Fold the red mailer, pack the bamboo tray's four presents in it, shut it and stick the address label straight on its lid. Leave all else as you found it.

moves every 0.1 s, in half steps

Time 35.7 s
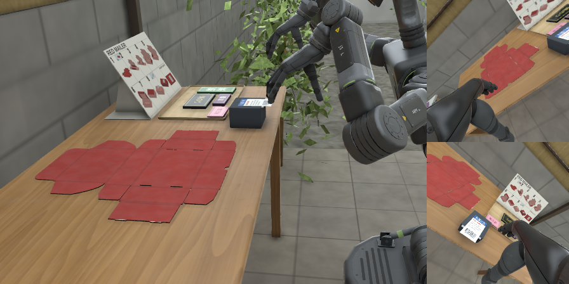C523 R559588631500600502402499522096t515488623i521606624m504606625r487607622l472604602e605583689 L548590519499600500597501477096t515512623i521394624m504394625r487393622l472396602e575592454

R502502501 L502502501
B501503500
B502509500
B504518500
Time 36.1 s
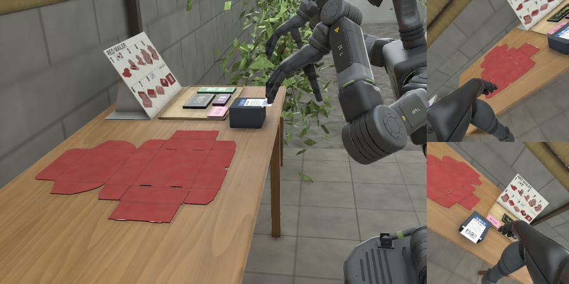C523 R558588629500600502402499522096t515488623i521606624m504606625r487607622l472604602e604583688 L547590518499600500597501477096t515512623i521394624m504394625r487393622l472396602e574592453

B506528500
B508538500
B509546500
B511552499
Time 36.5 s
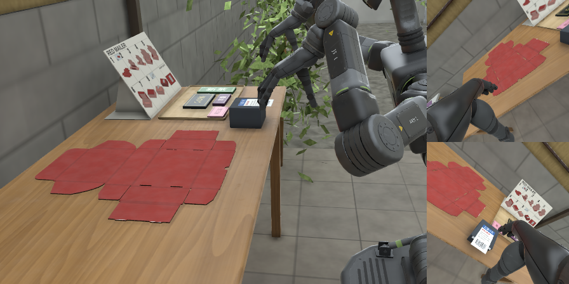C523 R551587614500600502402499522096t515488623i521606624m504606625r487607622l472604602e598582674 L540588502499600500597501477096t515512623i521394624m504394625r487393622l472396602e567592440

B512558499
L501506496 B513563500
B514566500
B514568500
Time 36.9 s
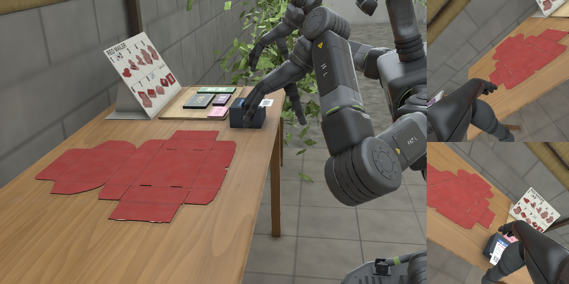C523 R540588589500600502402500522096t515488623i521606624m504606625r487607622l472604602e587583650 L528590477499600500597501477096t515512623i521394624m504394625r487393622l472396602e557593415

B514569499
B514569499
B514567499
B514564500
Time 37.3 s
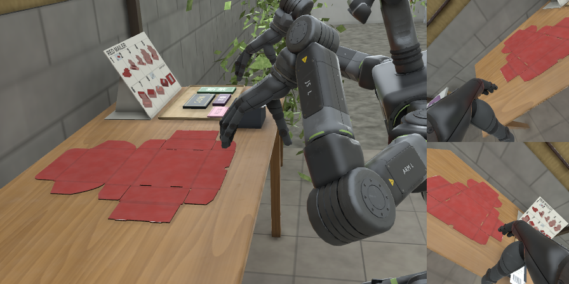C523 R528588562500600502402499522096t515488623i521606624m504606625r487607622l472604602e575583623 L516590451499600501597501477096t515512623i521394624m504394625r487393622l472396602e544592388

B512558500
B511552500
B510546500
B508538500
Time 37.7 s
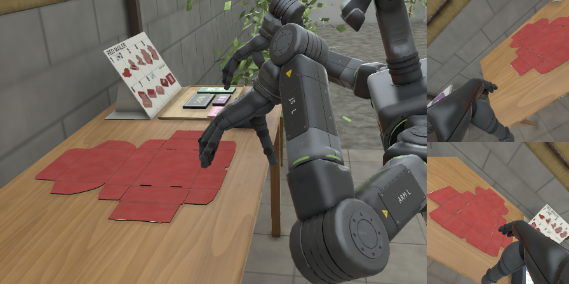C523 R520588544500600502402499522096t515488623i521606624m504606625r487607622l472604602e565583602 L508590433499600501597501476096t515512623i521394624m504394625r487393622l472396602e534592367

B506529500
B504520499
B502510500
hold
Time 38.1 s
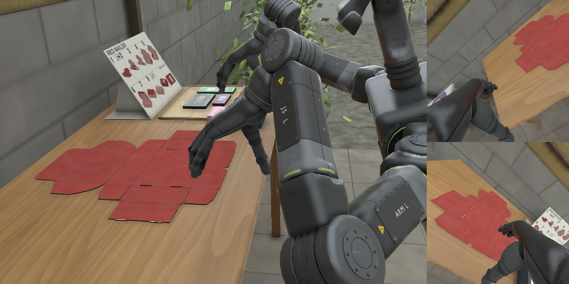C523 R516588536500600502402499522096t515488623i521606624m504606625r487607622l472604602e562583594 L504590424499600501597501476096t515512623i521394624m504394625r487393622l472396602e530592359

hold
hold
hold
hold
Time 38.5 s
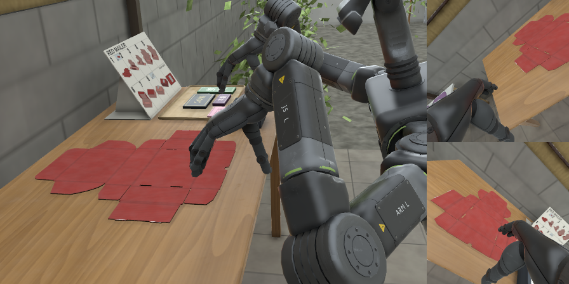C523 R516588536500600502402499522096t515488623i521606624m504606625r487607622l472604602e562583594 L504590425499600500597501477096t515512623i521394624m504394625r487393622l472396602e531592359

hold
R502498501 L502498501
R504486499e505478497 L504486499e501482504
R509466499501500503500e516456497 L507466498501500503500e507466504
R509446499e525436496 L509448499e511450506
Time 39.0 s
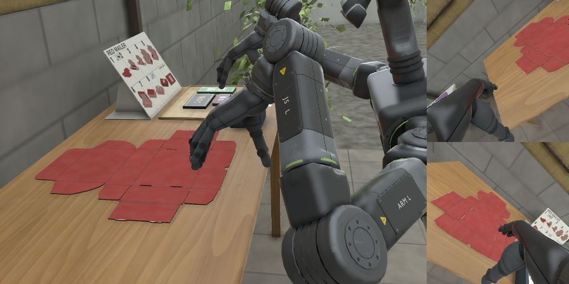C523 R517583536499600502402498522096t515488623i521606624m504606625r487607622l472604602e563580594 L505585424498600501597502476096t515512623i521394624m504394625r487393622l472396602e531590359

R507440498e525430494 L507442498e507446511
R500444500e522432492 L502444501e504448514
R499452502e522438492 L499450502e504452514
R497462501e523444495 L497460501e508456509
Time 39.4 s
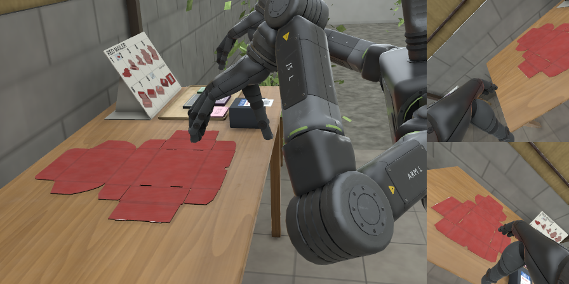C523 R517571536499600503402498522096t515488623i521606624m504606625r487607622l472604602e567567592 L505573424498600501597502476096t515512623i521394624m504394625r487393622l472396602e532580361

R497488501498500499500e523460499 L497486501498500499500e515470501
R496504501e516476501 L496504501
Re504496499
L500514500501500498500
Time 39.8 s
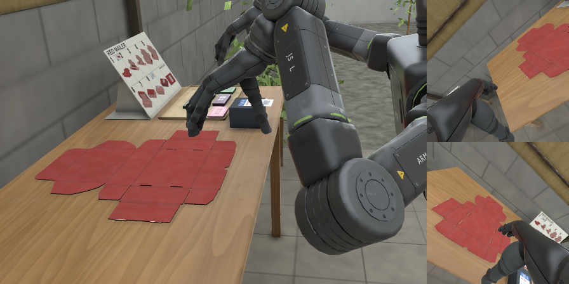C523 R516570536500600502402499522096t515488623i521606624m504606625r487607622l472604602e571561592 L504571425498600500597502476096t515512623i521394624m504394625r487393622l472396602e535576361

R502510501500500500500
L503508499500500500500
hold
hold
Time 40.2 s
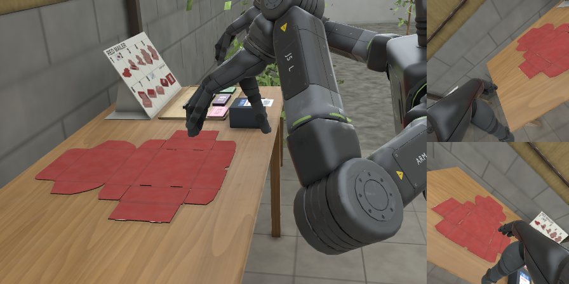C523 R516569536500600502402499522096t515488623i521606624m504606625r487607622l472604602e570562592 L504571424499600500597501476096t515512623i521394624m504394625r487393622l472396602e535576361

R501512496496500499500 L502510501
R501516492493498496500
R501522485486498491500e501504503
R500526481479498489500e503506503
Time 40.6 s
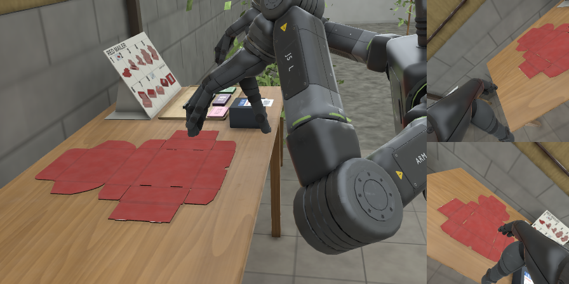C523 R516571534504600496402504521096t515488623i521606624m504606625r487607622l472604602e570562592 L504571424499600500597501476096t515512623i521394624m504394625r487393622l472396602e535576361

R502530475471498486500e506510506
R503532467464498482500e504516506
R504532461456498479500e504520506
R504526457449500475500e504524506
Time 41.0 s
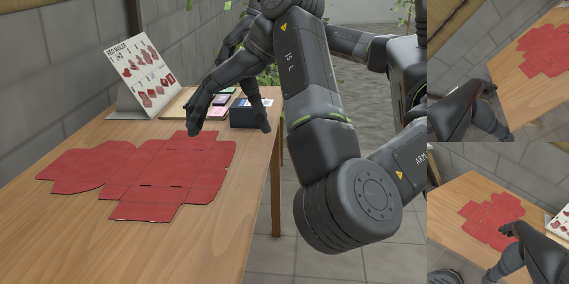C523 R517574526516594471404521516096t515488623i521606624m504606625r487607622l472604602e571565593 L504571424499600500597501476096t515512623i521394624m504394625r487393622l472396602e535576361

R503520454442502472500e506526506
R501510452437506468500e506528506
R499500453429510466500e508530507
R494486456422514461500e508534507
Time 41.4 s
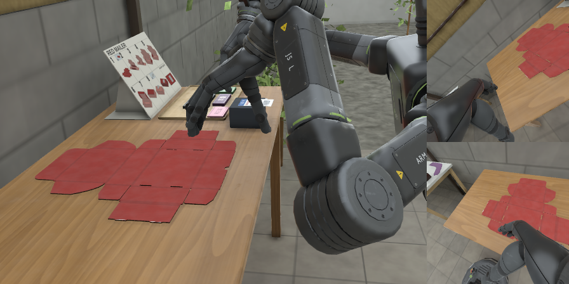C523 R517572517531573439410544507096t515488623i521606624m504606625r487607622l472604602e572570594 L504571425499600500597501476096t515512623i521394624m504394625r487393622l472396602e535576361

R484470465415518457500e512534508
R473456480412522454500e512536508
R460446499408528448500e514536509
R444440523405532445500e516540508
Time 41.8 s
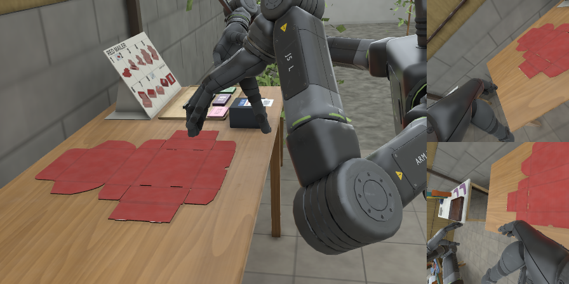C523 R511557512532508406430570483096t515488623i521606624m504606625r487607622l472604602e574577596 L504571424499600500597501476096t515512623i521394624m504394625r487393622l472396602e535576361

R426436551402536440500e518538508
R411440582398540439500e521538507
R396456615396544434500e523540508
R385474647394546433500e523542506
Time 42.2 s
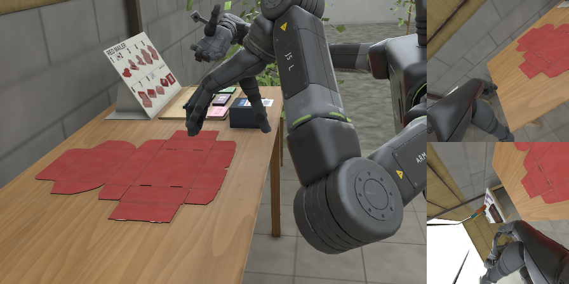C523 R490541531495440420452571449096t515488623i521606624m504606625r487607622l472604602e577584597 L504571425499600500597501476096t515512623i521394624m504394625r487393622l472396602e535576361

R384502676394546431500e523540506
R383530704391548430500e522536505
R385554723384548425500e516532501
R394572724375546425500e506530496
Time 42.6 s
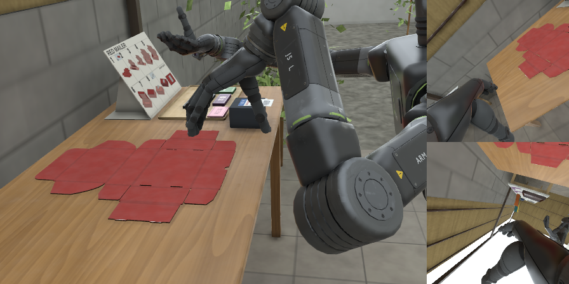C523 R465545574443419486460542419096t515488623i521606624m504606625r487607622l472604602e581591598 L504571425499600500597501476096t515512623i521394624m504394625r487393622l472396602e535576361

R407580703370540429500e491526489
R423584662371532438500
R437588625372524447500
R450596593376520454500
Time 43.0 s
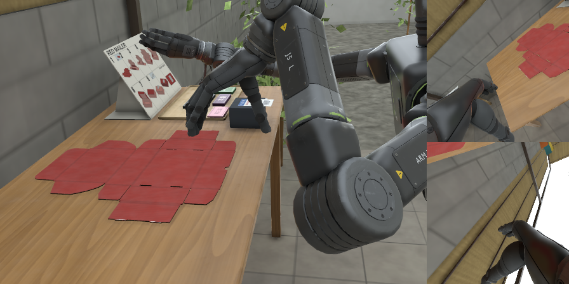C523 R450564607422466552449487415096t515488623i521606624m504606625r487607622l472604602e578594595 L504571425499600500597501476096t515512623i521394624m504394625r487393622l472396602e535576361

R461604565381518458500
R471610543384516461500
R480600521389514465500e470504477
R489608503398514466500e473504478
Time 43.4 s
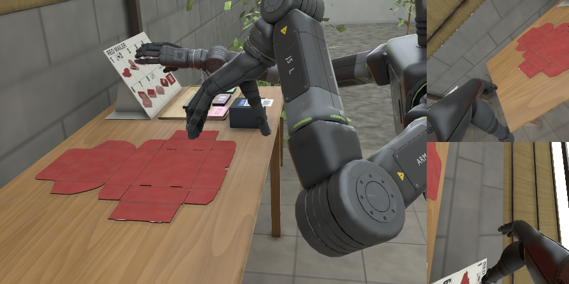C523 R445588614428532561433448447096t515488623i521606624m504606625r487607622l472604602e572598590 L504572425499600500597501476096t515512623i521394624m504394625r487393622l472396602e535576361

R494592487405514470500e475500481
R499586477413512471500
R502576469422512474500
R505564466432510475500
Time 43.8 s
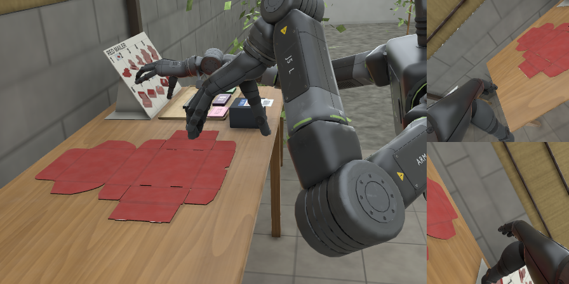C523 R445606608442573536419443486096t515488623i521606624m504606625r487607622l472604602e568599586 L504572425499600500597501476096t515512623i521394624m504394625r487393622l472396602e535576361

R508556463442508478500
R509546467451508482500
R508536471461506485500
R506524477470504488500
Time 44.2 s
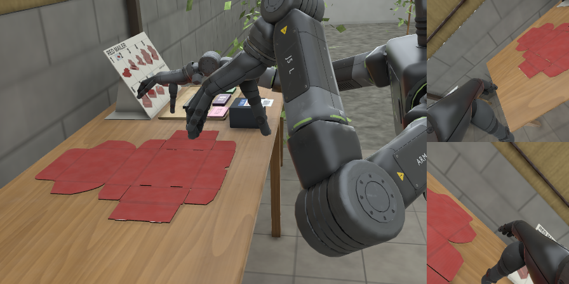C523 R447615600453587513413452506096t515488623i521606624m504606625r487607622l472604602e565600583 L504572425499600500597501476096t515512623i521394624m504394625r487393622l472396602e535576361

R506516483480502491500
R505508491489502494500
hold
hold
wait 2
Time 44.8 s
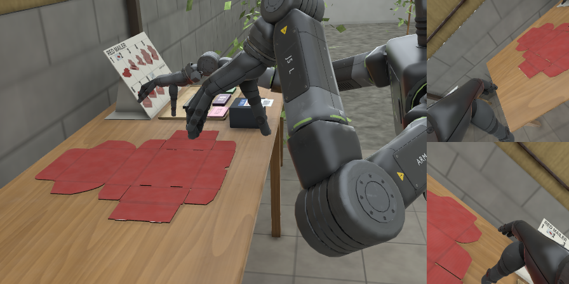C523 R448616598456590507411456511096t515488623i521606624m504606625r487607622l472604602e565600583 L504572425499600500597501476096t515512623i521394624m504394625r487393622l472396602e535576361

R500516500t500504501i500496501m500496500r500496500l500497502 L469504530501502503500t500496501i500504501m500504500r500505500l500503502e484482516
R498534499t500510501i500490501m500490500r500490500l500493504 L435506561503506505500t500490501i500510501m500510500r500510500l500507504e474468527
R497548501t500510501i500488501m500488500r500488500l500491504 L415510579504508508500t500490501i500512501m500512500r500512500l500509504e466464537
R499546502t500512500i500488500m500488500r500488500l501491504 L413512578505508510500t500488500i500512500m500512500r500512500l501509504e464478545
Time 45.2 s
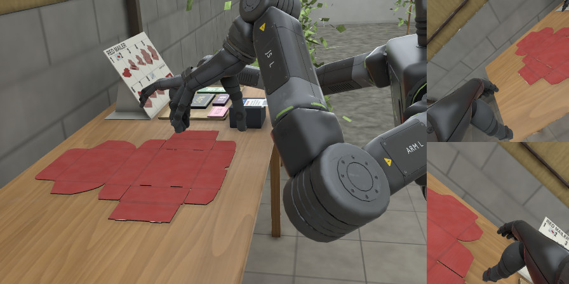C523 R447620598456590507411456510085t515497624i521596626m504597625r488597622l472598606e565601582 L494572434497600502596504474085t515503624i521404626m504403625r488403622l472402606e531572365

R504556501t500512500i500489500m500488500r500488500l501492503 L413520578505508510500t500488500i500511500m500512500r500512500l501508503e458496558
R503546499t500512500i500489500m500488500r500488500l500491502 L409510583505508510500t500488500i500511500m500512500r500512500l500509502e451500570
R504548501t500513500i500489500m500488500r500488500l500487501 L409512588504508512500t500487500i500511500m500512500r500512500l500513501
R504546499t500512500i500489500m500488500r500488500l500487500 L412516587504508512500t500488500i500511500m500512500r500512500l500513500
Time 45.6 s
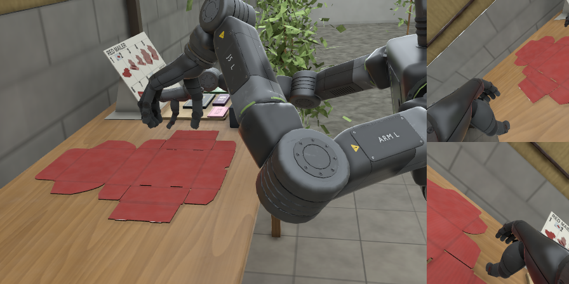C523 R448629598456590507411456510059t515509624i521583626m504584625r488584622l473587609e565605581 L479574447492600504595509469059t515491624i521417626m504416625r488416622l473413609e523572377

R504528501t500510500i500488500m500488500r500488500l500488500 L413518583504508512500t500490500i500512500m500512500r500512500l500512500
Rt500509500i500489500m500489500r500489500l500494500 L414524581505508510500t500491500i500511500m500511500r500510500l500506500
R502502501t500508500i500494500m500495500r500495500l500494500 L415530579506510513500t500492500i500506500m500505500r500505500l500506500
Rt500503500i500497500m500497500r500497500l500496500 L417538578506510513500t500497500i500503500m500503500r500503500l500504500
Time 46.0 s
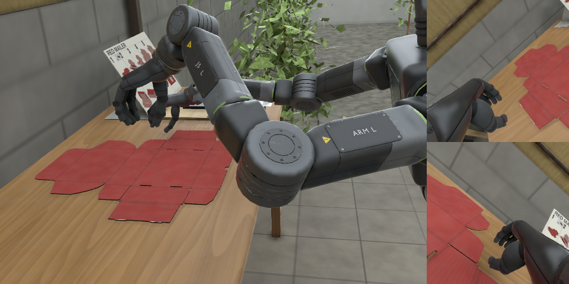C523 R448634599456590507411456510030t515523625i521568626m504569625r488569622l472573609e566607580 L459579465486599508592516464030t515477625i521432626m504431625r488431622l472427609e516575391

L420546576506510515500
Rt500504499i500496499m500497499 L423552573506510513500t500496499i500504499m500503499
Rt500502500i500499500m500499500 L426558570508512515500t500498500i500501500m500501500
Rt500504499i500498499 L428560564508512515500t500496499i500502499
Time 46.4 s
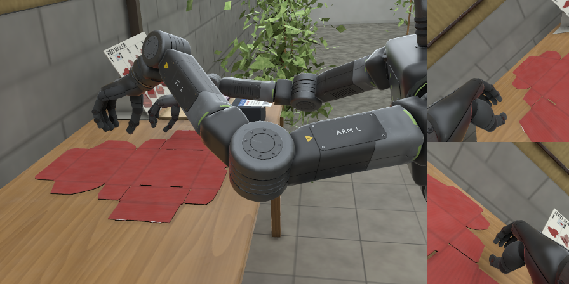C523 R448634599456590507411456510025t515527624i521566625m504567625r488568622l472570609e566607580 L444588479479597512587524458024t515473624i521434625m504433625r488432622l472430609e513579403

Rt500499500i500502500 L432564558508512515500t500501500i500498500
Rt500499500 L439564549508512515500t500501500
L450566542508512515500
L458568537508512515500
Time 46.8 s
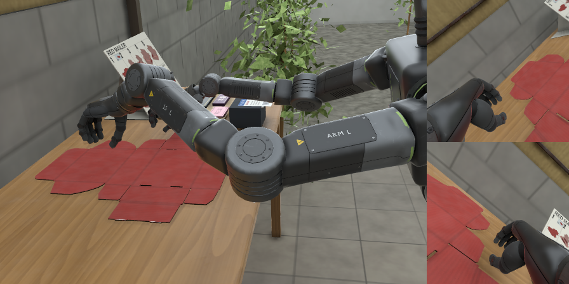C523 R448634599456590507411456510026t515526624i521567625m504567625r488568622l472570609e566607580 L431600489472594518581534452026t515474624i521433625m504433625r488432622l472430609e513585413

L469572530506512515500
L478576522506512515500
L489580515506510513500
L493588508505508510500
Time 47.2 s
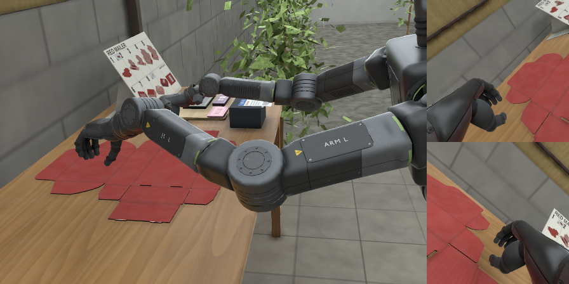C523 R448634599456590507411456510026t515526624i521567625m504567625r488568622l472570609e566607580 L426614495466591524574542447026t515474624i521433625m504433625r488432622l472430609e514593416

L499604504e513544504
L502610501501502503500e513540504
L503580497
L501536496
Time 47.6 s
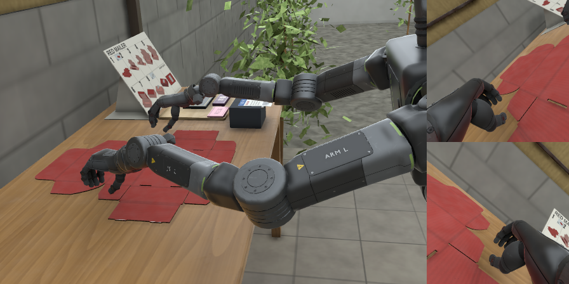C523 R448634599456590507411456510026t515526624i521567625m504567625r488568622l472570609e566607580 L426631495464590526572544446026t515474624i521433625m504433625r488432622l472430609e517602417

hold
L503500499
hold
R501508498 L502506501
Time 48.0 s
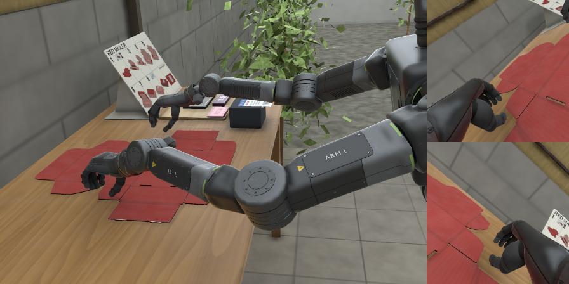C523 R448634599456590507411456510026t515526624i521567625m504567625r488568622l472570609e566607580 L426633495464590526572545446026t515474624i521433625m504433625r488432622l472430609e517602417

R502520494 L504518501
R503530492 L506530502
R503534492501500498500 L506534502
R502526494 L504528499501500498500
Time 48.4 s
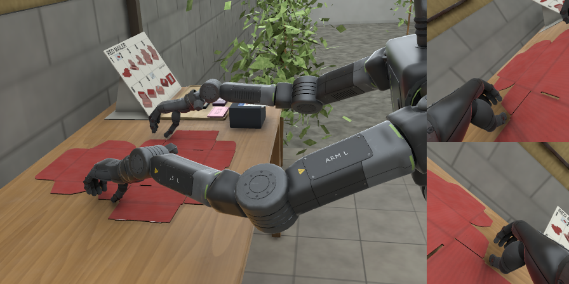C523 R448638598457590507411456511026t515526624i521567625m504567625r488568622l472570609e566609579 L426638496464590526572545446026t515474624i521433625m504433625r488432622l472430609e518604418

R501516496
R512510483499498497500 L513510487499500497500
R530510460499496496500 L529510470497498497500t500503501
R546508439499494496500t501497501e550526527 L544508449497496497500t500505502
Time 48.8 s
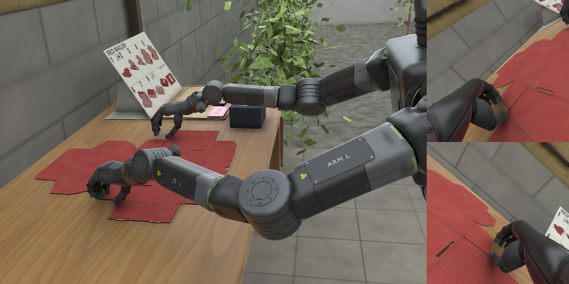C523 R450640595458590507410457509022t514531623i521567625m504567625r488568622l472570609e569611580 L429639494465590526572543446021t516469623i521433625m504433625r488432622l472430609e518606415

R554506434499494496500t501494502 L551508441497494497500t499507502
R553506429499492496500t502493502 L554508440497494497500t499509502
R556506428499492496500t503493502 L554508438497494495500t499509502
R556508426500494494500t503493502 L553508436497496495500t499510502
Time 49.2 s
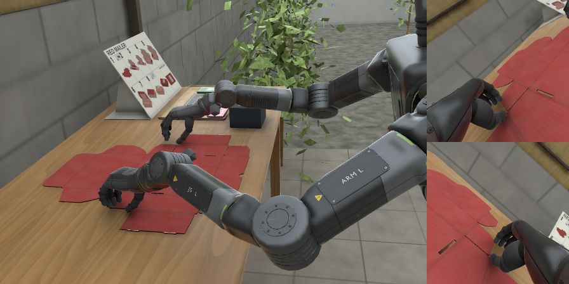C523 R462639581459591505409459505023t514529624i521567625m504567625r488568622l472570609e578616584 L440639481466591523575541449021t515469624i521433625m504433625r488432622l472430609e523611400

R556510426498494493500t503492502 L551506435497496495500t500511502
R554512427498494493500t503492501 L551508435496494494500t500511501
R555512430498494493500 L551510435496494494500t499511501
R556512428499492496500t504491501 L553512436497494495500t499511501e532494430
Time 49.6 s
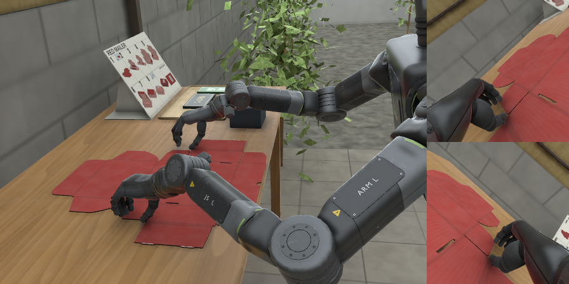C523 R472639567463593503407463502027t515525625i521567625m504567625r488568622l472570609e585620586 L449638469467592520578538451028t515476625i521433625m504433625r488432622l472430609e528612387

R555514430499492497500 L553514437499494497500
R557516430499490497500 L553516437499492497500t500506501
R558512429499490497500 L551514437499492497500
R556514432500492500500 L546518437500492500500t501505501
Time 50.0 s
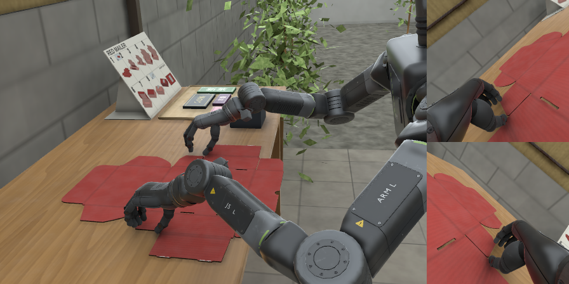C523 R482639555463593501407463496029t515524625i521567625m504567625r488568622l472570609e591622586 L458638458467593518581538455029t514477625i521433625m504433625r488432622l472430609e535611375

R557514430498492499500t503496501 L549518436500492500500t501504501
R559514431498492499500t503497501 L549518436501492498500
R559516429499490497500t503498501 L547516434499492497500t501504501
R559516429501490498500t503499500 L547516434499494497500
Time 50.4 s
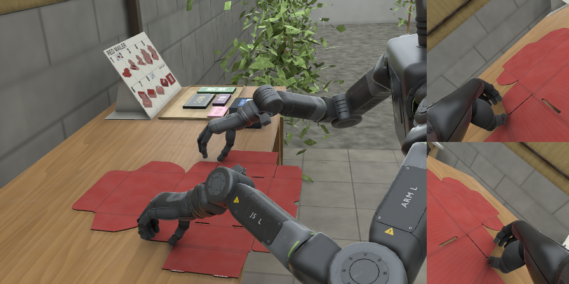C523 R492639544463593499407463492029t515523625i521567625m504567625r488568622l472570609e596625586 L466638447466593517583538458028t514475625i521433625m504433625r488432622l472430609e544609364

R554516432500490500500t503499500 L548516432500492500500t501504500
R544514445t503499500 L539516446500494500500
R525514468498496499500t503499500 L523516470t501503500
Rt502499500
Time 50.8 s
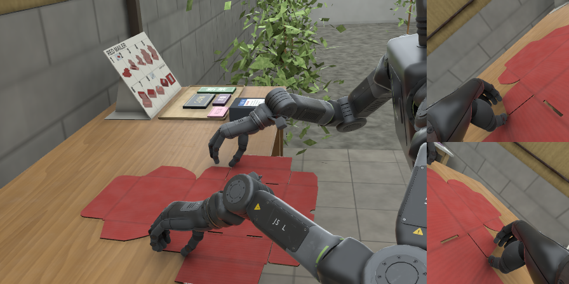C523 R500639534463593497408463488028t516524625i521567625m504567625r488568622l472570609e599628584 L473638437465593515584538461027t515475625i521433625m504433625r488432622l472430609e552605355

Rt502500500
Rt502500500
Rt502501500 Lt501502500
hold
R497510501t501497500i500503500m500504500r500504500l500503500 L500512500t500506500i500497500m500496500r500497500l500497500
R484492505t501491500i500509500m500509500r500509500l500509500 L485496506t500512500i500491500m500491500r500491500l500491500
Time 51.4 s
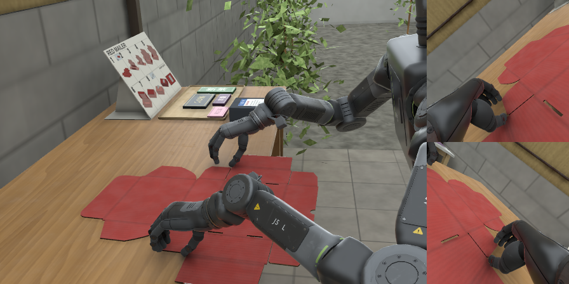C523 R500639534464593497408464487029t516525624i521568625m504568625r488569622l472571609e599628585 L473638437466593515584537461028t515475624i521432625m504432625r488431622l472429609e552604355

R471472511t501483500i500514500m500514500r500514500l501511500 L469476511t501520500i500486500m500486500r500488500l501489500
R460458514t499482500i500517500m500516500r500516500l500516500 L457460515t500516500i500488500m500488500r500488500l500488500
R462462513t499483500i500517500m500517500r500516500l500514499 L460460514t500505500e463488521
R475478506t499485500i500515501m500518500r500517500l500513497e467480504 L473478510t499498500
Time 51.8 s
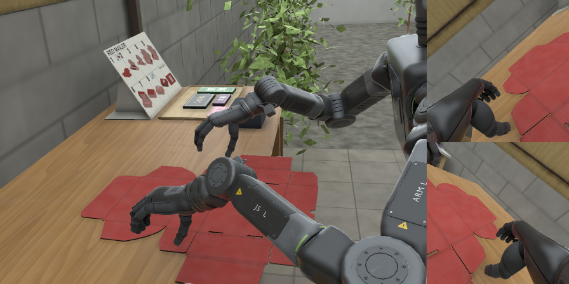C523 R493630536464593497408463487072t516503625i521590625m504590626r488590622l472591609e591625585 L465629439466593515584537461060t515493624i521418625m504417625r488417622l472415609e547603358

R491496503t499484499i500514500m500518500r500514500l500511495
Rt500488498i500510499m500514499r500513500l500509496 Lt500498500
Ri500508498l500507496 L503510499
Rm500503500r500505499l499507496 Lt500499500
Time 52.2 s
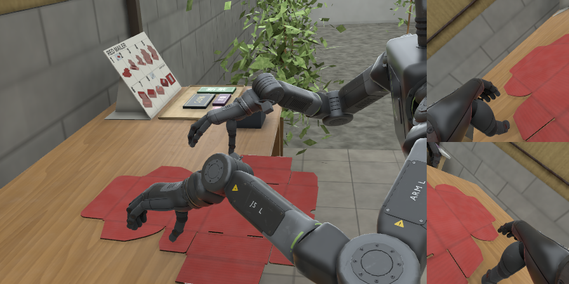C523 R492629536464593497408463487096t515489623i521604624m504606625r487605622l473600605e590623585 L465629440466593515584537461058t515490624i521417625m504417625r488417622l472414609e545603359

hold
Rt500499500
R502516501i500501500 L502514501
R502518501 L502518501
R502520501 L502520501
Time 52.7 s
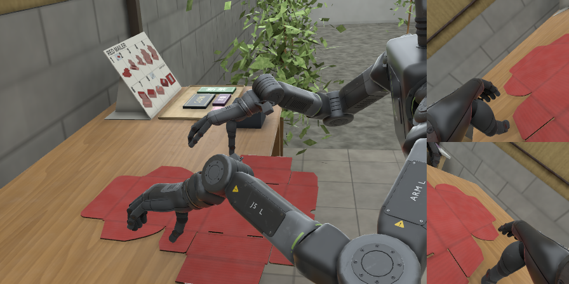C523 R492629536463593497408463487096t515487623i521606624m504607625r487607621l473601604e590623585 L465629440466593515584537461057t515489624i521417625m504417625r488417622l472414609e545603359

R502518501 L502518501
hold
hold
hold
B498500500
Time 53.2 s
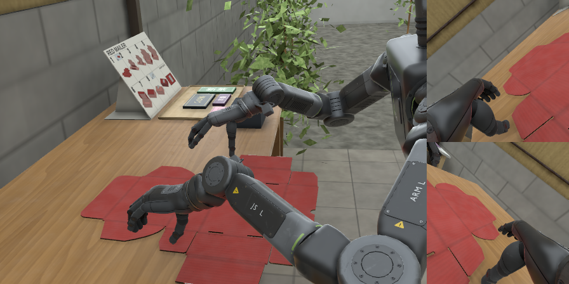C523 R492630536463593497408463487096t515487623i521606624m504607625r487607621l473601604e590624585 L465630440466593515584537461057t515489624i521417625m504417625r488417622l472414609e545603359

B489503497
R503510499 L503510499 B475507491
B461512486
B455514485
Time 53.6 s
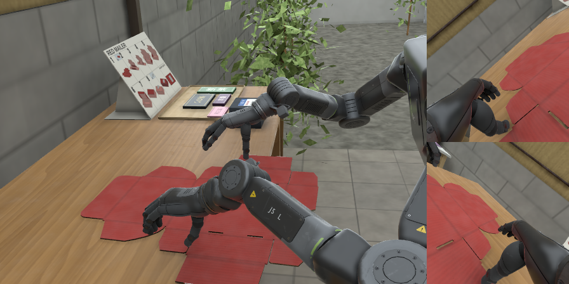C523 R502632535464593498407464490096t515488623i521606624m504607625r487607621l473601604e602624581 L472631439466593516583537459057t515489624i521417625m504417625r488417622l472414609e552604356

B458512487
B470508491
B486504495
hold
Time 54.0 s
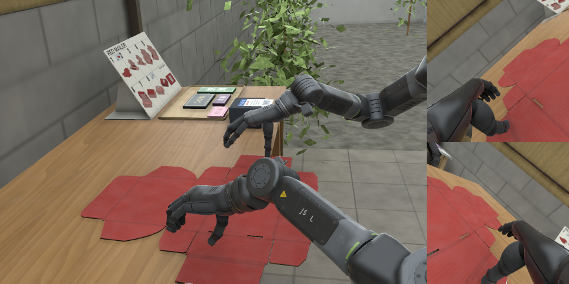C523 R517630531463593499407463492096t515487623i521606624m504607626r487607621l473601604e616624575 L484629436466593517582538457057t515489624i521417625m504417625r488417622l472414609e560603351

hold
hold
hold
hold
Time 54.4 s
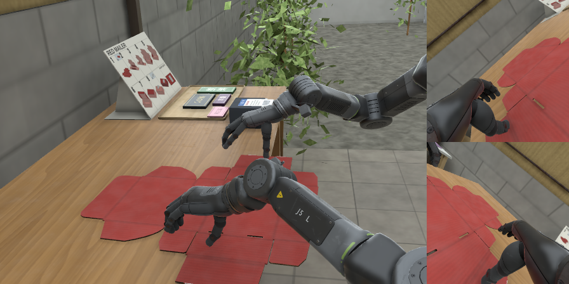C523 R516630531463593499407463492096t515487623i521606624m504607626r487607621l473601604e616624575 L483630436467593517582537457057t515489624i521417625m504417625r488417622l472414609e560603352

hold
R487506521504484501500 L522508522492514504500
R475510542508470501500 L544512544487526508500
R468516559512460502500 L559518558482534511500
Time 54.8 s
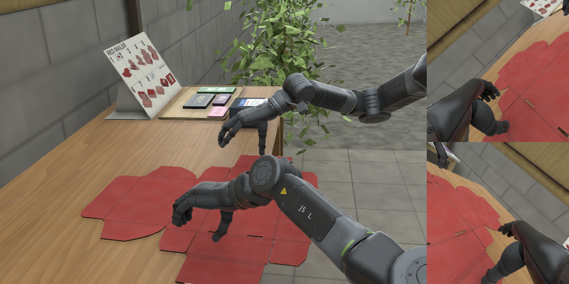C523 R514630535463593498408463483096t515487623i521606624m504607626r487607621l473601604e616620578 L487630440466593516578537449057t515489624i521417625m504417625r488417622l472414609e559603352

R467526561512460502500 L561524556482536511500
R465524560511460504500 L559522556482536511500
R465522560511460504500 L557520557482536511500
R463520559511460504500 L555518556482534511500
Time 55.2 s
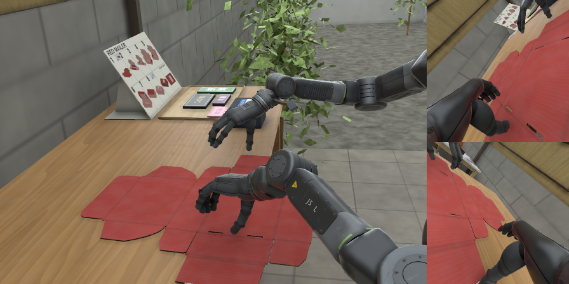C523 R506633548463593495419465453096t515487623i521606624m504607626r487607621l473601604e615612583 L499632451462592512558534426057t515489624i521417625m504417625r488417622l472414609e557605355

R462522557511460504500 L555520556482536509500
R459522552511458504500 L556520559482536509500
R460524550511458504500 L556520559482536509500
R459522547511458504500 L559520558482536511500e472502535
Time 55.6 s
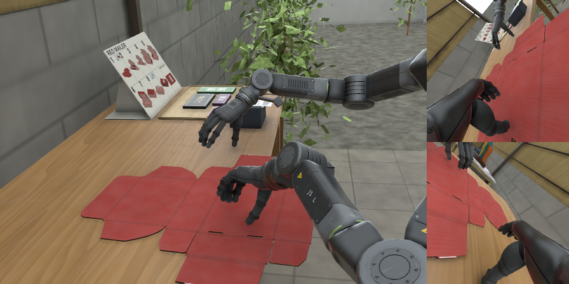C523 R498635558463593491435468431096t515487623i521606624m504607626r487607621l473601604e605609580 L509634463459590510537527411057t515489624i521417625m504417625r488417622l472414609e553606360

R460522544511460504500 L559518556482534511500e473500537
R462520538512464502500 L555518550484532509500e475500538
R465520535512468502500 L550516546485530508500
R474512527510474501500 L548506546485530508500
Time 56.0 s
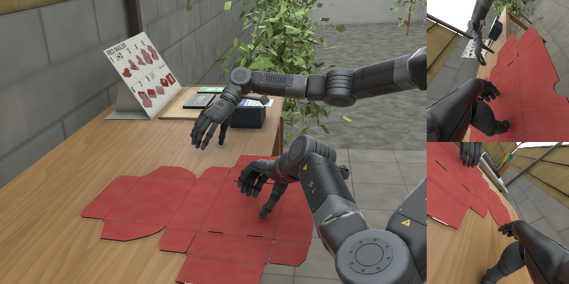C523 R491638566464593489455472415096t516487623i521606624m504607626r487607621l473601604e589602571 L519636472455589509515518403057t515489624i521417625m504417625r488417622l472414609e548607368

L553510549484532509500
Rt499501500 L554514552484534509500
L556522553482534509500
R501508503500500500500 L542506546484528509500
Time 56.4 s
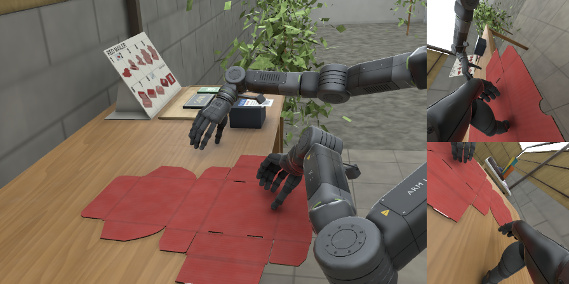C523 R490638567464593489458474413096t514487623i521606624m504607626r487607621l473601604e583598568 L527638481452587510495508400057t515489624i521417625m504417625r488417622l472414609e543608377

Rt501501501 L525504527
Rt501501501 L510502508497506501500
hold
hold
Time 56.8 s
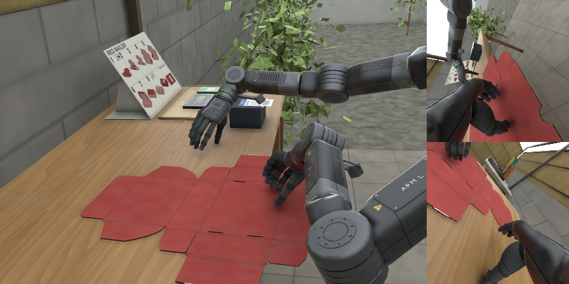C523 R489638567464593489458474413096t514487623i521606624m504607626r487607621l472602604e583598568 L530638484451586510488504401057t515489624i521417625m504417625r488417622l472414609e542608381

hold
Rt502501501
Rt503501501 L500500500
L500496500
Rt503501501 L500492500
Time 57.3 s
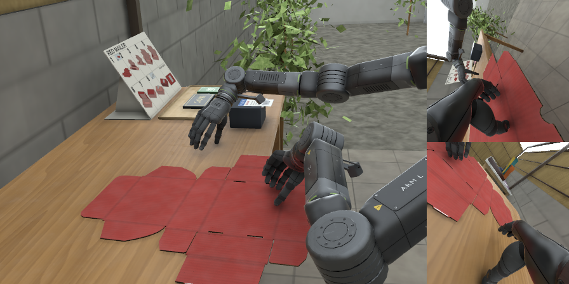C523 R489638567464593490458474413096t514487623i521606624m504607626r487607621l472602604e583598568 L530637484451587510488504401057t515489624i521417625m504417625r488417622l472414609e542607381

hold
Rt504502501
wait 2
Rt505503501i500502499
Rt533522502i501511495m500508499r500503500
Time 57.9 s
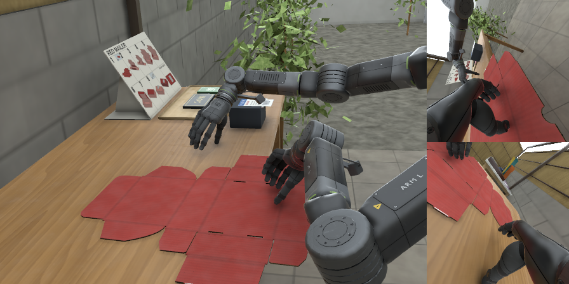C523 R489638567464593490459474413096t514488623i521607624m504607626r487607621l472602604e583598568 L530637484451587510488504401057t515489624i521417625m504417625r488417622l472414609e541607381

Rt558553490i503526485m500519495r499514495l498503498
Rt561582471i505531477m500533487r497524488l493512492
Rt526594453i504522482m500536480r496527484l490517486 L500502500
Rt485570460m501521487l490517485
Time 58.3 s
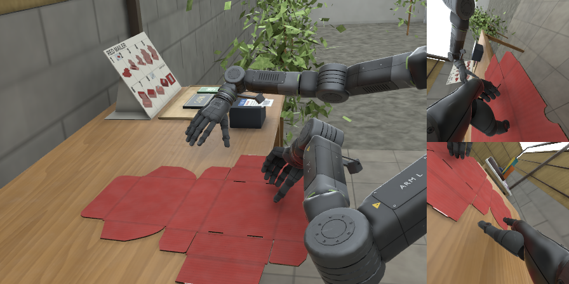C523 R489639567465593489458474413047t577579589i526637605m504646609r484635608l465614595e583597568 L530636484451587510488504401057t515489624i521417625m504417625r488417622l472414609e541606381

Ri501506494m501510491r498514488
Rt485513493m500505494
Rt493504498m500505495r499505494l499503496
R500510500i501503496 L503506499
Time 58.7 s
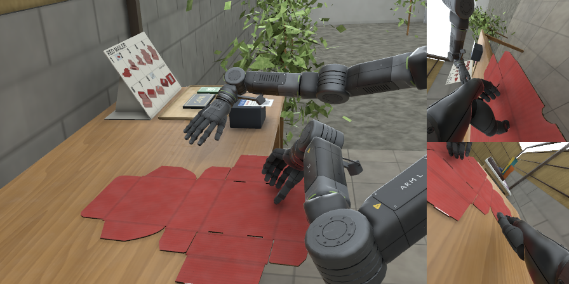C523 R489639567464593489458474413029t556603575i526642600m504653602r483644598l461620589e583598568 L530637484451587510488504401057t515489624i521417625m504417625r488417622l472414609e541607381

R499528497t499501500i501503496 L503516499499500502500
R497546495 L503524499501500504500
R500554494t500501499 L503528499
R500554494i500503496 L503528499501500503500
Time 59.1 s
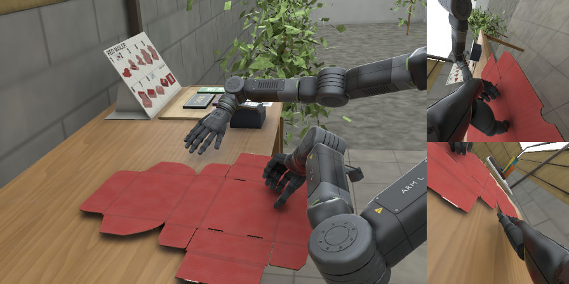C523 R489647566464593489458473413029t556604575i527642599m504654602r482645597l461620589e582600565 L530640484449585510488505401057t515489624i521418625m504417625r488417622l472414609e542609381

R498556493t501500499i500502497 L502532501499500502500
R497546495t499500500 L504526501499500504500
Rt501500500i500503496 L504516499
R500506500t499500500i500501498 L503506499
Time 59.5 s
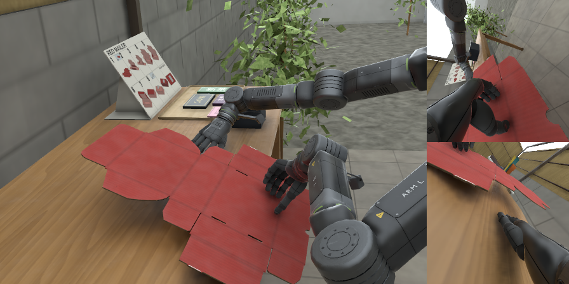C523 R489654566464593488458473413029t555604574i526643598m504654602r482645597l461620589e579600561 L530644485448585510488504401057t515489624i521417625m504417625r488417622l472414609e544611381

Ri501501499 Li501499501
hold
Rt501500500i501501498
Rt501500500i501497502
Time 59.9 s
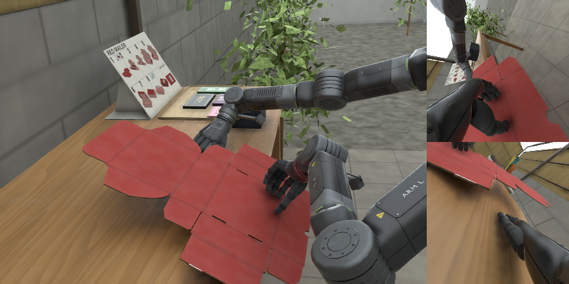C523 R489654565464593489458473413030t556604574i526644597m504654602r482645597l461620589e579601561 L530644484448585510488504401057t515489624i521417626m504417625r488417622l472414609e544611381

Ri501497502
Ri501500498
R496504486i501501496
R489504458 Li501500499
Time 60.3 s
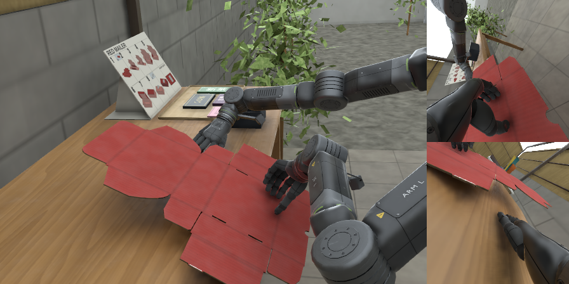C523 R489654565464593488458473413029t556604574i526643598m504654602r482645597l461620589e579601562 L530644484448585510488504401057t515489624i521417626m504417625r488417622l472414609e544611381

R484502434i501501496
R480498426i501500497
R480498426i500499502
R480500428i500500502
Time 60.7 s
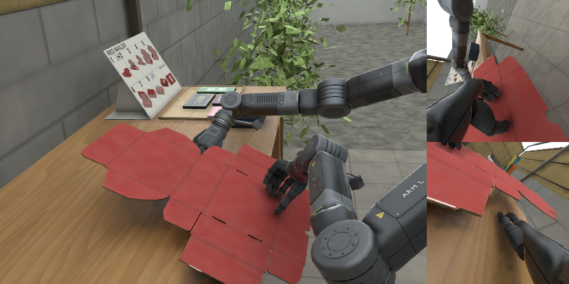C523 R485654550464593489458474413029t556604574i527643595m504654602r482645597l461620589e581607560 L530644484448585510488504401058t515489624i522417625m504417625r488417622l472414609e544611381

R482502429i499500503
R481500430i499499503e494506487 Li500500501
R482500427i500500501e491502484 L491486503501498504500
R480500428e487500481 L470458507503498516500
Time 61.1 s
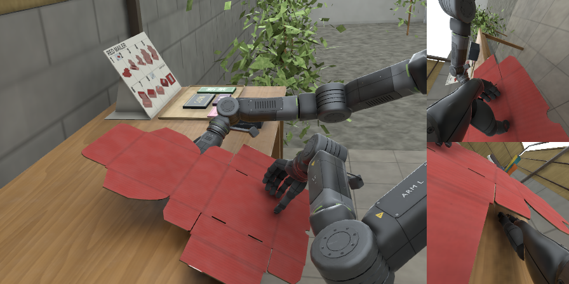C523 R481654536464593489458474413030t556604574i527644597m504654602r482645597l461620589e580609557 L529642485446584510488504401058t515489624i522417626m504417625r488417622l472414609e544611381

R483500444i501501499e488500479 L441444514504498525500i499501500
R490500467i500499500e491498489 L417460523504500527500
Ri500499500e498496499 L413488526503500522500
Ri500499500 L435510523504500518500
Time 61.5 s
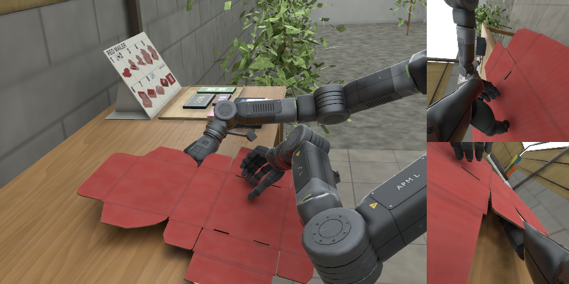C523 R479654530464593489458474413029t556604574i527643597m504654602r482645597l461620589e578609554 L514635489434574512488505401057t515489624i521417626m504417625r488417622l472414609e541608384

L466530512503500511500
L491546508502500507500
L499550502i501499500e509518503
R500500500 L500544500497498501500e506510502
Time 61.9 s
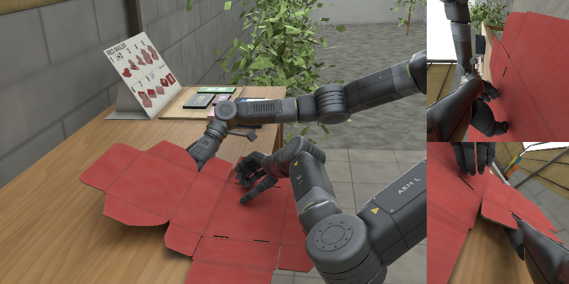C523 R480654530465593489458474413029t556604574i527643597m505653602r482645597l461620589e578609554 L511639491430570514487506401057t512490624i518420625m504417625r488417622l472414609e542611385

Ri500499501 Lt503499500i502496500
Ri499499502 Lt504499500
Lt505498501i503495501
R499506496i499500500l499502497 Lt506498501i503495501
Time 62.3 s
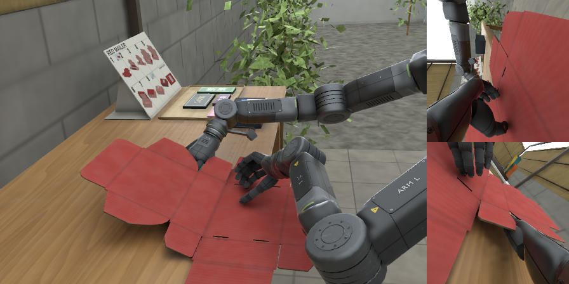C523 R479653530464593489458474413029t556604574i526642598m505653602r482645597l461620589e578608554 L511639491429570513487506401057t512490624i518420625m504417625r488417622l472414609e542611385

R497496476i500501499 Li504494501
R499484458 Lt507498501
R513468456i501502498 Lt507498500i504493500
R530458468t499500500i501502498 Lt508498500i505492500
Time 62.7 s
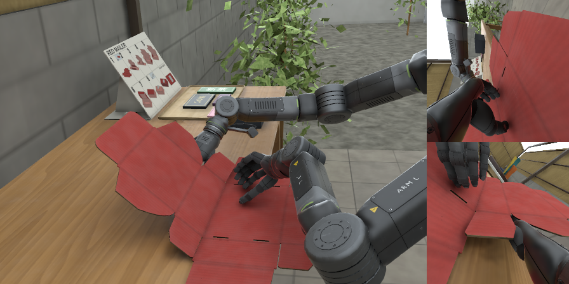C523 R480648525464593489458473413029t555604574i527643597m505653602r482645597l461620589e579609555 L511639491429569513488506401057t512490624i519420625m504417625r488417622l472414609e542611385

R547460480 Lt508498500
R558468479i500501499 Li506492501
R567480476t502500499i500499500 Lt509497500i506491501
R570494479t504500499 Li506491501
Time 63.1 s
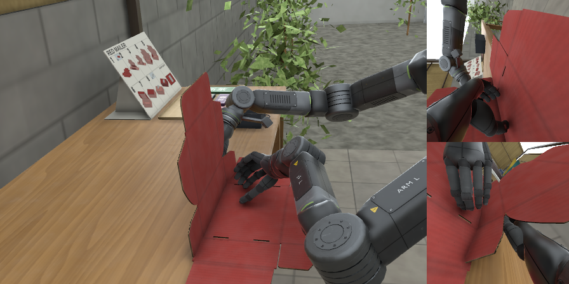C523 R491640521464592489458473413029t552605575i527644597m505653602r482645597l461620589e587611564 L511639491429569513488506401057t514489624i520418625m504417625r488417622l472414609e542611385

R565510477t505499499i500499501
R553522473
R546530475t503500499 Lt508498500i506492500
R540534480t506498499
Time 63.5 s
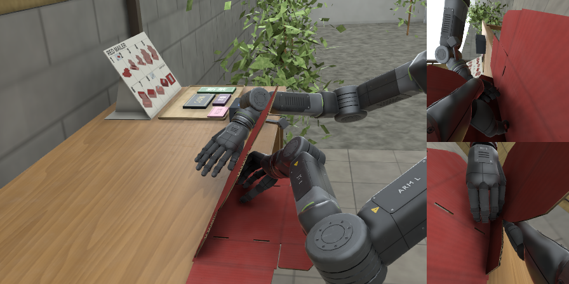C523 R500641518464593489457473414027t547607575i527643597m505653602r482645597l461620589e594615568 L511639491429569514487507401057t514489624i521418625m504417625r488417622l476415609e542611385

R530532487t507498499
Rt514496499 Lt509498501
Rt518494499
Rt519494499 Ll493498500
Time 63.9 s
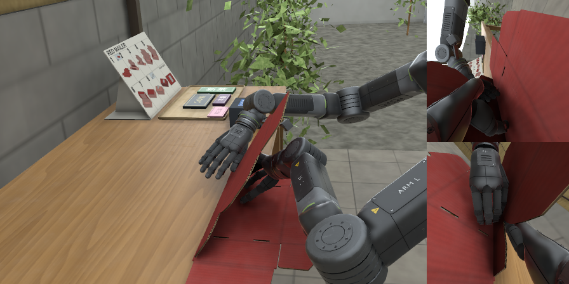C523 R502642517465593488456472414026t545607574i527643597m505653602r482645597l461620589e597616569 L511639491428568514487506401057t514489625i520416625m504417625r489417622l479416609e542611384

Rt519493499 Ll492498500
R489516501t520493499 Ll491497500
R452506511t521492499 Lt510498500l490497500
R419510521t520492499 Ll489497500
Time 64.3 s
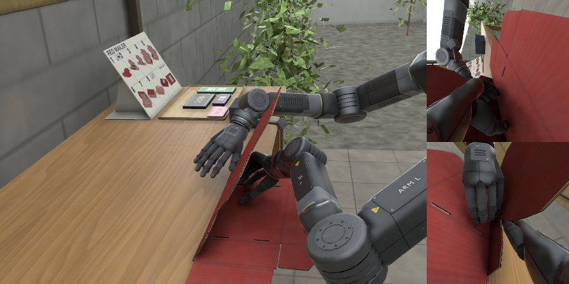C523 R497641518465593488457473414030t558604573i527643597m505653602r482645597l461620589e594615568 L511639491429569514487506401057t515489625i521416625m504417625r488416622l473414609e542611385

R405526525t514493500 Ll491497500
R423542542t508496500 Li505494501l499500500
R454550569t506497500 Lt509499500i505495501l504502500
R486544599t503499500 L501534496496498488500
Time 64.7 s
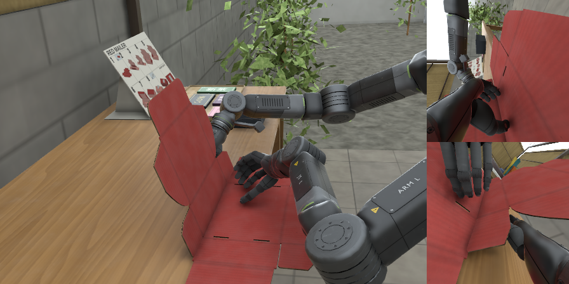C523 R484646527465593489458473413035t569598573i527643597m505653602r482645597l460620589e583611559 L511639491429569514487507401057t515489625i522416626m504417625r488416622l471414609e542611385

R507526612t497501500 L497534495494498475500
R517510620t492504501e513478536 L496532492491498463500i504495500
R519502620t491504501e511470535 L497532491489498458500
R523500613501498498500t490504501 L497532489489498456500
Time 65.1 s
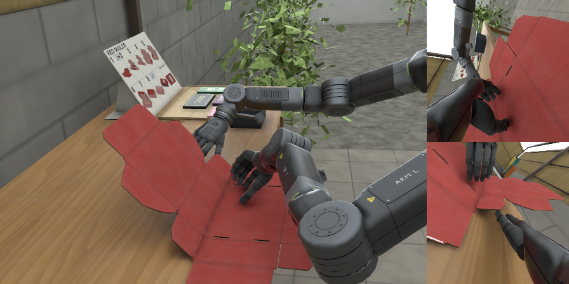C523 R487646550464593489458473413032t561602574i527643597m505653602r482645597l460620588e585607564 L510639490445583511489506401056t515486624i523413626m504417625r488416622l472414609e539606385

R530496588499496496500 L499532489490498454500t509502500i503498500
R549496561501492492500 L500534487490498454500t509504500i502500500
R578498537500488487500 L502534488491500457500t509506500i502502499
R604498518499486485500 L503534486491500457500t509507500i502504499
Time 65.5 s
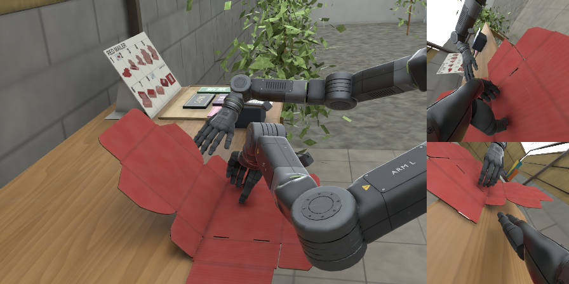C523 R496644561469594487462475411030t556604574i527643597m505653602r482645597l460620588e589605570 L509639489465593508491505401055t514484624i523411625m504417625r488416622l472414609e536600387

R615492503497486484500l500502497 L501532485489498456500t510508501i501506500
R618490489498488487500e598514560 L501530485490498454500t512510501i501507500
R621504479499492491500e608512555 L498532487491498457500t511511501i500508501
R621510471498494493500 L503532486492500466500t510511501i499507501
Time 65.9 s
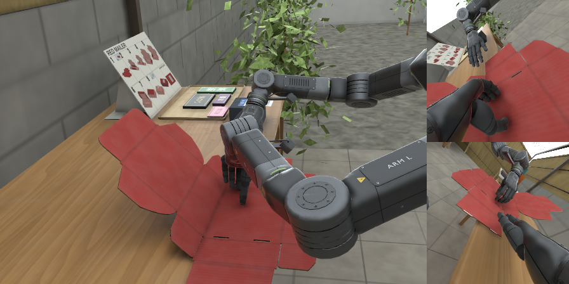C523 R522642560478596484467477408030t556604574i527643597m505653602r482645597l461620589e608609582 L510639488495600502492502400057t519488624i523414625m504417625r488416622l472414609e535598392

R621502467499496496500 L504530487496500480500t510512501i499507501
R624514463500496494500 Lt504507500i499508500
R621510467500496494500 Lt497497500i499502500m500501500
R617508472498496493500 Lt495489500i499503500m500503500
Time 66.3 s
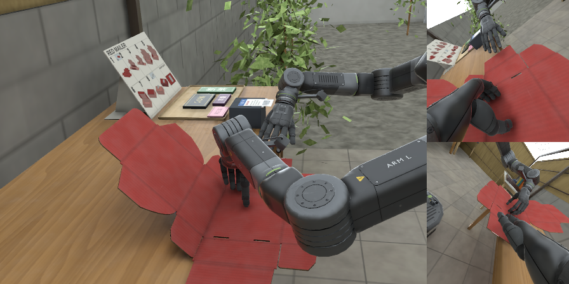C523 R542642555481597484468479408030t556604574i527643597m505653602r482645597l461620589e630607589 L510639488499600502492502400059t521491625i522418626m504417625r488416622l472414609e534598393

R618510474498496493500e602448528 Lt495485499i499504500m500504500
R618514474499496491500e599432527 Lt496488499i499504500
R613516472499496491500 Lt496492499m500501499
R601520470499494491500 Lt498498500
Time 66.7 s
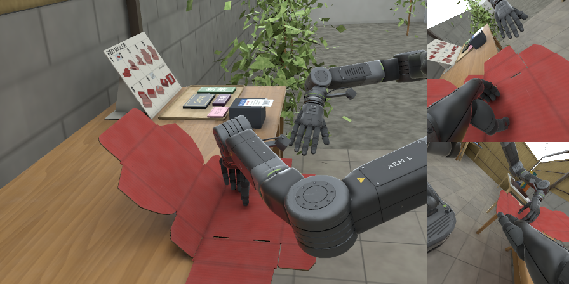C523 R567642549486598484470480407030t556604574i527643597m505653602r482645597l461620589e649595594 L510639487500600502493502400051t518484624i521417626m504420625r488416622l472414609e534598392

R582520475499494491500 Lt498500500i500503500m500499500
R557520481499494491500 Lt498501500i500502500
R535518489499496491500 Lm500499501
R517538487500496494500 Lt498502500i500501500m500499500
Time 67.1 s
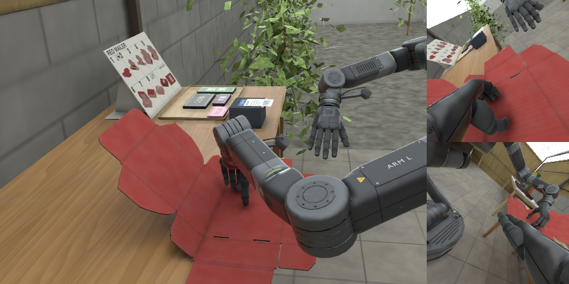C523 R578644546492598483472481406030t556604574i527643597m505653602r482645597l461620588e656586595 L510639487500600502493502400052t517485624i521418625m504419625r488416622l472414609e534599393

R505572485
R497606478 Lt498502500
R492624472
R494606475 Lt498503500
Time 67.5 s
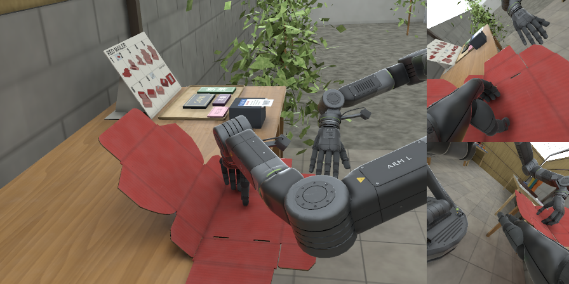C523 R578659542493598483473482406030t556604574i527643597m505653602r482645597l461621588e654596593 L510639487500600502493502400053t517486624i521418625m504418625r488416622l472414609e534599393

R497564484
Li500499500
hold
hold
hold
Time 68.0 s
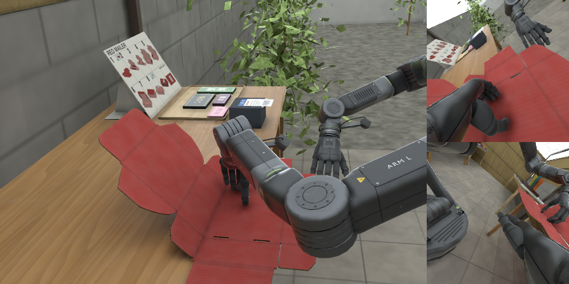C523 R578665541493598483473482406030t556604574i527643597m505653602r482645597l461621588e653601592 L510639487500600502493502400053t517486624i521418625m504418625r488416622l472414609e534599393

hold
R498512499
R496512499
hold
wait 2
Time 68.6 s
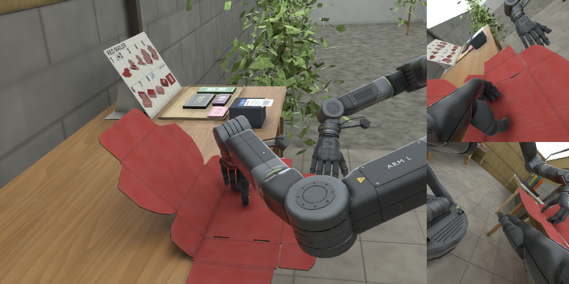C523 R577665541493598483473482406030t556604574i527643597m505653602r482645597l461621588e653601592 L510639487500600502493502400053t517486624i521418625m504418625r488416622l472414609e534599393

R491520465
R482528429
R475526399
R473516392
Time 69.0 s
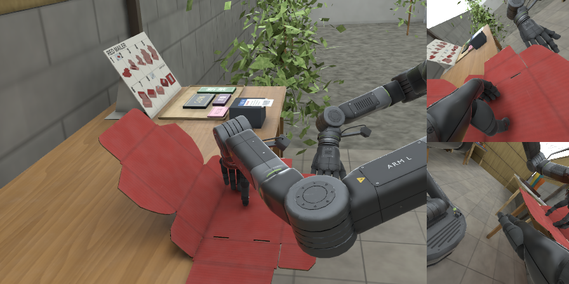C523 R574668527493598483473482406030t556604574i527643597m505653602r482645597l461621588e648609589 L510639487500600502493502400053t517486624i521418625m504418625r488416622l472414609e534599393

R472504394l499502497e448552474
R473496398
R477484417
R488476435
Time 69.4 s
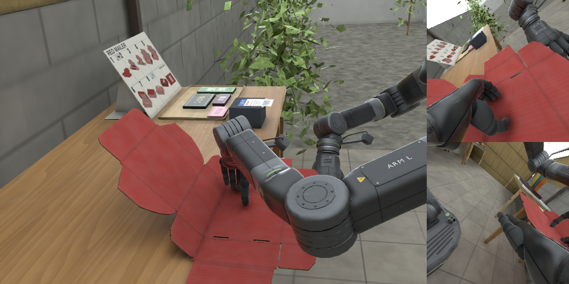C523 R570664509493598483473482406030t556604574i527643597m505653602r482645597l460621588e638618584 L510639487500600502493502400053t517486624i521418625m504418625r488416622l472414609e535598393

R497458453
R500444462
R495432477 L502530494
R487428489
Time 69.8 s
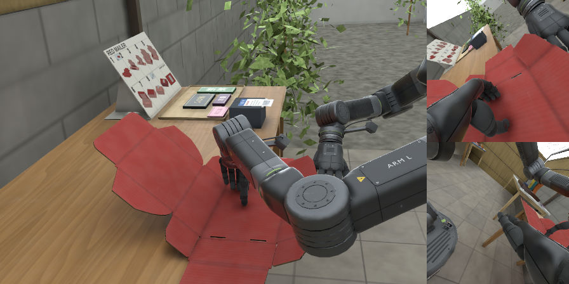C523 R569652503493598483472482406030t556604574i527643597m505653602r482644598l460621588e633619583 L510639487499600502493502400054t516488624i521419625m504418625r488416622l472414609e534598393

R470434501
R453446508l500503497
R439462513
R430478519l499503495
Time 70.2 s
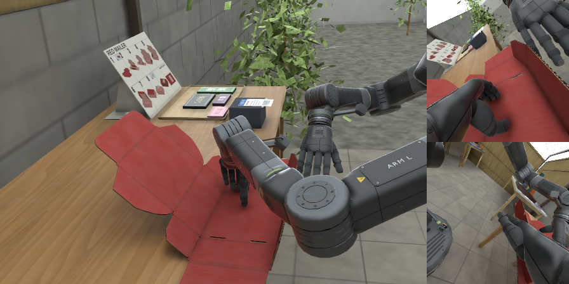C523 R561641505493598483473482406030t556604574i527643597m505653602r482645597l462621588e624617583 L510639487500600502493502400054t516488624i521419625m504418625r488416622l472414609e535598393

R428500520l498503496
R424516525l497503496
R426528532l495503495
R432534539l494502495
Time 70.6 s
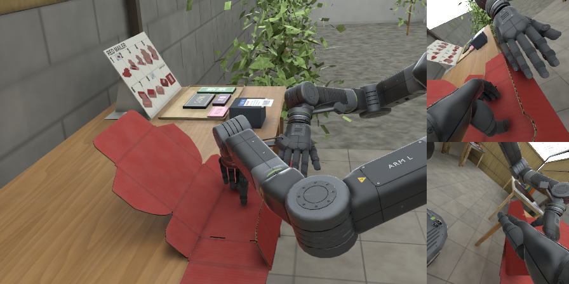C523 R548641509493598483474482405030t556604574i527643597m505653602r482645597l465623586e616617580 L510639487499600503493503400055t515488624i520418625m504418625r488416622l472414609e535598392

R454530531l492502496
Rl493502495
Rl493501495
Rl493501496
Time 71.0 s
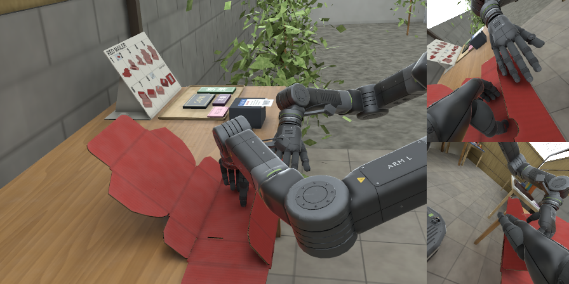C523 R544643512493598483474482405030t556604574i527643597m505653602r482645597l462625582e614617579 L510639487499600503493502400055t514488624i521418625m504418625r488416622l472414609e535598392

Rl492502494
R494512500l493500496
R485508493501500498500
R478510497l496498500
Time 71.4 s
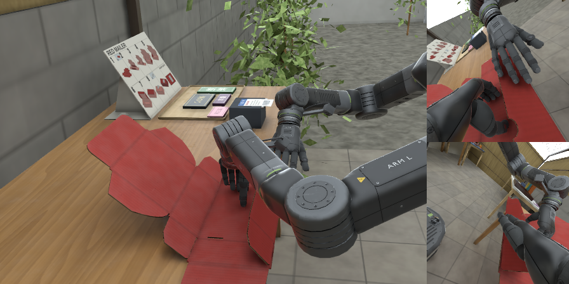C523 R543642511493598483474482405030t556604574i527643597m505653602r482645597l457625578e613617578 L510639487499600502493502400055t514488624i521418625m504418625r488416622l472414609e535598392

R472518508l497499502
R476524515499500497500l498499503
R484522511
Rl499497504
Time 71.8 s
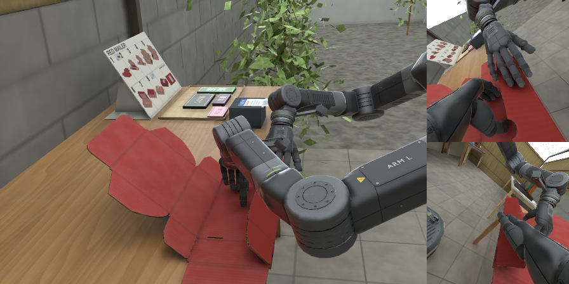C523 R539643512493598482475481405030t556604574i527643597m505653602r485646595l455625580e610618577 L510639487499600502493502400055t514488624i521418625m504418625r488416622l472414609e535598393

Rl504499503
Rr496498503l505499503
R501510503l504499503
R511486499r495497504l503498503
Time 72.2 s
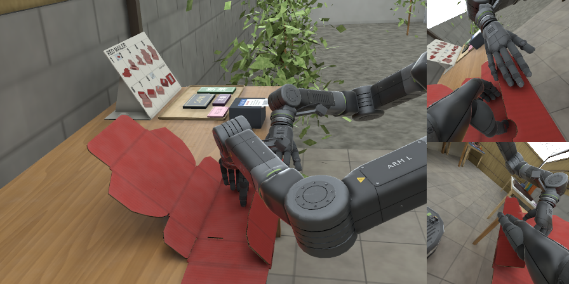C523 R539643512493598482475481405030t556604574i527643597m505653602r486646596l458624583e610618577 L510639487499600502493502400055t514488624i521418625m504418625r488416622l472414609e535598393

R522456499503502499500r494498502l503498503
R531434508r493499501l503499502
R537430523r494499500l500501500 L504526495t501495500i500502500m500504500r500505500l501505500
R546442545 L496508488499496497500t502483499i500508500m500507500
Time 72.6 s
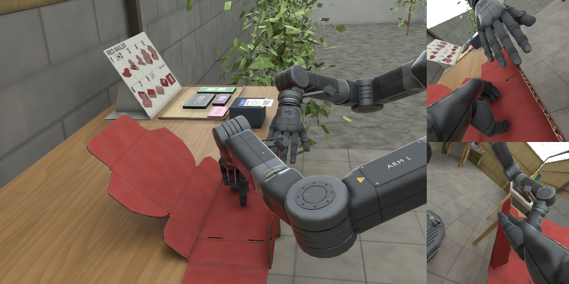C523 R545629515493598483474482405030t556604574i527643597m505653602r479644599l461623585e611613581 L510639487500600502493502400054t514488624i521418625m504420625r488419622l473417609e535598393

R552456564498502499500r501500500 L487488477499490497500t503470495i500515499m500510499
R545462578487504502500r503501499l500501499 L477478448500480500500t504465491i500519497m500510498e503474453
R533460583475506506500r503501499l500501498 L475478422500474500500t499511502i500497501m500498501
R514452583468508508500 L477494399498476499500
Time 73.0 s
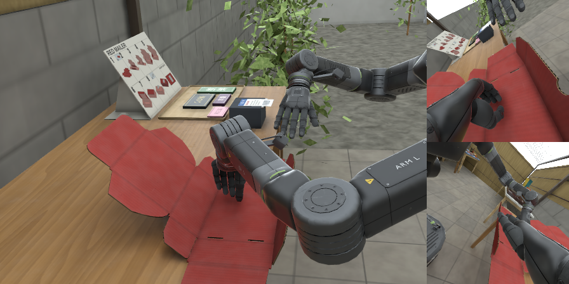C523 R553620529490596473472471408030t556604574i527643597m505653602r482645598l460623585e625607588 L506635476500600502506502400025t516468622i521429625m504426625r488421622l473419609e536595385

R499444578467510510500e551476519 L476496395500482500500
R496462551477506507500l500501499 L480510401500490500500i500497500
R497494522 L486526417
R499512502 L494544449
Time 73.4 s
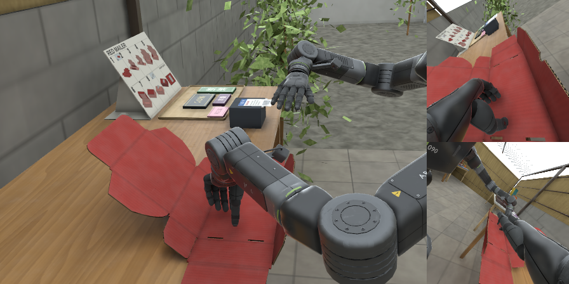C523 R552612537484591461471458414030t556604574i527643597m505653602r482645597l460623585e632604591 L502636458500600502512502401046t514484625i521423626m504423626r488421622l473419609e541594370

Rl499501498 L500552481
L503544499
hold
Rl500501499 Lm500499500
Lt501499500
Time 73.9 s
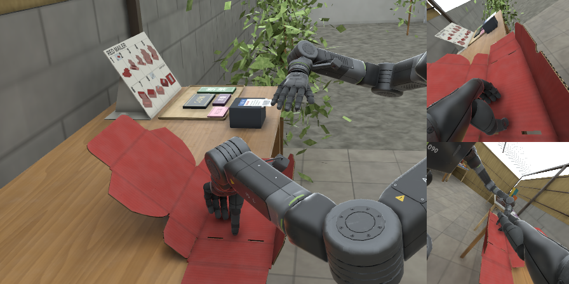C523 R552612537485591461471458414030t556604574i527643597m505653602r482645597l460622586e631604591 L502639458499600502512502401047t515485625i521423626m504423625r488421622l473419609e543596369

Li501499500
Rt503499501i499499502
Rt518481511i498491510m500493506r501498502 Lm500499500
Rt521453530i496481518m500481516r502489511l502497504 Lt501498500
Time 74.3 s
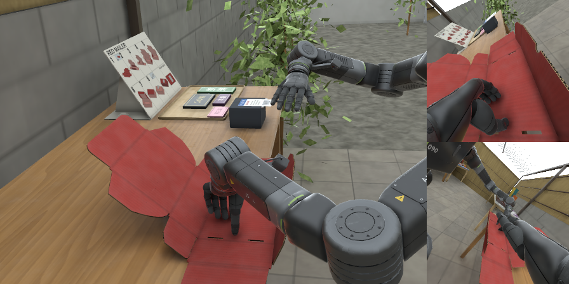C523 R552612537485591461471458414032t561599578i526641600m505652603r482644598l460624585e631604591 L502639458499600502512502401047t515485624i521423625m504423625r488421622l473419609e543596369

Rt500425543i496472521m499467520r504479517l505492509 Lm500499500
Rt457410539i496474516m499468515r504474518l509485515 Li500499500
Rt445429521i498482509m500473508l509488511 Lt500498500m500499500
Rt458459504i499490504m500485503r502483507
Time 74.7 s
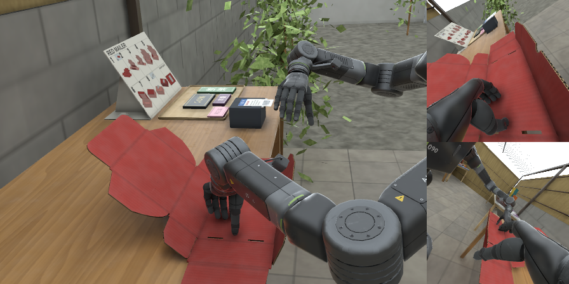C523 R552612537485591461471458414091t538506626i521610622m504614624r486618618l469610598e631604591 L502639457499600502512502401047t515485624i521422625m504422625r488421622l473419609e543596369

Rt481482497r501489504l502497502
Rt493492498l501497502
Rt494497499l501497502
Rl502497502
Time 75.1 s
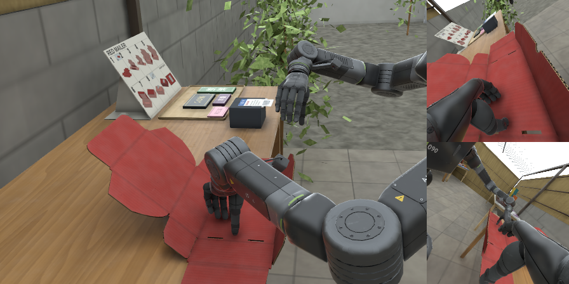C523 R552612537485591461471458414096t518487623i521606624m504607625r487607622l471606601e631604591 L502639457499600502512502401047t515485624i521422625m504422625r488421622l473419609e543596369

Rl501497502
R492512497500502500500 Lt500497500
R458518486494504506500l500501500
R420524475487508513500
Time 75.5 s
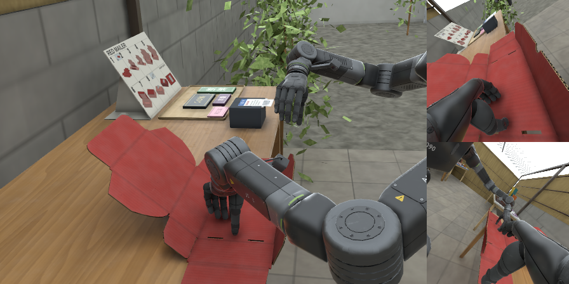C523 R549613536483590460470457415096t515488623i521606624m504607625r487607622l472603603e630606590 L502639457499600502512502401048t515485624i521422625m504422625r488421622l473419609e543596369

R396530470482510515500 Li500499500
R389530471482512517500
R390532476482512517500
R388536482482512517500
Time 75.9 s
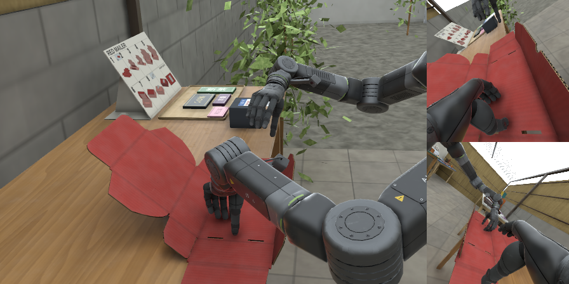C523 R528616530471583451470444423096t515488623i521606624m504607625r487607622l472604603e616615582 L502639457499600502512502401048t515485624i521422625m504422625r488421622l473419609e543596369

R387538490482512517500e431528447 Lm500500501
R386542495484512518500 Lt501497500
R384544501487510515500
R383548503490508511500
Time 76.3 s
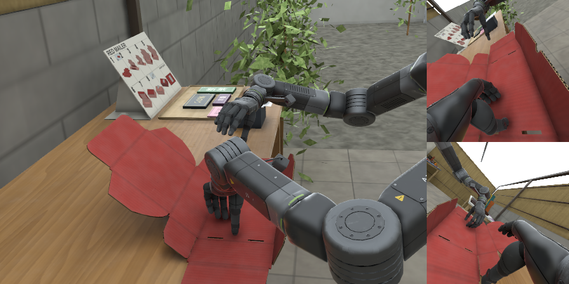C523 R506621528460573445471433432096t515488623i521606624m504607625r487607622l472604603e601619571 L502639458499600502512502401048t515485624i521422625m504422625r488421622l473419609e543596369

R387550504495508509500 Li500500501
R392552502495508509500
R421542471 Lt500496499
R453526438
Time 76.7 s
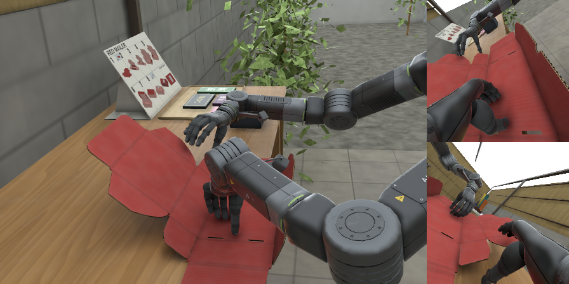C523 R487628528455569443472429436096t515488623i521606624m504607625r487607622l472604603e584614558 L502639458499600502512502401047t515485624i521422626m504422626r488421622l473419609e543596369

R501496435e513520498
R542466455 Lt500499500i500500499m500499500
R567446457 L505524497t500500501
R572460437 Lt500502501i500499500
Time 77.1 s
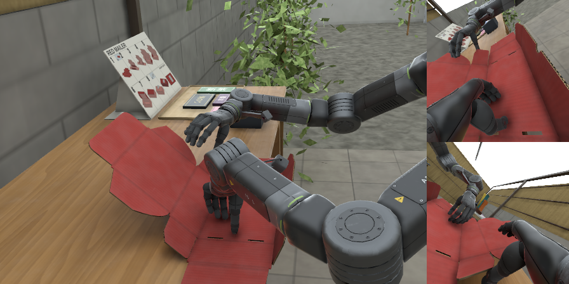C523 R490622517454569444472429436096t514487623i521606624m504607625r487607622l472604603e590619560 L502639458499600503512503401044t515482624i521423625m504423625r488421622l473419609e543596369

R553476418
R529480406 Lt500503501
R505512403t501502501 Lt500503501
R485532406t502502501 Lt500504501
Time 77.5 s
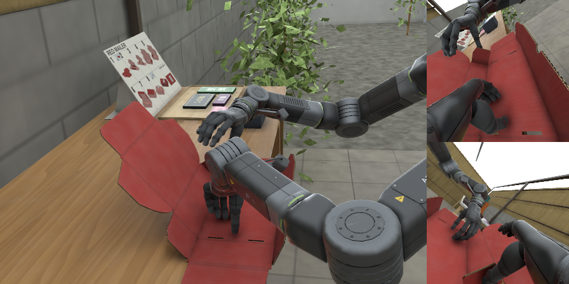C523 R497618500454569444472429436096t514487623i521606624m504607625r487607622l472604603e593623560 L502639458499600502512502401044t515481624i521423625m504422625r488421622l473419609e543596369

R463554420
R449564437 Lt500505500
R460552461e472500459
R480530483 Lt500506500
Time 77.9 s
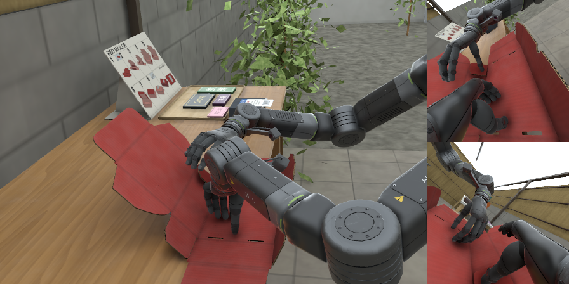C523 R489626487455569443472429436096t516488623i521606624m504607625r487607622l472604603e587625549 L502639458500600502512502401044t515482624i521423625m504422625r488421622l473419609e543596369

hold
Lt500506501
R502512501 Lt500507501
Rt499500500
Rt499499500
R502512501 Lt500508501
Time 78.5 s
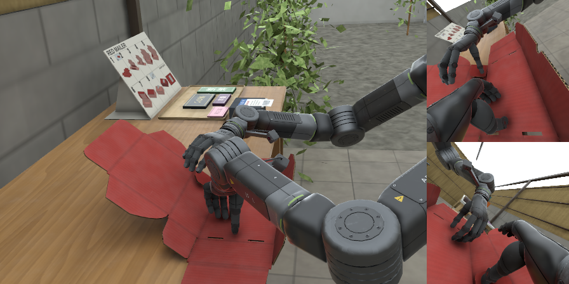C523 R489627487454569444472429436096t516489623i521606624m504607625r487607622l472604603e587624549 L502639458499600502512502401044t515482624i521423625m504423625r488421622l473419609e543596369

Lm499499500
R501512503t499498499 Lt500509500
Li500499500
R502512501 Lt500509500m501500500
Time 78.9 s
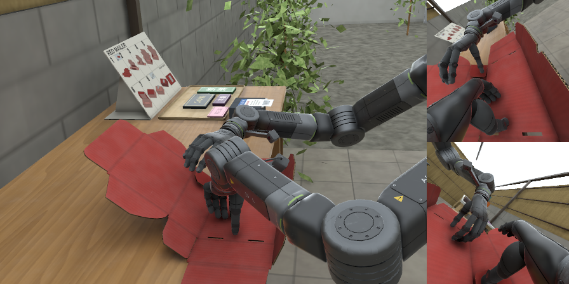C523 R489627487454569444472429436096t516488623i521606624m504607625r487607622l472604603e587624550 L502639458499600502512502401049t515486624i521422625m503422625r488421622l473419609e543596369

Rt498499500
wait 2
Lt500505500
hold
Lt500504501m500501500
hold
Rt500500499
Lt500504500
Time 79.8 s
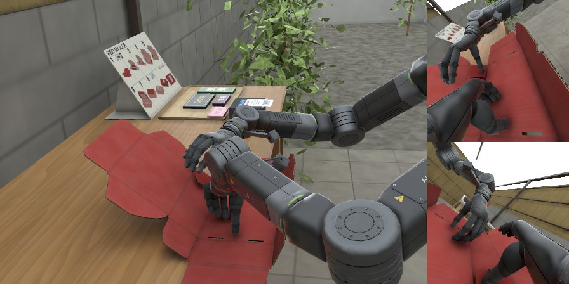C523 R489627487454569444472429436096t515487623i521606624m504607625r487607622l472604603e587625550 L502639458500600502512502401048t515485625i521422625m504423625r488421622l473419609e543596369

Lt500503500
Rt500501500 Li500501500
Rt500503501 Lm500499500
Rt500504502
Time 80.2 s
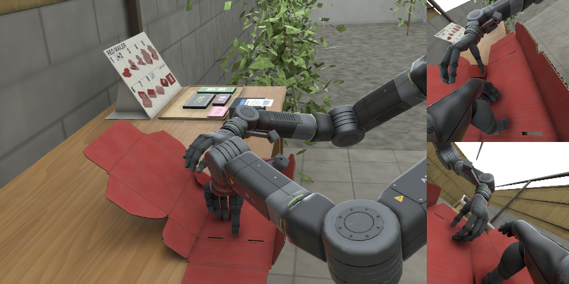C523 R489627487454569444472429436096t515489622i521606624m504607625r487607622l472604603e587625550 L502639458500600502512502401048t515485625i521422625m504422625r488421622l473419609e543596369

Rt500505502 Lt500502500
hold
hold
Rt500500499 Lt500501500
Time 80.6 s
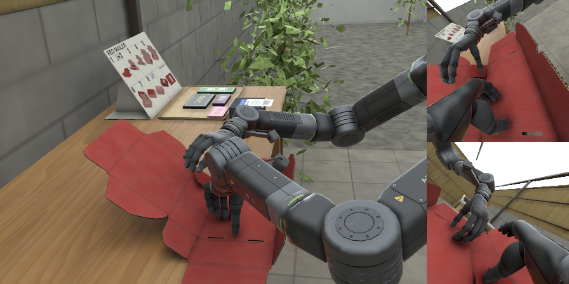C523 R489627487454569444472429436096t515493624i521606624m504607625r487607622l472604603e587625550 L502639458500600502512502401049t515485624i521422625m504422625r488421622l473419609e543596369

hold
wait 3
Lt500500501
Rt501500500 Li500502500m499500500
R505504504
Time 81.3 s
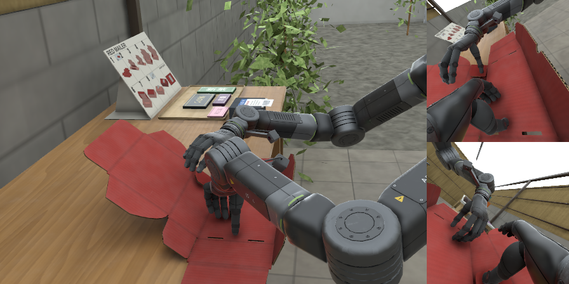C523 R489627487454569444472429436096t515492623i521606624m504607625r487607622l472604603e587625550 L502639458500600502512502401048t515485625i521422625m504422625r488421622l473419609e543596369

R525474521
R542446546500502500500 Lt500500499
R547444579t499498500 Lm501500500
R545462599500500500500t499496500
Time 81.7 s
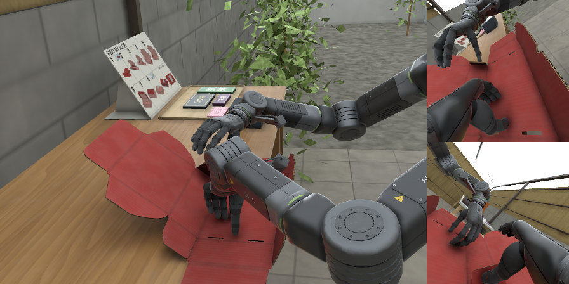C523 R495617495453569444471429436096t516492623i521606624m504607625r487607622l472604603e591623558 L502639458500600502512502401047t515485624i521423625m504422625r488421622l473419609e543596369

R545490604501494496500
R557510589503488492500e542484552
R577528566504484489500 Lt500499501
R597538545504484487500 Li500500499
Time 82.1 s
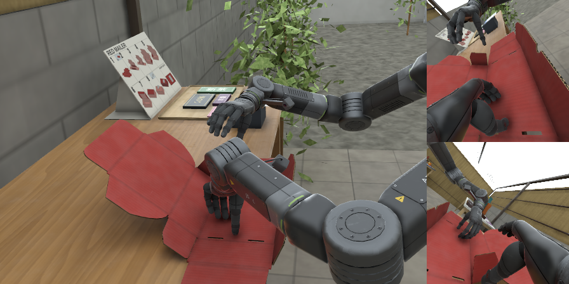C523 R506616513459571443472431433096t515488623i521606624m504607625r487607622l472604603e600620568 L502639458500600502512502401048t515485624i521423625m504422625r488421622l473419609e543596368

R611542522504482487500 Li500500499
R615540509504484487500 Lt500499500i500499500
R619540498504486489500 Lt500499500
R618544493503488491500e592502535
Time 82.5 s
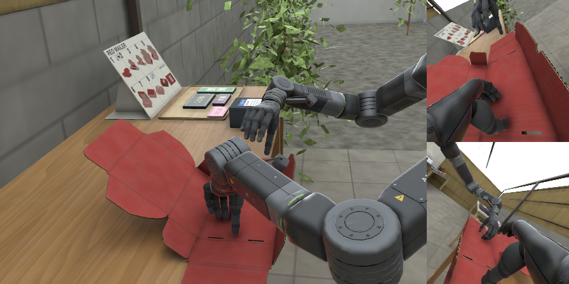C523 R526621516470576442474435429096t515488623i521606624m504607625r487607622l472604603e616622576 L502639458500600501512502401047t515485624i521422625m504422625r488421622l473419609e543596369

R611544489503488492500
R593538480503490492500 Lm499500500
R556520451
R515502429
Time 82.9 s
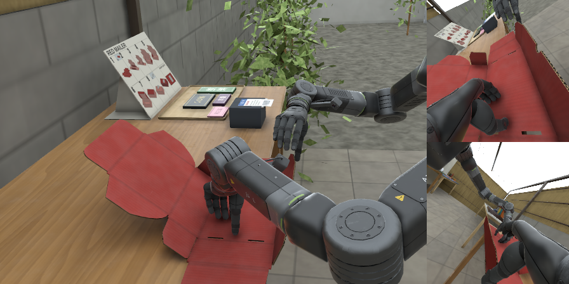C523 R547626512477578442475438426096t515488623i521606624m504607625r487607622l472604603e629622580 L502639458499600502512502401047t515485624i521422625m504422625r488421622l473419609e543596369

R465486442 Li500500501m500500501
R427478471500498500500
R405486487
R402500478 Lt501498500
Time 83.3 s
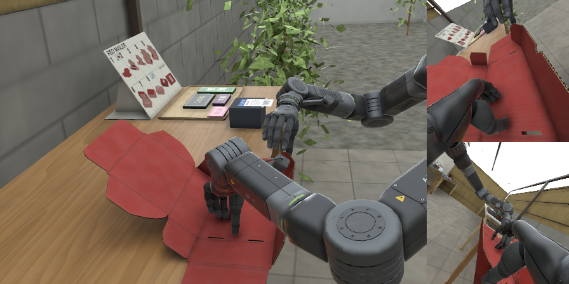C523 R536621504479578442476438426096t516488623i521606624m504607625r487607622l472604603e615623575 L502639458499600502512502401047t515485624i521423626m504423626r488421622l473419609e543596369

R416516455t499500500e417498458
R436524432 Li500499500
R467534415
R492540409
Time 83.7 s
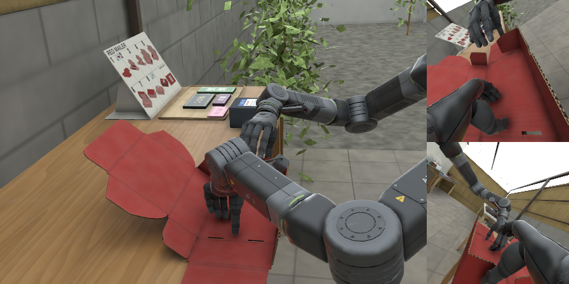C523 R523623493479578442476438425096t515486622i521606624m504607625r487607622l472604603e602623567 L502639458499600502512502401047t515485624i521423626m504422626r488421622l473419609e543596369

R523542413t499502501 Li500499500m501500500
R541540427
R534528456t500503501
R516518482t501503501
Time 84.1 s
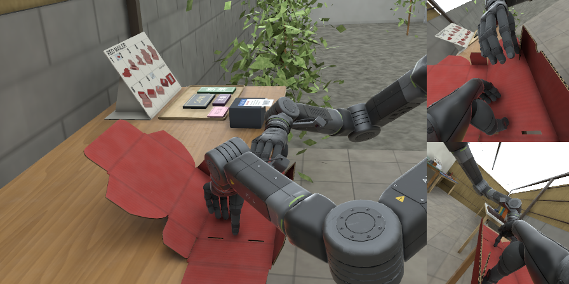C523 R528628479479578442476438425096t513487623i521606624m504607625r487607622l472604603e603628563 L502639457499600502512502401047t515484624i521422626m504422625r488421622l473419609e543596369

hold
Rt502501500
hold
R500512500t502500500 Lt500498500
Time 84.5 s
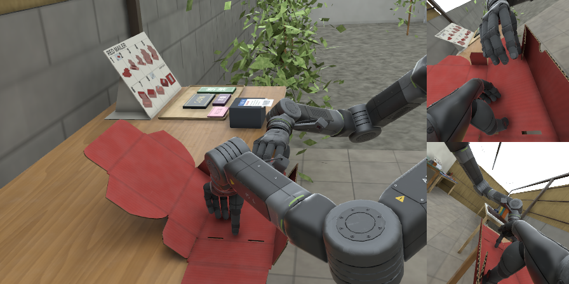C523 R529628478478578442476438425096t514489623i521606624m504607625r487607622l472604603e603628563 L502639457499600502512502401047t515484624i521422626m505422625r488421622l473419609e543596369

R499500502t502500500 Li500499499m499500499
R495466509
R492432516t501509502i500491502m500496500r500496500l500497502 L501516492503500499500t500502501i500495500m499496500r500497500l500497500
R501418523503500499500t500514502i500485502m500490500r500490500l500492504e473450529 L497490465513500500500t500509501i500491501m500490501r500491500l499491500
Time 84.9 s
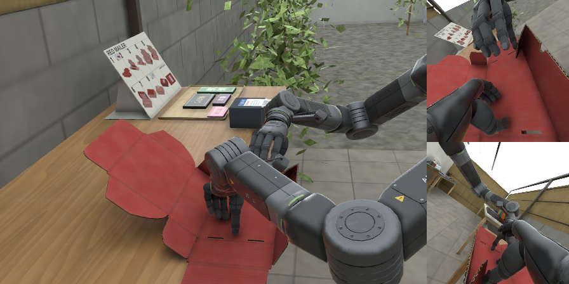C523 R528621480478578442476438426096t515491623i521604624m504606625r488606622l472603603e600625564 L502639457500600502512502401047t515483624i521421625m504422625r488421622l473419609e543596368

R508432522508502496500t500516501i500485501m500488500r500488500l500491505 L489464437524500504500t500518500i500487500m500486500r500486500l499487499
R497470514520506492500t500511500i500489500m500488500r500489500l500491504 L481448424533502509500t500521499i500485500m500484500r500484500l500487497
R479510506530510487500t500509500i500490500m500488500r500488500l500491503 L477452425537504508500t500519498i500483499m500483500r500483500l500488495
R456532504537512485500t500506500i500489500m500488500r500488500l500488502 L465452429539506511500t500513498i500487499m500486500r500489500l500490495
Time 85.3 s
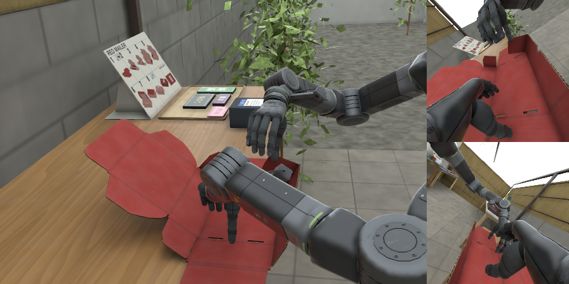C523 R527613483481585451471448420066t515507625i521586626m504590625r488591622l472590609e595616568 L499631445496598521510521403089t515506624i521401625m503402626r488402622l472402606e551595356

R445548507539512484500t500506500i500496500m500488500r500488500l500490500 L457460433539506511500i500493499r500492499e534498463
R441566508539512484500i500496500m500495500r500495500l500494499 L455478441537506510500
R442570508537512485500t500503500m500495500r500496500l500499499 L449484451537504510500r500497500
R450578511537514485500t500503500 L448494466537504510500
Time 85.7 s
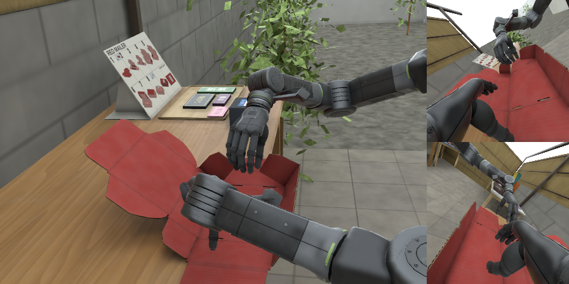C523 R516621486488596476460473413052t515513625i521579626m504580625r488581622l472580609e584608563 L489622435490589545504545411096t515512623i521394624m504394625r487394621l472396602e556596351

R462586513535516484500t500501500i500498500m500499500r500498500 L442506483537504510500
R475588513533518484500t500508499i500495499m500497499 L428516501533502509500
R482580511525516487500t500501500i500499500m500499500 L412520511528500510500
R489568507515510492500i500501500m500499500 L408530516525500508500
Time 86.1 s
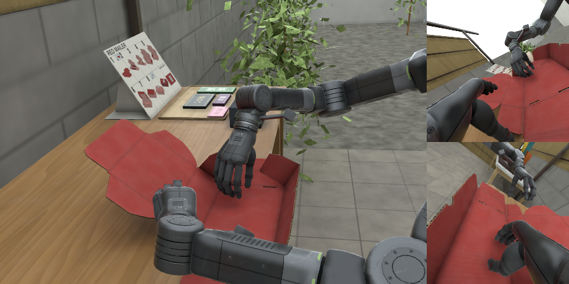C523 R511636489496600496450495414044t515518624i521575625m504577625r488579622l472580609e579606558 L478623433486577562500562422096t515512623i521394624m504394625r487393622l472396602e551605361

R497552503t500498500m500501500 L413534515521500507500
R501538503m500501500 L443528513513498504500
Ri500502500
Ri500502500
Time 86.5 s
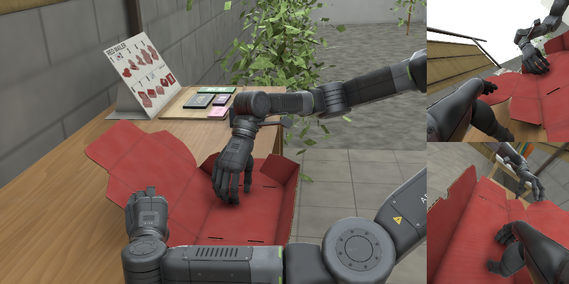C523 R509640489498600500447499415046t516515624i521576625m504577625r488579622l472580609e578607556 L463627437483568571498572431096t515512623i521394624m504394625r487393622l472396602e543606376

Rm500502501
Rt499501501i499503501
hold
Ri499504501
Rt498501500 L497516501
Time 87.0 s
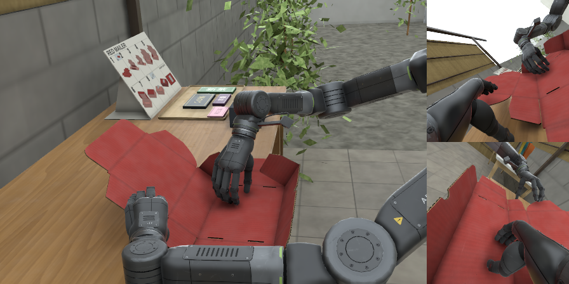C523 R509640489498600500447499415046t516515625i521576625m504577625r488579622l472580609e578607556 L464627436483568571498572430096t515512623i521394624m504394625r487393622l472396602e543606376

Rt498501500 L497518501
R503538503i500505500 L499520502
hold
Rm500502500
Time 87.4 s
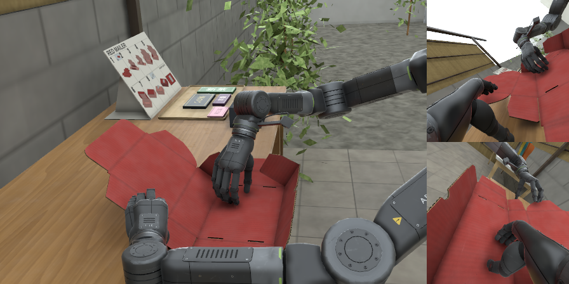C523 R509640489498600500447499415047t516516624i521577625m504577625r488579622l472580609e578607556 L463628436483568571498572430096t515512623i521394624m504394625r487393622l472396602e543607377

R503538503500500500500
Rt498502500m500503501
hold
Rt497502500i499504501
L503512518500502500500
L509516556500504500500e498504512
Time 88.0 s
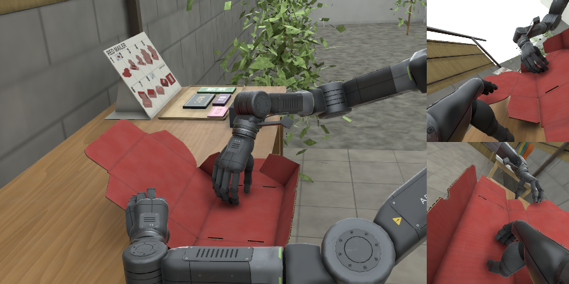C523 R509640489498600500447499415047t515515624i521577625m504578625r488579622l472580609e578607556 L464628438483568571497572430096t515512623i521394624m504394625r487393622l472396602e543607377

L523504569e508508496
L546474541
R503538503 L568450510
L587450517t504495502
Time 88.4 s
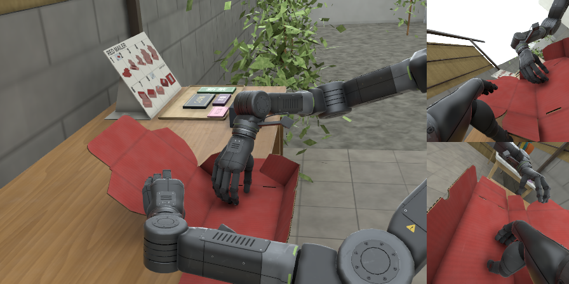C523 R509640489498600500447499415047t515515624i520577625m504578625r488579622l472580609e579607556 L473621445484569571496571430096t512515622i521394624m504394625r487393622l472396602e547608370

Ri500505500 L586464539t504495502
Rm500501501 L573482565t504496502e522498467
Rt497503500i501505500 L554500584t503497501
L534524594
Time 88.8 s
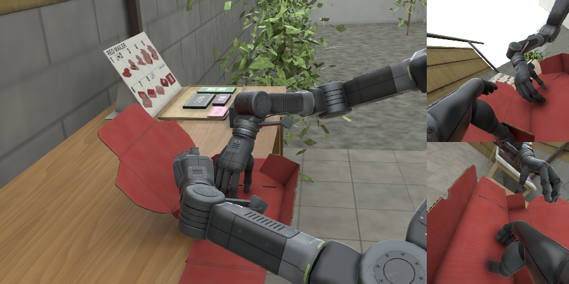C523 R509640489498600500447499415049t515515624i521580625m504578625r488579622l472580609e579607556 L486616458484569571496571430096t515512623i521394624m504394625r487393622l472396602e552608363

L513546593
Rt498503500 L490566587
Rt500506500i500498500m500499500 L480566567
Rt500510499i500495500m500497500 L485546537
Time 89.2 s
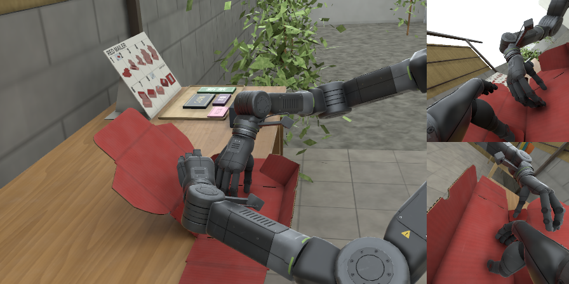C523 R509640489498600500447499415049t515515624i521581625m504578625r488579622l472580609e578607556 L485625473485569571497572430096t517511623i521394624m504394625r487393622l472396602e549614374

Rt500512499i500494500 L494524513500500500500
Lt500500501
Lt500501500
Rt500509499 L499508496
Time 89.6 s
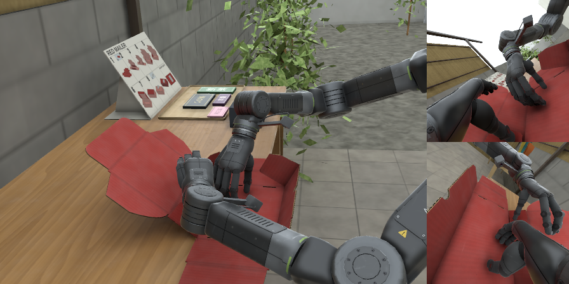C523 R509640489498600500447499415048t515516624i521581626m504576625r488579622l472580609e578607556 L485625473485569571497572430096t517511624i521394624m504394625r487393622l472396602e548614375

Rt500508499i500495500 L506482475t498501499e504480470
Rt500506500i500496500m500501500 L514452446500502500500t498501499e510464444
L510446415e518460432
Rt500505500 L499462396t499501500e525468439
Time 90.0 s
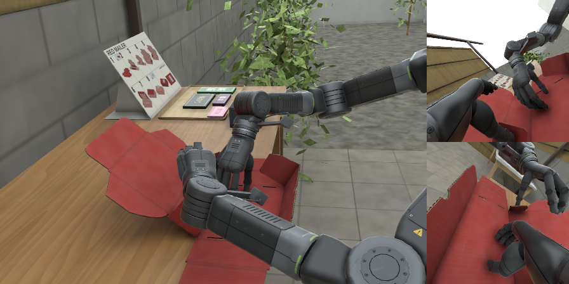C523 R509640489498600500447499415048t516515624i521580626m504576625r488579622l472580609e578607556 L486616462485569571496571430096t515512623i521394624m504394625r487393622l472396602e550609367

Ri500497500 L498488392497506497500e524474447
L508506399494510494500e523476455
L537522409492514491500e532480449
L565530418491516491500e545480441
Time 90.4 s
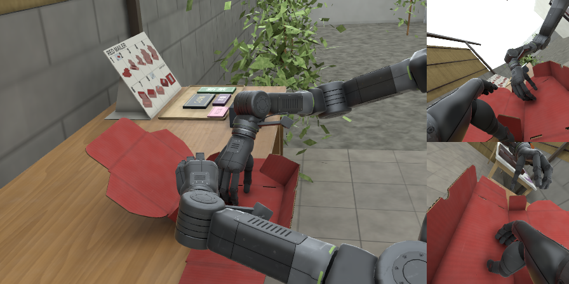C523 R509640489498600500447499415048t516515624i522580625m504576625r488579622l472580609e579607556 L491615442492572569494569428096t515512623i521394624m504394625r487393622l472396602e555604357

Rt500506500i499497500 L590538427491518491500e556478432
Ri499496500 L598542434491516491500
L603550444491514491500
L604552455492512493500
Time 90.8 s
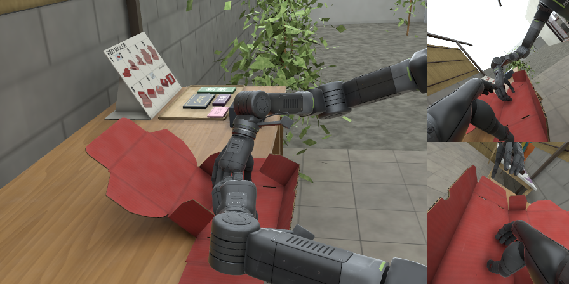C523 R509640489498600500447499415048t515515625i521580625m504577625r488579622l472580609e578607556 L507620431501575566491565425096t515512623i521394624m504394625r487393622l472396602e567599344

L603552463494512494500
L598544472496510494500
L584528507497508495500
L564508549e509480491
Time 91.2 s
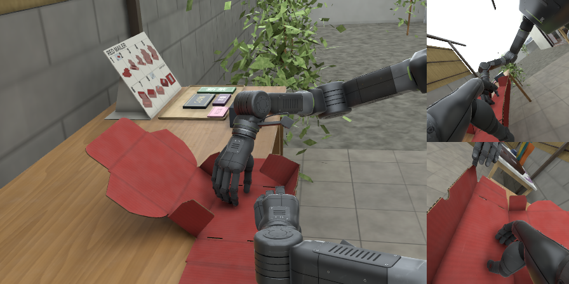C523 R509640489498600500447499415048t515515625i521580625m504577625r488579622l472580609e578607556 L528626427508577563488563424096t515512623i521394624m504394625r487393622l472396602e578591335

L512488565
Ri500497500 L459476558
L423480554498500499500
Rt500505500 L418492561
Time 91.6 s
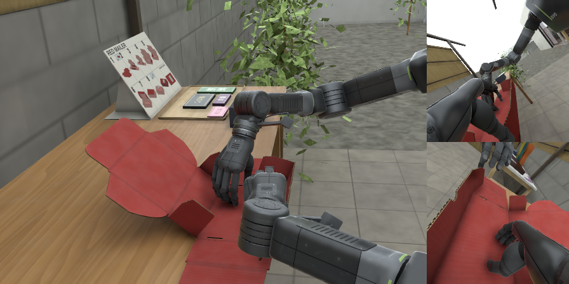C523 R509640489498600500447499415048t515515625i521580625m504577625r488579622l472580609e578607556 L521620438509578562488563423096t516513623i521394624m504394625r487393622l472396602e571597341

L435506580e428544571
L458518594e440536566
L493530597e459530554
L523538590t499498501e477528537
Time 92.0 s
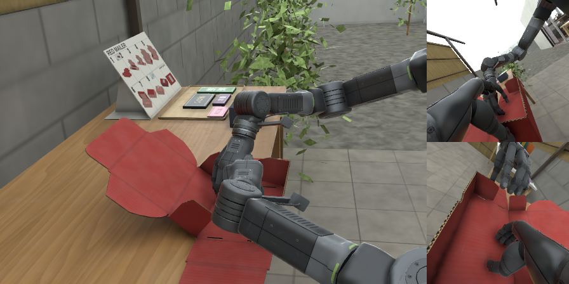C523 R509640489498600500447499415048t515515625i521580625m504577625r488579622l472580609e578607556 L515622455509578562488562423096t515514623i521394624m504394625r487393622l472396602e559605353

L552542572t499497501e497522514
L567544552e511516497
L554536528
L526522511502500501500
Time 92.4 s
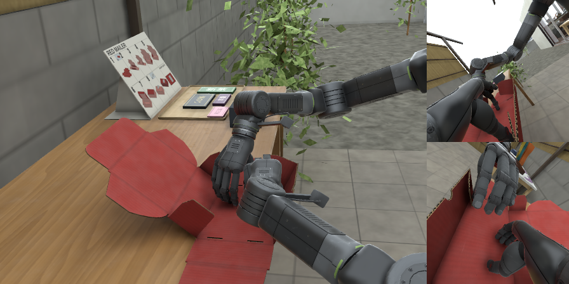C523 R509640489498600500447499415048t515515625i521580626m504577625r488579622l472580609e578607556 L525626464509578562488562423096t514512623i521394624m504394625r487393622l472396602e559608355

hold
Lt501499500
hold
L496496501t502500500
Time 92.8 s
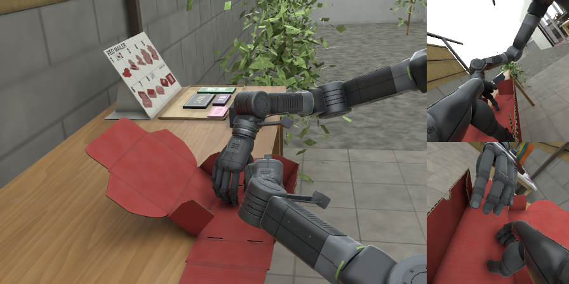C523 R509640489498600500447499415048t515515625i521580626m504577625r488579622l472580609e578607556 L525626464509578562488563423096t514511623i521394624m504394625r487393622l472396602e560608355

L486462497
L485432489t501490501i500505501m500505500r500505500l500503502
L495420477498498499500t500485501i500510501m500511500r500511500l500508504
L498438468490500499500t500485501i500512501m500512500r500511500l500509505
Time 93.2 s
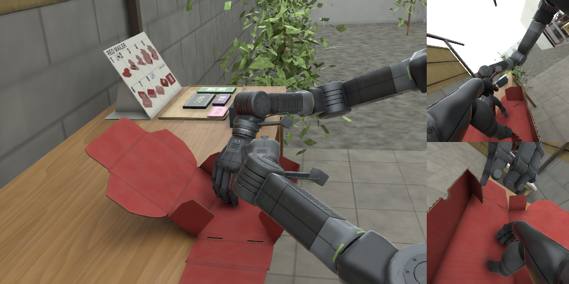C523 R509640489498600500447499415048t515515625i521580626m504577625r488579622l472580609e578607556 L524612461508578562488562423082t515500624i521403626m504402625r488401622l472401605e558603353

L485468461476504496500t500487500i500512500m500512500r500511500l500508504
L463496460464506494500t500487500i500511500m500512500r500511500l500507503e470452509
L442508459460506495500t500493500i500511500m500512500r500511500l500509502
L428512463459506497500t500498500i500506500m500507500l500509501
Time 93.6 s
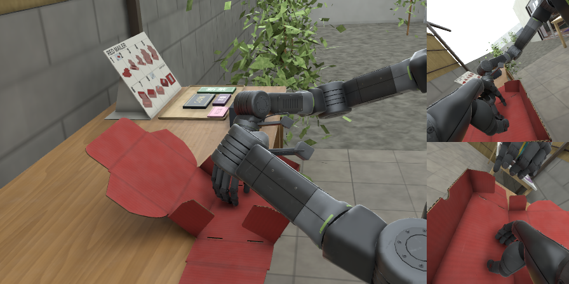C523 R509640489498600500447499415048t515515625i521580626m504577625r488579622l472580609e578607556 L516609452513590543487544411055t515487624i521417626m504417625r488415622l472412609e553594354

L416516468457506496500t500490499m500501500r500506500l500507500
L414518480458506492500t500499500i500501500m500501500r500501500l500501500
L415522490461506489500t500498500i500503500m500502500r500505500l500504500
L417528502465506484500t501487498i500511499m500507499
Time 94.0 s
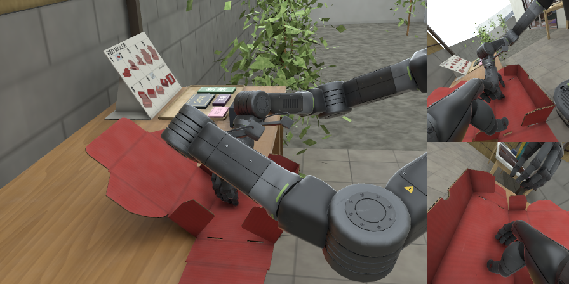C523 R509640489498600500447499415048t515515625i521580625m504577625r488579622l472580609e578607556 L500610447520596517485521403049t515484624i521420626m504419625r488420622l472418609e542589367

L419536509468504481500t500501500i500503500m500504500
L426540513473504478500t500492499i500505499m500503500
L452534511482502485500t500507501i500497500m500500501
hold
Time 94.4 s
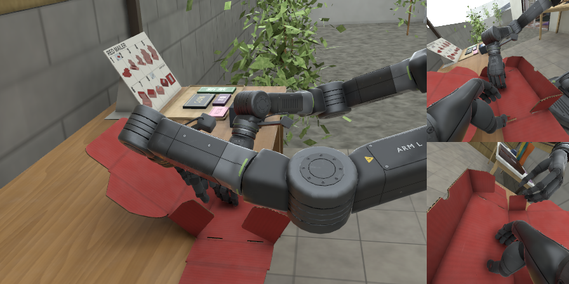C523 R509640489498600500447499415048t515515625i521580626m504577625r488579622l472580609e578607556 L489614448532595502484508402041t515479624i521424625m504423625r488422622l472420609e532584387

L495516503
Lt500503500
L499512502
L500522500
L496540499
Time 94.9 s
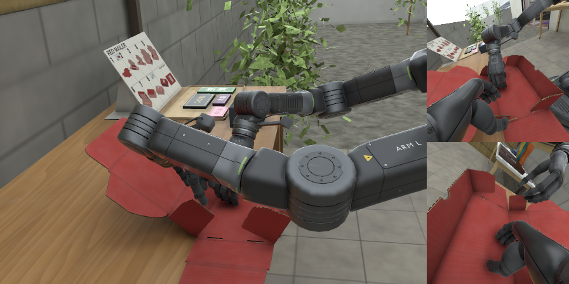C523 R509640489498600500447499415048t515515625i521580625m504577625r488579622l472580609e578607556 L489614448531595502484507401046t515484624i521423625m504423626r488422622l472420609e532584388

L494558498501500498500e501514504
L494566498e500516506
L497566497499500497500
L497564495499500497500
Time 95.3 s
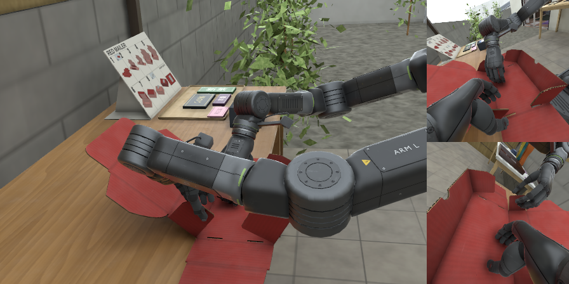C523 R509640489498600500447499415048t515515625i521580625m504577625r488579622l472580609e578607556 L488624447532595502484507402047t515484624i521423625m504423626r488422622l472420609e533587389

L497552497
hold
L498518499
L500512500
Lt500495500i500505500m500506499r500505500l500506500
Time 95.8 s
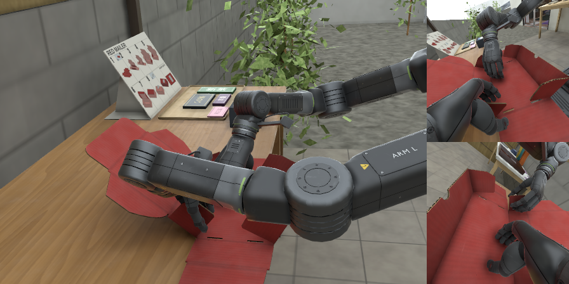C523 R509640489498600500447499415048t515515625i521580626m504577625r488579622l472580609e578607556 L488629447533594502484507401047t515484624i521423625m504423626r488422622l472420609e533590390

hold
Lt500495500m500506500r500506500l500506500
Lt500496500i500504500m500504500r500506500l500506500
Lt500496500i500504500m500504500r500506500l500505500
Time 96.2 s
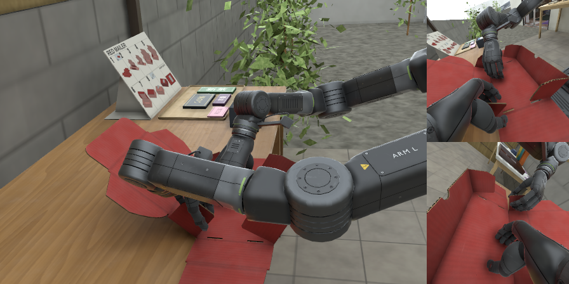C523 R509640489498600500447499415048t515515625i521580625m504577625r488579622l472580609e578607556 L488629447533594502484507401035t515479624i521428625m504430625r488429622l472428609e533590390

Lt500496500i500504500m500505500r500506500l500505500
Lt500496500i500504500m500505500r500506500l500505500
Lt500496500i500504500m500505500r500506500l500505500
Lt500496500i500504500m500505500r500506500l500505500
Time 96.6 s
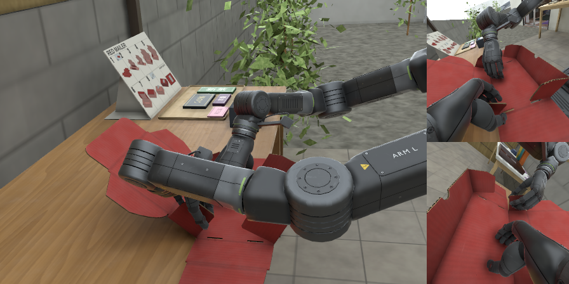C523 R509640489498600500447499415048t515515625i521580625m504577625r488579622l472580609e578607556 L488629447533594502484507401026t515475624i521433625m504435625r488435622l472433609e533590390

Lt500496500i500504500m500505500r500506500l500505500
Lt499495500i500504500m500505500r500506500l500505500
Lt499495500i500504500m500505500r500506500l500505500
Lt500495500i500504500m500505500r500506499l500505500
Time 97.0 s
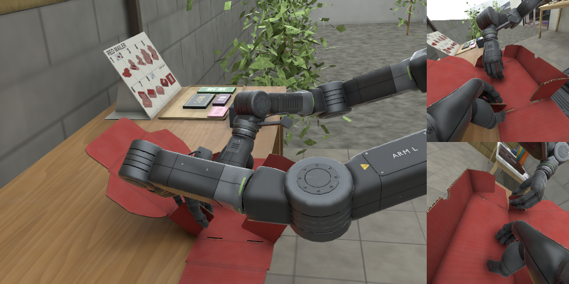C523 R509640489498600500447499415048t515515625i521580625m504577625r488579622l472580609e578607556 L488629447533594502484507401014t515469624i521438625m504442625r488444622l472440609e533589390

Lt500495500i500505500m500505500r500505499l500505500
Lt500495500i500505500m500505500r500501500l500505500
Lt500500499i500505500m500505500l501500500
L507516498502500507500t500500499i500505500l500499500
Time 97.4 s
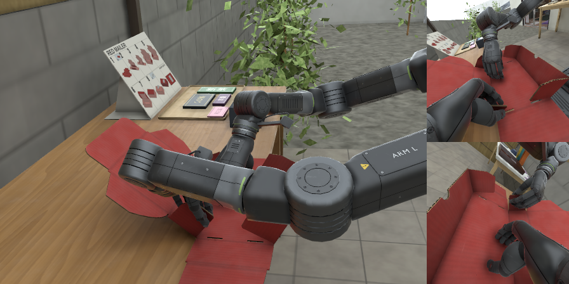C523 R509640489498600500447499415048t515515625i521580626m504577625r488579622l472580609e578607556 L488629447533594502484507402005t515466625i521444625m504448626r487446622l472444610e533589390

L520522496503498522500i500505500r500501499
L533530496505498535500t501491498i500503499m500502499r500502499l500501500
L536534499505498542500t503478493i499508496m501505497r500503499
L535538503507498542500t505466485i499513492m501509495r501504498l500502499
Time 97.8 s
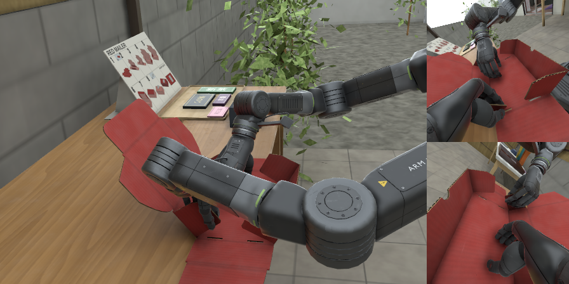C523 R509640489498600500447499415048t515515625i521580626m504577625r488579622l472580609e578607556 L492631447514599504484507402000t515464624i521450624m504448626r487446622l473444610e538593376

L532542504508498540500t505467483i499514492m501511493r501506498l500503499e542514425
L530548504508498539500t504468484i498515492m501513493
L524550504507498536500t504470485r501504498l500501500
L516552501504498527500i500517492r501504498
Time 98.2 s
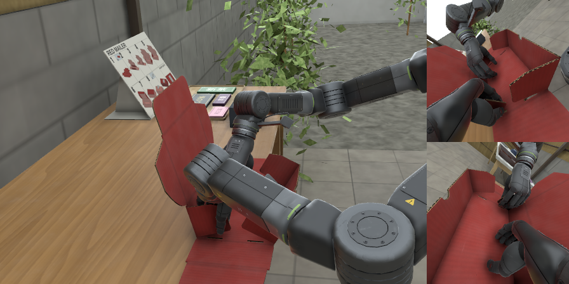C523 R509640489498600500447499415048t515515625i521580626m504577625r488579622l472580609e578607556 L496637448486599509483507402000t515461623i523449624m504449625r488449621l473446609e545596364

L510554501502498513500m501511495r500503499
L506550500r500501500l500501500
L501544496
Lt506468483i501515492m503509495r500502499
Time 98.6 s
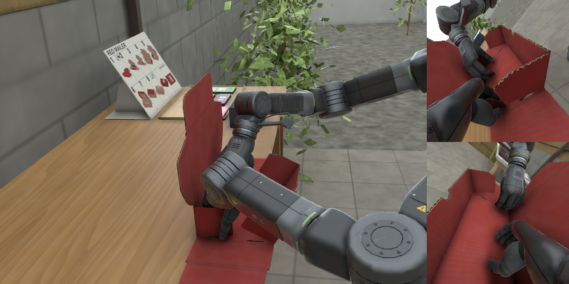C523 R509640489497600500447499415048t515516625i521580626m504577625r488579622l473580609e578607556 L497639448479597511483507402000t514461623i519449624m502450625r488449621l473447609e548597362

L499544497
hold
R503530503
R508492503501502498500
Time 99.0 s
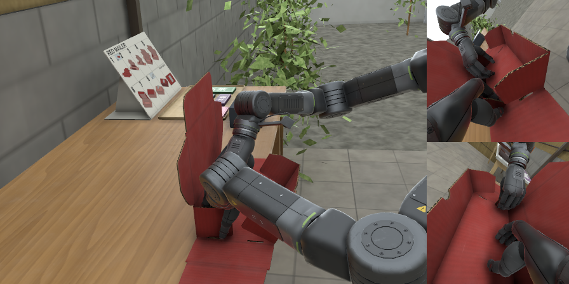C523 R510640489498600500447499415048t515516625i520581626m504577625r488579622l473580609e578607556 L497639448479597511483507402000t514460623i518448624m505449625r487449621l473447609e548597362

R512446502498504499500t501508499i500495500m500499500r500494500l499495500e496468518
R516400503492502506500t502518496i500489498m500494499r500493500l500493500
R525390513484500511500t503529491i500484497m500490498r500493500l500493500
R533416528478500514500t499497501i500499500m500499500r500498500l500498500
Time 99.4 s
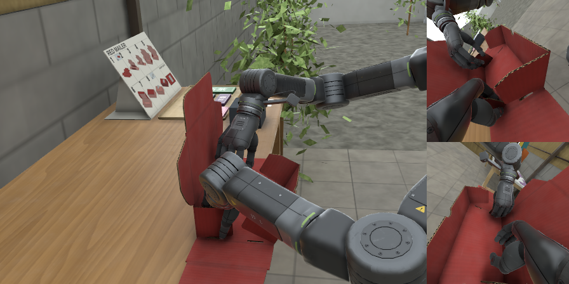C523 R513623490495600496446494416020t517535621i521568624m504571624r488572622l473574609e579601561 L497639448479597511483507402000t514460623i518448624m505449625r487449621l473447609e548597362

R539448547473500516500t499491503i500503501m500501501r500498500l500499500
R545484572468500519500t498484505i500504502m500500502l500499500
R549510594466500520500m500498501
R552522610466500520500m500498500
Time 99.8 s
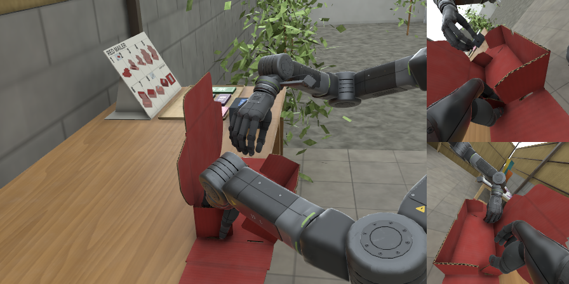C523 R521615501482596477447471420031t515525624i521571626m504571626r488570622l473573609e595606574 L497639448479597511483507402000t514460623i518448624m505449625r487449621l473447609e548597362

R555522613468498519500t500499500
R555524613468498519500
R555532613468500521500
R554544617468500521500
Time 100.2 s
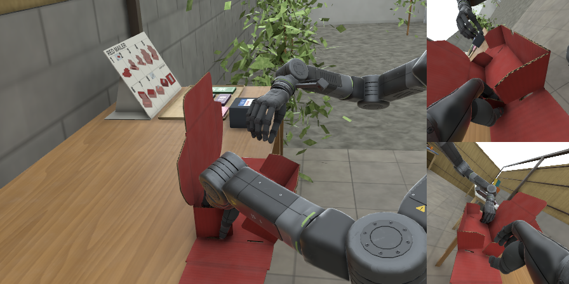C523 R529616519471587460453451427031t515524625i521570626m504570625r488570622l473572609e621612585 L497639448479597511483507402000t514460623i518448624m505449625r487449621l473447609e548597361

R550556616468500519500e612528506
R546572608468500519500
R540586594468500519500
R528592566473500516500
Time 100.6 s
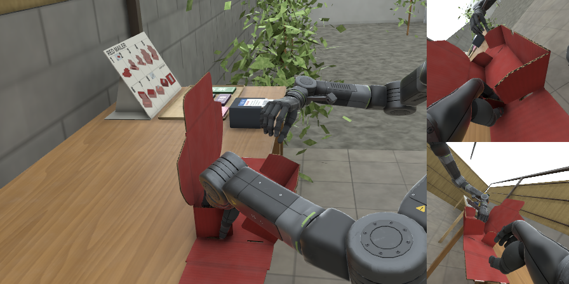C523 R540626541459570442462429441031t515524625i521570626m504570625r488570622l473572609e640619583 L497639448479597511483507402000t514460623i518448624m505449625r487449621l473447609e548597361

R515594539478498514500
R503592505487498508500
R497590484
R496564482e495518484
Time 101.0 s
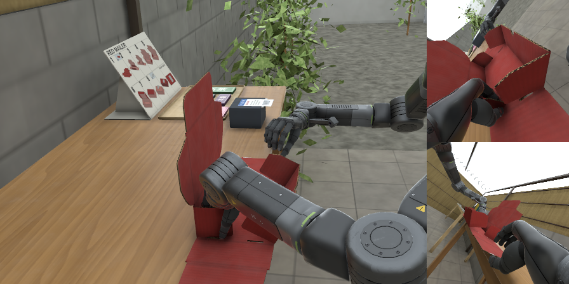C523 R541640544455560435467420449031t515524625i521570626m504570625r488570622l473572609e641629576 L497639448479597511483507402000t514460623i518448624m505449625r487449621l473447609e548597361

hold
R496516499
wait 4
R496514499
R494516498
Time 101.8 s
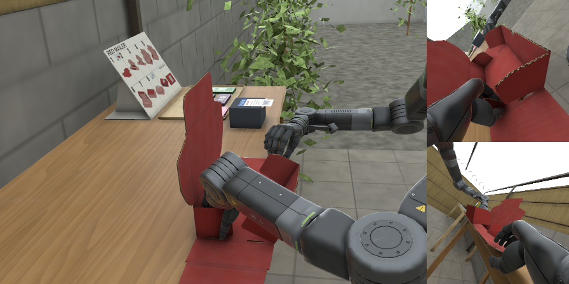C523 R541643543455561435467421449031t515524625i521570626m504570625r488570622l473572609e641629575 L497639448479597511483507402000t514460623i518448624m505449625r487449621l473447609e548597362

hold
hold
R497512501
hold
R495512490
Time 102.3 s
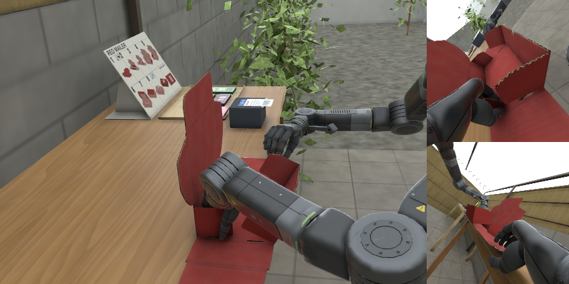C523 R541644543455561435467421449031t515524625i521570626m504570625r488570622l473572609e640630575 L497639448479597511483507402000t514460623i518448624m505449625r487449621l473447609e548597362

R490512467
R487504456t500497500i500502500m500503500r500503500l500503500
R489488465
R487466481m500502500l500502500
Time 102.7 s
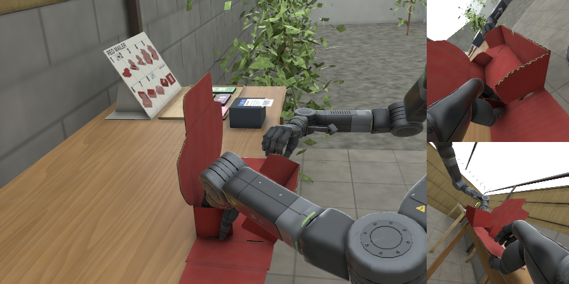C523 R539641536455561435467421449036t515521625i521572626m504572625r488573622l473575609e639631574 L497639448479597511483507402000t514460623i518448624m505449625r487449621l473447609e548597362

R483446488500496500500e480478521
R469430485500490500500e456470523
R451426477503484499500
R439424463506480496500t500501500
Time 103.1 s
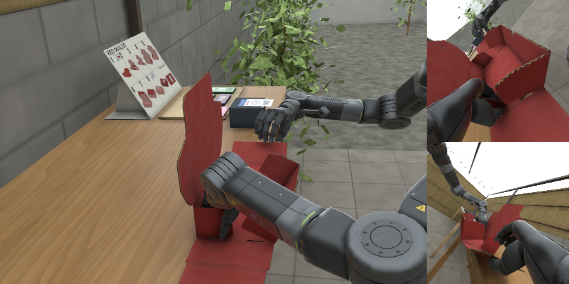C523 R533625533460562432471421446038t515519625i521572626m504573625r488573622l473575609e632626578 L497639448479597511483507402000t514460623i518448624m505449625r487449621l473447609e548597362

R436426445511478493500
R444432427515478494500t500503500
R453444413515482494500t500503499
R463458401515486494500t500504499
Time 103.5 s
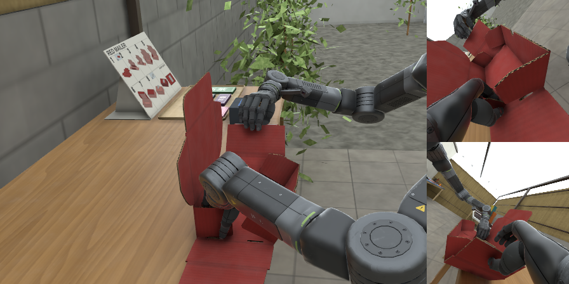C523 R524612521471568433475427436037t515520625i521572626m504573625r488573622l473575609e612619577 L497639448479597511483507402000t514460623i518448624m505449625r487449621l473447609e548597362

R468468392512490496500e425472479
R472482394509492497500e434478476
R476500401
R479522417500498500500
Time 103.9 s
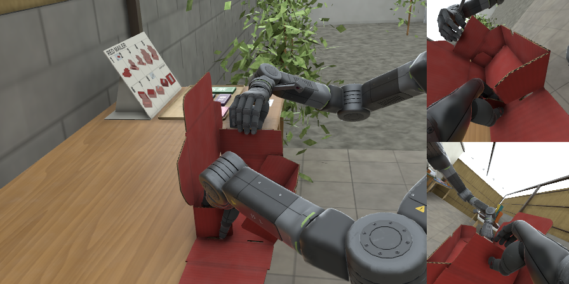C523 R519606499477574436477432430036t515521624i521572626m504573625r488573622l473575609e599615572 L497639448479597511483507402000t514460623i518448624m505449625r487449621l473447609e548597362

R482544433495498503500
R489552456t500501500i500495500m500495500r500495500l500495500
R496548482500502500500t501509499i500494499m500497499
R502538501505506497500t502519496i500490497m500495498r500494500l500494500
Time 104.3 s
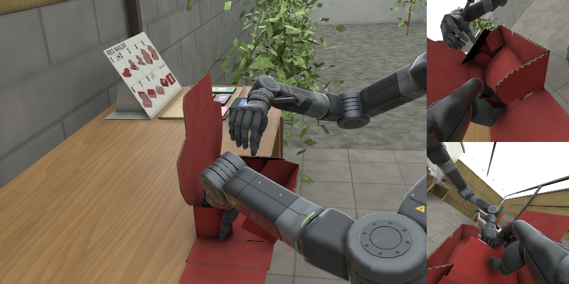C523 R517612492477573436478432430028t515525624i521567625m504569625r488569622l473571609e596619567 L497639448479597511483507402000t514460623i518448624m505449625r487449621l473447609e548597362

R506532508509508497500t503530491i500485496m500493498r500495500l500495500
R506530508509508497500m500493498r500496500l500496500
R506530508509508497500t502519492i500489496m500492498r500496500l500496500
R502528507515508492500t501506498i500493498m500495499r500495500l500495500
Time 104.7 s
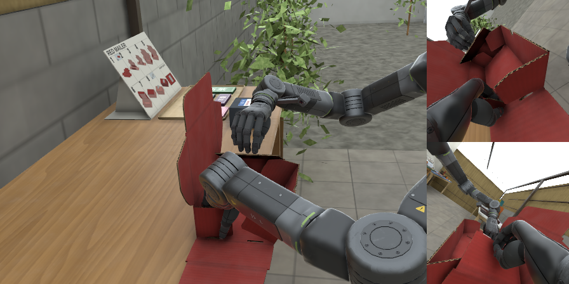C523 R519615494475577442472437428000t517549617i521557622m504560622r488563622l473565609e598618569 L497639448479597511483507402000t514460623i518448624m505449625r487449621l473447609e548597362

R501524504523510487500t502511496i499489497m500494500r500495500l500495500
R500518500531510483500t501506499i499491498m500497501
R501516498535512482500t498486507i500503502m500502503e475440519
R500516500537512483500t499488506m500504502
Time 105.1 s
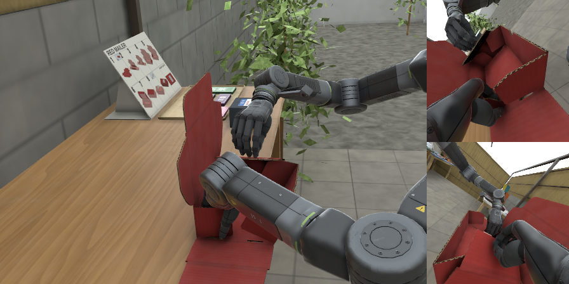C523 R520616495480590461461456419000t515544621i521558624m504558624r488559622l473561609e596610573 L497639448479597511483507402000t514460623i518448624m505449625r487449621l473447609e548597362

R498516499535514482500t500497503i500498500m500501501
R498520499535514482500t501503499
R499518497535512482500t501500500i500498500m500499500r500501500l500501500
R501518498530510487500t499493502i500501501
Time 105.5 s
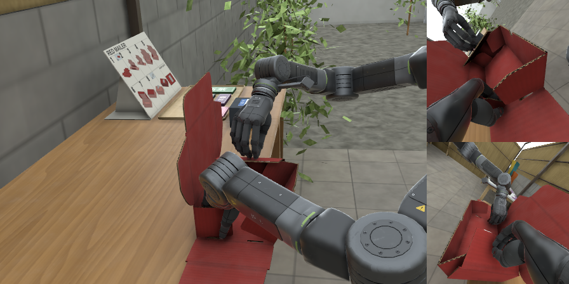C523 R520617496487597481451477416000t516543622i521557624m504559625r488559622l473561609e589600573 L497639448479597511483507402000t514460623i518448624m505449625r487449621l473447609e548597362

Rt499491502i500502501m500501501
R500520500506502496500i500502501
hold
R498518499
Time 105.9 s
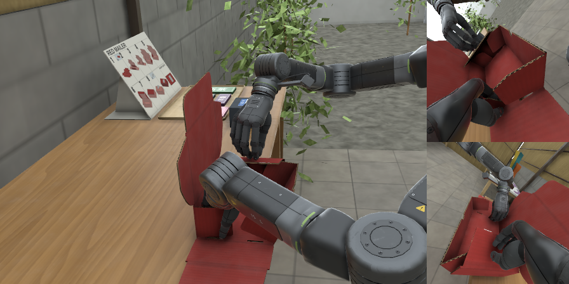C523 R520617496491599488448485416010t515534624i521559626m504560626r488560622l473562609e587597572 L497639448479597511483507402000t514460623i518448624m505449625r487449621l473447609e548597362

R500518500500500500500t500497500i501504500m500503500r500503500l500503500
R506518506502508501500t500494501i501509500m500507500r500507500l500507500
R513516511504516499500t500498500i501506500m500502500r500502500l500502500
R516514514505520497500t500494500i500511500m500506500r500506500l500506500
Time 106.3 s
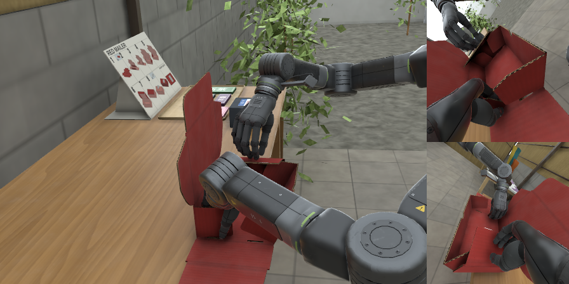C523 R522617497490599490444486418020t515530625i521565625m504564626r488565622l473567609e588597573 L497639448479597511483507402000t514460623i518448624m505449625r487449621l473447609e548597362

R517512512505522497500t500498500i500506500m500502500r500502500l500502500
R517512512504522499500t500492500i500510500m500507500r500507500l500507500
R516512509504522499500t500497500i500504500m500502500r500502500l499502500
R516514508505522497500t500492500i500508500m500507500r500507500l499507500
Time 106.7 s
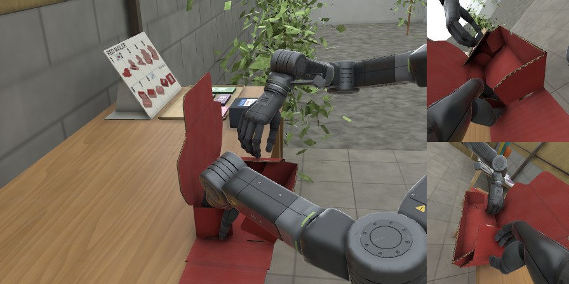C523 R525616500489599495431489428033t515524624i521575625m504569626r488570622l473572609e591596576 L497639448479597511483507402000t514460623i518448624m505449625r487449621l473447609e548597362

R515516505505522497500t500497500i500503500m500503500r500503500l500503500
R514516503507522498500t500492500i500507500m500508500r500508500l500508500
R513516500507522498500t500497500i500502500m500503500r500503500l500503500
R514516496505524497500t500492500i500506500m500507500r500507500l500507500
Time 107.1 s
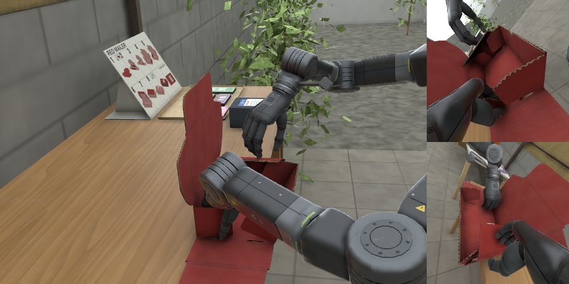C523 R528617500490599500422492438046t515518624i521582625m504576626r488577622l472579609e592595577 L497639448479597511483507402000t514460623i518448624m505449625r487449621l473447609e548597362

R515516494503528497500t500497500i500502500m500503500r500503500l500502500
R515516494501534498500t501492500i500506500m500507500r500507500l500507500e491496495
R515514494499538497500t501497500i500502500m500502500r500503500l500503500
R515514492498540499500t500493500i500506500m500507500r500507500l500507499
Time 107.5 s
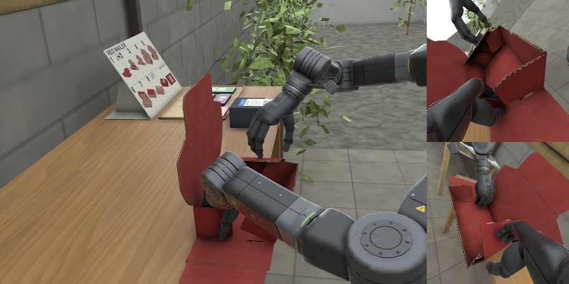C523 R532617499491600502409493459059t515511624i521588625m504582626r488583622l472585609e590595576 L497639448479597511483507402000t514460623i518448624m505449625r487449621l473447609e548597362

R514514490496542499500t500497500i500502500m500503500r500503500l500502500
R512516489497540497500t500493500i501507500m500508500r500507500l500506499
R510516489497540497500t500497500i501503500m500503500r500502500l500502500
R511516487499540497500t500493500i501507500m500507500r500507500l500505498
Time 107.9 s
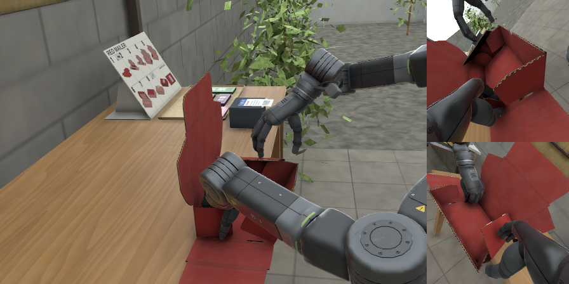C523 R534617497492600502401493486071t515505625i521593625m504589626r487589622l472591609e586596572 L497639448479597511483507402000t514460623i518448624m505449625r487449621l473447609e548597362

R511516487499540497500t500497500i500504500m500503500r500503500l500502499
R509514484499542497500t500492500i500508499m500507500r500508499l500507497e465498461
R508514484498540499500t500489500i500513498m500511500r500511499l499510496e463488465
R504512489498526499500t500487498i500512497m500514499r500511500l500509496e474486477
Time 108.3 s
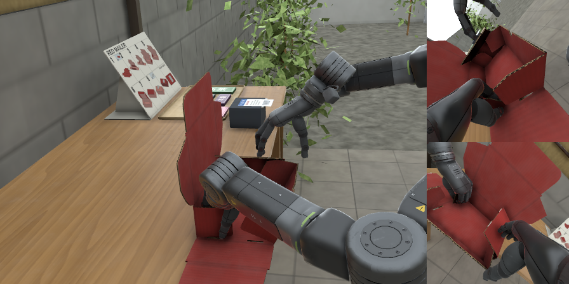C523 R536617493493600503401493512094t515494624i521606624m504600626r487600621l472598606e580596565 L497639448479597511483507402000t514460623i518448624m505449625r487449621l473447609e548597362

Rl499508496
Ri501504498r500505500
Rm500501500
Ri501504498
hold
Ri501502498
hold
Ri501502499
hold
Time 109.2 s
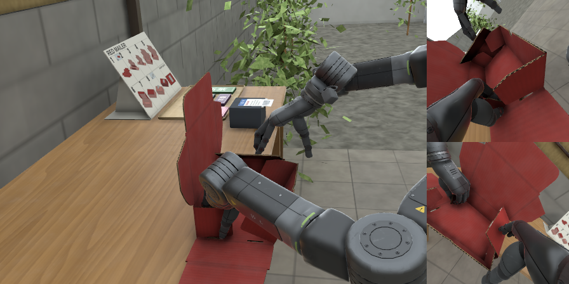C523 R536617493493600502401493514096t515488623i521608623m504606625r487607622l472604602e579595564 L497639448479597511483507402000t514460623i518448624m505449625r487449621l473447609e548597362

Ri502502499
Ri502501499
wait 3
Ri501501499
Ri501501500
hold
Ri501500500
hold
hold
Ri501499500
hold
Ri501499500
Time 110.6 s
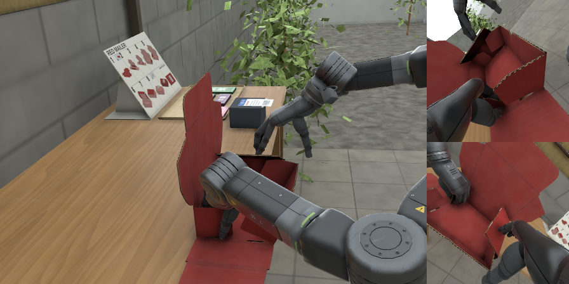C523 R536616493493600502401493515096t515488623i521606624m504606625r487607622l472604602e579595564 L497639448479597511483507402000t514460623i518448624m505449625r487449621l473447609e548597362

hold
hold
hold
R500516500501500498500
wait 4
Ri500501500
hold
hold
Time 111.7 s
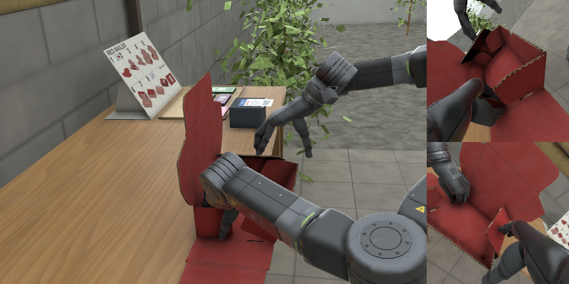C523 R536617493494600503401493515096t515488623i521607624m504606625r487607622l472604602e579595564 L497639448479597511483507402000t514460623i518448624m505449625r487449621l473447609e548597362

hold
hold
Ri501499500
Ri501498500
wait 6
Ri501501499
hold
hold
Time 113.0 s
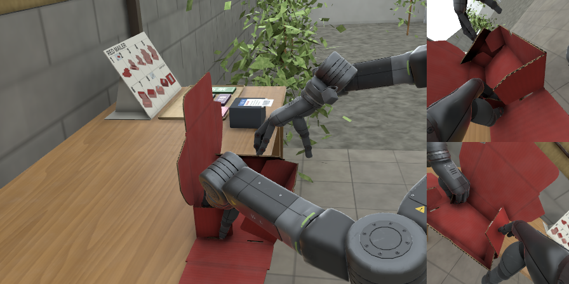C523 R536617493493600503401493515096t515488623i521605624m504606625r487607622l472604602e579595564 L497639448479597511483507402000t514460623i518448624m505449625r487449621l473447609e548597362

R500524500503498511500i501502499
R501532498505498523500
R505538497504500531500i501504498
R503540499504500533500i501504498
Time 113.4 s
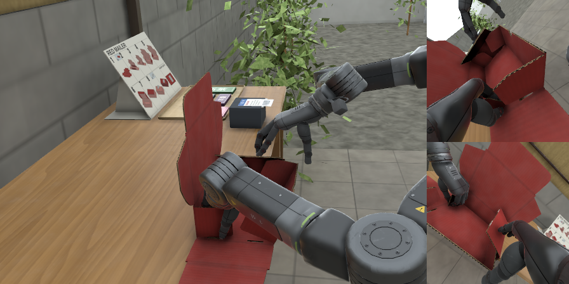C523 R536620493478597505404477514096t515488623i521606624m504606625r487607622l472604602e580597565 L497639448479597511483507402000t514460623i518448624m505449625r487449621l473447609e548597362

R500538500504500533500i501505498
R493534502504500531500i501504498
R479526506498500518500
R463518511494502504500e511496512
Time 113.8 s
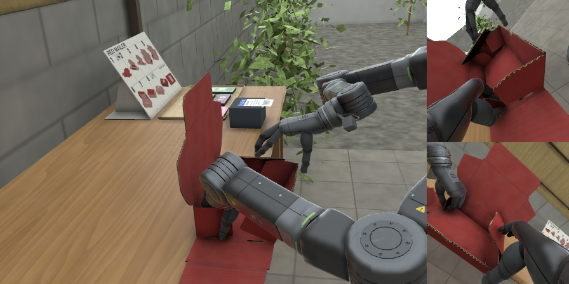C523 R533622494461592506409461514096t515488623i521606624m504606625r487607622l472604602e583601566 L497639448479597511483507402000t514460623i518448624m505449625r487449621l473447609e548597362

R453514514491502495500i501505497e508490513
R454514512489502494500e507492511
R458518513489500494500e509498511
R462520513487500494500e511500512
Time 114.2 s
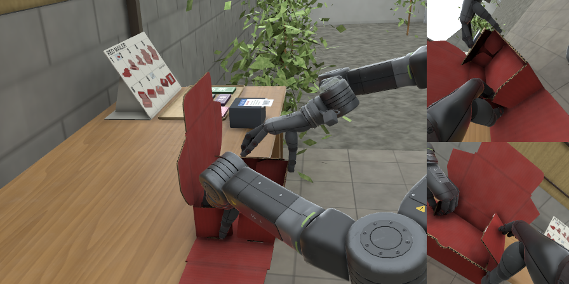C523 R526622495464593501408465517096t515487622i521607624m504606625r487607622l472604602e585600569 L497639448479597511483507402000t514460623i518448624m505449625r487449621l473447609e548597362

R474524515485498489500
R486530516480496483500
R497534514479496480500t500502501i500504498
R501536511482498479500t500503501
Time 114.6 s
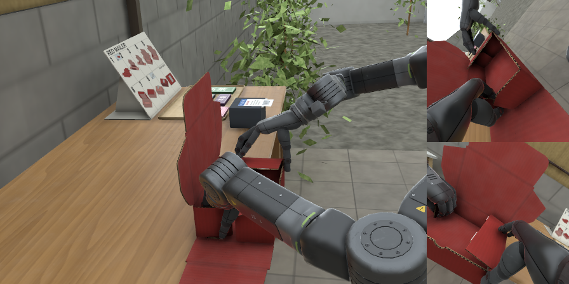C523 R524624497473596488405476519096t516486622i522608623m505610624r487607622l472604602e589600572 L497639448479597511483507402000t514460623i518448624m505449625r487449621l473447609e548597362

Rt499503501i499500500
Rt499503500i500499500m498495502
R499530502498500493500t499503500i500499500m498494502
Rm497493502r500498501
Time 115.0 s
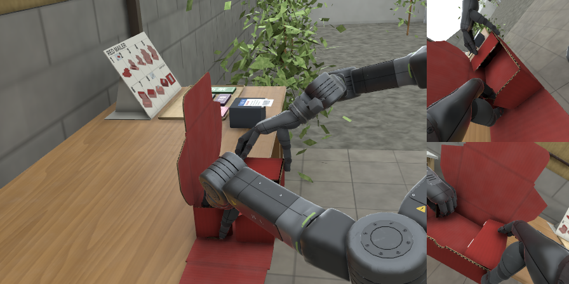C523 R524624497475596486404478519096t516489623i521603625m506610624r488608621l472604602e590601573 L497639448479597511483507402000t514460623i518448624m505449625r487449621l473447609e548597362

Rt499503500i500502499m497492502
Rt499504501m497491503
Rm496491503r500497501
Rm496490503
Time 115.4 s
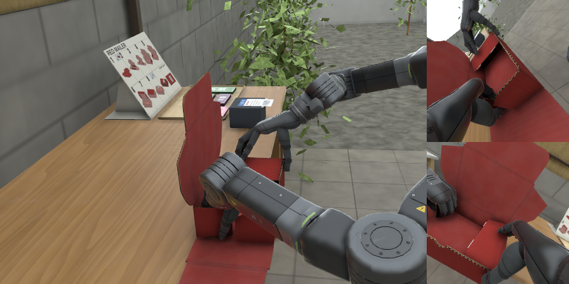C523 R524624497475596486404478519096t516490623i521601626m505610625r487608621l472604602e590601573 L497639448479597511483507402000t514460623i518448624m505449625r487449621l473447609e548597362

hold
Rm496489502r500497501
Rt499503501m496488502
hold
Rm496487502r501497501
Rt499503500
Rm496486502r501497501
hold
Rt499503501m496485502
hold
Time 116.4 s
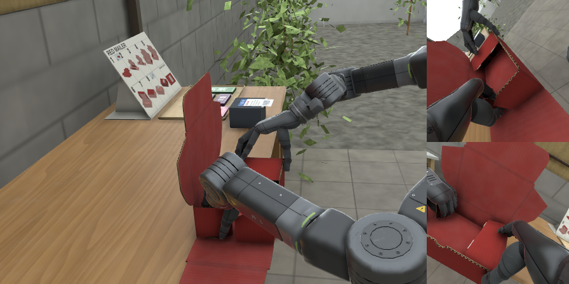C523 R524624497475596486404478519096t515489623i521601626m505609625r487607621l472604602e590601573 L497639448479597511483507402000t514460623i518448624m505449625r487449621l473447609e548597362

Rt499504501m496484502
Rr502497501
Rm496483502
Rt499503501
Rm496483502
Rm496482502
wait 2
Rm496482501
L501538498t503480492i501510496m500507497r501502499
L501522498t500497499i500502500m500501500r500501500
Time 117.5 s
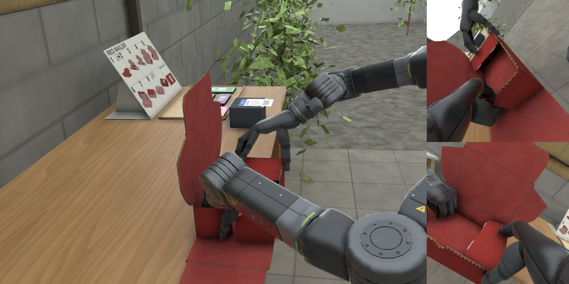C523 R524624497475596485404478519096t515488623i521601626m504607625r487606622l472604602e590600573 L497639448479597511483507402000t514460623i518448624m505449625r487449621l473447609e548597362

Rm496482502 L500512500t500501500i500499500m500499500r500499500l500499500
L500510500t500501500i500498500m500499500r500498500l500498500
L500494500501500498500t500501499i500498499m500498499r500498500l500497500
Rr502499501 L501454498506500494500t500502500i500498500m500498500r500497500l500497500
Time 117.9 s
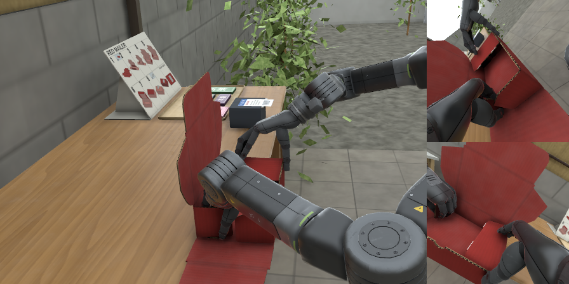C523 R524624497475596486404477519096t515488623i521601626m504606625r487606622l472604602e590600573 L497638448481598510483507402002t513463623i518446624m505446626r487447621l473445609e548597362

L505420497512500489500t501507500i500491500m500489500r500492500l499490500e497468489
L511410497516500489500t501513501i500485501m500490500r500487500l498486501
Rm496483502r501499500 L515428492519498487500i501487501m499486500l498487501
Rr501500500 L517458480526496485500t501507501i502492501m499492500r500490501l501491500
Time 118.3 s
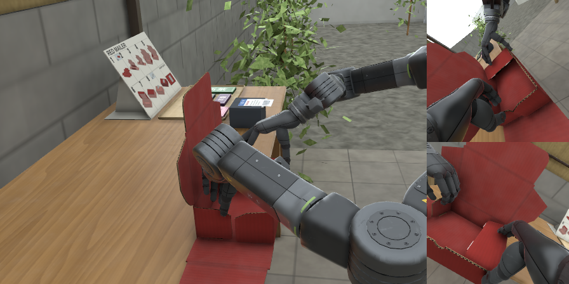C523 R524624497475596486404477519096t515488623i521601626m504606625r488606622l472604602e590601573 L499621447487597519484517403025t514474624i518433624m505434625r487435621l471432610e548591359

L516484463530492485500
Rt500504501r501500500 L515500442534490486500i502499501
L515504425537490485500
Rr501500499 L513506411539490485500i501500500
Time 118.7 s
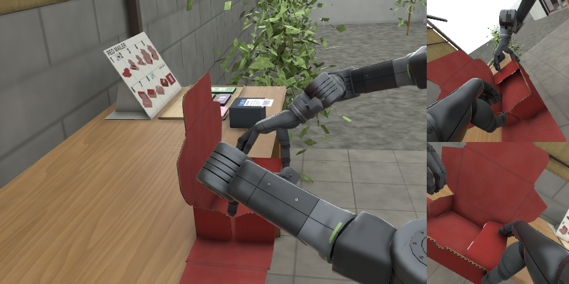C523 R524624497475596485404477518096t515488623i521601626m504606625r488606622l472604602e590601573 L503616438494592540492539408031t515476624i521430626m504430625r487430622l473427609e558593349

Rm497483503 L511510403538490487500
L509518398537490489500e573482446
L509528398534492492500e565484456
R503532503 L508544395531492496500e559498467
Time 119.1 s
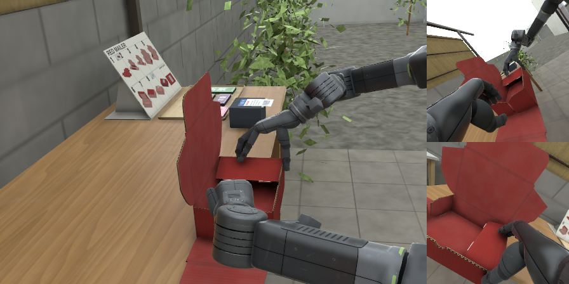C523 R524624497475596485404477518096t515488623i521602626m503606626r489606621l472604602e590600573 L505617420497579561501561421031t515476624i521430625m504430625r487430622l473427609e572590338

Rr499500500 L507562397530492499500e551520479
Rm497484502 L503578402529492501500e538544494
Rt501504501 L500586418527492503500e528572510
Rm498484502 L501590446521494501500e520590523
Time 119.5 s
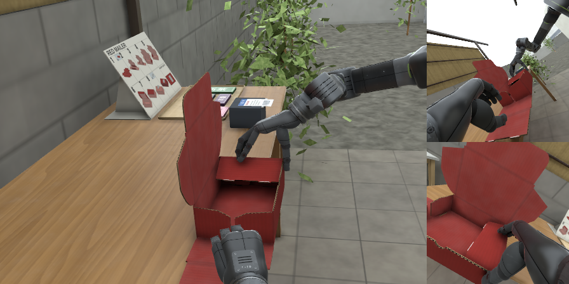C523 R524624497475596485404477518096t515488623i521602626m503606626r488607621l472604602e590600573 L505627401492566575505575434031t515476624i521430625m504430625r487430622l473427609e580597336

L501588477515496499500e514594534
L504586506e508586539
L506576519503500499500e505568535
L505550516e503540522
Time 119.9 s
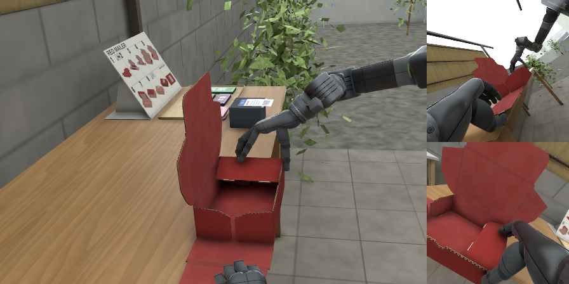C523 R524624497475596485404477518096t515488623i521602626m503606626r488607621l472604602e590600574 L506640400490560579506580440031t515476624i521430625m504430625r487430622l473427609e582613342

L502526507e502514507
hold
Rm498484501
hold
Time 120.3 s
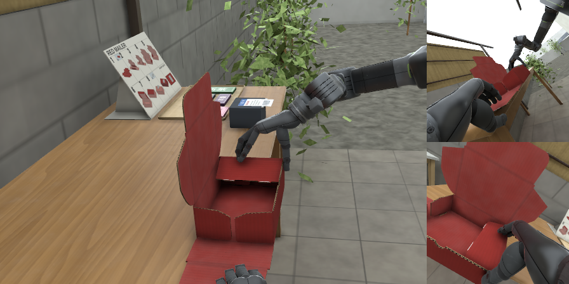C523 R524624497475596485404477518096t515488623i521602625m504606625r488607621l472604602e590600573 L506642400490560579506580440031t515476624i521430625m504430625r487430622l473427609e583615343

hold
hold
Rr500500501
Rm498484502
L499512502
hold
Rm499485502
Rr499500500
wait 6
Rt499504501m498485503
Rr500499500
hold
Rt499504500m497485502
hold
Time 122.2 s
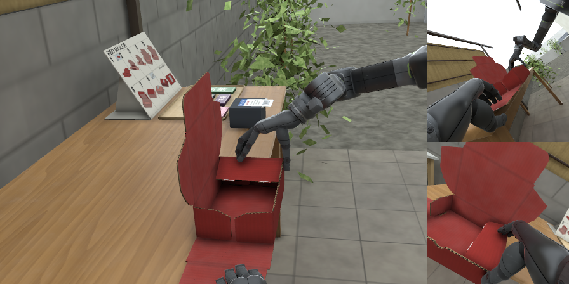C523 R524624497475596486404478519096t515488623i521602625m504606626r487607622l472604602e590600573 L506642400490560579506580440031t515476624i521430625m504430625r487430622l473427609e583615343

hold
Rt500503501
hold
Rr501499500
hold
hold
Rt500505501
Rt500504501
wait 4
Rm498486502r500500501
hold
hold
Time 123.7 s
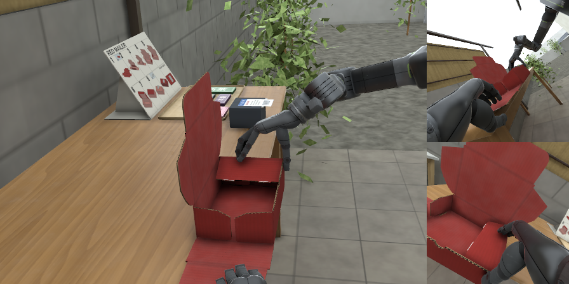C523 R524624497475596486404478519096t515489623i521603625m504606625r488607622l472604602e590600573 L506642400490560579506580440031t515476624i521430625m504430625r487430622l473427609e583615343

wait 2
Rr500499500
hold
Rr500499499 L501512504
L505512523e504512506
L509508541t500502500i500498500m500498500r500498500l500498500e511522510
L509496543i500497500r500497500e511524510
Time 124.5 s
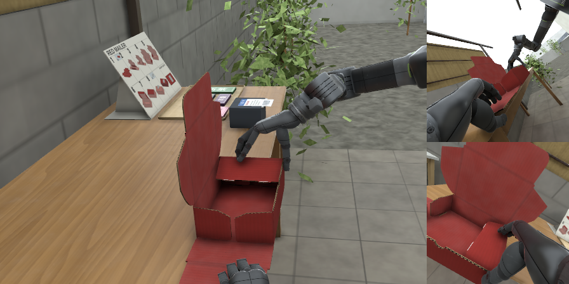C523 R524624497475596485404478519096t515489623i521603625m504606625r488607621l472604602e590600573 L508642405491560579506580440033t515477624i521429625m504429625r487429622l473426609e584617344

Rm497486501 L503478530500502500500t500502500m500498500e508516507
Rr500500501 L493456521500504500500i500499500e497512509
L485438520500506500500e482504511
L472428533498512499500
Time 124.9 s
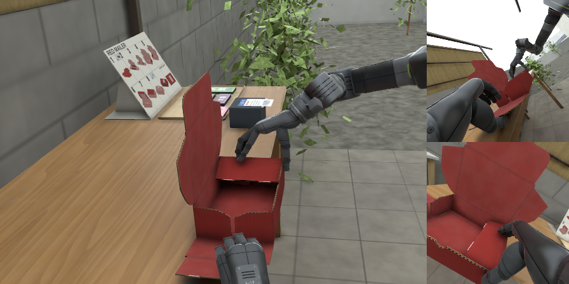C523 R524624497475596485404478519096t515489623i521603625m503607625r487607622l472604602e590600573 L506631409493560579504580440037t515479624i521427625m504428626r487427622l473425609e583619346

Rm498486502 L461426548496518501500
L463426568491522501500
L473428580487522500500
L492438592483520501500
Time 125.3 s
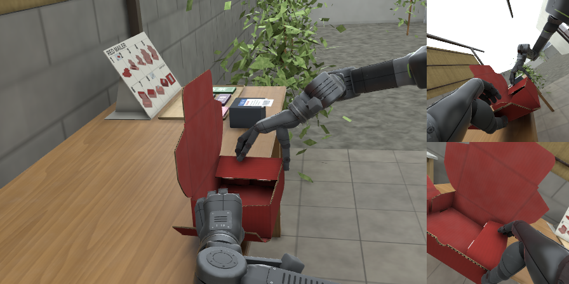C523 R524624498475596486404478519096t516489623i521603625m503607625r487607622l472604602e590600574 L500615422504565575495576435038t515481625i521427625m504428626r487427622l473425609e569615352

Rt499503500m500485503 L506448601485516501500e441476533
L516462609487512502500t500497500e453484533
L521472613489510503500e458490537
L521490606491506501500
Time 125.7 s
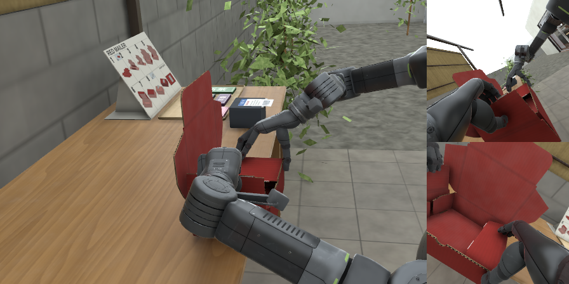C523 R524624497475596486404478519096t516489622i521603625m503607625r487607622l472604602e590600573 L504606442510573568488569428037t515480625i521427625m504428626r487427622l473425609e558612359

L518508592t499497500
Rt497503500 L516532573503502499500t499497499
Rr501499500 L516548560506504500500i500502500m500503500r500503500l499502500
L510550539t500497500i500504500m500505500r500505500l499505500
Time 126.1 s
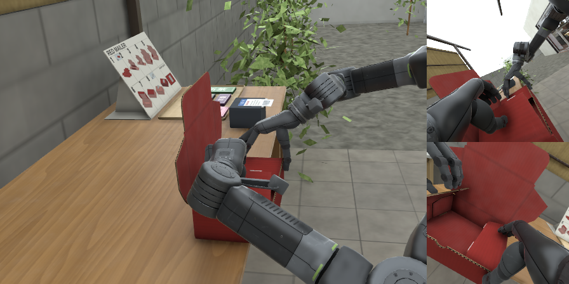C523 R524624497475596486404477519096t514490622i521603625m504607625r488607621l472604602e590600573 L507609456511572568487569429035t514479624i521428625m504429626r487428622l472426609e555615365

Rt499503501 L505542516497502501500t500499500i500506500m500505500r500506500l500505500
Rm499484502 L501534498491500501500m500506500r500506500l500505500
L498530493489500501500i500506500m500507500r500507500l500507500
Rt500503501r500499500 L498530493491500501500i500510500r500506500
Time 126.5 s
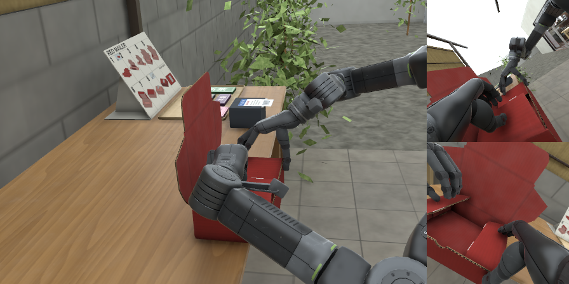C523 R524624498475596486404478519096t514489622i521604625m504607625r488607621l472604602e590600573 L507613456511575565486566426024t515475624i521435625m504437626r487436622l472434609e555616366

L498530493489500503500i500505500m500506500r500506500l500505500
L499526497480500504500i500505500m500505500r500505500l500505500
L500518500466500506500t501495500i500503499m500502499
L501514504460500508500t502482496i499510497m500504498
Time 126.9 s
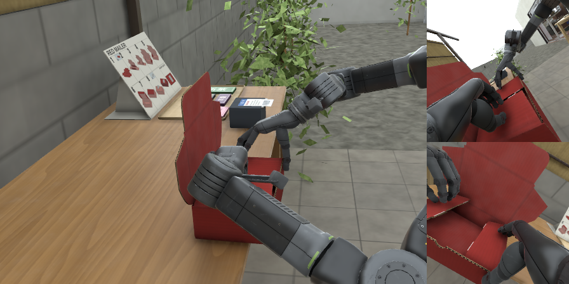C523 R524624498475596486404478519096t515489622i521604625m504606625r488607621l472604602e590600573 L507615455509585552484553417013t515471623i521443625m504442625r487442622l472440609e553613366

Rr500499501 L501514504458500507500t503470489i499516493m500508496
Rt500504501 L503512505460502508500t503470487i499516493m501510496e467454510
L502510507458502507500i499513494
L504512508458500507500t503482492
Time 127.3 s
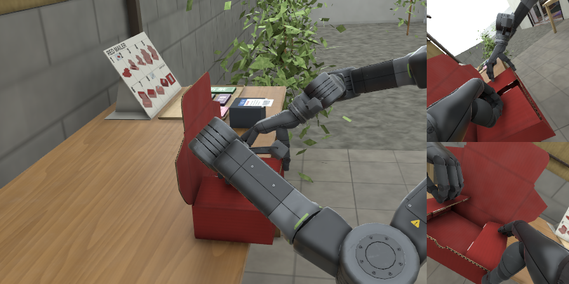C523 R524624498475596486404478519096t515489623i521604625m504607625r488607622l472604602e590600573 L507615455505596527482527405000t515455619i519448623m505450622r487442622l472440609e547604368

L503514509460500508500t503484492i500513494
Rr500498500 L502514507466500508500t503489496i502510496m499500500r500499500l500499500
L501514504475502506500t502501502i502502500m499495502r500498500l500498500
L501516498484500503500t500516505i501488502m499487503r500491500l500492500
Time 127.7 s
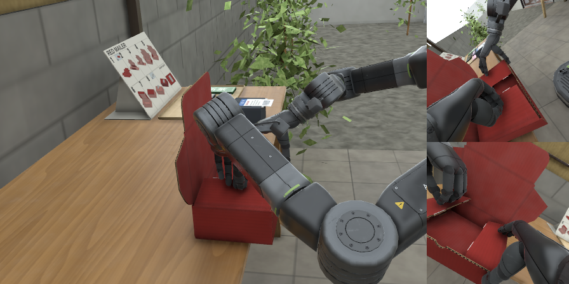C523 R524624498475596486404478519096t515489623i521604625m504607625r488607621l472604602e590600573 L507616455501600506481506402000t515456621i520446624m504447623r487441622l472439609e541598373

L497516495t500511504i501493501m500492502r500498500l500498500
Rr499499501 L497516489498500499500t500513503i501488501m500490501r500495500l500494500
L496516486t500504501i500492501m500498500r500500499l501500500
L497518482t500508500i500488501m500493500r500494500l500494500
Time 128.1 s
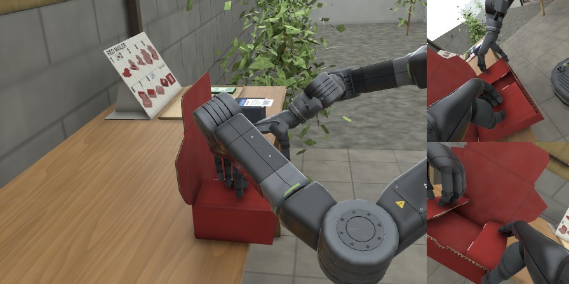C523 R524624498475596486404478519096t515489623i521604625m504607625r487607622l472604602e590600573 L507616452501600504481504402019t515469624i521435625m504436625r487436621l473434609e541597372

L496518482t500502500i500493501m500498500r500498500l500499500
Rr500498500 L496518480497500501500t500507500i500490500m500493500r500494500l500494500
Rt501503500 L496516480t500510500i500487499m500490500r500490500l500490500
L496516486t500515500i500482498m500485500r500488500l500485500
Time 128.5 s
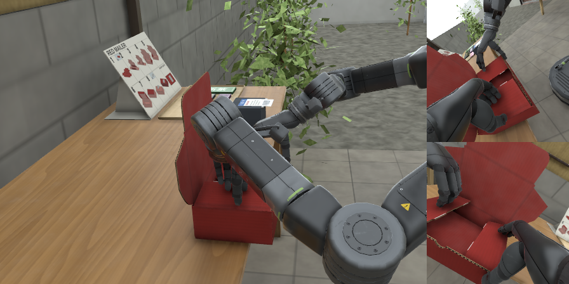C523 R524624498475596486404478519096t515489622i521604625m504607625r487607621l472604602e590600573 L506617448501600503481503402040t515479624i521421625m504427625r487427622l473424609e543597370

Rt501504501m499484503 Lt500518500i499479498m500483500r500486500l500483500
L500514500t500513500i499481498r500487500
hold
Rt500504501r501499501 Li500495500l500499500
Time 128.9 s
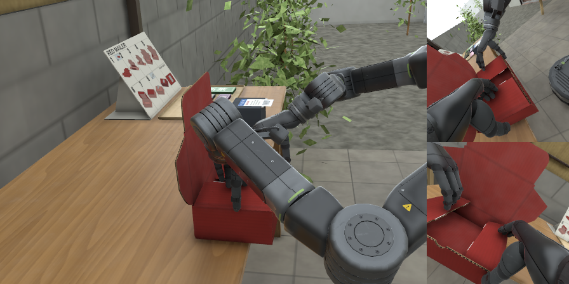C523 R524624498475596486404477519096t515489622i521604625m504606626r487607621l472604602e590600573 L506617448501600503481503402072t515494624i520401623m504414625r487412622l473410609e543598369

Rm499484502 Li501506502
Li501511502
Li501513502m501498501
Rr500499500 Li500510501m500500501
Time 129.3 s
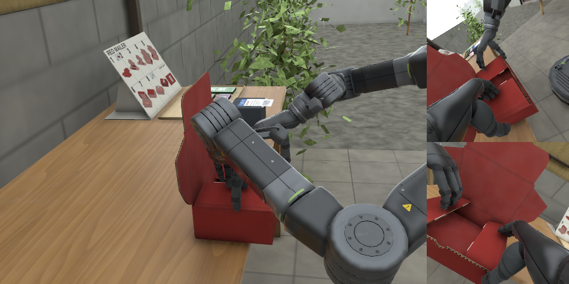C523 R524624498475596486404477519096t515489622i521604625m504606626r488607622l472604602e590600573 L506617448501600503481503402068t515494624i521411625m504412625r487412622l473410609e543598369

Li500507501
Li500502500
Li500498500
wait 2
Rm498484501 Lm500500499
hold
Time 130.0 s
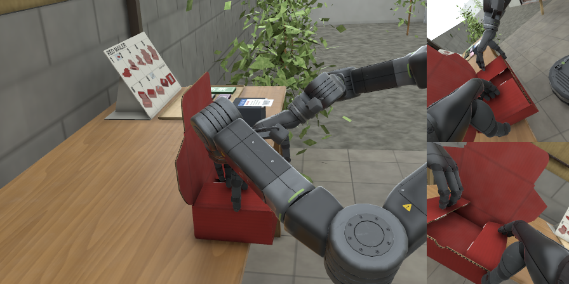C523 R524624498475596486404477519096t515489622i521604625m504606625r488607622l472604602e590600573 L506617448501600503481503402067t515494624i521413625m504412625r487412622l473410609e543598369

hold
hold
Lm500500501
hold
hold
Rm498484502
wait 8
Lm500500499
Rt499504501
hold
hold
Rm498484503 Lm500500501
hold
Rt500504501
hold
Rr500499500
hold
hold
hold
Rm499484502
hold
hold
hold
hold
hold
L497526503516500497500i500499500
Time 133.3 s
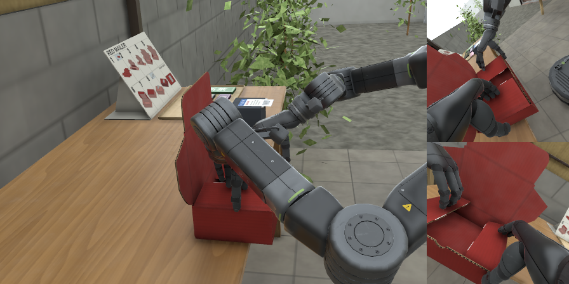C523 R524624498475596486404478519096t515489623i521604625m504606626r487607621l472604602e590600573 L506617448501600504481504402067t515494624i521413625m504413625r487412622l473410609e543598369

L494540504527502494500t500499500i499500500r500501500l500501500
Rm498484501 L493558502i500501500m500501500
L492564499502500501500t500497500i500503500m500503500r500503500l500502500
L490568492489502503500t500496500i500502500m500501500r500504500l500503500
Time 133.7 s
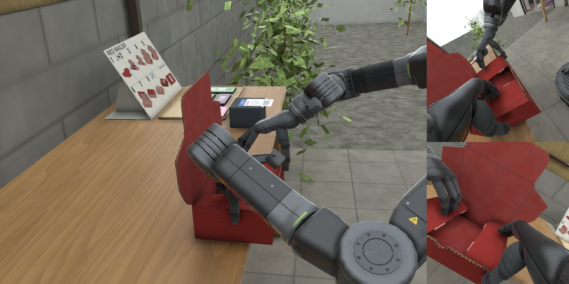C523 R524624498475596486404478519096t515489623i521604625m504606625r487607621l472604602e590600573 L505626449502599514480514403064t515493624i521414625m504414625r487414622l473412609e546603368

L490562486487504502500t501486500i500506500m500504500r500506500l500505500
Rr501499501 L492550487489504503500t501477497i500511499m500507499r500505500l499505500
Rt501503501 L496540494491500501500t501486499i500507500m500505500
Rm499484502 L498532499493500502500t500496500i500507500m500507500r500505500l500505500
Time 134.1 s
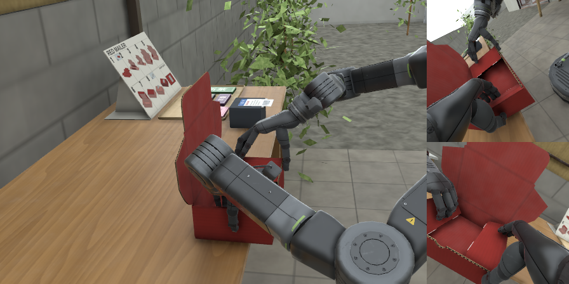C523 R524624498475596486404478519096t515489623i521604625m504606625r488607622l472604602e590600573 L503632447502600507478507403039t516474623i521421625m504419625r487419622l472418609e546604369

L498530499493500502500i500505500m500506500r500509500l500508500
L498532499t500501500i500505500m500506500l500508500
L499532497496500501500t500498500i500505500m500505500r500507500l500506500
Rt500504500r500499500 L499526496r500501500l500504500
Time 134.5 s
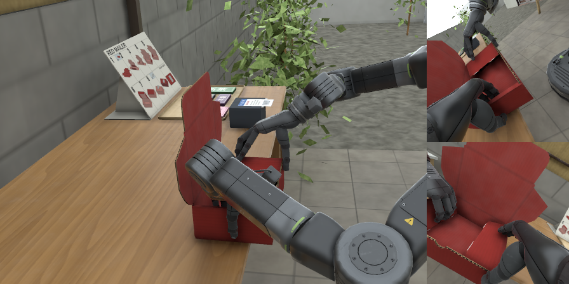C523 R524624498475596486404478519096t516489623i521604625m504606625r488607622l472604602e590600573 L503635446501600504478504403034t516475624i521427625m504426625r487428622l473427609e546605369

Lt500497500i500503500m500503500r500501500l500503500
L499514496t500496499i500504499m500503500r500501500l500503500
Rt499504501r499499501 L499514496t500495499i500505499m500504500l500503500
L497514495t500494499i500505500m500504500r500502500
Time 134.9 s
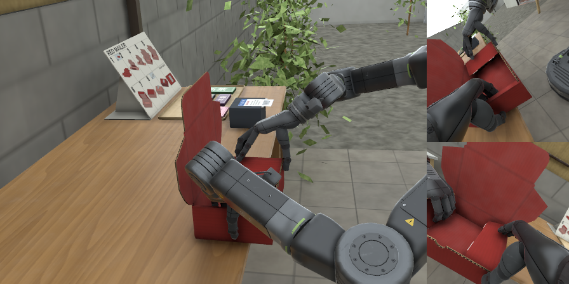C523 R524624498475596486404478519096t516489622i521604625m504606625r487607622l472604602e590600573 L503636446501600504478504403027t516470623i521429625m504428625r487428622l473431609e546605369

Rm498484503 L497514495t500495499i500505499m500504499l500502500
Rr500498500 L498512493507500498500t500494499i500507499m500505499r500502499l500502500e506498489
L499510491516498497500t500493499i500508499m500506499r500503499l500502500e512502483
L497508489521498494500t500492498i500508499m500506499e515506480
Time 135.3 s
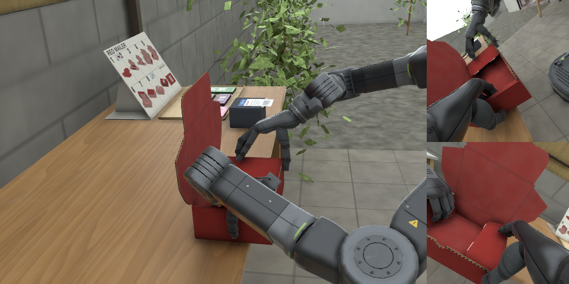C523 R524624498475596486404477519096t515489622i521604625m504606626r487607622l472604602e590600573 L503636445502599510478510403023t516467623i521430625m504429626r487429621l473432609e547605367

Rm497484502 L496506488523500495500t501491497i500510498m500507498
L495504490525500496500t501490497i499511497m500509498
L495504490525498496500t501490497i499512497
L495504490525498496500t501489497i499512497
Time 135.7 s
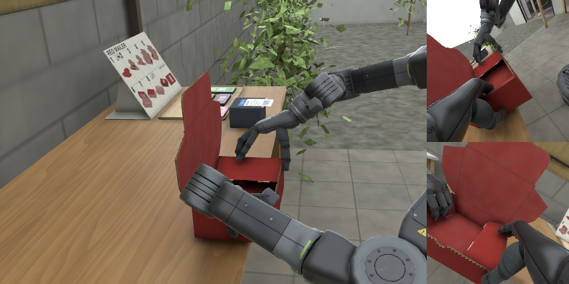C523 R524624497475596485404477519096t515489622i521604625m504606626r487607621l472604602e590600573 L503636445505597523478524405021t516466622i521431625m504430626r487429621l472431609e550608365

Rm498485502 L495502490522498497500t501488497i500512497m500509497r501503500
L496504492515498499500t502487496i500513497m500510497
Lt502486496i500513497r500503499l501504499
Lt501486495i499513497m500509497r500504499
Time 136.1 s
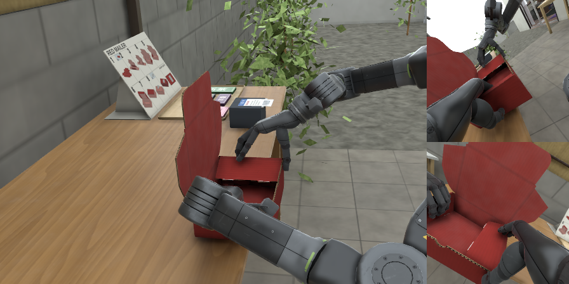C523 R524624497475596486404478519096t515489622i521604625m504606625r487607621l472604602e590600573 L502635444507594532479533408015t516464622i521435625m504434626r488432621l473431609e552609364

L497506497t502484494i499513496
Lt502483494i499513496m500509497
Rr501499501 L499506497500498500500t502482493i500513496
L498510499491498503500t502481492i500514495m501509496r500502500
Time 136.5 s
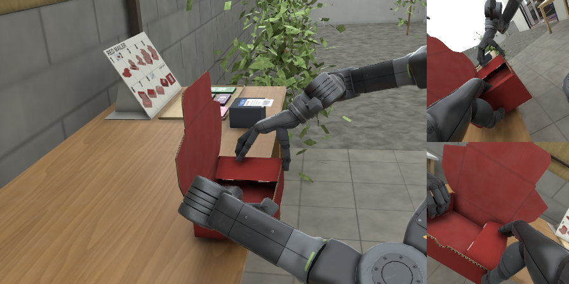C523 R524624497475596486404478519096t515489622i521604625m504606625r487607622l472604602e590600573 L502635444507594532479533408012t516463622i521436625m504435626r488433621l473431609e552609364

L499512504479498506500t502480491i500514495m501509496r500502500l500503500
L500514506473498506500t502479491i499515495m501510496r500503500l500503500
L500514506471498505500t503478491l500503500
Rr500499500 L502516507470500507500t503476490i499515495r500503499l500503500
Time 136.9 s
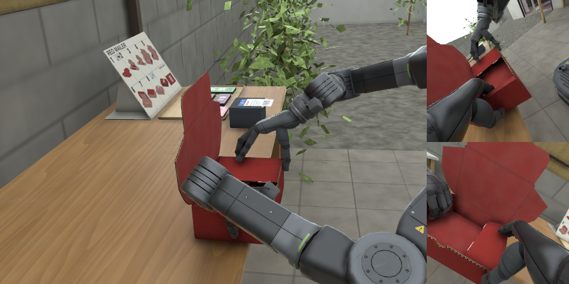C523 R524624497475596485404478519096t516489622i521604625m504606626r488607622l472604602e590600573 L502636444504599514479515403011t516463623i521438625m505437625r487435621l473435609e549606366

Rt499504501m497485501 L502516507477500505500t503474488i499516495m500510497
L501510503497500501500t503472486i499516494m500510496r500503500
Rr500498500 L499506496516500497500t504470485i499516494m500510496r500502500l500501500
L498504493525500496500
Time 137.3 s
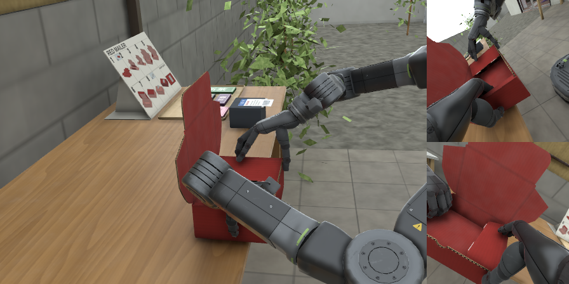C523 R524624497475596486404478519096t515489622i521604625m504606625r487607621l472604602e590600573 L502635444503599514479515403004t516459622i520441624m504440624r487437621l473436609e548606366

Rm497486502 L497502495527500494500i500513495r500503499
L497504497530500493500t503475487i500515494m500509497l500501500
L497506497529498495500
Rr501498501 L497506497520498496500
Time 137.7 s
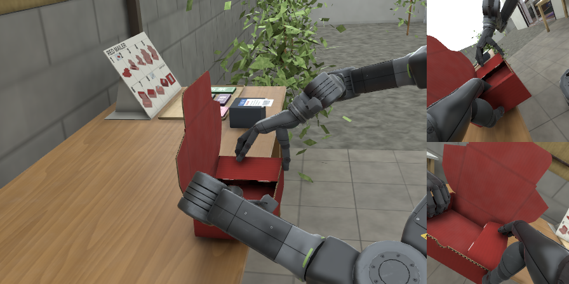C523 R524624497475596485404478519096t514489622i521604625m504606625r487607621l472604602e590600573 L502635444507595529478530407004t516460622i522442624m504441625r487439621l473434609e551609365

Rt501504501r502498501
Rm498487502
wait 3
Rr501497501
Rm497487503
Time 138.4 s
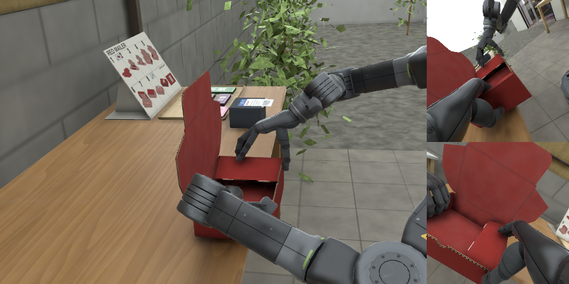C523 R524624498475596485404478519096t515489623i521604625m504606625r488607621l472604602e590600574 L502635444507595530477531408004t516460622i522442624m504441625r487439620l473433609e552609365

Rt501503501 Lt503473487i498513495m500506497
hold
hold
hold
Rm497488502
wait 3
Rm497488501
hold
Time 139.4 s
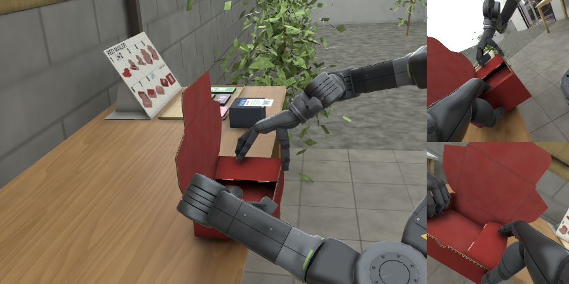C523 R524624497475596485404478519096t515489623i521604625m504606626r488607622l472604602e590600573 L502635444507595530477531408004t516461622i520442624m504441625r487439620l472433609e552609365

Rm497489501 L498506499504494499500
L499510502496496501500
L500512506484496503500
L501514511477496505500
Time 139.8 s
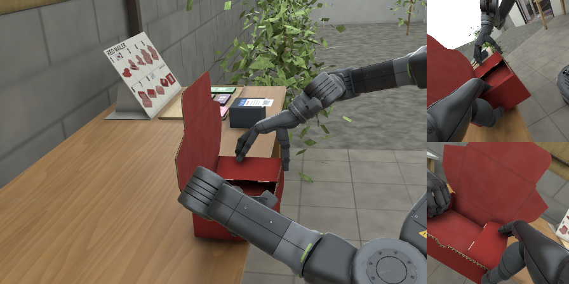C523 R524624497475596486404478519096t515490623i521604625m504606625r488607621l472604602e590600573 L502635444506597525477526406004t516460622i520441624m504441625r487439620l473435609e551608365

L500516513475496506500t503474487m501508496l501503499e483478507
Rt501502500 L502518513475498506500
L502516513475500504500t502481492i500510497m500506498l500501500
Rr501496501 L503516511484500503500t500494498i500502499m500501500r500500501l500499501
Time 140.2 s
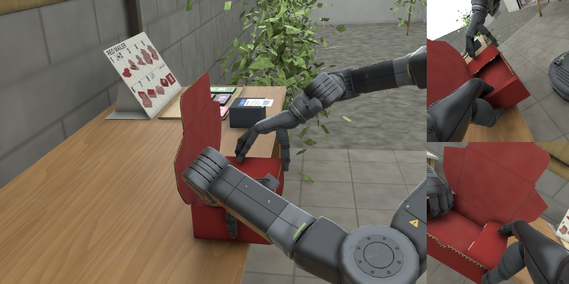C523 R524624497475596486404478519096t516490623i521604625m504606625r488608621l472604602e590600573 L502636444502600507478507403004t515461623i520442624m504441625r487439620l473437609e547604367

Lt500500499i500499500m499499500r500499500l499498501
Rt500503501 Lt500500499i500497500m500498500r500497500l500497500
Lt500500499i500497500m500497500r500497500l500497500
Lt500500499i500497500m500496500r500496500l500497500
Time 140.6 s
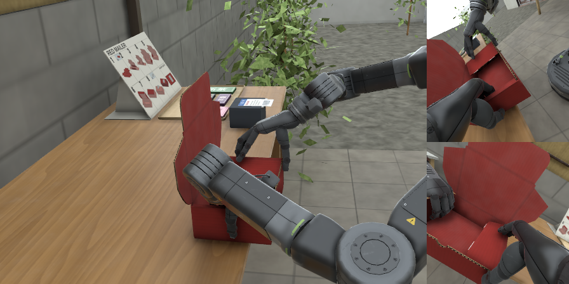C523 R524624497475596486404478519096t516490623i521604625m504606625r488608621l472604602e590600573 L502636445501600505478505403011t515465623i520440624m504439625r487436621l473434609e546604368

Lt500505500i500493500m500493500r500493500l500494500
Lt500513501i500488501m500490500r500489501l500490500
Rt500503500m496489502r501495501 Lt500516501i501491501r500492501l500493500
Rt500502500 Lt500510502i501495501m500495501r500497501
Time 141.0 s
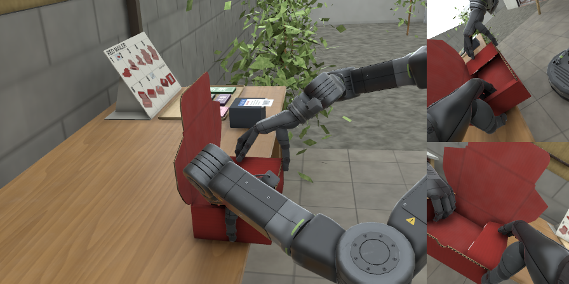C523 R524624497475596486404478519096t516490623i521604625m504606625r488607621l472604602e590600573 L502636445501600505478506403035t515478624i521429625m504429625r487426621l473425609e546604368

Lt500503501
Rt500503501 Li500499500
L500502500498500499500
L501466504496502501500
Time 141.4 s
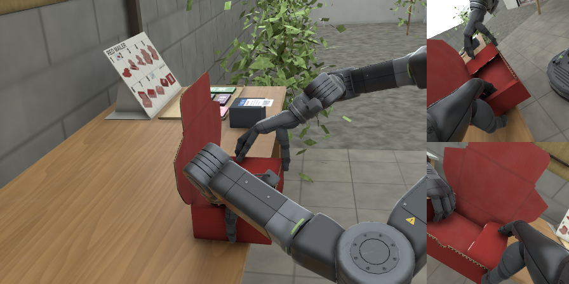C523 R524624497475596486404478519096t516490623i521604625m504606625r488607621l472604602e590600573 L502635445501600505478505403037t515479624i521428625m504428626r487427622l473425609e546604368

Rr501495502 L499432508496504501500
Rm497490502 L501422504496506501500
L500440494496504501500
L496464473
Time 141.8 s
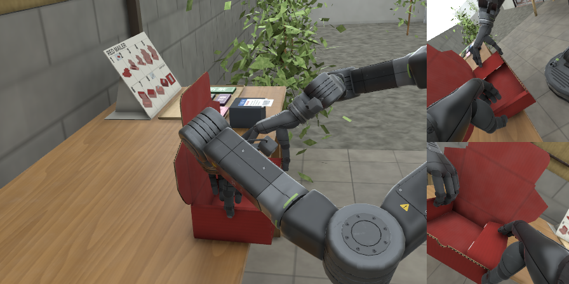C523 R524624497475596486404478519096t516490623i521604625m504606625r488607621l472604602e590600573 L502620445500600502475502403036t515479624i521428625m504428626r487427622l473425609e543598370

L494488460
L494516466
Rt499502500r500494502 L497538484
L501542498
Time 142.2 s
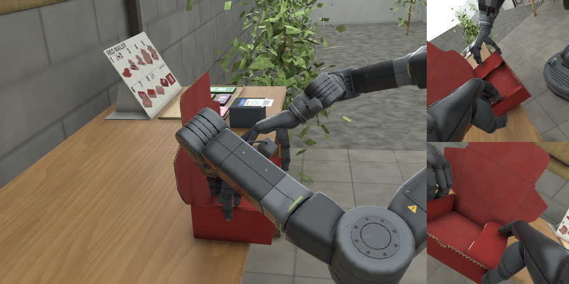C523 R524624497475596486404478519096t515490623i521604625m504607625r487608622l472604602e590600573 L501620440500600503475503403036t515479624i521428625m504429624r487427622l473425609e544597367

L501542498
Rt500503501 Lm500498502
L499538496m500497503
Rr501493502 L499536496494500498500
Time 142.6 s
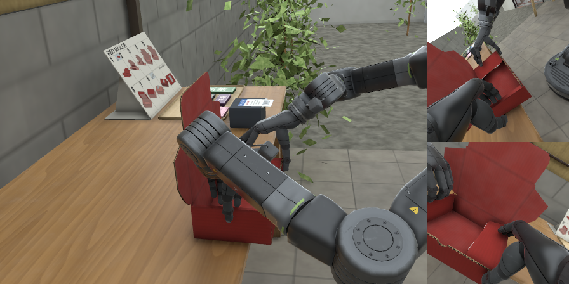C523 R524624497475596485404478519096t515490623i521604625m504607625r487608622l472604602e590600573 L501620440500600504475504403036t515479624i521428625m504430622r487427622l473425609e545598367

L499536496m500496504
Lm500496505
Rt500502500 Lm500495505
Rr501492502 Lm499494506
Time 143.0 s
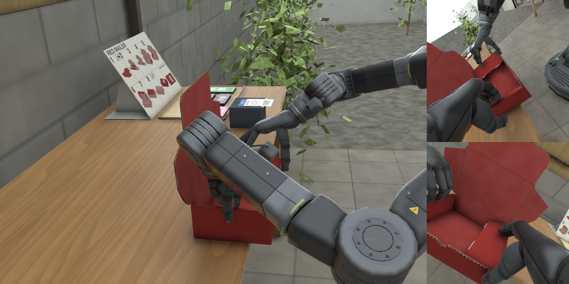C523 R524624497475596485404478519096t516490623i521604625m504607625r488608622l472604602e590600573 L501620440500600504475504403036t515479624i521427625m504430623r487427622l473425609e545598367

Rm497489501
Lm499493506
hold
Rt499503501 Lm500492505
Lm500491505
Rr500492501
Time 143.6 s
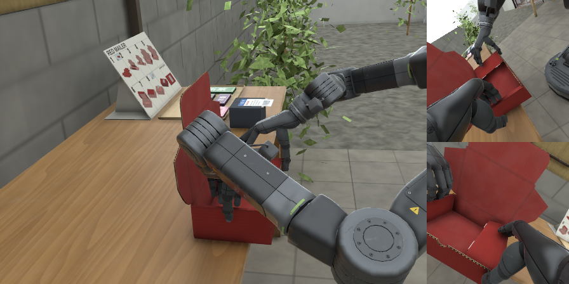C523 R524624497475596486404478519096t515490623i521604625m504607625r487607621l472604602e590601573 L501620440499600504475504403036t515479624i521427625m504429624r487427622l473425609e545598367

Rm497489502 Lm499490505
Rr501491502
Rt500502501r501492502
R504526499500500487500t500502500 Lm499489505
R510512495507500479500 Lm499489506
R515500492511494472500
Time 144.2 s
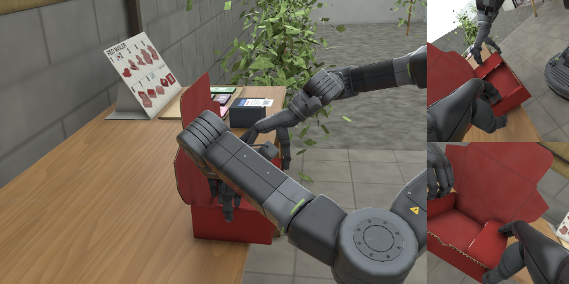C523 R525623497480597488403482517096t515492623i521604625m503606626r488604622l472604602e588599573 L501620440500600504475504403036t515479624i521427625m504429625r487427622l473425609e545598367

R519500494515482475500t499499500m498488501r501493502 Lm499488506
R520506498513468481500t500497500r500497501
R516512503511460485500t500497500m500495500r500505499e511472518 Lm499487505
R511512506511458487500t500499501i499500500m500495500l500499501
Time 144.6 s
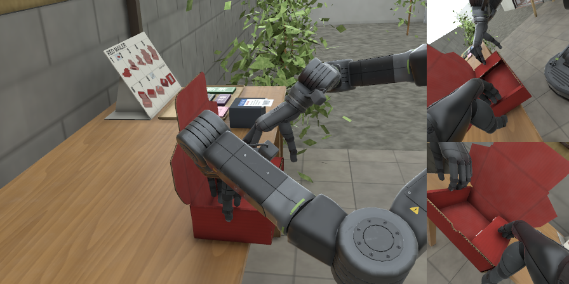C523 R529621497493600495400493496096t515489623i521604625m501599626r488602623l472604602e587594573 L501620440499600504475504403036t515479624i521427625m504429625r487427622l473425609e545598367

R504514508509458492500i499500500m501497500
R499514508505456497500t500503501i500498501m501496500r500500499l500498501 Lm499487505
R495514509504456499500m502497500 Lm499486505
R490514511504456499500t500504501i501497501m502500500r500498500
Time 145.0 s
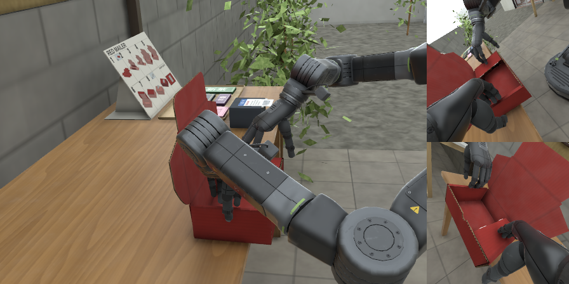C523 R529621500496600498406495467092t515492624i521602626m503596625r488603622l472602604e590591577 L501620440499600504475504403036t515479624i521427625m504429625r487427622l473425609e545597367

R488514511504458501500i500498500m502503500r500497500l500498501
R486514510502458501500t500504500i500497500m501502500r500496500l500501500
R485514506502456501500t500502500r500496500l500499500 Lm498485504
R484514505502456501500t500507502i500498501m500496500r500495500l500495502
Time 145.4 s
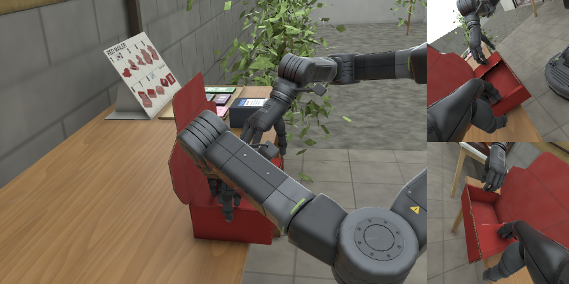C523 R527621502495600498419495442087t515496625i521598626m504597625r488598622l472600605e592590579 L501620440499600504475504403036t515479624i521427625m504428625r487427622l473425609e545597367

R484512503502456501500t500520502i500491502m500492500
R483508501503456499500t500523502i500489502m500492500r500496500l500497502
R482508498503456499500t501531498i500485501m500491499
R480506496501456498500t501519497r500496500l500499500
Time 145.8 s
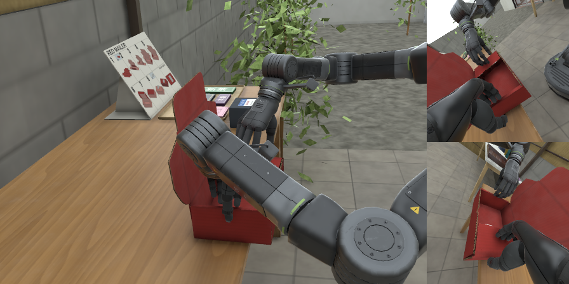C523 R524621502496600499439496421046t516525626i521585628m504586625r488594622l473594607e590589577 L501620440500600504475504403037t515479624i521427625m504427625r487427622l473425609e545597366

R480506497501456498500t501517495i500489499m500493499l500498501
R478504497500456500500t501513494i500489498m500494500r500497500
R478506497502456501500t500500498i500496498m500498500
R478506495502460501500t499479503i500507499m500504501r500498500l500498501
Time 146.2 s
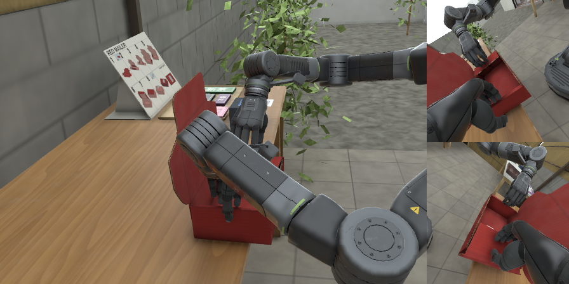C523 R520619502497600498461497408025t517537621i521574626m504581624r488591622l473592608e585589572 L501620440500600504475504403037t515479624i521427625m504427625r487427622l473425609e545597367

R484508497t498469504i500513500m500507501r500498500l500498501
R492510499500490500500i500512500 Lm499485505
Ri500509499
hold
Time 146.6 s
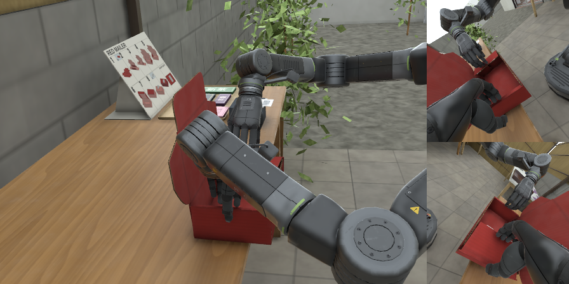C523 R518618502497600498472497404066t515507625i521589625m504587625r488589622l473590609e582589570 L501620440500600504475504403037t515479624i521427625m504427625r487427622l473425609e545597367

hold
Ri501500500 Lm498486505
Ri500498500
R499516502i500497500
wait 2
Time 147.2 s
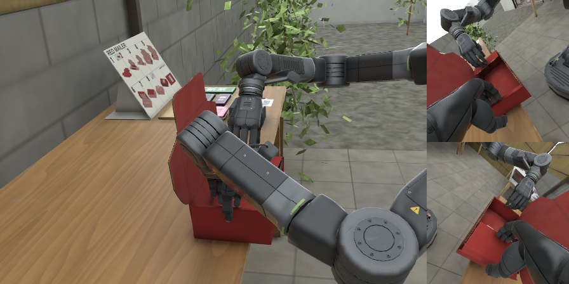C523 R519619502497600498472497404066t515507625i521588625m504587625r488589622l473590609e582589570 L501620440500600504475504403037t515479624i521427625m504427625r487427622l473425609e545597367

hold
R504520508486500504500t500495499i500504500m501505500r500503500l500503499e520514517
R506528515472500508500t500496499i500503500e539536528
R504534514461502510500t500497500m500505500e549554529
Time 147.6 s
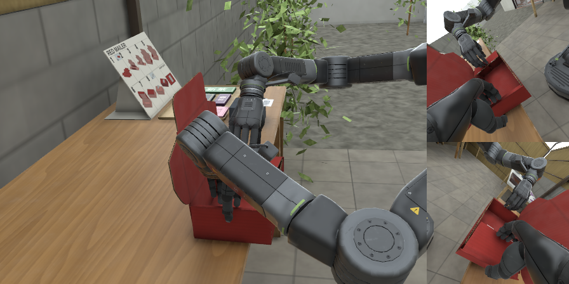C523 R519620503494599490472488405073t515503624i521591625m504591625r488591622l473592608e585592572 L501620440500600505475504403037t515479624i521427625m504427625r487427622l473425609e545598367

R501534504463500511500t500503500i500497500m500498500r500497500l500498501e542554518
R497526497477500507500t501507500i500496500m500498500 Lm498486505
R494518492t501515500i500492501m500495500r500494500l500494501
R495510490503500499500t501525498i500487500m500492500
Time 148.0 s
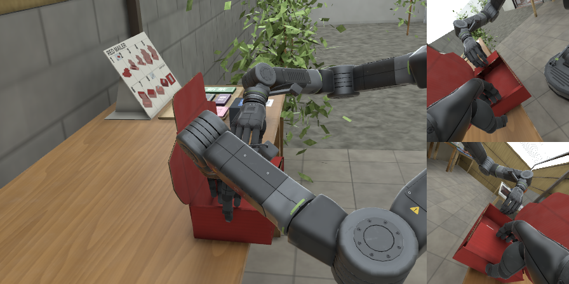C523 R519623502490596473473471408064t515509624i521586625m504590625r488588622l473589609e590599574 L501620440500600504475504403037t515479624i521427625m504428625r487427622l473425609e545598367

R495512490t501527496i500485499m500491499r500495500l499495500
Rt501515497i500492499m500495499
Rt500513497i500493499m500493499r500493500l500494500
R498512493500500500500t500507499i500498500m500496500r500491500l500492500
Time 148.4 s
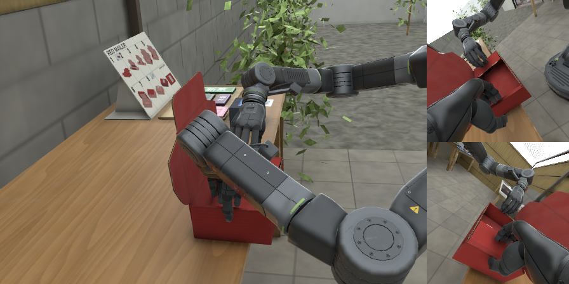C523 R519622502490596475472473408043t516520624i521574625m504581624r488582622l472583609e590598574 L501620440500600504475504403036t515479624i521427625m504429625r487427622l473425609e545598367

Rt500504500i500500501
Rt500502500i500502500m500501501l500497500 Lm499484505
R497518495507500498500t500502500i500503500r499500500l500501500
R495526496516500495500t500498500i500506500m500504501r499505500l500503501
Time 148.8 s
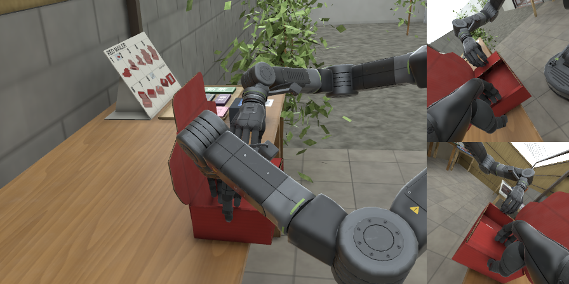C523 R518623501491597476472474408045t516517624i521575625m504579625r488575622l473577609e589598574 L501620440500600504475504403036t515479624i521427625m504428625r487427622l473425609e545598367

R494538498523500493500t499496500i500507500r500507500l500507500
R494554500524498491500t499492500i500509500m500506500r500510500l500510500
R494558506519498494500t499495500i500504500m500502500r500504500l500505499
R493554515514496496500t500498500
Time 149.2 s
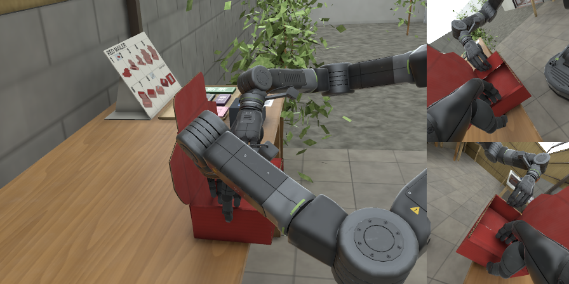C523 R518629502495599490472489405059t515510624i521584625m504585625r487584622l472587610e585596571 L501620439500600504475504403037t515479624i521427625m504427625r487427622l473425609e545598366

R494544517509498499500t500506500i500494500m499500500r500495500l500496500
R497536509507498498500t500505500i500498500m499499500r500495500l500495500
R497534503507500498500t500508499i500496500m500498500
R496534501507500498500r500499500 Lm498486505
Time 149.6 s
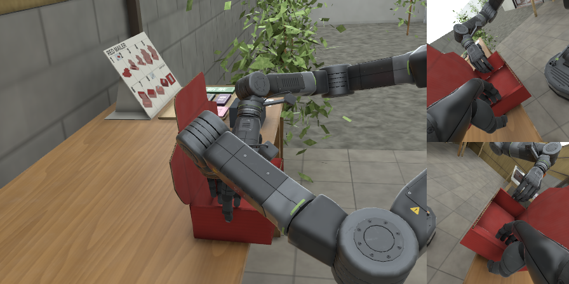C523 R517633504496600495473494404052t515516624i521581625m504584625r487580622l473581609e585597570 L501620439500600504475504403037t515479624i521427625m504427625r487427622l473425609e545598366

R497534501505500497500t500506500i500496500m500497500r500499500l500498500
R499532502505500497500t500504500i500496500m500497500l500497500 Lm498487505
R501528504t500504500i500495500m500497500l500497500
Rt500503500i500495500m500497500r500499500l500497500
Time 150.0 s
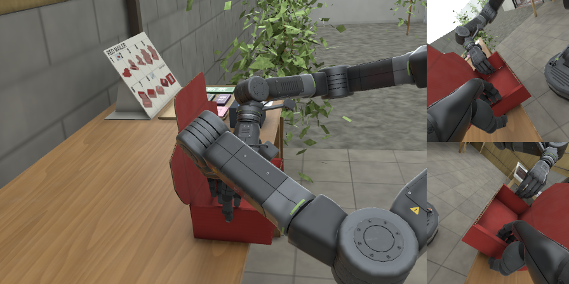C523 R517637504497600498473497404042t515522624i521578625m504581625r487579622l473578609e584597569 L501620440500600504475504403037t515479624i521427625m504427625r487427622l473425609e545598366

R500516506t500503500i500495500m500497500l500497500
R500514506t500503500m500497500r500499500l500497500
R500514506t500503500i500495500m500497500l500497500
R500514506t500503500m500497500r500499500l500497500
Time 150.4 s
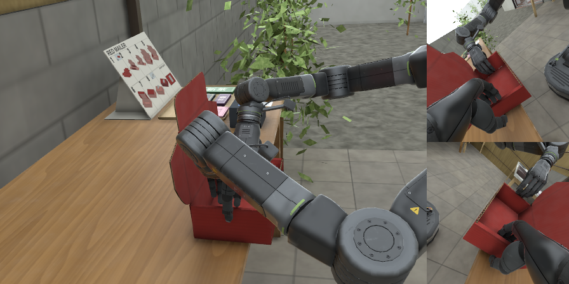C523 R517637505497600498473497404036t515525624i521576625m504577625r487578622l473574609e585598570 L501620440500600504475504403037t515479624i521427625m504427625r487427622l473425609e545598367

R502512507496500501500t500504499i500494499m500497499r500499500
R501508509489500503500t500506499i500493499m500496500r500499500l500497500
R501506509481500506500t500506499i500493499r500498500
R501506509477500507500t501506499i499492499m500496500 Lm499487505
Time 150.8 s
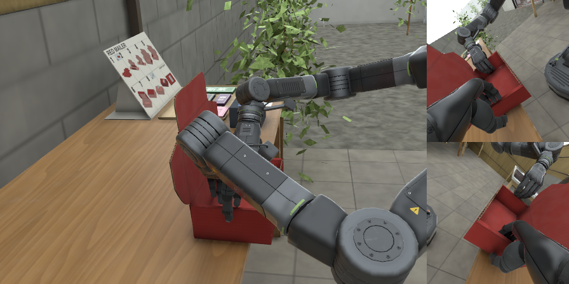C523 R518637506496600492473491404028t515531623i521573625m504575625r487577622l473571609e587599571 L501620440500600505475504403037t515479624i521427625m504427625r487427622l473425609e545598367

R503508511477500507500t501506499i499491499m500495499r500498500l500498500
R501508511477500507500t501506499i499491499m500495499r500498500l500499500e525516515
R501506511477500507500t500507498i500490498m500495499r500498500 Lm499488505
R499506510477502507500t500508498i500488498m500494499r500497499
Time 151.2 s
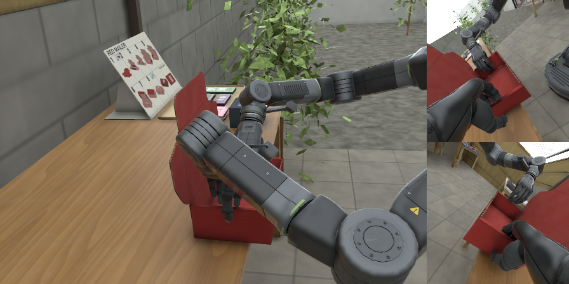C523 R518637507491597476474475407022t516535622i521572626m504573625r487574622l473572609e592603574 L501620440500600505475504403037t515479624i521427625m504427625r487427622l473425609e545598367

R499506510482502504500t501508497i500487497m500493498
Rt501509497r500498500
Rt501511497i499486497m500493498
R499508504497500501500t501512496m500493498r500498500
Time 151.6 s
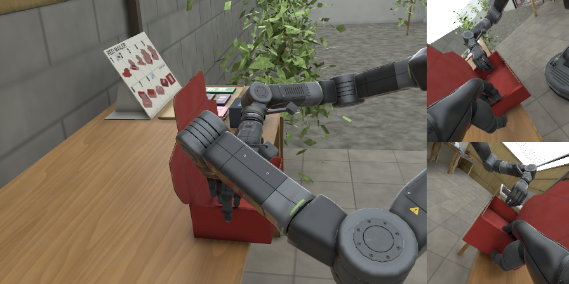C523 R518636507490595469474468409021t516536622i521570626m504572626r487573622l473573609e594606574 L501620440500600505475504403037t515479624i521427625m504426625r487427622l473425609e545598367

Rt501513496r500497499 Lm499489505
Rt501515495i500484496m500492498
R499510504500502500500t502516494i500484495m500491497 Lm499490505
R497510501509502497500t502517493i500483495
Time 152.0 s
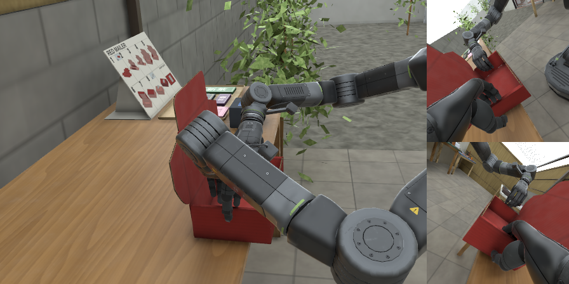C523 R518636507490595469475467409020t516536622i521570626m504571626r487572621l473572609e594606574 L501620440500600505475504403037t515479624i521427625m504426625r487427622l473425609e545598367

R496512499521502494500t502518493m501491497l500497500
R495514496527500494500t502519492i499482495
R496516494528500492500t502521491m501491497
R496516492528500492500t502523490l500498500
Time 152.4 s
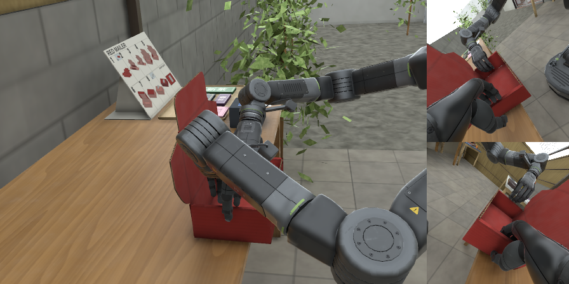C523 R518636507493598483474482405019t516535623i521569626m504570625r487571621l473570609e589601573 L501620440499600505475504403037t515479624i521427625m504426626r487427622l473425609e545598367

R496518494526502492500t502525490i499482495 Lm499491504
R498516499509500497500t503526488i499482494m500492498l500498500
R498514506491500501500t503528487r500498500
R501512511477500505500t503530486r500497500l500498500
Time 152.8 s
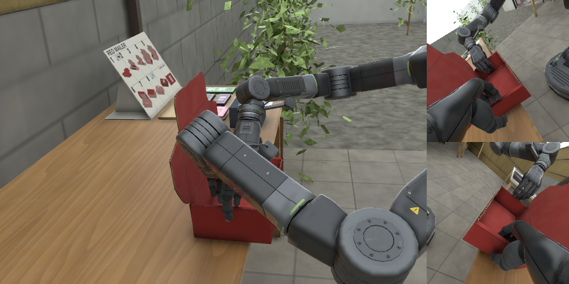C523 R517636506495599490473489404019t516534623i521567625m504569624r487570621l473568609e587599571 L501620440499600505475505403037t515479624i521427625m504426626r487427622l473425609e545598367

R501508511474500508500 Lm499492504
R501506509472500509500t503530485i499481494m500492498r500497500l500498500
R499504508472502509500
R498506506479502506500i499480494m500492498r501496499l500496499
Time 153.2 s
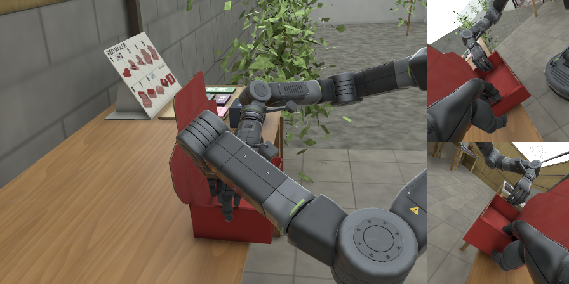C523 R518636507490596472475471408015t516537622i521567625m504568625r487569621l473569610e593605574 L501620440499600505475505403037t515479624i521427625m504427625r487427622l473425609e545598367

Rt503526488i499482494r501495499
hold
hold
R497512497509502497500
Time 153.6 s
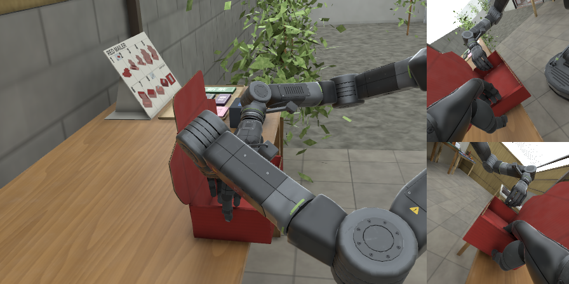C523 R518635507489594469475467409012t516538622i520564625m504566625r488567621l473569609e594606574 L501620440499600505475504403036t515479624i521427625m504428625r487427622l473425609e545598367

R497516495519502494500e481472500
R496516492526502492500
R497520491528502492500t504528486i500483494m500493498r500497499 Lm500490504
R497520491528500492500
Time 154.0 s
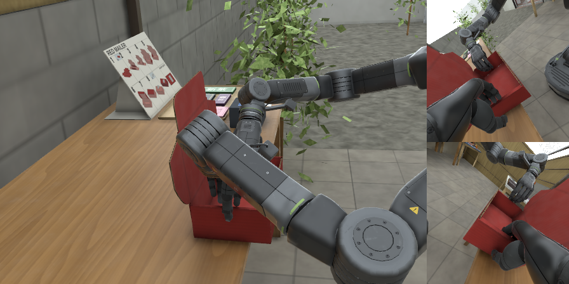C523 R517636507493598484473482405012t516537622i521563624m504565624r488566621l473566609e589601573 L501620440499600505475504403037t515479624i521427625m504427625r487427622l473425609e545598367

R498518493526500492500
R499514497509500497500
R501510503491500501500t504531484i499485495m500496499l500499500
R503508505477500507500
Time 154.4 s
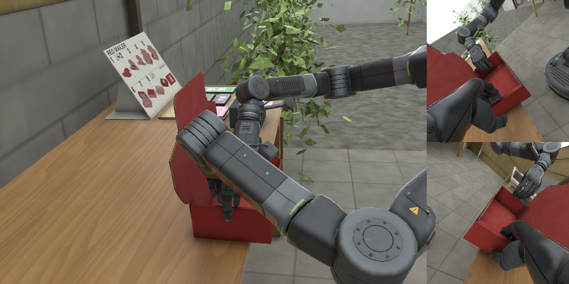C523 R517636507495599490473489404012t516537623i521562624m504564624r488565620l473565609e587599572 L501620440499600505475504403037t515479624i521427625m504427625r487427622l473425609e545598367

R503508505472500508500
R503508505470500507500
R501508504472502508500t504530485i499483495m500494499r500498500 Lm499491504
R499510502481502506500
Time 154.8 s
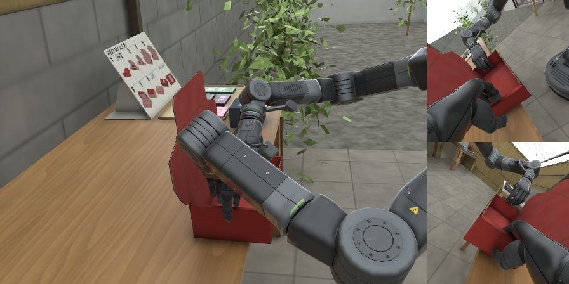C523 R518636507490596473475471408009t516539622i521562625m504564624r488565621l473567609e593604574 L501620440499600505475504403037t515479624i521427625m504428625r487427622l473425609e545598367

R498510499491502503500
Ri500485494m501496498r500497499
hold
hold
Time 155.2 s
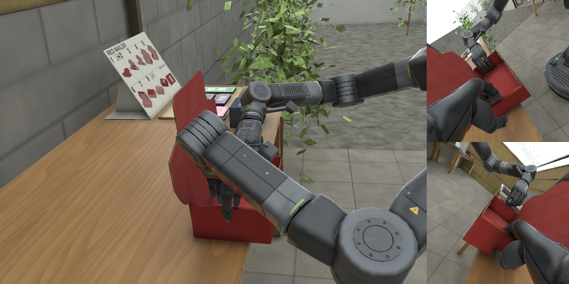C523 R517635507489595470475468409008t516539622i521560625m504562624r488564621l473567609e593605574 L501620440499600505475504403037t515479624i521427625m504428625r487427622l473425609e545598367

hold
R499514496508502496500 Lm499490505
R498516493517502493500
R497518489523502493500
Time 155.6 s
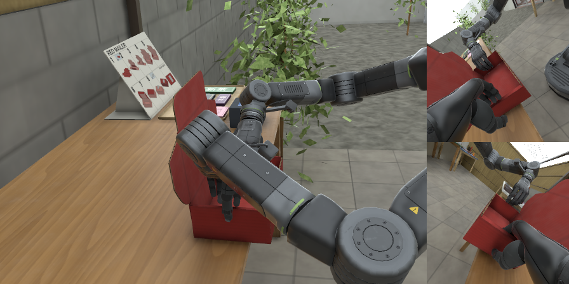C523 R517636508491596475474474407006t516540622i521560625m505562624r488564620l473566609e592604574 L501620440499600504475504403036t515479624i521427625m504428625r487427622l473425609e545598367

R498520487526500492500t503528486m500497500l500497500e473468491 L501536496
R498522487528500491500i499487495m500498500 L497514495
R498520487528500492500l500498500 L497496497
R499520489518500496500t504529485 L502502520499498497500
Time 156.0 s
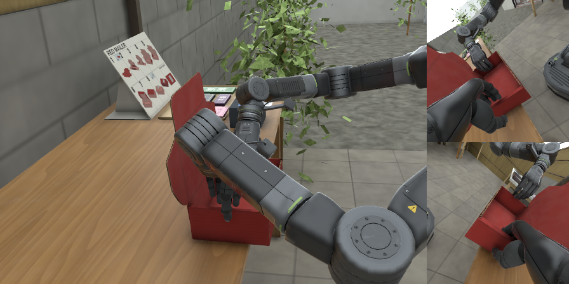C523 R517637506496600492473491404004t516543621i522561625m505562625r488563620l473564609e586598571 L501619439501600502475502403041t515479624i521427625m503419629r487427622l473425609e544597367

R503518499509500497500i499483494m500494498r500498500 L509516541504494499500m501505497
Ri498482494m500493498 L511548537504494499500m501508496e503516505
R504516501t503525487l500498500 L505564516m501508496
Ri499482493r500497499 L501582503
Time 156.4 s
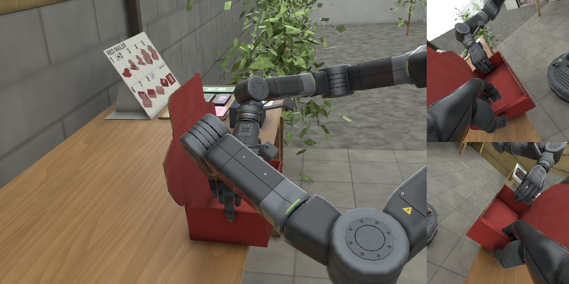C523 R517637506497600496473495404004t516543621i520561625m504562625r488563621l473563609e585597571 L502624445501600505478505403038t515479624i521427625m504426626r487427622l473425609e544599369

L503602503
L503572503
hold
Rt503527486i498482493l500498500
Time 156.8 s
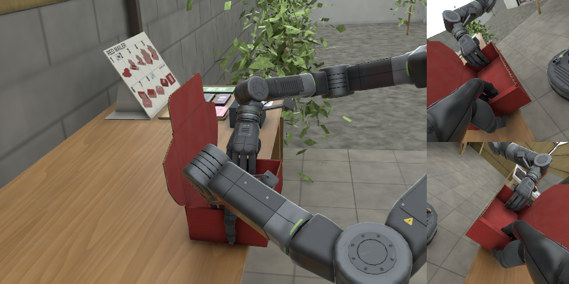C523 R517637506497600496473495404004t516542622i522560625m504561625r488562620l473563609e585597571 L502637446501600505478505403037t515479624i521427625m504427625r487427622l473425609e546605369

Lt500497500i500502500m500502500r500503500l500502500
Lt500495500i500504500m500505500r500505500l500505500
Li500504500r500505500
Lt500495500i500504500m500505500r500505500l500505500
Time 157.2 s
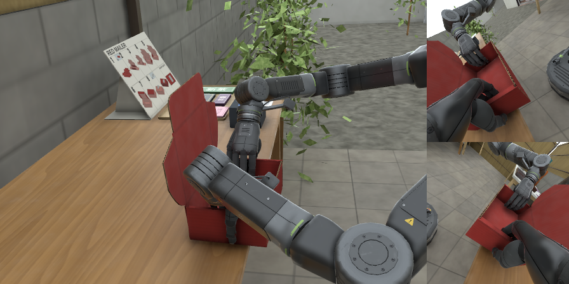C523 R517637506497600496473495404004t516542622i522560625m504561625r487562620l473562609e585597571 L502637445501600505478505403030t515476625i521431625m504431625r487431622l473429609e546605368

Rl501497499 Lt500501500i500504500m500505500r500505500l500505500
Li500504500m500505500r500505500l500505500
Li500504500m500505500r500505500l500505500
Li500504500m500505500r500505500l500505500
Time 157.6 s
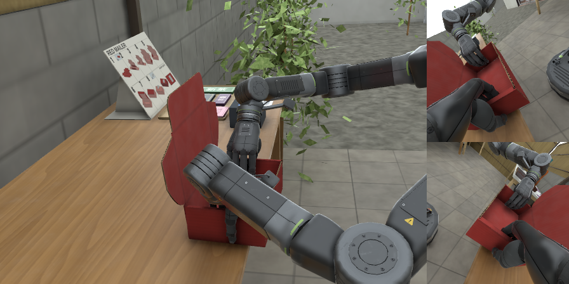C523 R517637506497600496473495404004t516542622i522560625m504561625r487562620l473562609e585597571 L502637445501600505478505403026t515477625i521435625m504437625r487437622l473434609e546604369

Rl501499500 Li500504500m500505500r500506500l500505500
Li500504500m500505500r500506500l500505500
Li500504500m500505500r500506500l500505500
Li500504500m500505500r500506500l500505500
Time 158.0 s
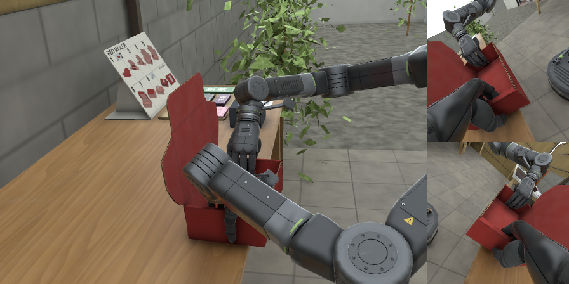C523 R517637506497600496473495404004t516542622i522561625m504561625r487562620l474562609e585597571 L502636446501600505478505403020t515477625i521441625m504444625r487445622l473441609e546604369

Li500505500m500505500l500505500
Li500505500m500505500l500504500
Li500505500
Lt500496500i500504500m499500500
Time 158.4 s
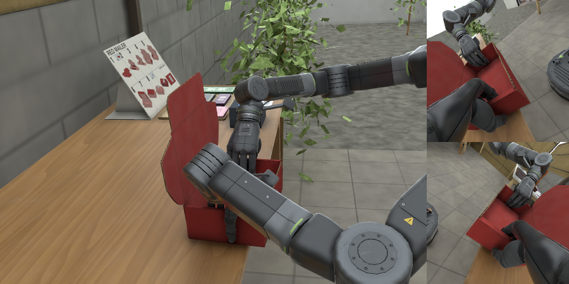C523 R517637506497600496473495404004t516542622i522561625m504561625r487562620l474562609e585597571 L502636446501600505478505403015t515477625i521446625m504449626r487449622l472446609e546604368

Lt501486498i500505499m500502499
Lt500493500i500502500m499500500
Lt501484497i500506498m500504499r500504500l500504500
Lt503472490i499511494m501507496r501504498
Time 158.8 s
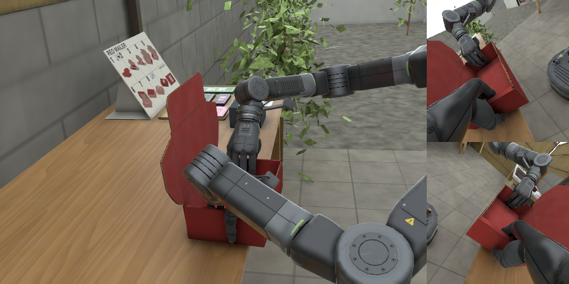C523 R517637506497600496473495404004t516542622i522561625m504561625r487562620l474562609e585597571 L502637445501600504478505403007t514473625i521451625m503450625r487449622l472448610e546604368

Lt505462483i498517491m501510494r501506497
Li499514492r501507497l501503499
L501510503t505462483i498515493m501510495r501505497l501504499
Lr501506497
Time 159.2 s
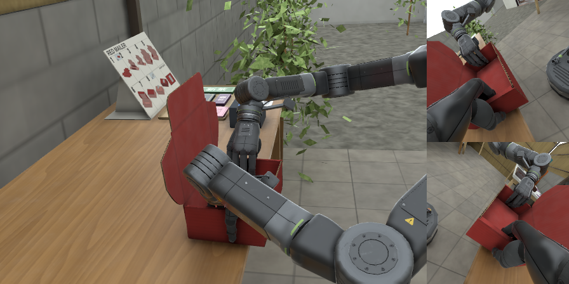C523 R517637506497600496473495404004t516542622i522560625m504561625r487562620l474562609e585597571 L502637445501600504477504403004t514471624i520453624m502451625r487450622l472449610e546604368

R502516501 L499508504m503510495
R498508506 L495498509r501505498
R493498515 L491488516
R488492523 L485482527
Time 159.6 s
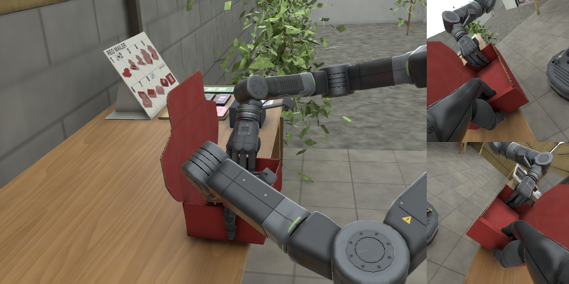C523 R516636507497600496473496404004t516542622i522560625m504561625r487562620l474562609e585596571 L501635446501600504477505403004t515471624i522454624m502452625r487450622l472450610e545604370

R489496526500502500500 L482496528500500500500
R488496530 L481498532
R482488536 L477490537502500501500
R480494542500502500500 L477492543
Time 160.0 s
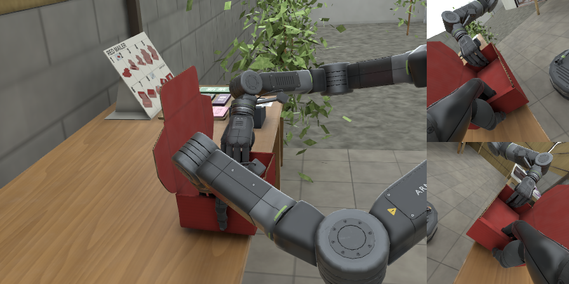C523 R513634513497600496472495404004t516542622i522561625m504561625r487562620l474562609e585595571 L497634453501600504476505403004t515471624i522453624m502452625r487450622l472450610e541603377

R480496546 L474494546502500501500
R478498552502502501500t503526486i498481492r500499500l499499499 L471496549
R473500554502502501500 L468498552500500500500
R470502558 L465500556
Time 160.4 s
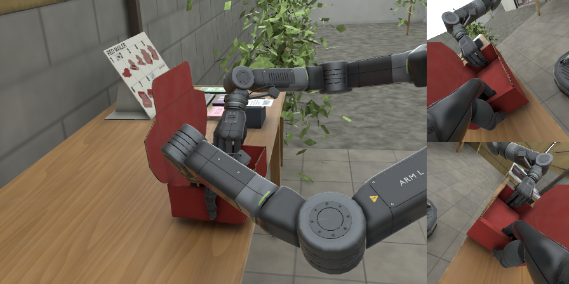C523 R508633523497600496471496404004t515543622i520561625m504562625r487562620l473562609e584594571 L491633462502600505474505403004t515471624i522453624m502452625r487450622l472450610e537602388

R473500556500504500500 L467500554m503511494r502506497
R483498539 L479500537
R494500517 L491500514501498503500
hold
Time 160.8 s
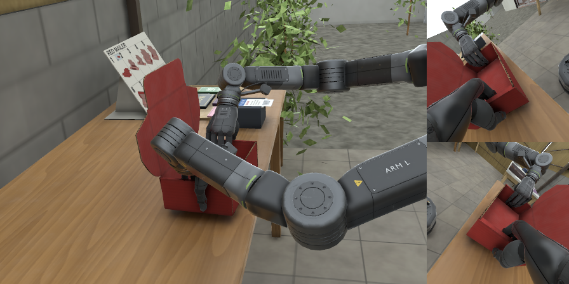C523 R504633530497600496470495405004t515543622i519561625m504562625r487562620l472562608e583593569 L487632470502600504474505404004t515471624i522453624m504452625r488450622l472450610e534599397

R502502501502500501500
L501502498m501510494r500505497l502504498
hold
B501498500
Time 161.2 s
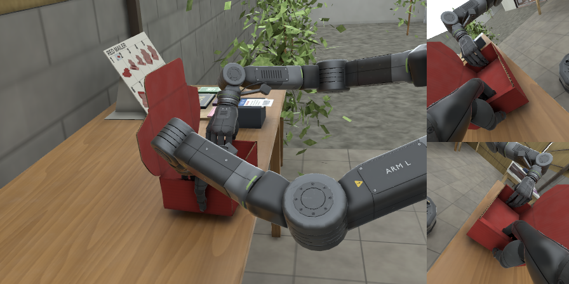C523 R504633530497600496470495405004t515543622i519561625m504562625r487562620l472562608e582593569 L487632470501600505474505404003t515471624i522453624m502452625r487450622l472450610e534600397

Lm503511493r501505498 B504490501
B509480503
B514469504
Lm500510494 B518459504
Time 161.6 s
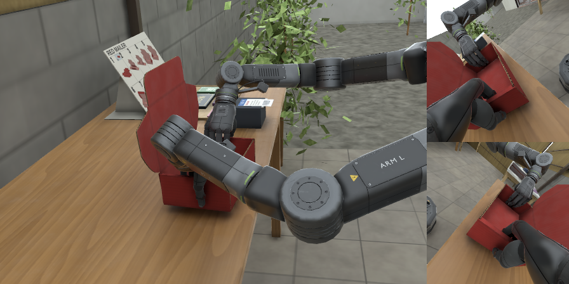C523 R503633537497600496471496405004t515543622i519561625m504562625r487562620l473562608e580593577 L485633476501600505474505403003t515471624i522453624m505452625r487450622l473450610e533600405

L502500501500498500500 B521451505
L502500501m499509495r501506497 B524445507
B526441508
B527439508
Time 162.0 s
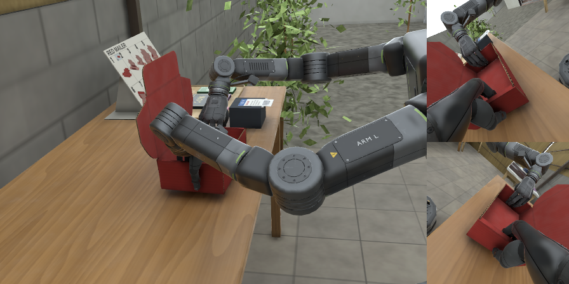C523 R498633559497600496472496404004t515543622i519561625m504562625r487562620l473562608e575593600 L482633498501600505476505403003t515471624i522453624m507452625r487450622l473450610e531600427

B528438507
B527439507
B525443507
B523447506
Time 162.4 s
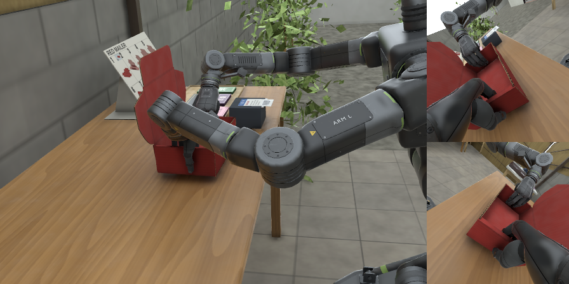C523 R491633584497600496475495403004t515543622i519561625m504562625r487562620l473562608e568593626 L477633522501600505478505403003t515471624i522453624m507452625r487450622l473450610e527600452

B520455505
B516464504
B512474503
R504500495 B507484502
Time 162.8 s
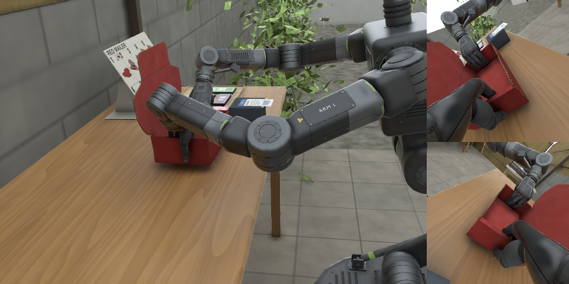C523 R487633600497600496476495403004t515543622i519561625m504562625r487562620l473562608e563593643 L473633538501600504479505402003t515471624i522453624m507452625r487450622l473450610e525600468

hold
Lt505462483m498510495r502507497l502504498
hold
hold
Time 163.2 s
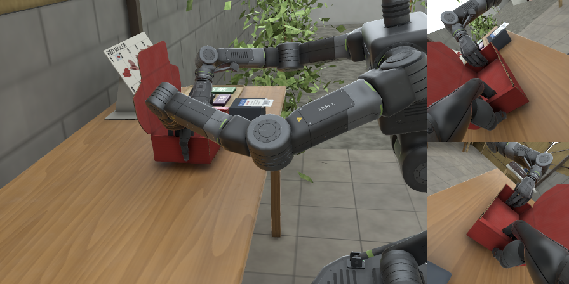C523 R487633600497600496476496403004t515543622i519561625m504562625r487562620l473562608e563593644 L473632539501600505479505402003t516471624i522453624m507452625r487451622l473450610e525600469

hold
hold
Lm498511494
hold
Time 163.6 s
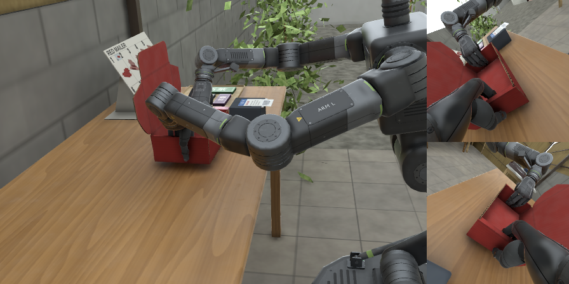C523 R487633600497600496476496403004t515543622i519561625m504562625r487562620l473562608e563593644 L473633539501600505479505402003t516471624i522453624m506452625r487451622l473450609e525600469

hold
Li497514493m503509495l503504498
hold
R502504501 L502504501500500500500
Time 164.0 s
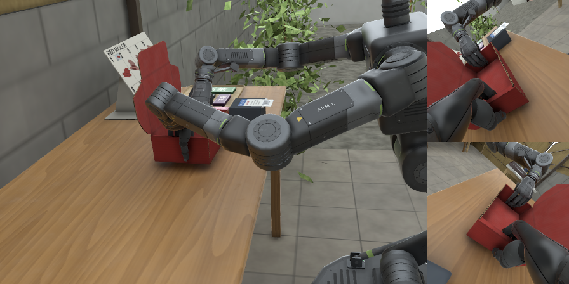C523 R487633600497600496476496403004t515543622i519561625m504562625r487562620l473562608e563593644 L473633539501600505479505402004t515471624i522453624m504452626r487451622l473450609e525600469

R504514501 L502512501m499511493l501503499
R505524504 L503522503500498500500
R505530504 L503526503502496501500
R505526504t503517492i501487495m500496498l500499500 L503522503502494501500t503474491i498510495m498508495r501505498l501502499
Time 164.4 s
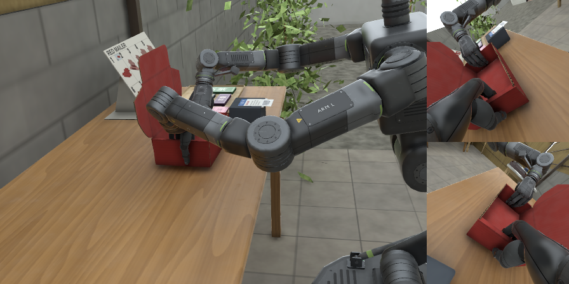C523 R488636601497600496476496403004t515543622i519561625m504562625r487562620l473562608e563595644 L474635539501600504479505402003t516471624i522453624m508452625r487451622l473450609e525601470

R504516501t501504499i500497500m500499500r500499500l500499500 L502512501t501493499i499502499m499502499r500501500l500501500
Rt500499500i500501500m500501500r500501500l500501500 Lt500501500i500499500m500499500r500499500l500499500
Rt500499500i499501500m500501500r500502500l500502500 Li499498500m500498500r500498500l500498500
Rt500498500i499502500m500502500r500503500l500502500 Lt500501499i500497500m500498500r500497500
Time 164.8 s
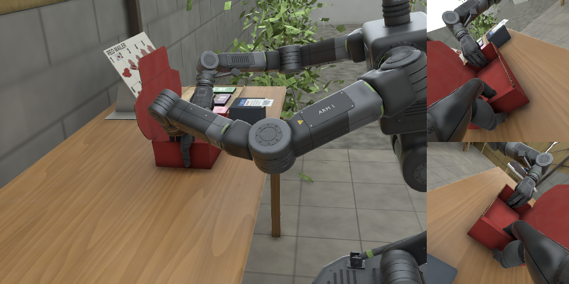C523 R488638601497600496476496403007t515541622i519563626m504563625r487564621l472563609e564595644 L474637540501600505481505402007t516474625i522452624m508451625r487450622l474449609e526602470

Rt500497500i500502500m500502500r500503500l500503500 L503504499500500500500t500501499i500497500m500497500r500497500l500497500
R502502501t500490501i500506500m500507500r500507500l500507500 Lt500503500i500488501m500489501r500489500l499490500
Rt500484502i501512500m500510500r500511501l500510500 Lt500507500i500485501m499488500r500485499l499482500
Rt500485502i502510500m500508500r500508501 Lt500509500i499481501m499486500r501482500l499485500
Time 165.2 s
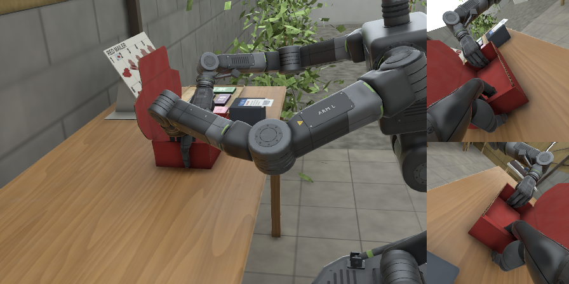C523 R488639601497600496475496403018t515535623i519567626m504568625r487569621l472569609e564596644 L474638539501600505481505402017t516476624i522444625m508444626r487442622l473442610e526602469

Rt500490501i502503500m500503500r500503501 Lt499505500i499486501m498487500r501488500l500491500
Rr500498500 Lt499500500i499492500m498490500l500493500
Rt500498500m500499500r500498500 Lt500497500m498494500
Lt500497500
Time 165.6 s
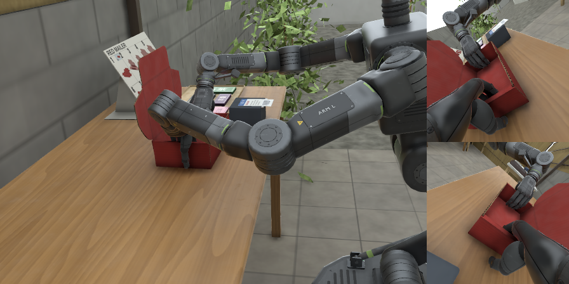C523 R488639601497600496475496403036t515522624i521573626m504573625r487573622l473574609e564596644 L474638539501600505481505402038t515481624i521428625m505428625r488427622l473426610e526602469

hold
R501488498 L500490500
R501452498502498501500 L498454499497502501500
R499420497504496499500 L498420499496504501500
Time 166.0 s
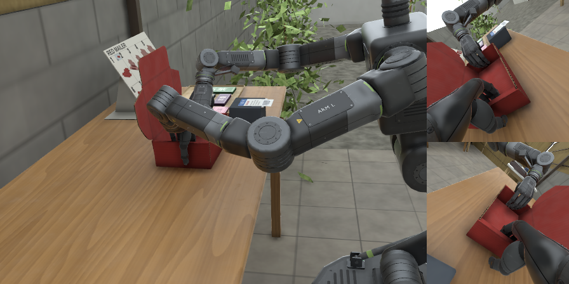C523 R488633601497600497476496403036t515522624i521573626m504573625r487573622l473574609e564594644 L473632539501600504480504402037t515479624i521428625m505427625r488427622l473425610e525601470

R501414498504494499500 L501412498496506501500
R503432505504496499500 L503432492496506501500
R510452527503498499500 L499452472
R514464540e510470520 L494464460
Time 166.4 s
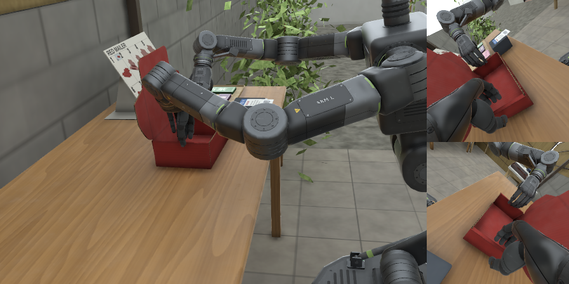C523 R488621604498600499478499402036t515522624i521573626m504573625r487573622l473574609e562587645 L473619536500600502477502403037t515479624i521428625m505427625r488427622l473425610e523594470

R513482532 L496480467
hold
hold
hold
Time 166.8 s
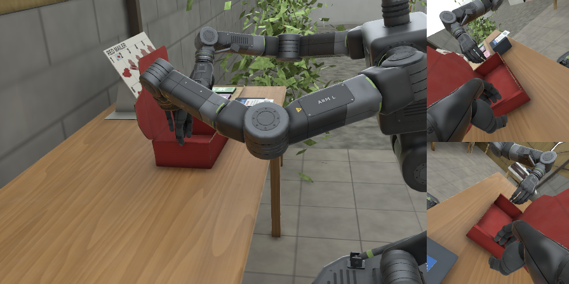C523 R489619607498600499478499402036t515522624i521573626m504573626r487573622l473574609e563585647 L472618534501600502477502403037t515479624i521428625m505427625r488427622l473425610e523592468

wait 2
R503500499 L503500499
R503496499 L503498499
R504492499 L503494499
R504490499 L503492499
hold
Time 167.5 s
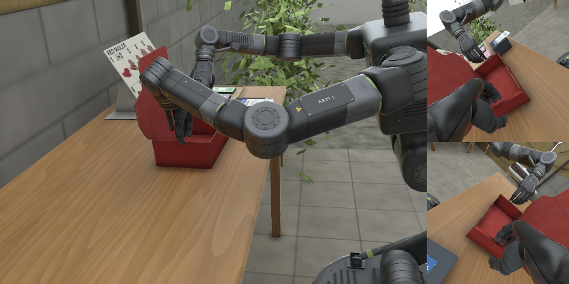C523 R490618607498600499478499402036t515522624i521573626m504573626r487573622l473574609e563585647 L473617533501600502477502403037t515479624i521428625m505427625r488427622l473425610e523592468

hold
hold
R502512494500504500500 L491512495500502500500
R501522492500506500500 L483522494500506500500
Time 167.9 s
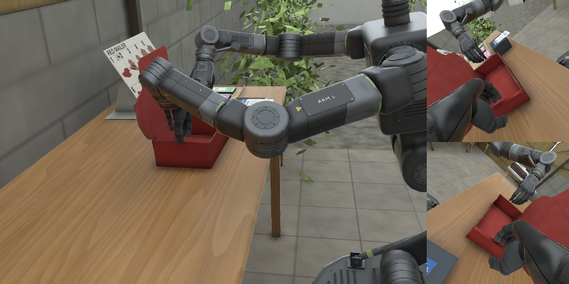C523 R490619606498600499477499403036t515522624i521573626m504573626r487573622l473574609e563585647 L471618533501600502476502403037t515479624i521428625m505427625r488427622l473425610e523592468

R502530494500506500500 L485528495500506500500
R503526499 L494524498
R504528501 L500524500
R503532499 L500528500m499500501
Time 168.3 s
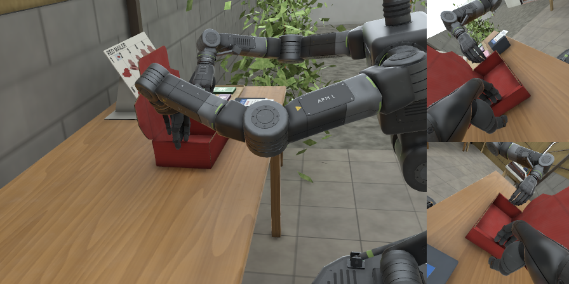C523 R490620605497600498475497403035t515522624i521572625m504572625r487573622l473574609e564587648 L470620533500600503474503404036t515479624i521428625m505429624r488427622l473425610e523592470

R503532499 L501528498
R502532501 Lm499498502
Lm499497502
Ri500502500 Li500499500m499496503
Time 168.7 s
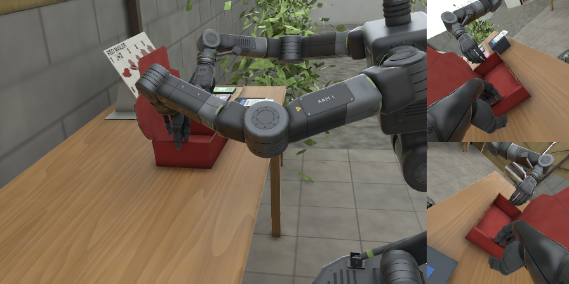C523 R490621605497600498475497403035t515522624i521571625m504572625r487573622l473574609e564587648 L470620533500600503474503404035t515479624i521428625m504429623r488427622l473425610e523593470

Ri500503501
Lm499496504
Rm500502501 Lm500495504
R502512501i501504501 L501508498
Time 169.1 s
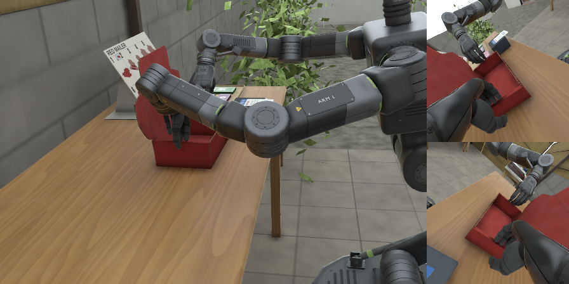C523 R490621605497600498475497403035t515522624i521571625m504572625r487573622l473574609e564587648 L470620533500600504474503404036t515479624i521427625m504429624r488427622l473425610e523593470

R503478499503502497500m500502501 L504476499496498499500m500494504e498478493
R503454486500510500500 L514454509503490499500
R504444468492522506500i500499500m500499500 L521446524511478499500m500499500
R518460472487532506500t500497501i499501500m500502500r500503500l500503501 L531460515513466498500t500502500i500498500m500500498r500497500l500497500
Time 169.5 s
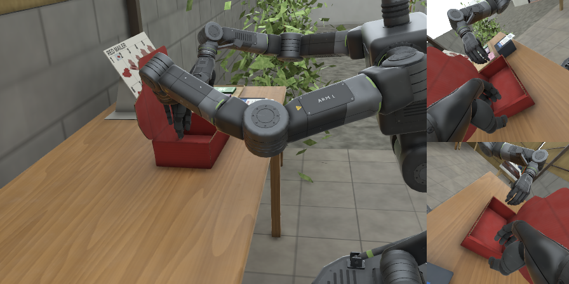C523 R490614603497600497469496405037t515522624i522575626m504574626r487573622l473574609e565585649 L472613535501600505480505402038t515479624i521427625m504424628r488427622l473425610e523591468

R532466498489538507500t500497500 L530464487513460500500m500501498
R549470525492540506500i500501500l500502500e573492565 L535470457510458501500t500502500i500498500
R556470534491538508500e582488565 L538470443509456503500m500500499
R558472534491538508500 L541470442509456503500
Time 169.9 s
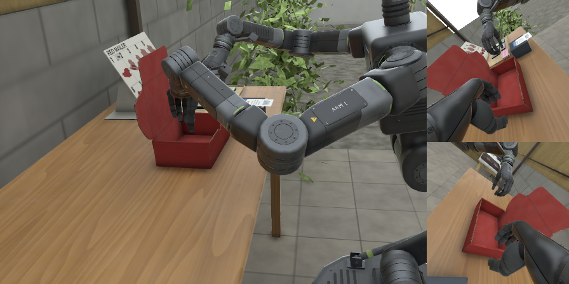C523 R499607605489599491444487418042t514519624i521575626m504576626r487576622l473577609e577585660 L479606529496599513511513402041t515481624i521425625m504425625r488424622l473422610e529594453

R556474534492538506500 L541472442509458503500
R554472533494538506500 L540472444510458501500
R552470534494538506500 L538474443510458501500
R552470534494538506500 L535474444510458501500
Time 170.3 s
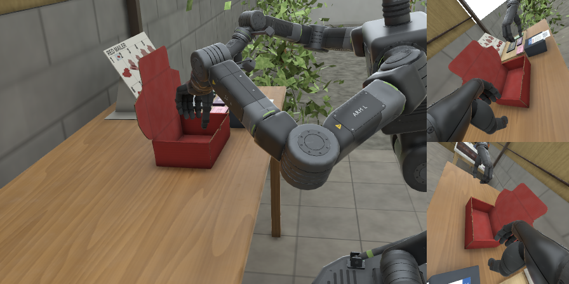C523 R508601611482598490426480436042t514519624i521575626m504576626r487576622l472577609e593583669 L487600518490598518538520410041t515481624i521425625m504425625r488424622l473422610e538594436

R552472534492540506500 L535474440509458503500
R554472533492538506500 L537472441509458503500
R557472532494538506500 L539470439509458503500
R546480526494530504500 L532476454508466503500
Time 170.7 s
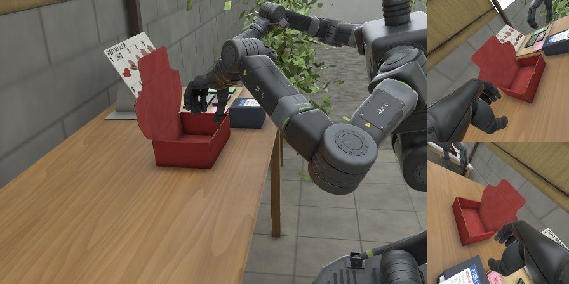C523 R518594617476597491413474458042t514519624i521575626m504576626r487576622l472577609e608579674 L494593507482596520561527425041t515481624i521425625m504425625r488424622l473422610e550590423

R527502513497518503500 L520498473
R507510504 L506508494501494498500
hold
hold
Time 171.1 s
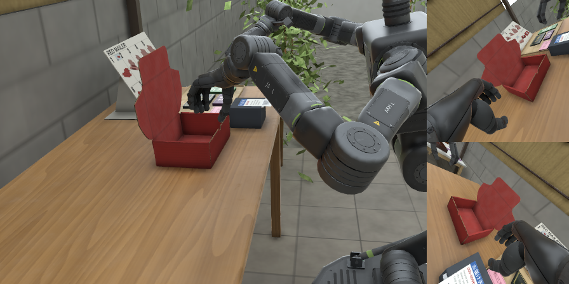C523 R520593618474596491411473463042t514519624i521575626m504576626r487576622l472577609e613578675 L495592505481596520564527429041t515481624i521425625m504425625r488424622l473422610e554588420

hold
hold
R501514498 L501514498
R500518500 L501518498
R500520500 L499520497
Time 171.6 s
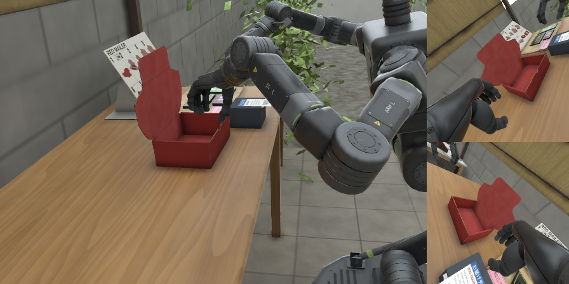C523 R520594618475596491411473462042t514519624i521575626m504576626r487576622l472577609e612578675 L495592505482596520564527429041t515481624i521425625m504425625r488424622l473422610e554588420

R502518501 L500520500
L500516500
hold
hold
R500512500 B500498498
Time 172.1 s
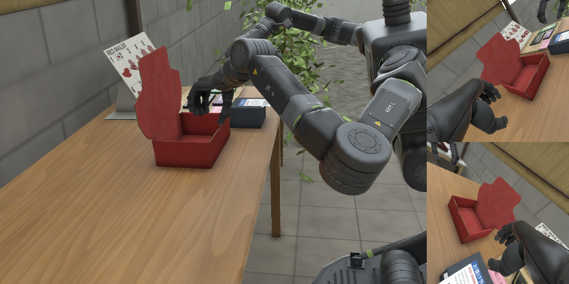C523 R520594618475596491411473462042t514519624i521575626m504576626r487576622l472577609e613578675 L495593505482596520564527429041t515481624i521425625m504425625r488424622l473422610e554588419

B502492490
B505481476
B508470461
B511460449
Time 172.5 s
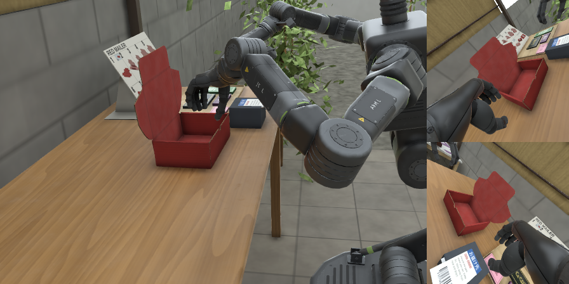C523 R525596631474596493409474468042t514519624i521575626m504576626r487576622l472577609e622579683 L493594520483596521560528425041t515481624i521425625m504425625r488424622l473422610e547589431

B512451439
L501500503 B513445431
B513440425
B514439423
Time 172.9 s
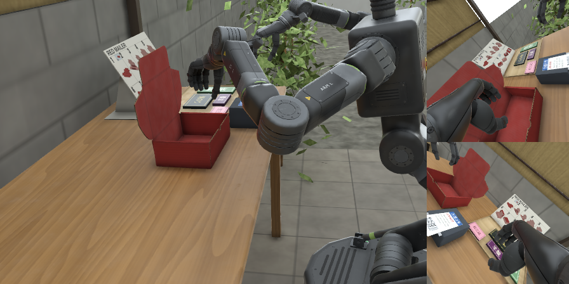C523 R546595673474596498404474487042t514519624i521575626m504576626r487576622l472577609e650578704 L493594570488596524544527414041t515481624i521425625m504425625r488424622l473422610e528588472

B513440424
R503514499 B513444428
B512448434
B511455443
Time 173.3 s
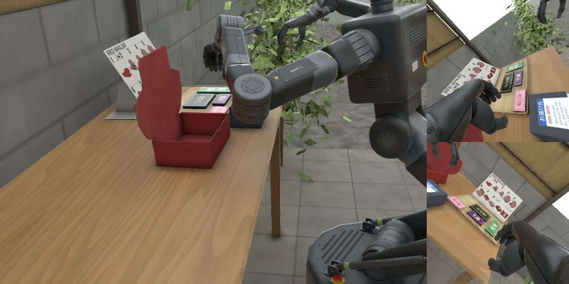C523 R577596711474596503404474507042t514519624i521575626m504576626r487576622l472577609e686579720 L504594622493596526525527407041t515481624i521425625m504425625r488424622l473422610e518589519

B509464455
B506475468
B503487483
hold
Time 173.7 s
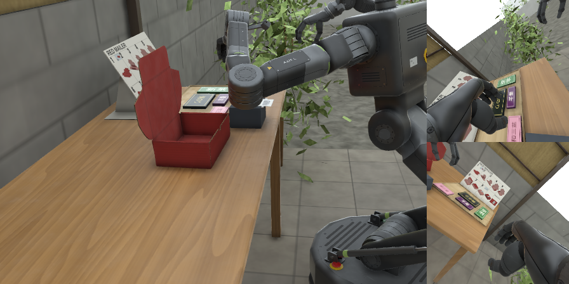C523 R596596728474596506405473517042t514519624i521575626m504576626r487576622l472577609e705579725 L513594647495596526515527405041t515481624i521425625m504425625r488424622l473422610e517588542

hold
hold
hold
hold
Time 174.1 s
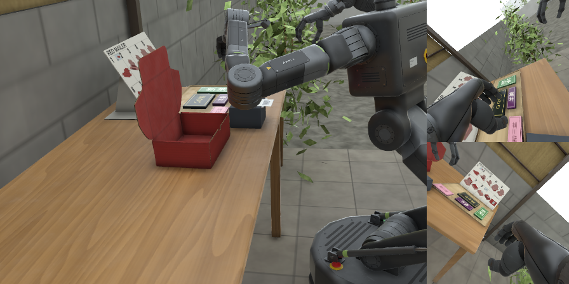C523 R595594727474596507405473516042t514519624i521575626m504576626r487576622l472577609e704578725 L513593646495596527516527405041t515481624i521425625m504425625r488424622l473422610e516588542

hold
hold
R501502498 L470520526499486497500t500503500i500497500m500497500r500497500l500497500
L442538552495474496500t500509500i500492500m500492500r500492500l500494500
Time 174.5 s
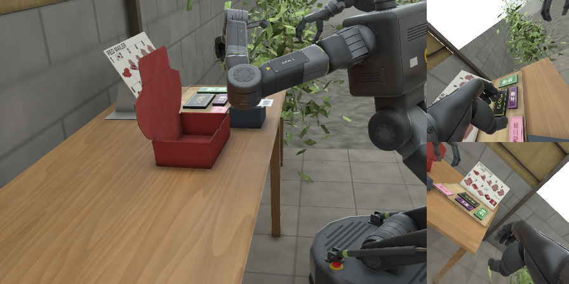C523 R595593727474596507405473516042t514519624i521575626m504576626r487576622l472577609e704578725 L510594649495596526521527406044t515483624i521423625m504423625r488423622l473420610e516589543

L423554571494464494500t500514500i500487500m500487500r500487500l500488499
L425560572494462494500t500517500i500484500m500484500r500484500l500486497
L429556567493460496500t500518500i500486500m500483500r500484499l500486495
L433554562493460496500t500517499i500486500m500482500r500484499l499487494
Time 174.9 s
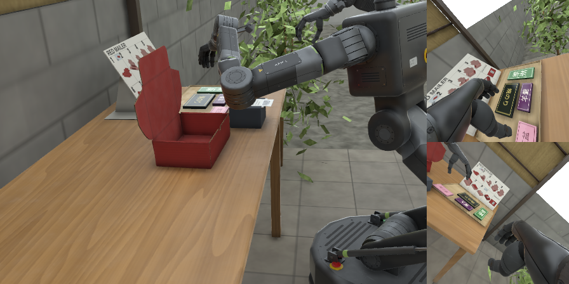C523 R595593727474596507405473516042t514519624i521575626m504576626r487576622l472577609e703578725 L496603662494598520544520413085t515504625i521404625m504403625r488403622l473403606e513594560

L441554556493460496500t500512498i500490500r500490500l499490495
L448558554493460496500i500494499r500494500
L460554550493460496500i500497499r500497500
L467552548495460496500
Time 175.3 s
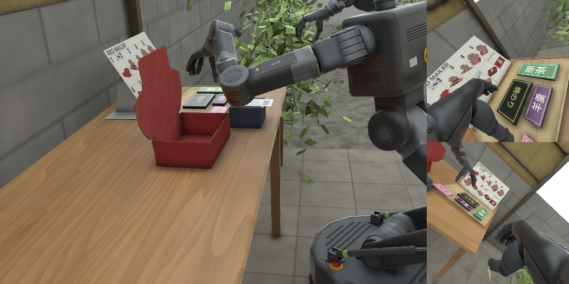C523 R595593727474596507405473516042t514519624i521575626m504576626r487576622l472577609e703578725 L487611672494599513566514426096t515512623i521397625m504394625r488394622l472396602e513597575

L472548546495460496500l500501501
L472548546493460496500
L475548544494460494500l500499500
L477548545494462494500l500499500
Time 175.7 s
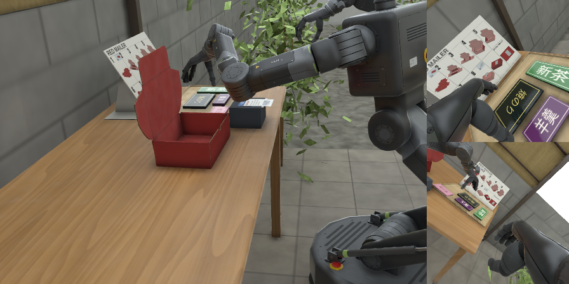C523 R595593727474596507405473516042t514519624i521575626m504576626r487576622l472577609e703578725 L481619681495600508584508446096t515513623i521395624m504394625r488394622l472396603e515598589

L482544542493462496500e519488576
L487536538493462496500
L494528532493462496500
L498530525493464496500
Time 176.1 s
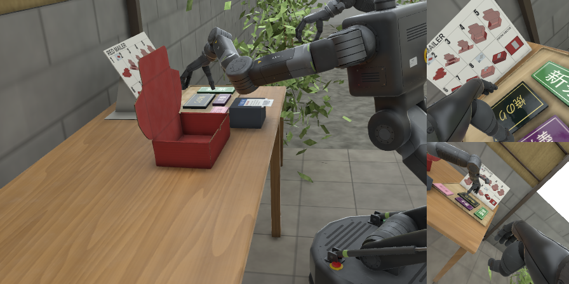C523 R595595727474596506405473516042t514519624i521575626m504576626r487576622l472577609e704578725 L479625688498600502594503465096t515513623i521395624m504394625r488394622l472396602e519596603

L499520515497476497500
L501510504498488499500
R501500498 L501502498
hold
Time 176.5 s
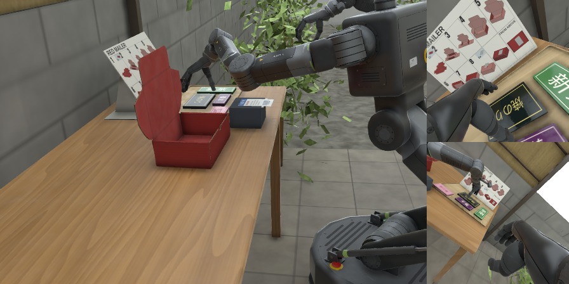C523 R595594727474596506405473516042t514519624i521575626m504576626r487576622l472577609e704578725 L479627690499600500597501476096t515513623i521395624m504394625r488394622l472396602e522595609

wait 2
L501500498
L501496498
L501492498
L501492498
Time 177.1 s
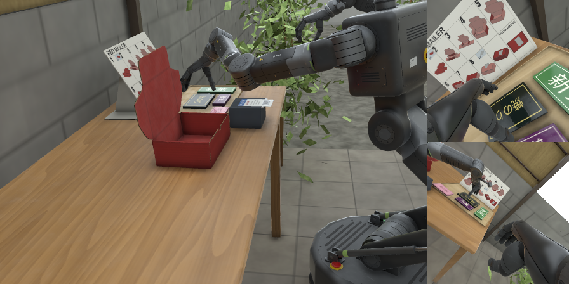C523 R595594727474596506405473516042t514519624i521575626m504576626r487576622l472577609e704578725 L479627690499600500597501476096t515513623i521395624m504394625r488394622l472396602e522595609

hold
hold
hold
L497528497
L495552496
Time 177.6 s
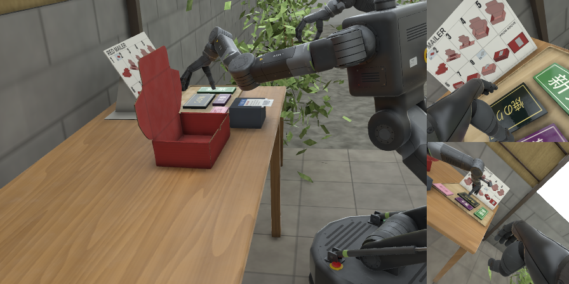C523 R595594727474596506405473516042t514519624i521575626m504576626r487576622l472577609e704578725 L479627690499600500597501476096t515513623i521395624m504394625r488394622l472396602e522595609

L496564499
L501552504
L503540503
L503528499
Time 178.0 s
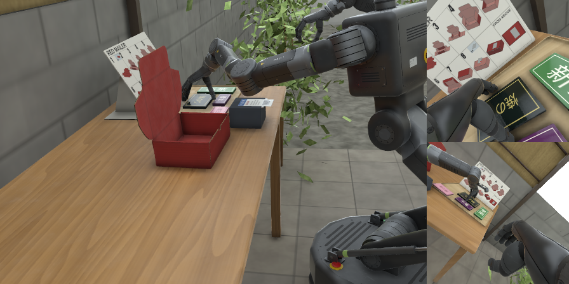C523 R595594727474596506405473516042t514519624i521575626m504576626r487576622l472577609e704578725 L479637691499600500597501476096t514514622i521395624m504394625r488394622l472396602e523600609

L503522497t501491502i500503501m500503500r500503500l500502501
L503520497t501485502i500508501m500508500r500508500l500506503
Lt500481502i500512501m500512500r500512500l500508504
Lt501482502i500505500m500512500r500512500
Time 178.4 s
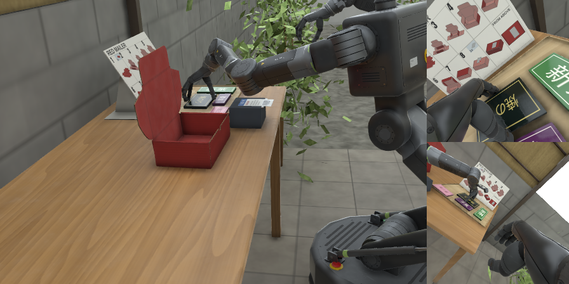C523 R595593727474596506405473516042t514519624i521575626m504576626r487576622l472577609e703578725 L479637691500600500597500476091t514509623i521404627m504401625r488402622l472401605e523600609

L497524497501500504500t501490501i500493498m500501500r500503500
Lt501486502i500499501m500501500
Lt502471501i499510503m500505500
Lt503457496i499523502m500512499r500502500l500503501
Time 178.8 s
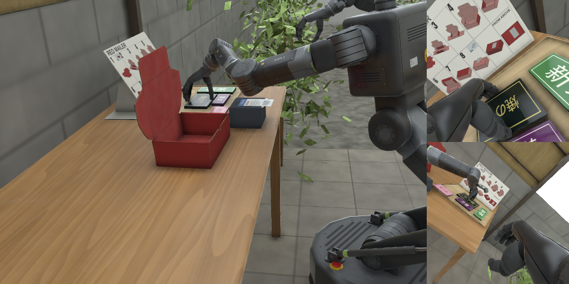C523 R595593727474596506405473516042t514519624i521575626m504576626r487576622l472577609e704578725 L479637691500600501597500475081t514500625i521404627m504405625r488405622l472404606e523600609

Lt503462497i500517501m500511500
Lt503462496
L497520497t503462496i500517501
L499500497t503462495m500510500
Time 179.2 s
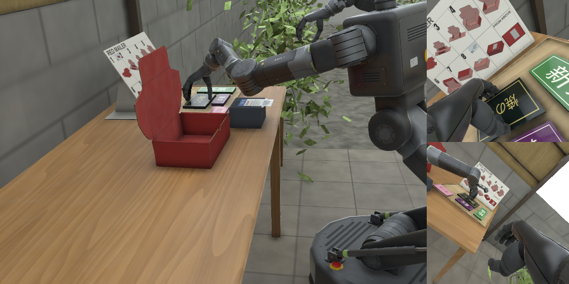C523 R595593727474596506405473516042t514519624i521575626m504576626r487576622l472577609e704578725 L479636691498600501597502475073t514494625i521408627m504404626r488407622l472407607e523600609

L499478497
L499454497
L501444498e491464503
L503466497
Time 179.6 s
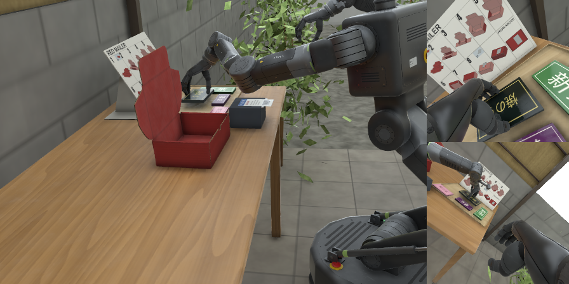C523 R595594727474596506405473516042t514519624i521575626m504576626r487576622l472577609e704578725 L479629690499600500597501476072t514492625i521407627m504403626r488407622l472407607e522597609

L501480498
hold
hold
hold
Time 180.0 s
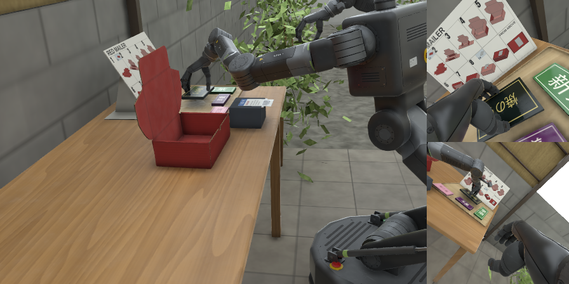C523 R595594727474596506405473516042t514519624i521575626m504576626r487576622l472577609e704578725 L479627690499600500597501476072t514492625i521407627m504403626r488407622l472407607e522595609

L513466468
L525434437
L532420410
L537434403
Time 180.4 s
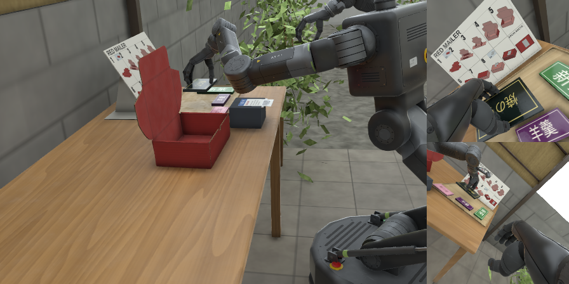C523 R595594727474596506405473516042t514519624i521575626m504576626r487576622l472577609e704578725 L483617681498600501597502476072t514492625i521407627m504403626r488407622l472407607e518595601

L544456399
L555472398e478502415
L565482393e481500411
L568484392498502499500e482482403
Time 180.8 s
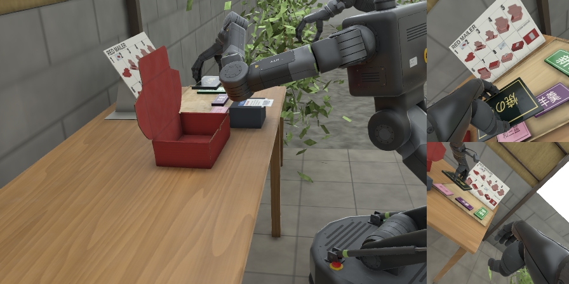C523 R595594727474596506405473516042t514519624i521575626m504576626r487576622l472577609e704578725 L494609660498600501597503475072t514492625i521407627m504403626r488407622l472407607e513596584

L563488388e481460392
L554490383e485440381
L535496381e496436374
L518506384e510452370
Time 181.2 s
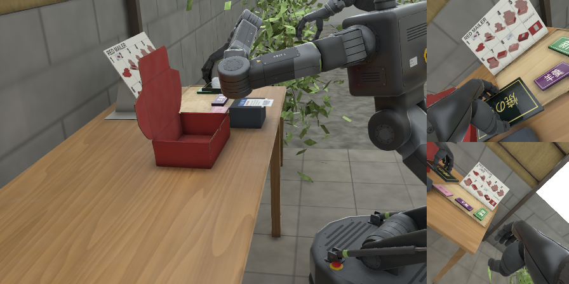C523 R595593727474596506405473516042t514519624i521575626m504576626r487576622l472577609e704578725 L503606638497600501597503475072t514492625i521407627m504403626r488407622l472407607e511587562

L498514381e524466365
L481512380
L468512380
L465512379
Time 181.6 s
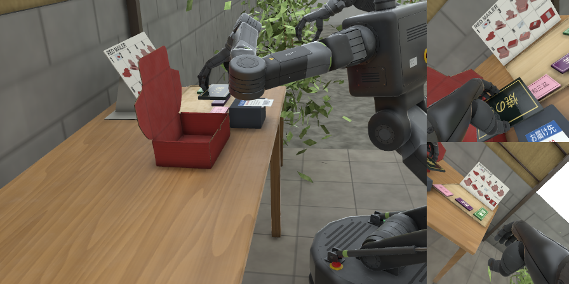C523 R595593727474596506405473516042t514519624i521575626m504576626r487576622l472577609e703578725 L499607615498600501597502475072t514492625i521407627m504403626r488407622l472407607e518580536

L458512379499502497500
L454510379
L449510382
L448512384
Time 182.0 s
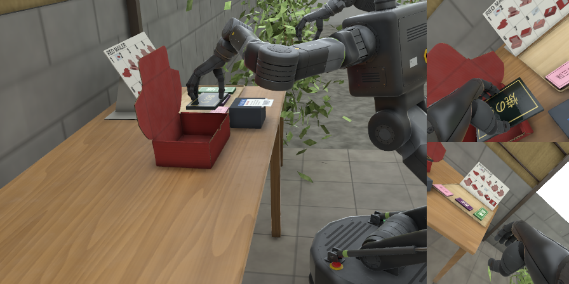C523 R595593727474596506405473516042t514519624i521575626m504576626r487576622l472577609e704578725 L492607595499600500596501474072t514492625i521407627m504403626r488407622l472407607e534569513

L450514391
L454520398
L456544410
L463572422
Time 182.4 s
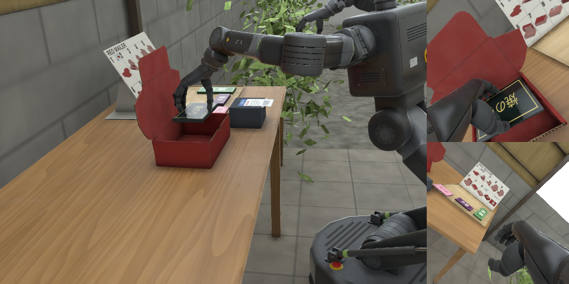C523 R595593727474596507405473516042t514519624i521575626m504576626r487576622l472577609e704578725 L481611573499600500596501474072t514492625i521407627m504403626r488407622l472407607e548560503

L476598452
L490606480
L498600499
L501588503
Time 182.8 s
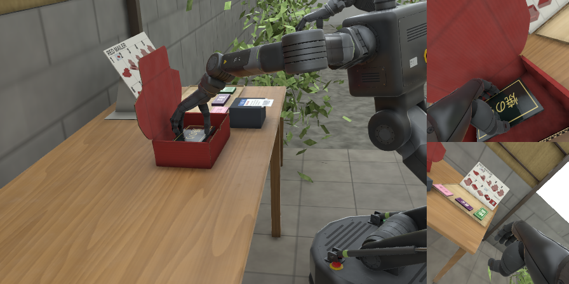C523 R595593727474596507405473516042t514519624i521575626m504576626r487576622l472577609e704578725 L479628569499600500596501474072t514492625i521407627m504403626r488407622l472407607e549559503

L501568503
L502550501
L502532501
hold
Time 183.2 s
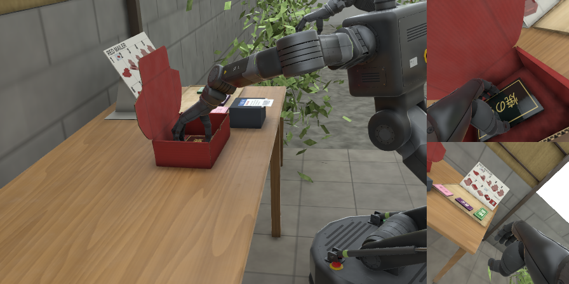C523 R595593727474596507405473516042t514519624i521575626m504576626r487576622l472577609e703578725 L479635569499600500597501474072t514492625i521407627m504403626r488407622l472407607e546561504

hold
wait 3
L499514502
L499518502
L499518502
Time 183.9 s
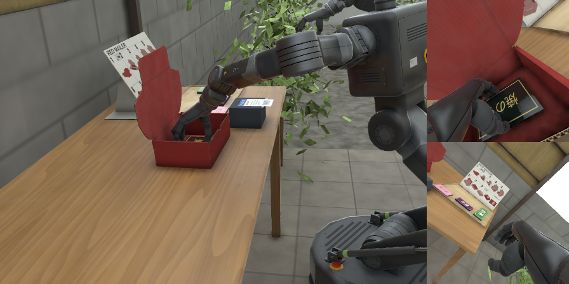C523 R595593727474596507405473516042t514519624i521575626m504576626r487576622l472577609e703578725 L479636569499600500596501474072t514491625i521407627m504403626r488407622l472407607e546561504

L500516500
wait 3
Lt502469496m500513499l500499500
Lt502482500i499507501m500508500r500496500l500497499
Lt501505501i500495500m500498500r500490500l500492497
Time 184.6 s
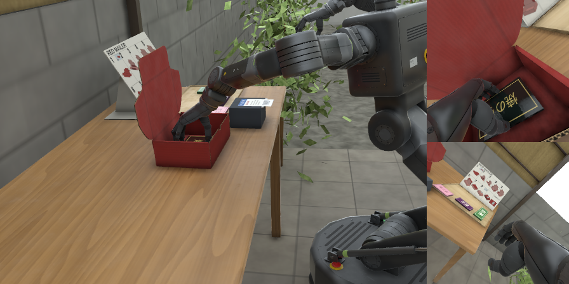C523 R595593727474596507405473516042t514519624i521575626m504576626r487576622l472577609e703578725 L479636569499600500597501474071t514491626i521407627m504402626r488407622l472405607e546561504

Lt501519498i500489497m500492499r500488500l500491496
Lt500523496i500487496m500491499r500491500
Lt500522495i500490497l500497498
Lt500507498i500494498m500498500
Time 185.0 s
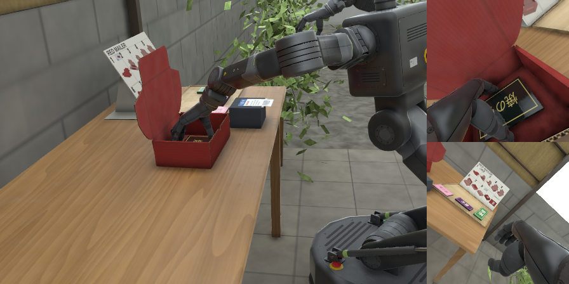C523 R595593727474596507405473516042t514519624i521575626m504576626r487576622l472577609e703578725 L479636569499600500596501474096t515512623i521398625m504394625r488394622l472397603e546561504

Li500497499
L500500500t500496501e506504494
L500462500
L500422500499500502500t500494502i500503501m500504500r500503500l499502501
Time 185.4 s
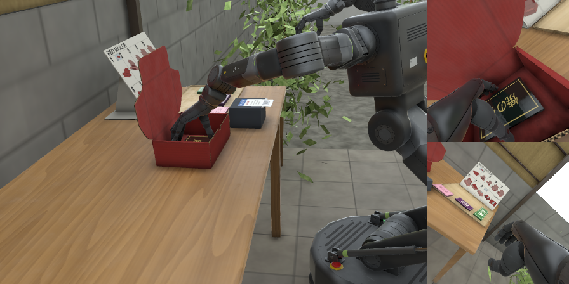C523 R595593727474596507405473516042t514519624i521575626m504576626r487576622l472577609e704578725 L479635569499600500597501474096t515513623i521396625m504394625r488394622l473399604e547561504

L503412505490502505500t500492502i500505501m500506501r500504500
L508428513479504506500t500494501m500506500r500504500
L516452528468506508500m500504500r500504500
L523468539463506509500
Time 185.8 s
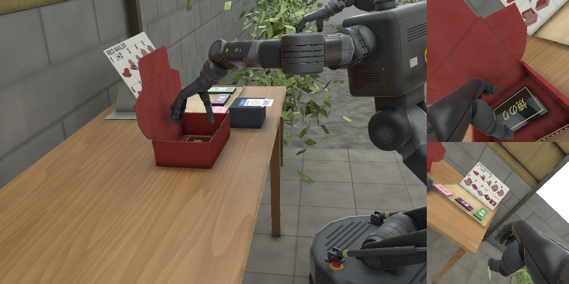C523 R595593727474596507405473516042t514519624i521575626m504576626r487576622l472577609e704578725 L480617571495599489596502472087t515504625i521405627m504400625r488399622l472404606e547561504

L530482554463508511500i500496498m500501500
L534492562467512510500t500497500i500493498m500501500
L539500574478522508500t500492501i500495499m500502500
L542506584491530503500t500501500i500496498m500501500
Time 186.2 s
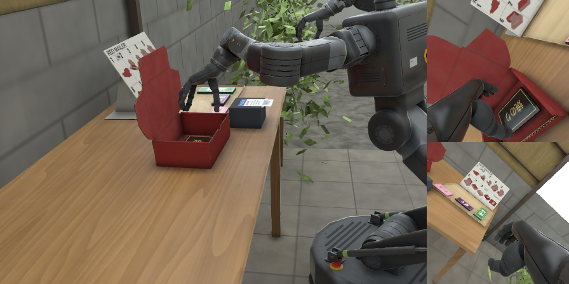C523 R595593727474596507405473516042t514519624i521575626m504576626r487576622l472577609e703578725 L486612581487594469593501464084t515501625i521402627m504402625r488401622l472404606e535568512

L544510595498534499500
L545512604501534498500t500504499i500500499
L547512611500534500500t500502500m500499500
L548512615500532500500i500501500e442550590
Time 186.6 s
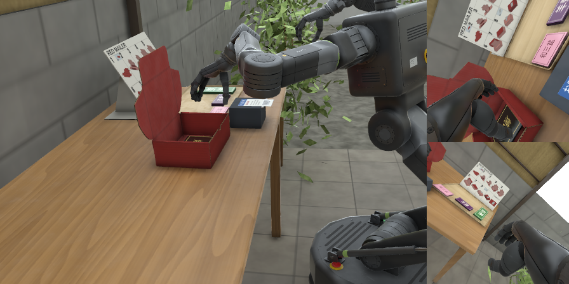C523 R595593727474596507405473516042t514519624i521575626m504576626r487576622l472577609e703578725 L494612601480594472583501444088t515504624i521401625m504402625r488401622l472404606e525578523

L545508616502532501500
L543506618502532501500
L541510617500534500500
L535514617500534500500
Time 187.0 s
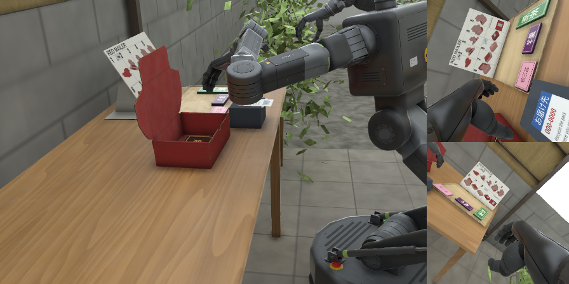C523 R595593727474596507405473516042t514519624i521575626m504576626r487576622l472577609e704578725 L502611623474594477569501427088t515505625i521402625m504402625r488401622l472403606e515586543

L526514616500534500500
L518514618500536500500
L508516621500536500500
L500518620503536499500e494510589
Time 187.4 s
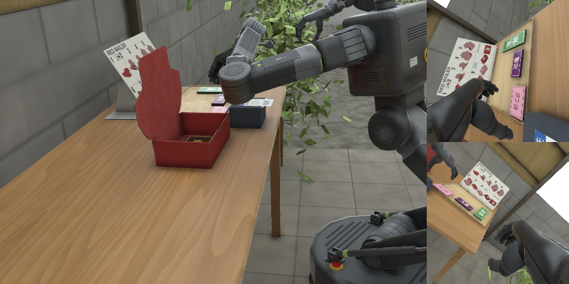C523 R595593727474596507405473516042t514519624i521575626m504576626r487576622l472577609e704578725 L505612646470594483550500413088t515505625i521402625m504402625r488401622l472403606e512591563

L494518620503534499500e497504583
L490518619502534501500
L489518621502536501500
L487522622502536501500
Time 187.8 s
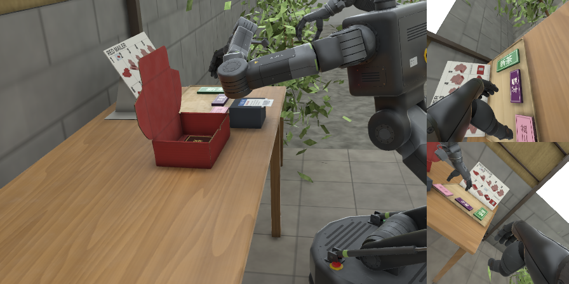C523 R595593727474596507405473516042t514519624i521575626m504576626r487576622l472577609e704578725 L503613670467594490529500404088t515505625i521402625m504402625r488401622l472403606e512592580

L484520623504536501500
L483522625504536501500
L483524621502536501500
L485528615502534501500
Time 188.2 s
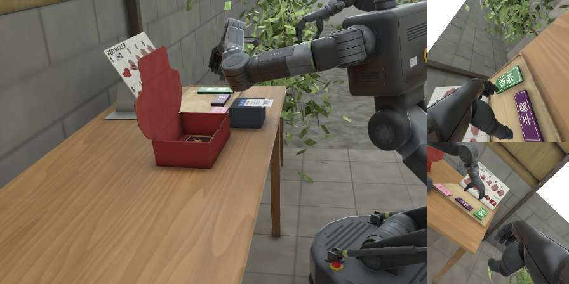C523 R595593727474596507405473516042t514519624i521575626m504576626r487576622l472577609e704578725 L500615692466594498508500400088t515505625i521402625m504402625r488401622l472403606e516591598

L486532611502534501500
L488528606504534501500
L490538594504534501500
L493548584504530501500
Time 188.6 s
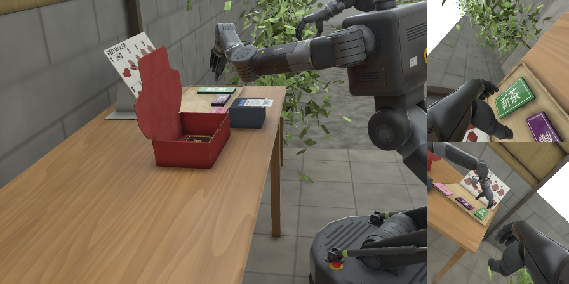C523 R595595727474596506405473516042t514519624i521575626m504576626r487576622l472577609e704578725 L498622716467594506482500402088t515505625i521402625m504402625r488401622l472403606e525589617

L495542559502522501500
L496524530
hold
hold
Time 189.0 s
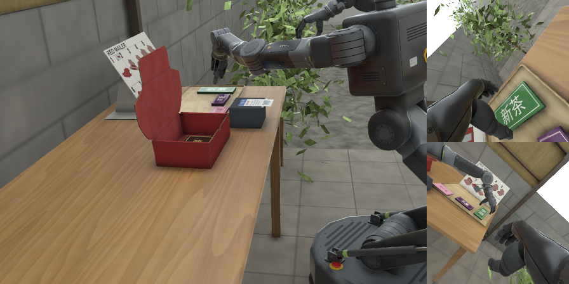C523 R595594727474596506405473516042t514519624i521575626m504576626r487576622l472577609e704578725 L497627724467594510473500404088t515505625i521402625m504402625r488401622l472403606e533587627

hold
hold
hold
L501498496
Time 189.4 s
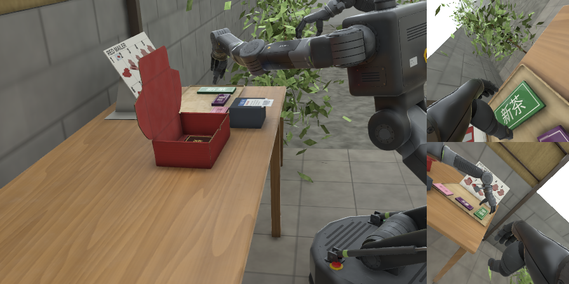C523 R595594727474596506405473516042t514519624i521575626m504576626r487576622l472577609e704578725 L497627724467594510473501404088t515505625i521402625m504402625r488401622l472403606e532587627

L501494496
L499494496
hold
L501498498
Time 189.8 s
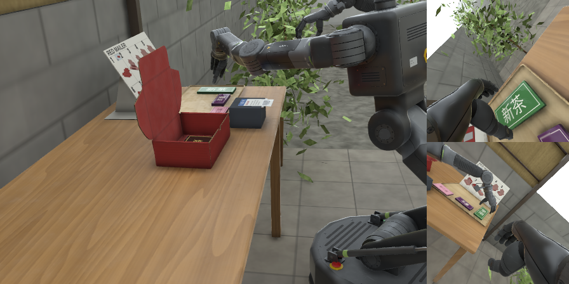C523 R595594727474596506405473516042t514519624i521575626m504576626r487576622l472577609e704578725 L497626724467594510473501404088t515505625i521402625m504402625r488401622l472403606e532587626

hold
hold
L501506498
L497528497
L495554496
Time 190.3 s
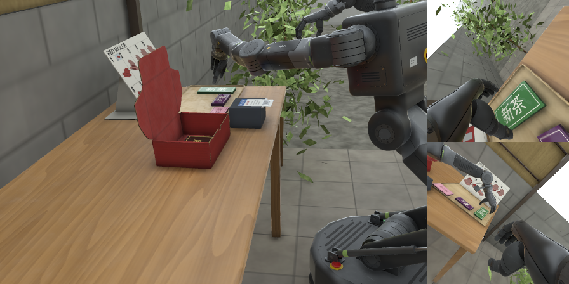C523 R595594727474596506405473516042t514519624i521575626m504576626r487576622l472577609e704578725 L497627724467594510473501404088t515505625i521402625m504402625r488401622l472403606e532588626

L495562496
L497556497
L497538497
L499528497
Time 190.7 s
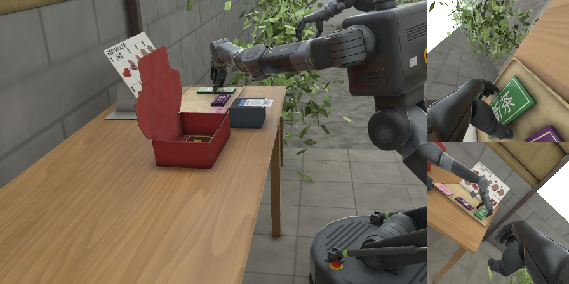C523 R595594727474596506405473516042t514519624i521575626m504576626r487576622l472577609e704578725 L496638723467594510473501404088t515505625i521402625m504402625r488401622l472403606e534592627

L501514498
L501510498
Li501499500
Lt500498500i501503500m500503500r500502500l500503501
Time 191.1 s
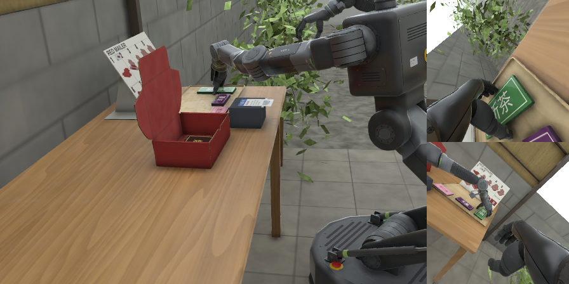C523 R595594727474596506405473516042t514519624i521575626m504576626r487576622l472577609e704578725 L496639723468594511473501404088t515505625i520402625m504402625r488401622l472403606e534593627

Lt500492500i501509500m500509500r500507500l500508503
L501510496500500500500t500489500i500512500m500512500r500511500l500512502
Lt500490499i501514500m500512500r500511500l500505501
Lt500501500i501514501r500511500l500502499
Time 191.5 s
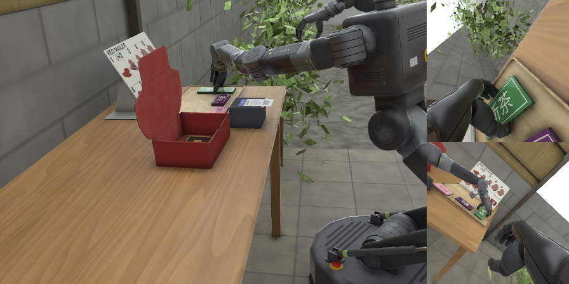C523 R595595727474596506405473516042t514519624i521575626m504576626r487576622l472577609e704578725 L496639724468594511473502404073t515497624i520408625m504411625r488411622l473416610e534593626

Lt500497501i501502501m500501500r500504500l500497499
Lt500488501i500500501m500501500
Lt501478500i501502500
Li501506500m500504499
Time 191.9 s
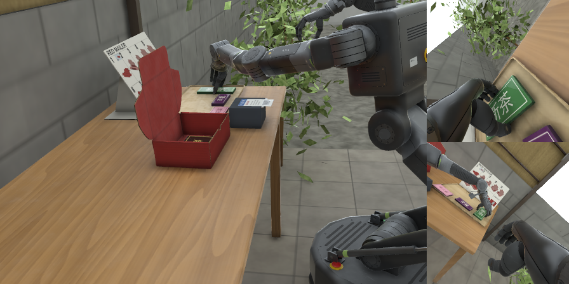C523 R595593727474596506405473516042t514519624i521575626m504576626r487576622l472577609e704578725 L496638723468594511473502404070t515496625i520410626m504410626r488416622l473413609e534593626

Lt500484499i500509500m500507499l499501500
L501506498i500510500m500509499r500501500
L501486498t500484499
L501464496
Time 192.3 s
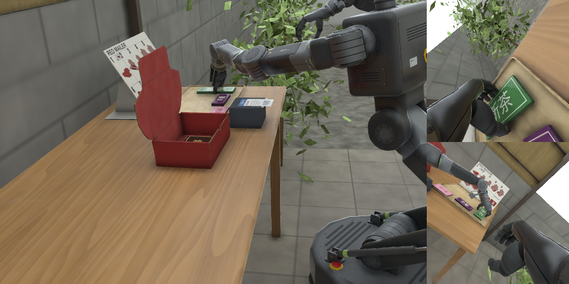C523 R595593727474596507405473516042t514519624i521575626m504576626r487576622l472577609e704578725 L496638723468594510473501404069t515495625i521410625m504411625r488416622l472414609e534592627

L502444494
L499434496e483462494
L501458496
hold
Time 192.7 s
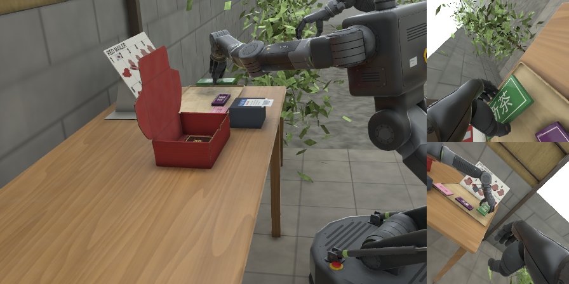C523 R595594727474596506405473516042t514519624i521575626m504576626r487576622l472577609e704578725 L496628723467594510473501404069t515495625i521410625m504411625r488416622l472414609e531588625

hold
hold
L497474470500490500500
L499448439500480500500
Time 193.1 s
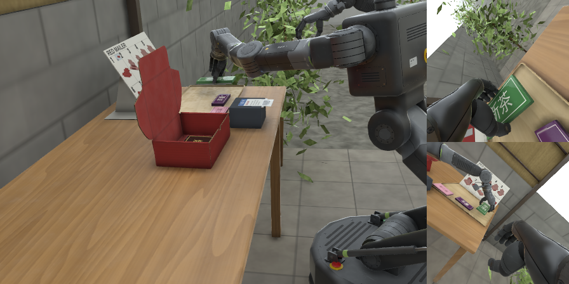C523 R595595727474596506405473516042t514519624i521575626m504576626r487576622l472577609e704578725 L496625720467594509476501403069t515495625i521410625m504411625r488416622l472414609e529588623

L503438410500472500500
L508448399500468500500
L510464394500466500500
L511478390499464497500
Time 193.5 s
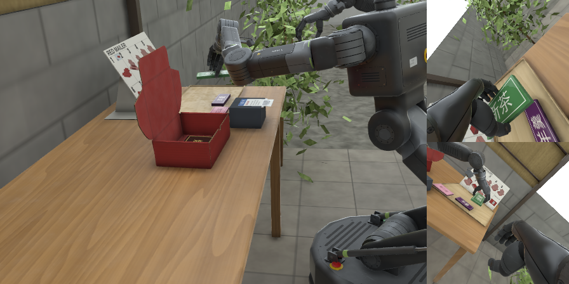C523 R595594727474596506405473516042t514519624i521575626m504576626r487576622l472577609e704578725 L497615701465594503497502400069t515495625i521410625m504411625r488416622l472414609e518589605

L513486384499464497500
L515486380499464497500
L514488376498464499500e475494410
L512490375498464499500e481490411
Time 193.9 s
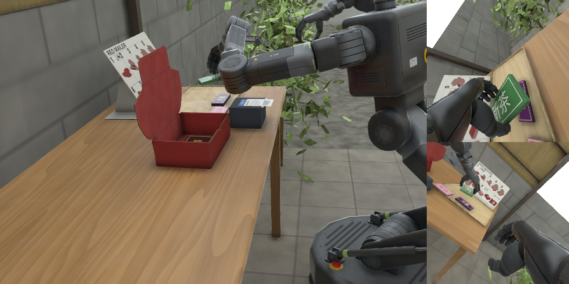C523 R595594727474596506405473516042t514519624i521575626m504576626r487576622l472577609e704578725 L500612678466594495521502402067t515494625i521410625m504414625r488416622l472414609e513591587

L510494375498464499500m501505500e487490411
L511496373498464499500t500482499i499513500m501505500r500503500l500503500
L510496375498464499500
L508496374498464499500
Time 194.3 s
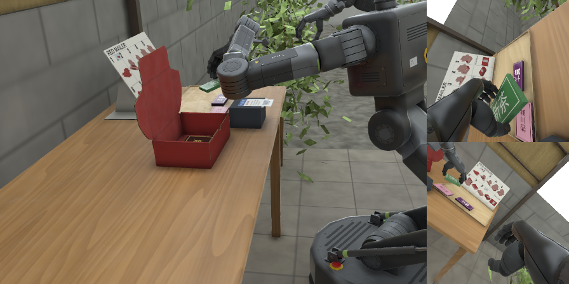C523 R595593727474596506405473516042t514519624i521575626m504576626r487576622l472577609e704578725 L503610654468594487543502410067t515494624i521410625m504414625r488419622l472417609e511590569

L505502373498464499500
L503510370499464497500
L494514374499464497500
L484514377498464499500t502482499
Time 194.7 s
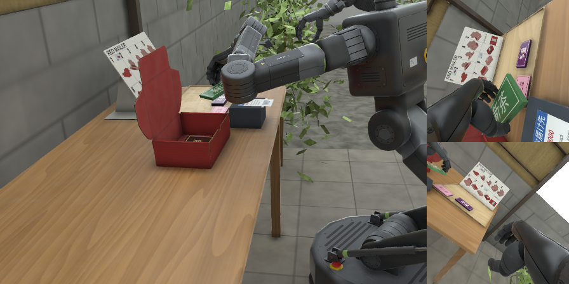C523 R595593727474596506405473516042t514519624i521575626m504576626r487576622l472577609e704578725 L503609633472594481561502420067t514494624i521410625m504414625r488419622l472417609e513587550

L473516379498464499500
L464516380498464499500
L457514382498464499500
L455512384498464499500
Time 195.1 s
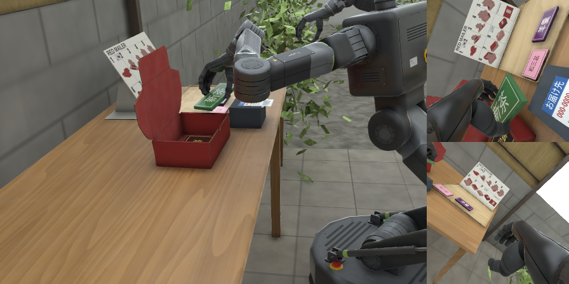C523 R595593727474596506405473516042t514519624i521575626m504576626r487576622l472577609e704578725 L496610607479594474579501439067t515494625i521410625m504414625r488419622l472417609e520581531

L455510384500466500500
L455508384500466500500
L456508386500464500500
L455510394500464500500
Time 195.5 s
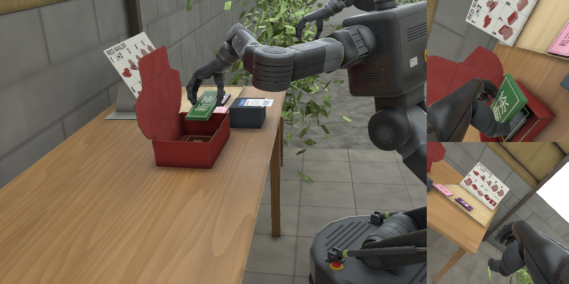C523 R595593727474596506405473516042t514519624i521575626m504576626r487576622l472577609e704578725 L488610585485594470591501459067t515494625i521410625m504414625r488419622l472417609e532571515

L455526403500470500500e545470460
L452546410498478499500e541474465
L459570434499486502500e528480478
L472590463e508492494
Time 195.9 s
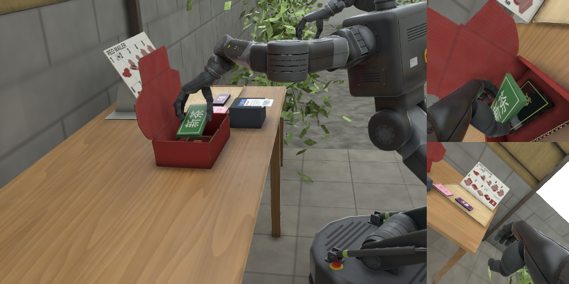C523 R595593727474596506405473516042t514519624i521575626m504576626r487576622l472577609e704578725 L480618570490594468596501473067t515494625i521410625m504414625r488419622l472417609e540565508

L489594490500498500500
L497590497
L503576499
L504558499
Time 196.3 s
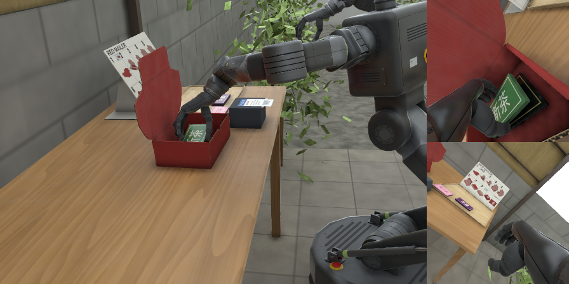C523 R595593727474596507405473516042t514519624i521575626m504576626r487576622l472577609e704578725 L479632569490594467596501473067t515494625i521410625m504414625r488419622l472417609e538566509

L504538501
L502524501
Li498513500m501505500
L500512500500500500500
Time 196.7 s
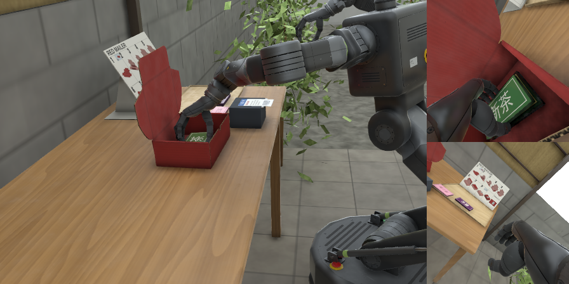C523 R595593727474596507405473516042t514519624i521575626m504576626r487576622l472577609e704578725 L479634569490594467596501473067t515494625i521410625m504414625r488419622l472417609e537566510

hold
Lt501488500i499509500m501504500
Lt500497500i500502500m500501500
Lt500501500i500499500m500499500r500499500l500499500
Lt500501500i500499500m500498500r500498500l500498500
Lt500502500i500498500m500497500r500497500l500497500
Lt500502500i500498500m500496500r500497500l500497500
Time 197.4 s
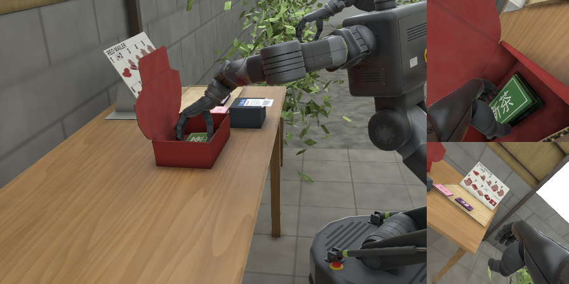C523 R595593727474596507405473516042t514519624i521575626m504576626r487576622l472577609e704578725 L479634569490594467596501473071t516496624i520408625m504412625r488417622l472415609e537566510

Lt500506500i500494500m500491500r500491500l500492499
Lt500507500m500491500r500486500l500488497
L502512501i500497500m500494500
hold
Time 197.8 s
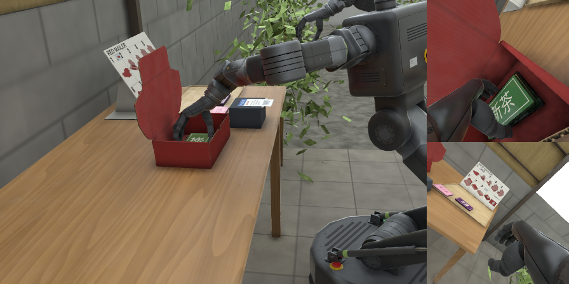C523 R595593727474596507405473516042t514519624i521575626m504576626r487576622l472577609e704578725 L479634569490594467596501473086t515503624i520402625m504403625r488404622l472403606e537566510

L502498501
L502458501
L505420504504500499500t500499500i500501500
L513404517511500497500i500502500m500501500r500501500l500501500
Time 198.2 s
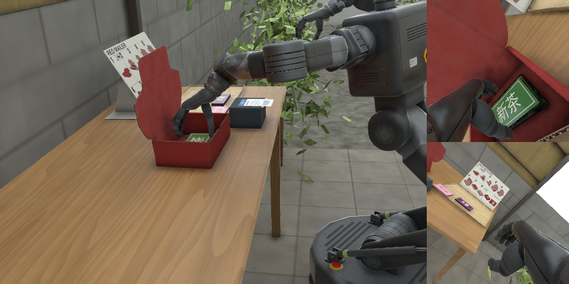C523 R595593727474596507405473516042t514519624i521575626m504576626r487576622l472577609e704578725 L479626569490594468596501473086t515504624i520402625m504403625r488403622l472402606e539565509

L523418537521500494500
L528444566525500494500
L530468588526500492500
L528488606521500494500
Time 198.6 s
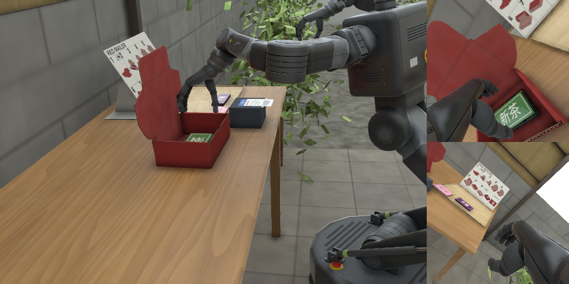C523 R595593727474596507405473516042t514519624i521575626m504576626r487576622l472577609e704578725 L485612581494598483596502473084t516503624i520404625m504404625r488403622l472403606e538566509

L523500613516500495500
L518508616511500497500
L516510617511500497500
L516510621511500497500e434552602
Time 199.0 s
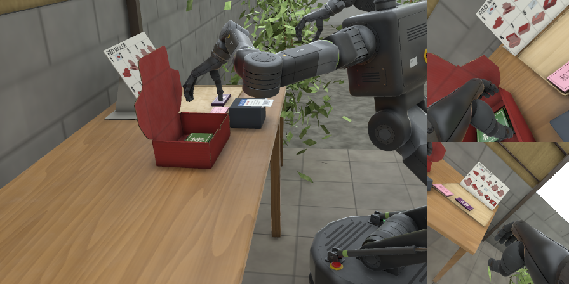C523 R595593727474596507405473516042t514519624i521575626m504576626r487576622l472577609e703578725 L488610603496600492596502473084t516503624i520404625m504404625r488403622l472403606e524577524

L518512622511500497500e442544609
L518516624509500499500e449540614
L514522623506498500500
L509530623506498502500
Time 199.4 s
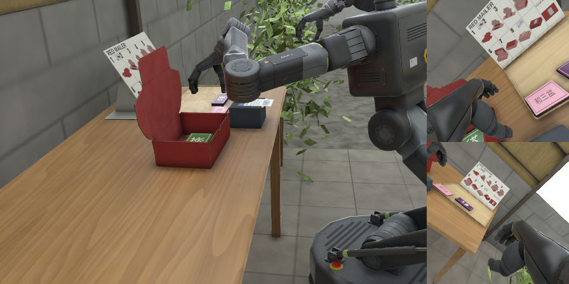C523 R595593727474596507405473516042t514519624i521575626m504576626r487576622l472577609e703578725 L491611627498600498596502474084t516503624i520404625m504404625r488403622l472403606e514585546

L508538616505498504500
L509550598505500504500
L514564572505500504500
L517588544
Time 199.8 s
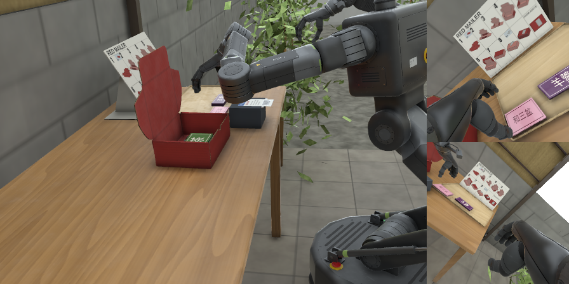C523 R595593727474596507405473516042t514519624i521575626m504576626r487576622l472577609e703578725 L493616646496600500597504474084t516503624i520404625m504404625r488403622l472403606e512592564

L518598523e508534513
L511572510
L506536502
hold
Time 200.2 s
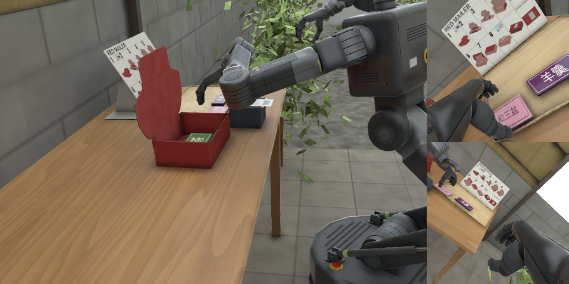C523 R595593727474596506405473516042t514519624i521575626m504576626r487576622l472577609e703578725 L495630650495600501597505475084t516503624i520404625m504404625r488403622l472403606e513597566

hold
hold
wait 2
L500514500
L500518500
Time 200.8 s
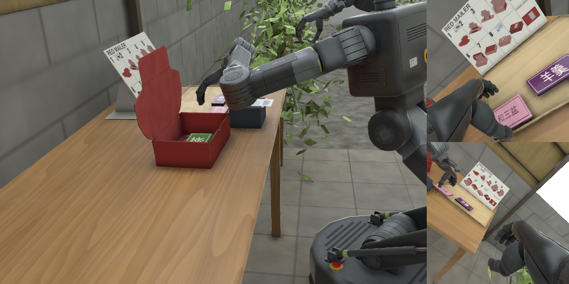C523 R595593727474596506405473516042t514519624i521575626m504576626r487576622l472577609e703578725 L495630650495600501597505475084t516503624i520404625m504404625r488403622l472403606e513597566

hold
hold
hold
L503522497
L503532497
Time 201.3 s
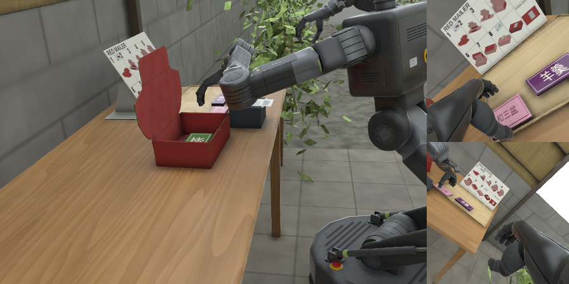C523 R595593727474596506405473516042t514519624i521575626m504576626r487576622l472577609e703578725 L495631650495600502597505475084t516503624i520404625m504404625r488403622l472403606e513597566

L501538496
L499536497
L485528499
L472520503
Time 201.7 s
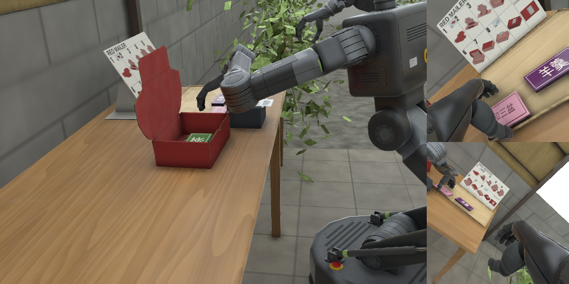C523 R595593727474596506405473516042t514519624i521575626m504576626r487576622l472577609e703578725 L495636650495600501597505475084t516503624i520404625m504404625r488403622l472403606e514599565

L462512506
L463510509
L480510504t499499500
L500508500
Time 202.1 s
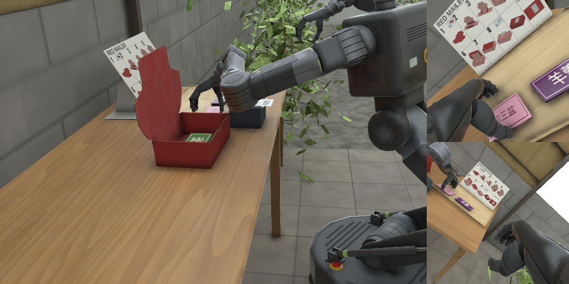C523 R595593727474596506405473516042t514519624i521575626m504576626r487576622l472577609e703578725 L488636651495600501597505475084t515503624i520404625m504404625r488403622l472403606e513599566

L509508497
hold
hold
hold
L512512496499498497500t500495500i501505500m500505500r500504500l500504502
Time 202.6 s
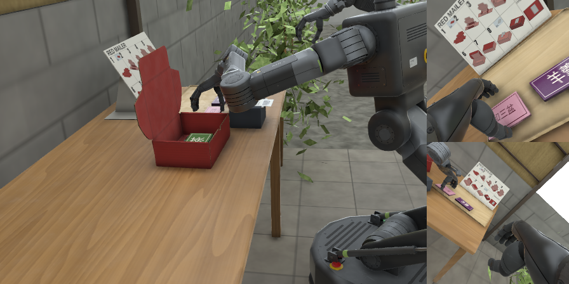C523 R595593727474596506405473516042t514519624i521575626m504576626r487576622l472577609e703578725 L489636651495600501597505475084t515503624i520404625m504404625r488403622l472403606e513599566

L520514490497498495500t500495501i500504501m500501500r500505500
L520518492497498495500t500499500i500503500m500502500r500501500
L511522493499498496500t500498500i500503500m500501500r500501500
L504528499t500491500i500506500m500503500
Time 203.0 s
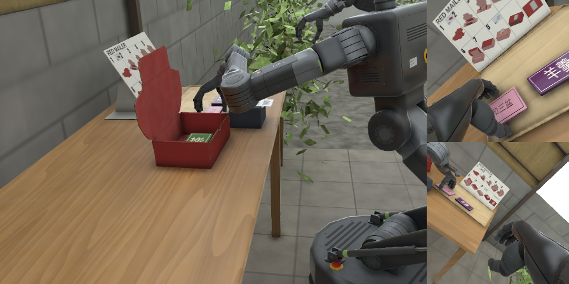C523 R595593727474596506405473516042t514519624i521575626m504576626r487576622l472577609e703578725 L492636650498600500597502476077t515499625i521408625m504406625r488407622l472407608e514599565

L502532501t500501500i501500500m500501500
L499526502t500501500i500498500m500501500
L500518500
Lt500501499
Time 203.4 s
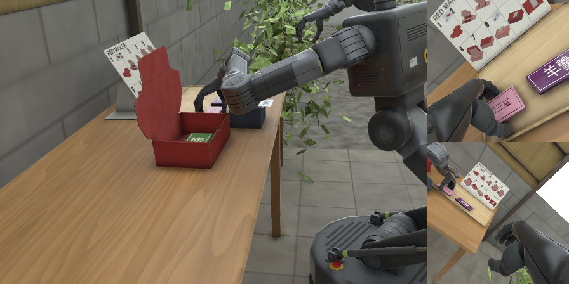C523 R595593727474596506405473516042t514519624i521575626m504576626r487576622l472577609e703578725 L492639650498600501597502476073t515497625i521409625m504409625r488407622l472407608e514600566

Li500503500m500503500r500502500l500507502
L503518499t500494500i500509500m500509501r500508500l500513502
Lt500488500i500512500m500512500r500511500l500515501
Lt500487500i500512500m500512500r500511500l500511500
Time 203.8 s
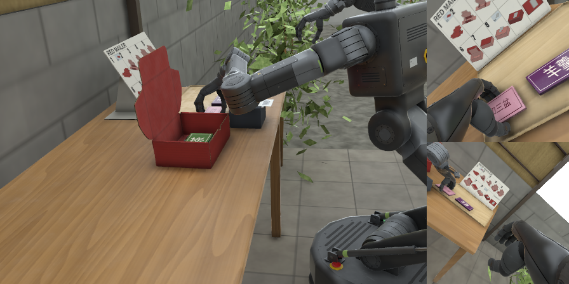C523 R595593727474596506405473516042t514519624i521575626m504576626r487576622l472577609e703578725 L492639650498600501597502476060t515492624i521419625m504417625r488417622l473422610e514600566

L503514499t500489500i500511500m500512500r500512500l500503499
L503494499t501498500i500502500m500498500r500505500l500498500e496486501
L504470499t501491500i500505500m500499500r500501499
L504448501t500482499i500506499m500499500r500501499
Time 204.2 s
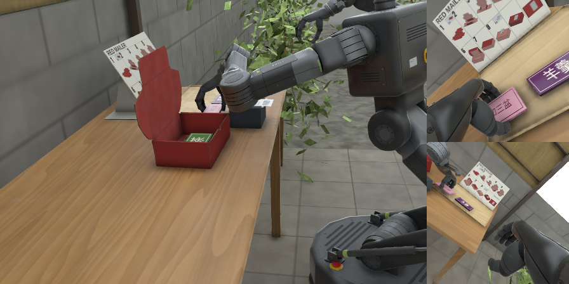C523 R595593727474596506405473516042t514519624i521575626m504576626r487576622l472577609e703578725 L493634650499600500597502476057t516491625i521420626m504419625r488421622l472421609e513598566

L501448503t500481499i500508499m500503500
L499468502t500481498i500511498m500505499r500502500l500501500
Li500512499m500506499l500503500
Lm500505499
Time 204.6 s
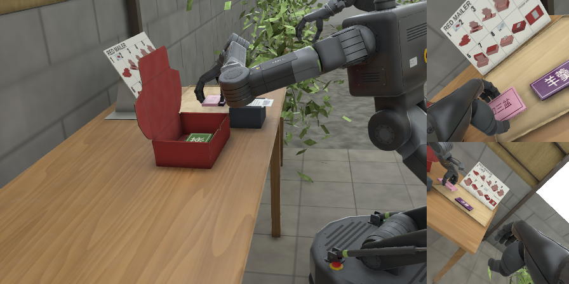C523 R595593727474596506405473516042t514519624i521575626m504576626r487576622l472577609e703578725 L493627651499600500597501476055t515490625i521420625m504419625r487420622l473422609e512595567

hold
hold
L498470480
L495434458
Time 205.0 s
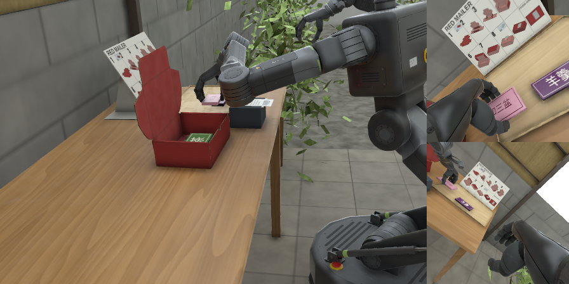C523 R595593727474596506405473516042t514519624i521575626m504576626r487576622l472577609e703578725 L492623649499600500597501476055t515490625i521420626m504419625r487420622l473424609e512595567

L492424434
L497450421500502500500
L501466403t499482497e511464405
L504484387500504500500
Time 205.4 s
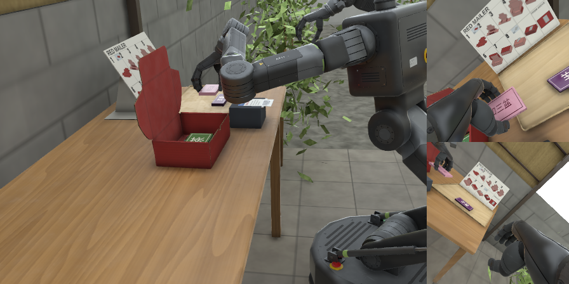C523 R595593727474596506405473516042t514519624i521575626m504576626r487576622l472577609e704578725 L492612633498600501597502475055t515490624i521420626m504419625r487420622l473424609e513588554

L501494376
L495500376
L486506379
L479510381
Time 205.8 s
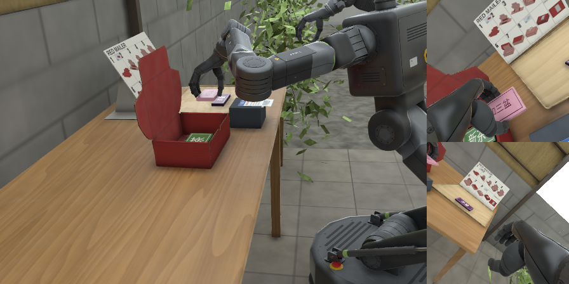C523 R595593727474596506405473516042t514519624i521575626m504576626r487576622l472577609e704578725 L490610610498600501597502474055t514490624i521420626m504419625r487420622l473424609e521580529

L472512381
L471512379
L472510381e588434420
L471510385500500500500e585442436
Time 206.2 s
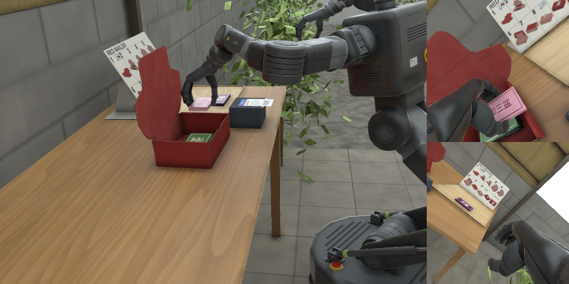C523 R595593727474596506405473516042t514519624i521575626m504576626r487576622l472577609e704578725 L485610587498600501597502474055t514490624i521420626m504419625r487419622l473424609e538566510

L469522391
L470542401
L476566427
L485584455
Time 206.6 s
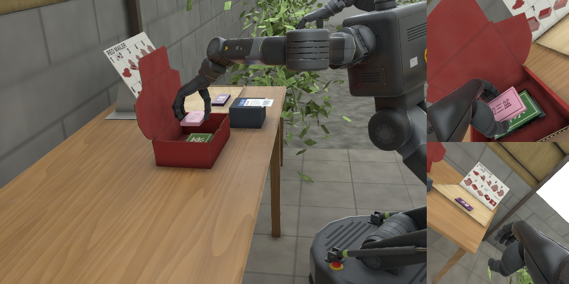C523 R595593727474596507405473516042t514519624i521575626m504576626r487576622l472577609e704578725 L480617570499600501596502474055t514490624i521420626m504419625r487419622l473424609e550558502

L495590484
L499586497
L501570503
L501550503
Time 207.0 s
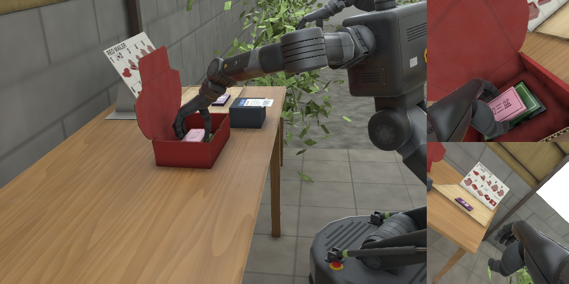C523 R595593727474596507405473516042t514519624i521575626m504576626r487576622l472577609e704578725 L479629568499600501597501474055t514490624i521420626m504419625r487419622l473424609e548559503

L501530503
hold
hold
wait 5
L499512502t500491500i500506500m500502500r500501500
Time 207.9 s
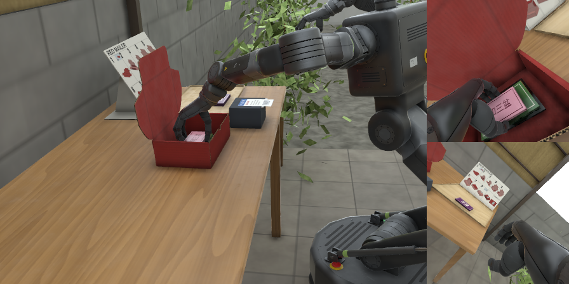C523 R595593727474596507405473516042t514519624i521575626m504576626r487576622l472577609e704578725 L479632569498600501597502474055t514490624i521420626m504419625r487419622l473424609e548559503

Lt500499500i500501500m500501500r500501500
Lt500501500i500499500m500499500r500499500l500499500
Lt500501500i500498500m500498500r500498500l500498500
Lt500501500i500498500m500497500r500497500l500497500
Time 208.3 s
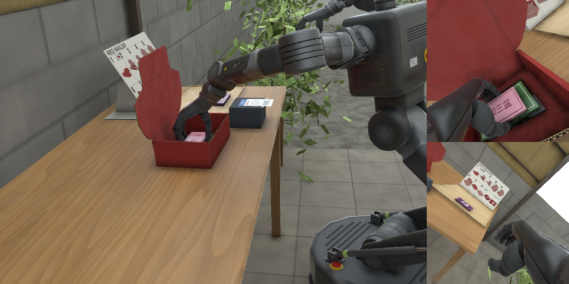C523 R595593727474596507405473516042t514519624i521575626m504576626r487576622l472577609e704578725 L479632569498600501597502474059t514492624i521418626m504418625r487418622l473422609e547559503

Lt500502500i500497500m500497500r500497500l500496500
Lt500506500i500491500m500492500r500492500l500488499
Lt501505500l500487499
Lt501503500i500495499
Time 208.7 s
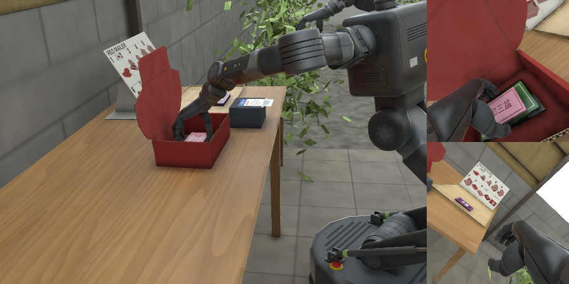C523 R595593727474596507405473516042t514519624i521575626m504576626r487576622l472577609e704578725 L479632569498600501597502474071t514497624i521411626m504411625r487411622l472411609e547559503

hold
L501488503t500495500i500503499m500504500r500504500l500504501
L501446509i500501500m500501500l500504501
L509416524t500490501i500504501m500503500e508500494
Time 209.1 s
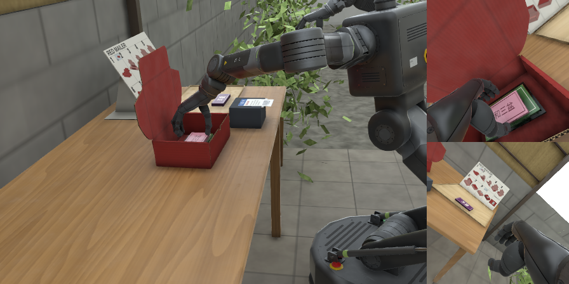C523 R595593727474596507405473516042t514519624i521575626m504576626r487576622l472577609e704578725 L479624570498600501597502474067t515493624i521411625m504412625r487413622l473412609e548559503

L525414546t500498500i500502500m500501500e496510501
L539440572t500494500i500505500m500502500e475522513
L546474589t500503500i500501500
L548496602
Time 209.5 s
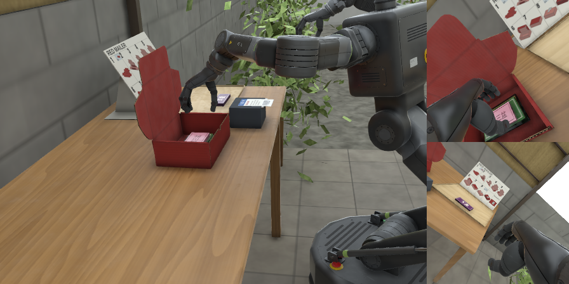C523 R595593727474596507405473516042t514519624i521575626m504576626r487576622l472577609e703578725 L486612584498600501597502474061t515490625i521415625m504414625r487414622l473412609e544562505

L548504609
L549506613
L549510618
L547514619
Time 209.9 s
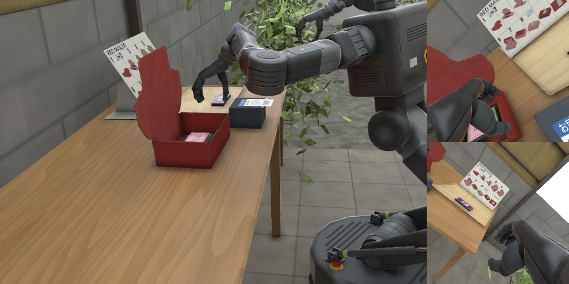C523 R595593727474596507405473516042t514519624i521575626m504576626r487576622l472577609e703578725 L494612603498600501597502474063t515492625i521414626m504414625r487414622l473412609e529574518

L546516621e421568628
L540514619
L529514615
L520518616
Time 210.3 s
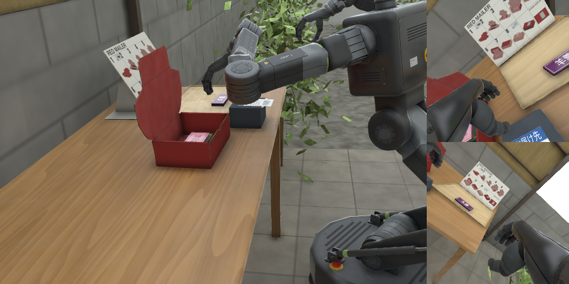C523 R595593727474596507405473516042t514519624i521575626m504576626r487576622l472577609e704578725 L502612628498600501597502474063t515492625i521414626m504414625r487414622l473412609e515586543

L511518620
L504518621
L495518623e490510623
L489520623
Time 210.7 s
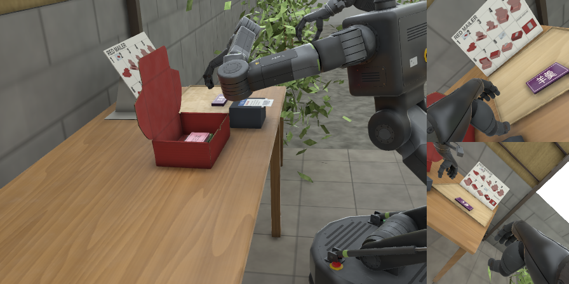C523 R595593727474596507405473516042t514519624i521575626m504576626r487576622l472577609e704578725 L502614652499600500597501474063t515492625i521414626m504414625r487414622l473412609e511591569

L489524623
L491530621
L496540619
L498552613
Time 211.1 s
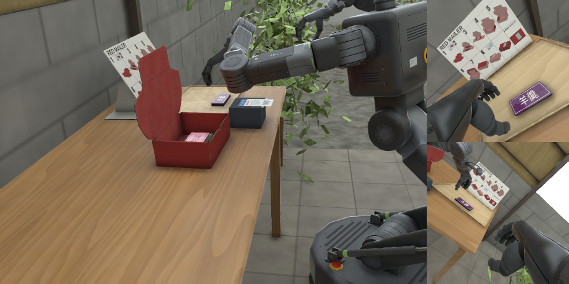C523 R595593727474596507405473516042t514519624i521575626m504576626r487576622l472577609e703578725 L501618675499600500597501474063t515492625i521414626m504414625r487414622l473412609e514592591

L501568606
L499564578
L499544540
hold
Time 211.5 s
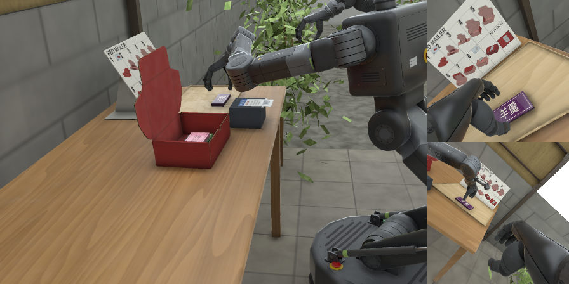C523 R595595727474596506405473516042t514519624i521575626m504576626r487576622l472577609e704578725 L501627689499600500597501474063t515492625i521414626m504414625r487414622l473412609e519595605

hold
hold
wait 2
L501500498
L501496496
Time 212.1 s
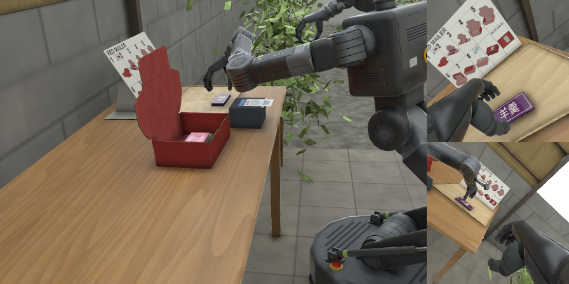C523 R595594727474596506405473516042t514519624i521575626m504576626r487576622l472577609e704578725 L500627689498600501597502474063t515492625i521414626m504414625r487414622l473412609e519595604

L499492496
hold
hold
hold
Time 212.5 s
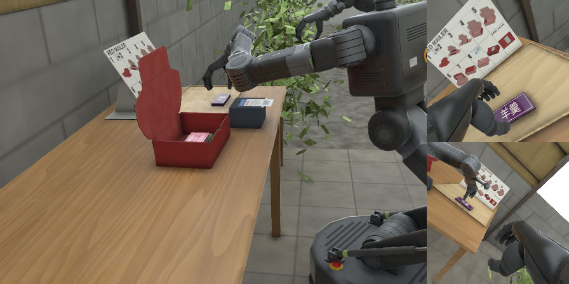C523 R595594727474596506405473516042t514519624i521575626m504576626r487576622l472577609e704578725 L500626688498600501597502474063t515492625i521414626m504414625r487414622l473412609e519594604

L503530497e499502496
L505556497
L505566497
L504552501
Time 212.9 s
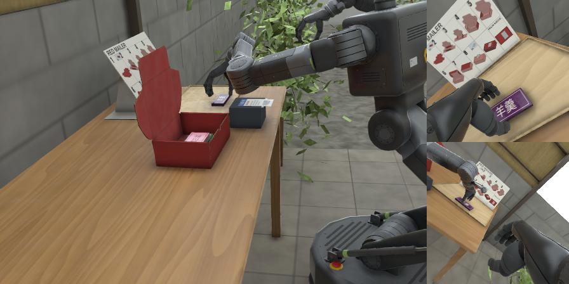C523 R595594727474596506405473516042t514519624i521575626m504576626r487576622l472577609e704578725 L501634688498600500597502474063t515492625i521414626m504414625r487414622l473412609e520597603

L504536501
L504528499
L501514498
hold
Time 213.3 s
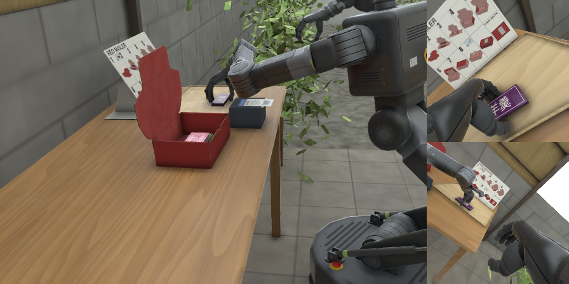C523 R595594727474596506405473516042t514519624i521575626m504576626r487576622l472577609e704578725 L501639688498600501597502474063t515492625i521415626m504414625r487414622l473412609e521600603

hold
Lt500498500i500502500m500503500r500503500l500503500
L501512498t500493500i500508500m500509500r500508500l500509500
Lt500489500i500511500m500512500r500512500l500512500
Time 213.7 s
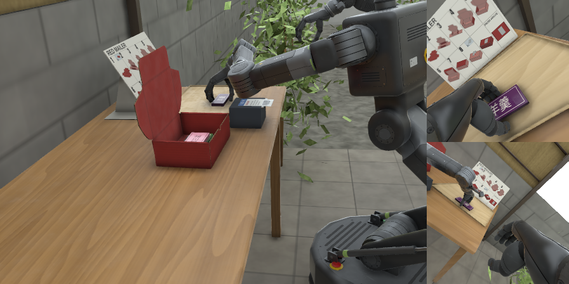C523 R595594727474596506405473516042t514519624i521575626m504576626r487576622l472577609e704578725 L501639688498600501597502474060t515492625i521417626m504417625r487417622l473416609e521600603

Lt500489500i500512500m500512500r500512500l500511500
Lt500490500i500512500m500498500r500511500l500510500
Lt500497499i500501499m500499499r500501500l500502500
L501506496t501488498i500502499m500501499r500502499
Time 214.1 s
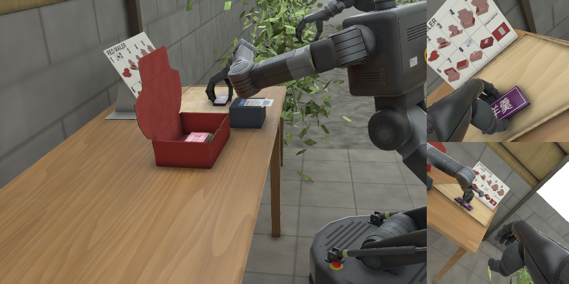C523 R595594727474596506405473516042t514519624i521575626m504576626r487576622l472577609e704578725 L501639689498600501597502474047t515487625i521426626m504423625r487427622l473428609e520600603

L501484498t501482497i499506498m500505499
L499462497
L500444500t500482497i500511498m501506499l500502500
L502438501
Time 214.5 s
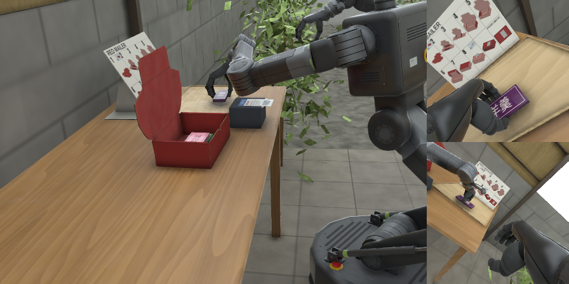C523 R595595727474596506405473516042t514519624i521575626m504576626r487576622l472577609e704578725 L501632688498600501597502474045t516484624i521424625m504424625r487425622l473427609e520597604

L502458501
Lt499482497e495480503
hold
hold
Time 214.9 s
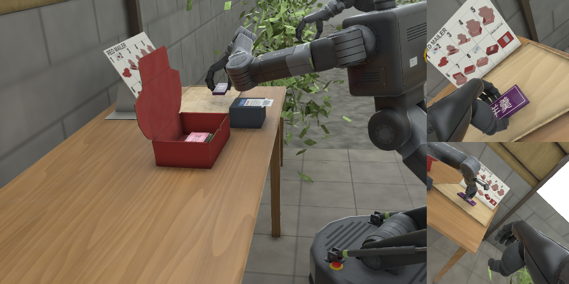C523 R595595727474596506405473516042t514519624i521575626m504576626r487576622l472577609e704578725 L501627689498600501597502474045t516485624i521424625m504425625r487425622l473428609e519594604

hold
L492470466
L484442434
L479428404500500500500
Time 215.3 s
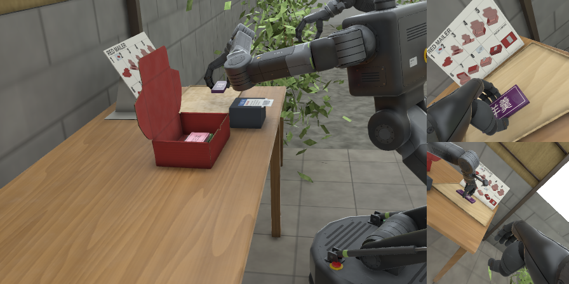C523 R595594727474596506405473516042t514519624i521575626m504576626r487576622l472577609e704578725 L500622683498600501597502474045t515485624i521424625m504425625r487425622l473428609e517592600

L482440395
L483460387
L485478381e479486392
L489486376e484486383
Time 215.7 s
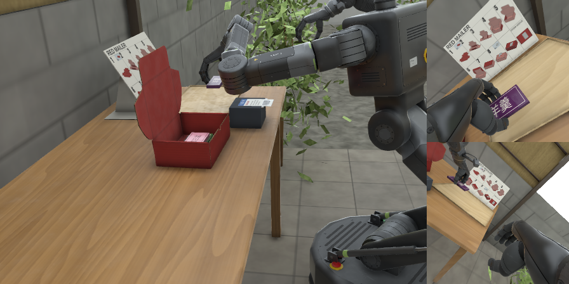C523 R595594727474596506405473516042t514519624i521575626m504576626r487576622l472577609e704578725 L497613663498600501596502474045t515485624i521425625m504425625r487425622l473428609e512590581

L491486370
L491490370
L490496372
L484510372
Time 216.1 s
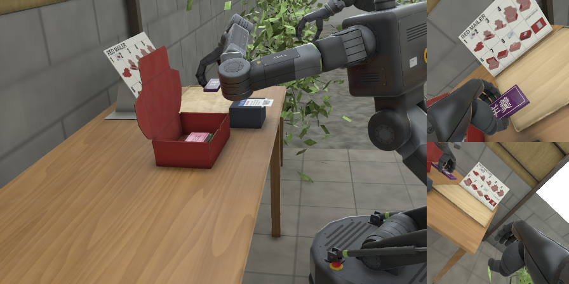C523 R595593727474596506405473516042t514519624i521575626m504576626r487576622l472577609e703578725 L495610641498600501597502474045t515485624i521425625m504425625r487425622l473428609e512588557

L479510375
L473506373
L473504373
L473504373
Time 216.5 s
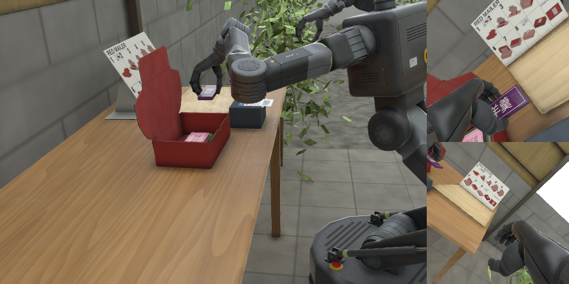C523 R595593727474596506405473516042t514519624i521575626m504576626r487576622l472577609e703578725 L490609614498600501596502474045t515485624i521425625m504425625r487425622l473428609e520581531

L476506376
L475506378
L475508380e591428412
L473512379e592436425
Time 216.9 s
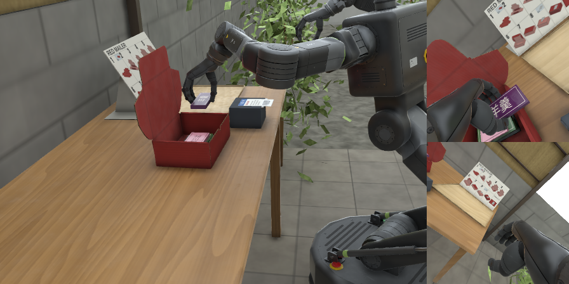C523 R595593727474596506405473516042t514519624i521575626m504576626r487576622l472577609e704578725 L485609590499600500596501474045t515485624i521425625m504425625r487425622l473428609e536567511

L475520386e585448442
L475544397
L478568415
L486588447
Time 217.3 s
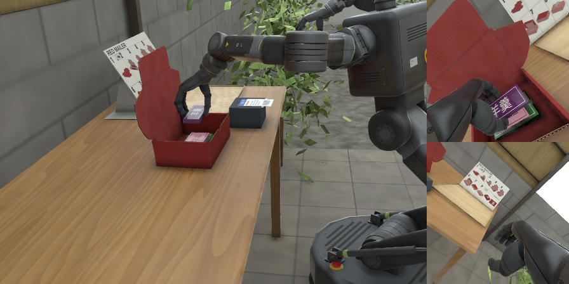C523 R595593727474596507405473516042t514519624i521575626m504576626r487576622l472577609e704578725 L480614570499600501596501474045t515485624i521425625m504425625r487425622l473428609e550558502

L494590479
L498576499
L499558504
L499536502
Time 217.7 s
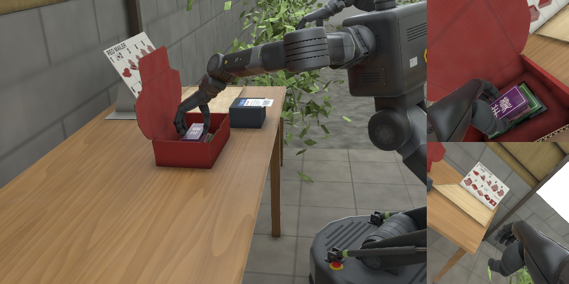C523 R595593727474596507405473516042t514519624i521575626m504576626r487576622l472577609e704578725 L479627568499600501596501474045t515485624i521425625m504425625r487425622l473428609e549558502

hold
hold
L501510503
Lm499505499r501503499
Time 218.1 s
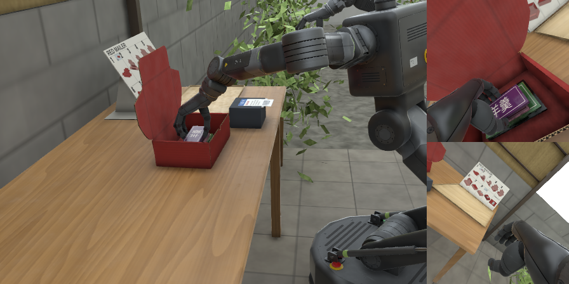C523 R595593727474596507405473516042t514519624i521575626m504576626r487576622l472577609e704578725 L479628568499600500597501474045t515485624i521425625m504425625r487425622l473428609e549559503

Lt500491499i500505500m500503500r501502500
Lt500501500i500501500m501500500r499500500
Li500499500m501499500r499499500l500499500
Lt500501500i500498500m500498500r500498500l500498500
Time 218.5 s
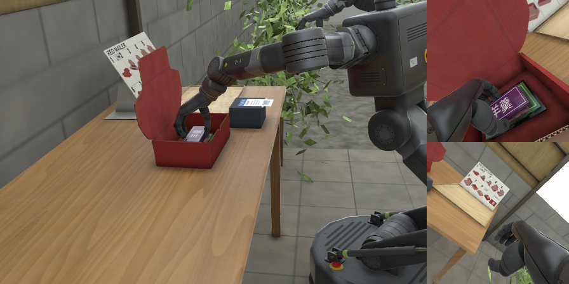C523 R595593727474596507405473516042t514519624i521575626m504576626r487576622l472577609e704578725 L479628568499600500597502474048t515487624i521423625m505424625r487424622l473428609e549559503

Lt500501500i500497500m500497500r500497500l500497500
Lt500502500i500497500m500497500r500497500l500496500
Lt500505500i500493500m500493500r500491500l500488500
Ll500491500
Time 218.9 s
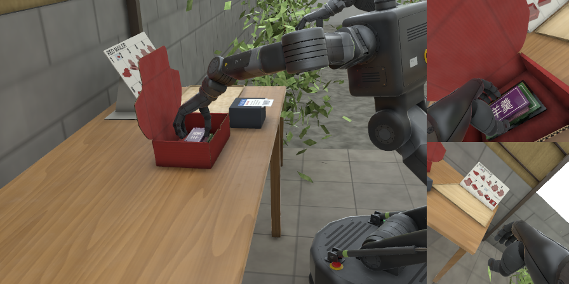C523 R595593727474596507405473516042t514519624i521575626m504576626r487576622l472577609e704578725 L479628568499600500596502474054t515489624i521419626m505420625r487420622l473422610e549559503

hold
Lt500501500l500496500
L501488503t500493500i500505500m499505500r501505500l500504500
L502448507t500494500r501507500l500504500
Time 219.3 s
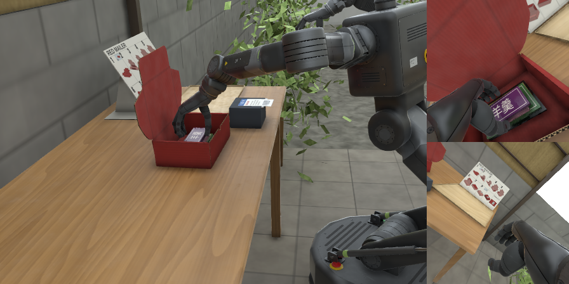C523 R595593727474596507405473516042t514519624i521575626m504576626r487576622l472577609e704578725 L479626568499600500596502474055t515488625i521418626m504418625r487417622l473418610e549559503

L515414505t500495500i500505500m500505500r500505500l500503500e526492485
L538408494t500496500i500505500m500505500r500505500l499503500e543486479
L551422487502506501500t500496500i500505500r500504500
L546444490503518503500t500496500m500503500
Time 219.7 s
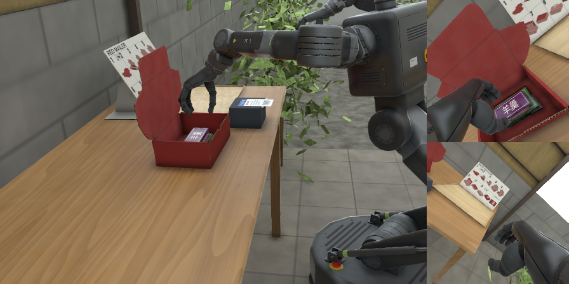C523 R595593727474596507405473516042t514519624i521575626m504576626r487576622l472577609e704578725 L486607567498600501596502472044t515483625i521424626m504424625r488424622l472421610e556556499

L535464503505530504500t500493499i499504499m500502500
L528476518507536504500t500499500i499500500m500501500
L525480532507538504500i500499500
L525482544506540506500
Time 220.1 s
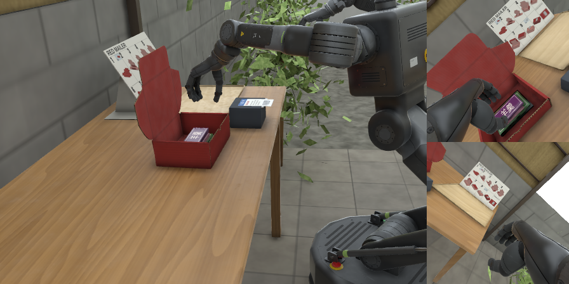C523 R595593727474596507405473516042t514519624i521575626m504576626r487576622l472577609e704578725 L491600571495600506586507450041t515481624i521425625m504425625r488424622l472422610e563555497

L527484558506540506500
L529488571508540507500
L530494582509540505500
L531500590509540505500
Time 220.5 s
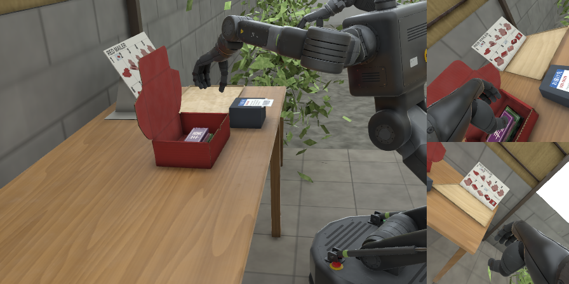C523 R595593727474596507405473516042t514519624i521575626m504576626r487576622l472577609e704578725 L496596585493599512570514430041t515481624i521425625m504425625r488424622l472422610e559558497

L532502599509540505500e435532529
L535502611506538506500
L533502614506536506500
L532502612506534506500
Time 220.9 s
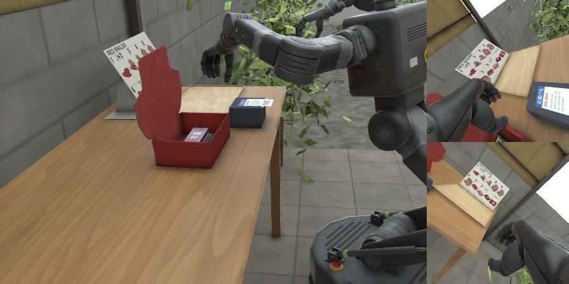C523 R595593727474596507405473516042t514519624i521575626m504576626r487576622l472577609e704578725 L502594606493598518549519415041t515481624i521425625m504425625r488424622l472422610e545564504

L530502611507532504500
L528504611507530504500
L530504611507528504500
L532504612507528504500
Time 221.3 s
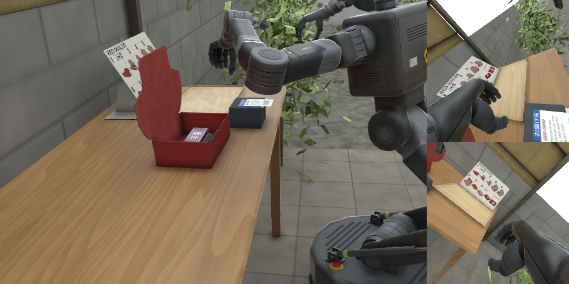C523 R595593727474596507405473516042t514519624i521575626m504576626r487576622l472577609e704578725 L508593627494597523531524408041t515481624i521425625m504425625r488424622l472422610e528573519

L532502612505526504500
L533506616504526506500e437534614
L528508594505520504500e456524595
L516510552e479510550
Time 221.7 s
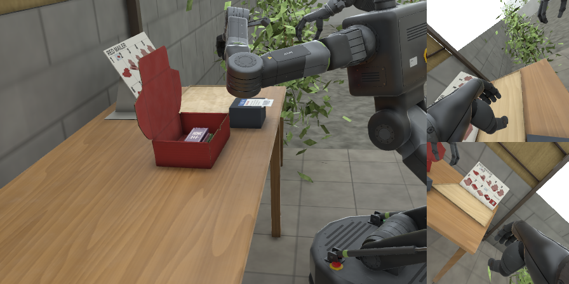C523 R595593727474596507405473516042t514519624i521575626m504576626r487576622l472577609e704578725 L513592648496596527515527405041t515481624i521425625m504425625r488424622l472422610e516580539

L506510513502504501500
hold
hold
hold
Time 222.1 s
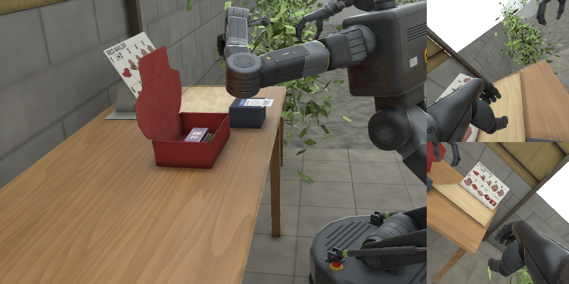C523 R595593727474596507405473516042t514519624i521575626m504576626r487576622l472577609e704578725 L514592648496596527515527405041t515481624i521425625m504425625r488424622l472422610e516580541

B498506506
B494515517
B490527529
B485537540
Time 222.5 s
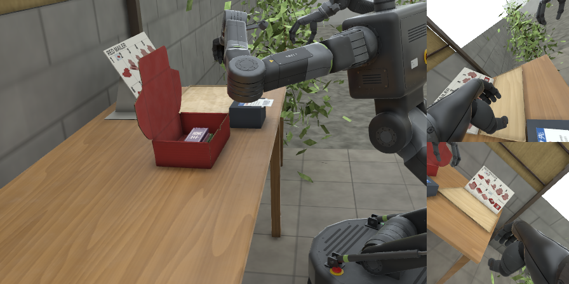C523 R585595717474596505404473511042t514519624i521575626m504576626r487576622l472577609e696578722 L508593634494596526520527406041t515481624i521425625m504425625r488424622l472422610e516580529

B481546550
B478553558
B476558564
B474560567
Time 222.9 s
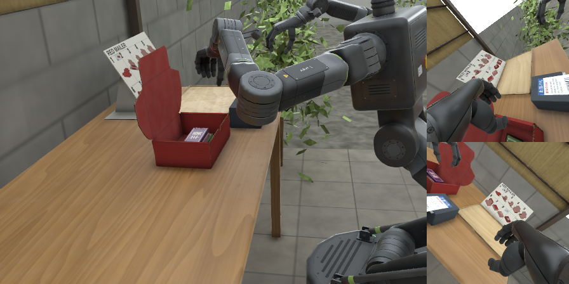C523 R556594682473596500404473494042t514519624i521575626m504576626r487576622l472577609e667578708 L495593587490596525536527411041t515481624i521425625m504425625r488424622l472422610e521580488

L501502498 B473562569
B473562569
B475559565
B477554559
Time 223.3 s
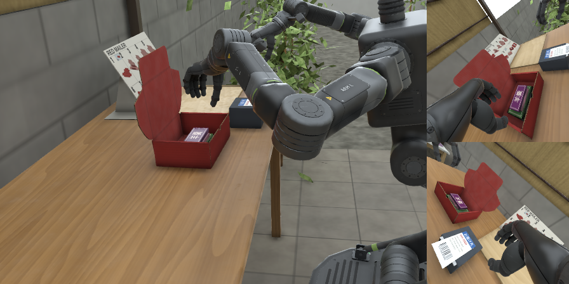C523 R533593638474596495407473475042t514519624i521575626m504576626r487576622l472577609e636578684 L491592532485596523553528420041t515481624i521425625m504425625r488424622l472422610e536580440

B481547551
B484539544
B488529533
B492519521
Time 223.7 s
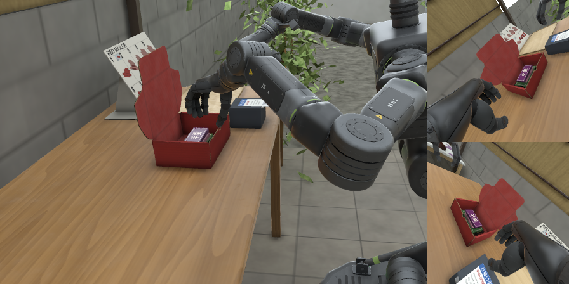C523 R523594609475596492410474465042t514519624i521575626m504576626r487576622l472577609e618578666 L494593500482596521562528426041t515481624i521425625m504425625r488424622l472422610e551580411

hold
hold
hold
hold
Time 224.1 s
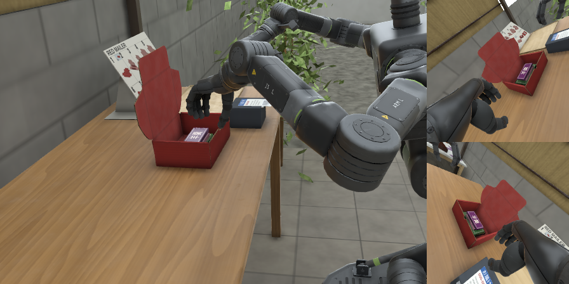C523 R523593609474596492411473464042t514519624i521575626m504576626r487576622l472577609e617578663 L495592499482596521562527427041t515481624i521425625m504425625r488424622l472422610e553580408

hold
hold
hold
hold
hold
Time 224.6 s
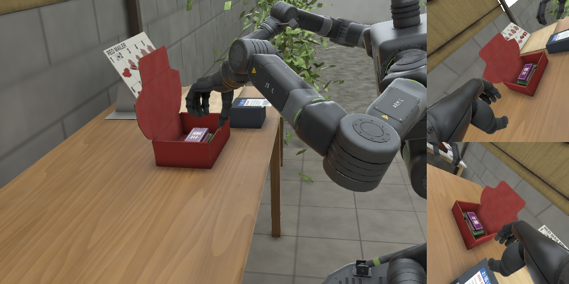C523 R523593608474596492411473464042t514519624i521575626m504576626r487576622l472577609e616578664 L495592498482596521562527427041t515481624i521425625m504425625r488424622l472422610e553580408

R470498515487508496500 L468494513510492489500
R439492532473514491500 L435488525520486479500
R416492542464520488500 L411490533526482473500
R418500542462520487500 L412500530527482471500
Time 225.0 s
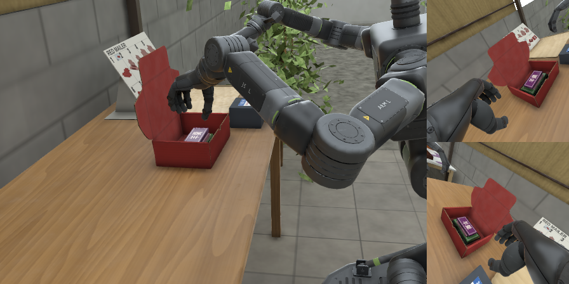C523 R511590613479595477406474477042t514519624i521575626m504576626r487576622l472577609e610579662 L483589503493595531572527436041t515481624i521425625m504425625r488424622l472422610e545582414

R423498540464520488500 L418498525526480473500
R423498540464522488500 L417496523526480473500
R422500539464522488500 L415496527526480473500
R419502540464522488500 L417498527526480473500
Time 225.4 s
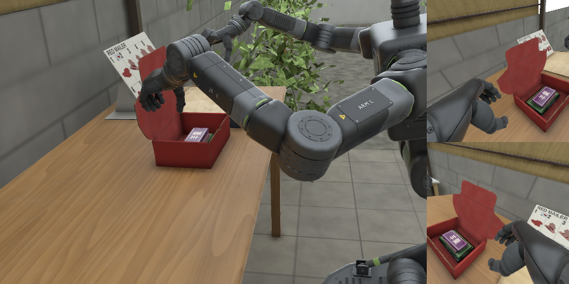C523 R496587619483589457402479496042t514519624i521575626m504576626r487576622l472577609e598581659 L467586509506588547584521450041t515481624i521425625m504425625r488424622l472422610e536584425

R422500539464520488500e439496473 L419502528526480473500e461494559
R425500536464520488500 L418502525526480473500
R425488534464520488500 L420490526526480473500
R428490533464522488500 L423488527526480473500
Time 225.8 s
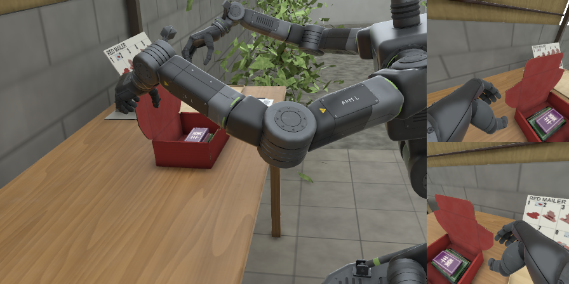C523 R481585626484577439401489513042t514519624i521575626m504576626r487576622l472577609e586581653 L452584515515576563593512464041t515481624i521425625m504425625r488424622l472422610e528583438

R425488534464522488500 L425488528526480473500
R430488532468520489500 L430490525525480475500
R453492520479514493500 L456492517516486484500
hold
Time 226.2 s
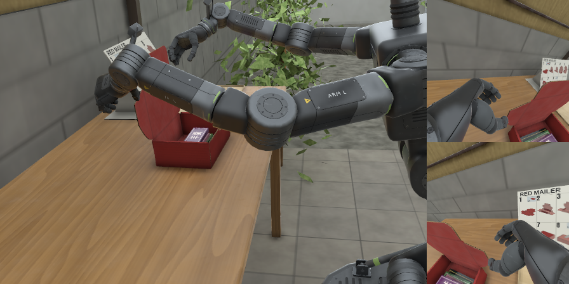C523 R469583630481566427403500525042t514519624i521575626m504576626r487576622l472577609e573578644 L440582520518564574597502475041t515481624i521425625m504425625r488424622l472422610e523580451

L500498500502498501500
hold
R503502499500500500500 L501502498500500500500
hold
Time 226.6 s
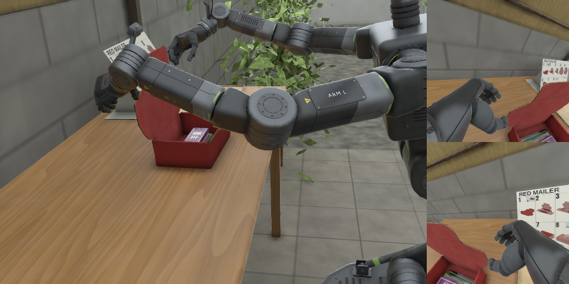C523 R469583630481566427403500525042t514519624i521575626m504576626r487576622l472577609e573578644 L440582520518564575597502475041t515481624i521425625m504425625r488424622l472422610e523580452

hold
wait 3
R503496499
R503492499 L504502499
R503490499
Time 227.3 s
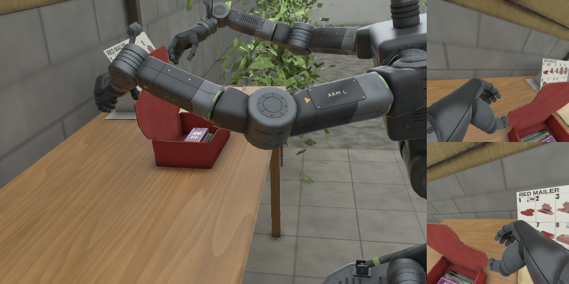C523 R469582630481566427403500525042t514519624i521575626m504576626r487576622l472577609e573577644 L440582520518564575597502475041t515481624i521425625m504425625r488424622l472422610e523580452

hold
L502500501
hold
hold
R496522469 L509520528
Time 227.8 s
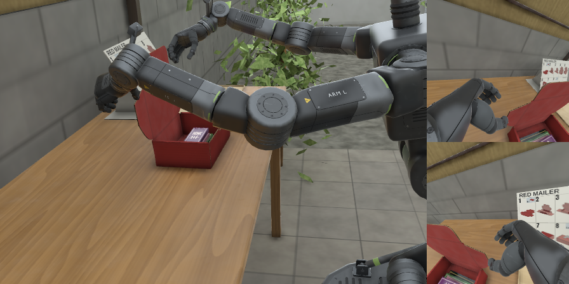C523 R469581630481566427403500525042t514519624i521575626m504576626r487576622l472577609e573577644 L441582520518564575597502475041t515481624i521425625m504425625r488424622l472422610e523580452

R489542439 L515538556
R483556425 L521554570
R484550434e497524495 L519550563
R489550444e501520496 L520550553
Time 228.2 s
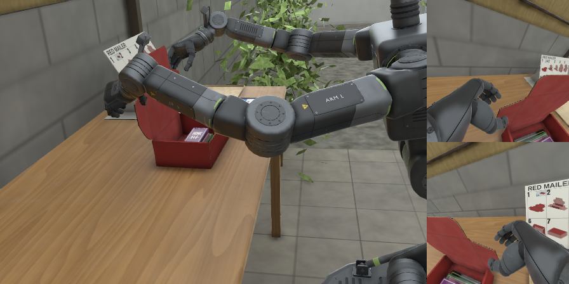C523 R466589620481566427403500525042t514519624i521575626m504576626r487576622l472577609e573583643 L443589530518564574597502475041t515481624i521425625m504425625r488424622l472422610e523585454

R496548456 L520546542
R501534473 L515530526e502508501
L509514511
R503502497
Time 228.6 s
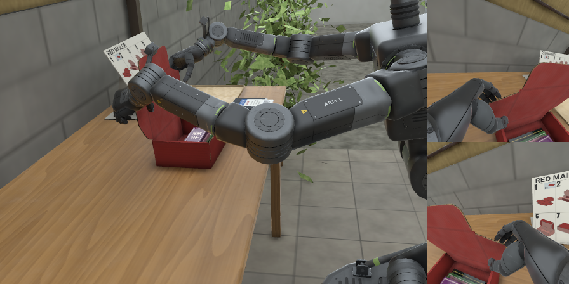C523 R465596612481566427403500525042t514519624i521575626m504576626r487576622l472577609e573586643 L446596537518564574597502475041t515481624i521425625m504425625r488424622l472422610e523588455

Rt501503500i500496499m500496499r500497500l500496500 Lt500497500i500503500m500503500r500503500l500501500
Rt501505500i500494499m500494499r500495500l500494500 Lt500495500i500505500m500505500r500506500l500504500
Ri500495500r500495500l500494500 Li500505500
Rt500504500i500496500m500495500r500495500l500495500 Lt500495500i500505500m500505500r500506500l500504500
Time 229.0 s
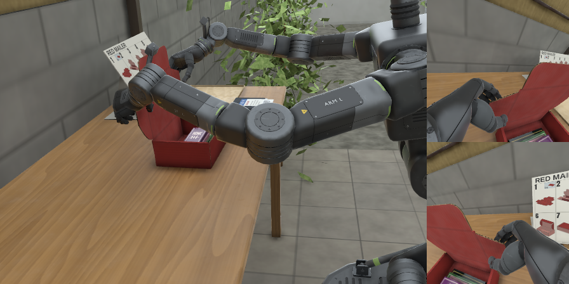C523 R465596612481566427403500525033t515523624i521570625m504571625r487572622l473572609e574586643 L446596537518564575597502475033t515478624i521429625m504429625r488429622l472425610e523589455

Rt500503500i500496500m500496500r500495500l500495500 Lt500496500i500505500m500505500r500506500l500504500
Rt500503500i500496500m500496500r500495500l500495500 Lt500496500i500505500m500505500r500506500l500505500
Rt500504500i500496500m500496500r500495500l500495500 Lt499496500i500505500m500505500r500506500l500505500
Rt500504500i500496500m500496500r500495500l500495500 Lt499495500i500505500m500505500r500506500l500505500
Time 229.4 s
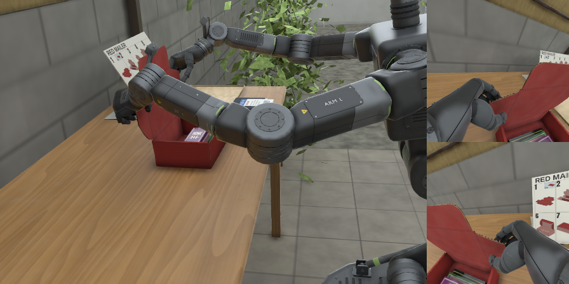C523 R465596612481566427403500525024t515526624i521565625m504566625r487565622l473566609e574586643 L446596537518564575597502475023t515473625i521435625m504435625r488436622l472430610e523589455

Rt500504500i500496500m500496500r500495500l500495500 Lt500495500i500505500m500505500r500506500l500506500
Rt500504500i500496500m500496500r500495500l500495500 Lt500495500i500505500m500505500r500506500l500506500
Rt500504500i500496500m500496500r500495500l500495500 Lt500495500i500505500m500505500r500506499l500506500
Rt499504500i500496500m500496500r500495500l500495500 Lt500495500i500505500m500505500r500506499l500506500
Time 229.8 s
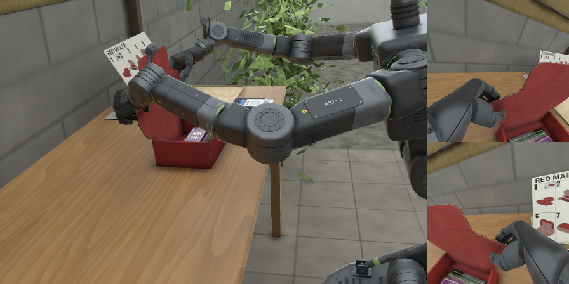C523 R465596612481566427403500525014t516531624i521560625m504560625r487559622l473560609e574586643 L446596537518564575597502475010t515467625i521441626m504442625r488444622l472438610e523589455

Rt499504500i500496500m500496500r500495500l500495500 Lt500495500i500505500m500505500r500505500l500506500
Rt500504500i500495500m500496500r500495500l500495500 Lt500495500i500506500m500505500l500506500
Rt500505500i500495500m500495500r500495500 Lt500495500i500506500m500505500r500502500l500506500
Rt500505500i500495500m500495500 Lt500497500i500503500m500501500
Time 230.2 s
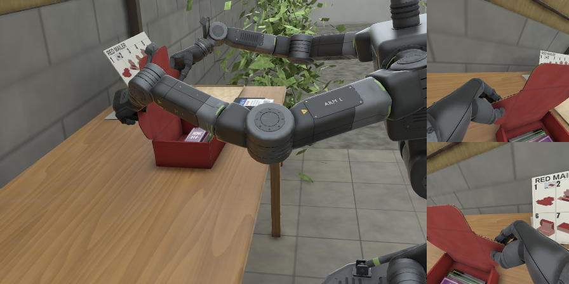C523 R465596612481566427403500525004t515536624i521555625m504555625r487553622l472554609e573586643 L446596537518564575597502475000t515462625i521447626m504447626r488448622l472445610e523588455

Rt500505500i500495500m500495500 Lt501486495i499507497m500503498r500502499l501505499
Rt501505498i499497498m500499499r500497500l500497500 Lt503473487i498514493m501506496r501504498
Rt502519492i499491495m500497497 Lt505464480i498518490m501509495r501505498
Rt504531484i498485492m501493496 Ll500501500
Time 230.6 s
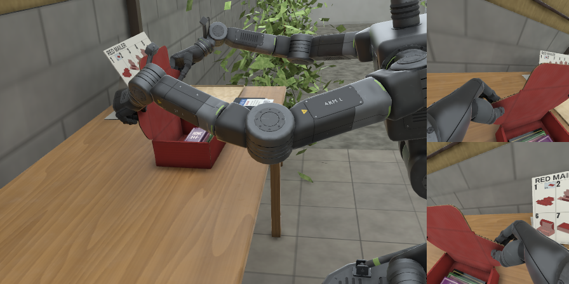C523 R465596612481566427403500525000t515538624i521553625m504553625r487551622l472552609e573586643 L446596537518564575597502475000t515460624i520448626m504448625r488449622l473450609e523589455

Rt504533482i499482491m501492496r502493497 Lt504465482i499521490m500510495l500501500
R502500501t504531483i500481491 Lt504466482
hold
Rm500492496
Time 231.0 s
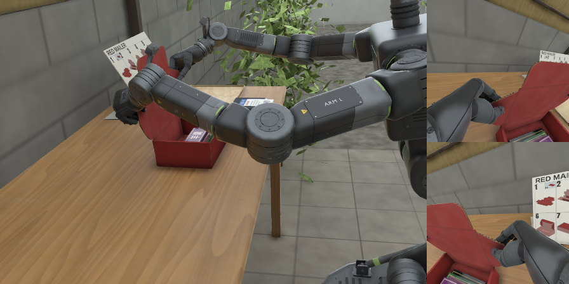C523 R465597612481566427403500525000t516541623i520553625m505552624r488550622l473550609e573586643 L446596537518564574597502475000t516459624i521447626m503448625r488450621l473451609e523589455

R502500501500502500500t503530484 L503500499500498500500
R509498499497516501500 L508500496502484501500
R515498499497530501500 L514502496504470501500
R520498496497538503500 L520502496504462499500
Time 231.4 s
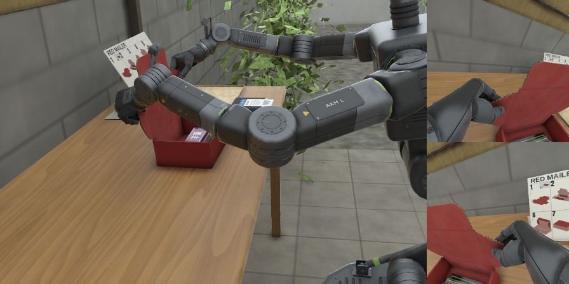C523 R465597612476565428405499531000t516541623i520553625m504552624r488550622l473550609e577587646 L446596537513564576598502481000t516459624i521447626m503448625r488450621l473451609e524589451

R519500494497540503500 L522502497504460499500
R518502491495542503500 L522502499504458499500
R519500487495542503500 L523502501506460500500
R520498485493542502500 L523502501506460500500
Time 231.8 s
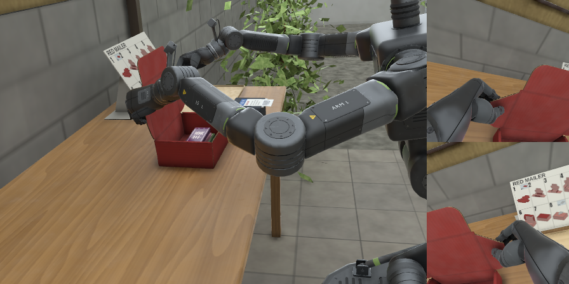C523 R468596611457564436416498555000t516541623i520553625m504552624r488551622l473550609e584586651 L449596538492562578600503508000t516459624i521447626m503448625r488449622l473451609e527591444

R518498483493540502500e507500504 L524502504506460500500e502508501
R516498482492540504500e497504497 L523502506507458498500e498508512
R517498480494542504500e488506492 L525500508507458498500e494510523
R516498476495542503500 L525500513506458500500e490512535
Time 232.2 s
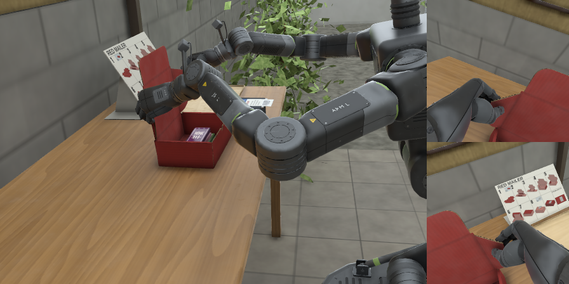C523 R470596609440561448434498575000t516541623i520553625m504552624r488551622l473550609e585588651 L452596538471559575594503534000t515459624i521447626m503448625r488449622l473451609e527593445

R514498471496542501500 L528500518504458499500e487510544
R513498462496542501500 L532500525504458499500e483506558
R511500453497542501500 L535502535503460499500e482502574
R511502442497540501500 L537504548503462499500t503466482i498522489e481500589
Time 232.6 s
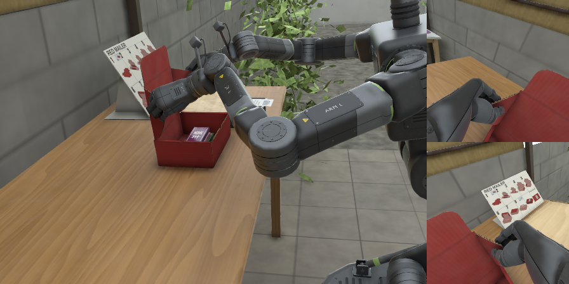C523 R472595605427560466457499590000t516541623i520553625m504552624r488549622l473550609e578590646 L456596541451558565581503558000t515459624i521447626m503449625r488450621l473451609e525595454

R511504434497536501500 L540506556502464501500e483500595
R519512437497524501500t501531484i499480490m501494497r500497498 L546512547502474501500i498524488m502509496r500501499e490504575
R528520442498512499500i499479491m501492497 L552520534501488498500t504466481i498523489r500502499
R539530452t503530483m501490495 L557530519
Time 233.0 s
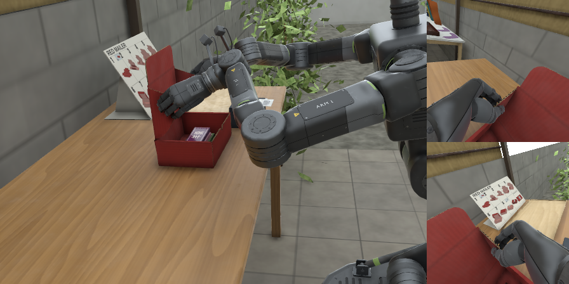C523 R475596598420558486482498598000t517542623i521558626m504555625r488548621l473550609e570592638 L462597546435557551563504577000t517458624i521443627m504446626r488452621l473451609e523596466

R546542456 L561542512
R544554462 L560554510
R539562467 L556562510e510528489
R532566468 L545568511e511528491
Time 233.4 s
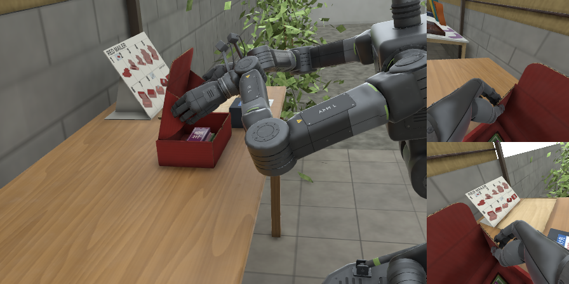C523 R484602595419557488483497599000t519544622i524561627m504556626r488547621l473550609e573596639 L472601544434556550563504578000t518456623i521440628m505443628r488451621l473451609e525601464

R527572471 L538576513e514530490
R515560475 L523564514
L509546516
R495528484 L503530516501508492500
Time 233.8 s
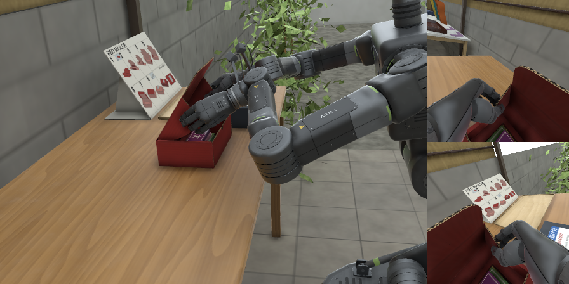C523 R488608593419557487483498598000t520544622i524562628m504556626r488545620l473550609e575600640 L477608544434555550563505578000t519455623i521439628m505443628r488452621l473451609e526604463

hold
L504526514
hold
R497532484 L504534514
R499542483 L506546515
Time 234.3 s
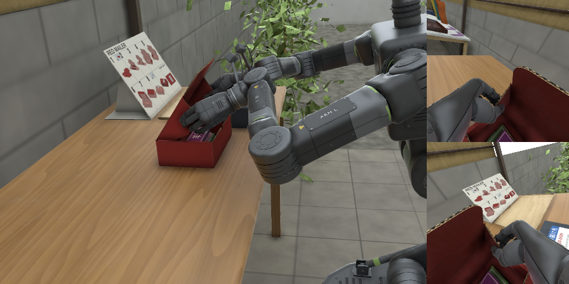C523 R488609593419557487483498598000t520544622i524562628m504556626r488545620l473550609e575600640 L477608544433555550562504578000t519455623i521439628m505443628r488452621l473451609e526605463

R499544483 L506548515
hold
R496526486
L502526513
hold
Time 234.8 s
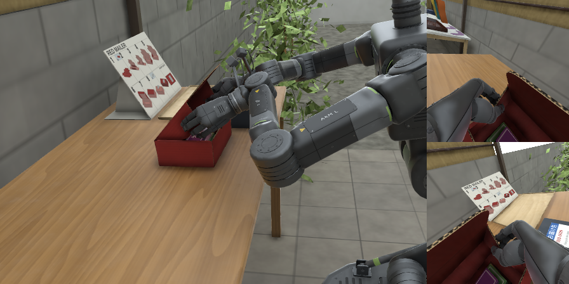C523 R489611593419557487482498598000t520544622i524562628m504555625r488545619l473550609e576601640 L477611544434555550563504578000t519455623i521439628m505443628r488453620l473451609e527606463

R496520486t500521490i496478492m501492497
R496514488t500507497i498492498m500497499
R494508492t500499500i501500500m500501500r500501500l500501500e498488506
R493506496t500499500i501501500r500502500l500502500 L502524513
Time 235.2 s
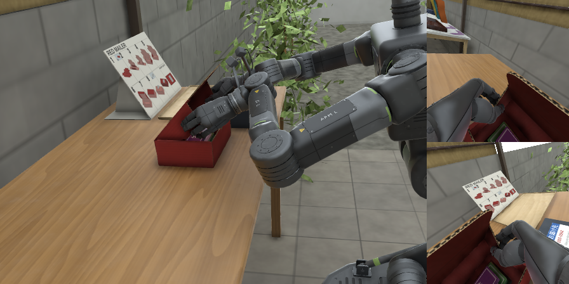C523 R488611592420558485481499598003t520543622i523566628m504555626r488545619l473551609e576601640 L477611544434555551563504578000t519455623i521439628m505443628r488453620l473451609e527606463

Rt499498500i501500500m500502500r500503500l500503500
R497510495t499498500i500499499m500503500r500503500l500503500 L503522503
R502508494t498494500i500502498m500506500r499508501l500506500 L501522498
R516490495t496486501i499506498m500509500r500513501l500511500
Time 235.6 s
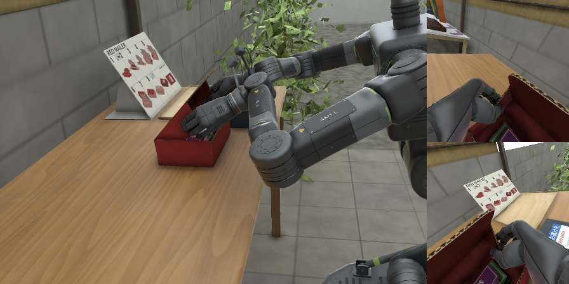C523 R488610592421559483479500598012t519538622i523569627m504560626r488551620l473556609e576600640 L477611544435556551564504577000t519456623i521440628m505443628r488452620l473451609e527606462

R535472497t496492502i498496498m500502500r500510502l500506500
R549464498501494498500t497491502i498497497m500505500r500512502l500508500
R552470501501488496500t498490501i499500497m500509500r499514501l500510500e524474529
R546482522504478493500t499488500i499506497m500512500r500511500l500511501
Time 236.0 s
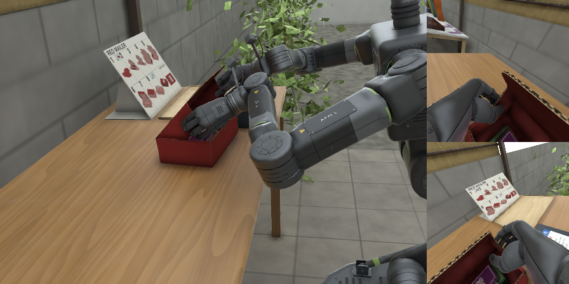C523 R497602592422560480474499597031t515525624i521572624m504569626r487568621l473568609e578597644 L477612544436556552565503576000t519456623i521442627m505445627r488452621l473451609e527607462

R537492546506468489500r500510500l500512500
R532502570506460487500t500496500i500503500 Li498524490m499512494
R528504575506458487500t500498500i500501502r500504500
R521500562508460488500t500494500i501506502m500506500r500508500l500507500
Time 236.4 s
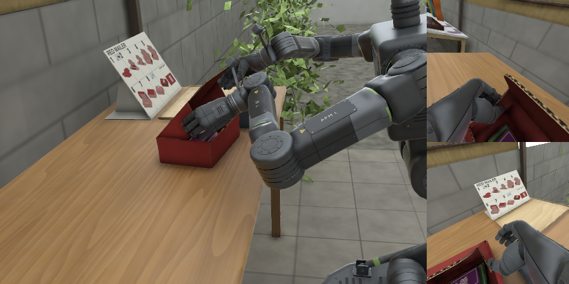C523 R504601603434567464451498587043t515518624i521577625m504575626r488576621l473578609e597590657 L477612544436556552565503576000t519457623i524442627m503446627r488451621l473451609e527607462

R512496546514464490500t500488500i500511501m500512500r500512500l500512500
R506488534521466494500t500488500i500511500m500512499r500512500
R503484528525470496500r500507500
R503476522528470497500i500502500m500503500l500501500
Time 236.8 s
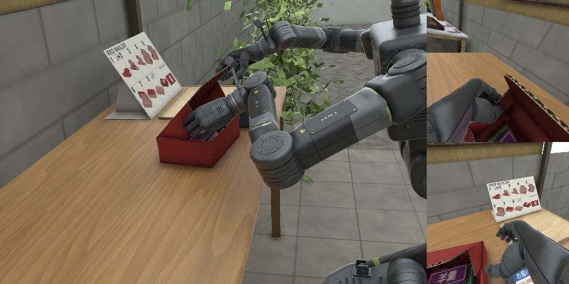C523 R506597610446574461433490574067t515506624i521588625m504588625r488588622l473590609e608584661 L477612544436556552565503576000t519457623i524442627m502446627r488451621l473451609e527607462

R502470520528470497500e513468504
R501464515528470497500e511468506 Li495525489m502510495
R502462513528470497500
R501464509531470496500
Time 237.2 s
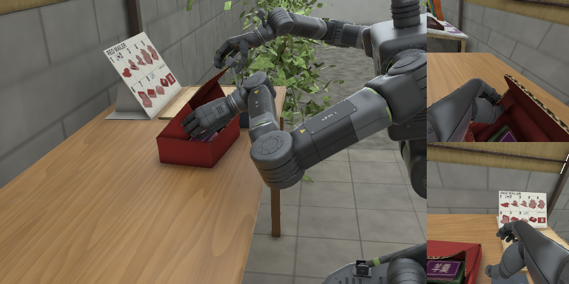C523 R507589613455583466420479556068t515505624i521588625m504589625r488589622l473590609e611578662 L477612544436557552565503576000t519457623i523443627m503446627r488451621l473451609e527607462

R498462506530470497500
R492464497530470499500
R484466491527470503500
R458468473525470506500
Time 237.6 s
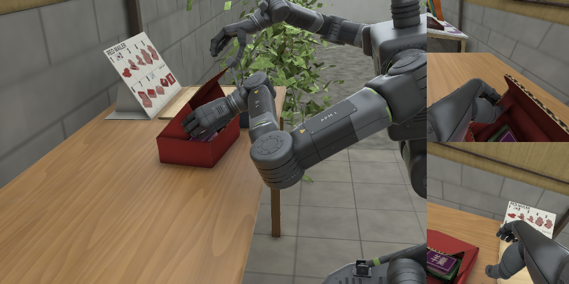C523 R505580613461588474411470534068t515505624i521588625m504589625r488589622l473590609e607575662 L477612544436557552565503576000t519457623i523442627m503446627r488451621l473451609e527607462

R430466458524470510500
R412468441524470510500
R412472435524472510500e403480457
R422482423523472512500e413480456
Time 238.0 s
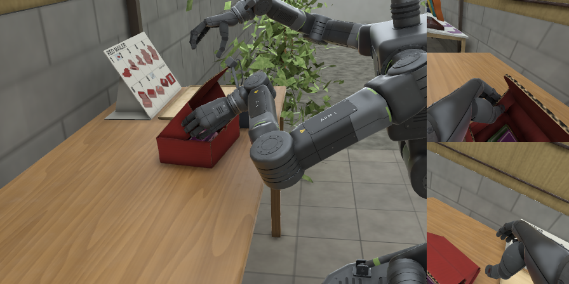C523 R489573603460590480408461510068t515505624i521588625m504589625r488589622l473590609e591572656 L477612544436557552565503576000t519457623i523443627m503446627r488451621l473451609e527607462

R434492413521476511500e419482452 Lt500467481r501504498
R456502397515484507500e427488453
R477506393e437488454
R499512415
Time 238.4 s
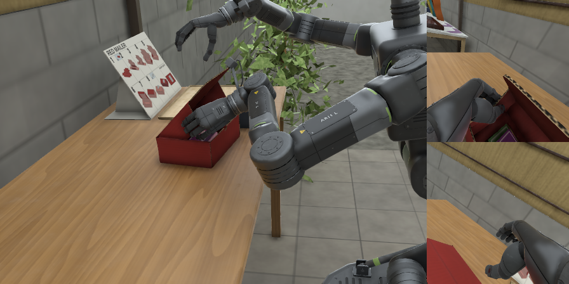C523 R482571586458589484410457498068t515505624i521588625m504589625r488589622l473590609e576569647 L477612544436556553565503576000t519457623i523443627m503446627r488451621l473451609e527607462

R511514447
R526520473
R534532486
R527528494
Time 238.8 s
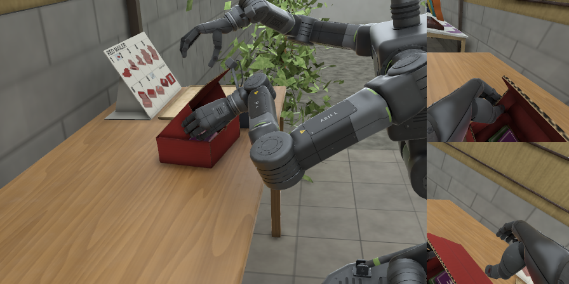C523 R486575579458589484410457498068t515505624i521588625m504589625r488589622l473590609e575571645 L477612545436556553565503576000t519457623i523443627m503446627r488451621l473451609e527607462

R513518498
Li496526488m501509495
hold
hold
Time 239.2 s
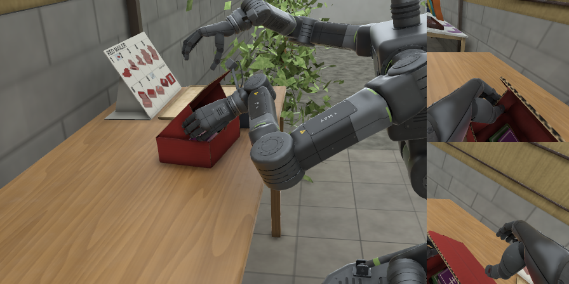C523 R487577579458589484410457498068t515505624i521588625m504589625r488589622l473590609e576572646 L477613545436556553565503576000t519457623i522443627m504446627r488451621l473451609e528607462

hold
R516504497499508502500
R531510496499514502500 Lt500474487i498519492m501507497r501504498
R544520494500520500500 Lt500491496i499507498m500502499r500501499
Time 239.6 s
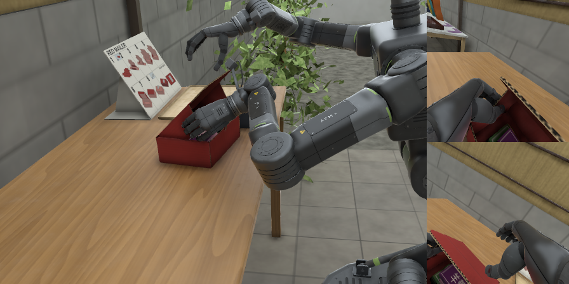C523 R490578578457589486410457503068t515505624i521588625m504589625r488589622l473590609e576572647 L477613544436557553565503576000t519457623i523443627m504446627r488450621l473451609e528607462

R541514497500520500500 Lt500501500i499500500m500499500r500499500l500499500
R527510496 Li499499500m500499500r500499500l500498500
Lt499501500i500498500m500498500r500498500l500497500
R504510499501502498500 Lt499502500i500498500m500498500r500497500l500497500
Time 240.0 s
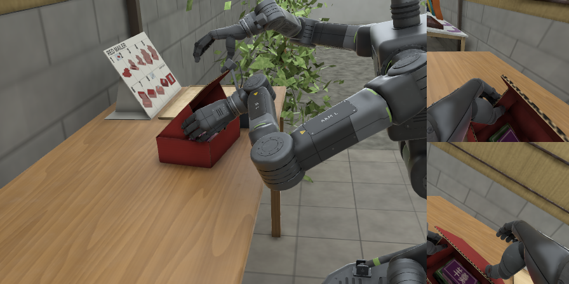C523 R494579578456589489411456510068t515505624i521588625m504589625r488589622l473590609e577573647 L477614545437557553565502576002t519459624i523440628m504444627r488449621l473449609e528607462

L504502499t499506500i500492500m500493499r500493500l500494500
L518484489t498513500i500488498m500490499r500489500l499486500
L535466478500502500500t498503501i499500498m500498499r500496500l499493500e495480484
L544458470502506501500t498505500i499501498m500498499r500494501l500492500e496478469
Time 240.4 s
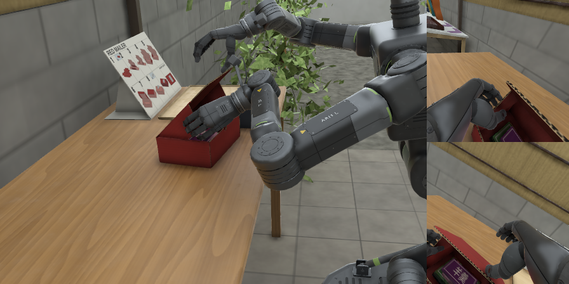C523 R495579578456589489410457511068t515506624i521588625m504589625r488589622l473590609e577572647 L481610542438557553566502575017t517467624i522434626m504437626r488440621l472438609e528606460

L540466467503510503500t498508500i499498499m500495499r500491501l500490500e502482456
L520482466509522505500t499515500i499490500m500488500r500490500l500487501
L497498465513532506500t499518500i500485500m500485500r500488500l499484501
L484510461515538507500t500518500i500484500m500484500r500485500l500482500
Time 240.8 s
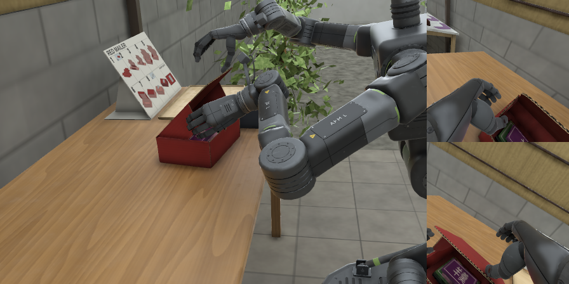C523 R495579578456589489410457511068t515506624i521588625m504589625r488589622l473590609e577572647 L484607536445552566577500564045t515483624i521423625m504423625r488427622l472421610e530605447

L481514462515540507500t500518500i500483500m500482500r500480500l500482498
L479518463515540507500t500517500i500484500m500483500r500483501l501486496
L478522465516540508500t500511500r500486500e553478404
L477526469516540509500e547476421
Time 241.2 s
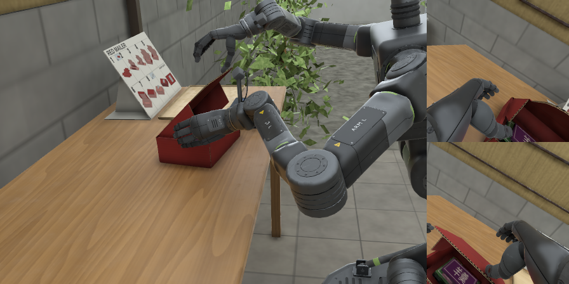C523 R495579578456589489410457511068t515506624i521588625m504589625r488589622l473590609e577572647 L481609530463542582591499542083t515502624i521405626m503405625r488406622l473406607e541603428

L475526475516540509500t500501500r500496499
L475528481515540507500
L474538489515540507500
L473540518511534506500
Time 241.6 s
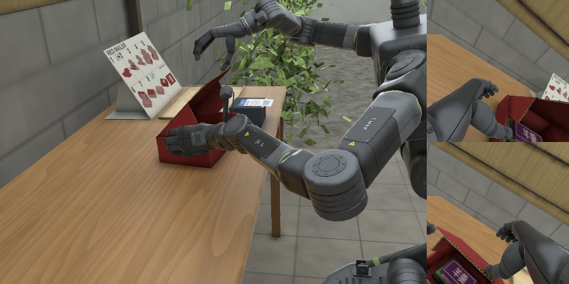C523 R495578578456589489410457511067t515506624i521588625m504589625r488589622l473590609e576572647 L477613527484533593599501516083t515502624i521404625m503404625r488403622l473405607e547600419

L471540549507528504500
L476538572502522501500
L480536573500518500500
L486532561500514500500
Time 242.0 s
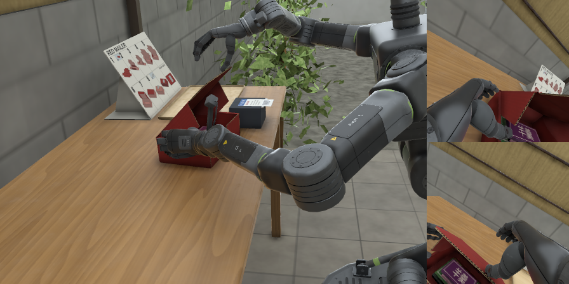C523 R495579578456589489410457511067t515506624i521588625m504589625r488589622l473590609e576572647 L473619540498531595600502501083t515502624i521404625m503404625r488403622l473405607e539600427

L489530547500512500500
L486522529
Rt501498500 L484528516
L490524505
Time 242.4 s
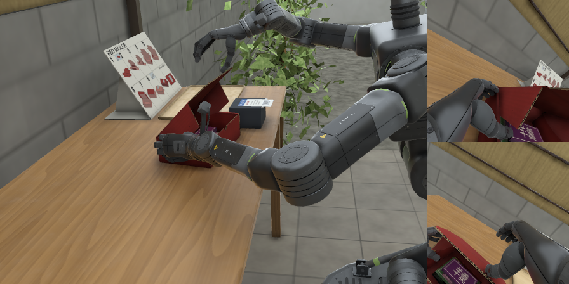C523 R495579578456589489410457511067t515506624i521588625m504589625r488589622l473590609e576572647 L470623545502530595600502497085t517504624i522404625m503404625r488403622l473405607e535601434

Lm501501500
Lt497498500i499500500
Rt500498500 Lt495497501
Rt500498500 Li499500500
hold
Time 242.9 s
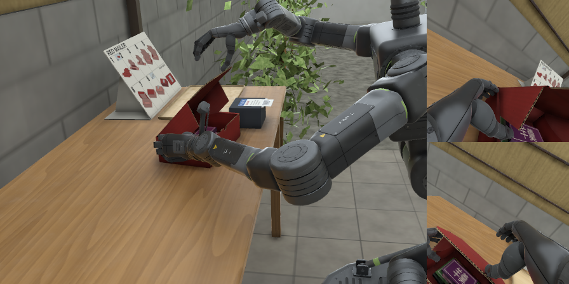C523 R495578578456589489410457511068t516505624i521588625m504589625r488589622l473590609e576572647 L470623545502531595600502497085t517504625i521404626m504404625r488403622l473405607e535601435

Lt496496500i499500500
R502516501t499498500 Lt497498500
R502520501 Lt498494501i500503500m500502500
R502522501 L500514500t499490501i500505500m500503500
Lt499492501
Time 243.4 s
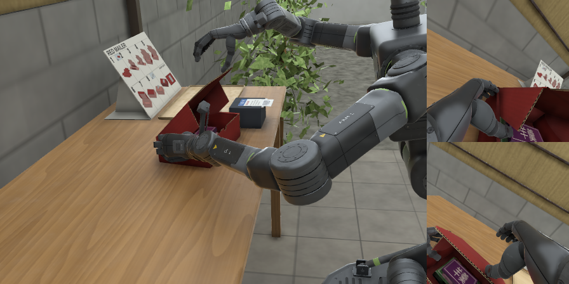C523 R495579578456589489410457511068t515505625i521588625m504589625r488589622l473590609e576573647 L469623545502531595600502498080t517501625i521405625m504405625r488403622l473405607e535601435

Lt498495500i500502500m500501500
Lt498499500
Rt500499500 Lt498501499i500500501m500499500
hold
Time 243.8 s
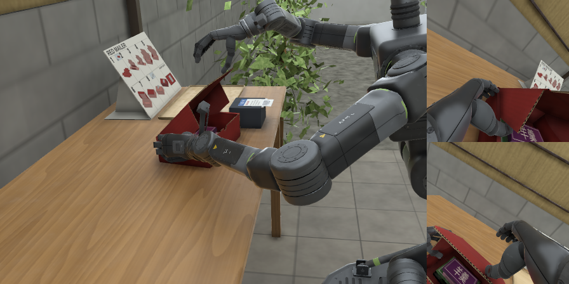C523 R495579578456589489410457511068t515505625i521588625m504589625r488589622l473590609e576573647 L469623545501531595600502498077t518498625i521406625m504406625r488403622l473405607e535601435

R513524494 Lt497502500
R527540488e509504505 Li499500500
R530548487500502500500 Lt495502500
R527564490 Li499502499m500503500r500509500l500506502
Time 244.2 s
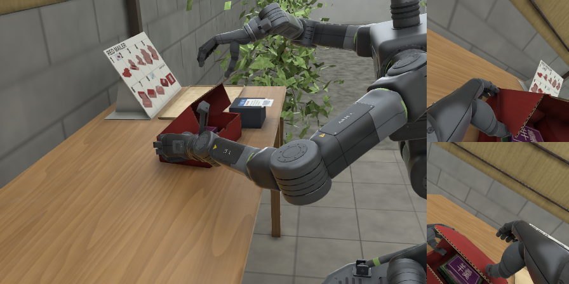C523 R498584576455589490411456511066t515507625i521588625m504589625r488589622l473590609e578574648 L469623545502530595600502498080t518501625i521405626m504405625r488403622l473405607e535601435

R517570493501502498500
R506570494t500495499
R497578497t500494499
R488574504t500493500
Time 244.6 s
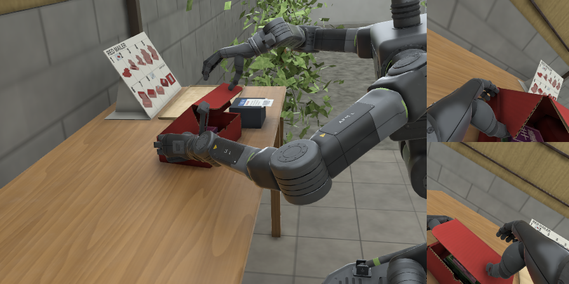C523 R500594575456589490411457512064t514509624i521588625m504589625r488589622l473590609e579580648 L469623545502531595600502498079t517501625i521406625m504408625r488412622l474414610e535601435

R480566510t501492500
R475554513t500493500
R491524503 L500500500500508500500
R518490489t498500500e497484501 L494486500500518500500
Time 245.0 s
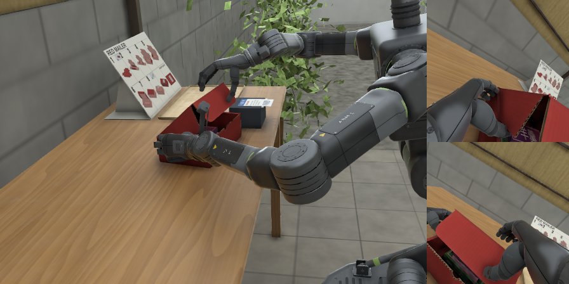C523 R496601577456589490410458512073t516501624i521588625m504589625r488589622l473590609e579584648 L469623545503531595600502496078t517500625i521406625m504407625r488412622l474414610e534599435

R530478485 L491480495500528500500
Rt499502500 L488488485500532500500t500501500i500498501m500497501r500491500l499489496
R507500498t499503500 L490494480500534500500t501501500m500497500r500495500l499491497
L491498482500534500500t501502500i500498500r500493500l499491497e477438537
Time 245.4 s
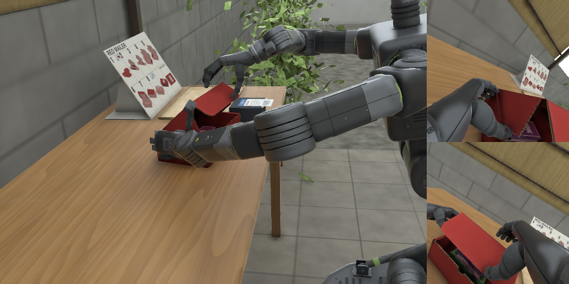C523 R500598575456589490410457512071t515502624i521588625m504589625r488589622l473590609e579581648 L468620544519530593598502480081t514501625i521406626m504406626r488408622l474410609e527580439

Rt499504501 L497508491498526499500l499495498e485472531
L501522496498514499500e492496518
Rt499504501 L502522501
Rt499504500 Lt499500500
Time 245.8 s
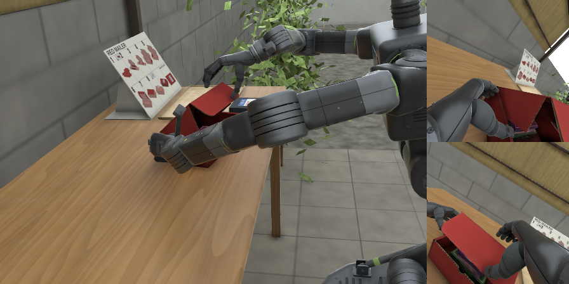C523 R500598575456589490410457512070t515503625i521588625m504589625r488589622l473590609e579582648 L468621541532530590594501466083t518503625i521405625m504404625r488404622l473405607e525578444

Rt499504500 Lt494500499
Rt500504500 Lt492499499
Lt491499499
Rt500503500 L503504503t490499500
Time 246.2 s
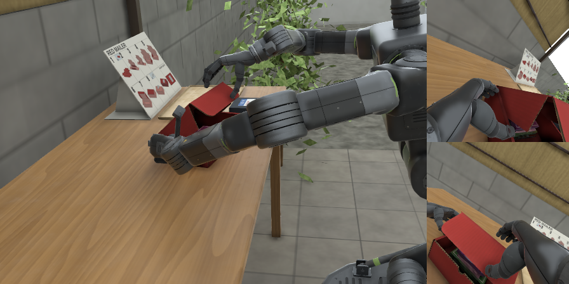C523 R500598575456589490410457512068t515505625i521588625m504589625r488589622l473590609e579581648 L468622541533530589594501465084t521503624i521405625m504404625r488404622l473405607e525578444

L503496503t489499500
L503498503t491499500
L503506503
R497514501500502500500 L501522503t496499500
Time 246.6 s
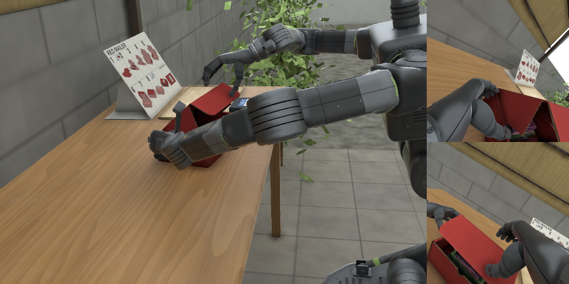C523 R500597575456589490411457512066t515507625i521588625m504589625r488589622l473590609e579581648 L468620542532531589594501466083t511502624i521405625m504404625r488404622l473405607e525576444

R487526506499506497500 L502524501t498499500
R477536511499508497500
R477552511500506494500t500501500 L503518503
R480552510499502489500
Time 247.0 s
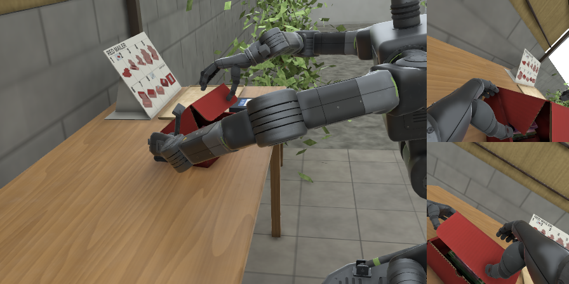C523 R497601576458590491410459515067t515506625i521588625m504589625r488589622l473590609e577583647 L468621542533531589594501466083t517503625i521405625m504404625r488404622l473405607e525577444

R482552511496500480500 Lt494499499
R479550512494500473500t499502500
R477546513495500471500 Lt493499499
R478538508496500473500e482488485
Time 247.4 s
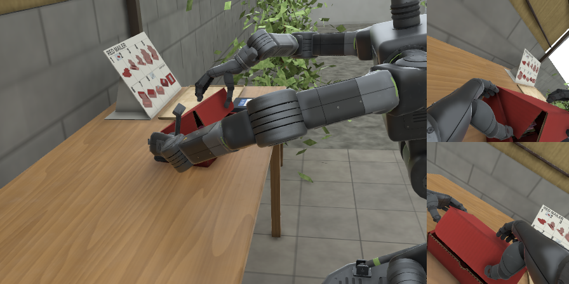C523 R494609578473596489404475516070t516503624i521588625m504589625r488589622l473590609e575583645 L468621542532531590594501466082t517502624i521405625m504404625r488404622l473405607e525577444

R485526506497500482500 Lt492500500
Rt498505500
R499514502t498506500
Rt498507500 Lt491500499
Rt498508500
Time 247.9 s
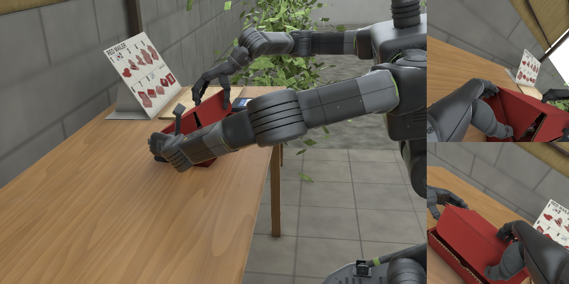C523 R493610578481597487403484516071t516502624i521588625m504589625r488589622l473590609e574582644 L468621542532530590594501466082t517501625i521405625m504404625r488404622l473405607e525577444

R499522502503500509500m500499500
R499534504506500519500t498508500 Lt490501499m500500501
R506544502512500527500t498508500
R511550497513500530500
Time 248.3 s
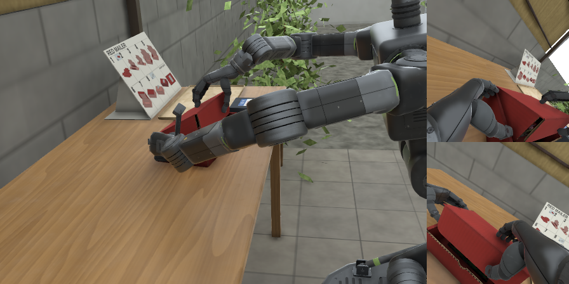C523 R492613579472596491405474516068t515505624i521588625m504588625r488589622l473590609e575585645 L468621542532530590594501466082t516501624i521405625m504404625r488404622l473405607e525577444

R512540496511500525500 Lt490501499
R507528498t498506501
Rt499506501 Lt489502499
Rm501499499
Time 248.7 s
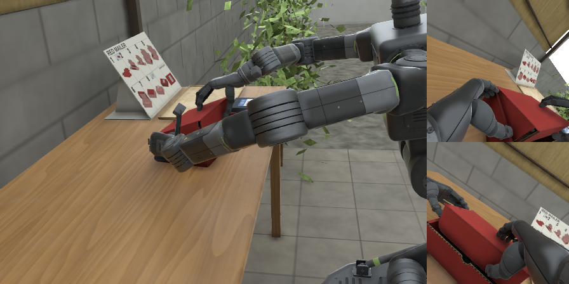C523 R493617578462593495408463514067t515506624i521588625m504588625r488589622l473590609e577589645 L468621542532530590594501466082t516501625i521405625m504404626r488404622l473405607e525577444

hold
R500514500498500499500 Lt489502498m501500500
R503514499496498494500t499505500
R505514497492494487500
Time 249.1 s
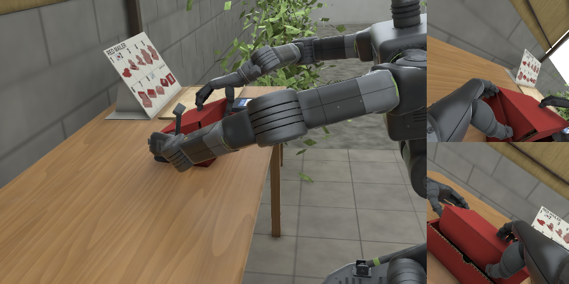C523 R494617578465593494407466514068t514507625i521589625m504589624r488589622l473590609e577589645 L467621542532530590594501466082t516502624i521405625m504404625r488404622l473405607e525577444

R506516496491492482500t499504500m500499501 Lt488502498
R511518493492494478500t499500500i501503500m500501501r500504500l499504498
R525520489499498477500t499500500m500501501e491480497 Lt488502498
R539522485506500475500t499499500i501504500m501501501r500504500l500505498e487478496
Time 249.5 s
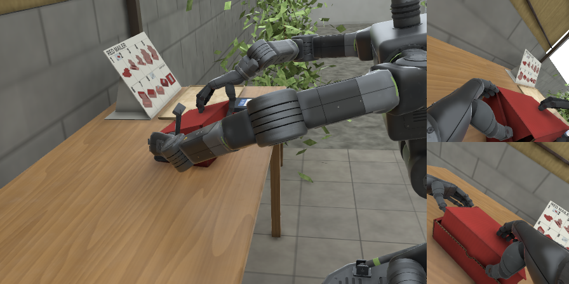C523 R497617577477597490403479513073t514506625i521592625m504596625r488592622l473590609e577586646 L467621542532530590594500466083t516502624i521405625m504404625r488404622l473405607e525577444

R544526483506500477500t501496500e487484494 Lt488502499
R540530486503500480500t501495500i500501500
R528530491501500485500i499500500m500494501r500501500l499503499 Lt487501499
R516528495501500492500i499499500m500494501 Lt485502498
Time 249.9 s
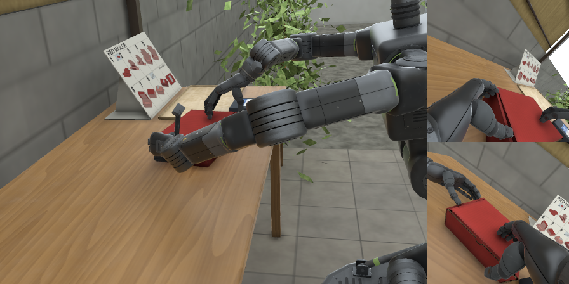C523 R504621575488599493401489513079t515501625i521594625m505595626r488594622l473594607e575584645 L467621542532530590594500466083t517503625i521405625m505404626r488404622l473405607e525577444

R511526497m500495500 Lm499500500
Rm500495500 Lt485502498
R503514499 Lt486502498
Rm499497500
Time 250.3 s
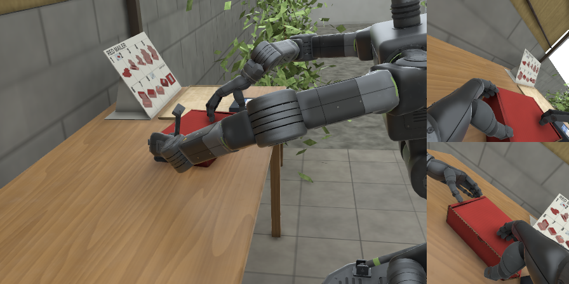C523 R504622575488599493401489513077t515501625i521593625m505592625r487594622l472595607e575585645 L467621542532530590594500466083t517502625i521405625m504404626r488404622l473405607e525577444

hold
Lt486502497
Rm500499501
R502492501 L503502497m501499500
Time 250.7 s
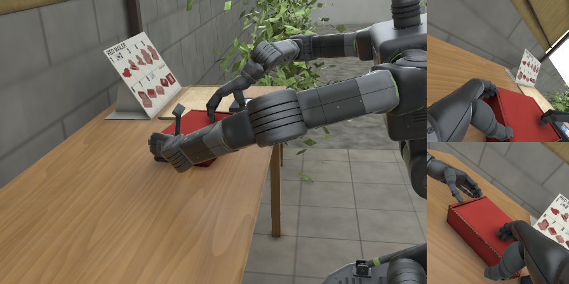C523 R504622575488599493401489513077t515501625i521593625m504592625r487594622l472595607e575585644 L468621542532530590594500466083t516502624i521405625m503404626r488404622l473405607e525577444

R502460501i500498500m500497501r500499500l500499500 L499474496t488499499i500501500m501501500l500501501
R502448501501500509500t500506500i500492500m500492499r500493500l500494502 L499466491497506509500t500493501i500505500m501505500r500504500l500505502
R506456502506500521500t500511500i500487500m500488499r500488500l500491502 L499468489490512518500t509493502i500505500l500504502
R508468509508502532500t500511500i500487500m500488500r500488500l500488502 L499470489484516524500t509495501i500505500m500505500r500504500l500503501
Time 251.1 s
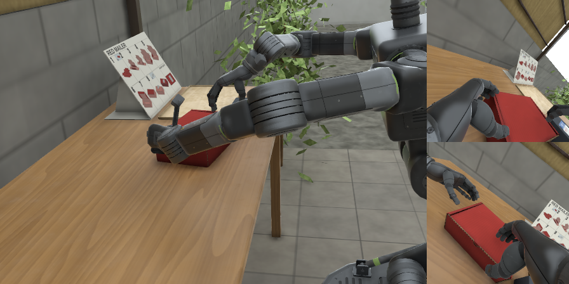C523 R504613575481598495403482513059t515508625i521583625m504582625r488585622l473587609e575582645 L467615540534537587592505461073t512497624i521409625m504409625r488407622l473409609e525572443

R509476516508502539500t500510500i500488500m500489500r500488500l500486500e525498519 L497474489480520527500t505496500i500505500m500505500r500504500l500505501
R509482524509504541500t500510500i500495500m500495500r500494500l500490500e534504526 L496476486480522529500t502496500i500505500m500505500r500504500l500504500
R509484530509504541500t500509500i500495500m500496500r500495500l500496500e538508525 L495478484478522528500t501495500i500505500m500505500r500505500l499502500
R509486535509502541500t500503500i500497500r500496500l500499500 L496480482478522528500t500495500i500505500m500505500r500505500l499498499
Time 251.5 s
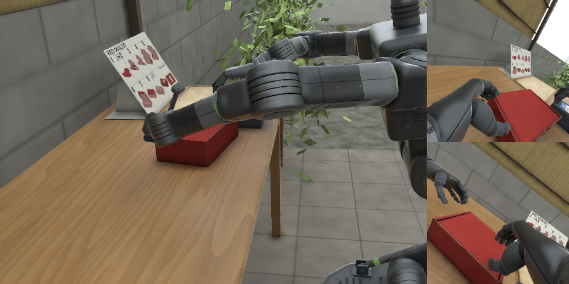C523 R504610580458591501410459513041t515518625i521575625m504574625r488577622l473576609e581584649 L466612537537552577585514449064t515493624i521415625m504414626r488411622l474417611e525564446

R508488540509502541500t500499500i501500500m500499500r500499500 L496480480478524528500t500496500i500505500m500505500r500505500l499497498
R506490551509504541500t500502500i500499500m500499500r500498500l500499500 L495482477477524530500t500496500i500505500m500505500r500505500l499497498
R506494557509504541500t501514497i500494499m500496499 L496484475478522528500t500496500i500505500m500505500r500505500l499494498e503476503
R509496562509504541500t500501500i499500500m500499500 L496486473478522528500t500496500i500505500m500505500r500505500l499492498
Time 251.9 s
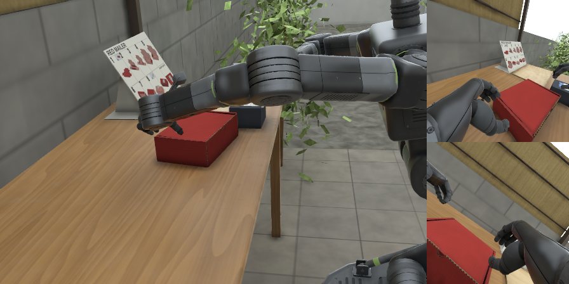C523 R504607591433574508427433511029t515526624i521570625m504571625r488573622l473575609e592588655 L465609532535572560571521433051t515487624i521422625m504421626r488419622l473416611e525558448

R509500566509502541500t500498500i500501500m500501500e573512527 L496488469478522528500t500496500i500505500m500505500r500505500e503486499
R508500572509502541500e576506525 L496486469480522529500t500496500i500505500m500505500r500505500e504482501
R508504577509502541500e573506520 L496490467480522529500t500496500i500505500m500505500r500505500e505484497
R508506558507502530500 L495492465478522528500t500496500i500505500m499505500r500505500e506486496
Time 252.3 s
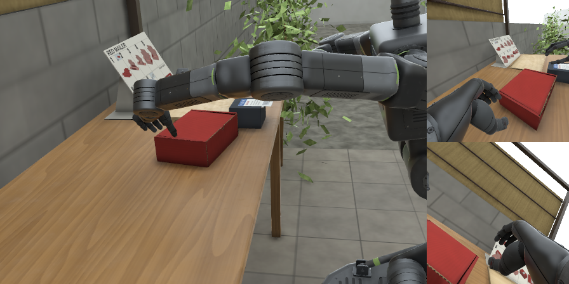C523 R504606603418556512445417508037t515521624i521573625m504573625r488573622l473575609e606591660 L464607526529584546558523422041t515483624i521427625m505426626r488424622l473410609e525556448

R504504531505502516500 L494492462478524528500t500496500i500505500m499505500r500505500
R502500507 L493494458478524528500t500496500i500505500m500506500r500505500
L496496456478522528500t500496500i500505500m500506500r500505500
L494494454477522530500t500496500i500505500m500506500r500505500
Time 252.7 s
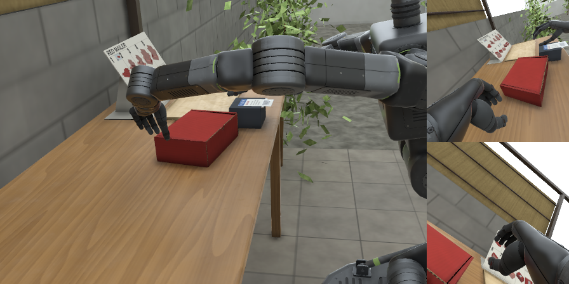C523 R504606607414549514451413507037t515521624i521573625m504573625r488573622l473575609e609591660 L461606516516595527539519410029t515478624i521434625m504434626r488431622l473410609e526553447

L494494454480522529500t500496500i500505500m500506500r500505500e509484486
L495498452478522528500t500496500i500505500m500506500r500505500e510490482
L496498450478522528500t500496500i500505500m500506500r500505500
L498496461484518522500t500496500i500505500m500506500r500505500
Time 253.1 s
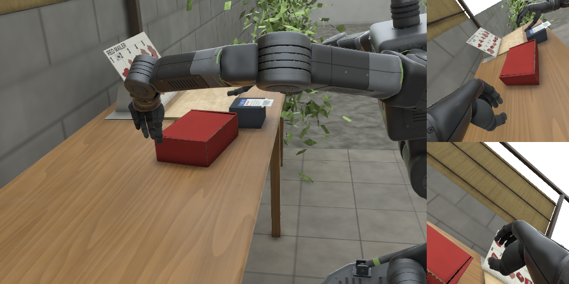C523 R504605607414549514451413507037t515521624i521573625m504573625r488573622l473575609e609592660 L459605506500599512522512403017t515473624i521440625m504442626r488437622l472410609e528551443

L501500477t500496500i500505500m500506500r500505500
Lt500496500i500505500m500506500r500506500
Lt500496500i500506500m500505500r500506500
Lt500496500i500506500r500506500
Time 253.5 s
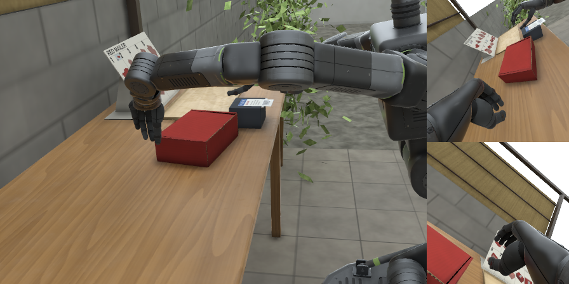C523 R504606607414550514451413507037t515521624i521573625m504573625r488573622l473575609e609591660 L459605504498599510519510402006t515469624i521447626m504449626r488444622l472410609e529550442

Lt500495500r500506500
L500500500t500495500 B497499499
Lt500495500 B487498496
Lt499495500 B472496491
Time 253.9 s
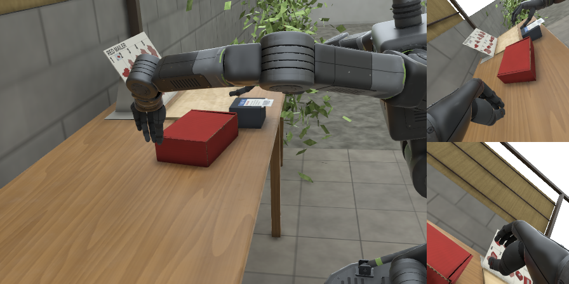C523 R507606608415550515451413507037t515521624i521573625m504573625r488573622l473575609e612592660 L461606506499599510518510402000t515463625i521450626m504450626r488449622l472410609e531550443

Lt499495500 B457494487
Lt500495500 B447493484
Lt501493498i500504499m500502499 B441492482
Lt502486495i500508497m500503498 B440492481
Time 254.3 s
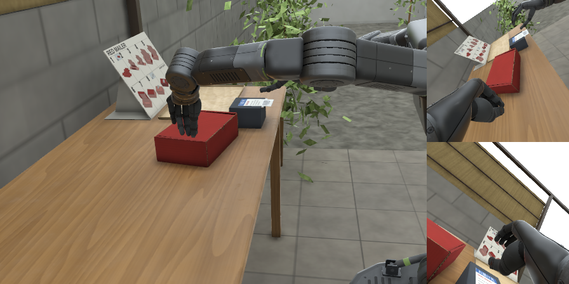C523 R535606611415549519451413509037t515521624i521573625m504573625r488573622l473575609e639591658 L484605511499599510514511402000t515459625i521449626m504450625r488449622l472410609e548550444

Lt502479491i499512495m501505497l500501500 B442492482
Lt503476489i498514494m501506497 B449493484
Lt504473486i498516492m501506496l500501500 B458494487
Lt505472485i499519491m500507496l500502501 B471496491
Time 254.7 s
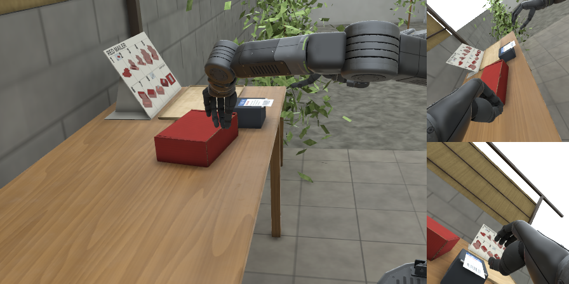C523 R560604613416549523452413511037t515521624i521573625m504573625r488573622l473575609e667591656 L504603515499599511509511401000t514455623i519448626m504451625r488449622l472411609e566550446

Lt506470483i501521490m500508495l500503501 B486498496
Lt505471483l500502501
Ll501500500
Ll500499500
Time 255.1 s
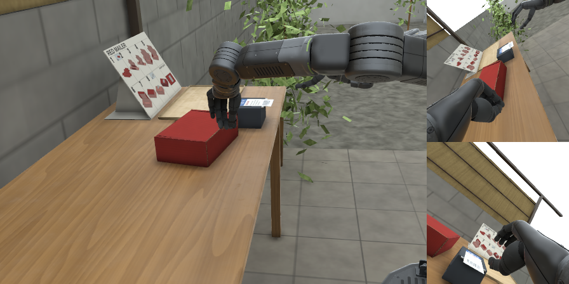C523 R561605613416550523452413512037t515521624i521573625m504573625r488573622l473575609e672591655 L505604516499599510509510401000t513452622i521449626m503452624r488450622l472413610e569550447

Ll500499500
Ll500499500
hold
hold
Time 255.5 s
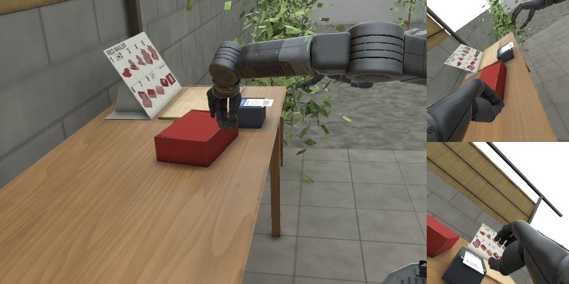C523 R561605613416549523452413512037t515521624i521573625m504573625r488573622l473575609e671591655 L505604516499599511509511401000t513452622i521449626m503452624r488450622l472412610e569550447

hold
hold
hold
R499540502
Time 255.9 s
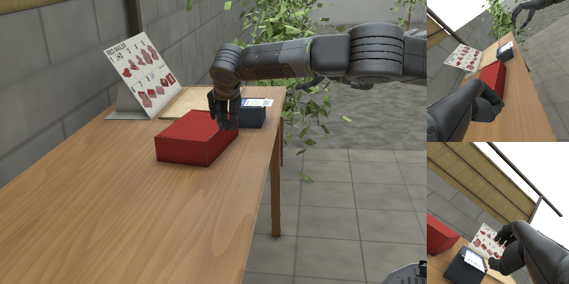C523 R562606613416549523452413512037t515521624i521573625m504573625r488573622l473575609e671592655 L506605516499599511509511401000t513452622i521449626m503452624r488450622l472412609e569551447

R494578504
R487596506
R477582507e477532486
R458574513500502500500e465528486 L503512499
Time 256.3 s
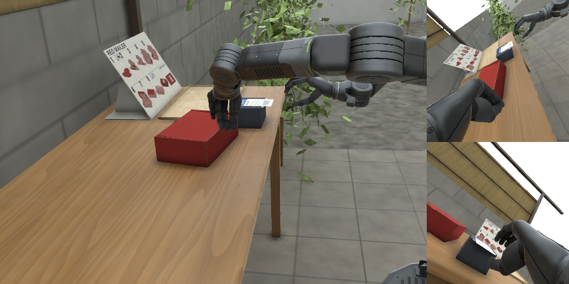C523 R558622614416550523452413512037t515521624i521573625m504573625r488573622l473575609e670598653 L506605516499599510509510401000t513452622i521449626m503452624r488450622l472412609e569551447

R439544518e456518485
R455532515
hold
hold
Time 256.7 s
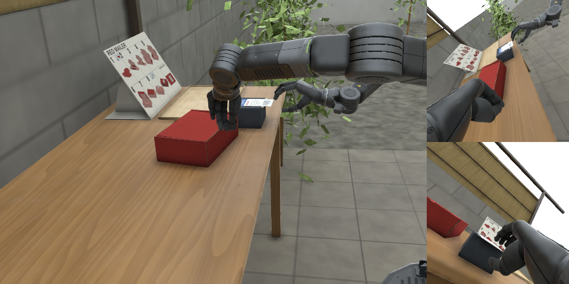C523 R551626616416549524452413512037t515521624i521573625m504573625r488573622l473575609e664601650 L506605516499599511509511401000t513452622i521449626m503452624r488450622l472412609e569550446

hold
hold
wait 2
R500498500
R500494500
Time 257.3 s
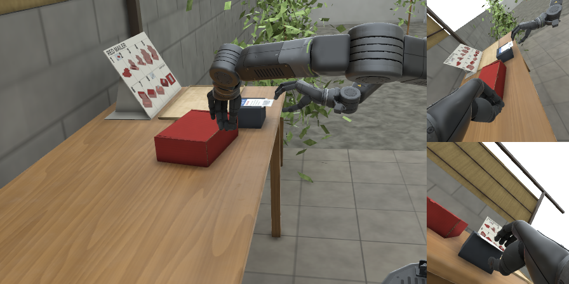C523 R551626617416549524452413512037t515521624i521573625m504573625r488573622l473575609e664601650 L506605516499599511509511401000t513452622i521449626m503452624r488450622l472412609e569551446

R500492500
hold
hold
hold
R489500503
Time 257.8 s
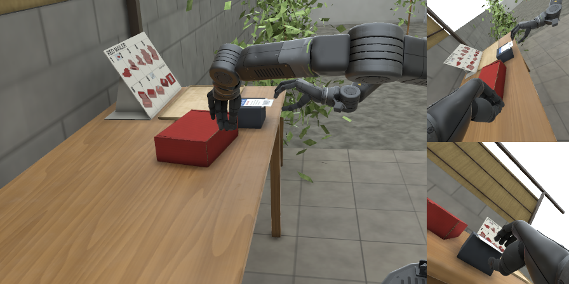C523 R550625617416549524452413512037t515521624i521573625m504573625r488573622l473575609e664601651 L506605516499599511509511401000t513452622i521449626m503452624r488450622l472412609e569550446

R477502505
R468502506
R468502506
R468502506
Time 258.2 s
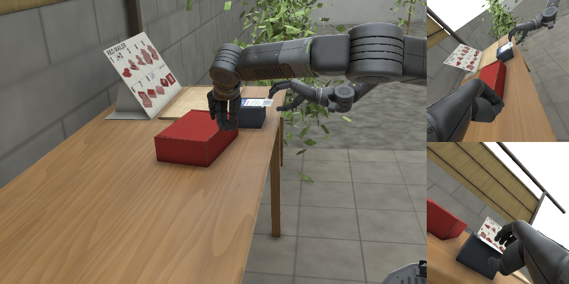C523 R545625618416549524452413512037t515521624i521573625m504573625r488573622l473575609e660602649 L506605516499599511509511401000t513452622i521449626m503452624r488450622l472412609e569550447

R470506507
R481506506
hold
hold
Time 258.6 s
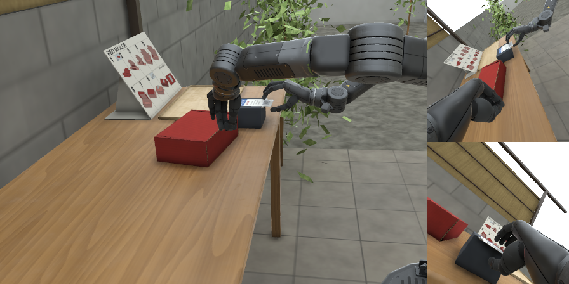C523 R541626619416549524452413512037t515521624i521573625m504573625r488573622l473575609e658603648 L506605516499599511509511401000t513452622i521449626m503452624r488450622l472412609e569550446

Rt500503500i500498500m500497500r500497500l500498500
Rt500505500i500496500m500495500r500495500l500496500
Rm500495500r500495500l500496500
Rt500504500i500496500m500495500r500495500l500495500
Rt500504500i500496500m500495500r500495500l500495500
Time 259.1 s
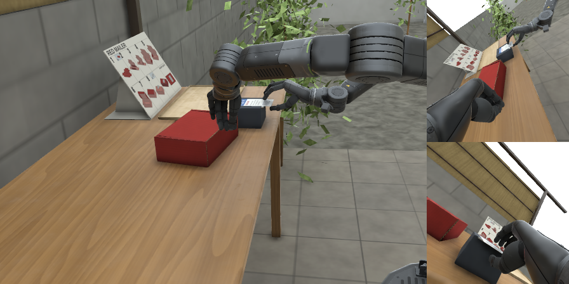C523 R541626619416549524452413512027t515526624i521569625m504567625r488567622l473571609e658603648 L506605516499599511509511401000t513452622i521449626m503452624r488450622l472412609e569550446

Ri500496500m500495500r500495500l500495500
Rt500504500i500496500m500495500r500495500l500495500
Rt500504500i500496500m500495500r500495500l500495500
Rt500504500i500496500m500495500r500495500l500495500
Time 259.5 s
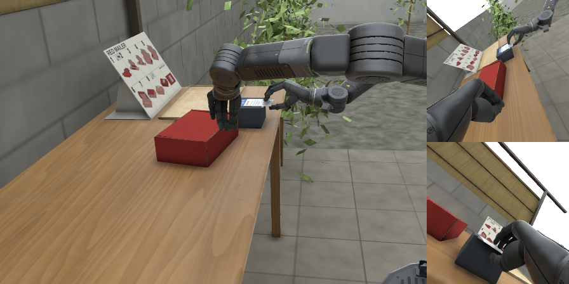C523 R541626619416549524452413512017t515530624i521563625m504561625r488561622l473564609e658603648 L506605516499599511509511401000t513452622i521449626m503452624r488450622l472412609e569550446

Rt500504500i500496500m500495500r500495500l500495500
Rt500504500i500496500m500495500r500495500l500495500
Rt500504500i500496500m500495500r500494500l500495500
Rt500504500i500496500m500500499r500495500l500494500
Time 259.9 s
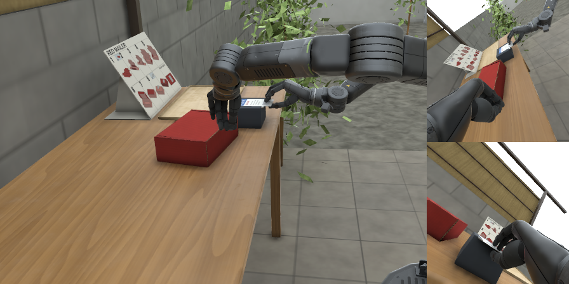C523 R541626619416549524452413512007t515535624i521558625m504556626r488555622l473558609e658603648 L506605515499599511509511401000t513452622i521449626m503452624r488450622l472412609e569550446

Rt500504500i500496500
R500504500t500504500i500495500m500501499r500499499
Rt499505500i500495500r500499499
Rt500506500i500500499
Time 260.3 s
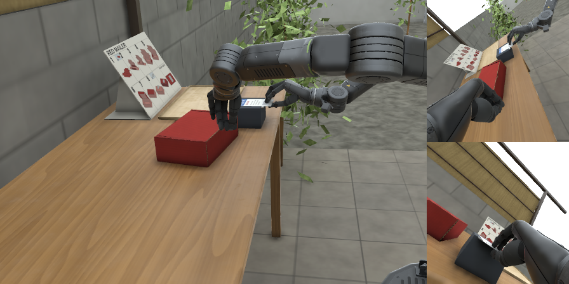C523 R541626619416549524452413512004t515538625i521555626m504557625r487553622l473553609e658603648 L506605515499599511509511401000t513452622i521449626m503452624r488450622l472412609e569551447

Rt500504499i500497499l500499500
Rt501509497i500494498m500499500
Rt501511495i499492497m500497499r501497499
Rt501509496
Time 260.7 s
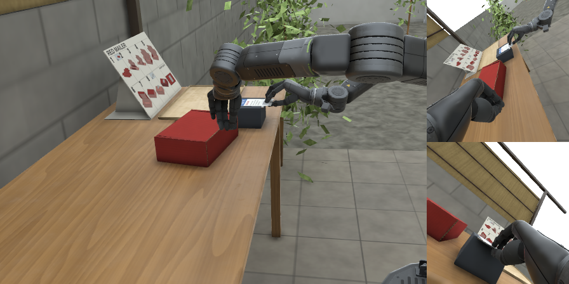C523 R541625619416549524452413512000t515541624i521555626m504556625r487553622l473552609e658602648 L506605515500599510509510401000t513452622i521449626m503452624r488450622l472412609e569550447

Rt501509497i499492497m500497499l500499500
R503504499t501509497i500492498r500499499e497490503
R506488496
R510472495
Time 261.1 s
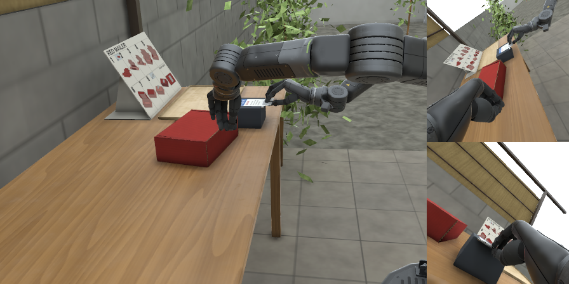C523 R541624619416549524452413512000t515542624i521554626m504555625r488553621l473552609e657601649 L506605516499599511509511401000t513452622i521449626m503452624r488450622l472412609e569551447

R517458493
R525442496
R529434495
R534426492e523456520
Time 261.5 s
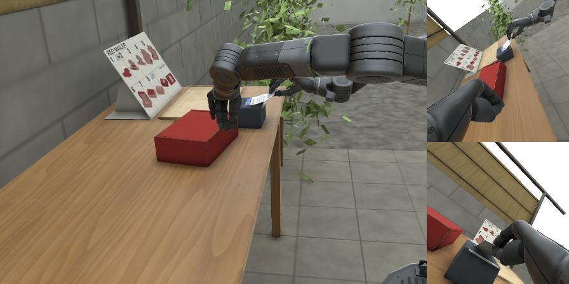C523 R545615618416549524452413512000t515542624i521552626m504555625r488552621l473552609e661597651 L506605516499599511509511401000t513452622i521449626m503452624r488450622l472412609e569550446

R540420486
R549418485
R561414487
R558432490
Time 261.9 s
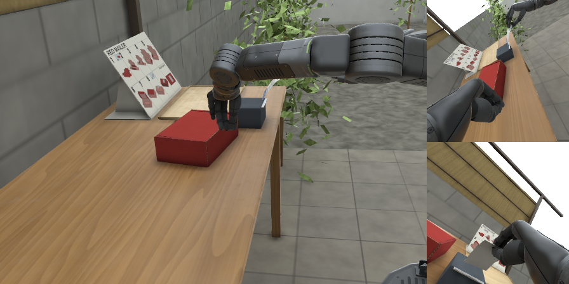C523 R554599615416549524452413512000t515542624i521552626m504555625r488552621l473552609e667590655 L506605516499599511509511401000t513452622i521449626m503452624r488450622l472412609e569551446

R534464494
hold
R500502500
hold
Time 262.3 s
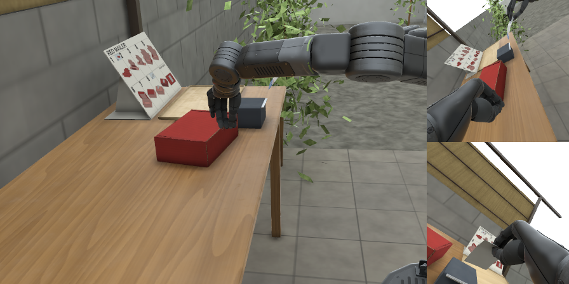C523 R558593615416549524452413512000t515542624i521552626m504555625r488552621l473552609e670587656 L505604516499599511509511401000t513452622i521449626m503452624r488450622l472412609e569550447

hold
hold
B503500499
B512500497
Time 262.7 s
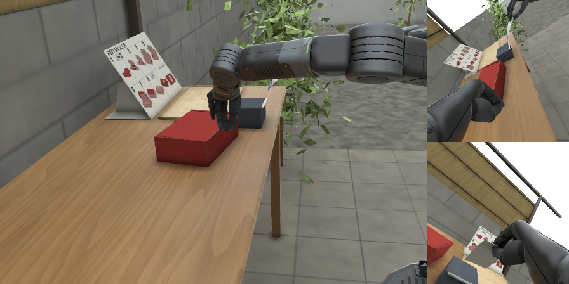C523 R558594615416549524452413512000t515542624i521552626m504555625r488552621l473552609e669587656 L506605516499599511509511401000t513452622i521449626m503452624r488450622l472412609e569551447

B525501494
B538501491
B547501489
Rt502508497m500497498 B553501488
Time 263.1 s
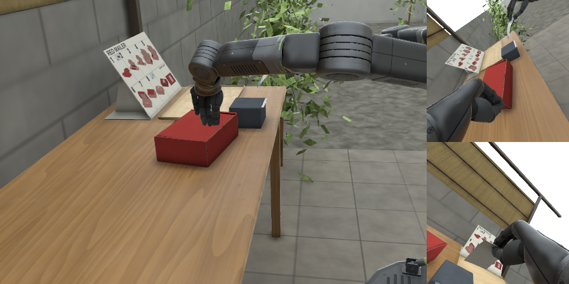C523 R547593622417549526453413513000t515542624i521552626m504555625r488552621l473552609e659587660 L492604524499599511507511401000t513452622i521449626m503452624r488450622l472412609e554550454

B555501488
B552501488
B545500489
B536500491
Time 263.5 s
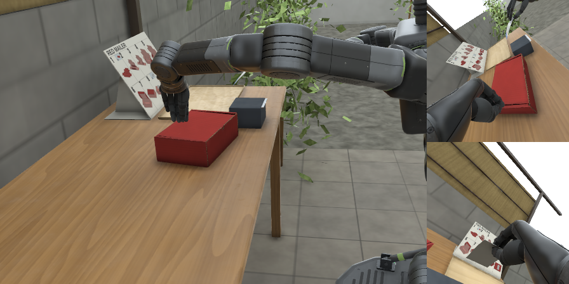C523 R529594634418549528453413515000t515542624i521552626m504555624r488552621l473552609e644587668 L471606538500599510503510401000t513452622i521449626m503452624r488450622l472412609e531551465

B524500495
B512501498
hold
hold
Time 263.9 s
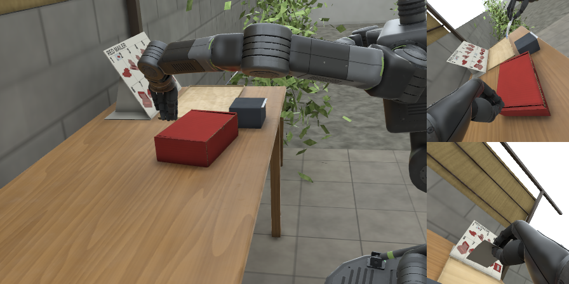C523 R525594637418549529453413515000t515542624i521552626m504555624r488552621l473552609e639587670 L466605542500599510502510401000t513452622i521449626m503452624r488450622l472412609e524550468

hold
hold
hold
hold
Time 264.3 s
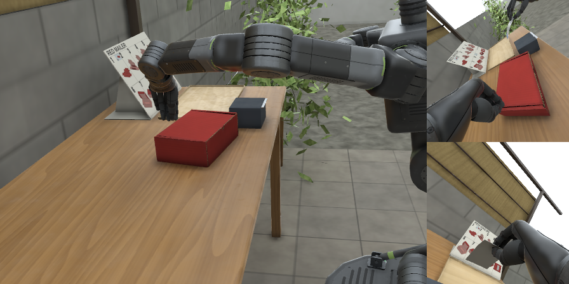C523 R525594637418549529453413515000t515542624i521552626m504555624r488552621l473552609e639587670 L466605542500599511502511401000t513452622i521449626m503452624r488450622l472412609e524551468

hold
R475502466
R447502432500502500500
R429504404e370528467
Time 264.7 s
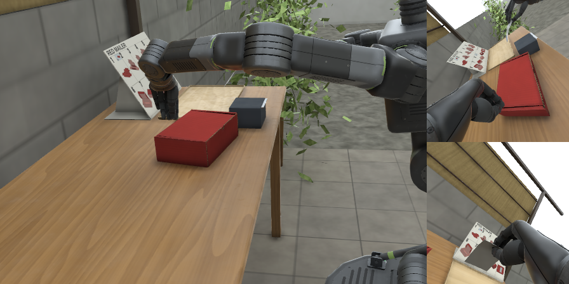C523 R518593629418549530453413516000t515542624i521552626m504555624r488552621l473552609e631590669 L466604542500599511502511401000t513452622i521449626m503452624r488450622l472412609e524550468

R430508399e368526454
R433514397500502500500e371524444
R431502397500504500500e375520433
R429498398e380512424
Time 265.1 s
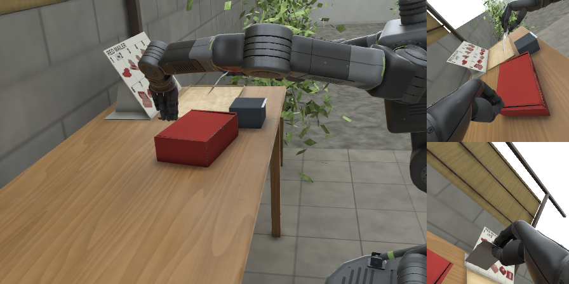C523 R505595610419550531453413517000t515542624i521552626m504555624r488552621l473552609e606595658 L466605542500599511502511401000t513452622i521449626m503452624r488450622l472412609e524551468

R427496397e389506416
R425496395502502501500e395502410
R429494396502504501500e404498403
R438494401e416496404
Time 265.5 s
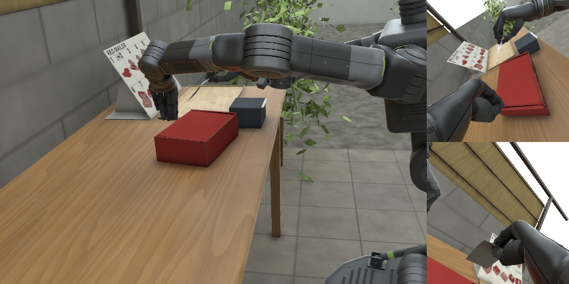C523 R490594590420549533454413517000t515542624i521552626m504555624r488552621l473552609e586597641 L466605542500599511502511401000t513452622i521449626m503452624r488450622l472412609e524550468

R446496410499504502500e431494410
R455500426t501507498i499493497e448494422
R464500437499504502500e460492432
R475502454
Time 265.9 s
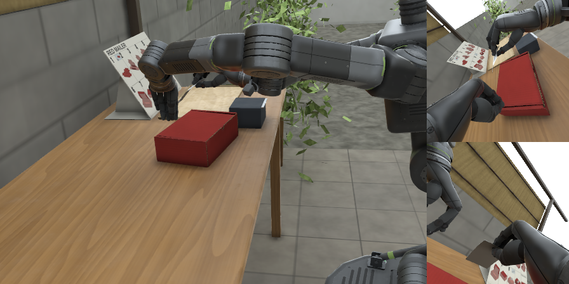C523 R482593576420549535455413518000t515542624i521552625m504554624r488552621l473552609e575596625 L466605541500599511502511401000t513452622i521449626m503452624r488450622l472412609e524550468

R485504468500502500500
R497520484500502500500
R504540493
R512562496
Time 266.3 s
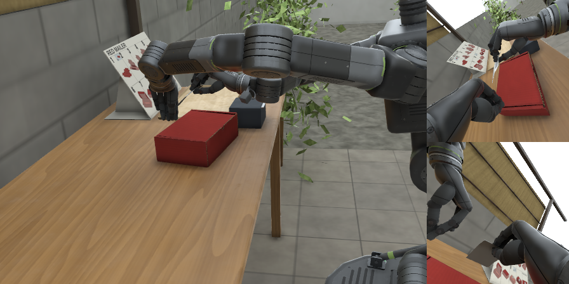C523 R480597572421549536455413519000t515542624i521552625m504554624r488552621l473552609e573598620 L466605541500599511502511401000t513452622i521449626m503452624r488450622l472412609e524551468

R519572494e511530497
R526568492e511526499
R530556491
R530548491
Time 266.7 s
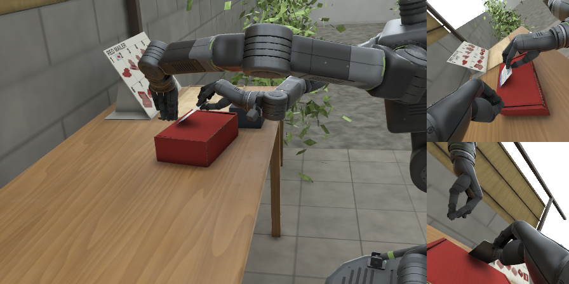C523 R485610571421549536455413519000t515542624i521552625m504554624r488552621l473552609e575605619 L466605541500599511502511401000t513452622i521449626m503452624r488450622l472412609e524551468

R530544491
R526542492
R521540494
R512528496
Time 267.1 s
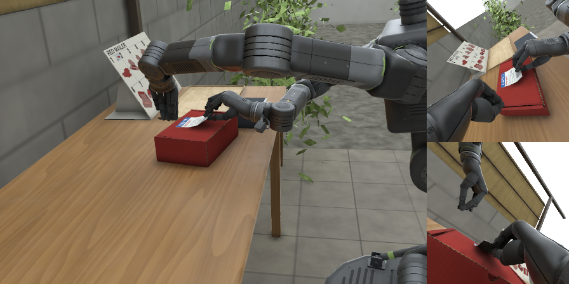C523 R490618569421549536455413519000t515542624i521552625m504554624r488552621l473552609e578610619 L466605541500599511502511401000t513452622i521449626m503452624r488450622l472412609e524551468

hold
R502502501
hold
hold
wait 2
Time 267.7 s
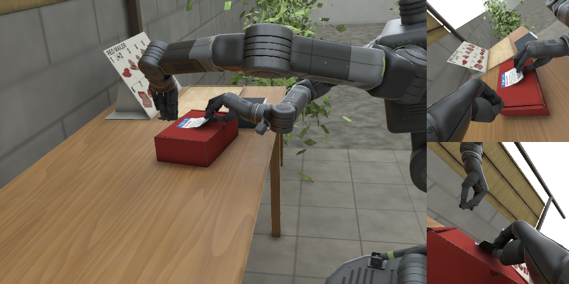C523 R490618569421549536455413519000t515542624i521552625m504554624r488552621l473552609e578611619 L466605541500599511502511401000t513452622i521449626m503452624r488450622l472412609e524551468

hold
L503500503
hold
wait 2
R502504494500508500500e491494484
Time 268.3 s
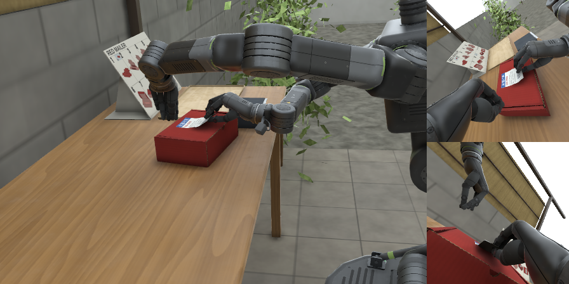C523 R490618569421549536455413519000t515542624i521552625m504554624r488552621l473552609e578611619 L466605542500599511502511401000t513452622i521449626m503452624r488450622l472412609e524550468

R503508491500514500500e487498470
hold
R503504497
R502502501500502500500
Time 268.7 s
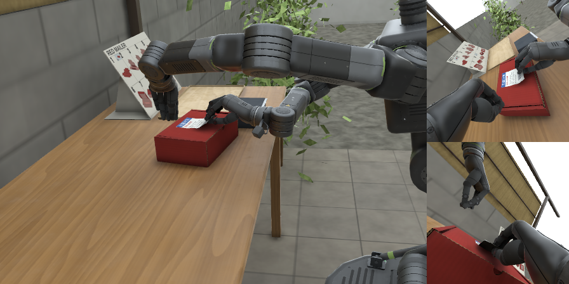C523 R490619568423549541456413521000t515542624i521552625m504554624r488552621l473552609e577611614 L466605542500599511502511401000t513452622i521449626m503452624r488450622l472412609e524551468

hold
hold
L513504538500508500500
L523510577500514500500
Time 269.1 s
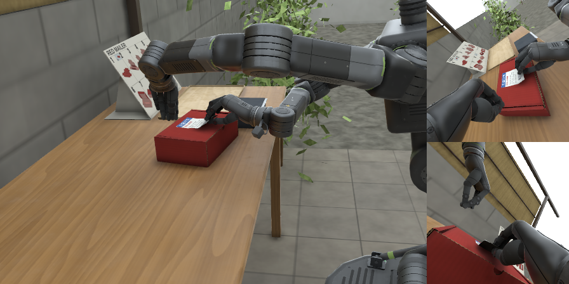C523 R490619568423549541456413522000t515542624i521552625m504554624r488552621l473552609e577611614 L466605543500599511501511401000t513452622i521449626m503452624r488450622l472412609e524551470

L530516605500520500500
L527522602499520502500
L525528589499518502500
L524534580500514500500
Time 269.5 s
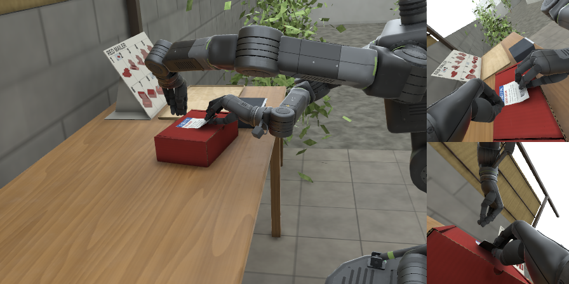C523 R490619568423549541456413522000t515542624i521552625m504554624r488552621l473552609e577611614 L471609562501599510488510401000t513452622i521449626m503452624r488450622l472412609e521554485

L527542570
L529548565
L522542541
L511534518
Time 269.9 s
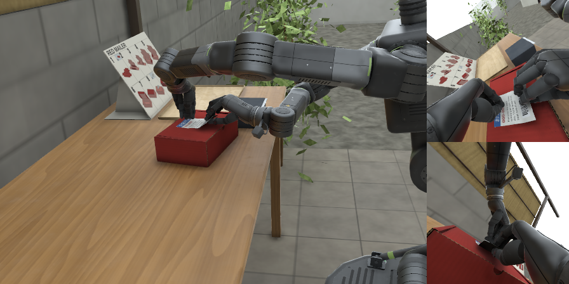C523 R490619568423549541456413522000t515542624i521552625m504554624r488552621l473552609e577611614 L475617574502599510485510402000t513452622i521449626m503452624r488450622l472412609e520559493

L501526503
L500524500
L500516500
Rt502508497i499492497m500499500
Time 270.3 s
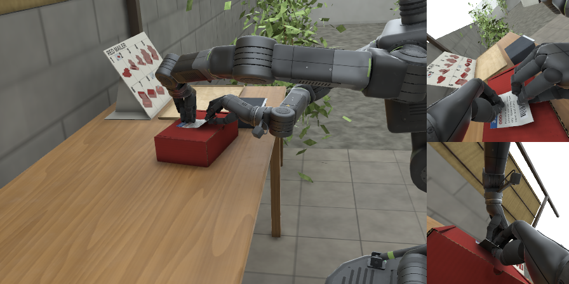C523 R490619568423549541456413522000t515541624i521552625m504554624r488552621l473552609e577611614 L475620575502599511485511402000t513452622i521449626m503452624r488450622l472412609e520560494

hold
hold
R502494501t502507498i500494498
R503488499t501502499i500498499m500499500
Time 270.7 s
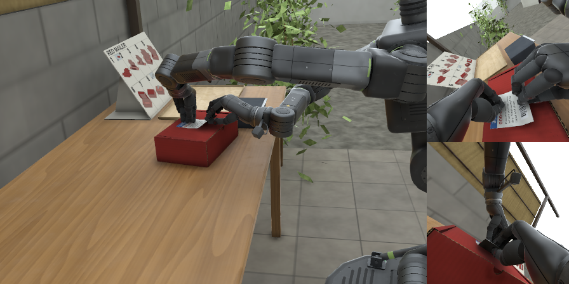C523 R490620568423549541456413522000t515541624i520552625m504554624r488552621l473552609e577611614 L475620575502599511485511402000t513452622i521450625m502452624r488450622l472412609e520561494

R515488494t500499500i500501500m500501500r500501500l500501500
R530492487t500499500i500502500m500502500r500502500l500502500
R542490480t500499500i500503500m500503500r500503500l500503500
R548484476t500499499i500503500m500503500r500503500l500503500e498496499 L503514497
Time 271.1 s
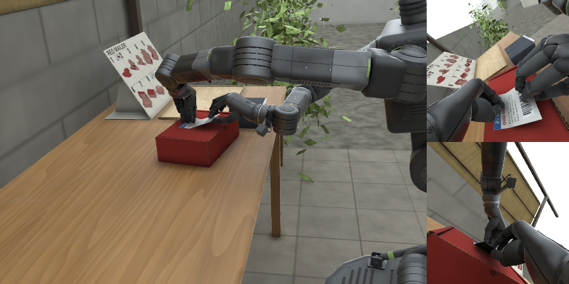C523 R494618567423549541456413522002t515537625i520554625m504556624r488554621l473553609e577612614 L475620575502599511485511402000t513452621i521450625m503452624r488450622l472412609e520560494

R552472477t500496499i500507500m500506500r500507500l500506500e495490503
R556460483t500490499i500512500m500512501r500509500l500515500e496488507
R566448492t500490499m500509501r500510501l498513500e506504513
R568444504t500491499r500508501l500509500e516518514
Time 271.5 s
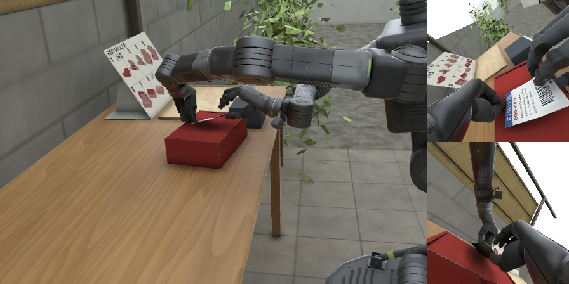C523 R504610564423549541456413522023t515528624i520565625m504566625r488563621l473566610e577611616 L475620575502599511485511402000t513452621i521450625m502452624r488450622l472412609e520560494

R546464509t500494499e516518509
R519484506i501501500e505508504
R504506501l500501500
hold
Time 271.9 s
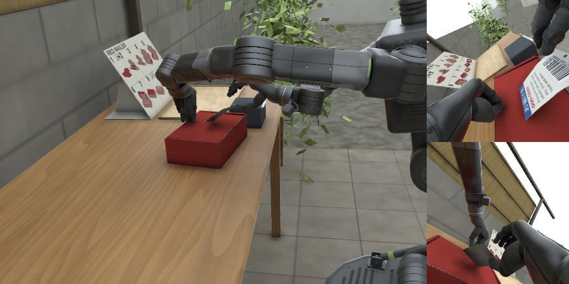C523 R510605565423549541456413522030t515522623i521567625m504567625r488568622l473569609e579614617 L475620575502599511485511402000t513451621i521450625m502452624r488450622l472412609e520560494

Rt500501501
Rt499502501
Rt499503501
R500510500
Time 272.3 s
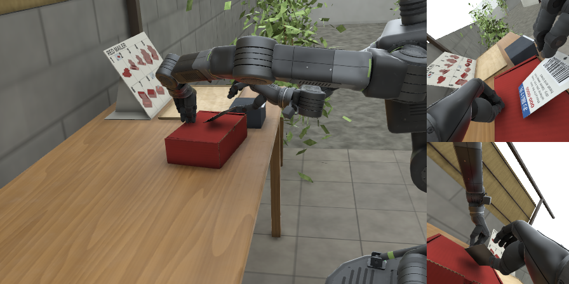C523 R510605565423549541456413522028t515524624i521567625m504567625r488568622l473570609e579614617 L475620575502599511485511402000t513451621i521450625m502452624r488450622l472412609e520560494

R500512500t500503500
R503520499
hold
R500504500
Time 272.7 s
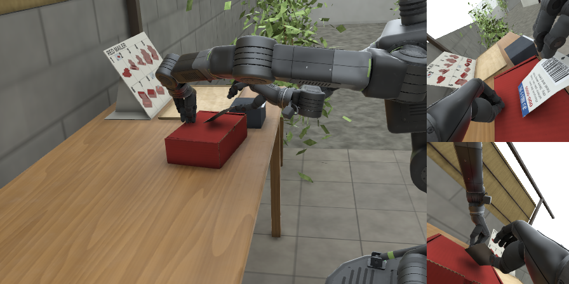C523 R510606565423549541456413522026t515526624i521567625m504567625r488568622l473570609e579614617 L475620575502599511485511402000t513451621i521450625m502452624r488450622l472412609e520560494

hold
hold
Rt501501500
hold
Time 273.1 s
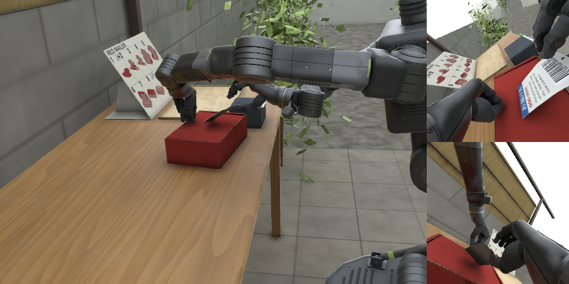C523 R509606565423549541456413522026t515527624i521567625m504567625r488568622l473570609e580615617 L475620575502599511485511402000t513451621i521451625m502452624r488450622l472412609e520560494

Rt501501501
Rt500500501
hold
R502510501
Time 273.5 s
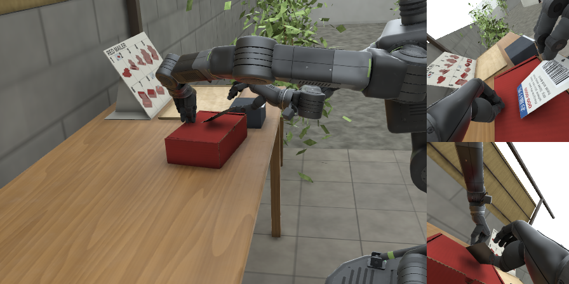C523 R510607565423549541456413522025t515527625i521567625m504567625r488568622l473570609e580615617 L475620575502599511485511402000t513451621i521451625m502452624r488450622l472412609e520560494

hold
hold
Rt500500499
hold
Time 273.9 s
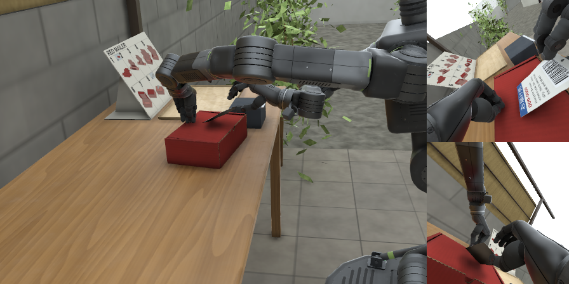C523 R510606565423549541456413522025t515527625i521567625m504567625r488568622l473570609e580614617 L475620575502599511485511402000t513451621i521451625m502452624r488450622l472412609e520560494

Rt500499499
hold
hold
hold
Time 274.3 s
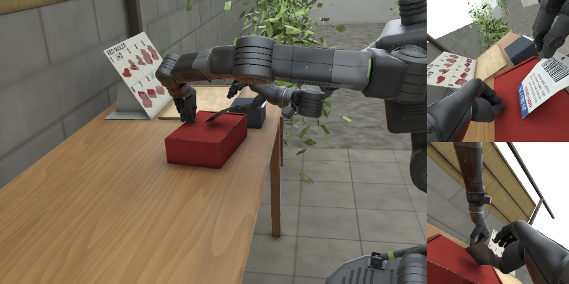C523 R509606565423549541456413522026t515526624i521567625m504567625r488568622l473570609e580614617 L475620575502599511485511402000t513451621i521451625m502452624r488450622l472412609e520560494

hold
L501514498
Rt499500500
hold
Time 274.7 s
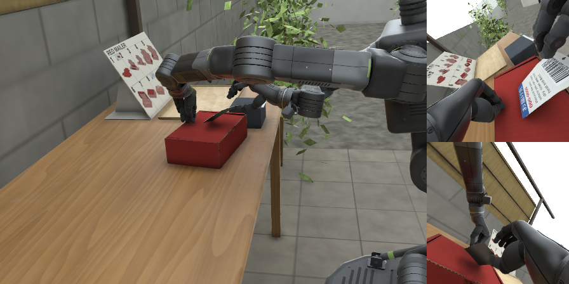C523 R510607565423549541456413522026t515526624i521567625m504567625r488568622l473570609e580615617 L475620575502599511485511402000t513451621i521452625m502452624r488450622l472412609e520560494

Li498517491
hold
Rt500500501
hold
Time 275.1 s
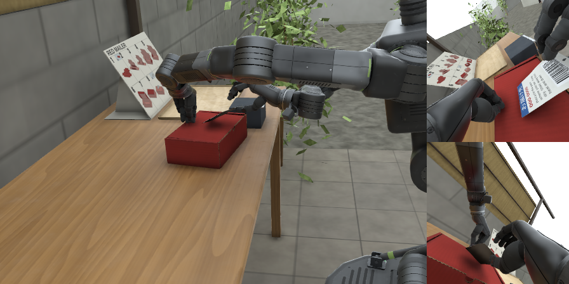C523 R510607565423549541456413522026t514526624i521567625m504567625r488568622l473570609e580615617 L475620575502599511485511402000t513450621i521451625m502452624r488450622l472412609e520560494

Rt501499500i500498500m500498500r500498500l500498500 Lt507476486
Ri500496500m500495500r500495500l500495500
Ri500496500r500495500
Ri500496500m500495500r500495500l500495500
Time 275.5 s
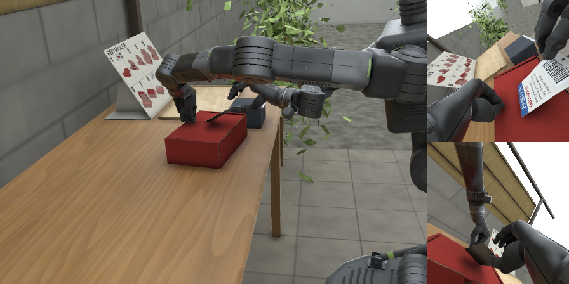C523 R509606565423549541456413522024t515525624i521564625m504563625r488564622l473566610e580614617 L475620575502599510485511402000t513450621i521451625m502452624r488450622l472412609e520560494

Ri500496500m500495500r500495500l500494500
Ri500496500m500495500r500495500l500494500
Ri500495500m500495500r500495500l500494500
Ri500495500m500495500r500495500l500494500
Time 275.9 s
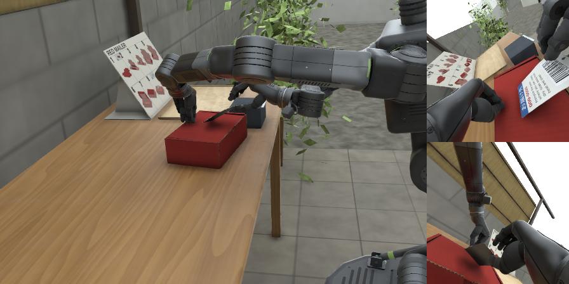C523 R509606565423549541456413522018t515525624i521559625m504557625r488558622l473559610e580615617 L475620575502599511485511402000t513450621i521452624m502452623r488450622l472412609e520560494

Ri500495500m500495500r500495500l500494500
Ri500495500m500495500r500495500
Ri500495500
Rt500504500i500499500m501500500r500495500l500497500
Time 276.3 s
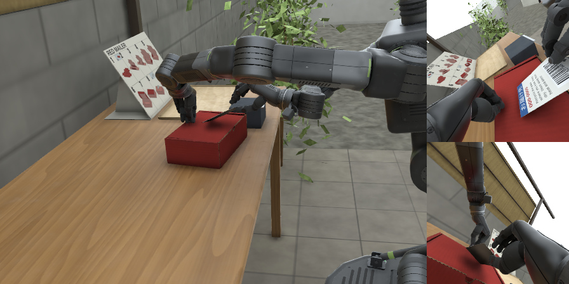C523 R510607565423549541456413522012t515525624i521553626m504551625r488552622l473553610e580615617 L475620575501599511485511402000t513450621i521452625m502452624r488450622l472412609e520560494

Rt500509499i499498499m500500499r500497500
Rt501512498i499497498m500499499
Rt501510497
Rt500509497i500495498m500496499r500498500l500498500
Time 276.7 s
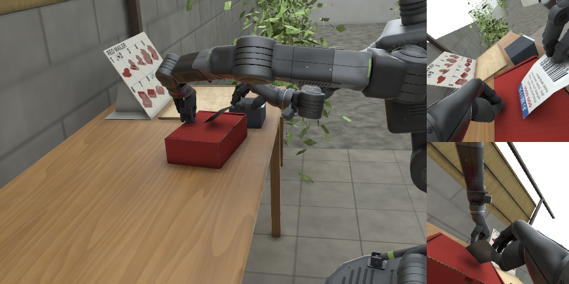C523 R509606565423549541456413522000t516536623i520550624m504550624r488549622l473551610e580615617 L475620575502599510485511402000t513450621i521452625m502451624r488450622l472412609e520560494

Rt500504500i500497500
Rt500502500
Rt500504499i500496499
Rt500506499i500495499m501497500
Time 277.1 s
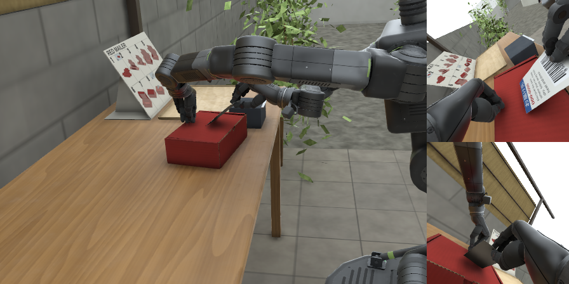C523 R509606565423549541456413522000t516536623i521549625m504549624r488547622l473549610e580614617 L475620575502599511485511402000t513450621i521452624m502452623r488450622l472412609e520560494

hold
Rt500507498i499495498
Rt500509498i499493498m500496499
Rt500509497
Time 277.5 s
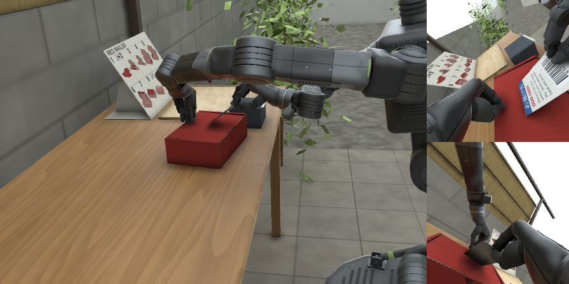C523 R510607565423549541456413522000t516537623i521548625m504548626r488547622l473549610e580615617 L475620575501599511485511402000t513450621i521452624m502452623r488450622l472412609e520560494

hold
Rt501510497
R502508501t501511497
R499494502
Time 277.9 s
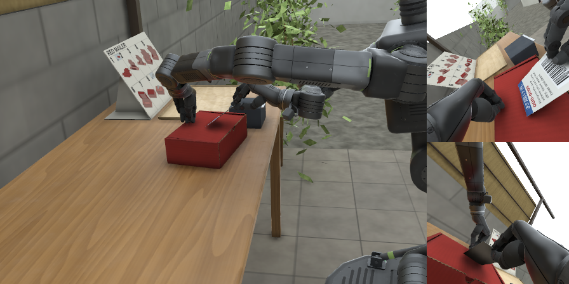C523 R510607565423549541456413522000t516536624i521547625m504547626r488547622l473549610e580615617 L475620575502599511485511402000t513450621i521452624m502452624r488450622l472412609e520560494

R500494500
R503506499
hold
hold
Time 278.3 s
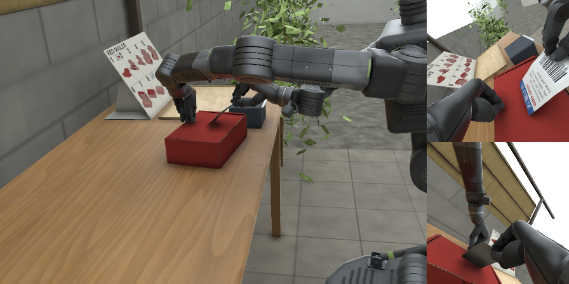C523 R509604565423549541456413522000t516536624i521547625m504547626r488547622l473549610e579614617 L475620575502599510485510402000t513450620i521452624m502452624r488450622l472412609e520560494

hold
R501486503e501500498 L503490499
R497472501e502504494 L504468493
R482482503e501504492 L506460456
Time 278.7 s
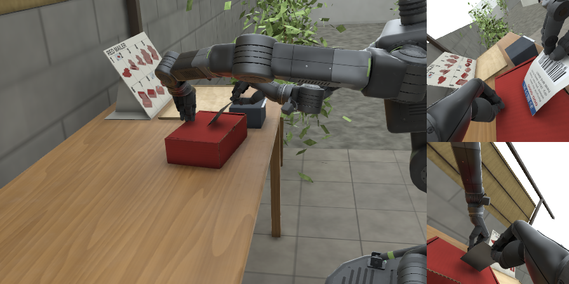C523 R509603565423549541456413522000t516536624i521547625m504547626r488547622l473549610e580615616 L475618574502599510485510402000t513449620i521452624m502451624r488450622l472412609e520559493

R465484505 L506464411500498500500
R449494508500498500500 L502474380
R444498509 L501478384500496500500
R443504513 L502486425
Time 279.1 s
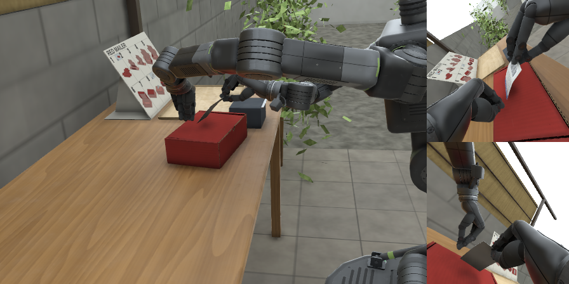C523 R500601566423549541455413521000t516536624i521547625m504547626r488547622l473549610e579614615 L476612555501599510487511401000t513449620i521452624m502451624r488450622l472411609e522553475

R447508512e489484496 L503494467
R468526508e494494498
R492542504e504508499 Le502490507
R516552497t502511496i499495498m500496497e513520500
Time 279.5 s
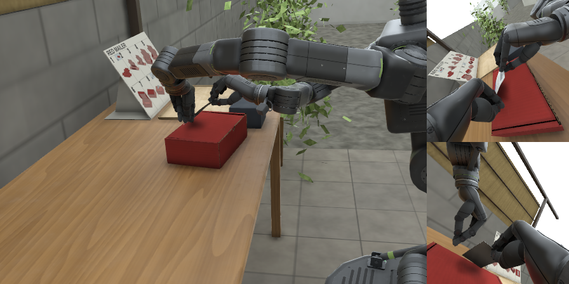C523 R493605568423550540455413522000t516536624i521547625m504547626r488547622l473549610e578614614 L476611551501599510487510401000t513449620i521452624m502451624r488450622l472411609e523552471

R526548492e515520499
R528546491e513520498
R524544491e511518497
R521544494
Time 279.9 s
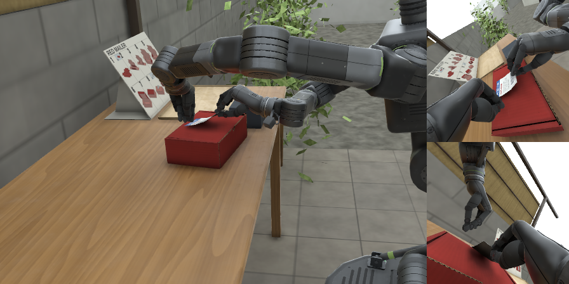C523 R498614566423549540456413521000t516536624i520547625m503547625r488547622l473549610e581618614 L476611551501599510487510401000t513449620i521452624m502451624r488450622l472411609e523552472

R516538495
R511526497
hold
hold
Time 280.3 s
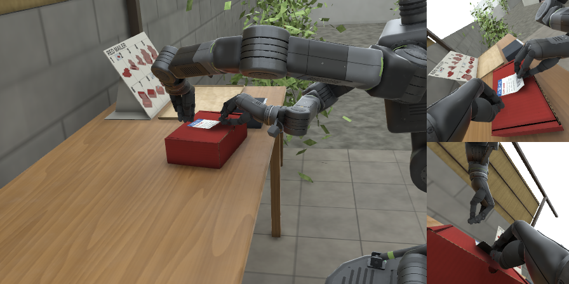C523 R500618565423549540456413521000t516536624i520547625m503547625r488547622l473549610e583621614 L476611551501599510487510401000t513449620i521452624m502451624r488450622l472411609e523552472

R502502501
hold
R502502501500496500500
R501502498500486500500
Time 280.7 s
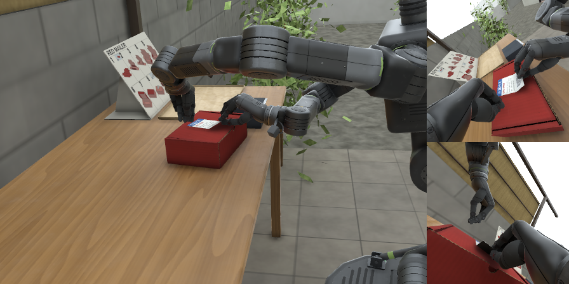C523 R500619565423549540455413521000t516536624i520547625m503547625r488547622l473549610e583621614 L476611551501599510487510401000t513449620i521452624m502451624r488450622l472411609e523552472

R499502497500484500500
R500502500500488500500
hold
hold
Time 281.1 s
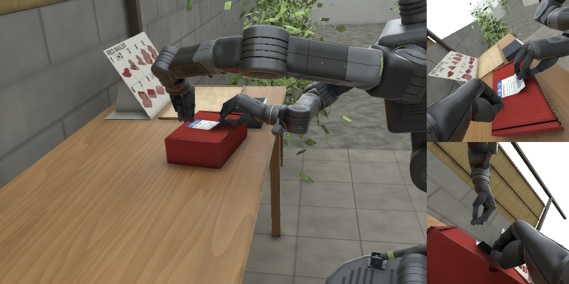C523 R499619565420549534454413518000t516536624i520547625m503547625r488547622l473549610e585620618 L476611551501599510487510401000t513449620i521452624m502451624r488450622l472411609e523552472

Rt501511496i500496498m501497499
L504502506
R502500501499498502500 L518504534
R502500501499496502500 L535508565
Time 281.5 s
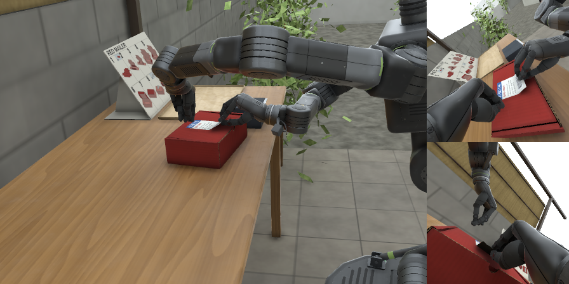C523 R499619565420549533454413517000t516536624i521547624m504547625r488547622l473549610e585620618 L477611553501599510487510401000t513449620i521452624m502451624r488450622l472411609e523552473

L541514579500502500500
L537520573
L525530557
L517536544
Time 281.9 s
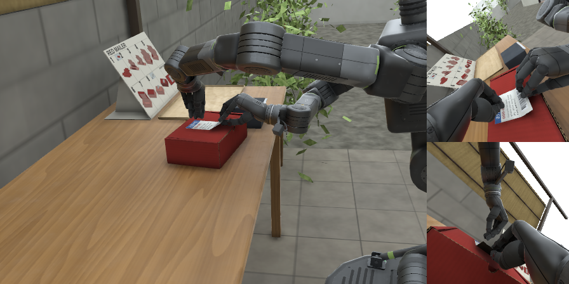C523 R499619565419549532454413517000t516536624i521547624m504547625r488547622l473549610e585620619 L483614566501599510486510401000t513449620i521452624m502451624r488450622l472411609e522552481

L511536525
L508532509
L503532499
L499532496
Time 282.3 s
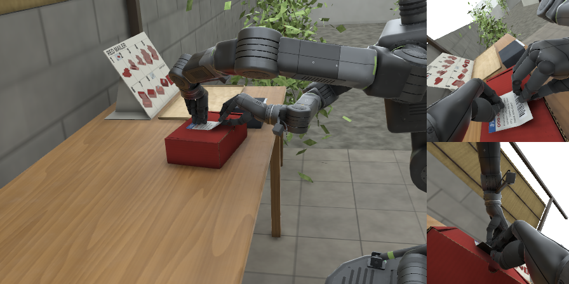C523 R499619565419549532454413517000t516536624i521546624m504547625r488547622l473549610e585620619 L484620570501599511486511402000t513449620i521452624m502452623r488450622l472411609e521555483

L499530496
hold
hold
Rt501513496i500498499r500498499
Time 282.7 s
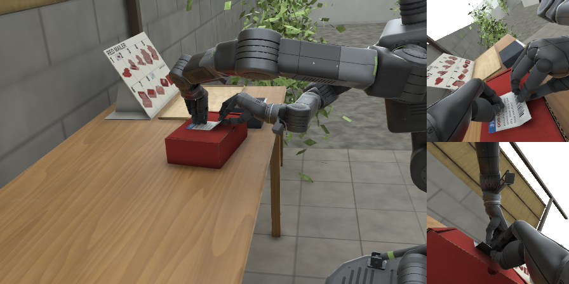C523 R499618565419549532454413517000t516535624i521546624m504547625r488547622l473549610e585620619 L484620570502599511487511402000t513449620i521452624m502452623r488450622l472411609e521555483

hold
hold
R503502499t501506498i500499500m500498499r500499500
R504498499t500500499i500501500m500499500r501500500
R509498497t500499500m500501500r500501500l500501500
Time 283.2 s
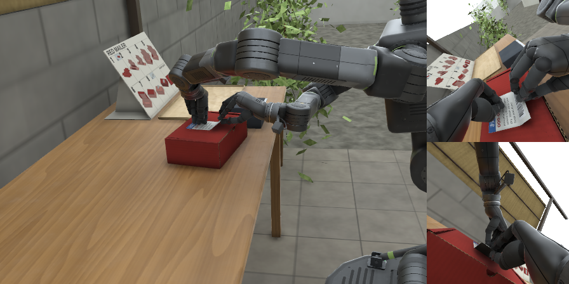C523 R499617565419549532454413517000t517532624i521546624m504546625r488547622l473549610e585620619 L484620570502599511487511402000t513450620i521452624m502452623r488450622l472411609e521555483

R517502493t500499500i500502501m500503500r500503500l500502500
R520504490t499501499i500505502m500504500r500504500l500503500e497498501
R523504489t499501499i500506502m500504500r500504500l500504500
R523502489t498497498i500514501m500512500r500514501l500511500
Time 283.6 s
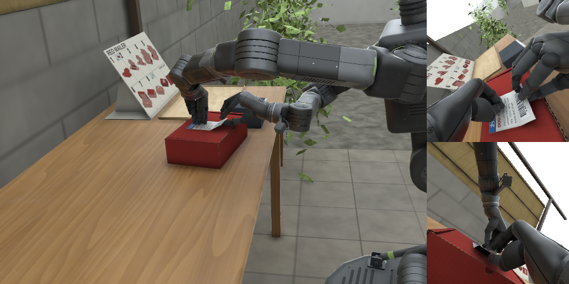C523 R501618564419549533454413517007t517528625i520549625m504551625r487551622l473553610e584620619 L485620570502599512486512402000t513450620i521453624m502452623r488450622l472411609e521555483

R525502487t498494498i500516501m500515500r500511500l500514500
Rt497493498m500512500 Lm502507497
Ri500508500r500506499l500507500
Rt499501500
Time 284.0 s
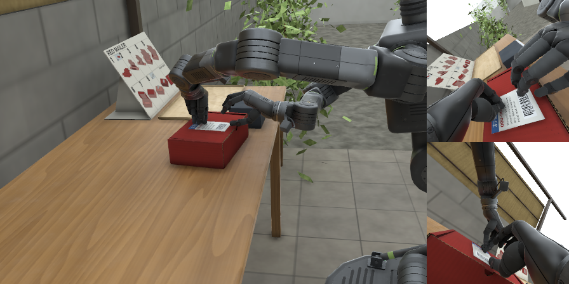C523 R504616563419549532454413517028t514521623i521564626m504565625r487564622l473566610e585620619 L484620570501599511487511402000t513449620i521453624m502452623r488450622l472411609e521555483

Rt500504501r500503500
Rt501506501
Rt501505501
Rt500504500
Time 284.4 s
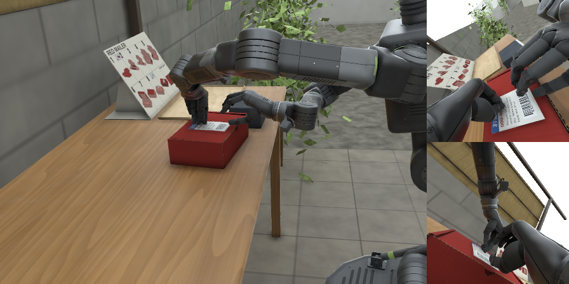C523 R504616563419549532454413517023t515527624i521565626m504565625r487565622l473567610e585620619 L484620570501599511486511402000t513449620i521453624m502452623r488450622l472411609e521555483

R500516500
R500520500
R500520500t500501500
hold
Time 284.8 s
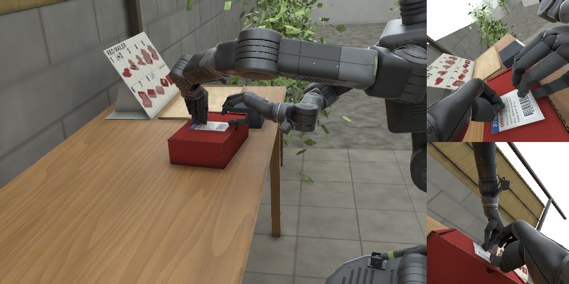C523 R504617563419549532454413517021t515529624i521565626m504565625r487565622l473567610e585621618 L484620570501599511486511402000t513449620i521453624m502452623r488450622l472411609e521555483

hold
R499512502
hold
R500510500499498497500t500497500i500503500m500503500r500503500l500503500
R507500498494494487500t500491500i500508500m500509500r500509500l500509500
R514490496489488477500t500490500i500510500m500510500r500510500l500510500
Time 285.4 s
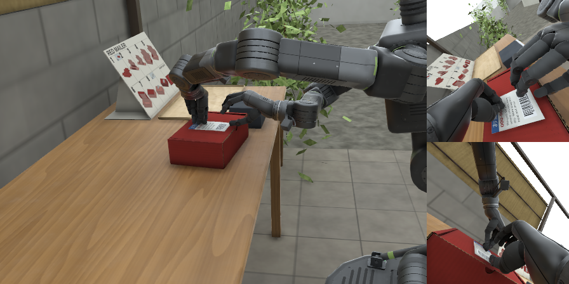C523 R505616562421554529450416518032t515524624i521570626m504571625r487571622l473573610e585621619 L484620570501599511486511402000t513449620i521453624m502452623r488450622l472411609e521555483

R517488493486484472500m500507500
R517492493484482472500t500499500i500501500m500501500r500500499l500500499e499484521
R513500494485486470500t500496500i500504500m500504500r500504500l500504499e496484513
R508508496485490468500t500490500i500509500m500509500r500509500l500506500e492486504
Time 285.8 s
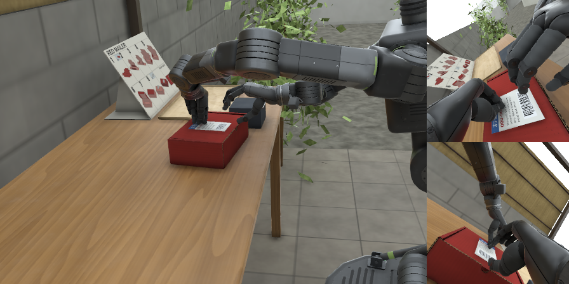C523 R508613560431570515432429519043t515518624i521576626m504576625r487577622l473579609e585618622 L484620570501599511486511402000t513449620i521453624m502452623r488450622l472411609e521555483

R503518497489496465500t500486500i500513500m500513500r500514500l500511501e489490494
R503524499489498465500r500510500
R501530498491500463500
R498536499491500463500l500503499
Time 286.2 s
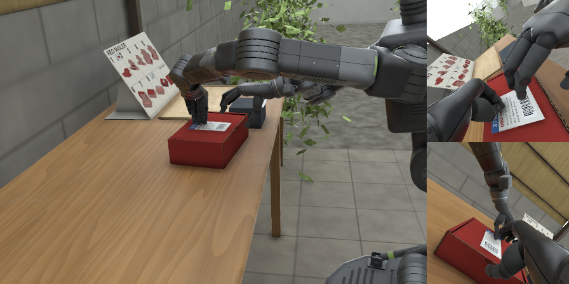C523 R510616560447584509419446522066t515506624i521587626m504587625r487588622l473587610e583617621 L484620570501599511486511402000t513449620i521453624m502452623r488450622l472411609e521555483

R492546499491500465500
R489552501491500470500
R491550501494500481500
R495542503
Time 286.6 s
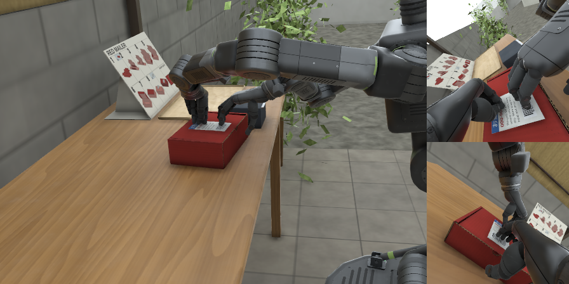C523 R509624559465594504410465525067t515505624i521588626m504588625r487589622l473590609e582617618 L484620570501599511486511402000t513449620i521453624m502452623r488450622l472411609e521555483

R499536502
R499534502
R500532500e503502503
R499530502
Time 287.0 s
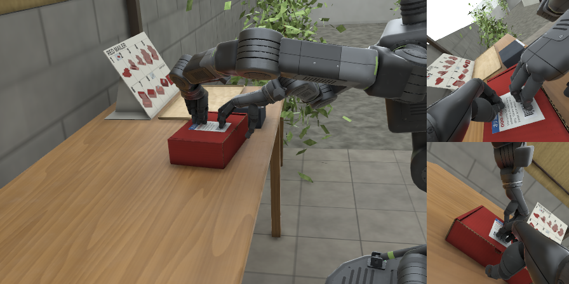C523 R509625559463593505410463525068t515505624i521588626m504589624r487589622l473590609e583619618 L484620570501599511487511402000t513449620i521453624m502452623r488450622l472411609e521555483

hold
hold
Rm500498502 L497494497
L496462492
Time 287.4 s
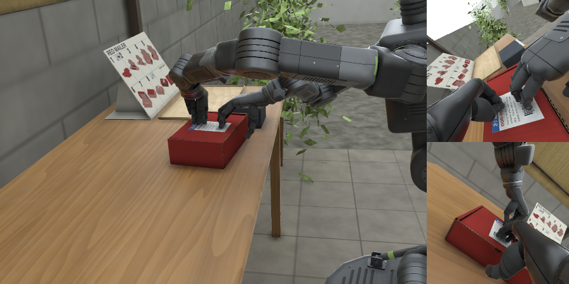C523 R509626559463593505411462524068t515505624i521588626m504589624r487589622l473590609e583618619 L484619570501599510486510401000t513449620i521452624m502451624r488450622l472411609e521555483

L494444481502494501500
R499522502498500493500m500498503 L494454460504486501500
R499502502497500489500 L489474431504482499500
R497478501495500484500m500497502 L482482408504482499500
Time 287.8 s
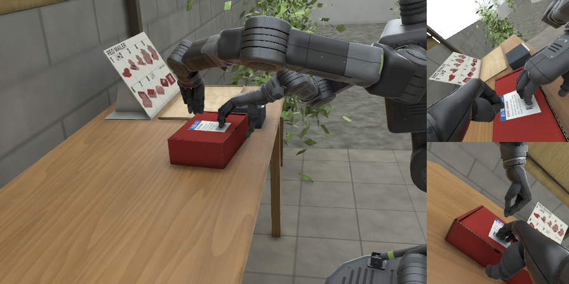C523 R509624559466594505409466525068t515505624i521588626m504588627r487589622l473590609e583618618 L482609561500599513495513401000t513449620i521452624m502451624r488449622l472411609e524548475

R495460503492500474500 L483488393504482499500
R493454502489500469500t500504500i500499500m500497499r500497500l500498500e460442487 L489486389504482499500t506478487i498516492r500499500
R488470504492500468500t500509500i500493500m500492499r500492500l500492500e461432497 L495482389503484499500t504495498i500499500m501495501r499490503l500496499e535504402
R473476510492500472500t500513500i500489500m500488499r500488500l500490500e465428503 L492468390504482499500t501533507i502468505m500469505r497466504l500493497e541510402
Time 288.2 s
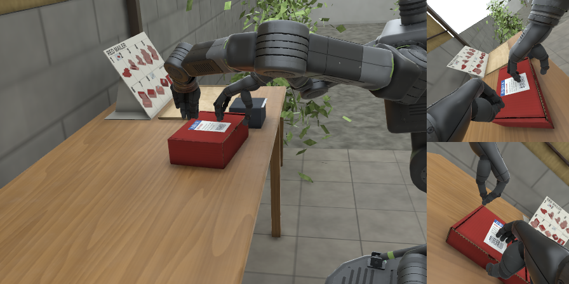C523 R508617560482598500405483526061t515509624i521586626m504584626r487585622l473586610e576609616 L480606542499599515505516401000t513449620i522451625m502450624r488447623l472410609e529548456

R451492521494500479500t500512500i500489499m500487499r500488500l499492499e473444497 L492468390504480499500t502554505i500446500m501447502r498452500l499488495e544518405
R429498529496500486500t500510500i500489499m500494499r500489500l499491499e478456490 L492470390504480501500t500553503i500452498m500456501r500463498l500490495e548518413
R419502534497500491500t500502500i500495500m500495500r500495500l499496500e479456487 L492472392502480501500t501537496i498472495m502477498e547526421
R420504530496500492500t500502500i500496500r500497500l500495500e478444490 L490474398502482501500m501489497r502488497l501494497
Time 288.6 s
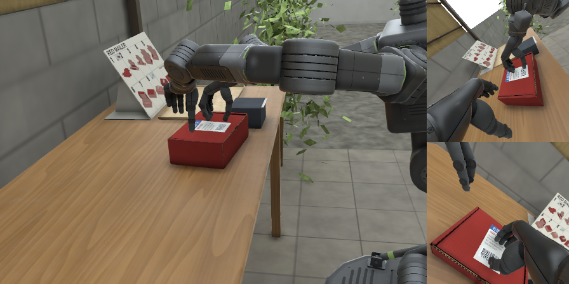C523 R495616565495600496404496526036t515521624i521572625m504571625r487572622l472575609e572600615 L478599518496598518520519404094t514507624i521396625m503400627r487400623l472399604e539552438

R434518527t500499500i500501500m500500501e484448499 L493484432m501493498r501492498l501497499
R451532521t501505499i500498499m500499499e489464503 L499494470500496500500
R474538515t500501500i500499500m500499499e497488503 Ll500499500
R491534508t500501500i500500501
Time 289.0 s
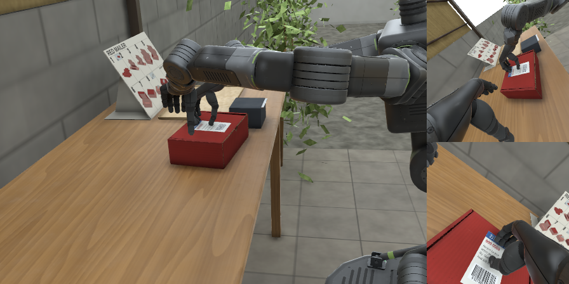C523 R486621568496600496404498526032t515523624i521571625m504569624r487571622l473572609e570593615 L477597512495598519523519405096t515512623i521394624m504394625r487393622l472397603e542554433

R502528501t500504499i500499500m500499500
R504534499t501510498i500496499m500499500
Rt501510498
R502534501m500498501
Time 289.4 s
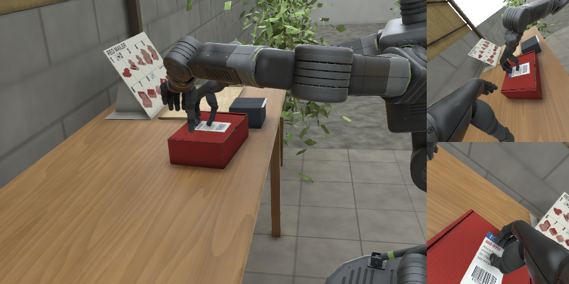C523 R486621568495600496404496526023t516530622i521568624m504568623r487570621l473572609e570594615 L478596512495598518523519405096t515512623i521394624m504394625r487393622l472395602e542554433

Rt500505499i500498500
hold
Rt500500501
Rt499491503i501504502m500503502
Rm500504503
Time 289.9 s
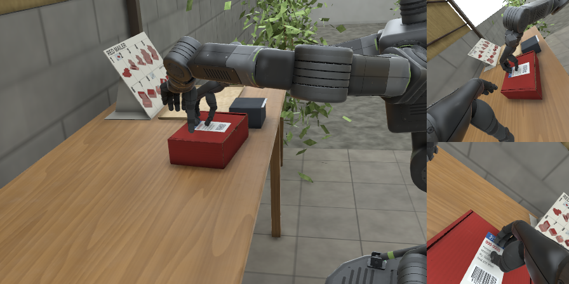C523 R486621568494600496404495526019t516532623i521567625m504567623r487570622l473572609e570594615 L478596512495598518523519405096t515512623i521394624m504394625r487393622l472395602e542554433

Rt499488503i501505502m500505503
Rt499488502i501506501m500506503
Rt499487502 L499514502
Rt499486502i501506501m500506503 L497518501
Rt499486501i500505501m500507503 L497520501
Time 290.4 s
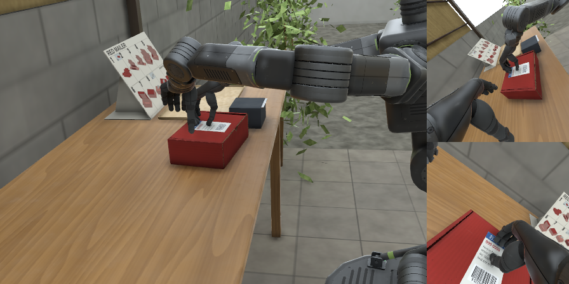C523 R486621568495600496404496526025t515528624i521570625m504567624r487570622l473572609e570594615 L478597512495598518523519405096t515512623i521394624m504394625r487393622l472395602e542554433

Rt499486501m500508503
Rt499487501
Rm500508503
Rm500509503
R504536501501500498500m501509504
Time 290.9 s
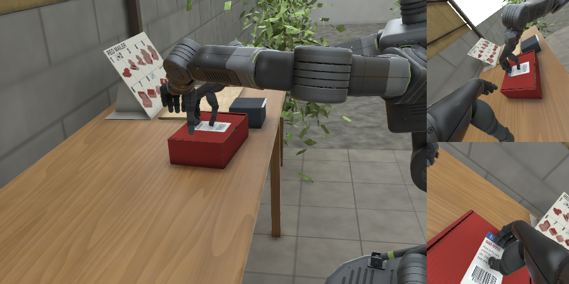C523 R486621568495600496404496526033t515521624i521570626m504568624r487570622l473572609e570594615 L477597512495598518523519405096t515512623i521394624m504394625r487393622l472395602e542554433

R504538499504500508500t500494502
R505540497505500516500t500494501m501509504
R507542498503500516500t500495501i500499500m500509503
Rt501496501i500497499
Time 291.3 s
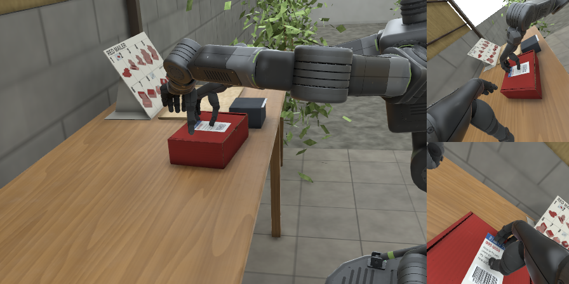C523 R486620567487599497404488526039t513521624i521573626m505577628r487571622l473572609e571596617 L478597512495598518523519405096t515512623i521394624m504394625r487393622l472395602e542554433

Rt502497501i500497499m499495498
Rm499493497
Ri500499500
R501544503504502501500t503497501m500497499
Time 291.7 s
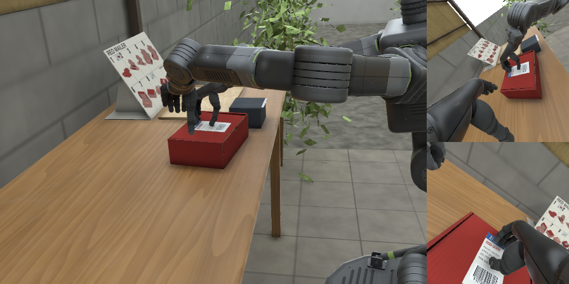C523 R486620567487599497404488526034t513522624i521570625m504571626r487571622l473572609e571596617 L478597512495598518523519405096t515512623i521394624m504394625r487393622l472395602e542554433

hold
Rt503498502
R501526503t503498502
R501488503t504498502
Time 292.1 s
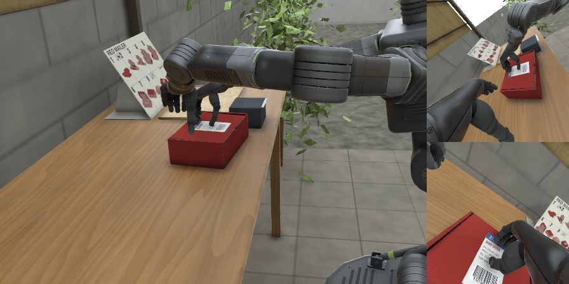C523 R486620567487599498404488526032t514523625i521570625m504570625r487571622l473572609e571596617 L478597512495598518523519405096t515512623i521394624m504394625r487393622l472395602e542554433

R501456504503500503500t504491501i500506500m500506500r500506500l500506500
R504434506504496508500t501487499i500512500m500512500r500512500l500511500e494462513
R515440511503492509500t498486498i500516500m500516500r500516500l500516500e502468526
R526456523505488510500t498486499i500517500m500517500r500515500l500516498
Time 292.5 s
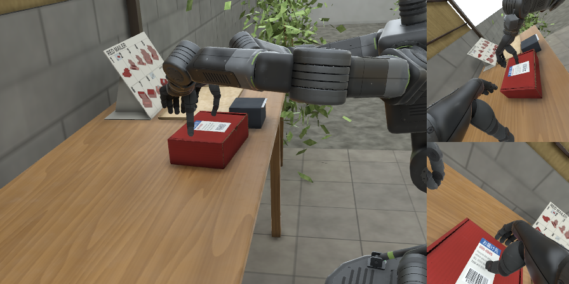C523 R486611568485599499404486525051t517512625i521578625m504579626r487579622l472581609e571591619 L477598512495598518523519405096t515512623i521394624m504394625r487393622l472395602e542555433

R535450539504488512500t498485499i500516500m500517500r500516500l500514496
R551458555504486512500t499484499i500517499m500517500r500518500l500512495
R561462571504488512500t500486499i500513499m500514500r500512500l499511495
R563472584505488510500r500508499
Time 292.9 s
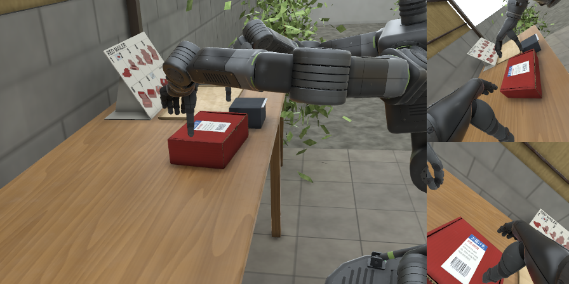C523 R495601578476597501404476515096t515490624i521603625m504603626r487603622l472601604e577591632 L477598512495598518523519405096t515512623i521394624m504394625r487393622l472395602e542555433

R564476591505488510500t500497499i500503499r500504499l500503498e569498590
R566482594504488508500
R571484596504490508500
R575488597504492508500
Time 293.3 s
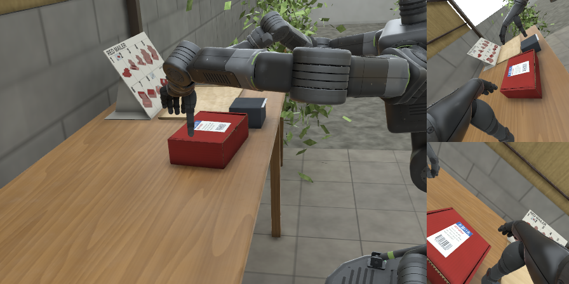C523 R505597594470596502405470508096t515488623i521606624m504606626r487607621l473602604e592592649 L477598512495598518523519405096t515512623i521394624m504394625r487393622l472395602e542555433

R578488596504492508500
R578492596503492505500
R566496579503492505500e598490554
R539500547
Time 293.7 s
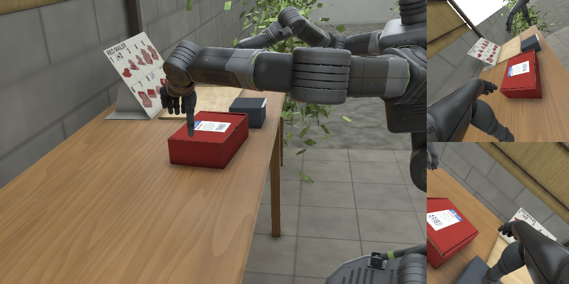C523 R521595614465594502406465501096t515488623i521606624m504606626r487607621l473601604e612593662 L477598512495598518523519405096t515512623i521394624m504394625r487393622l472395602e542555433

hold
R500506500
hold
hold
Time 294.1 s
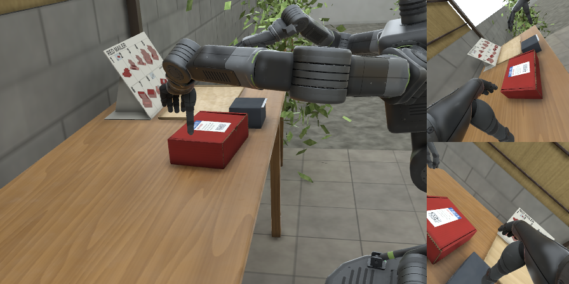C523 R522594616465594502406465500096t515488623i521606624m504606626r487607621l473602604e615592663 L477597512495598518523519405096t515512623i521394624m504394625r487393622l472395602e542554433

hold
R503512499
R504512499
hold
hold
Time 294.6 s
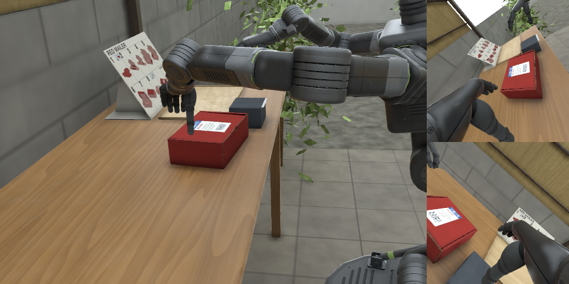C523 R523594616465594502406465501096t515487623i521606624m504606626r487607621l473602604e615592663 L477597512495598518523519404096t515512623i521394624m504394625r487393622l472395602e542554433

hold
hold
hold
hold
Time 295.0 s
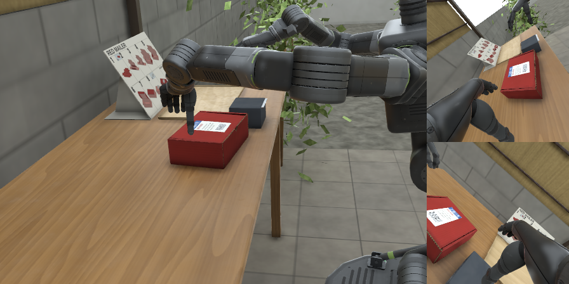C523 R523594616465594502406465501096t515487623i521606624m504606626r487607621l473602603e615592663 L477597512495598518523519404096t515512623i521394624m504394625r487393622l472395602e542554433

hold
hold
hold
hold
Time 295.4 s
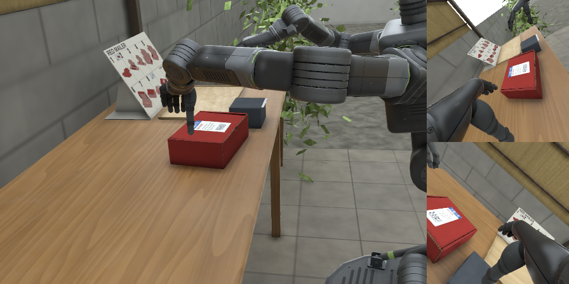C523 R523594616465594502406465501096t515487623i521606624m504606626r487607621l473602603e615592663 L477597512495598518523519404096t515512623i521394624m504394625r487393622l472395602e542554433

done
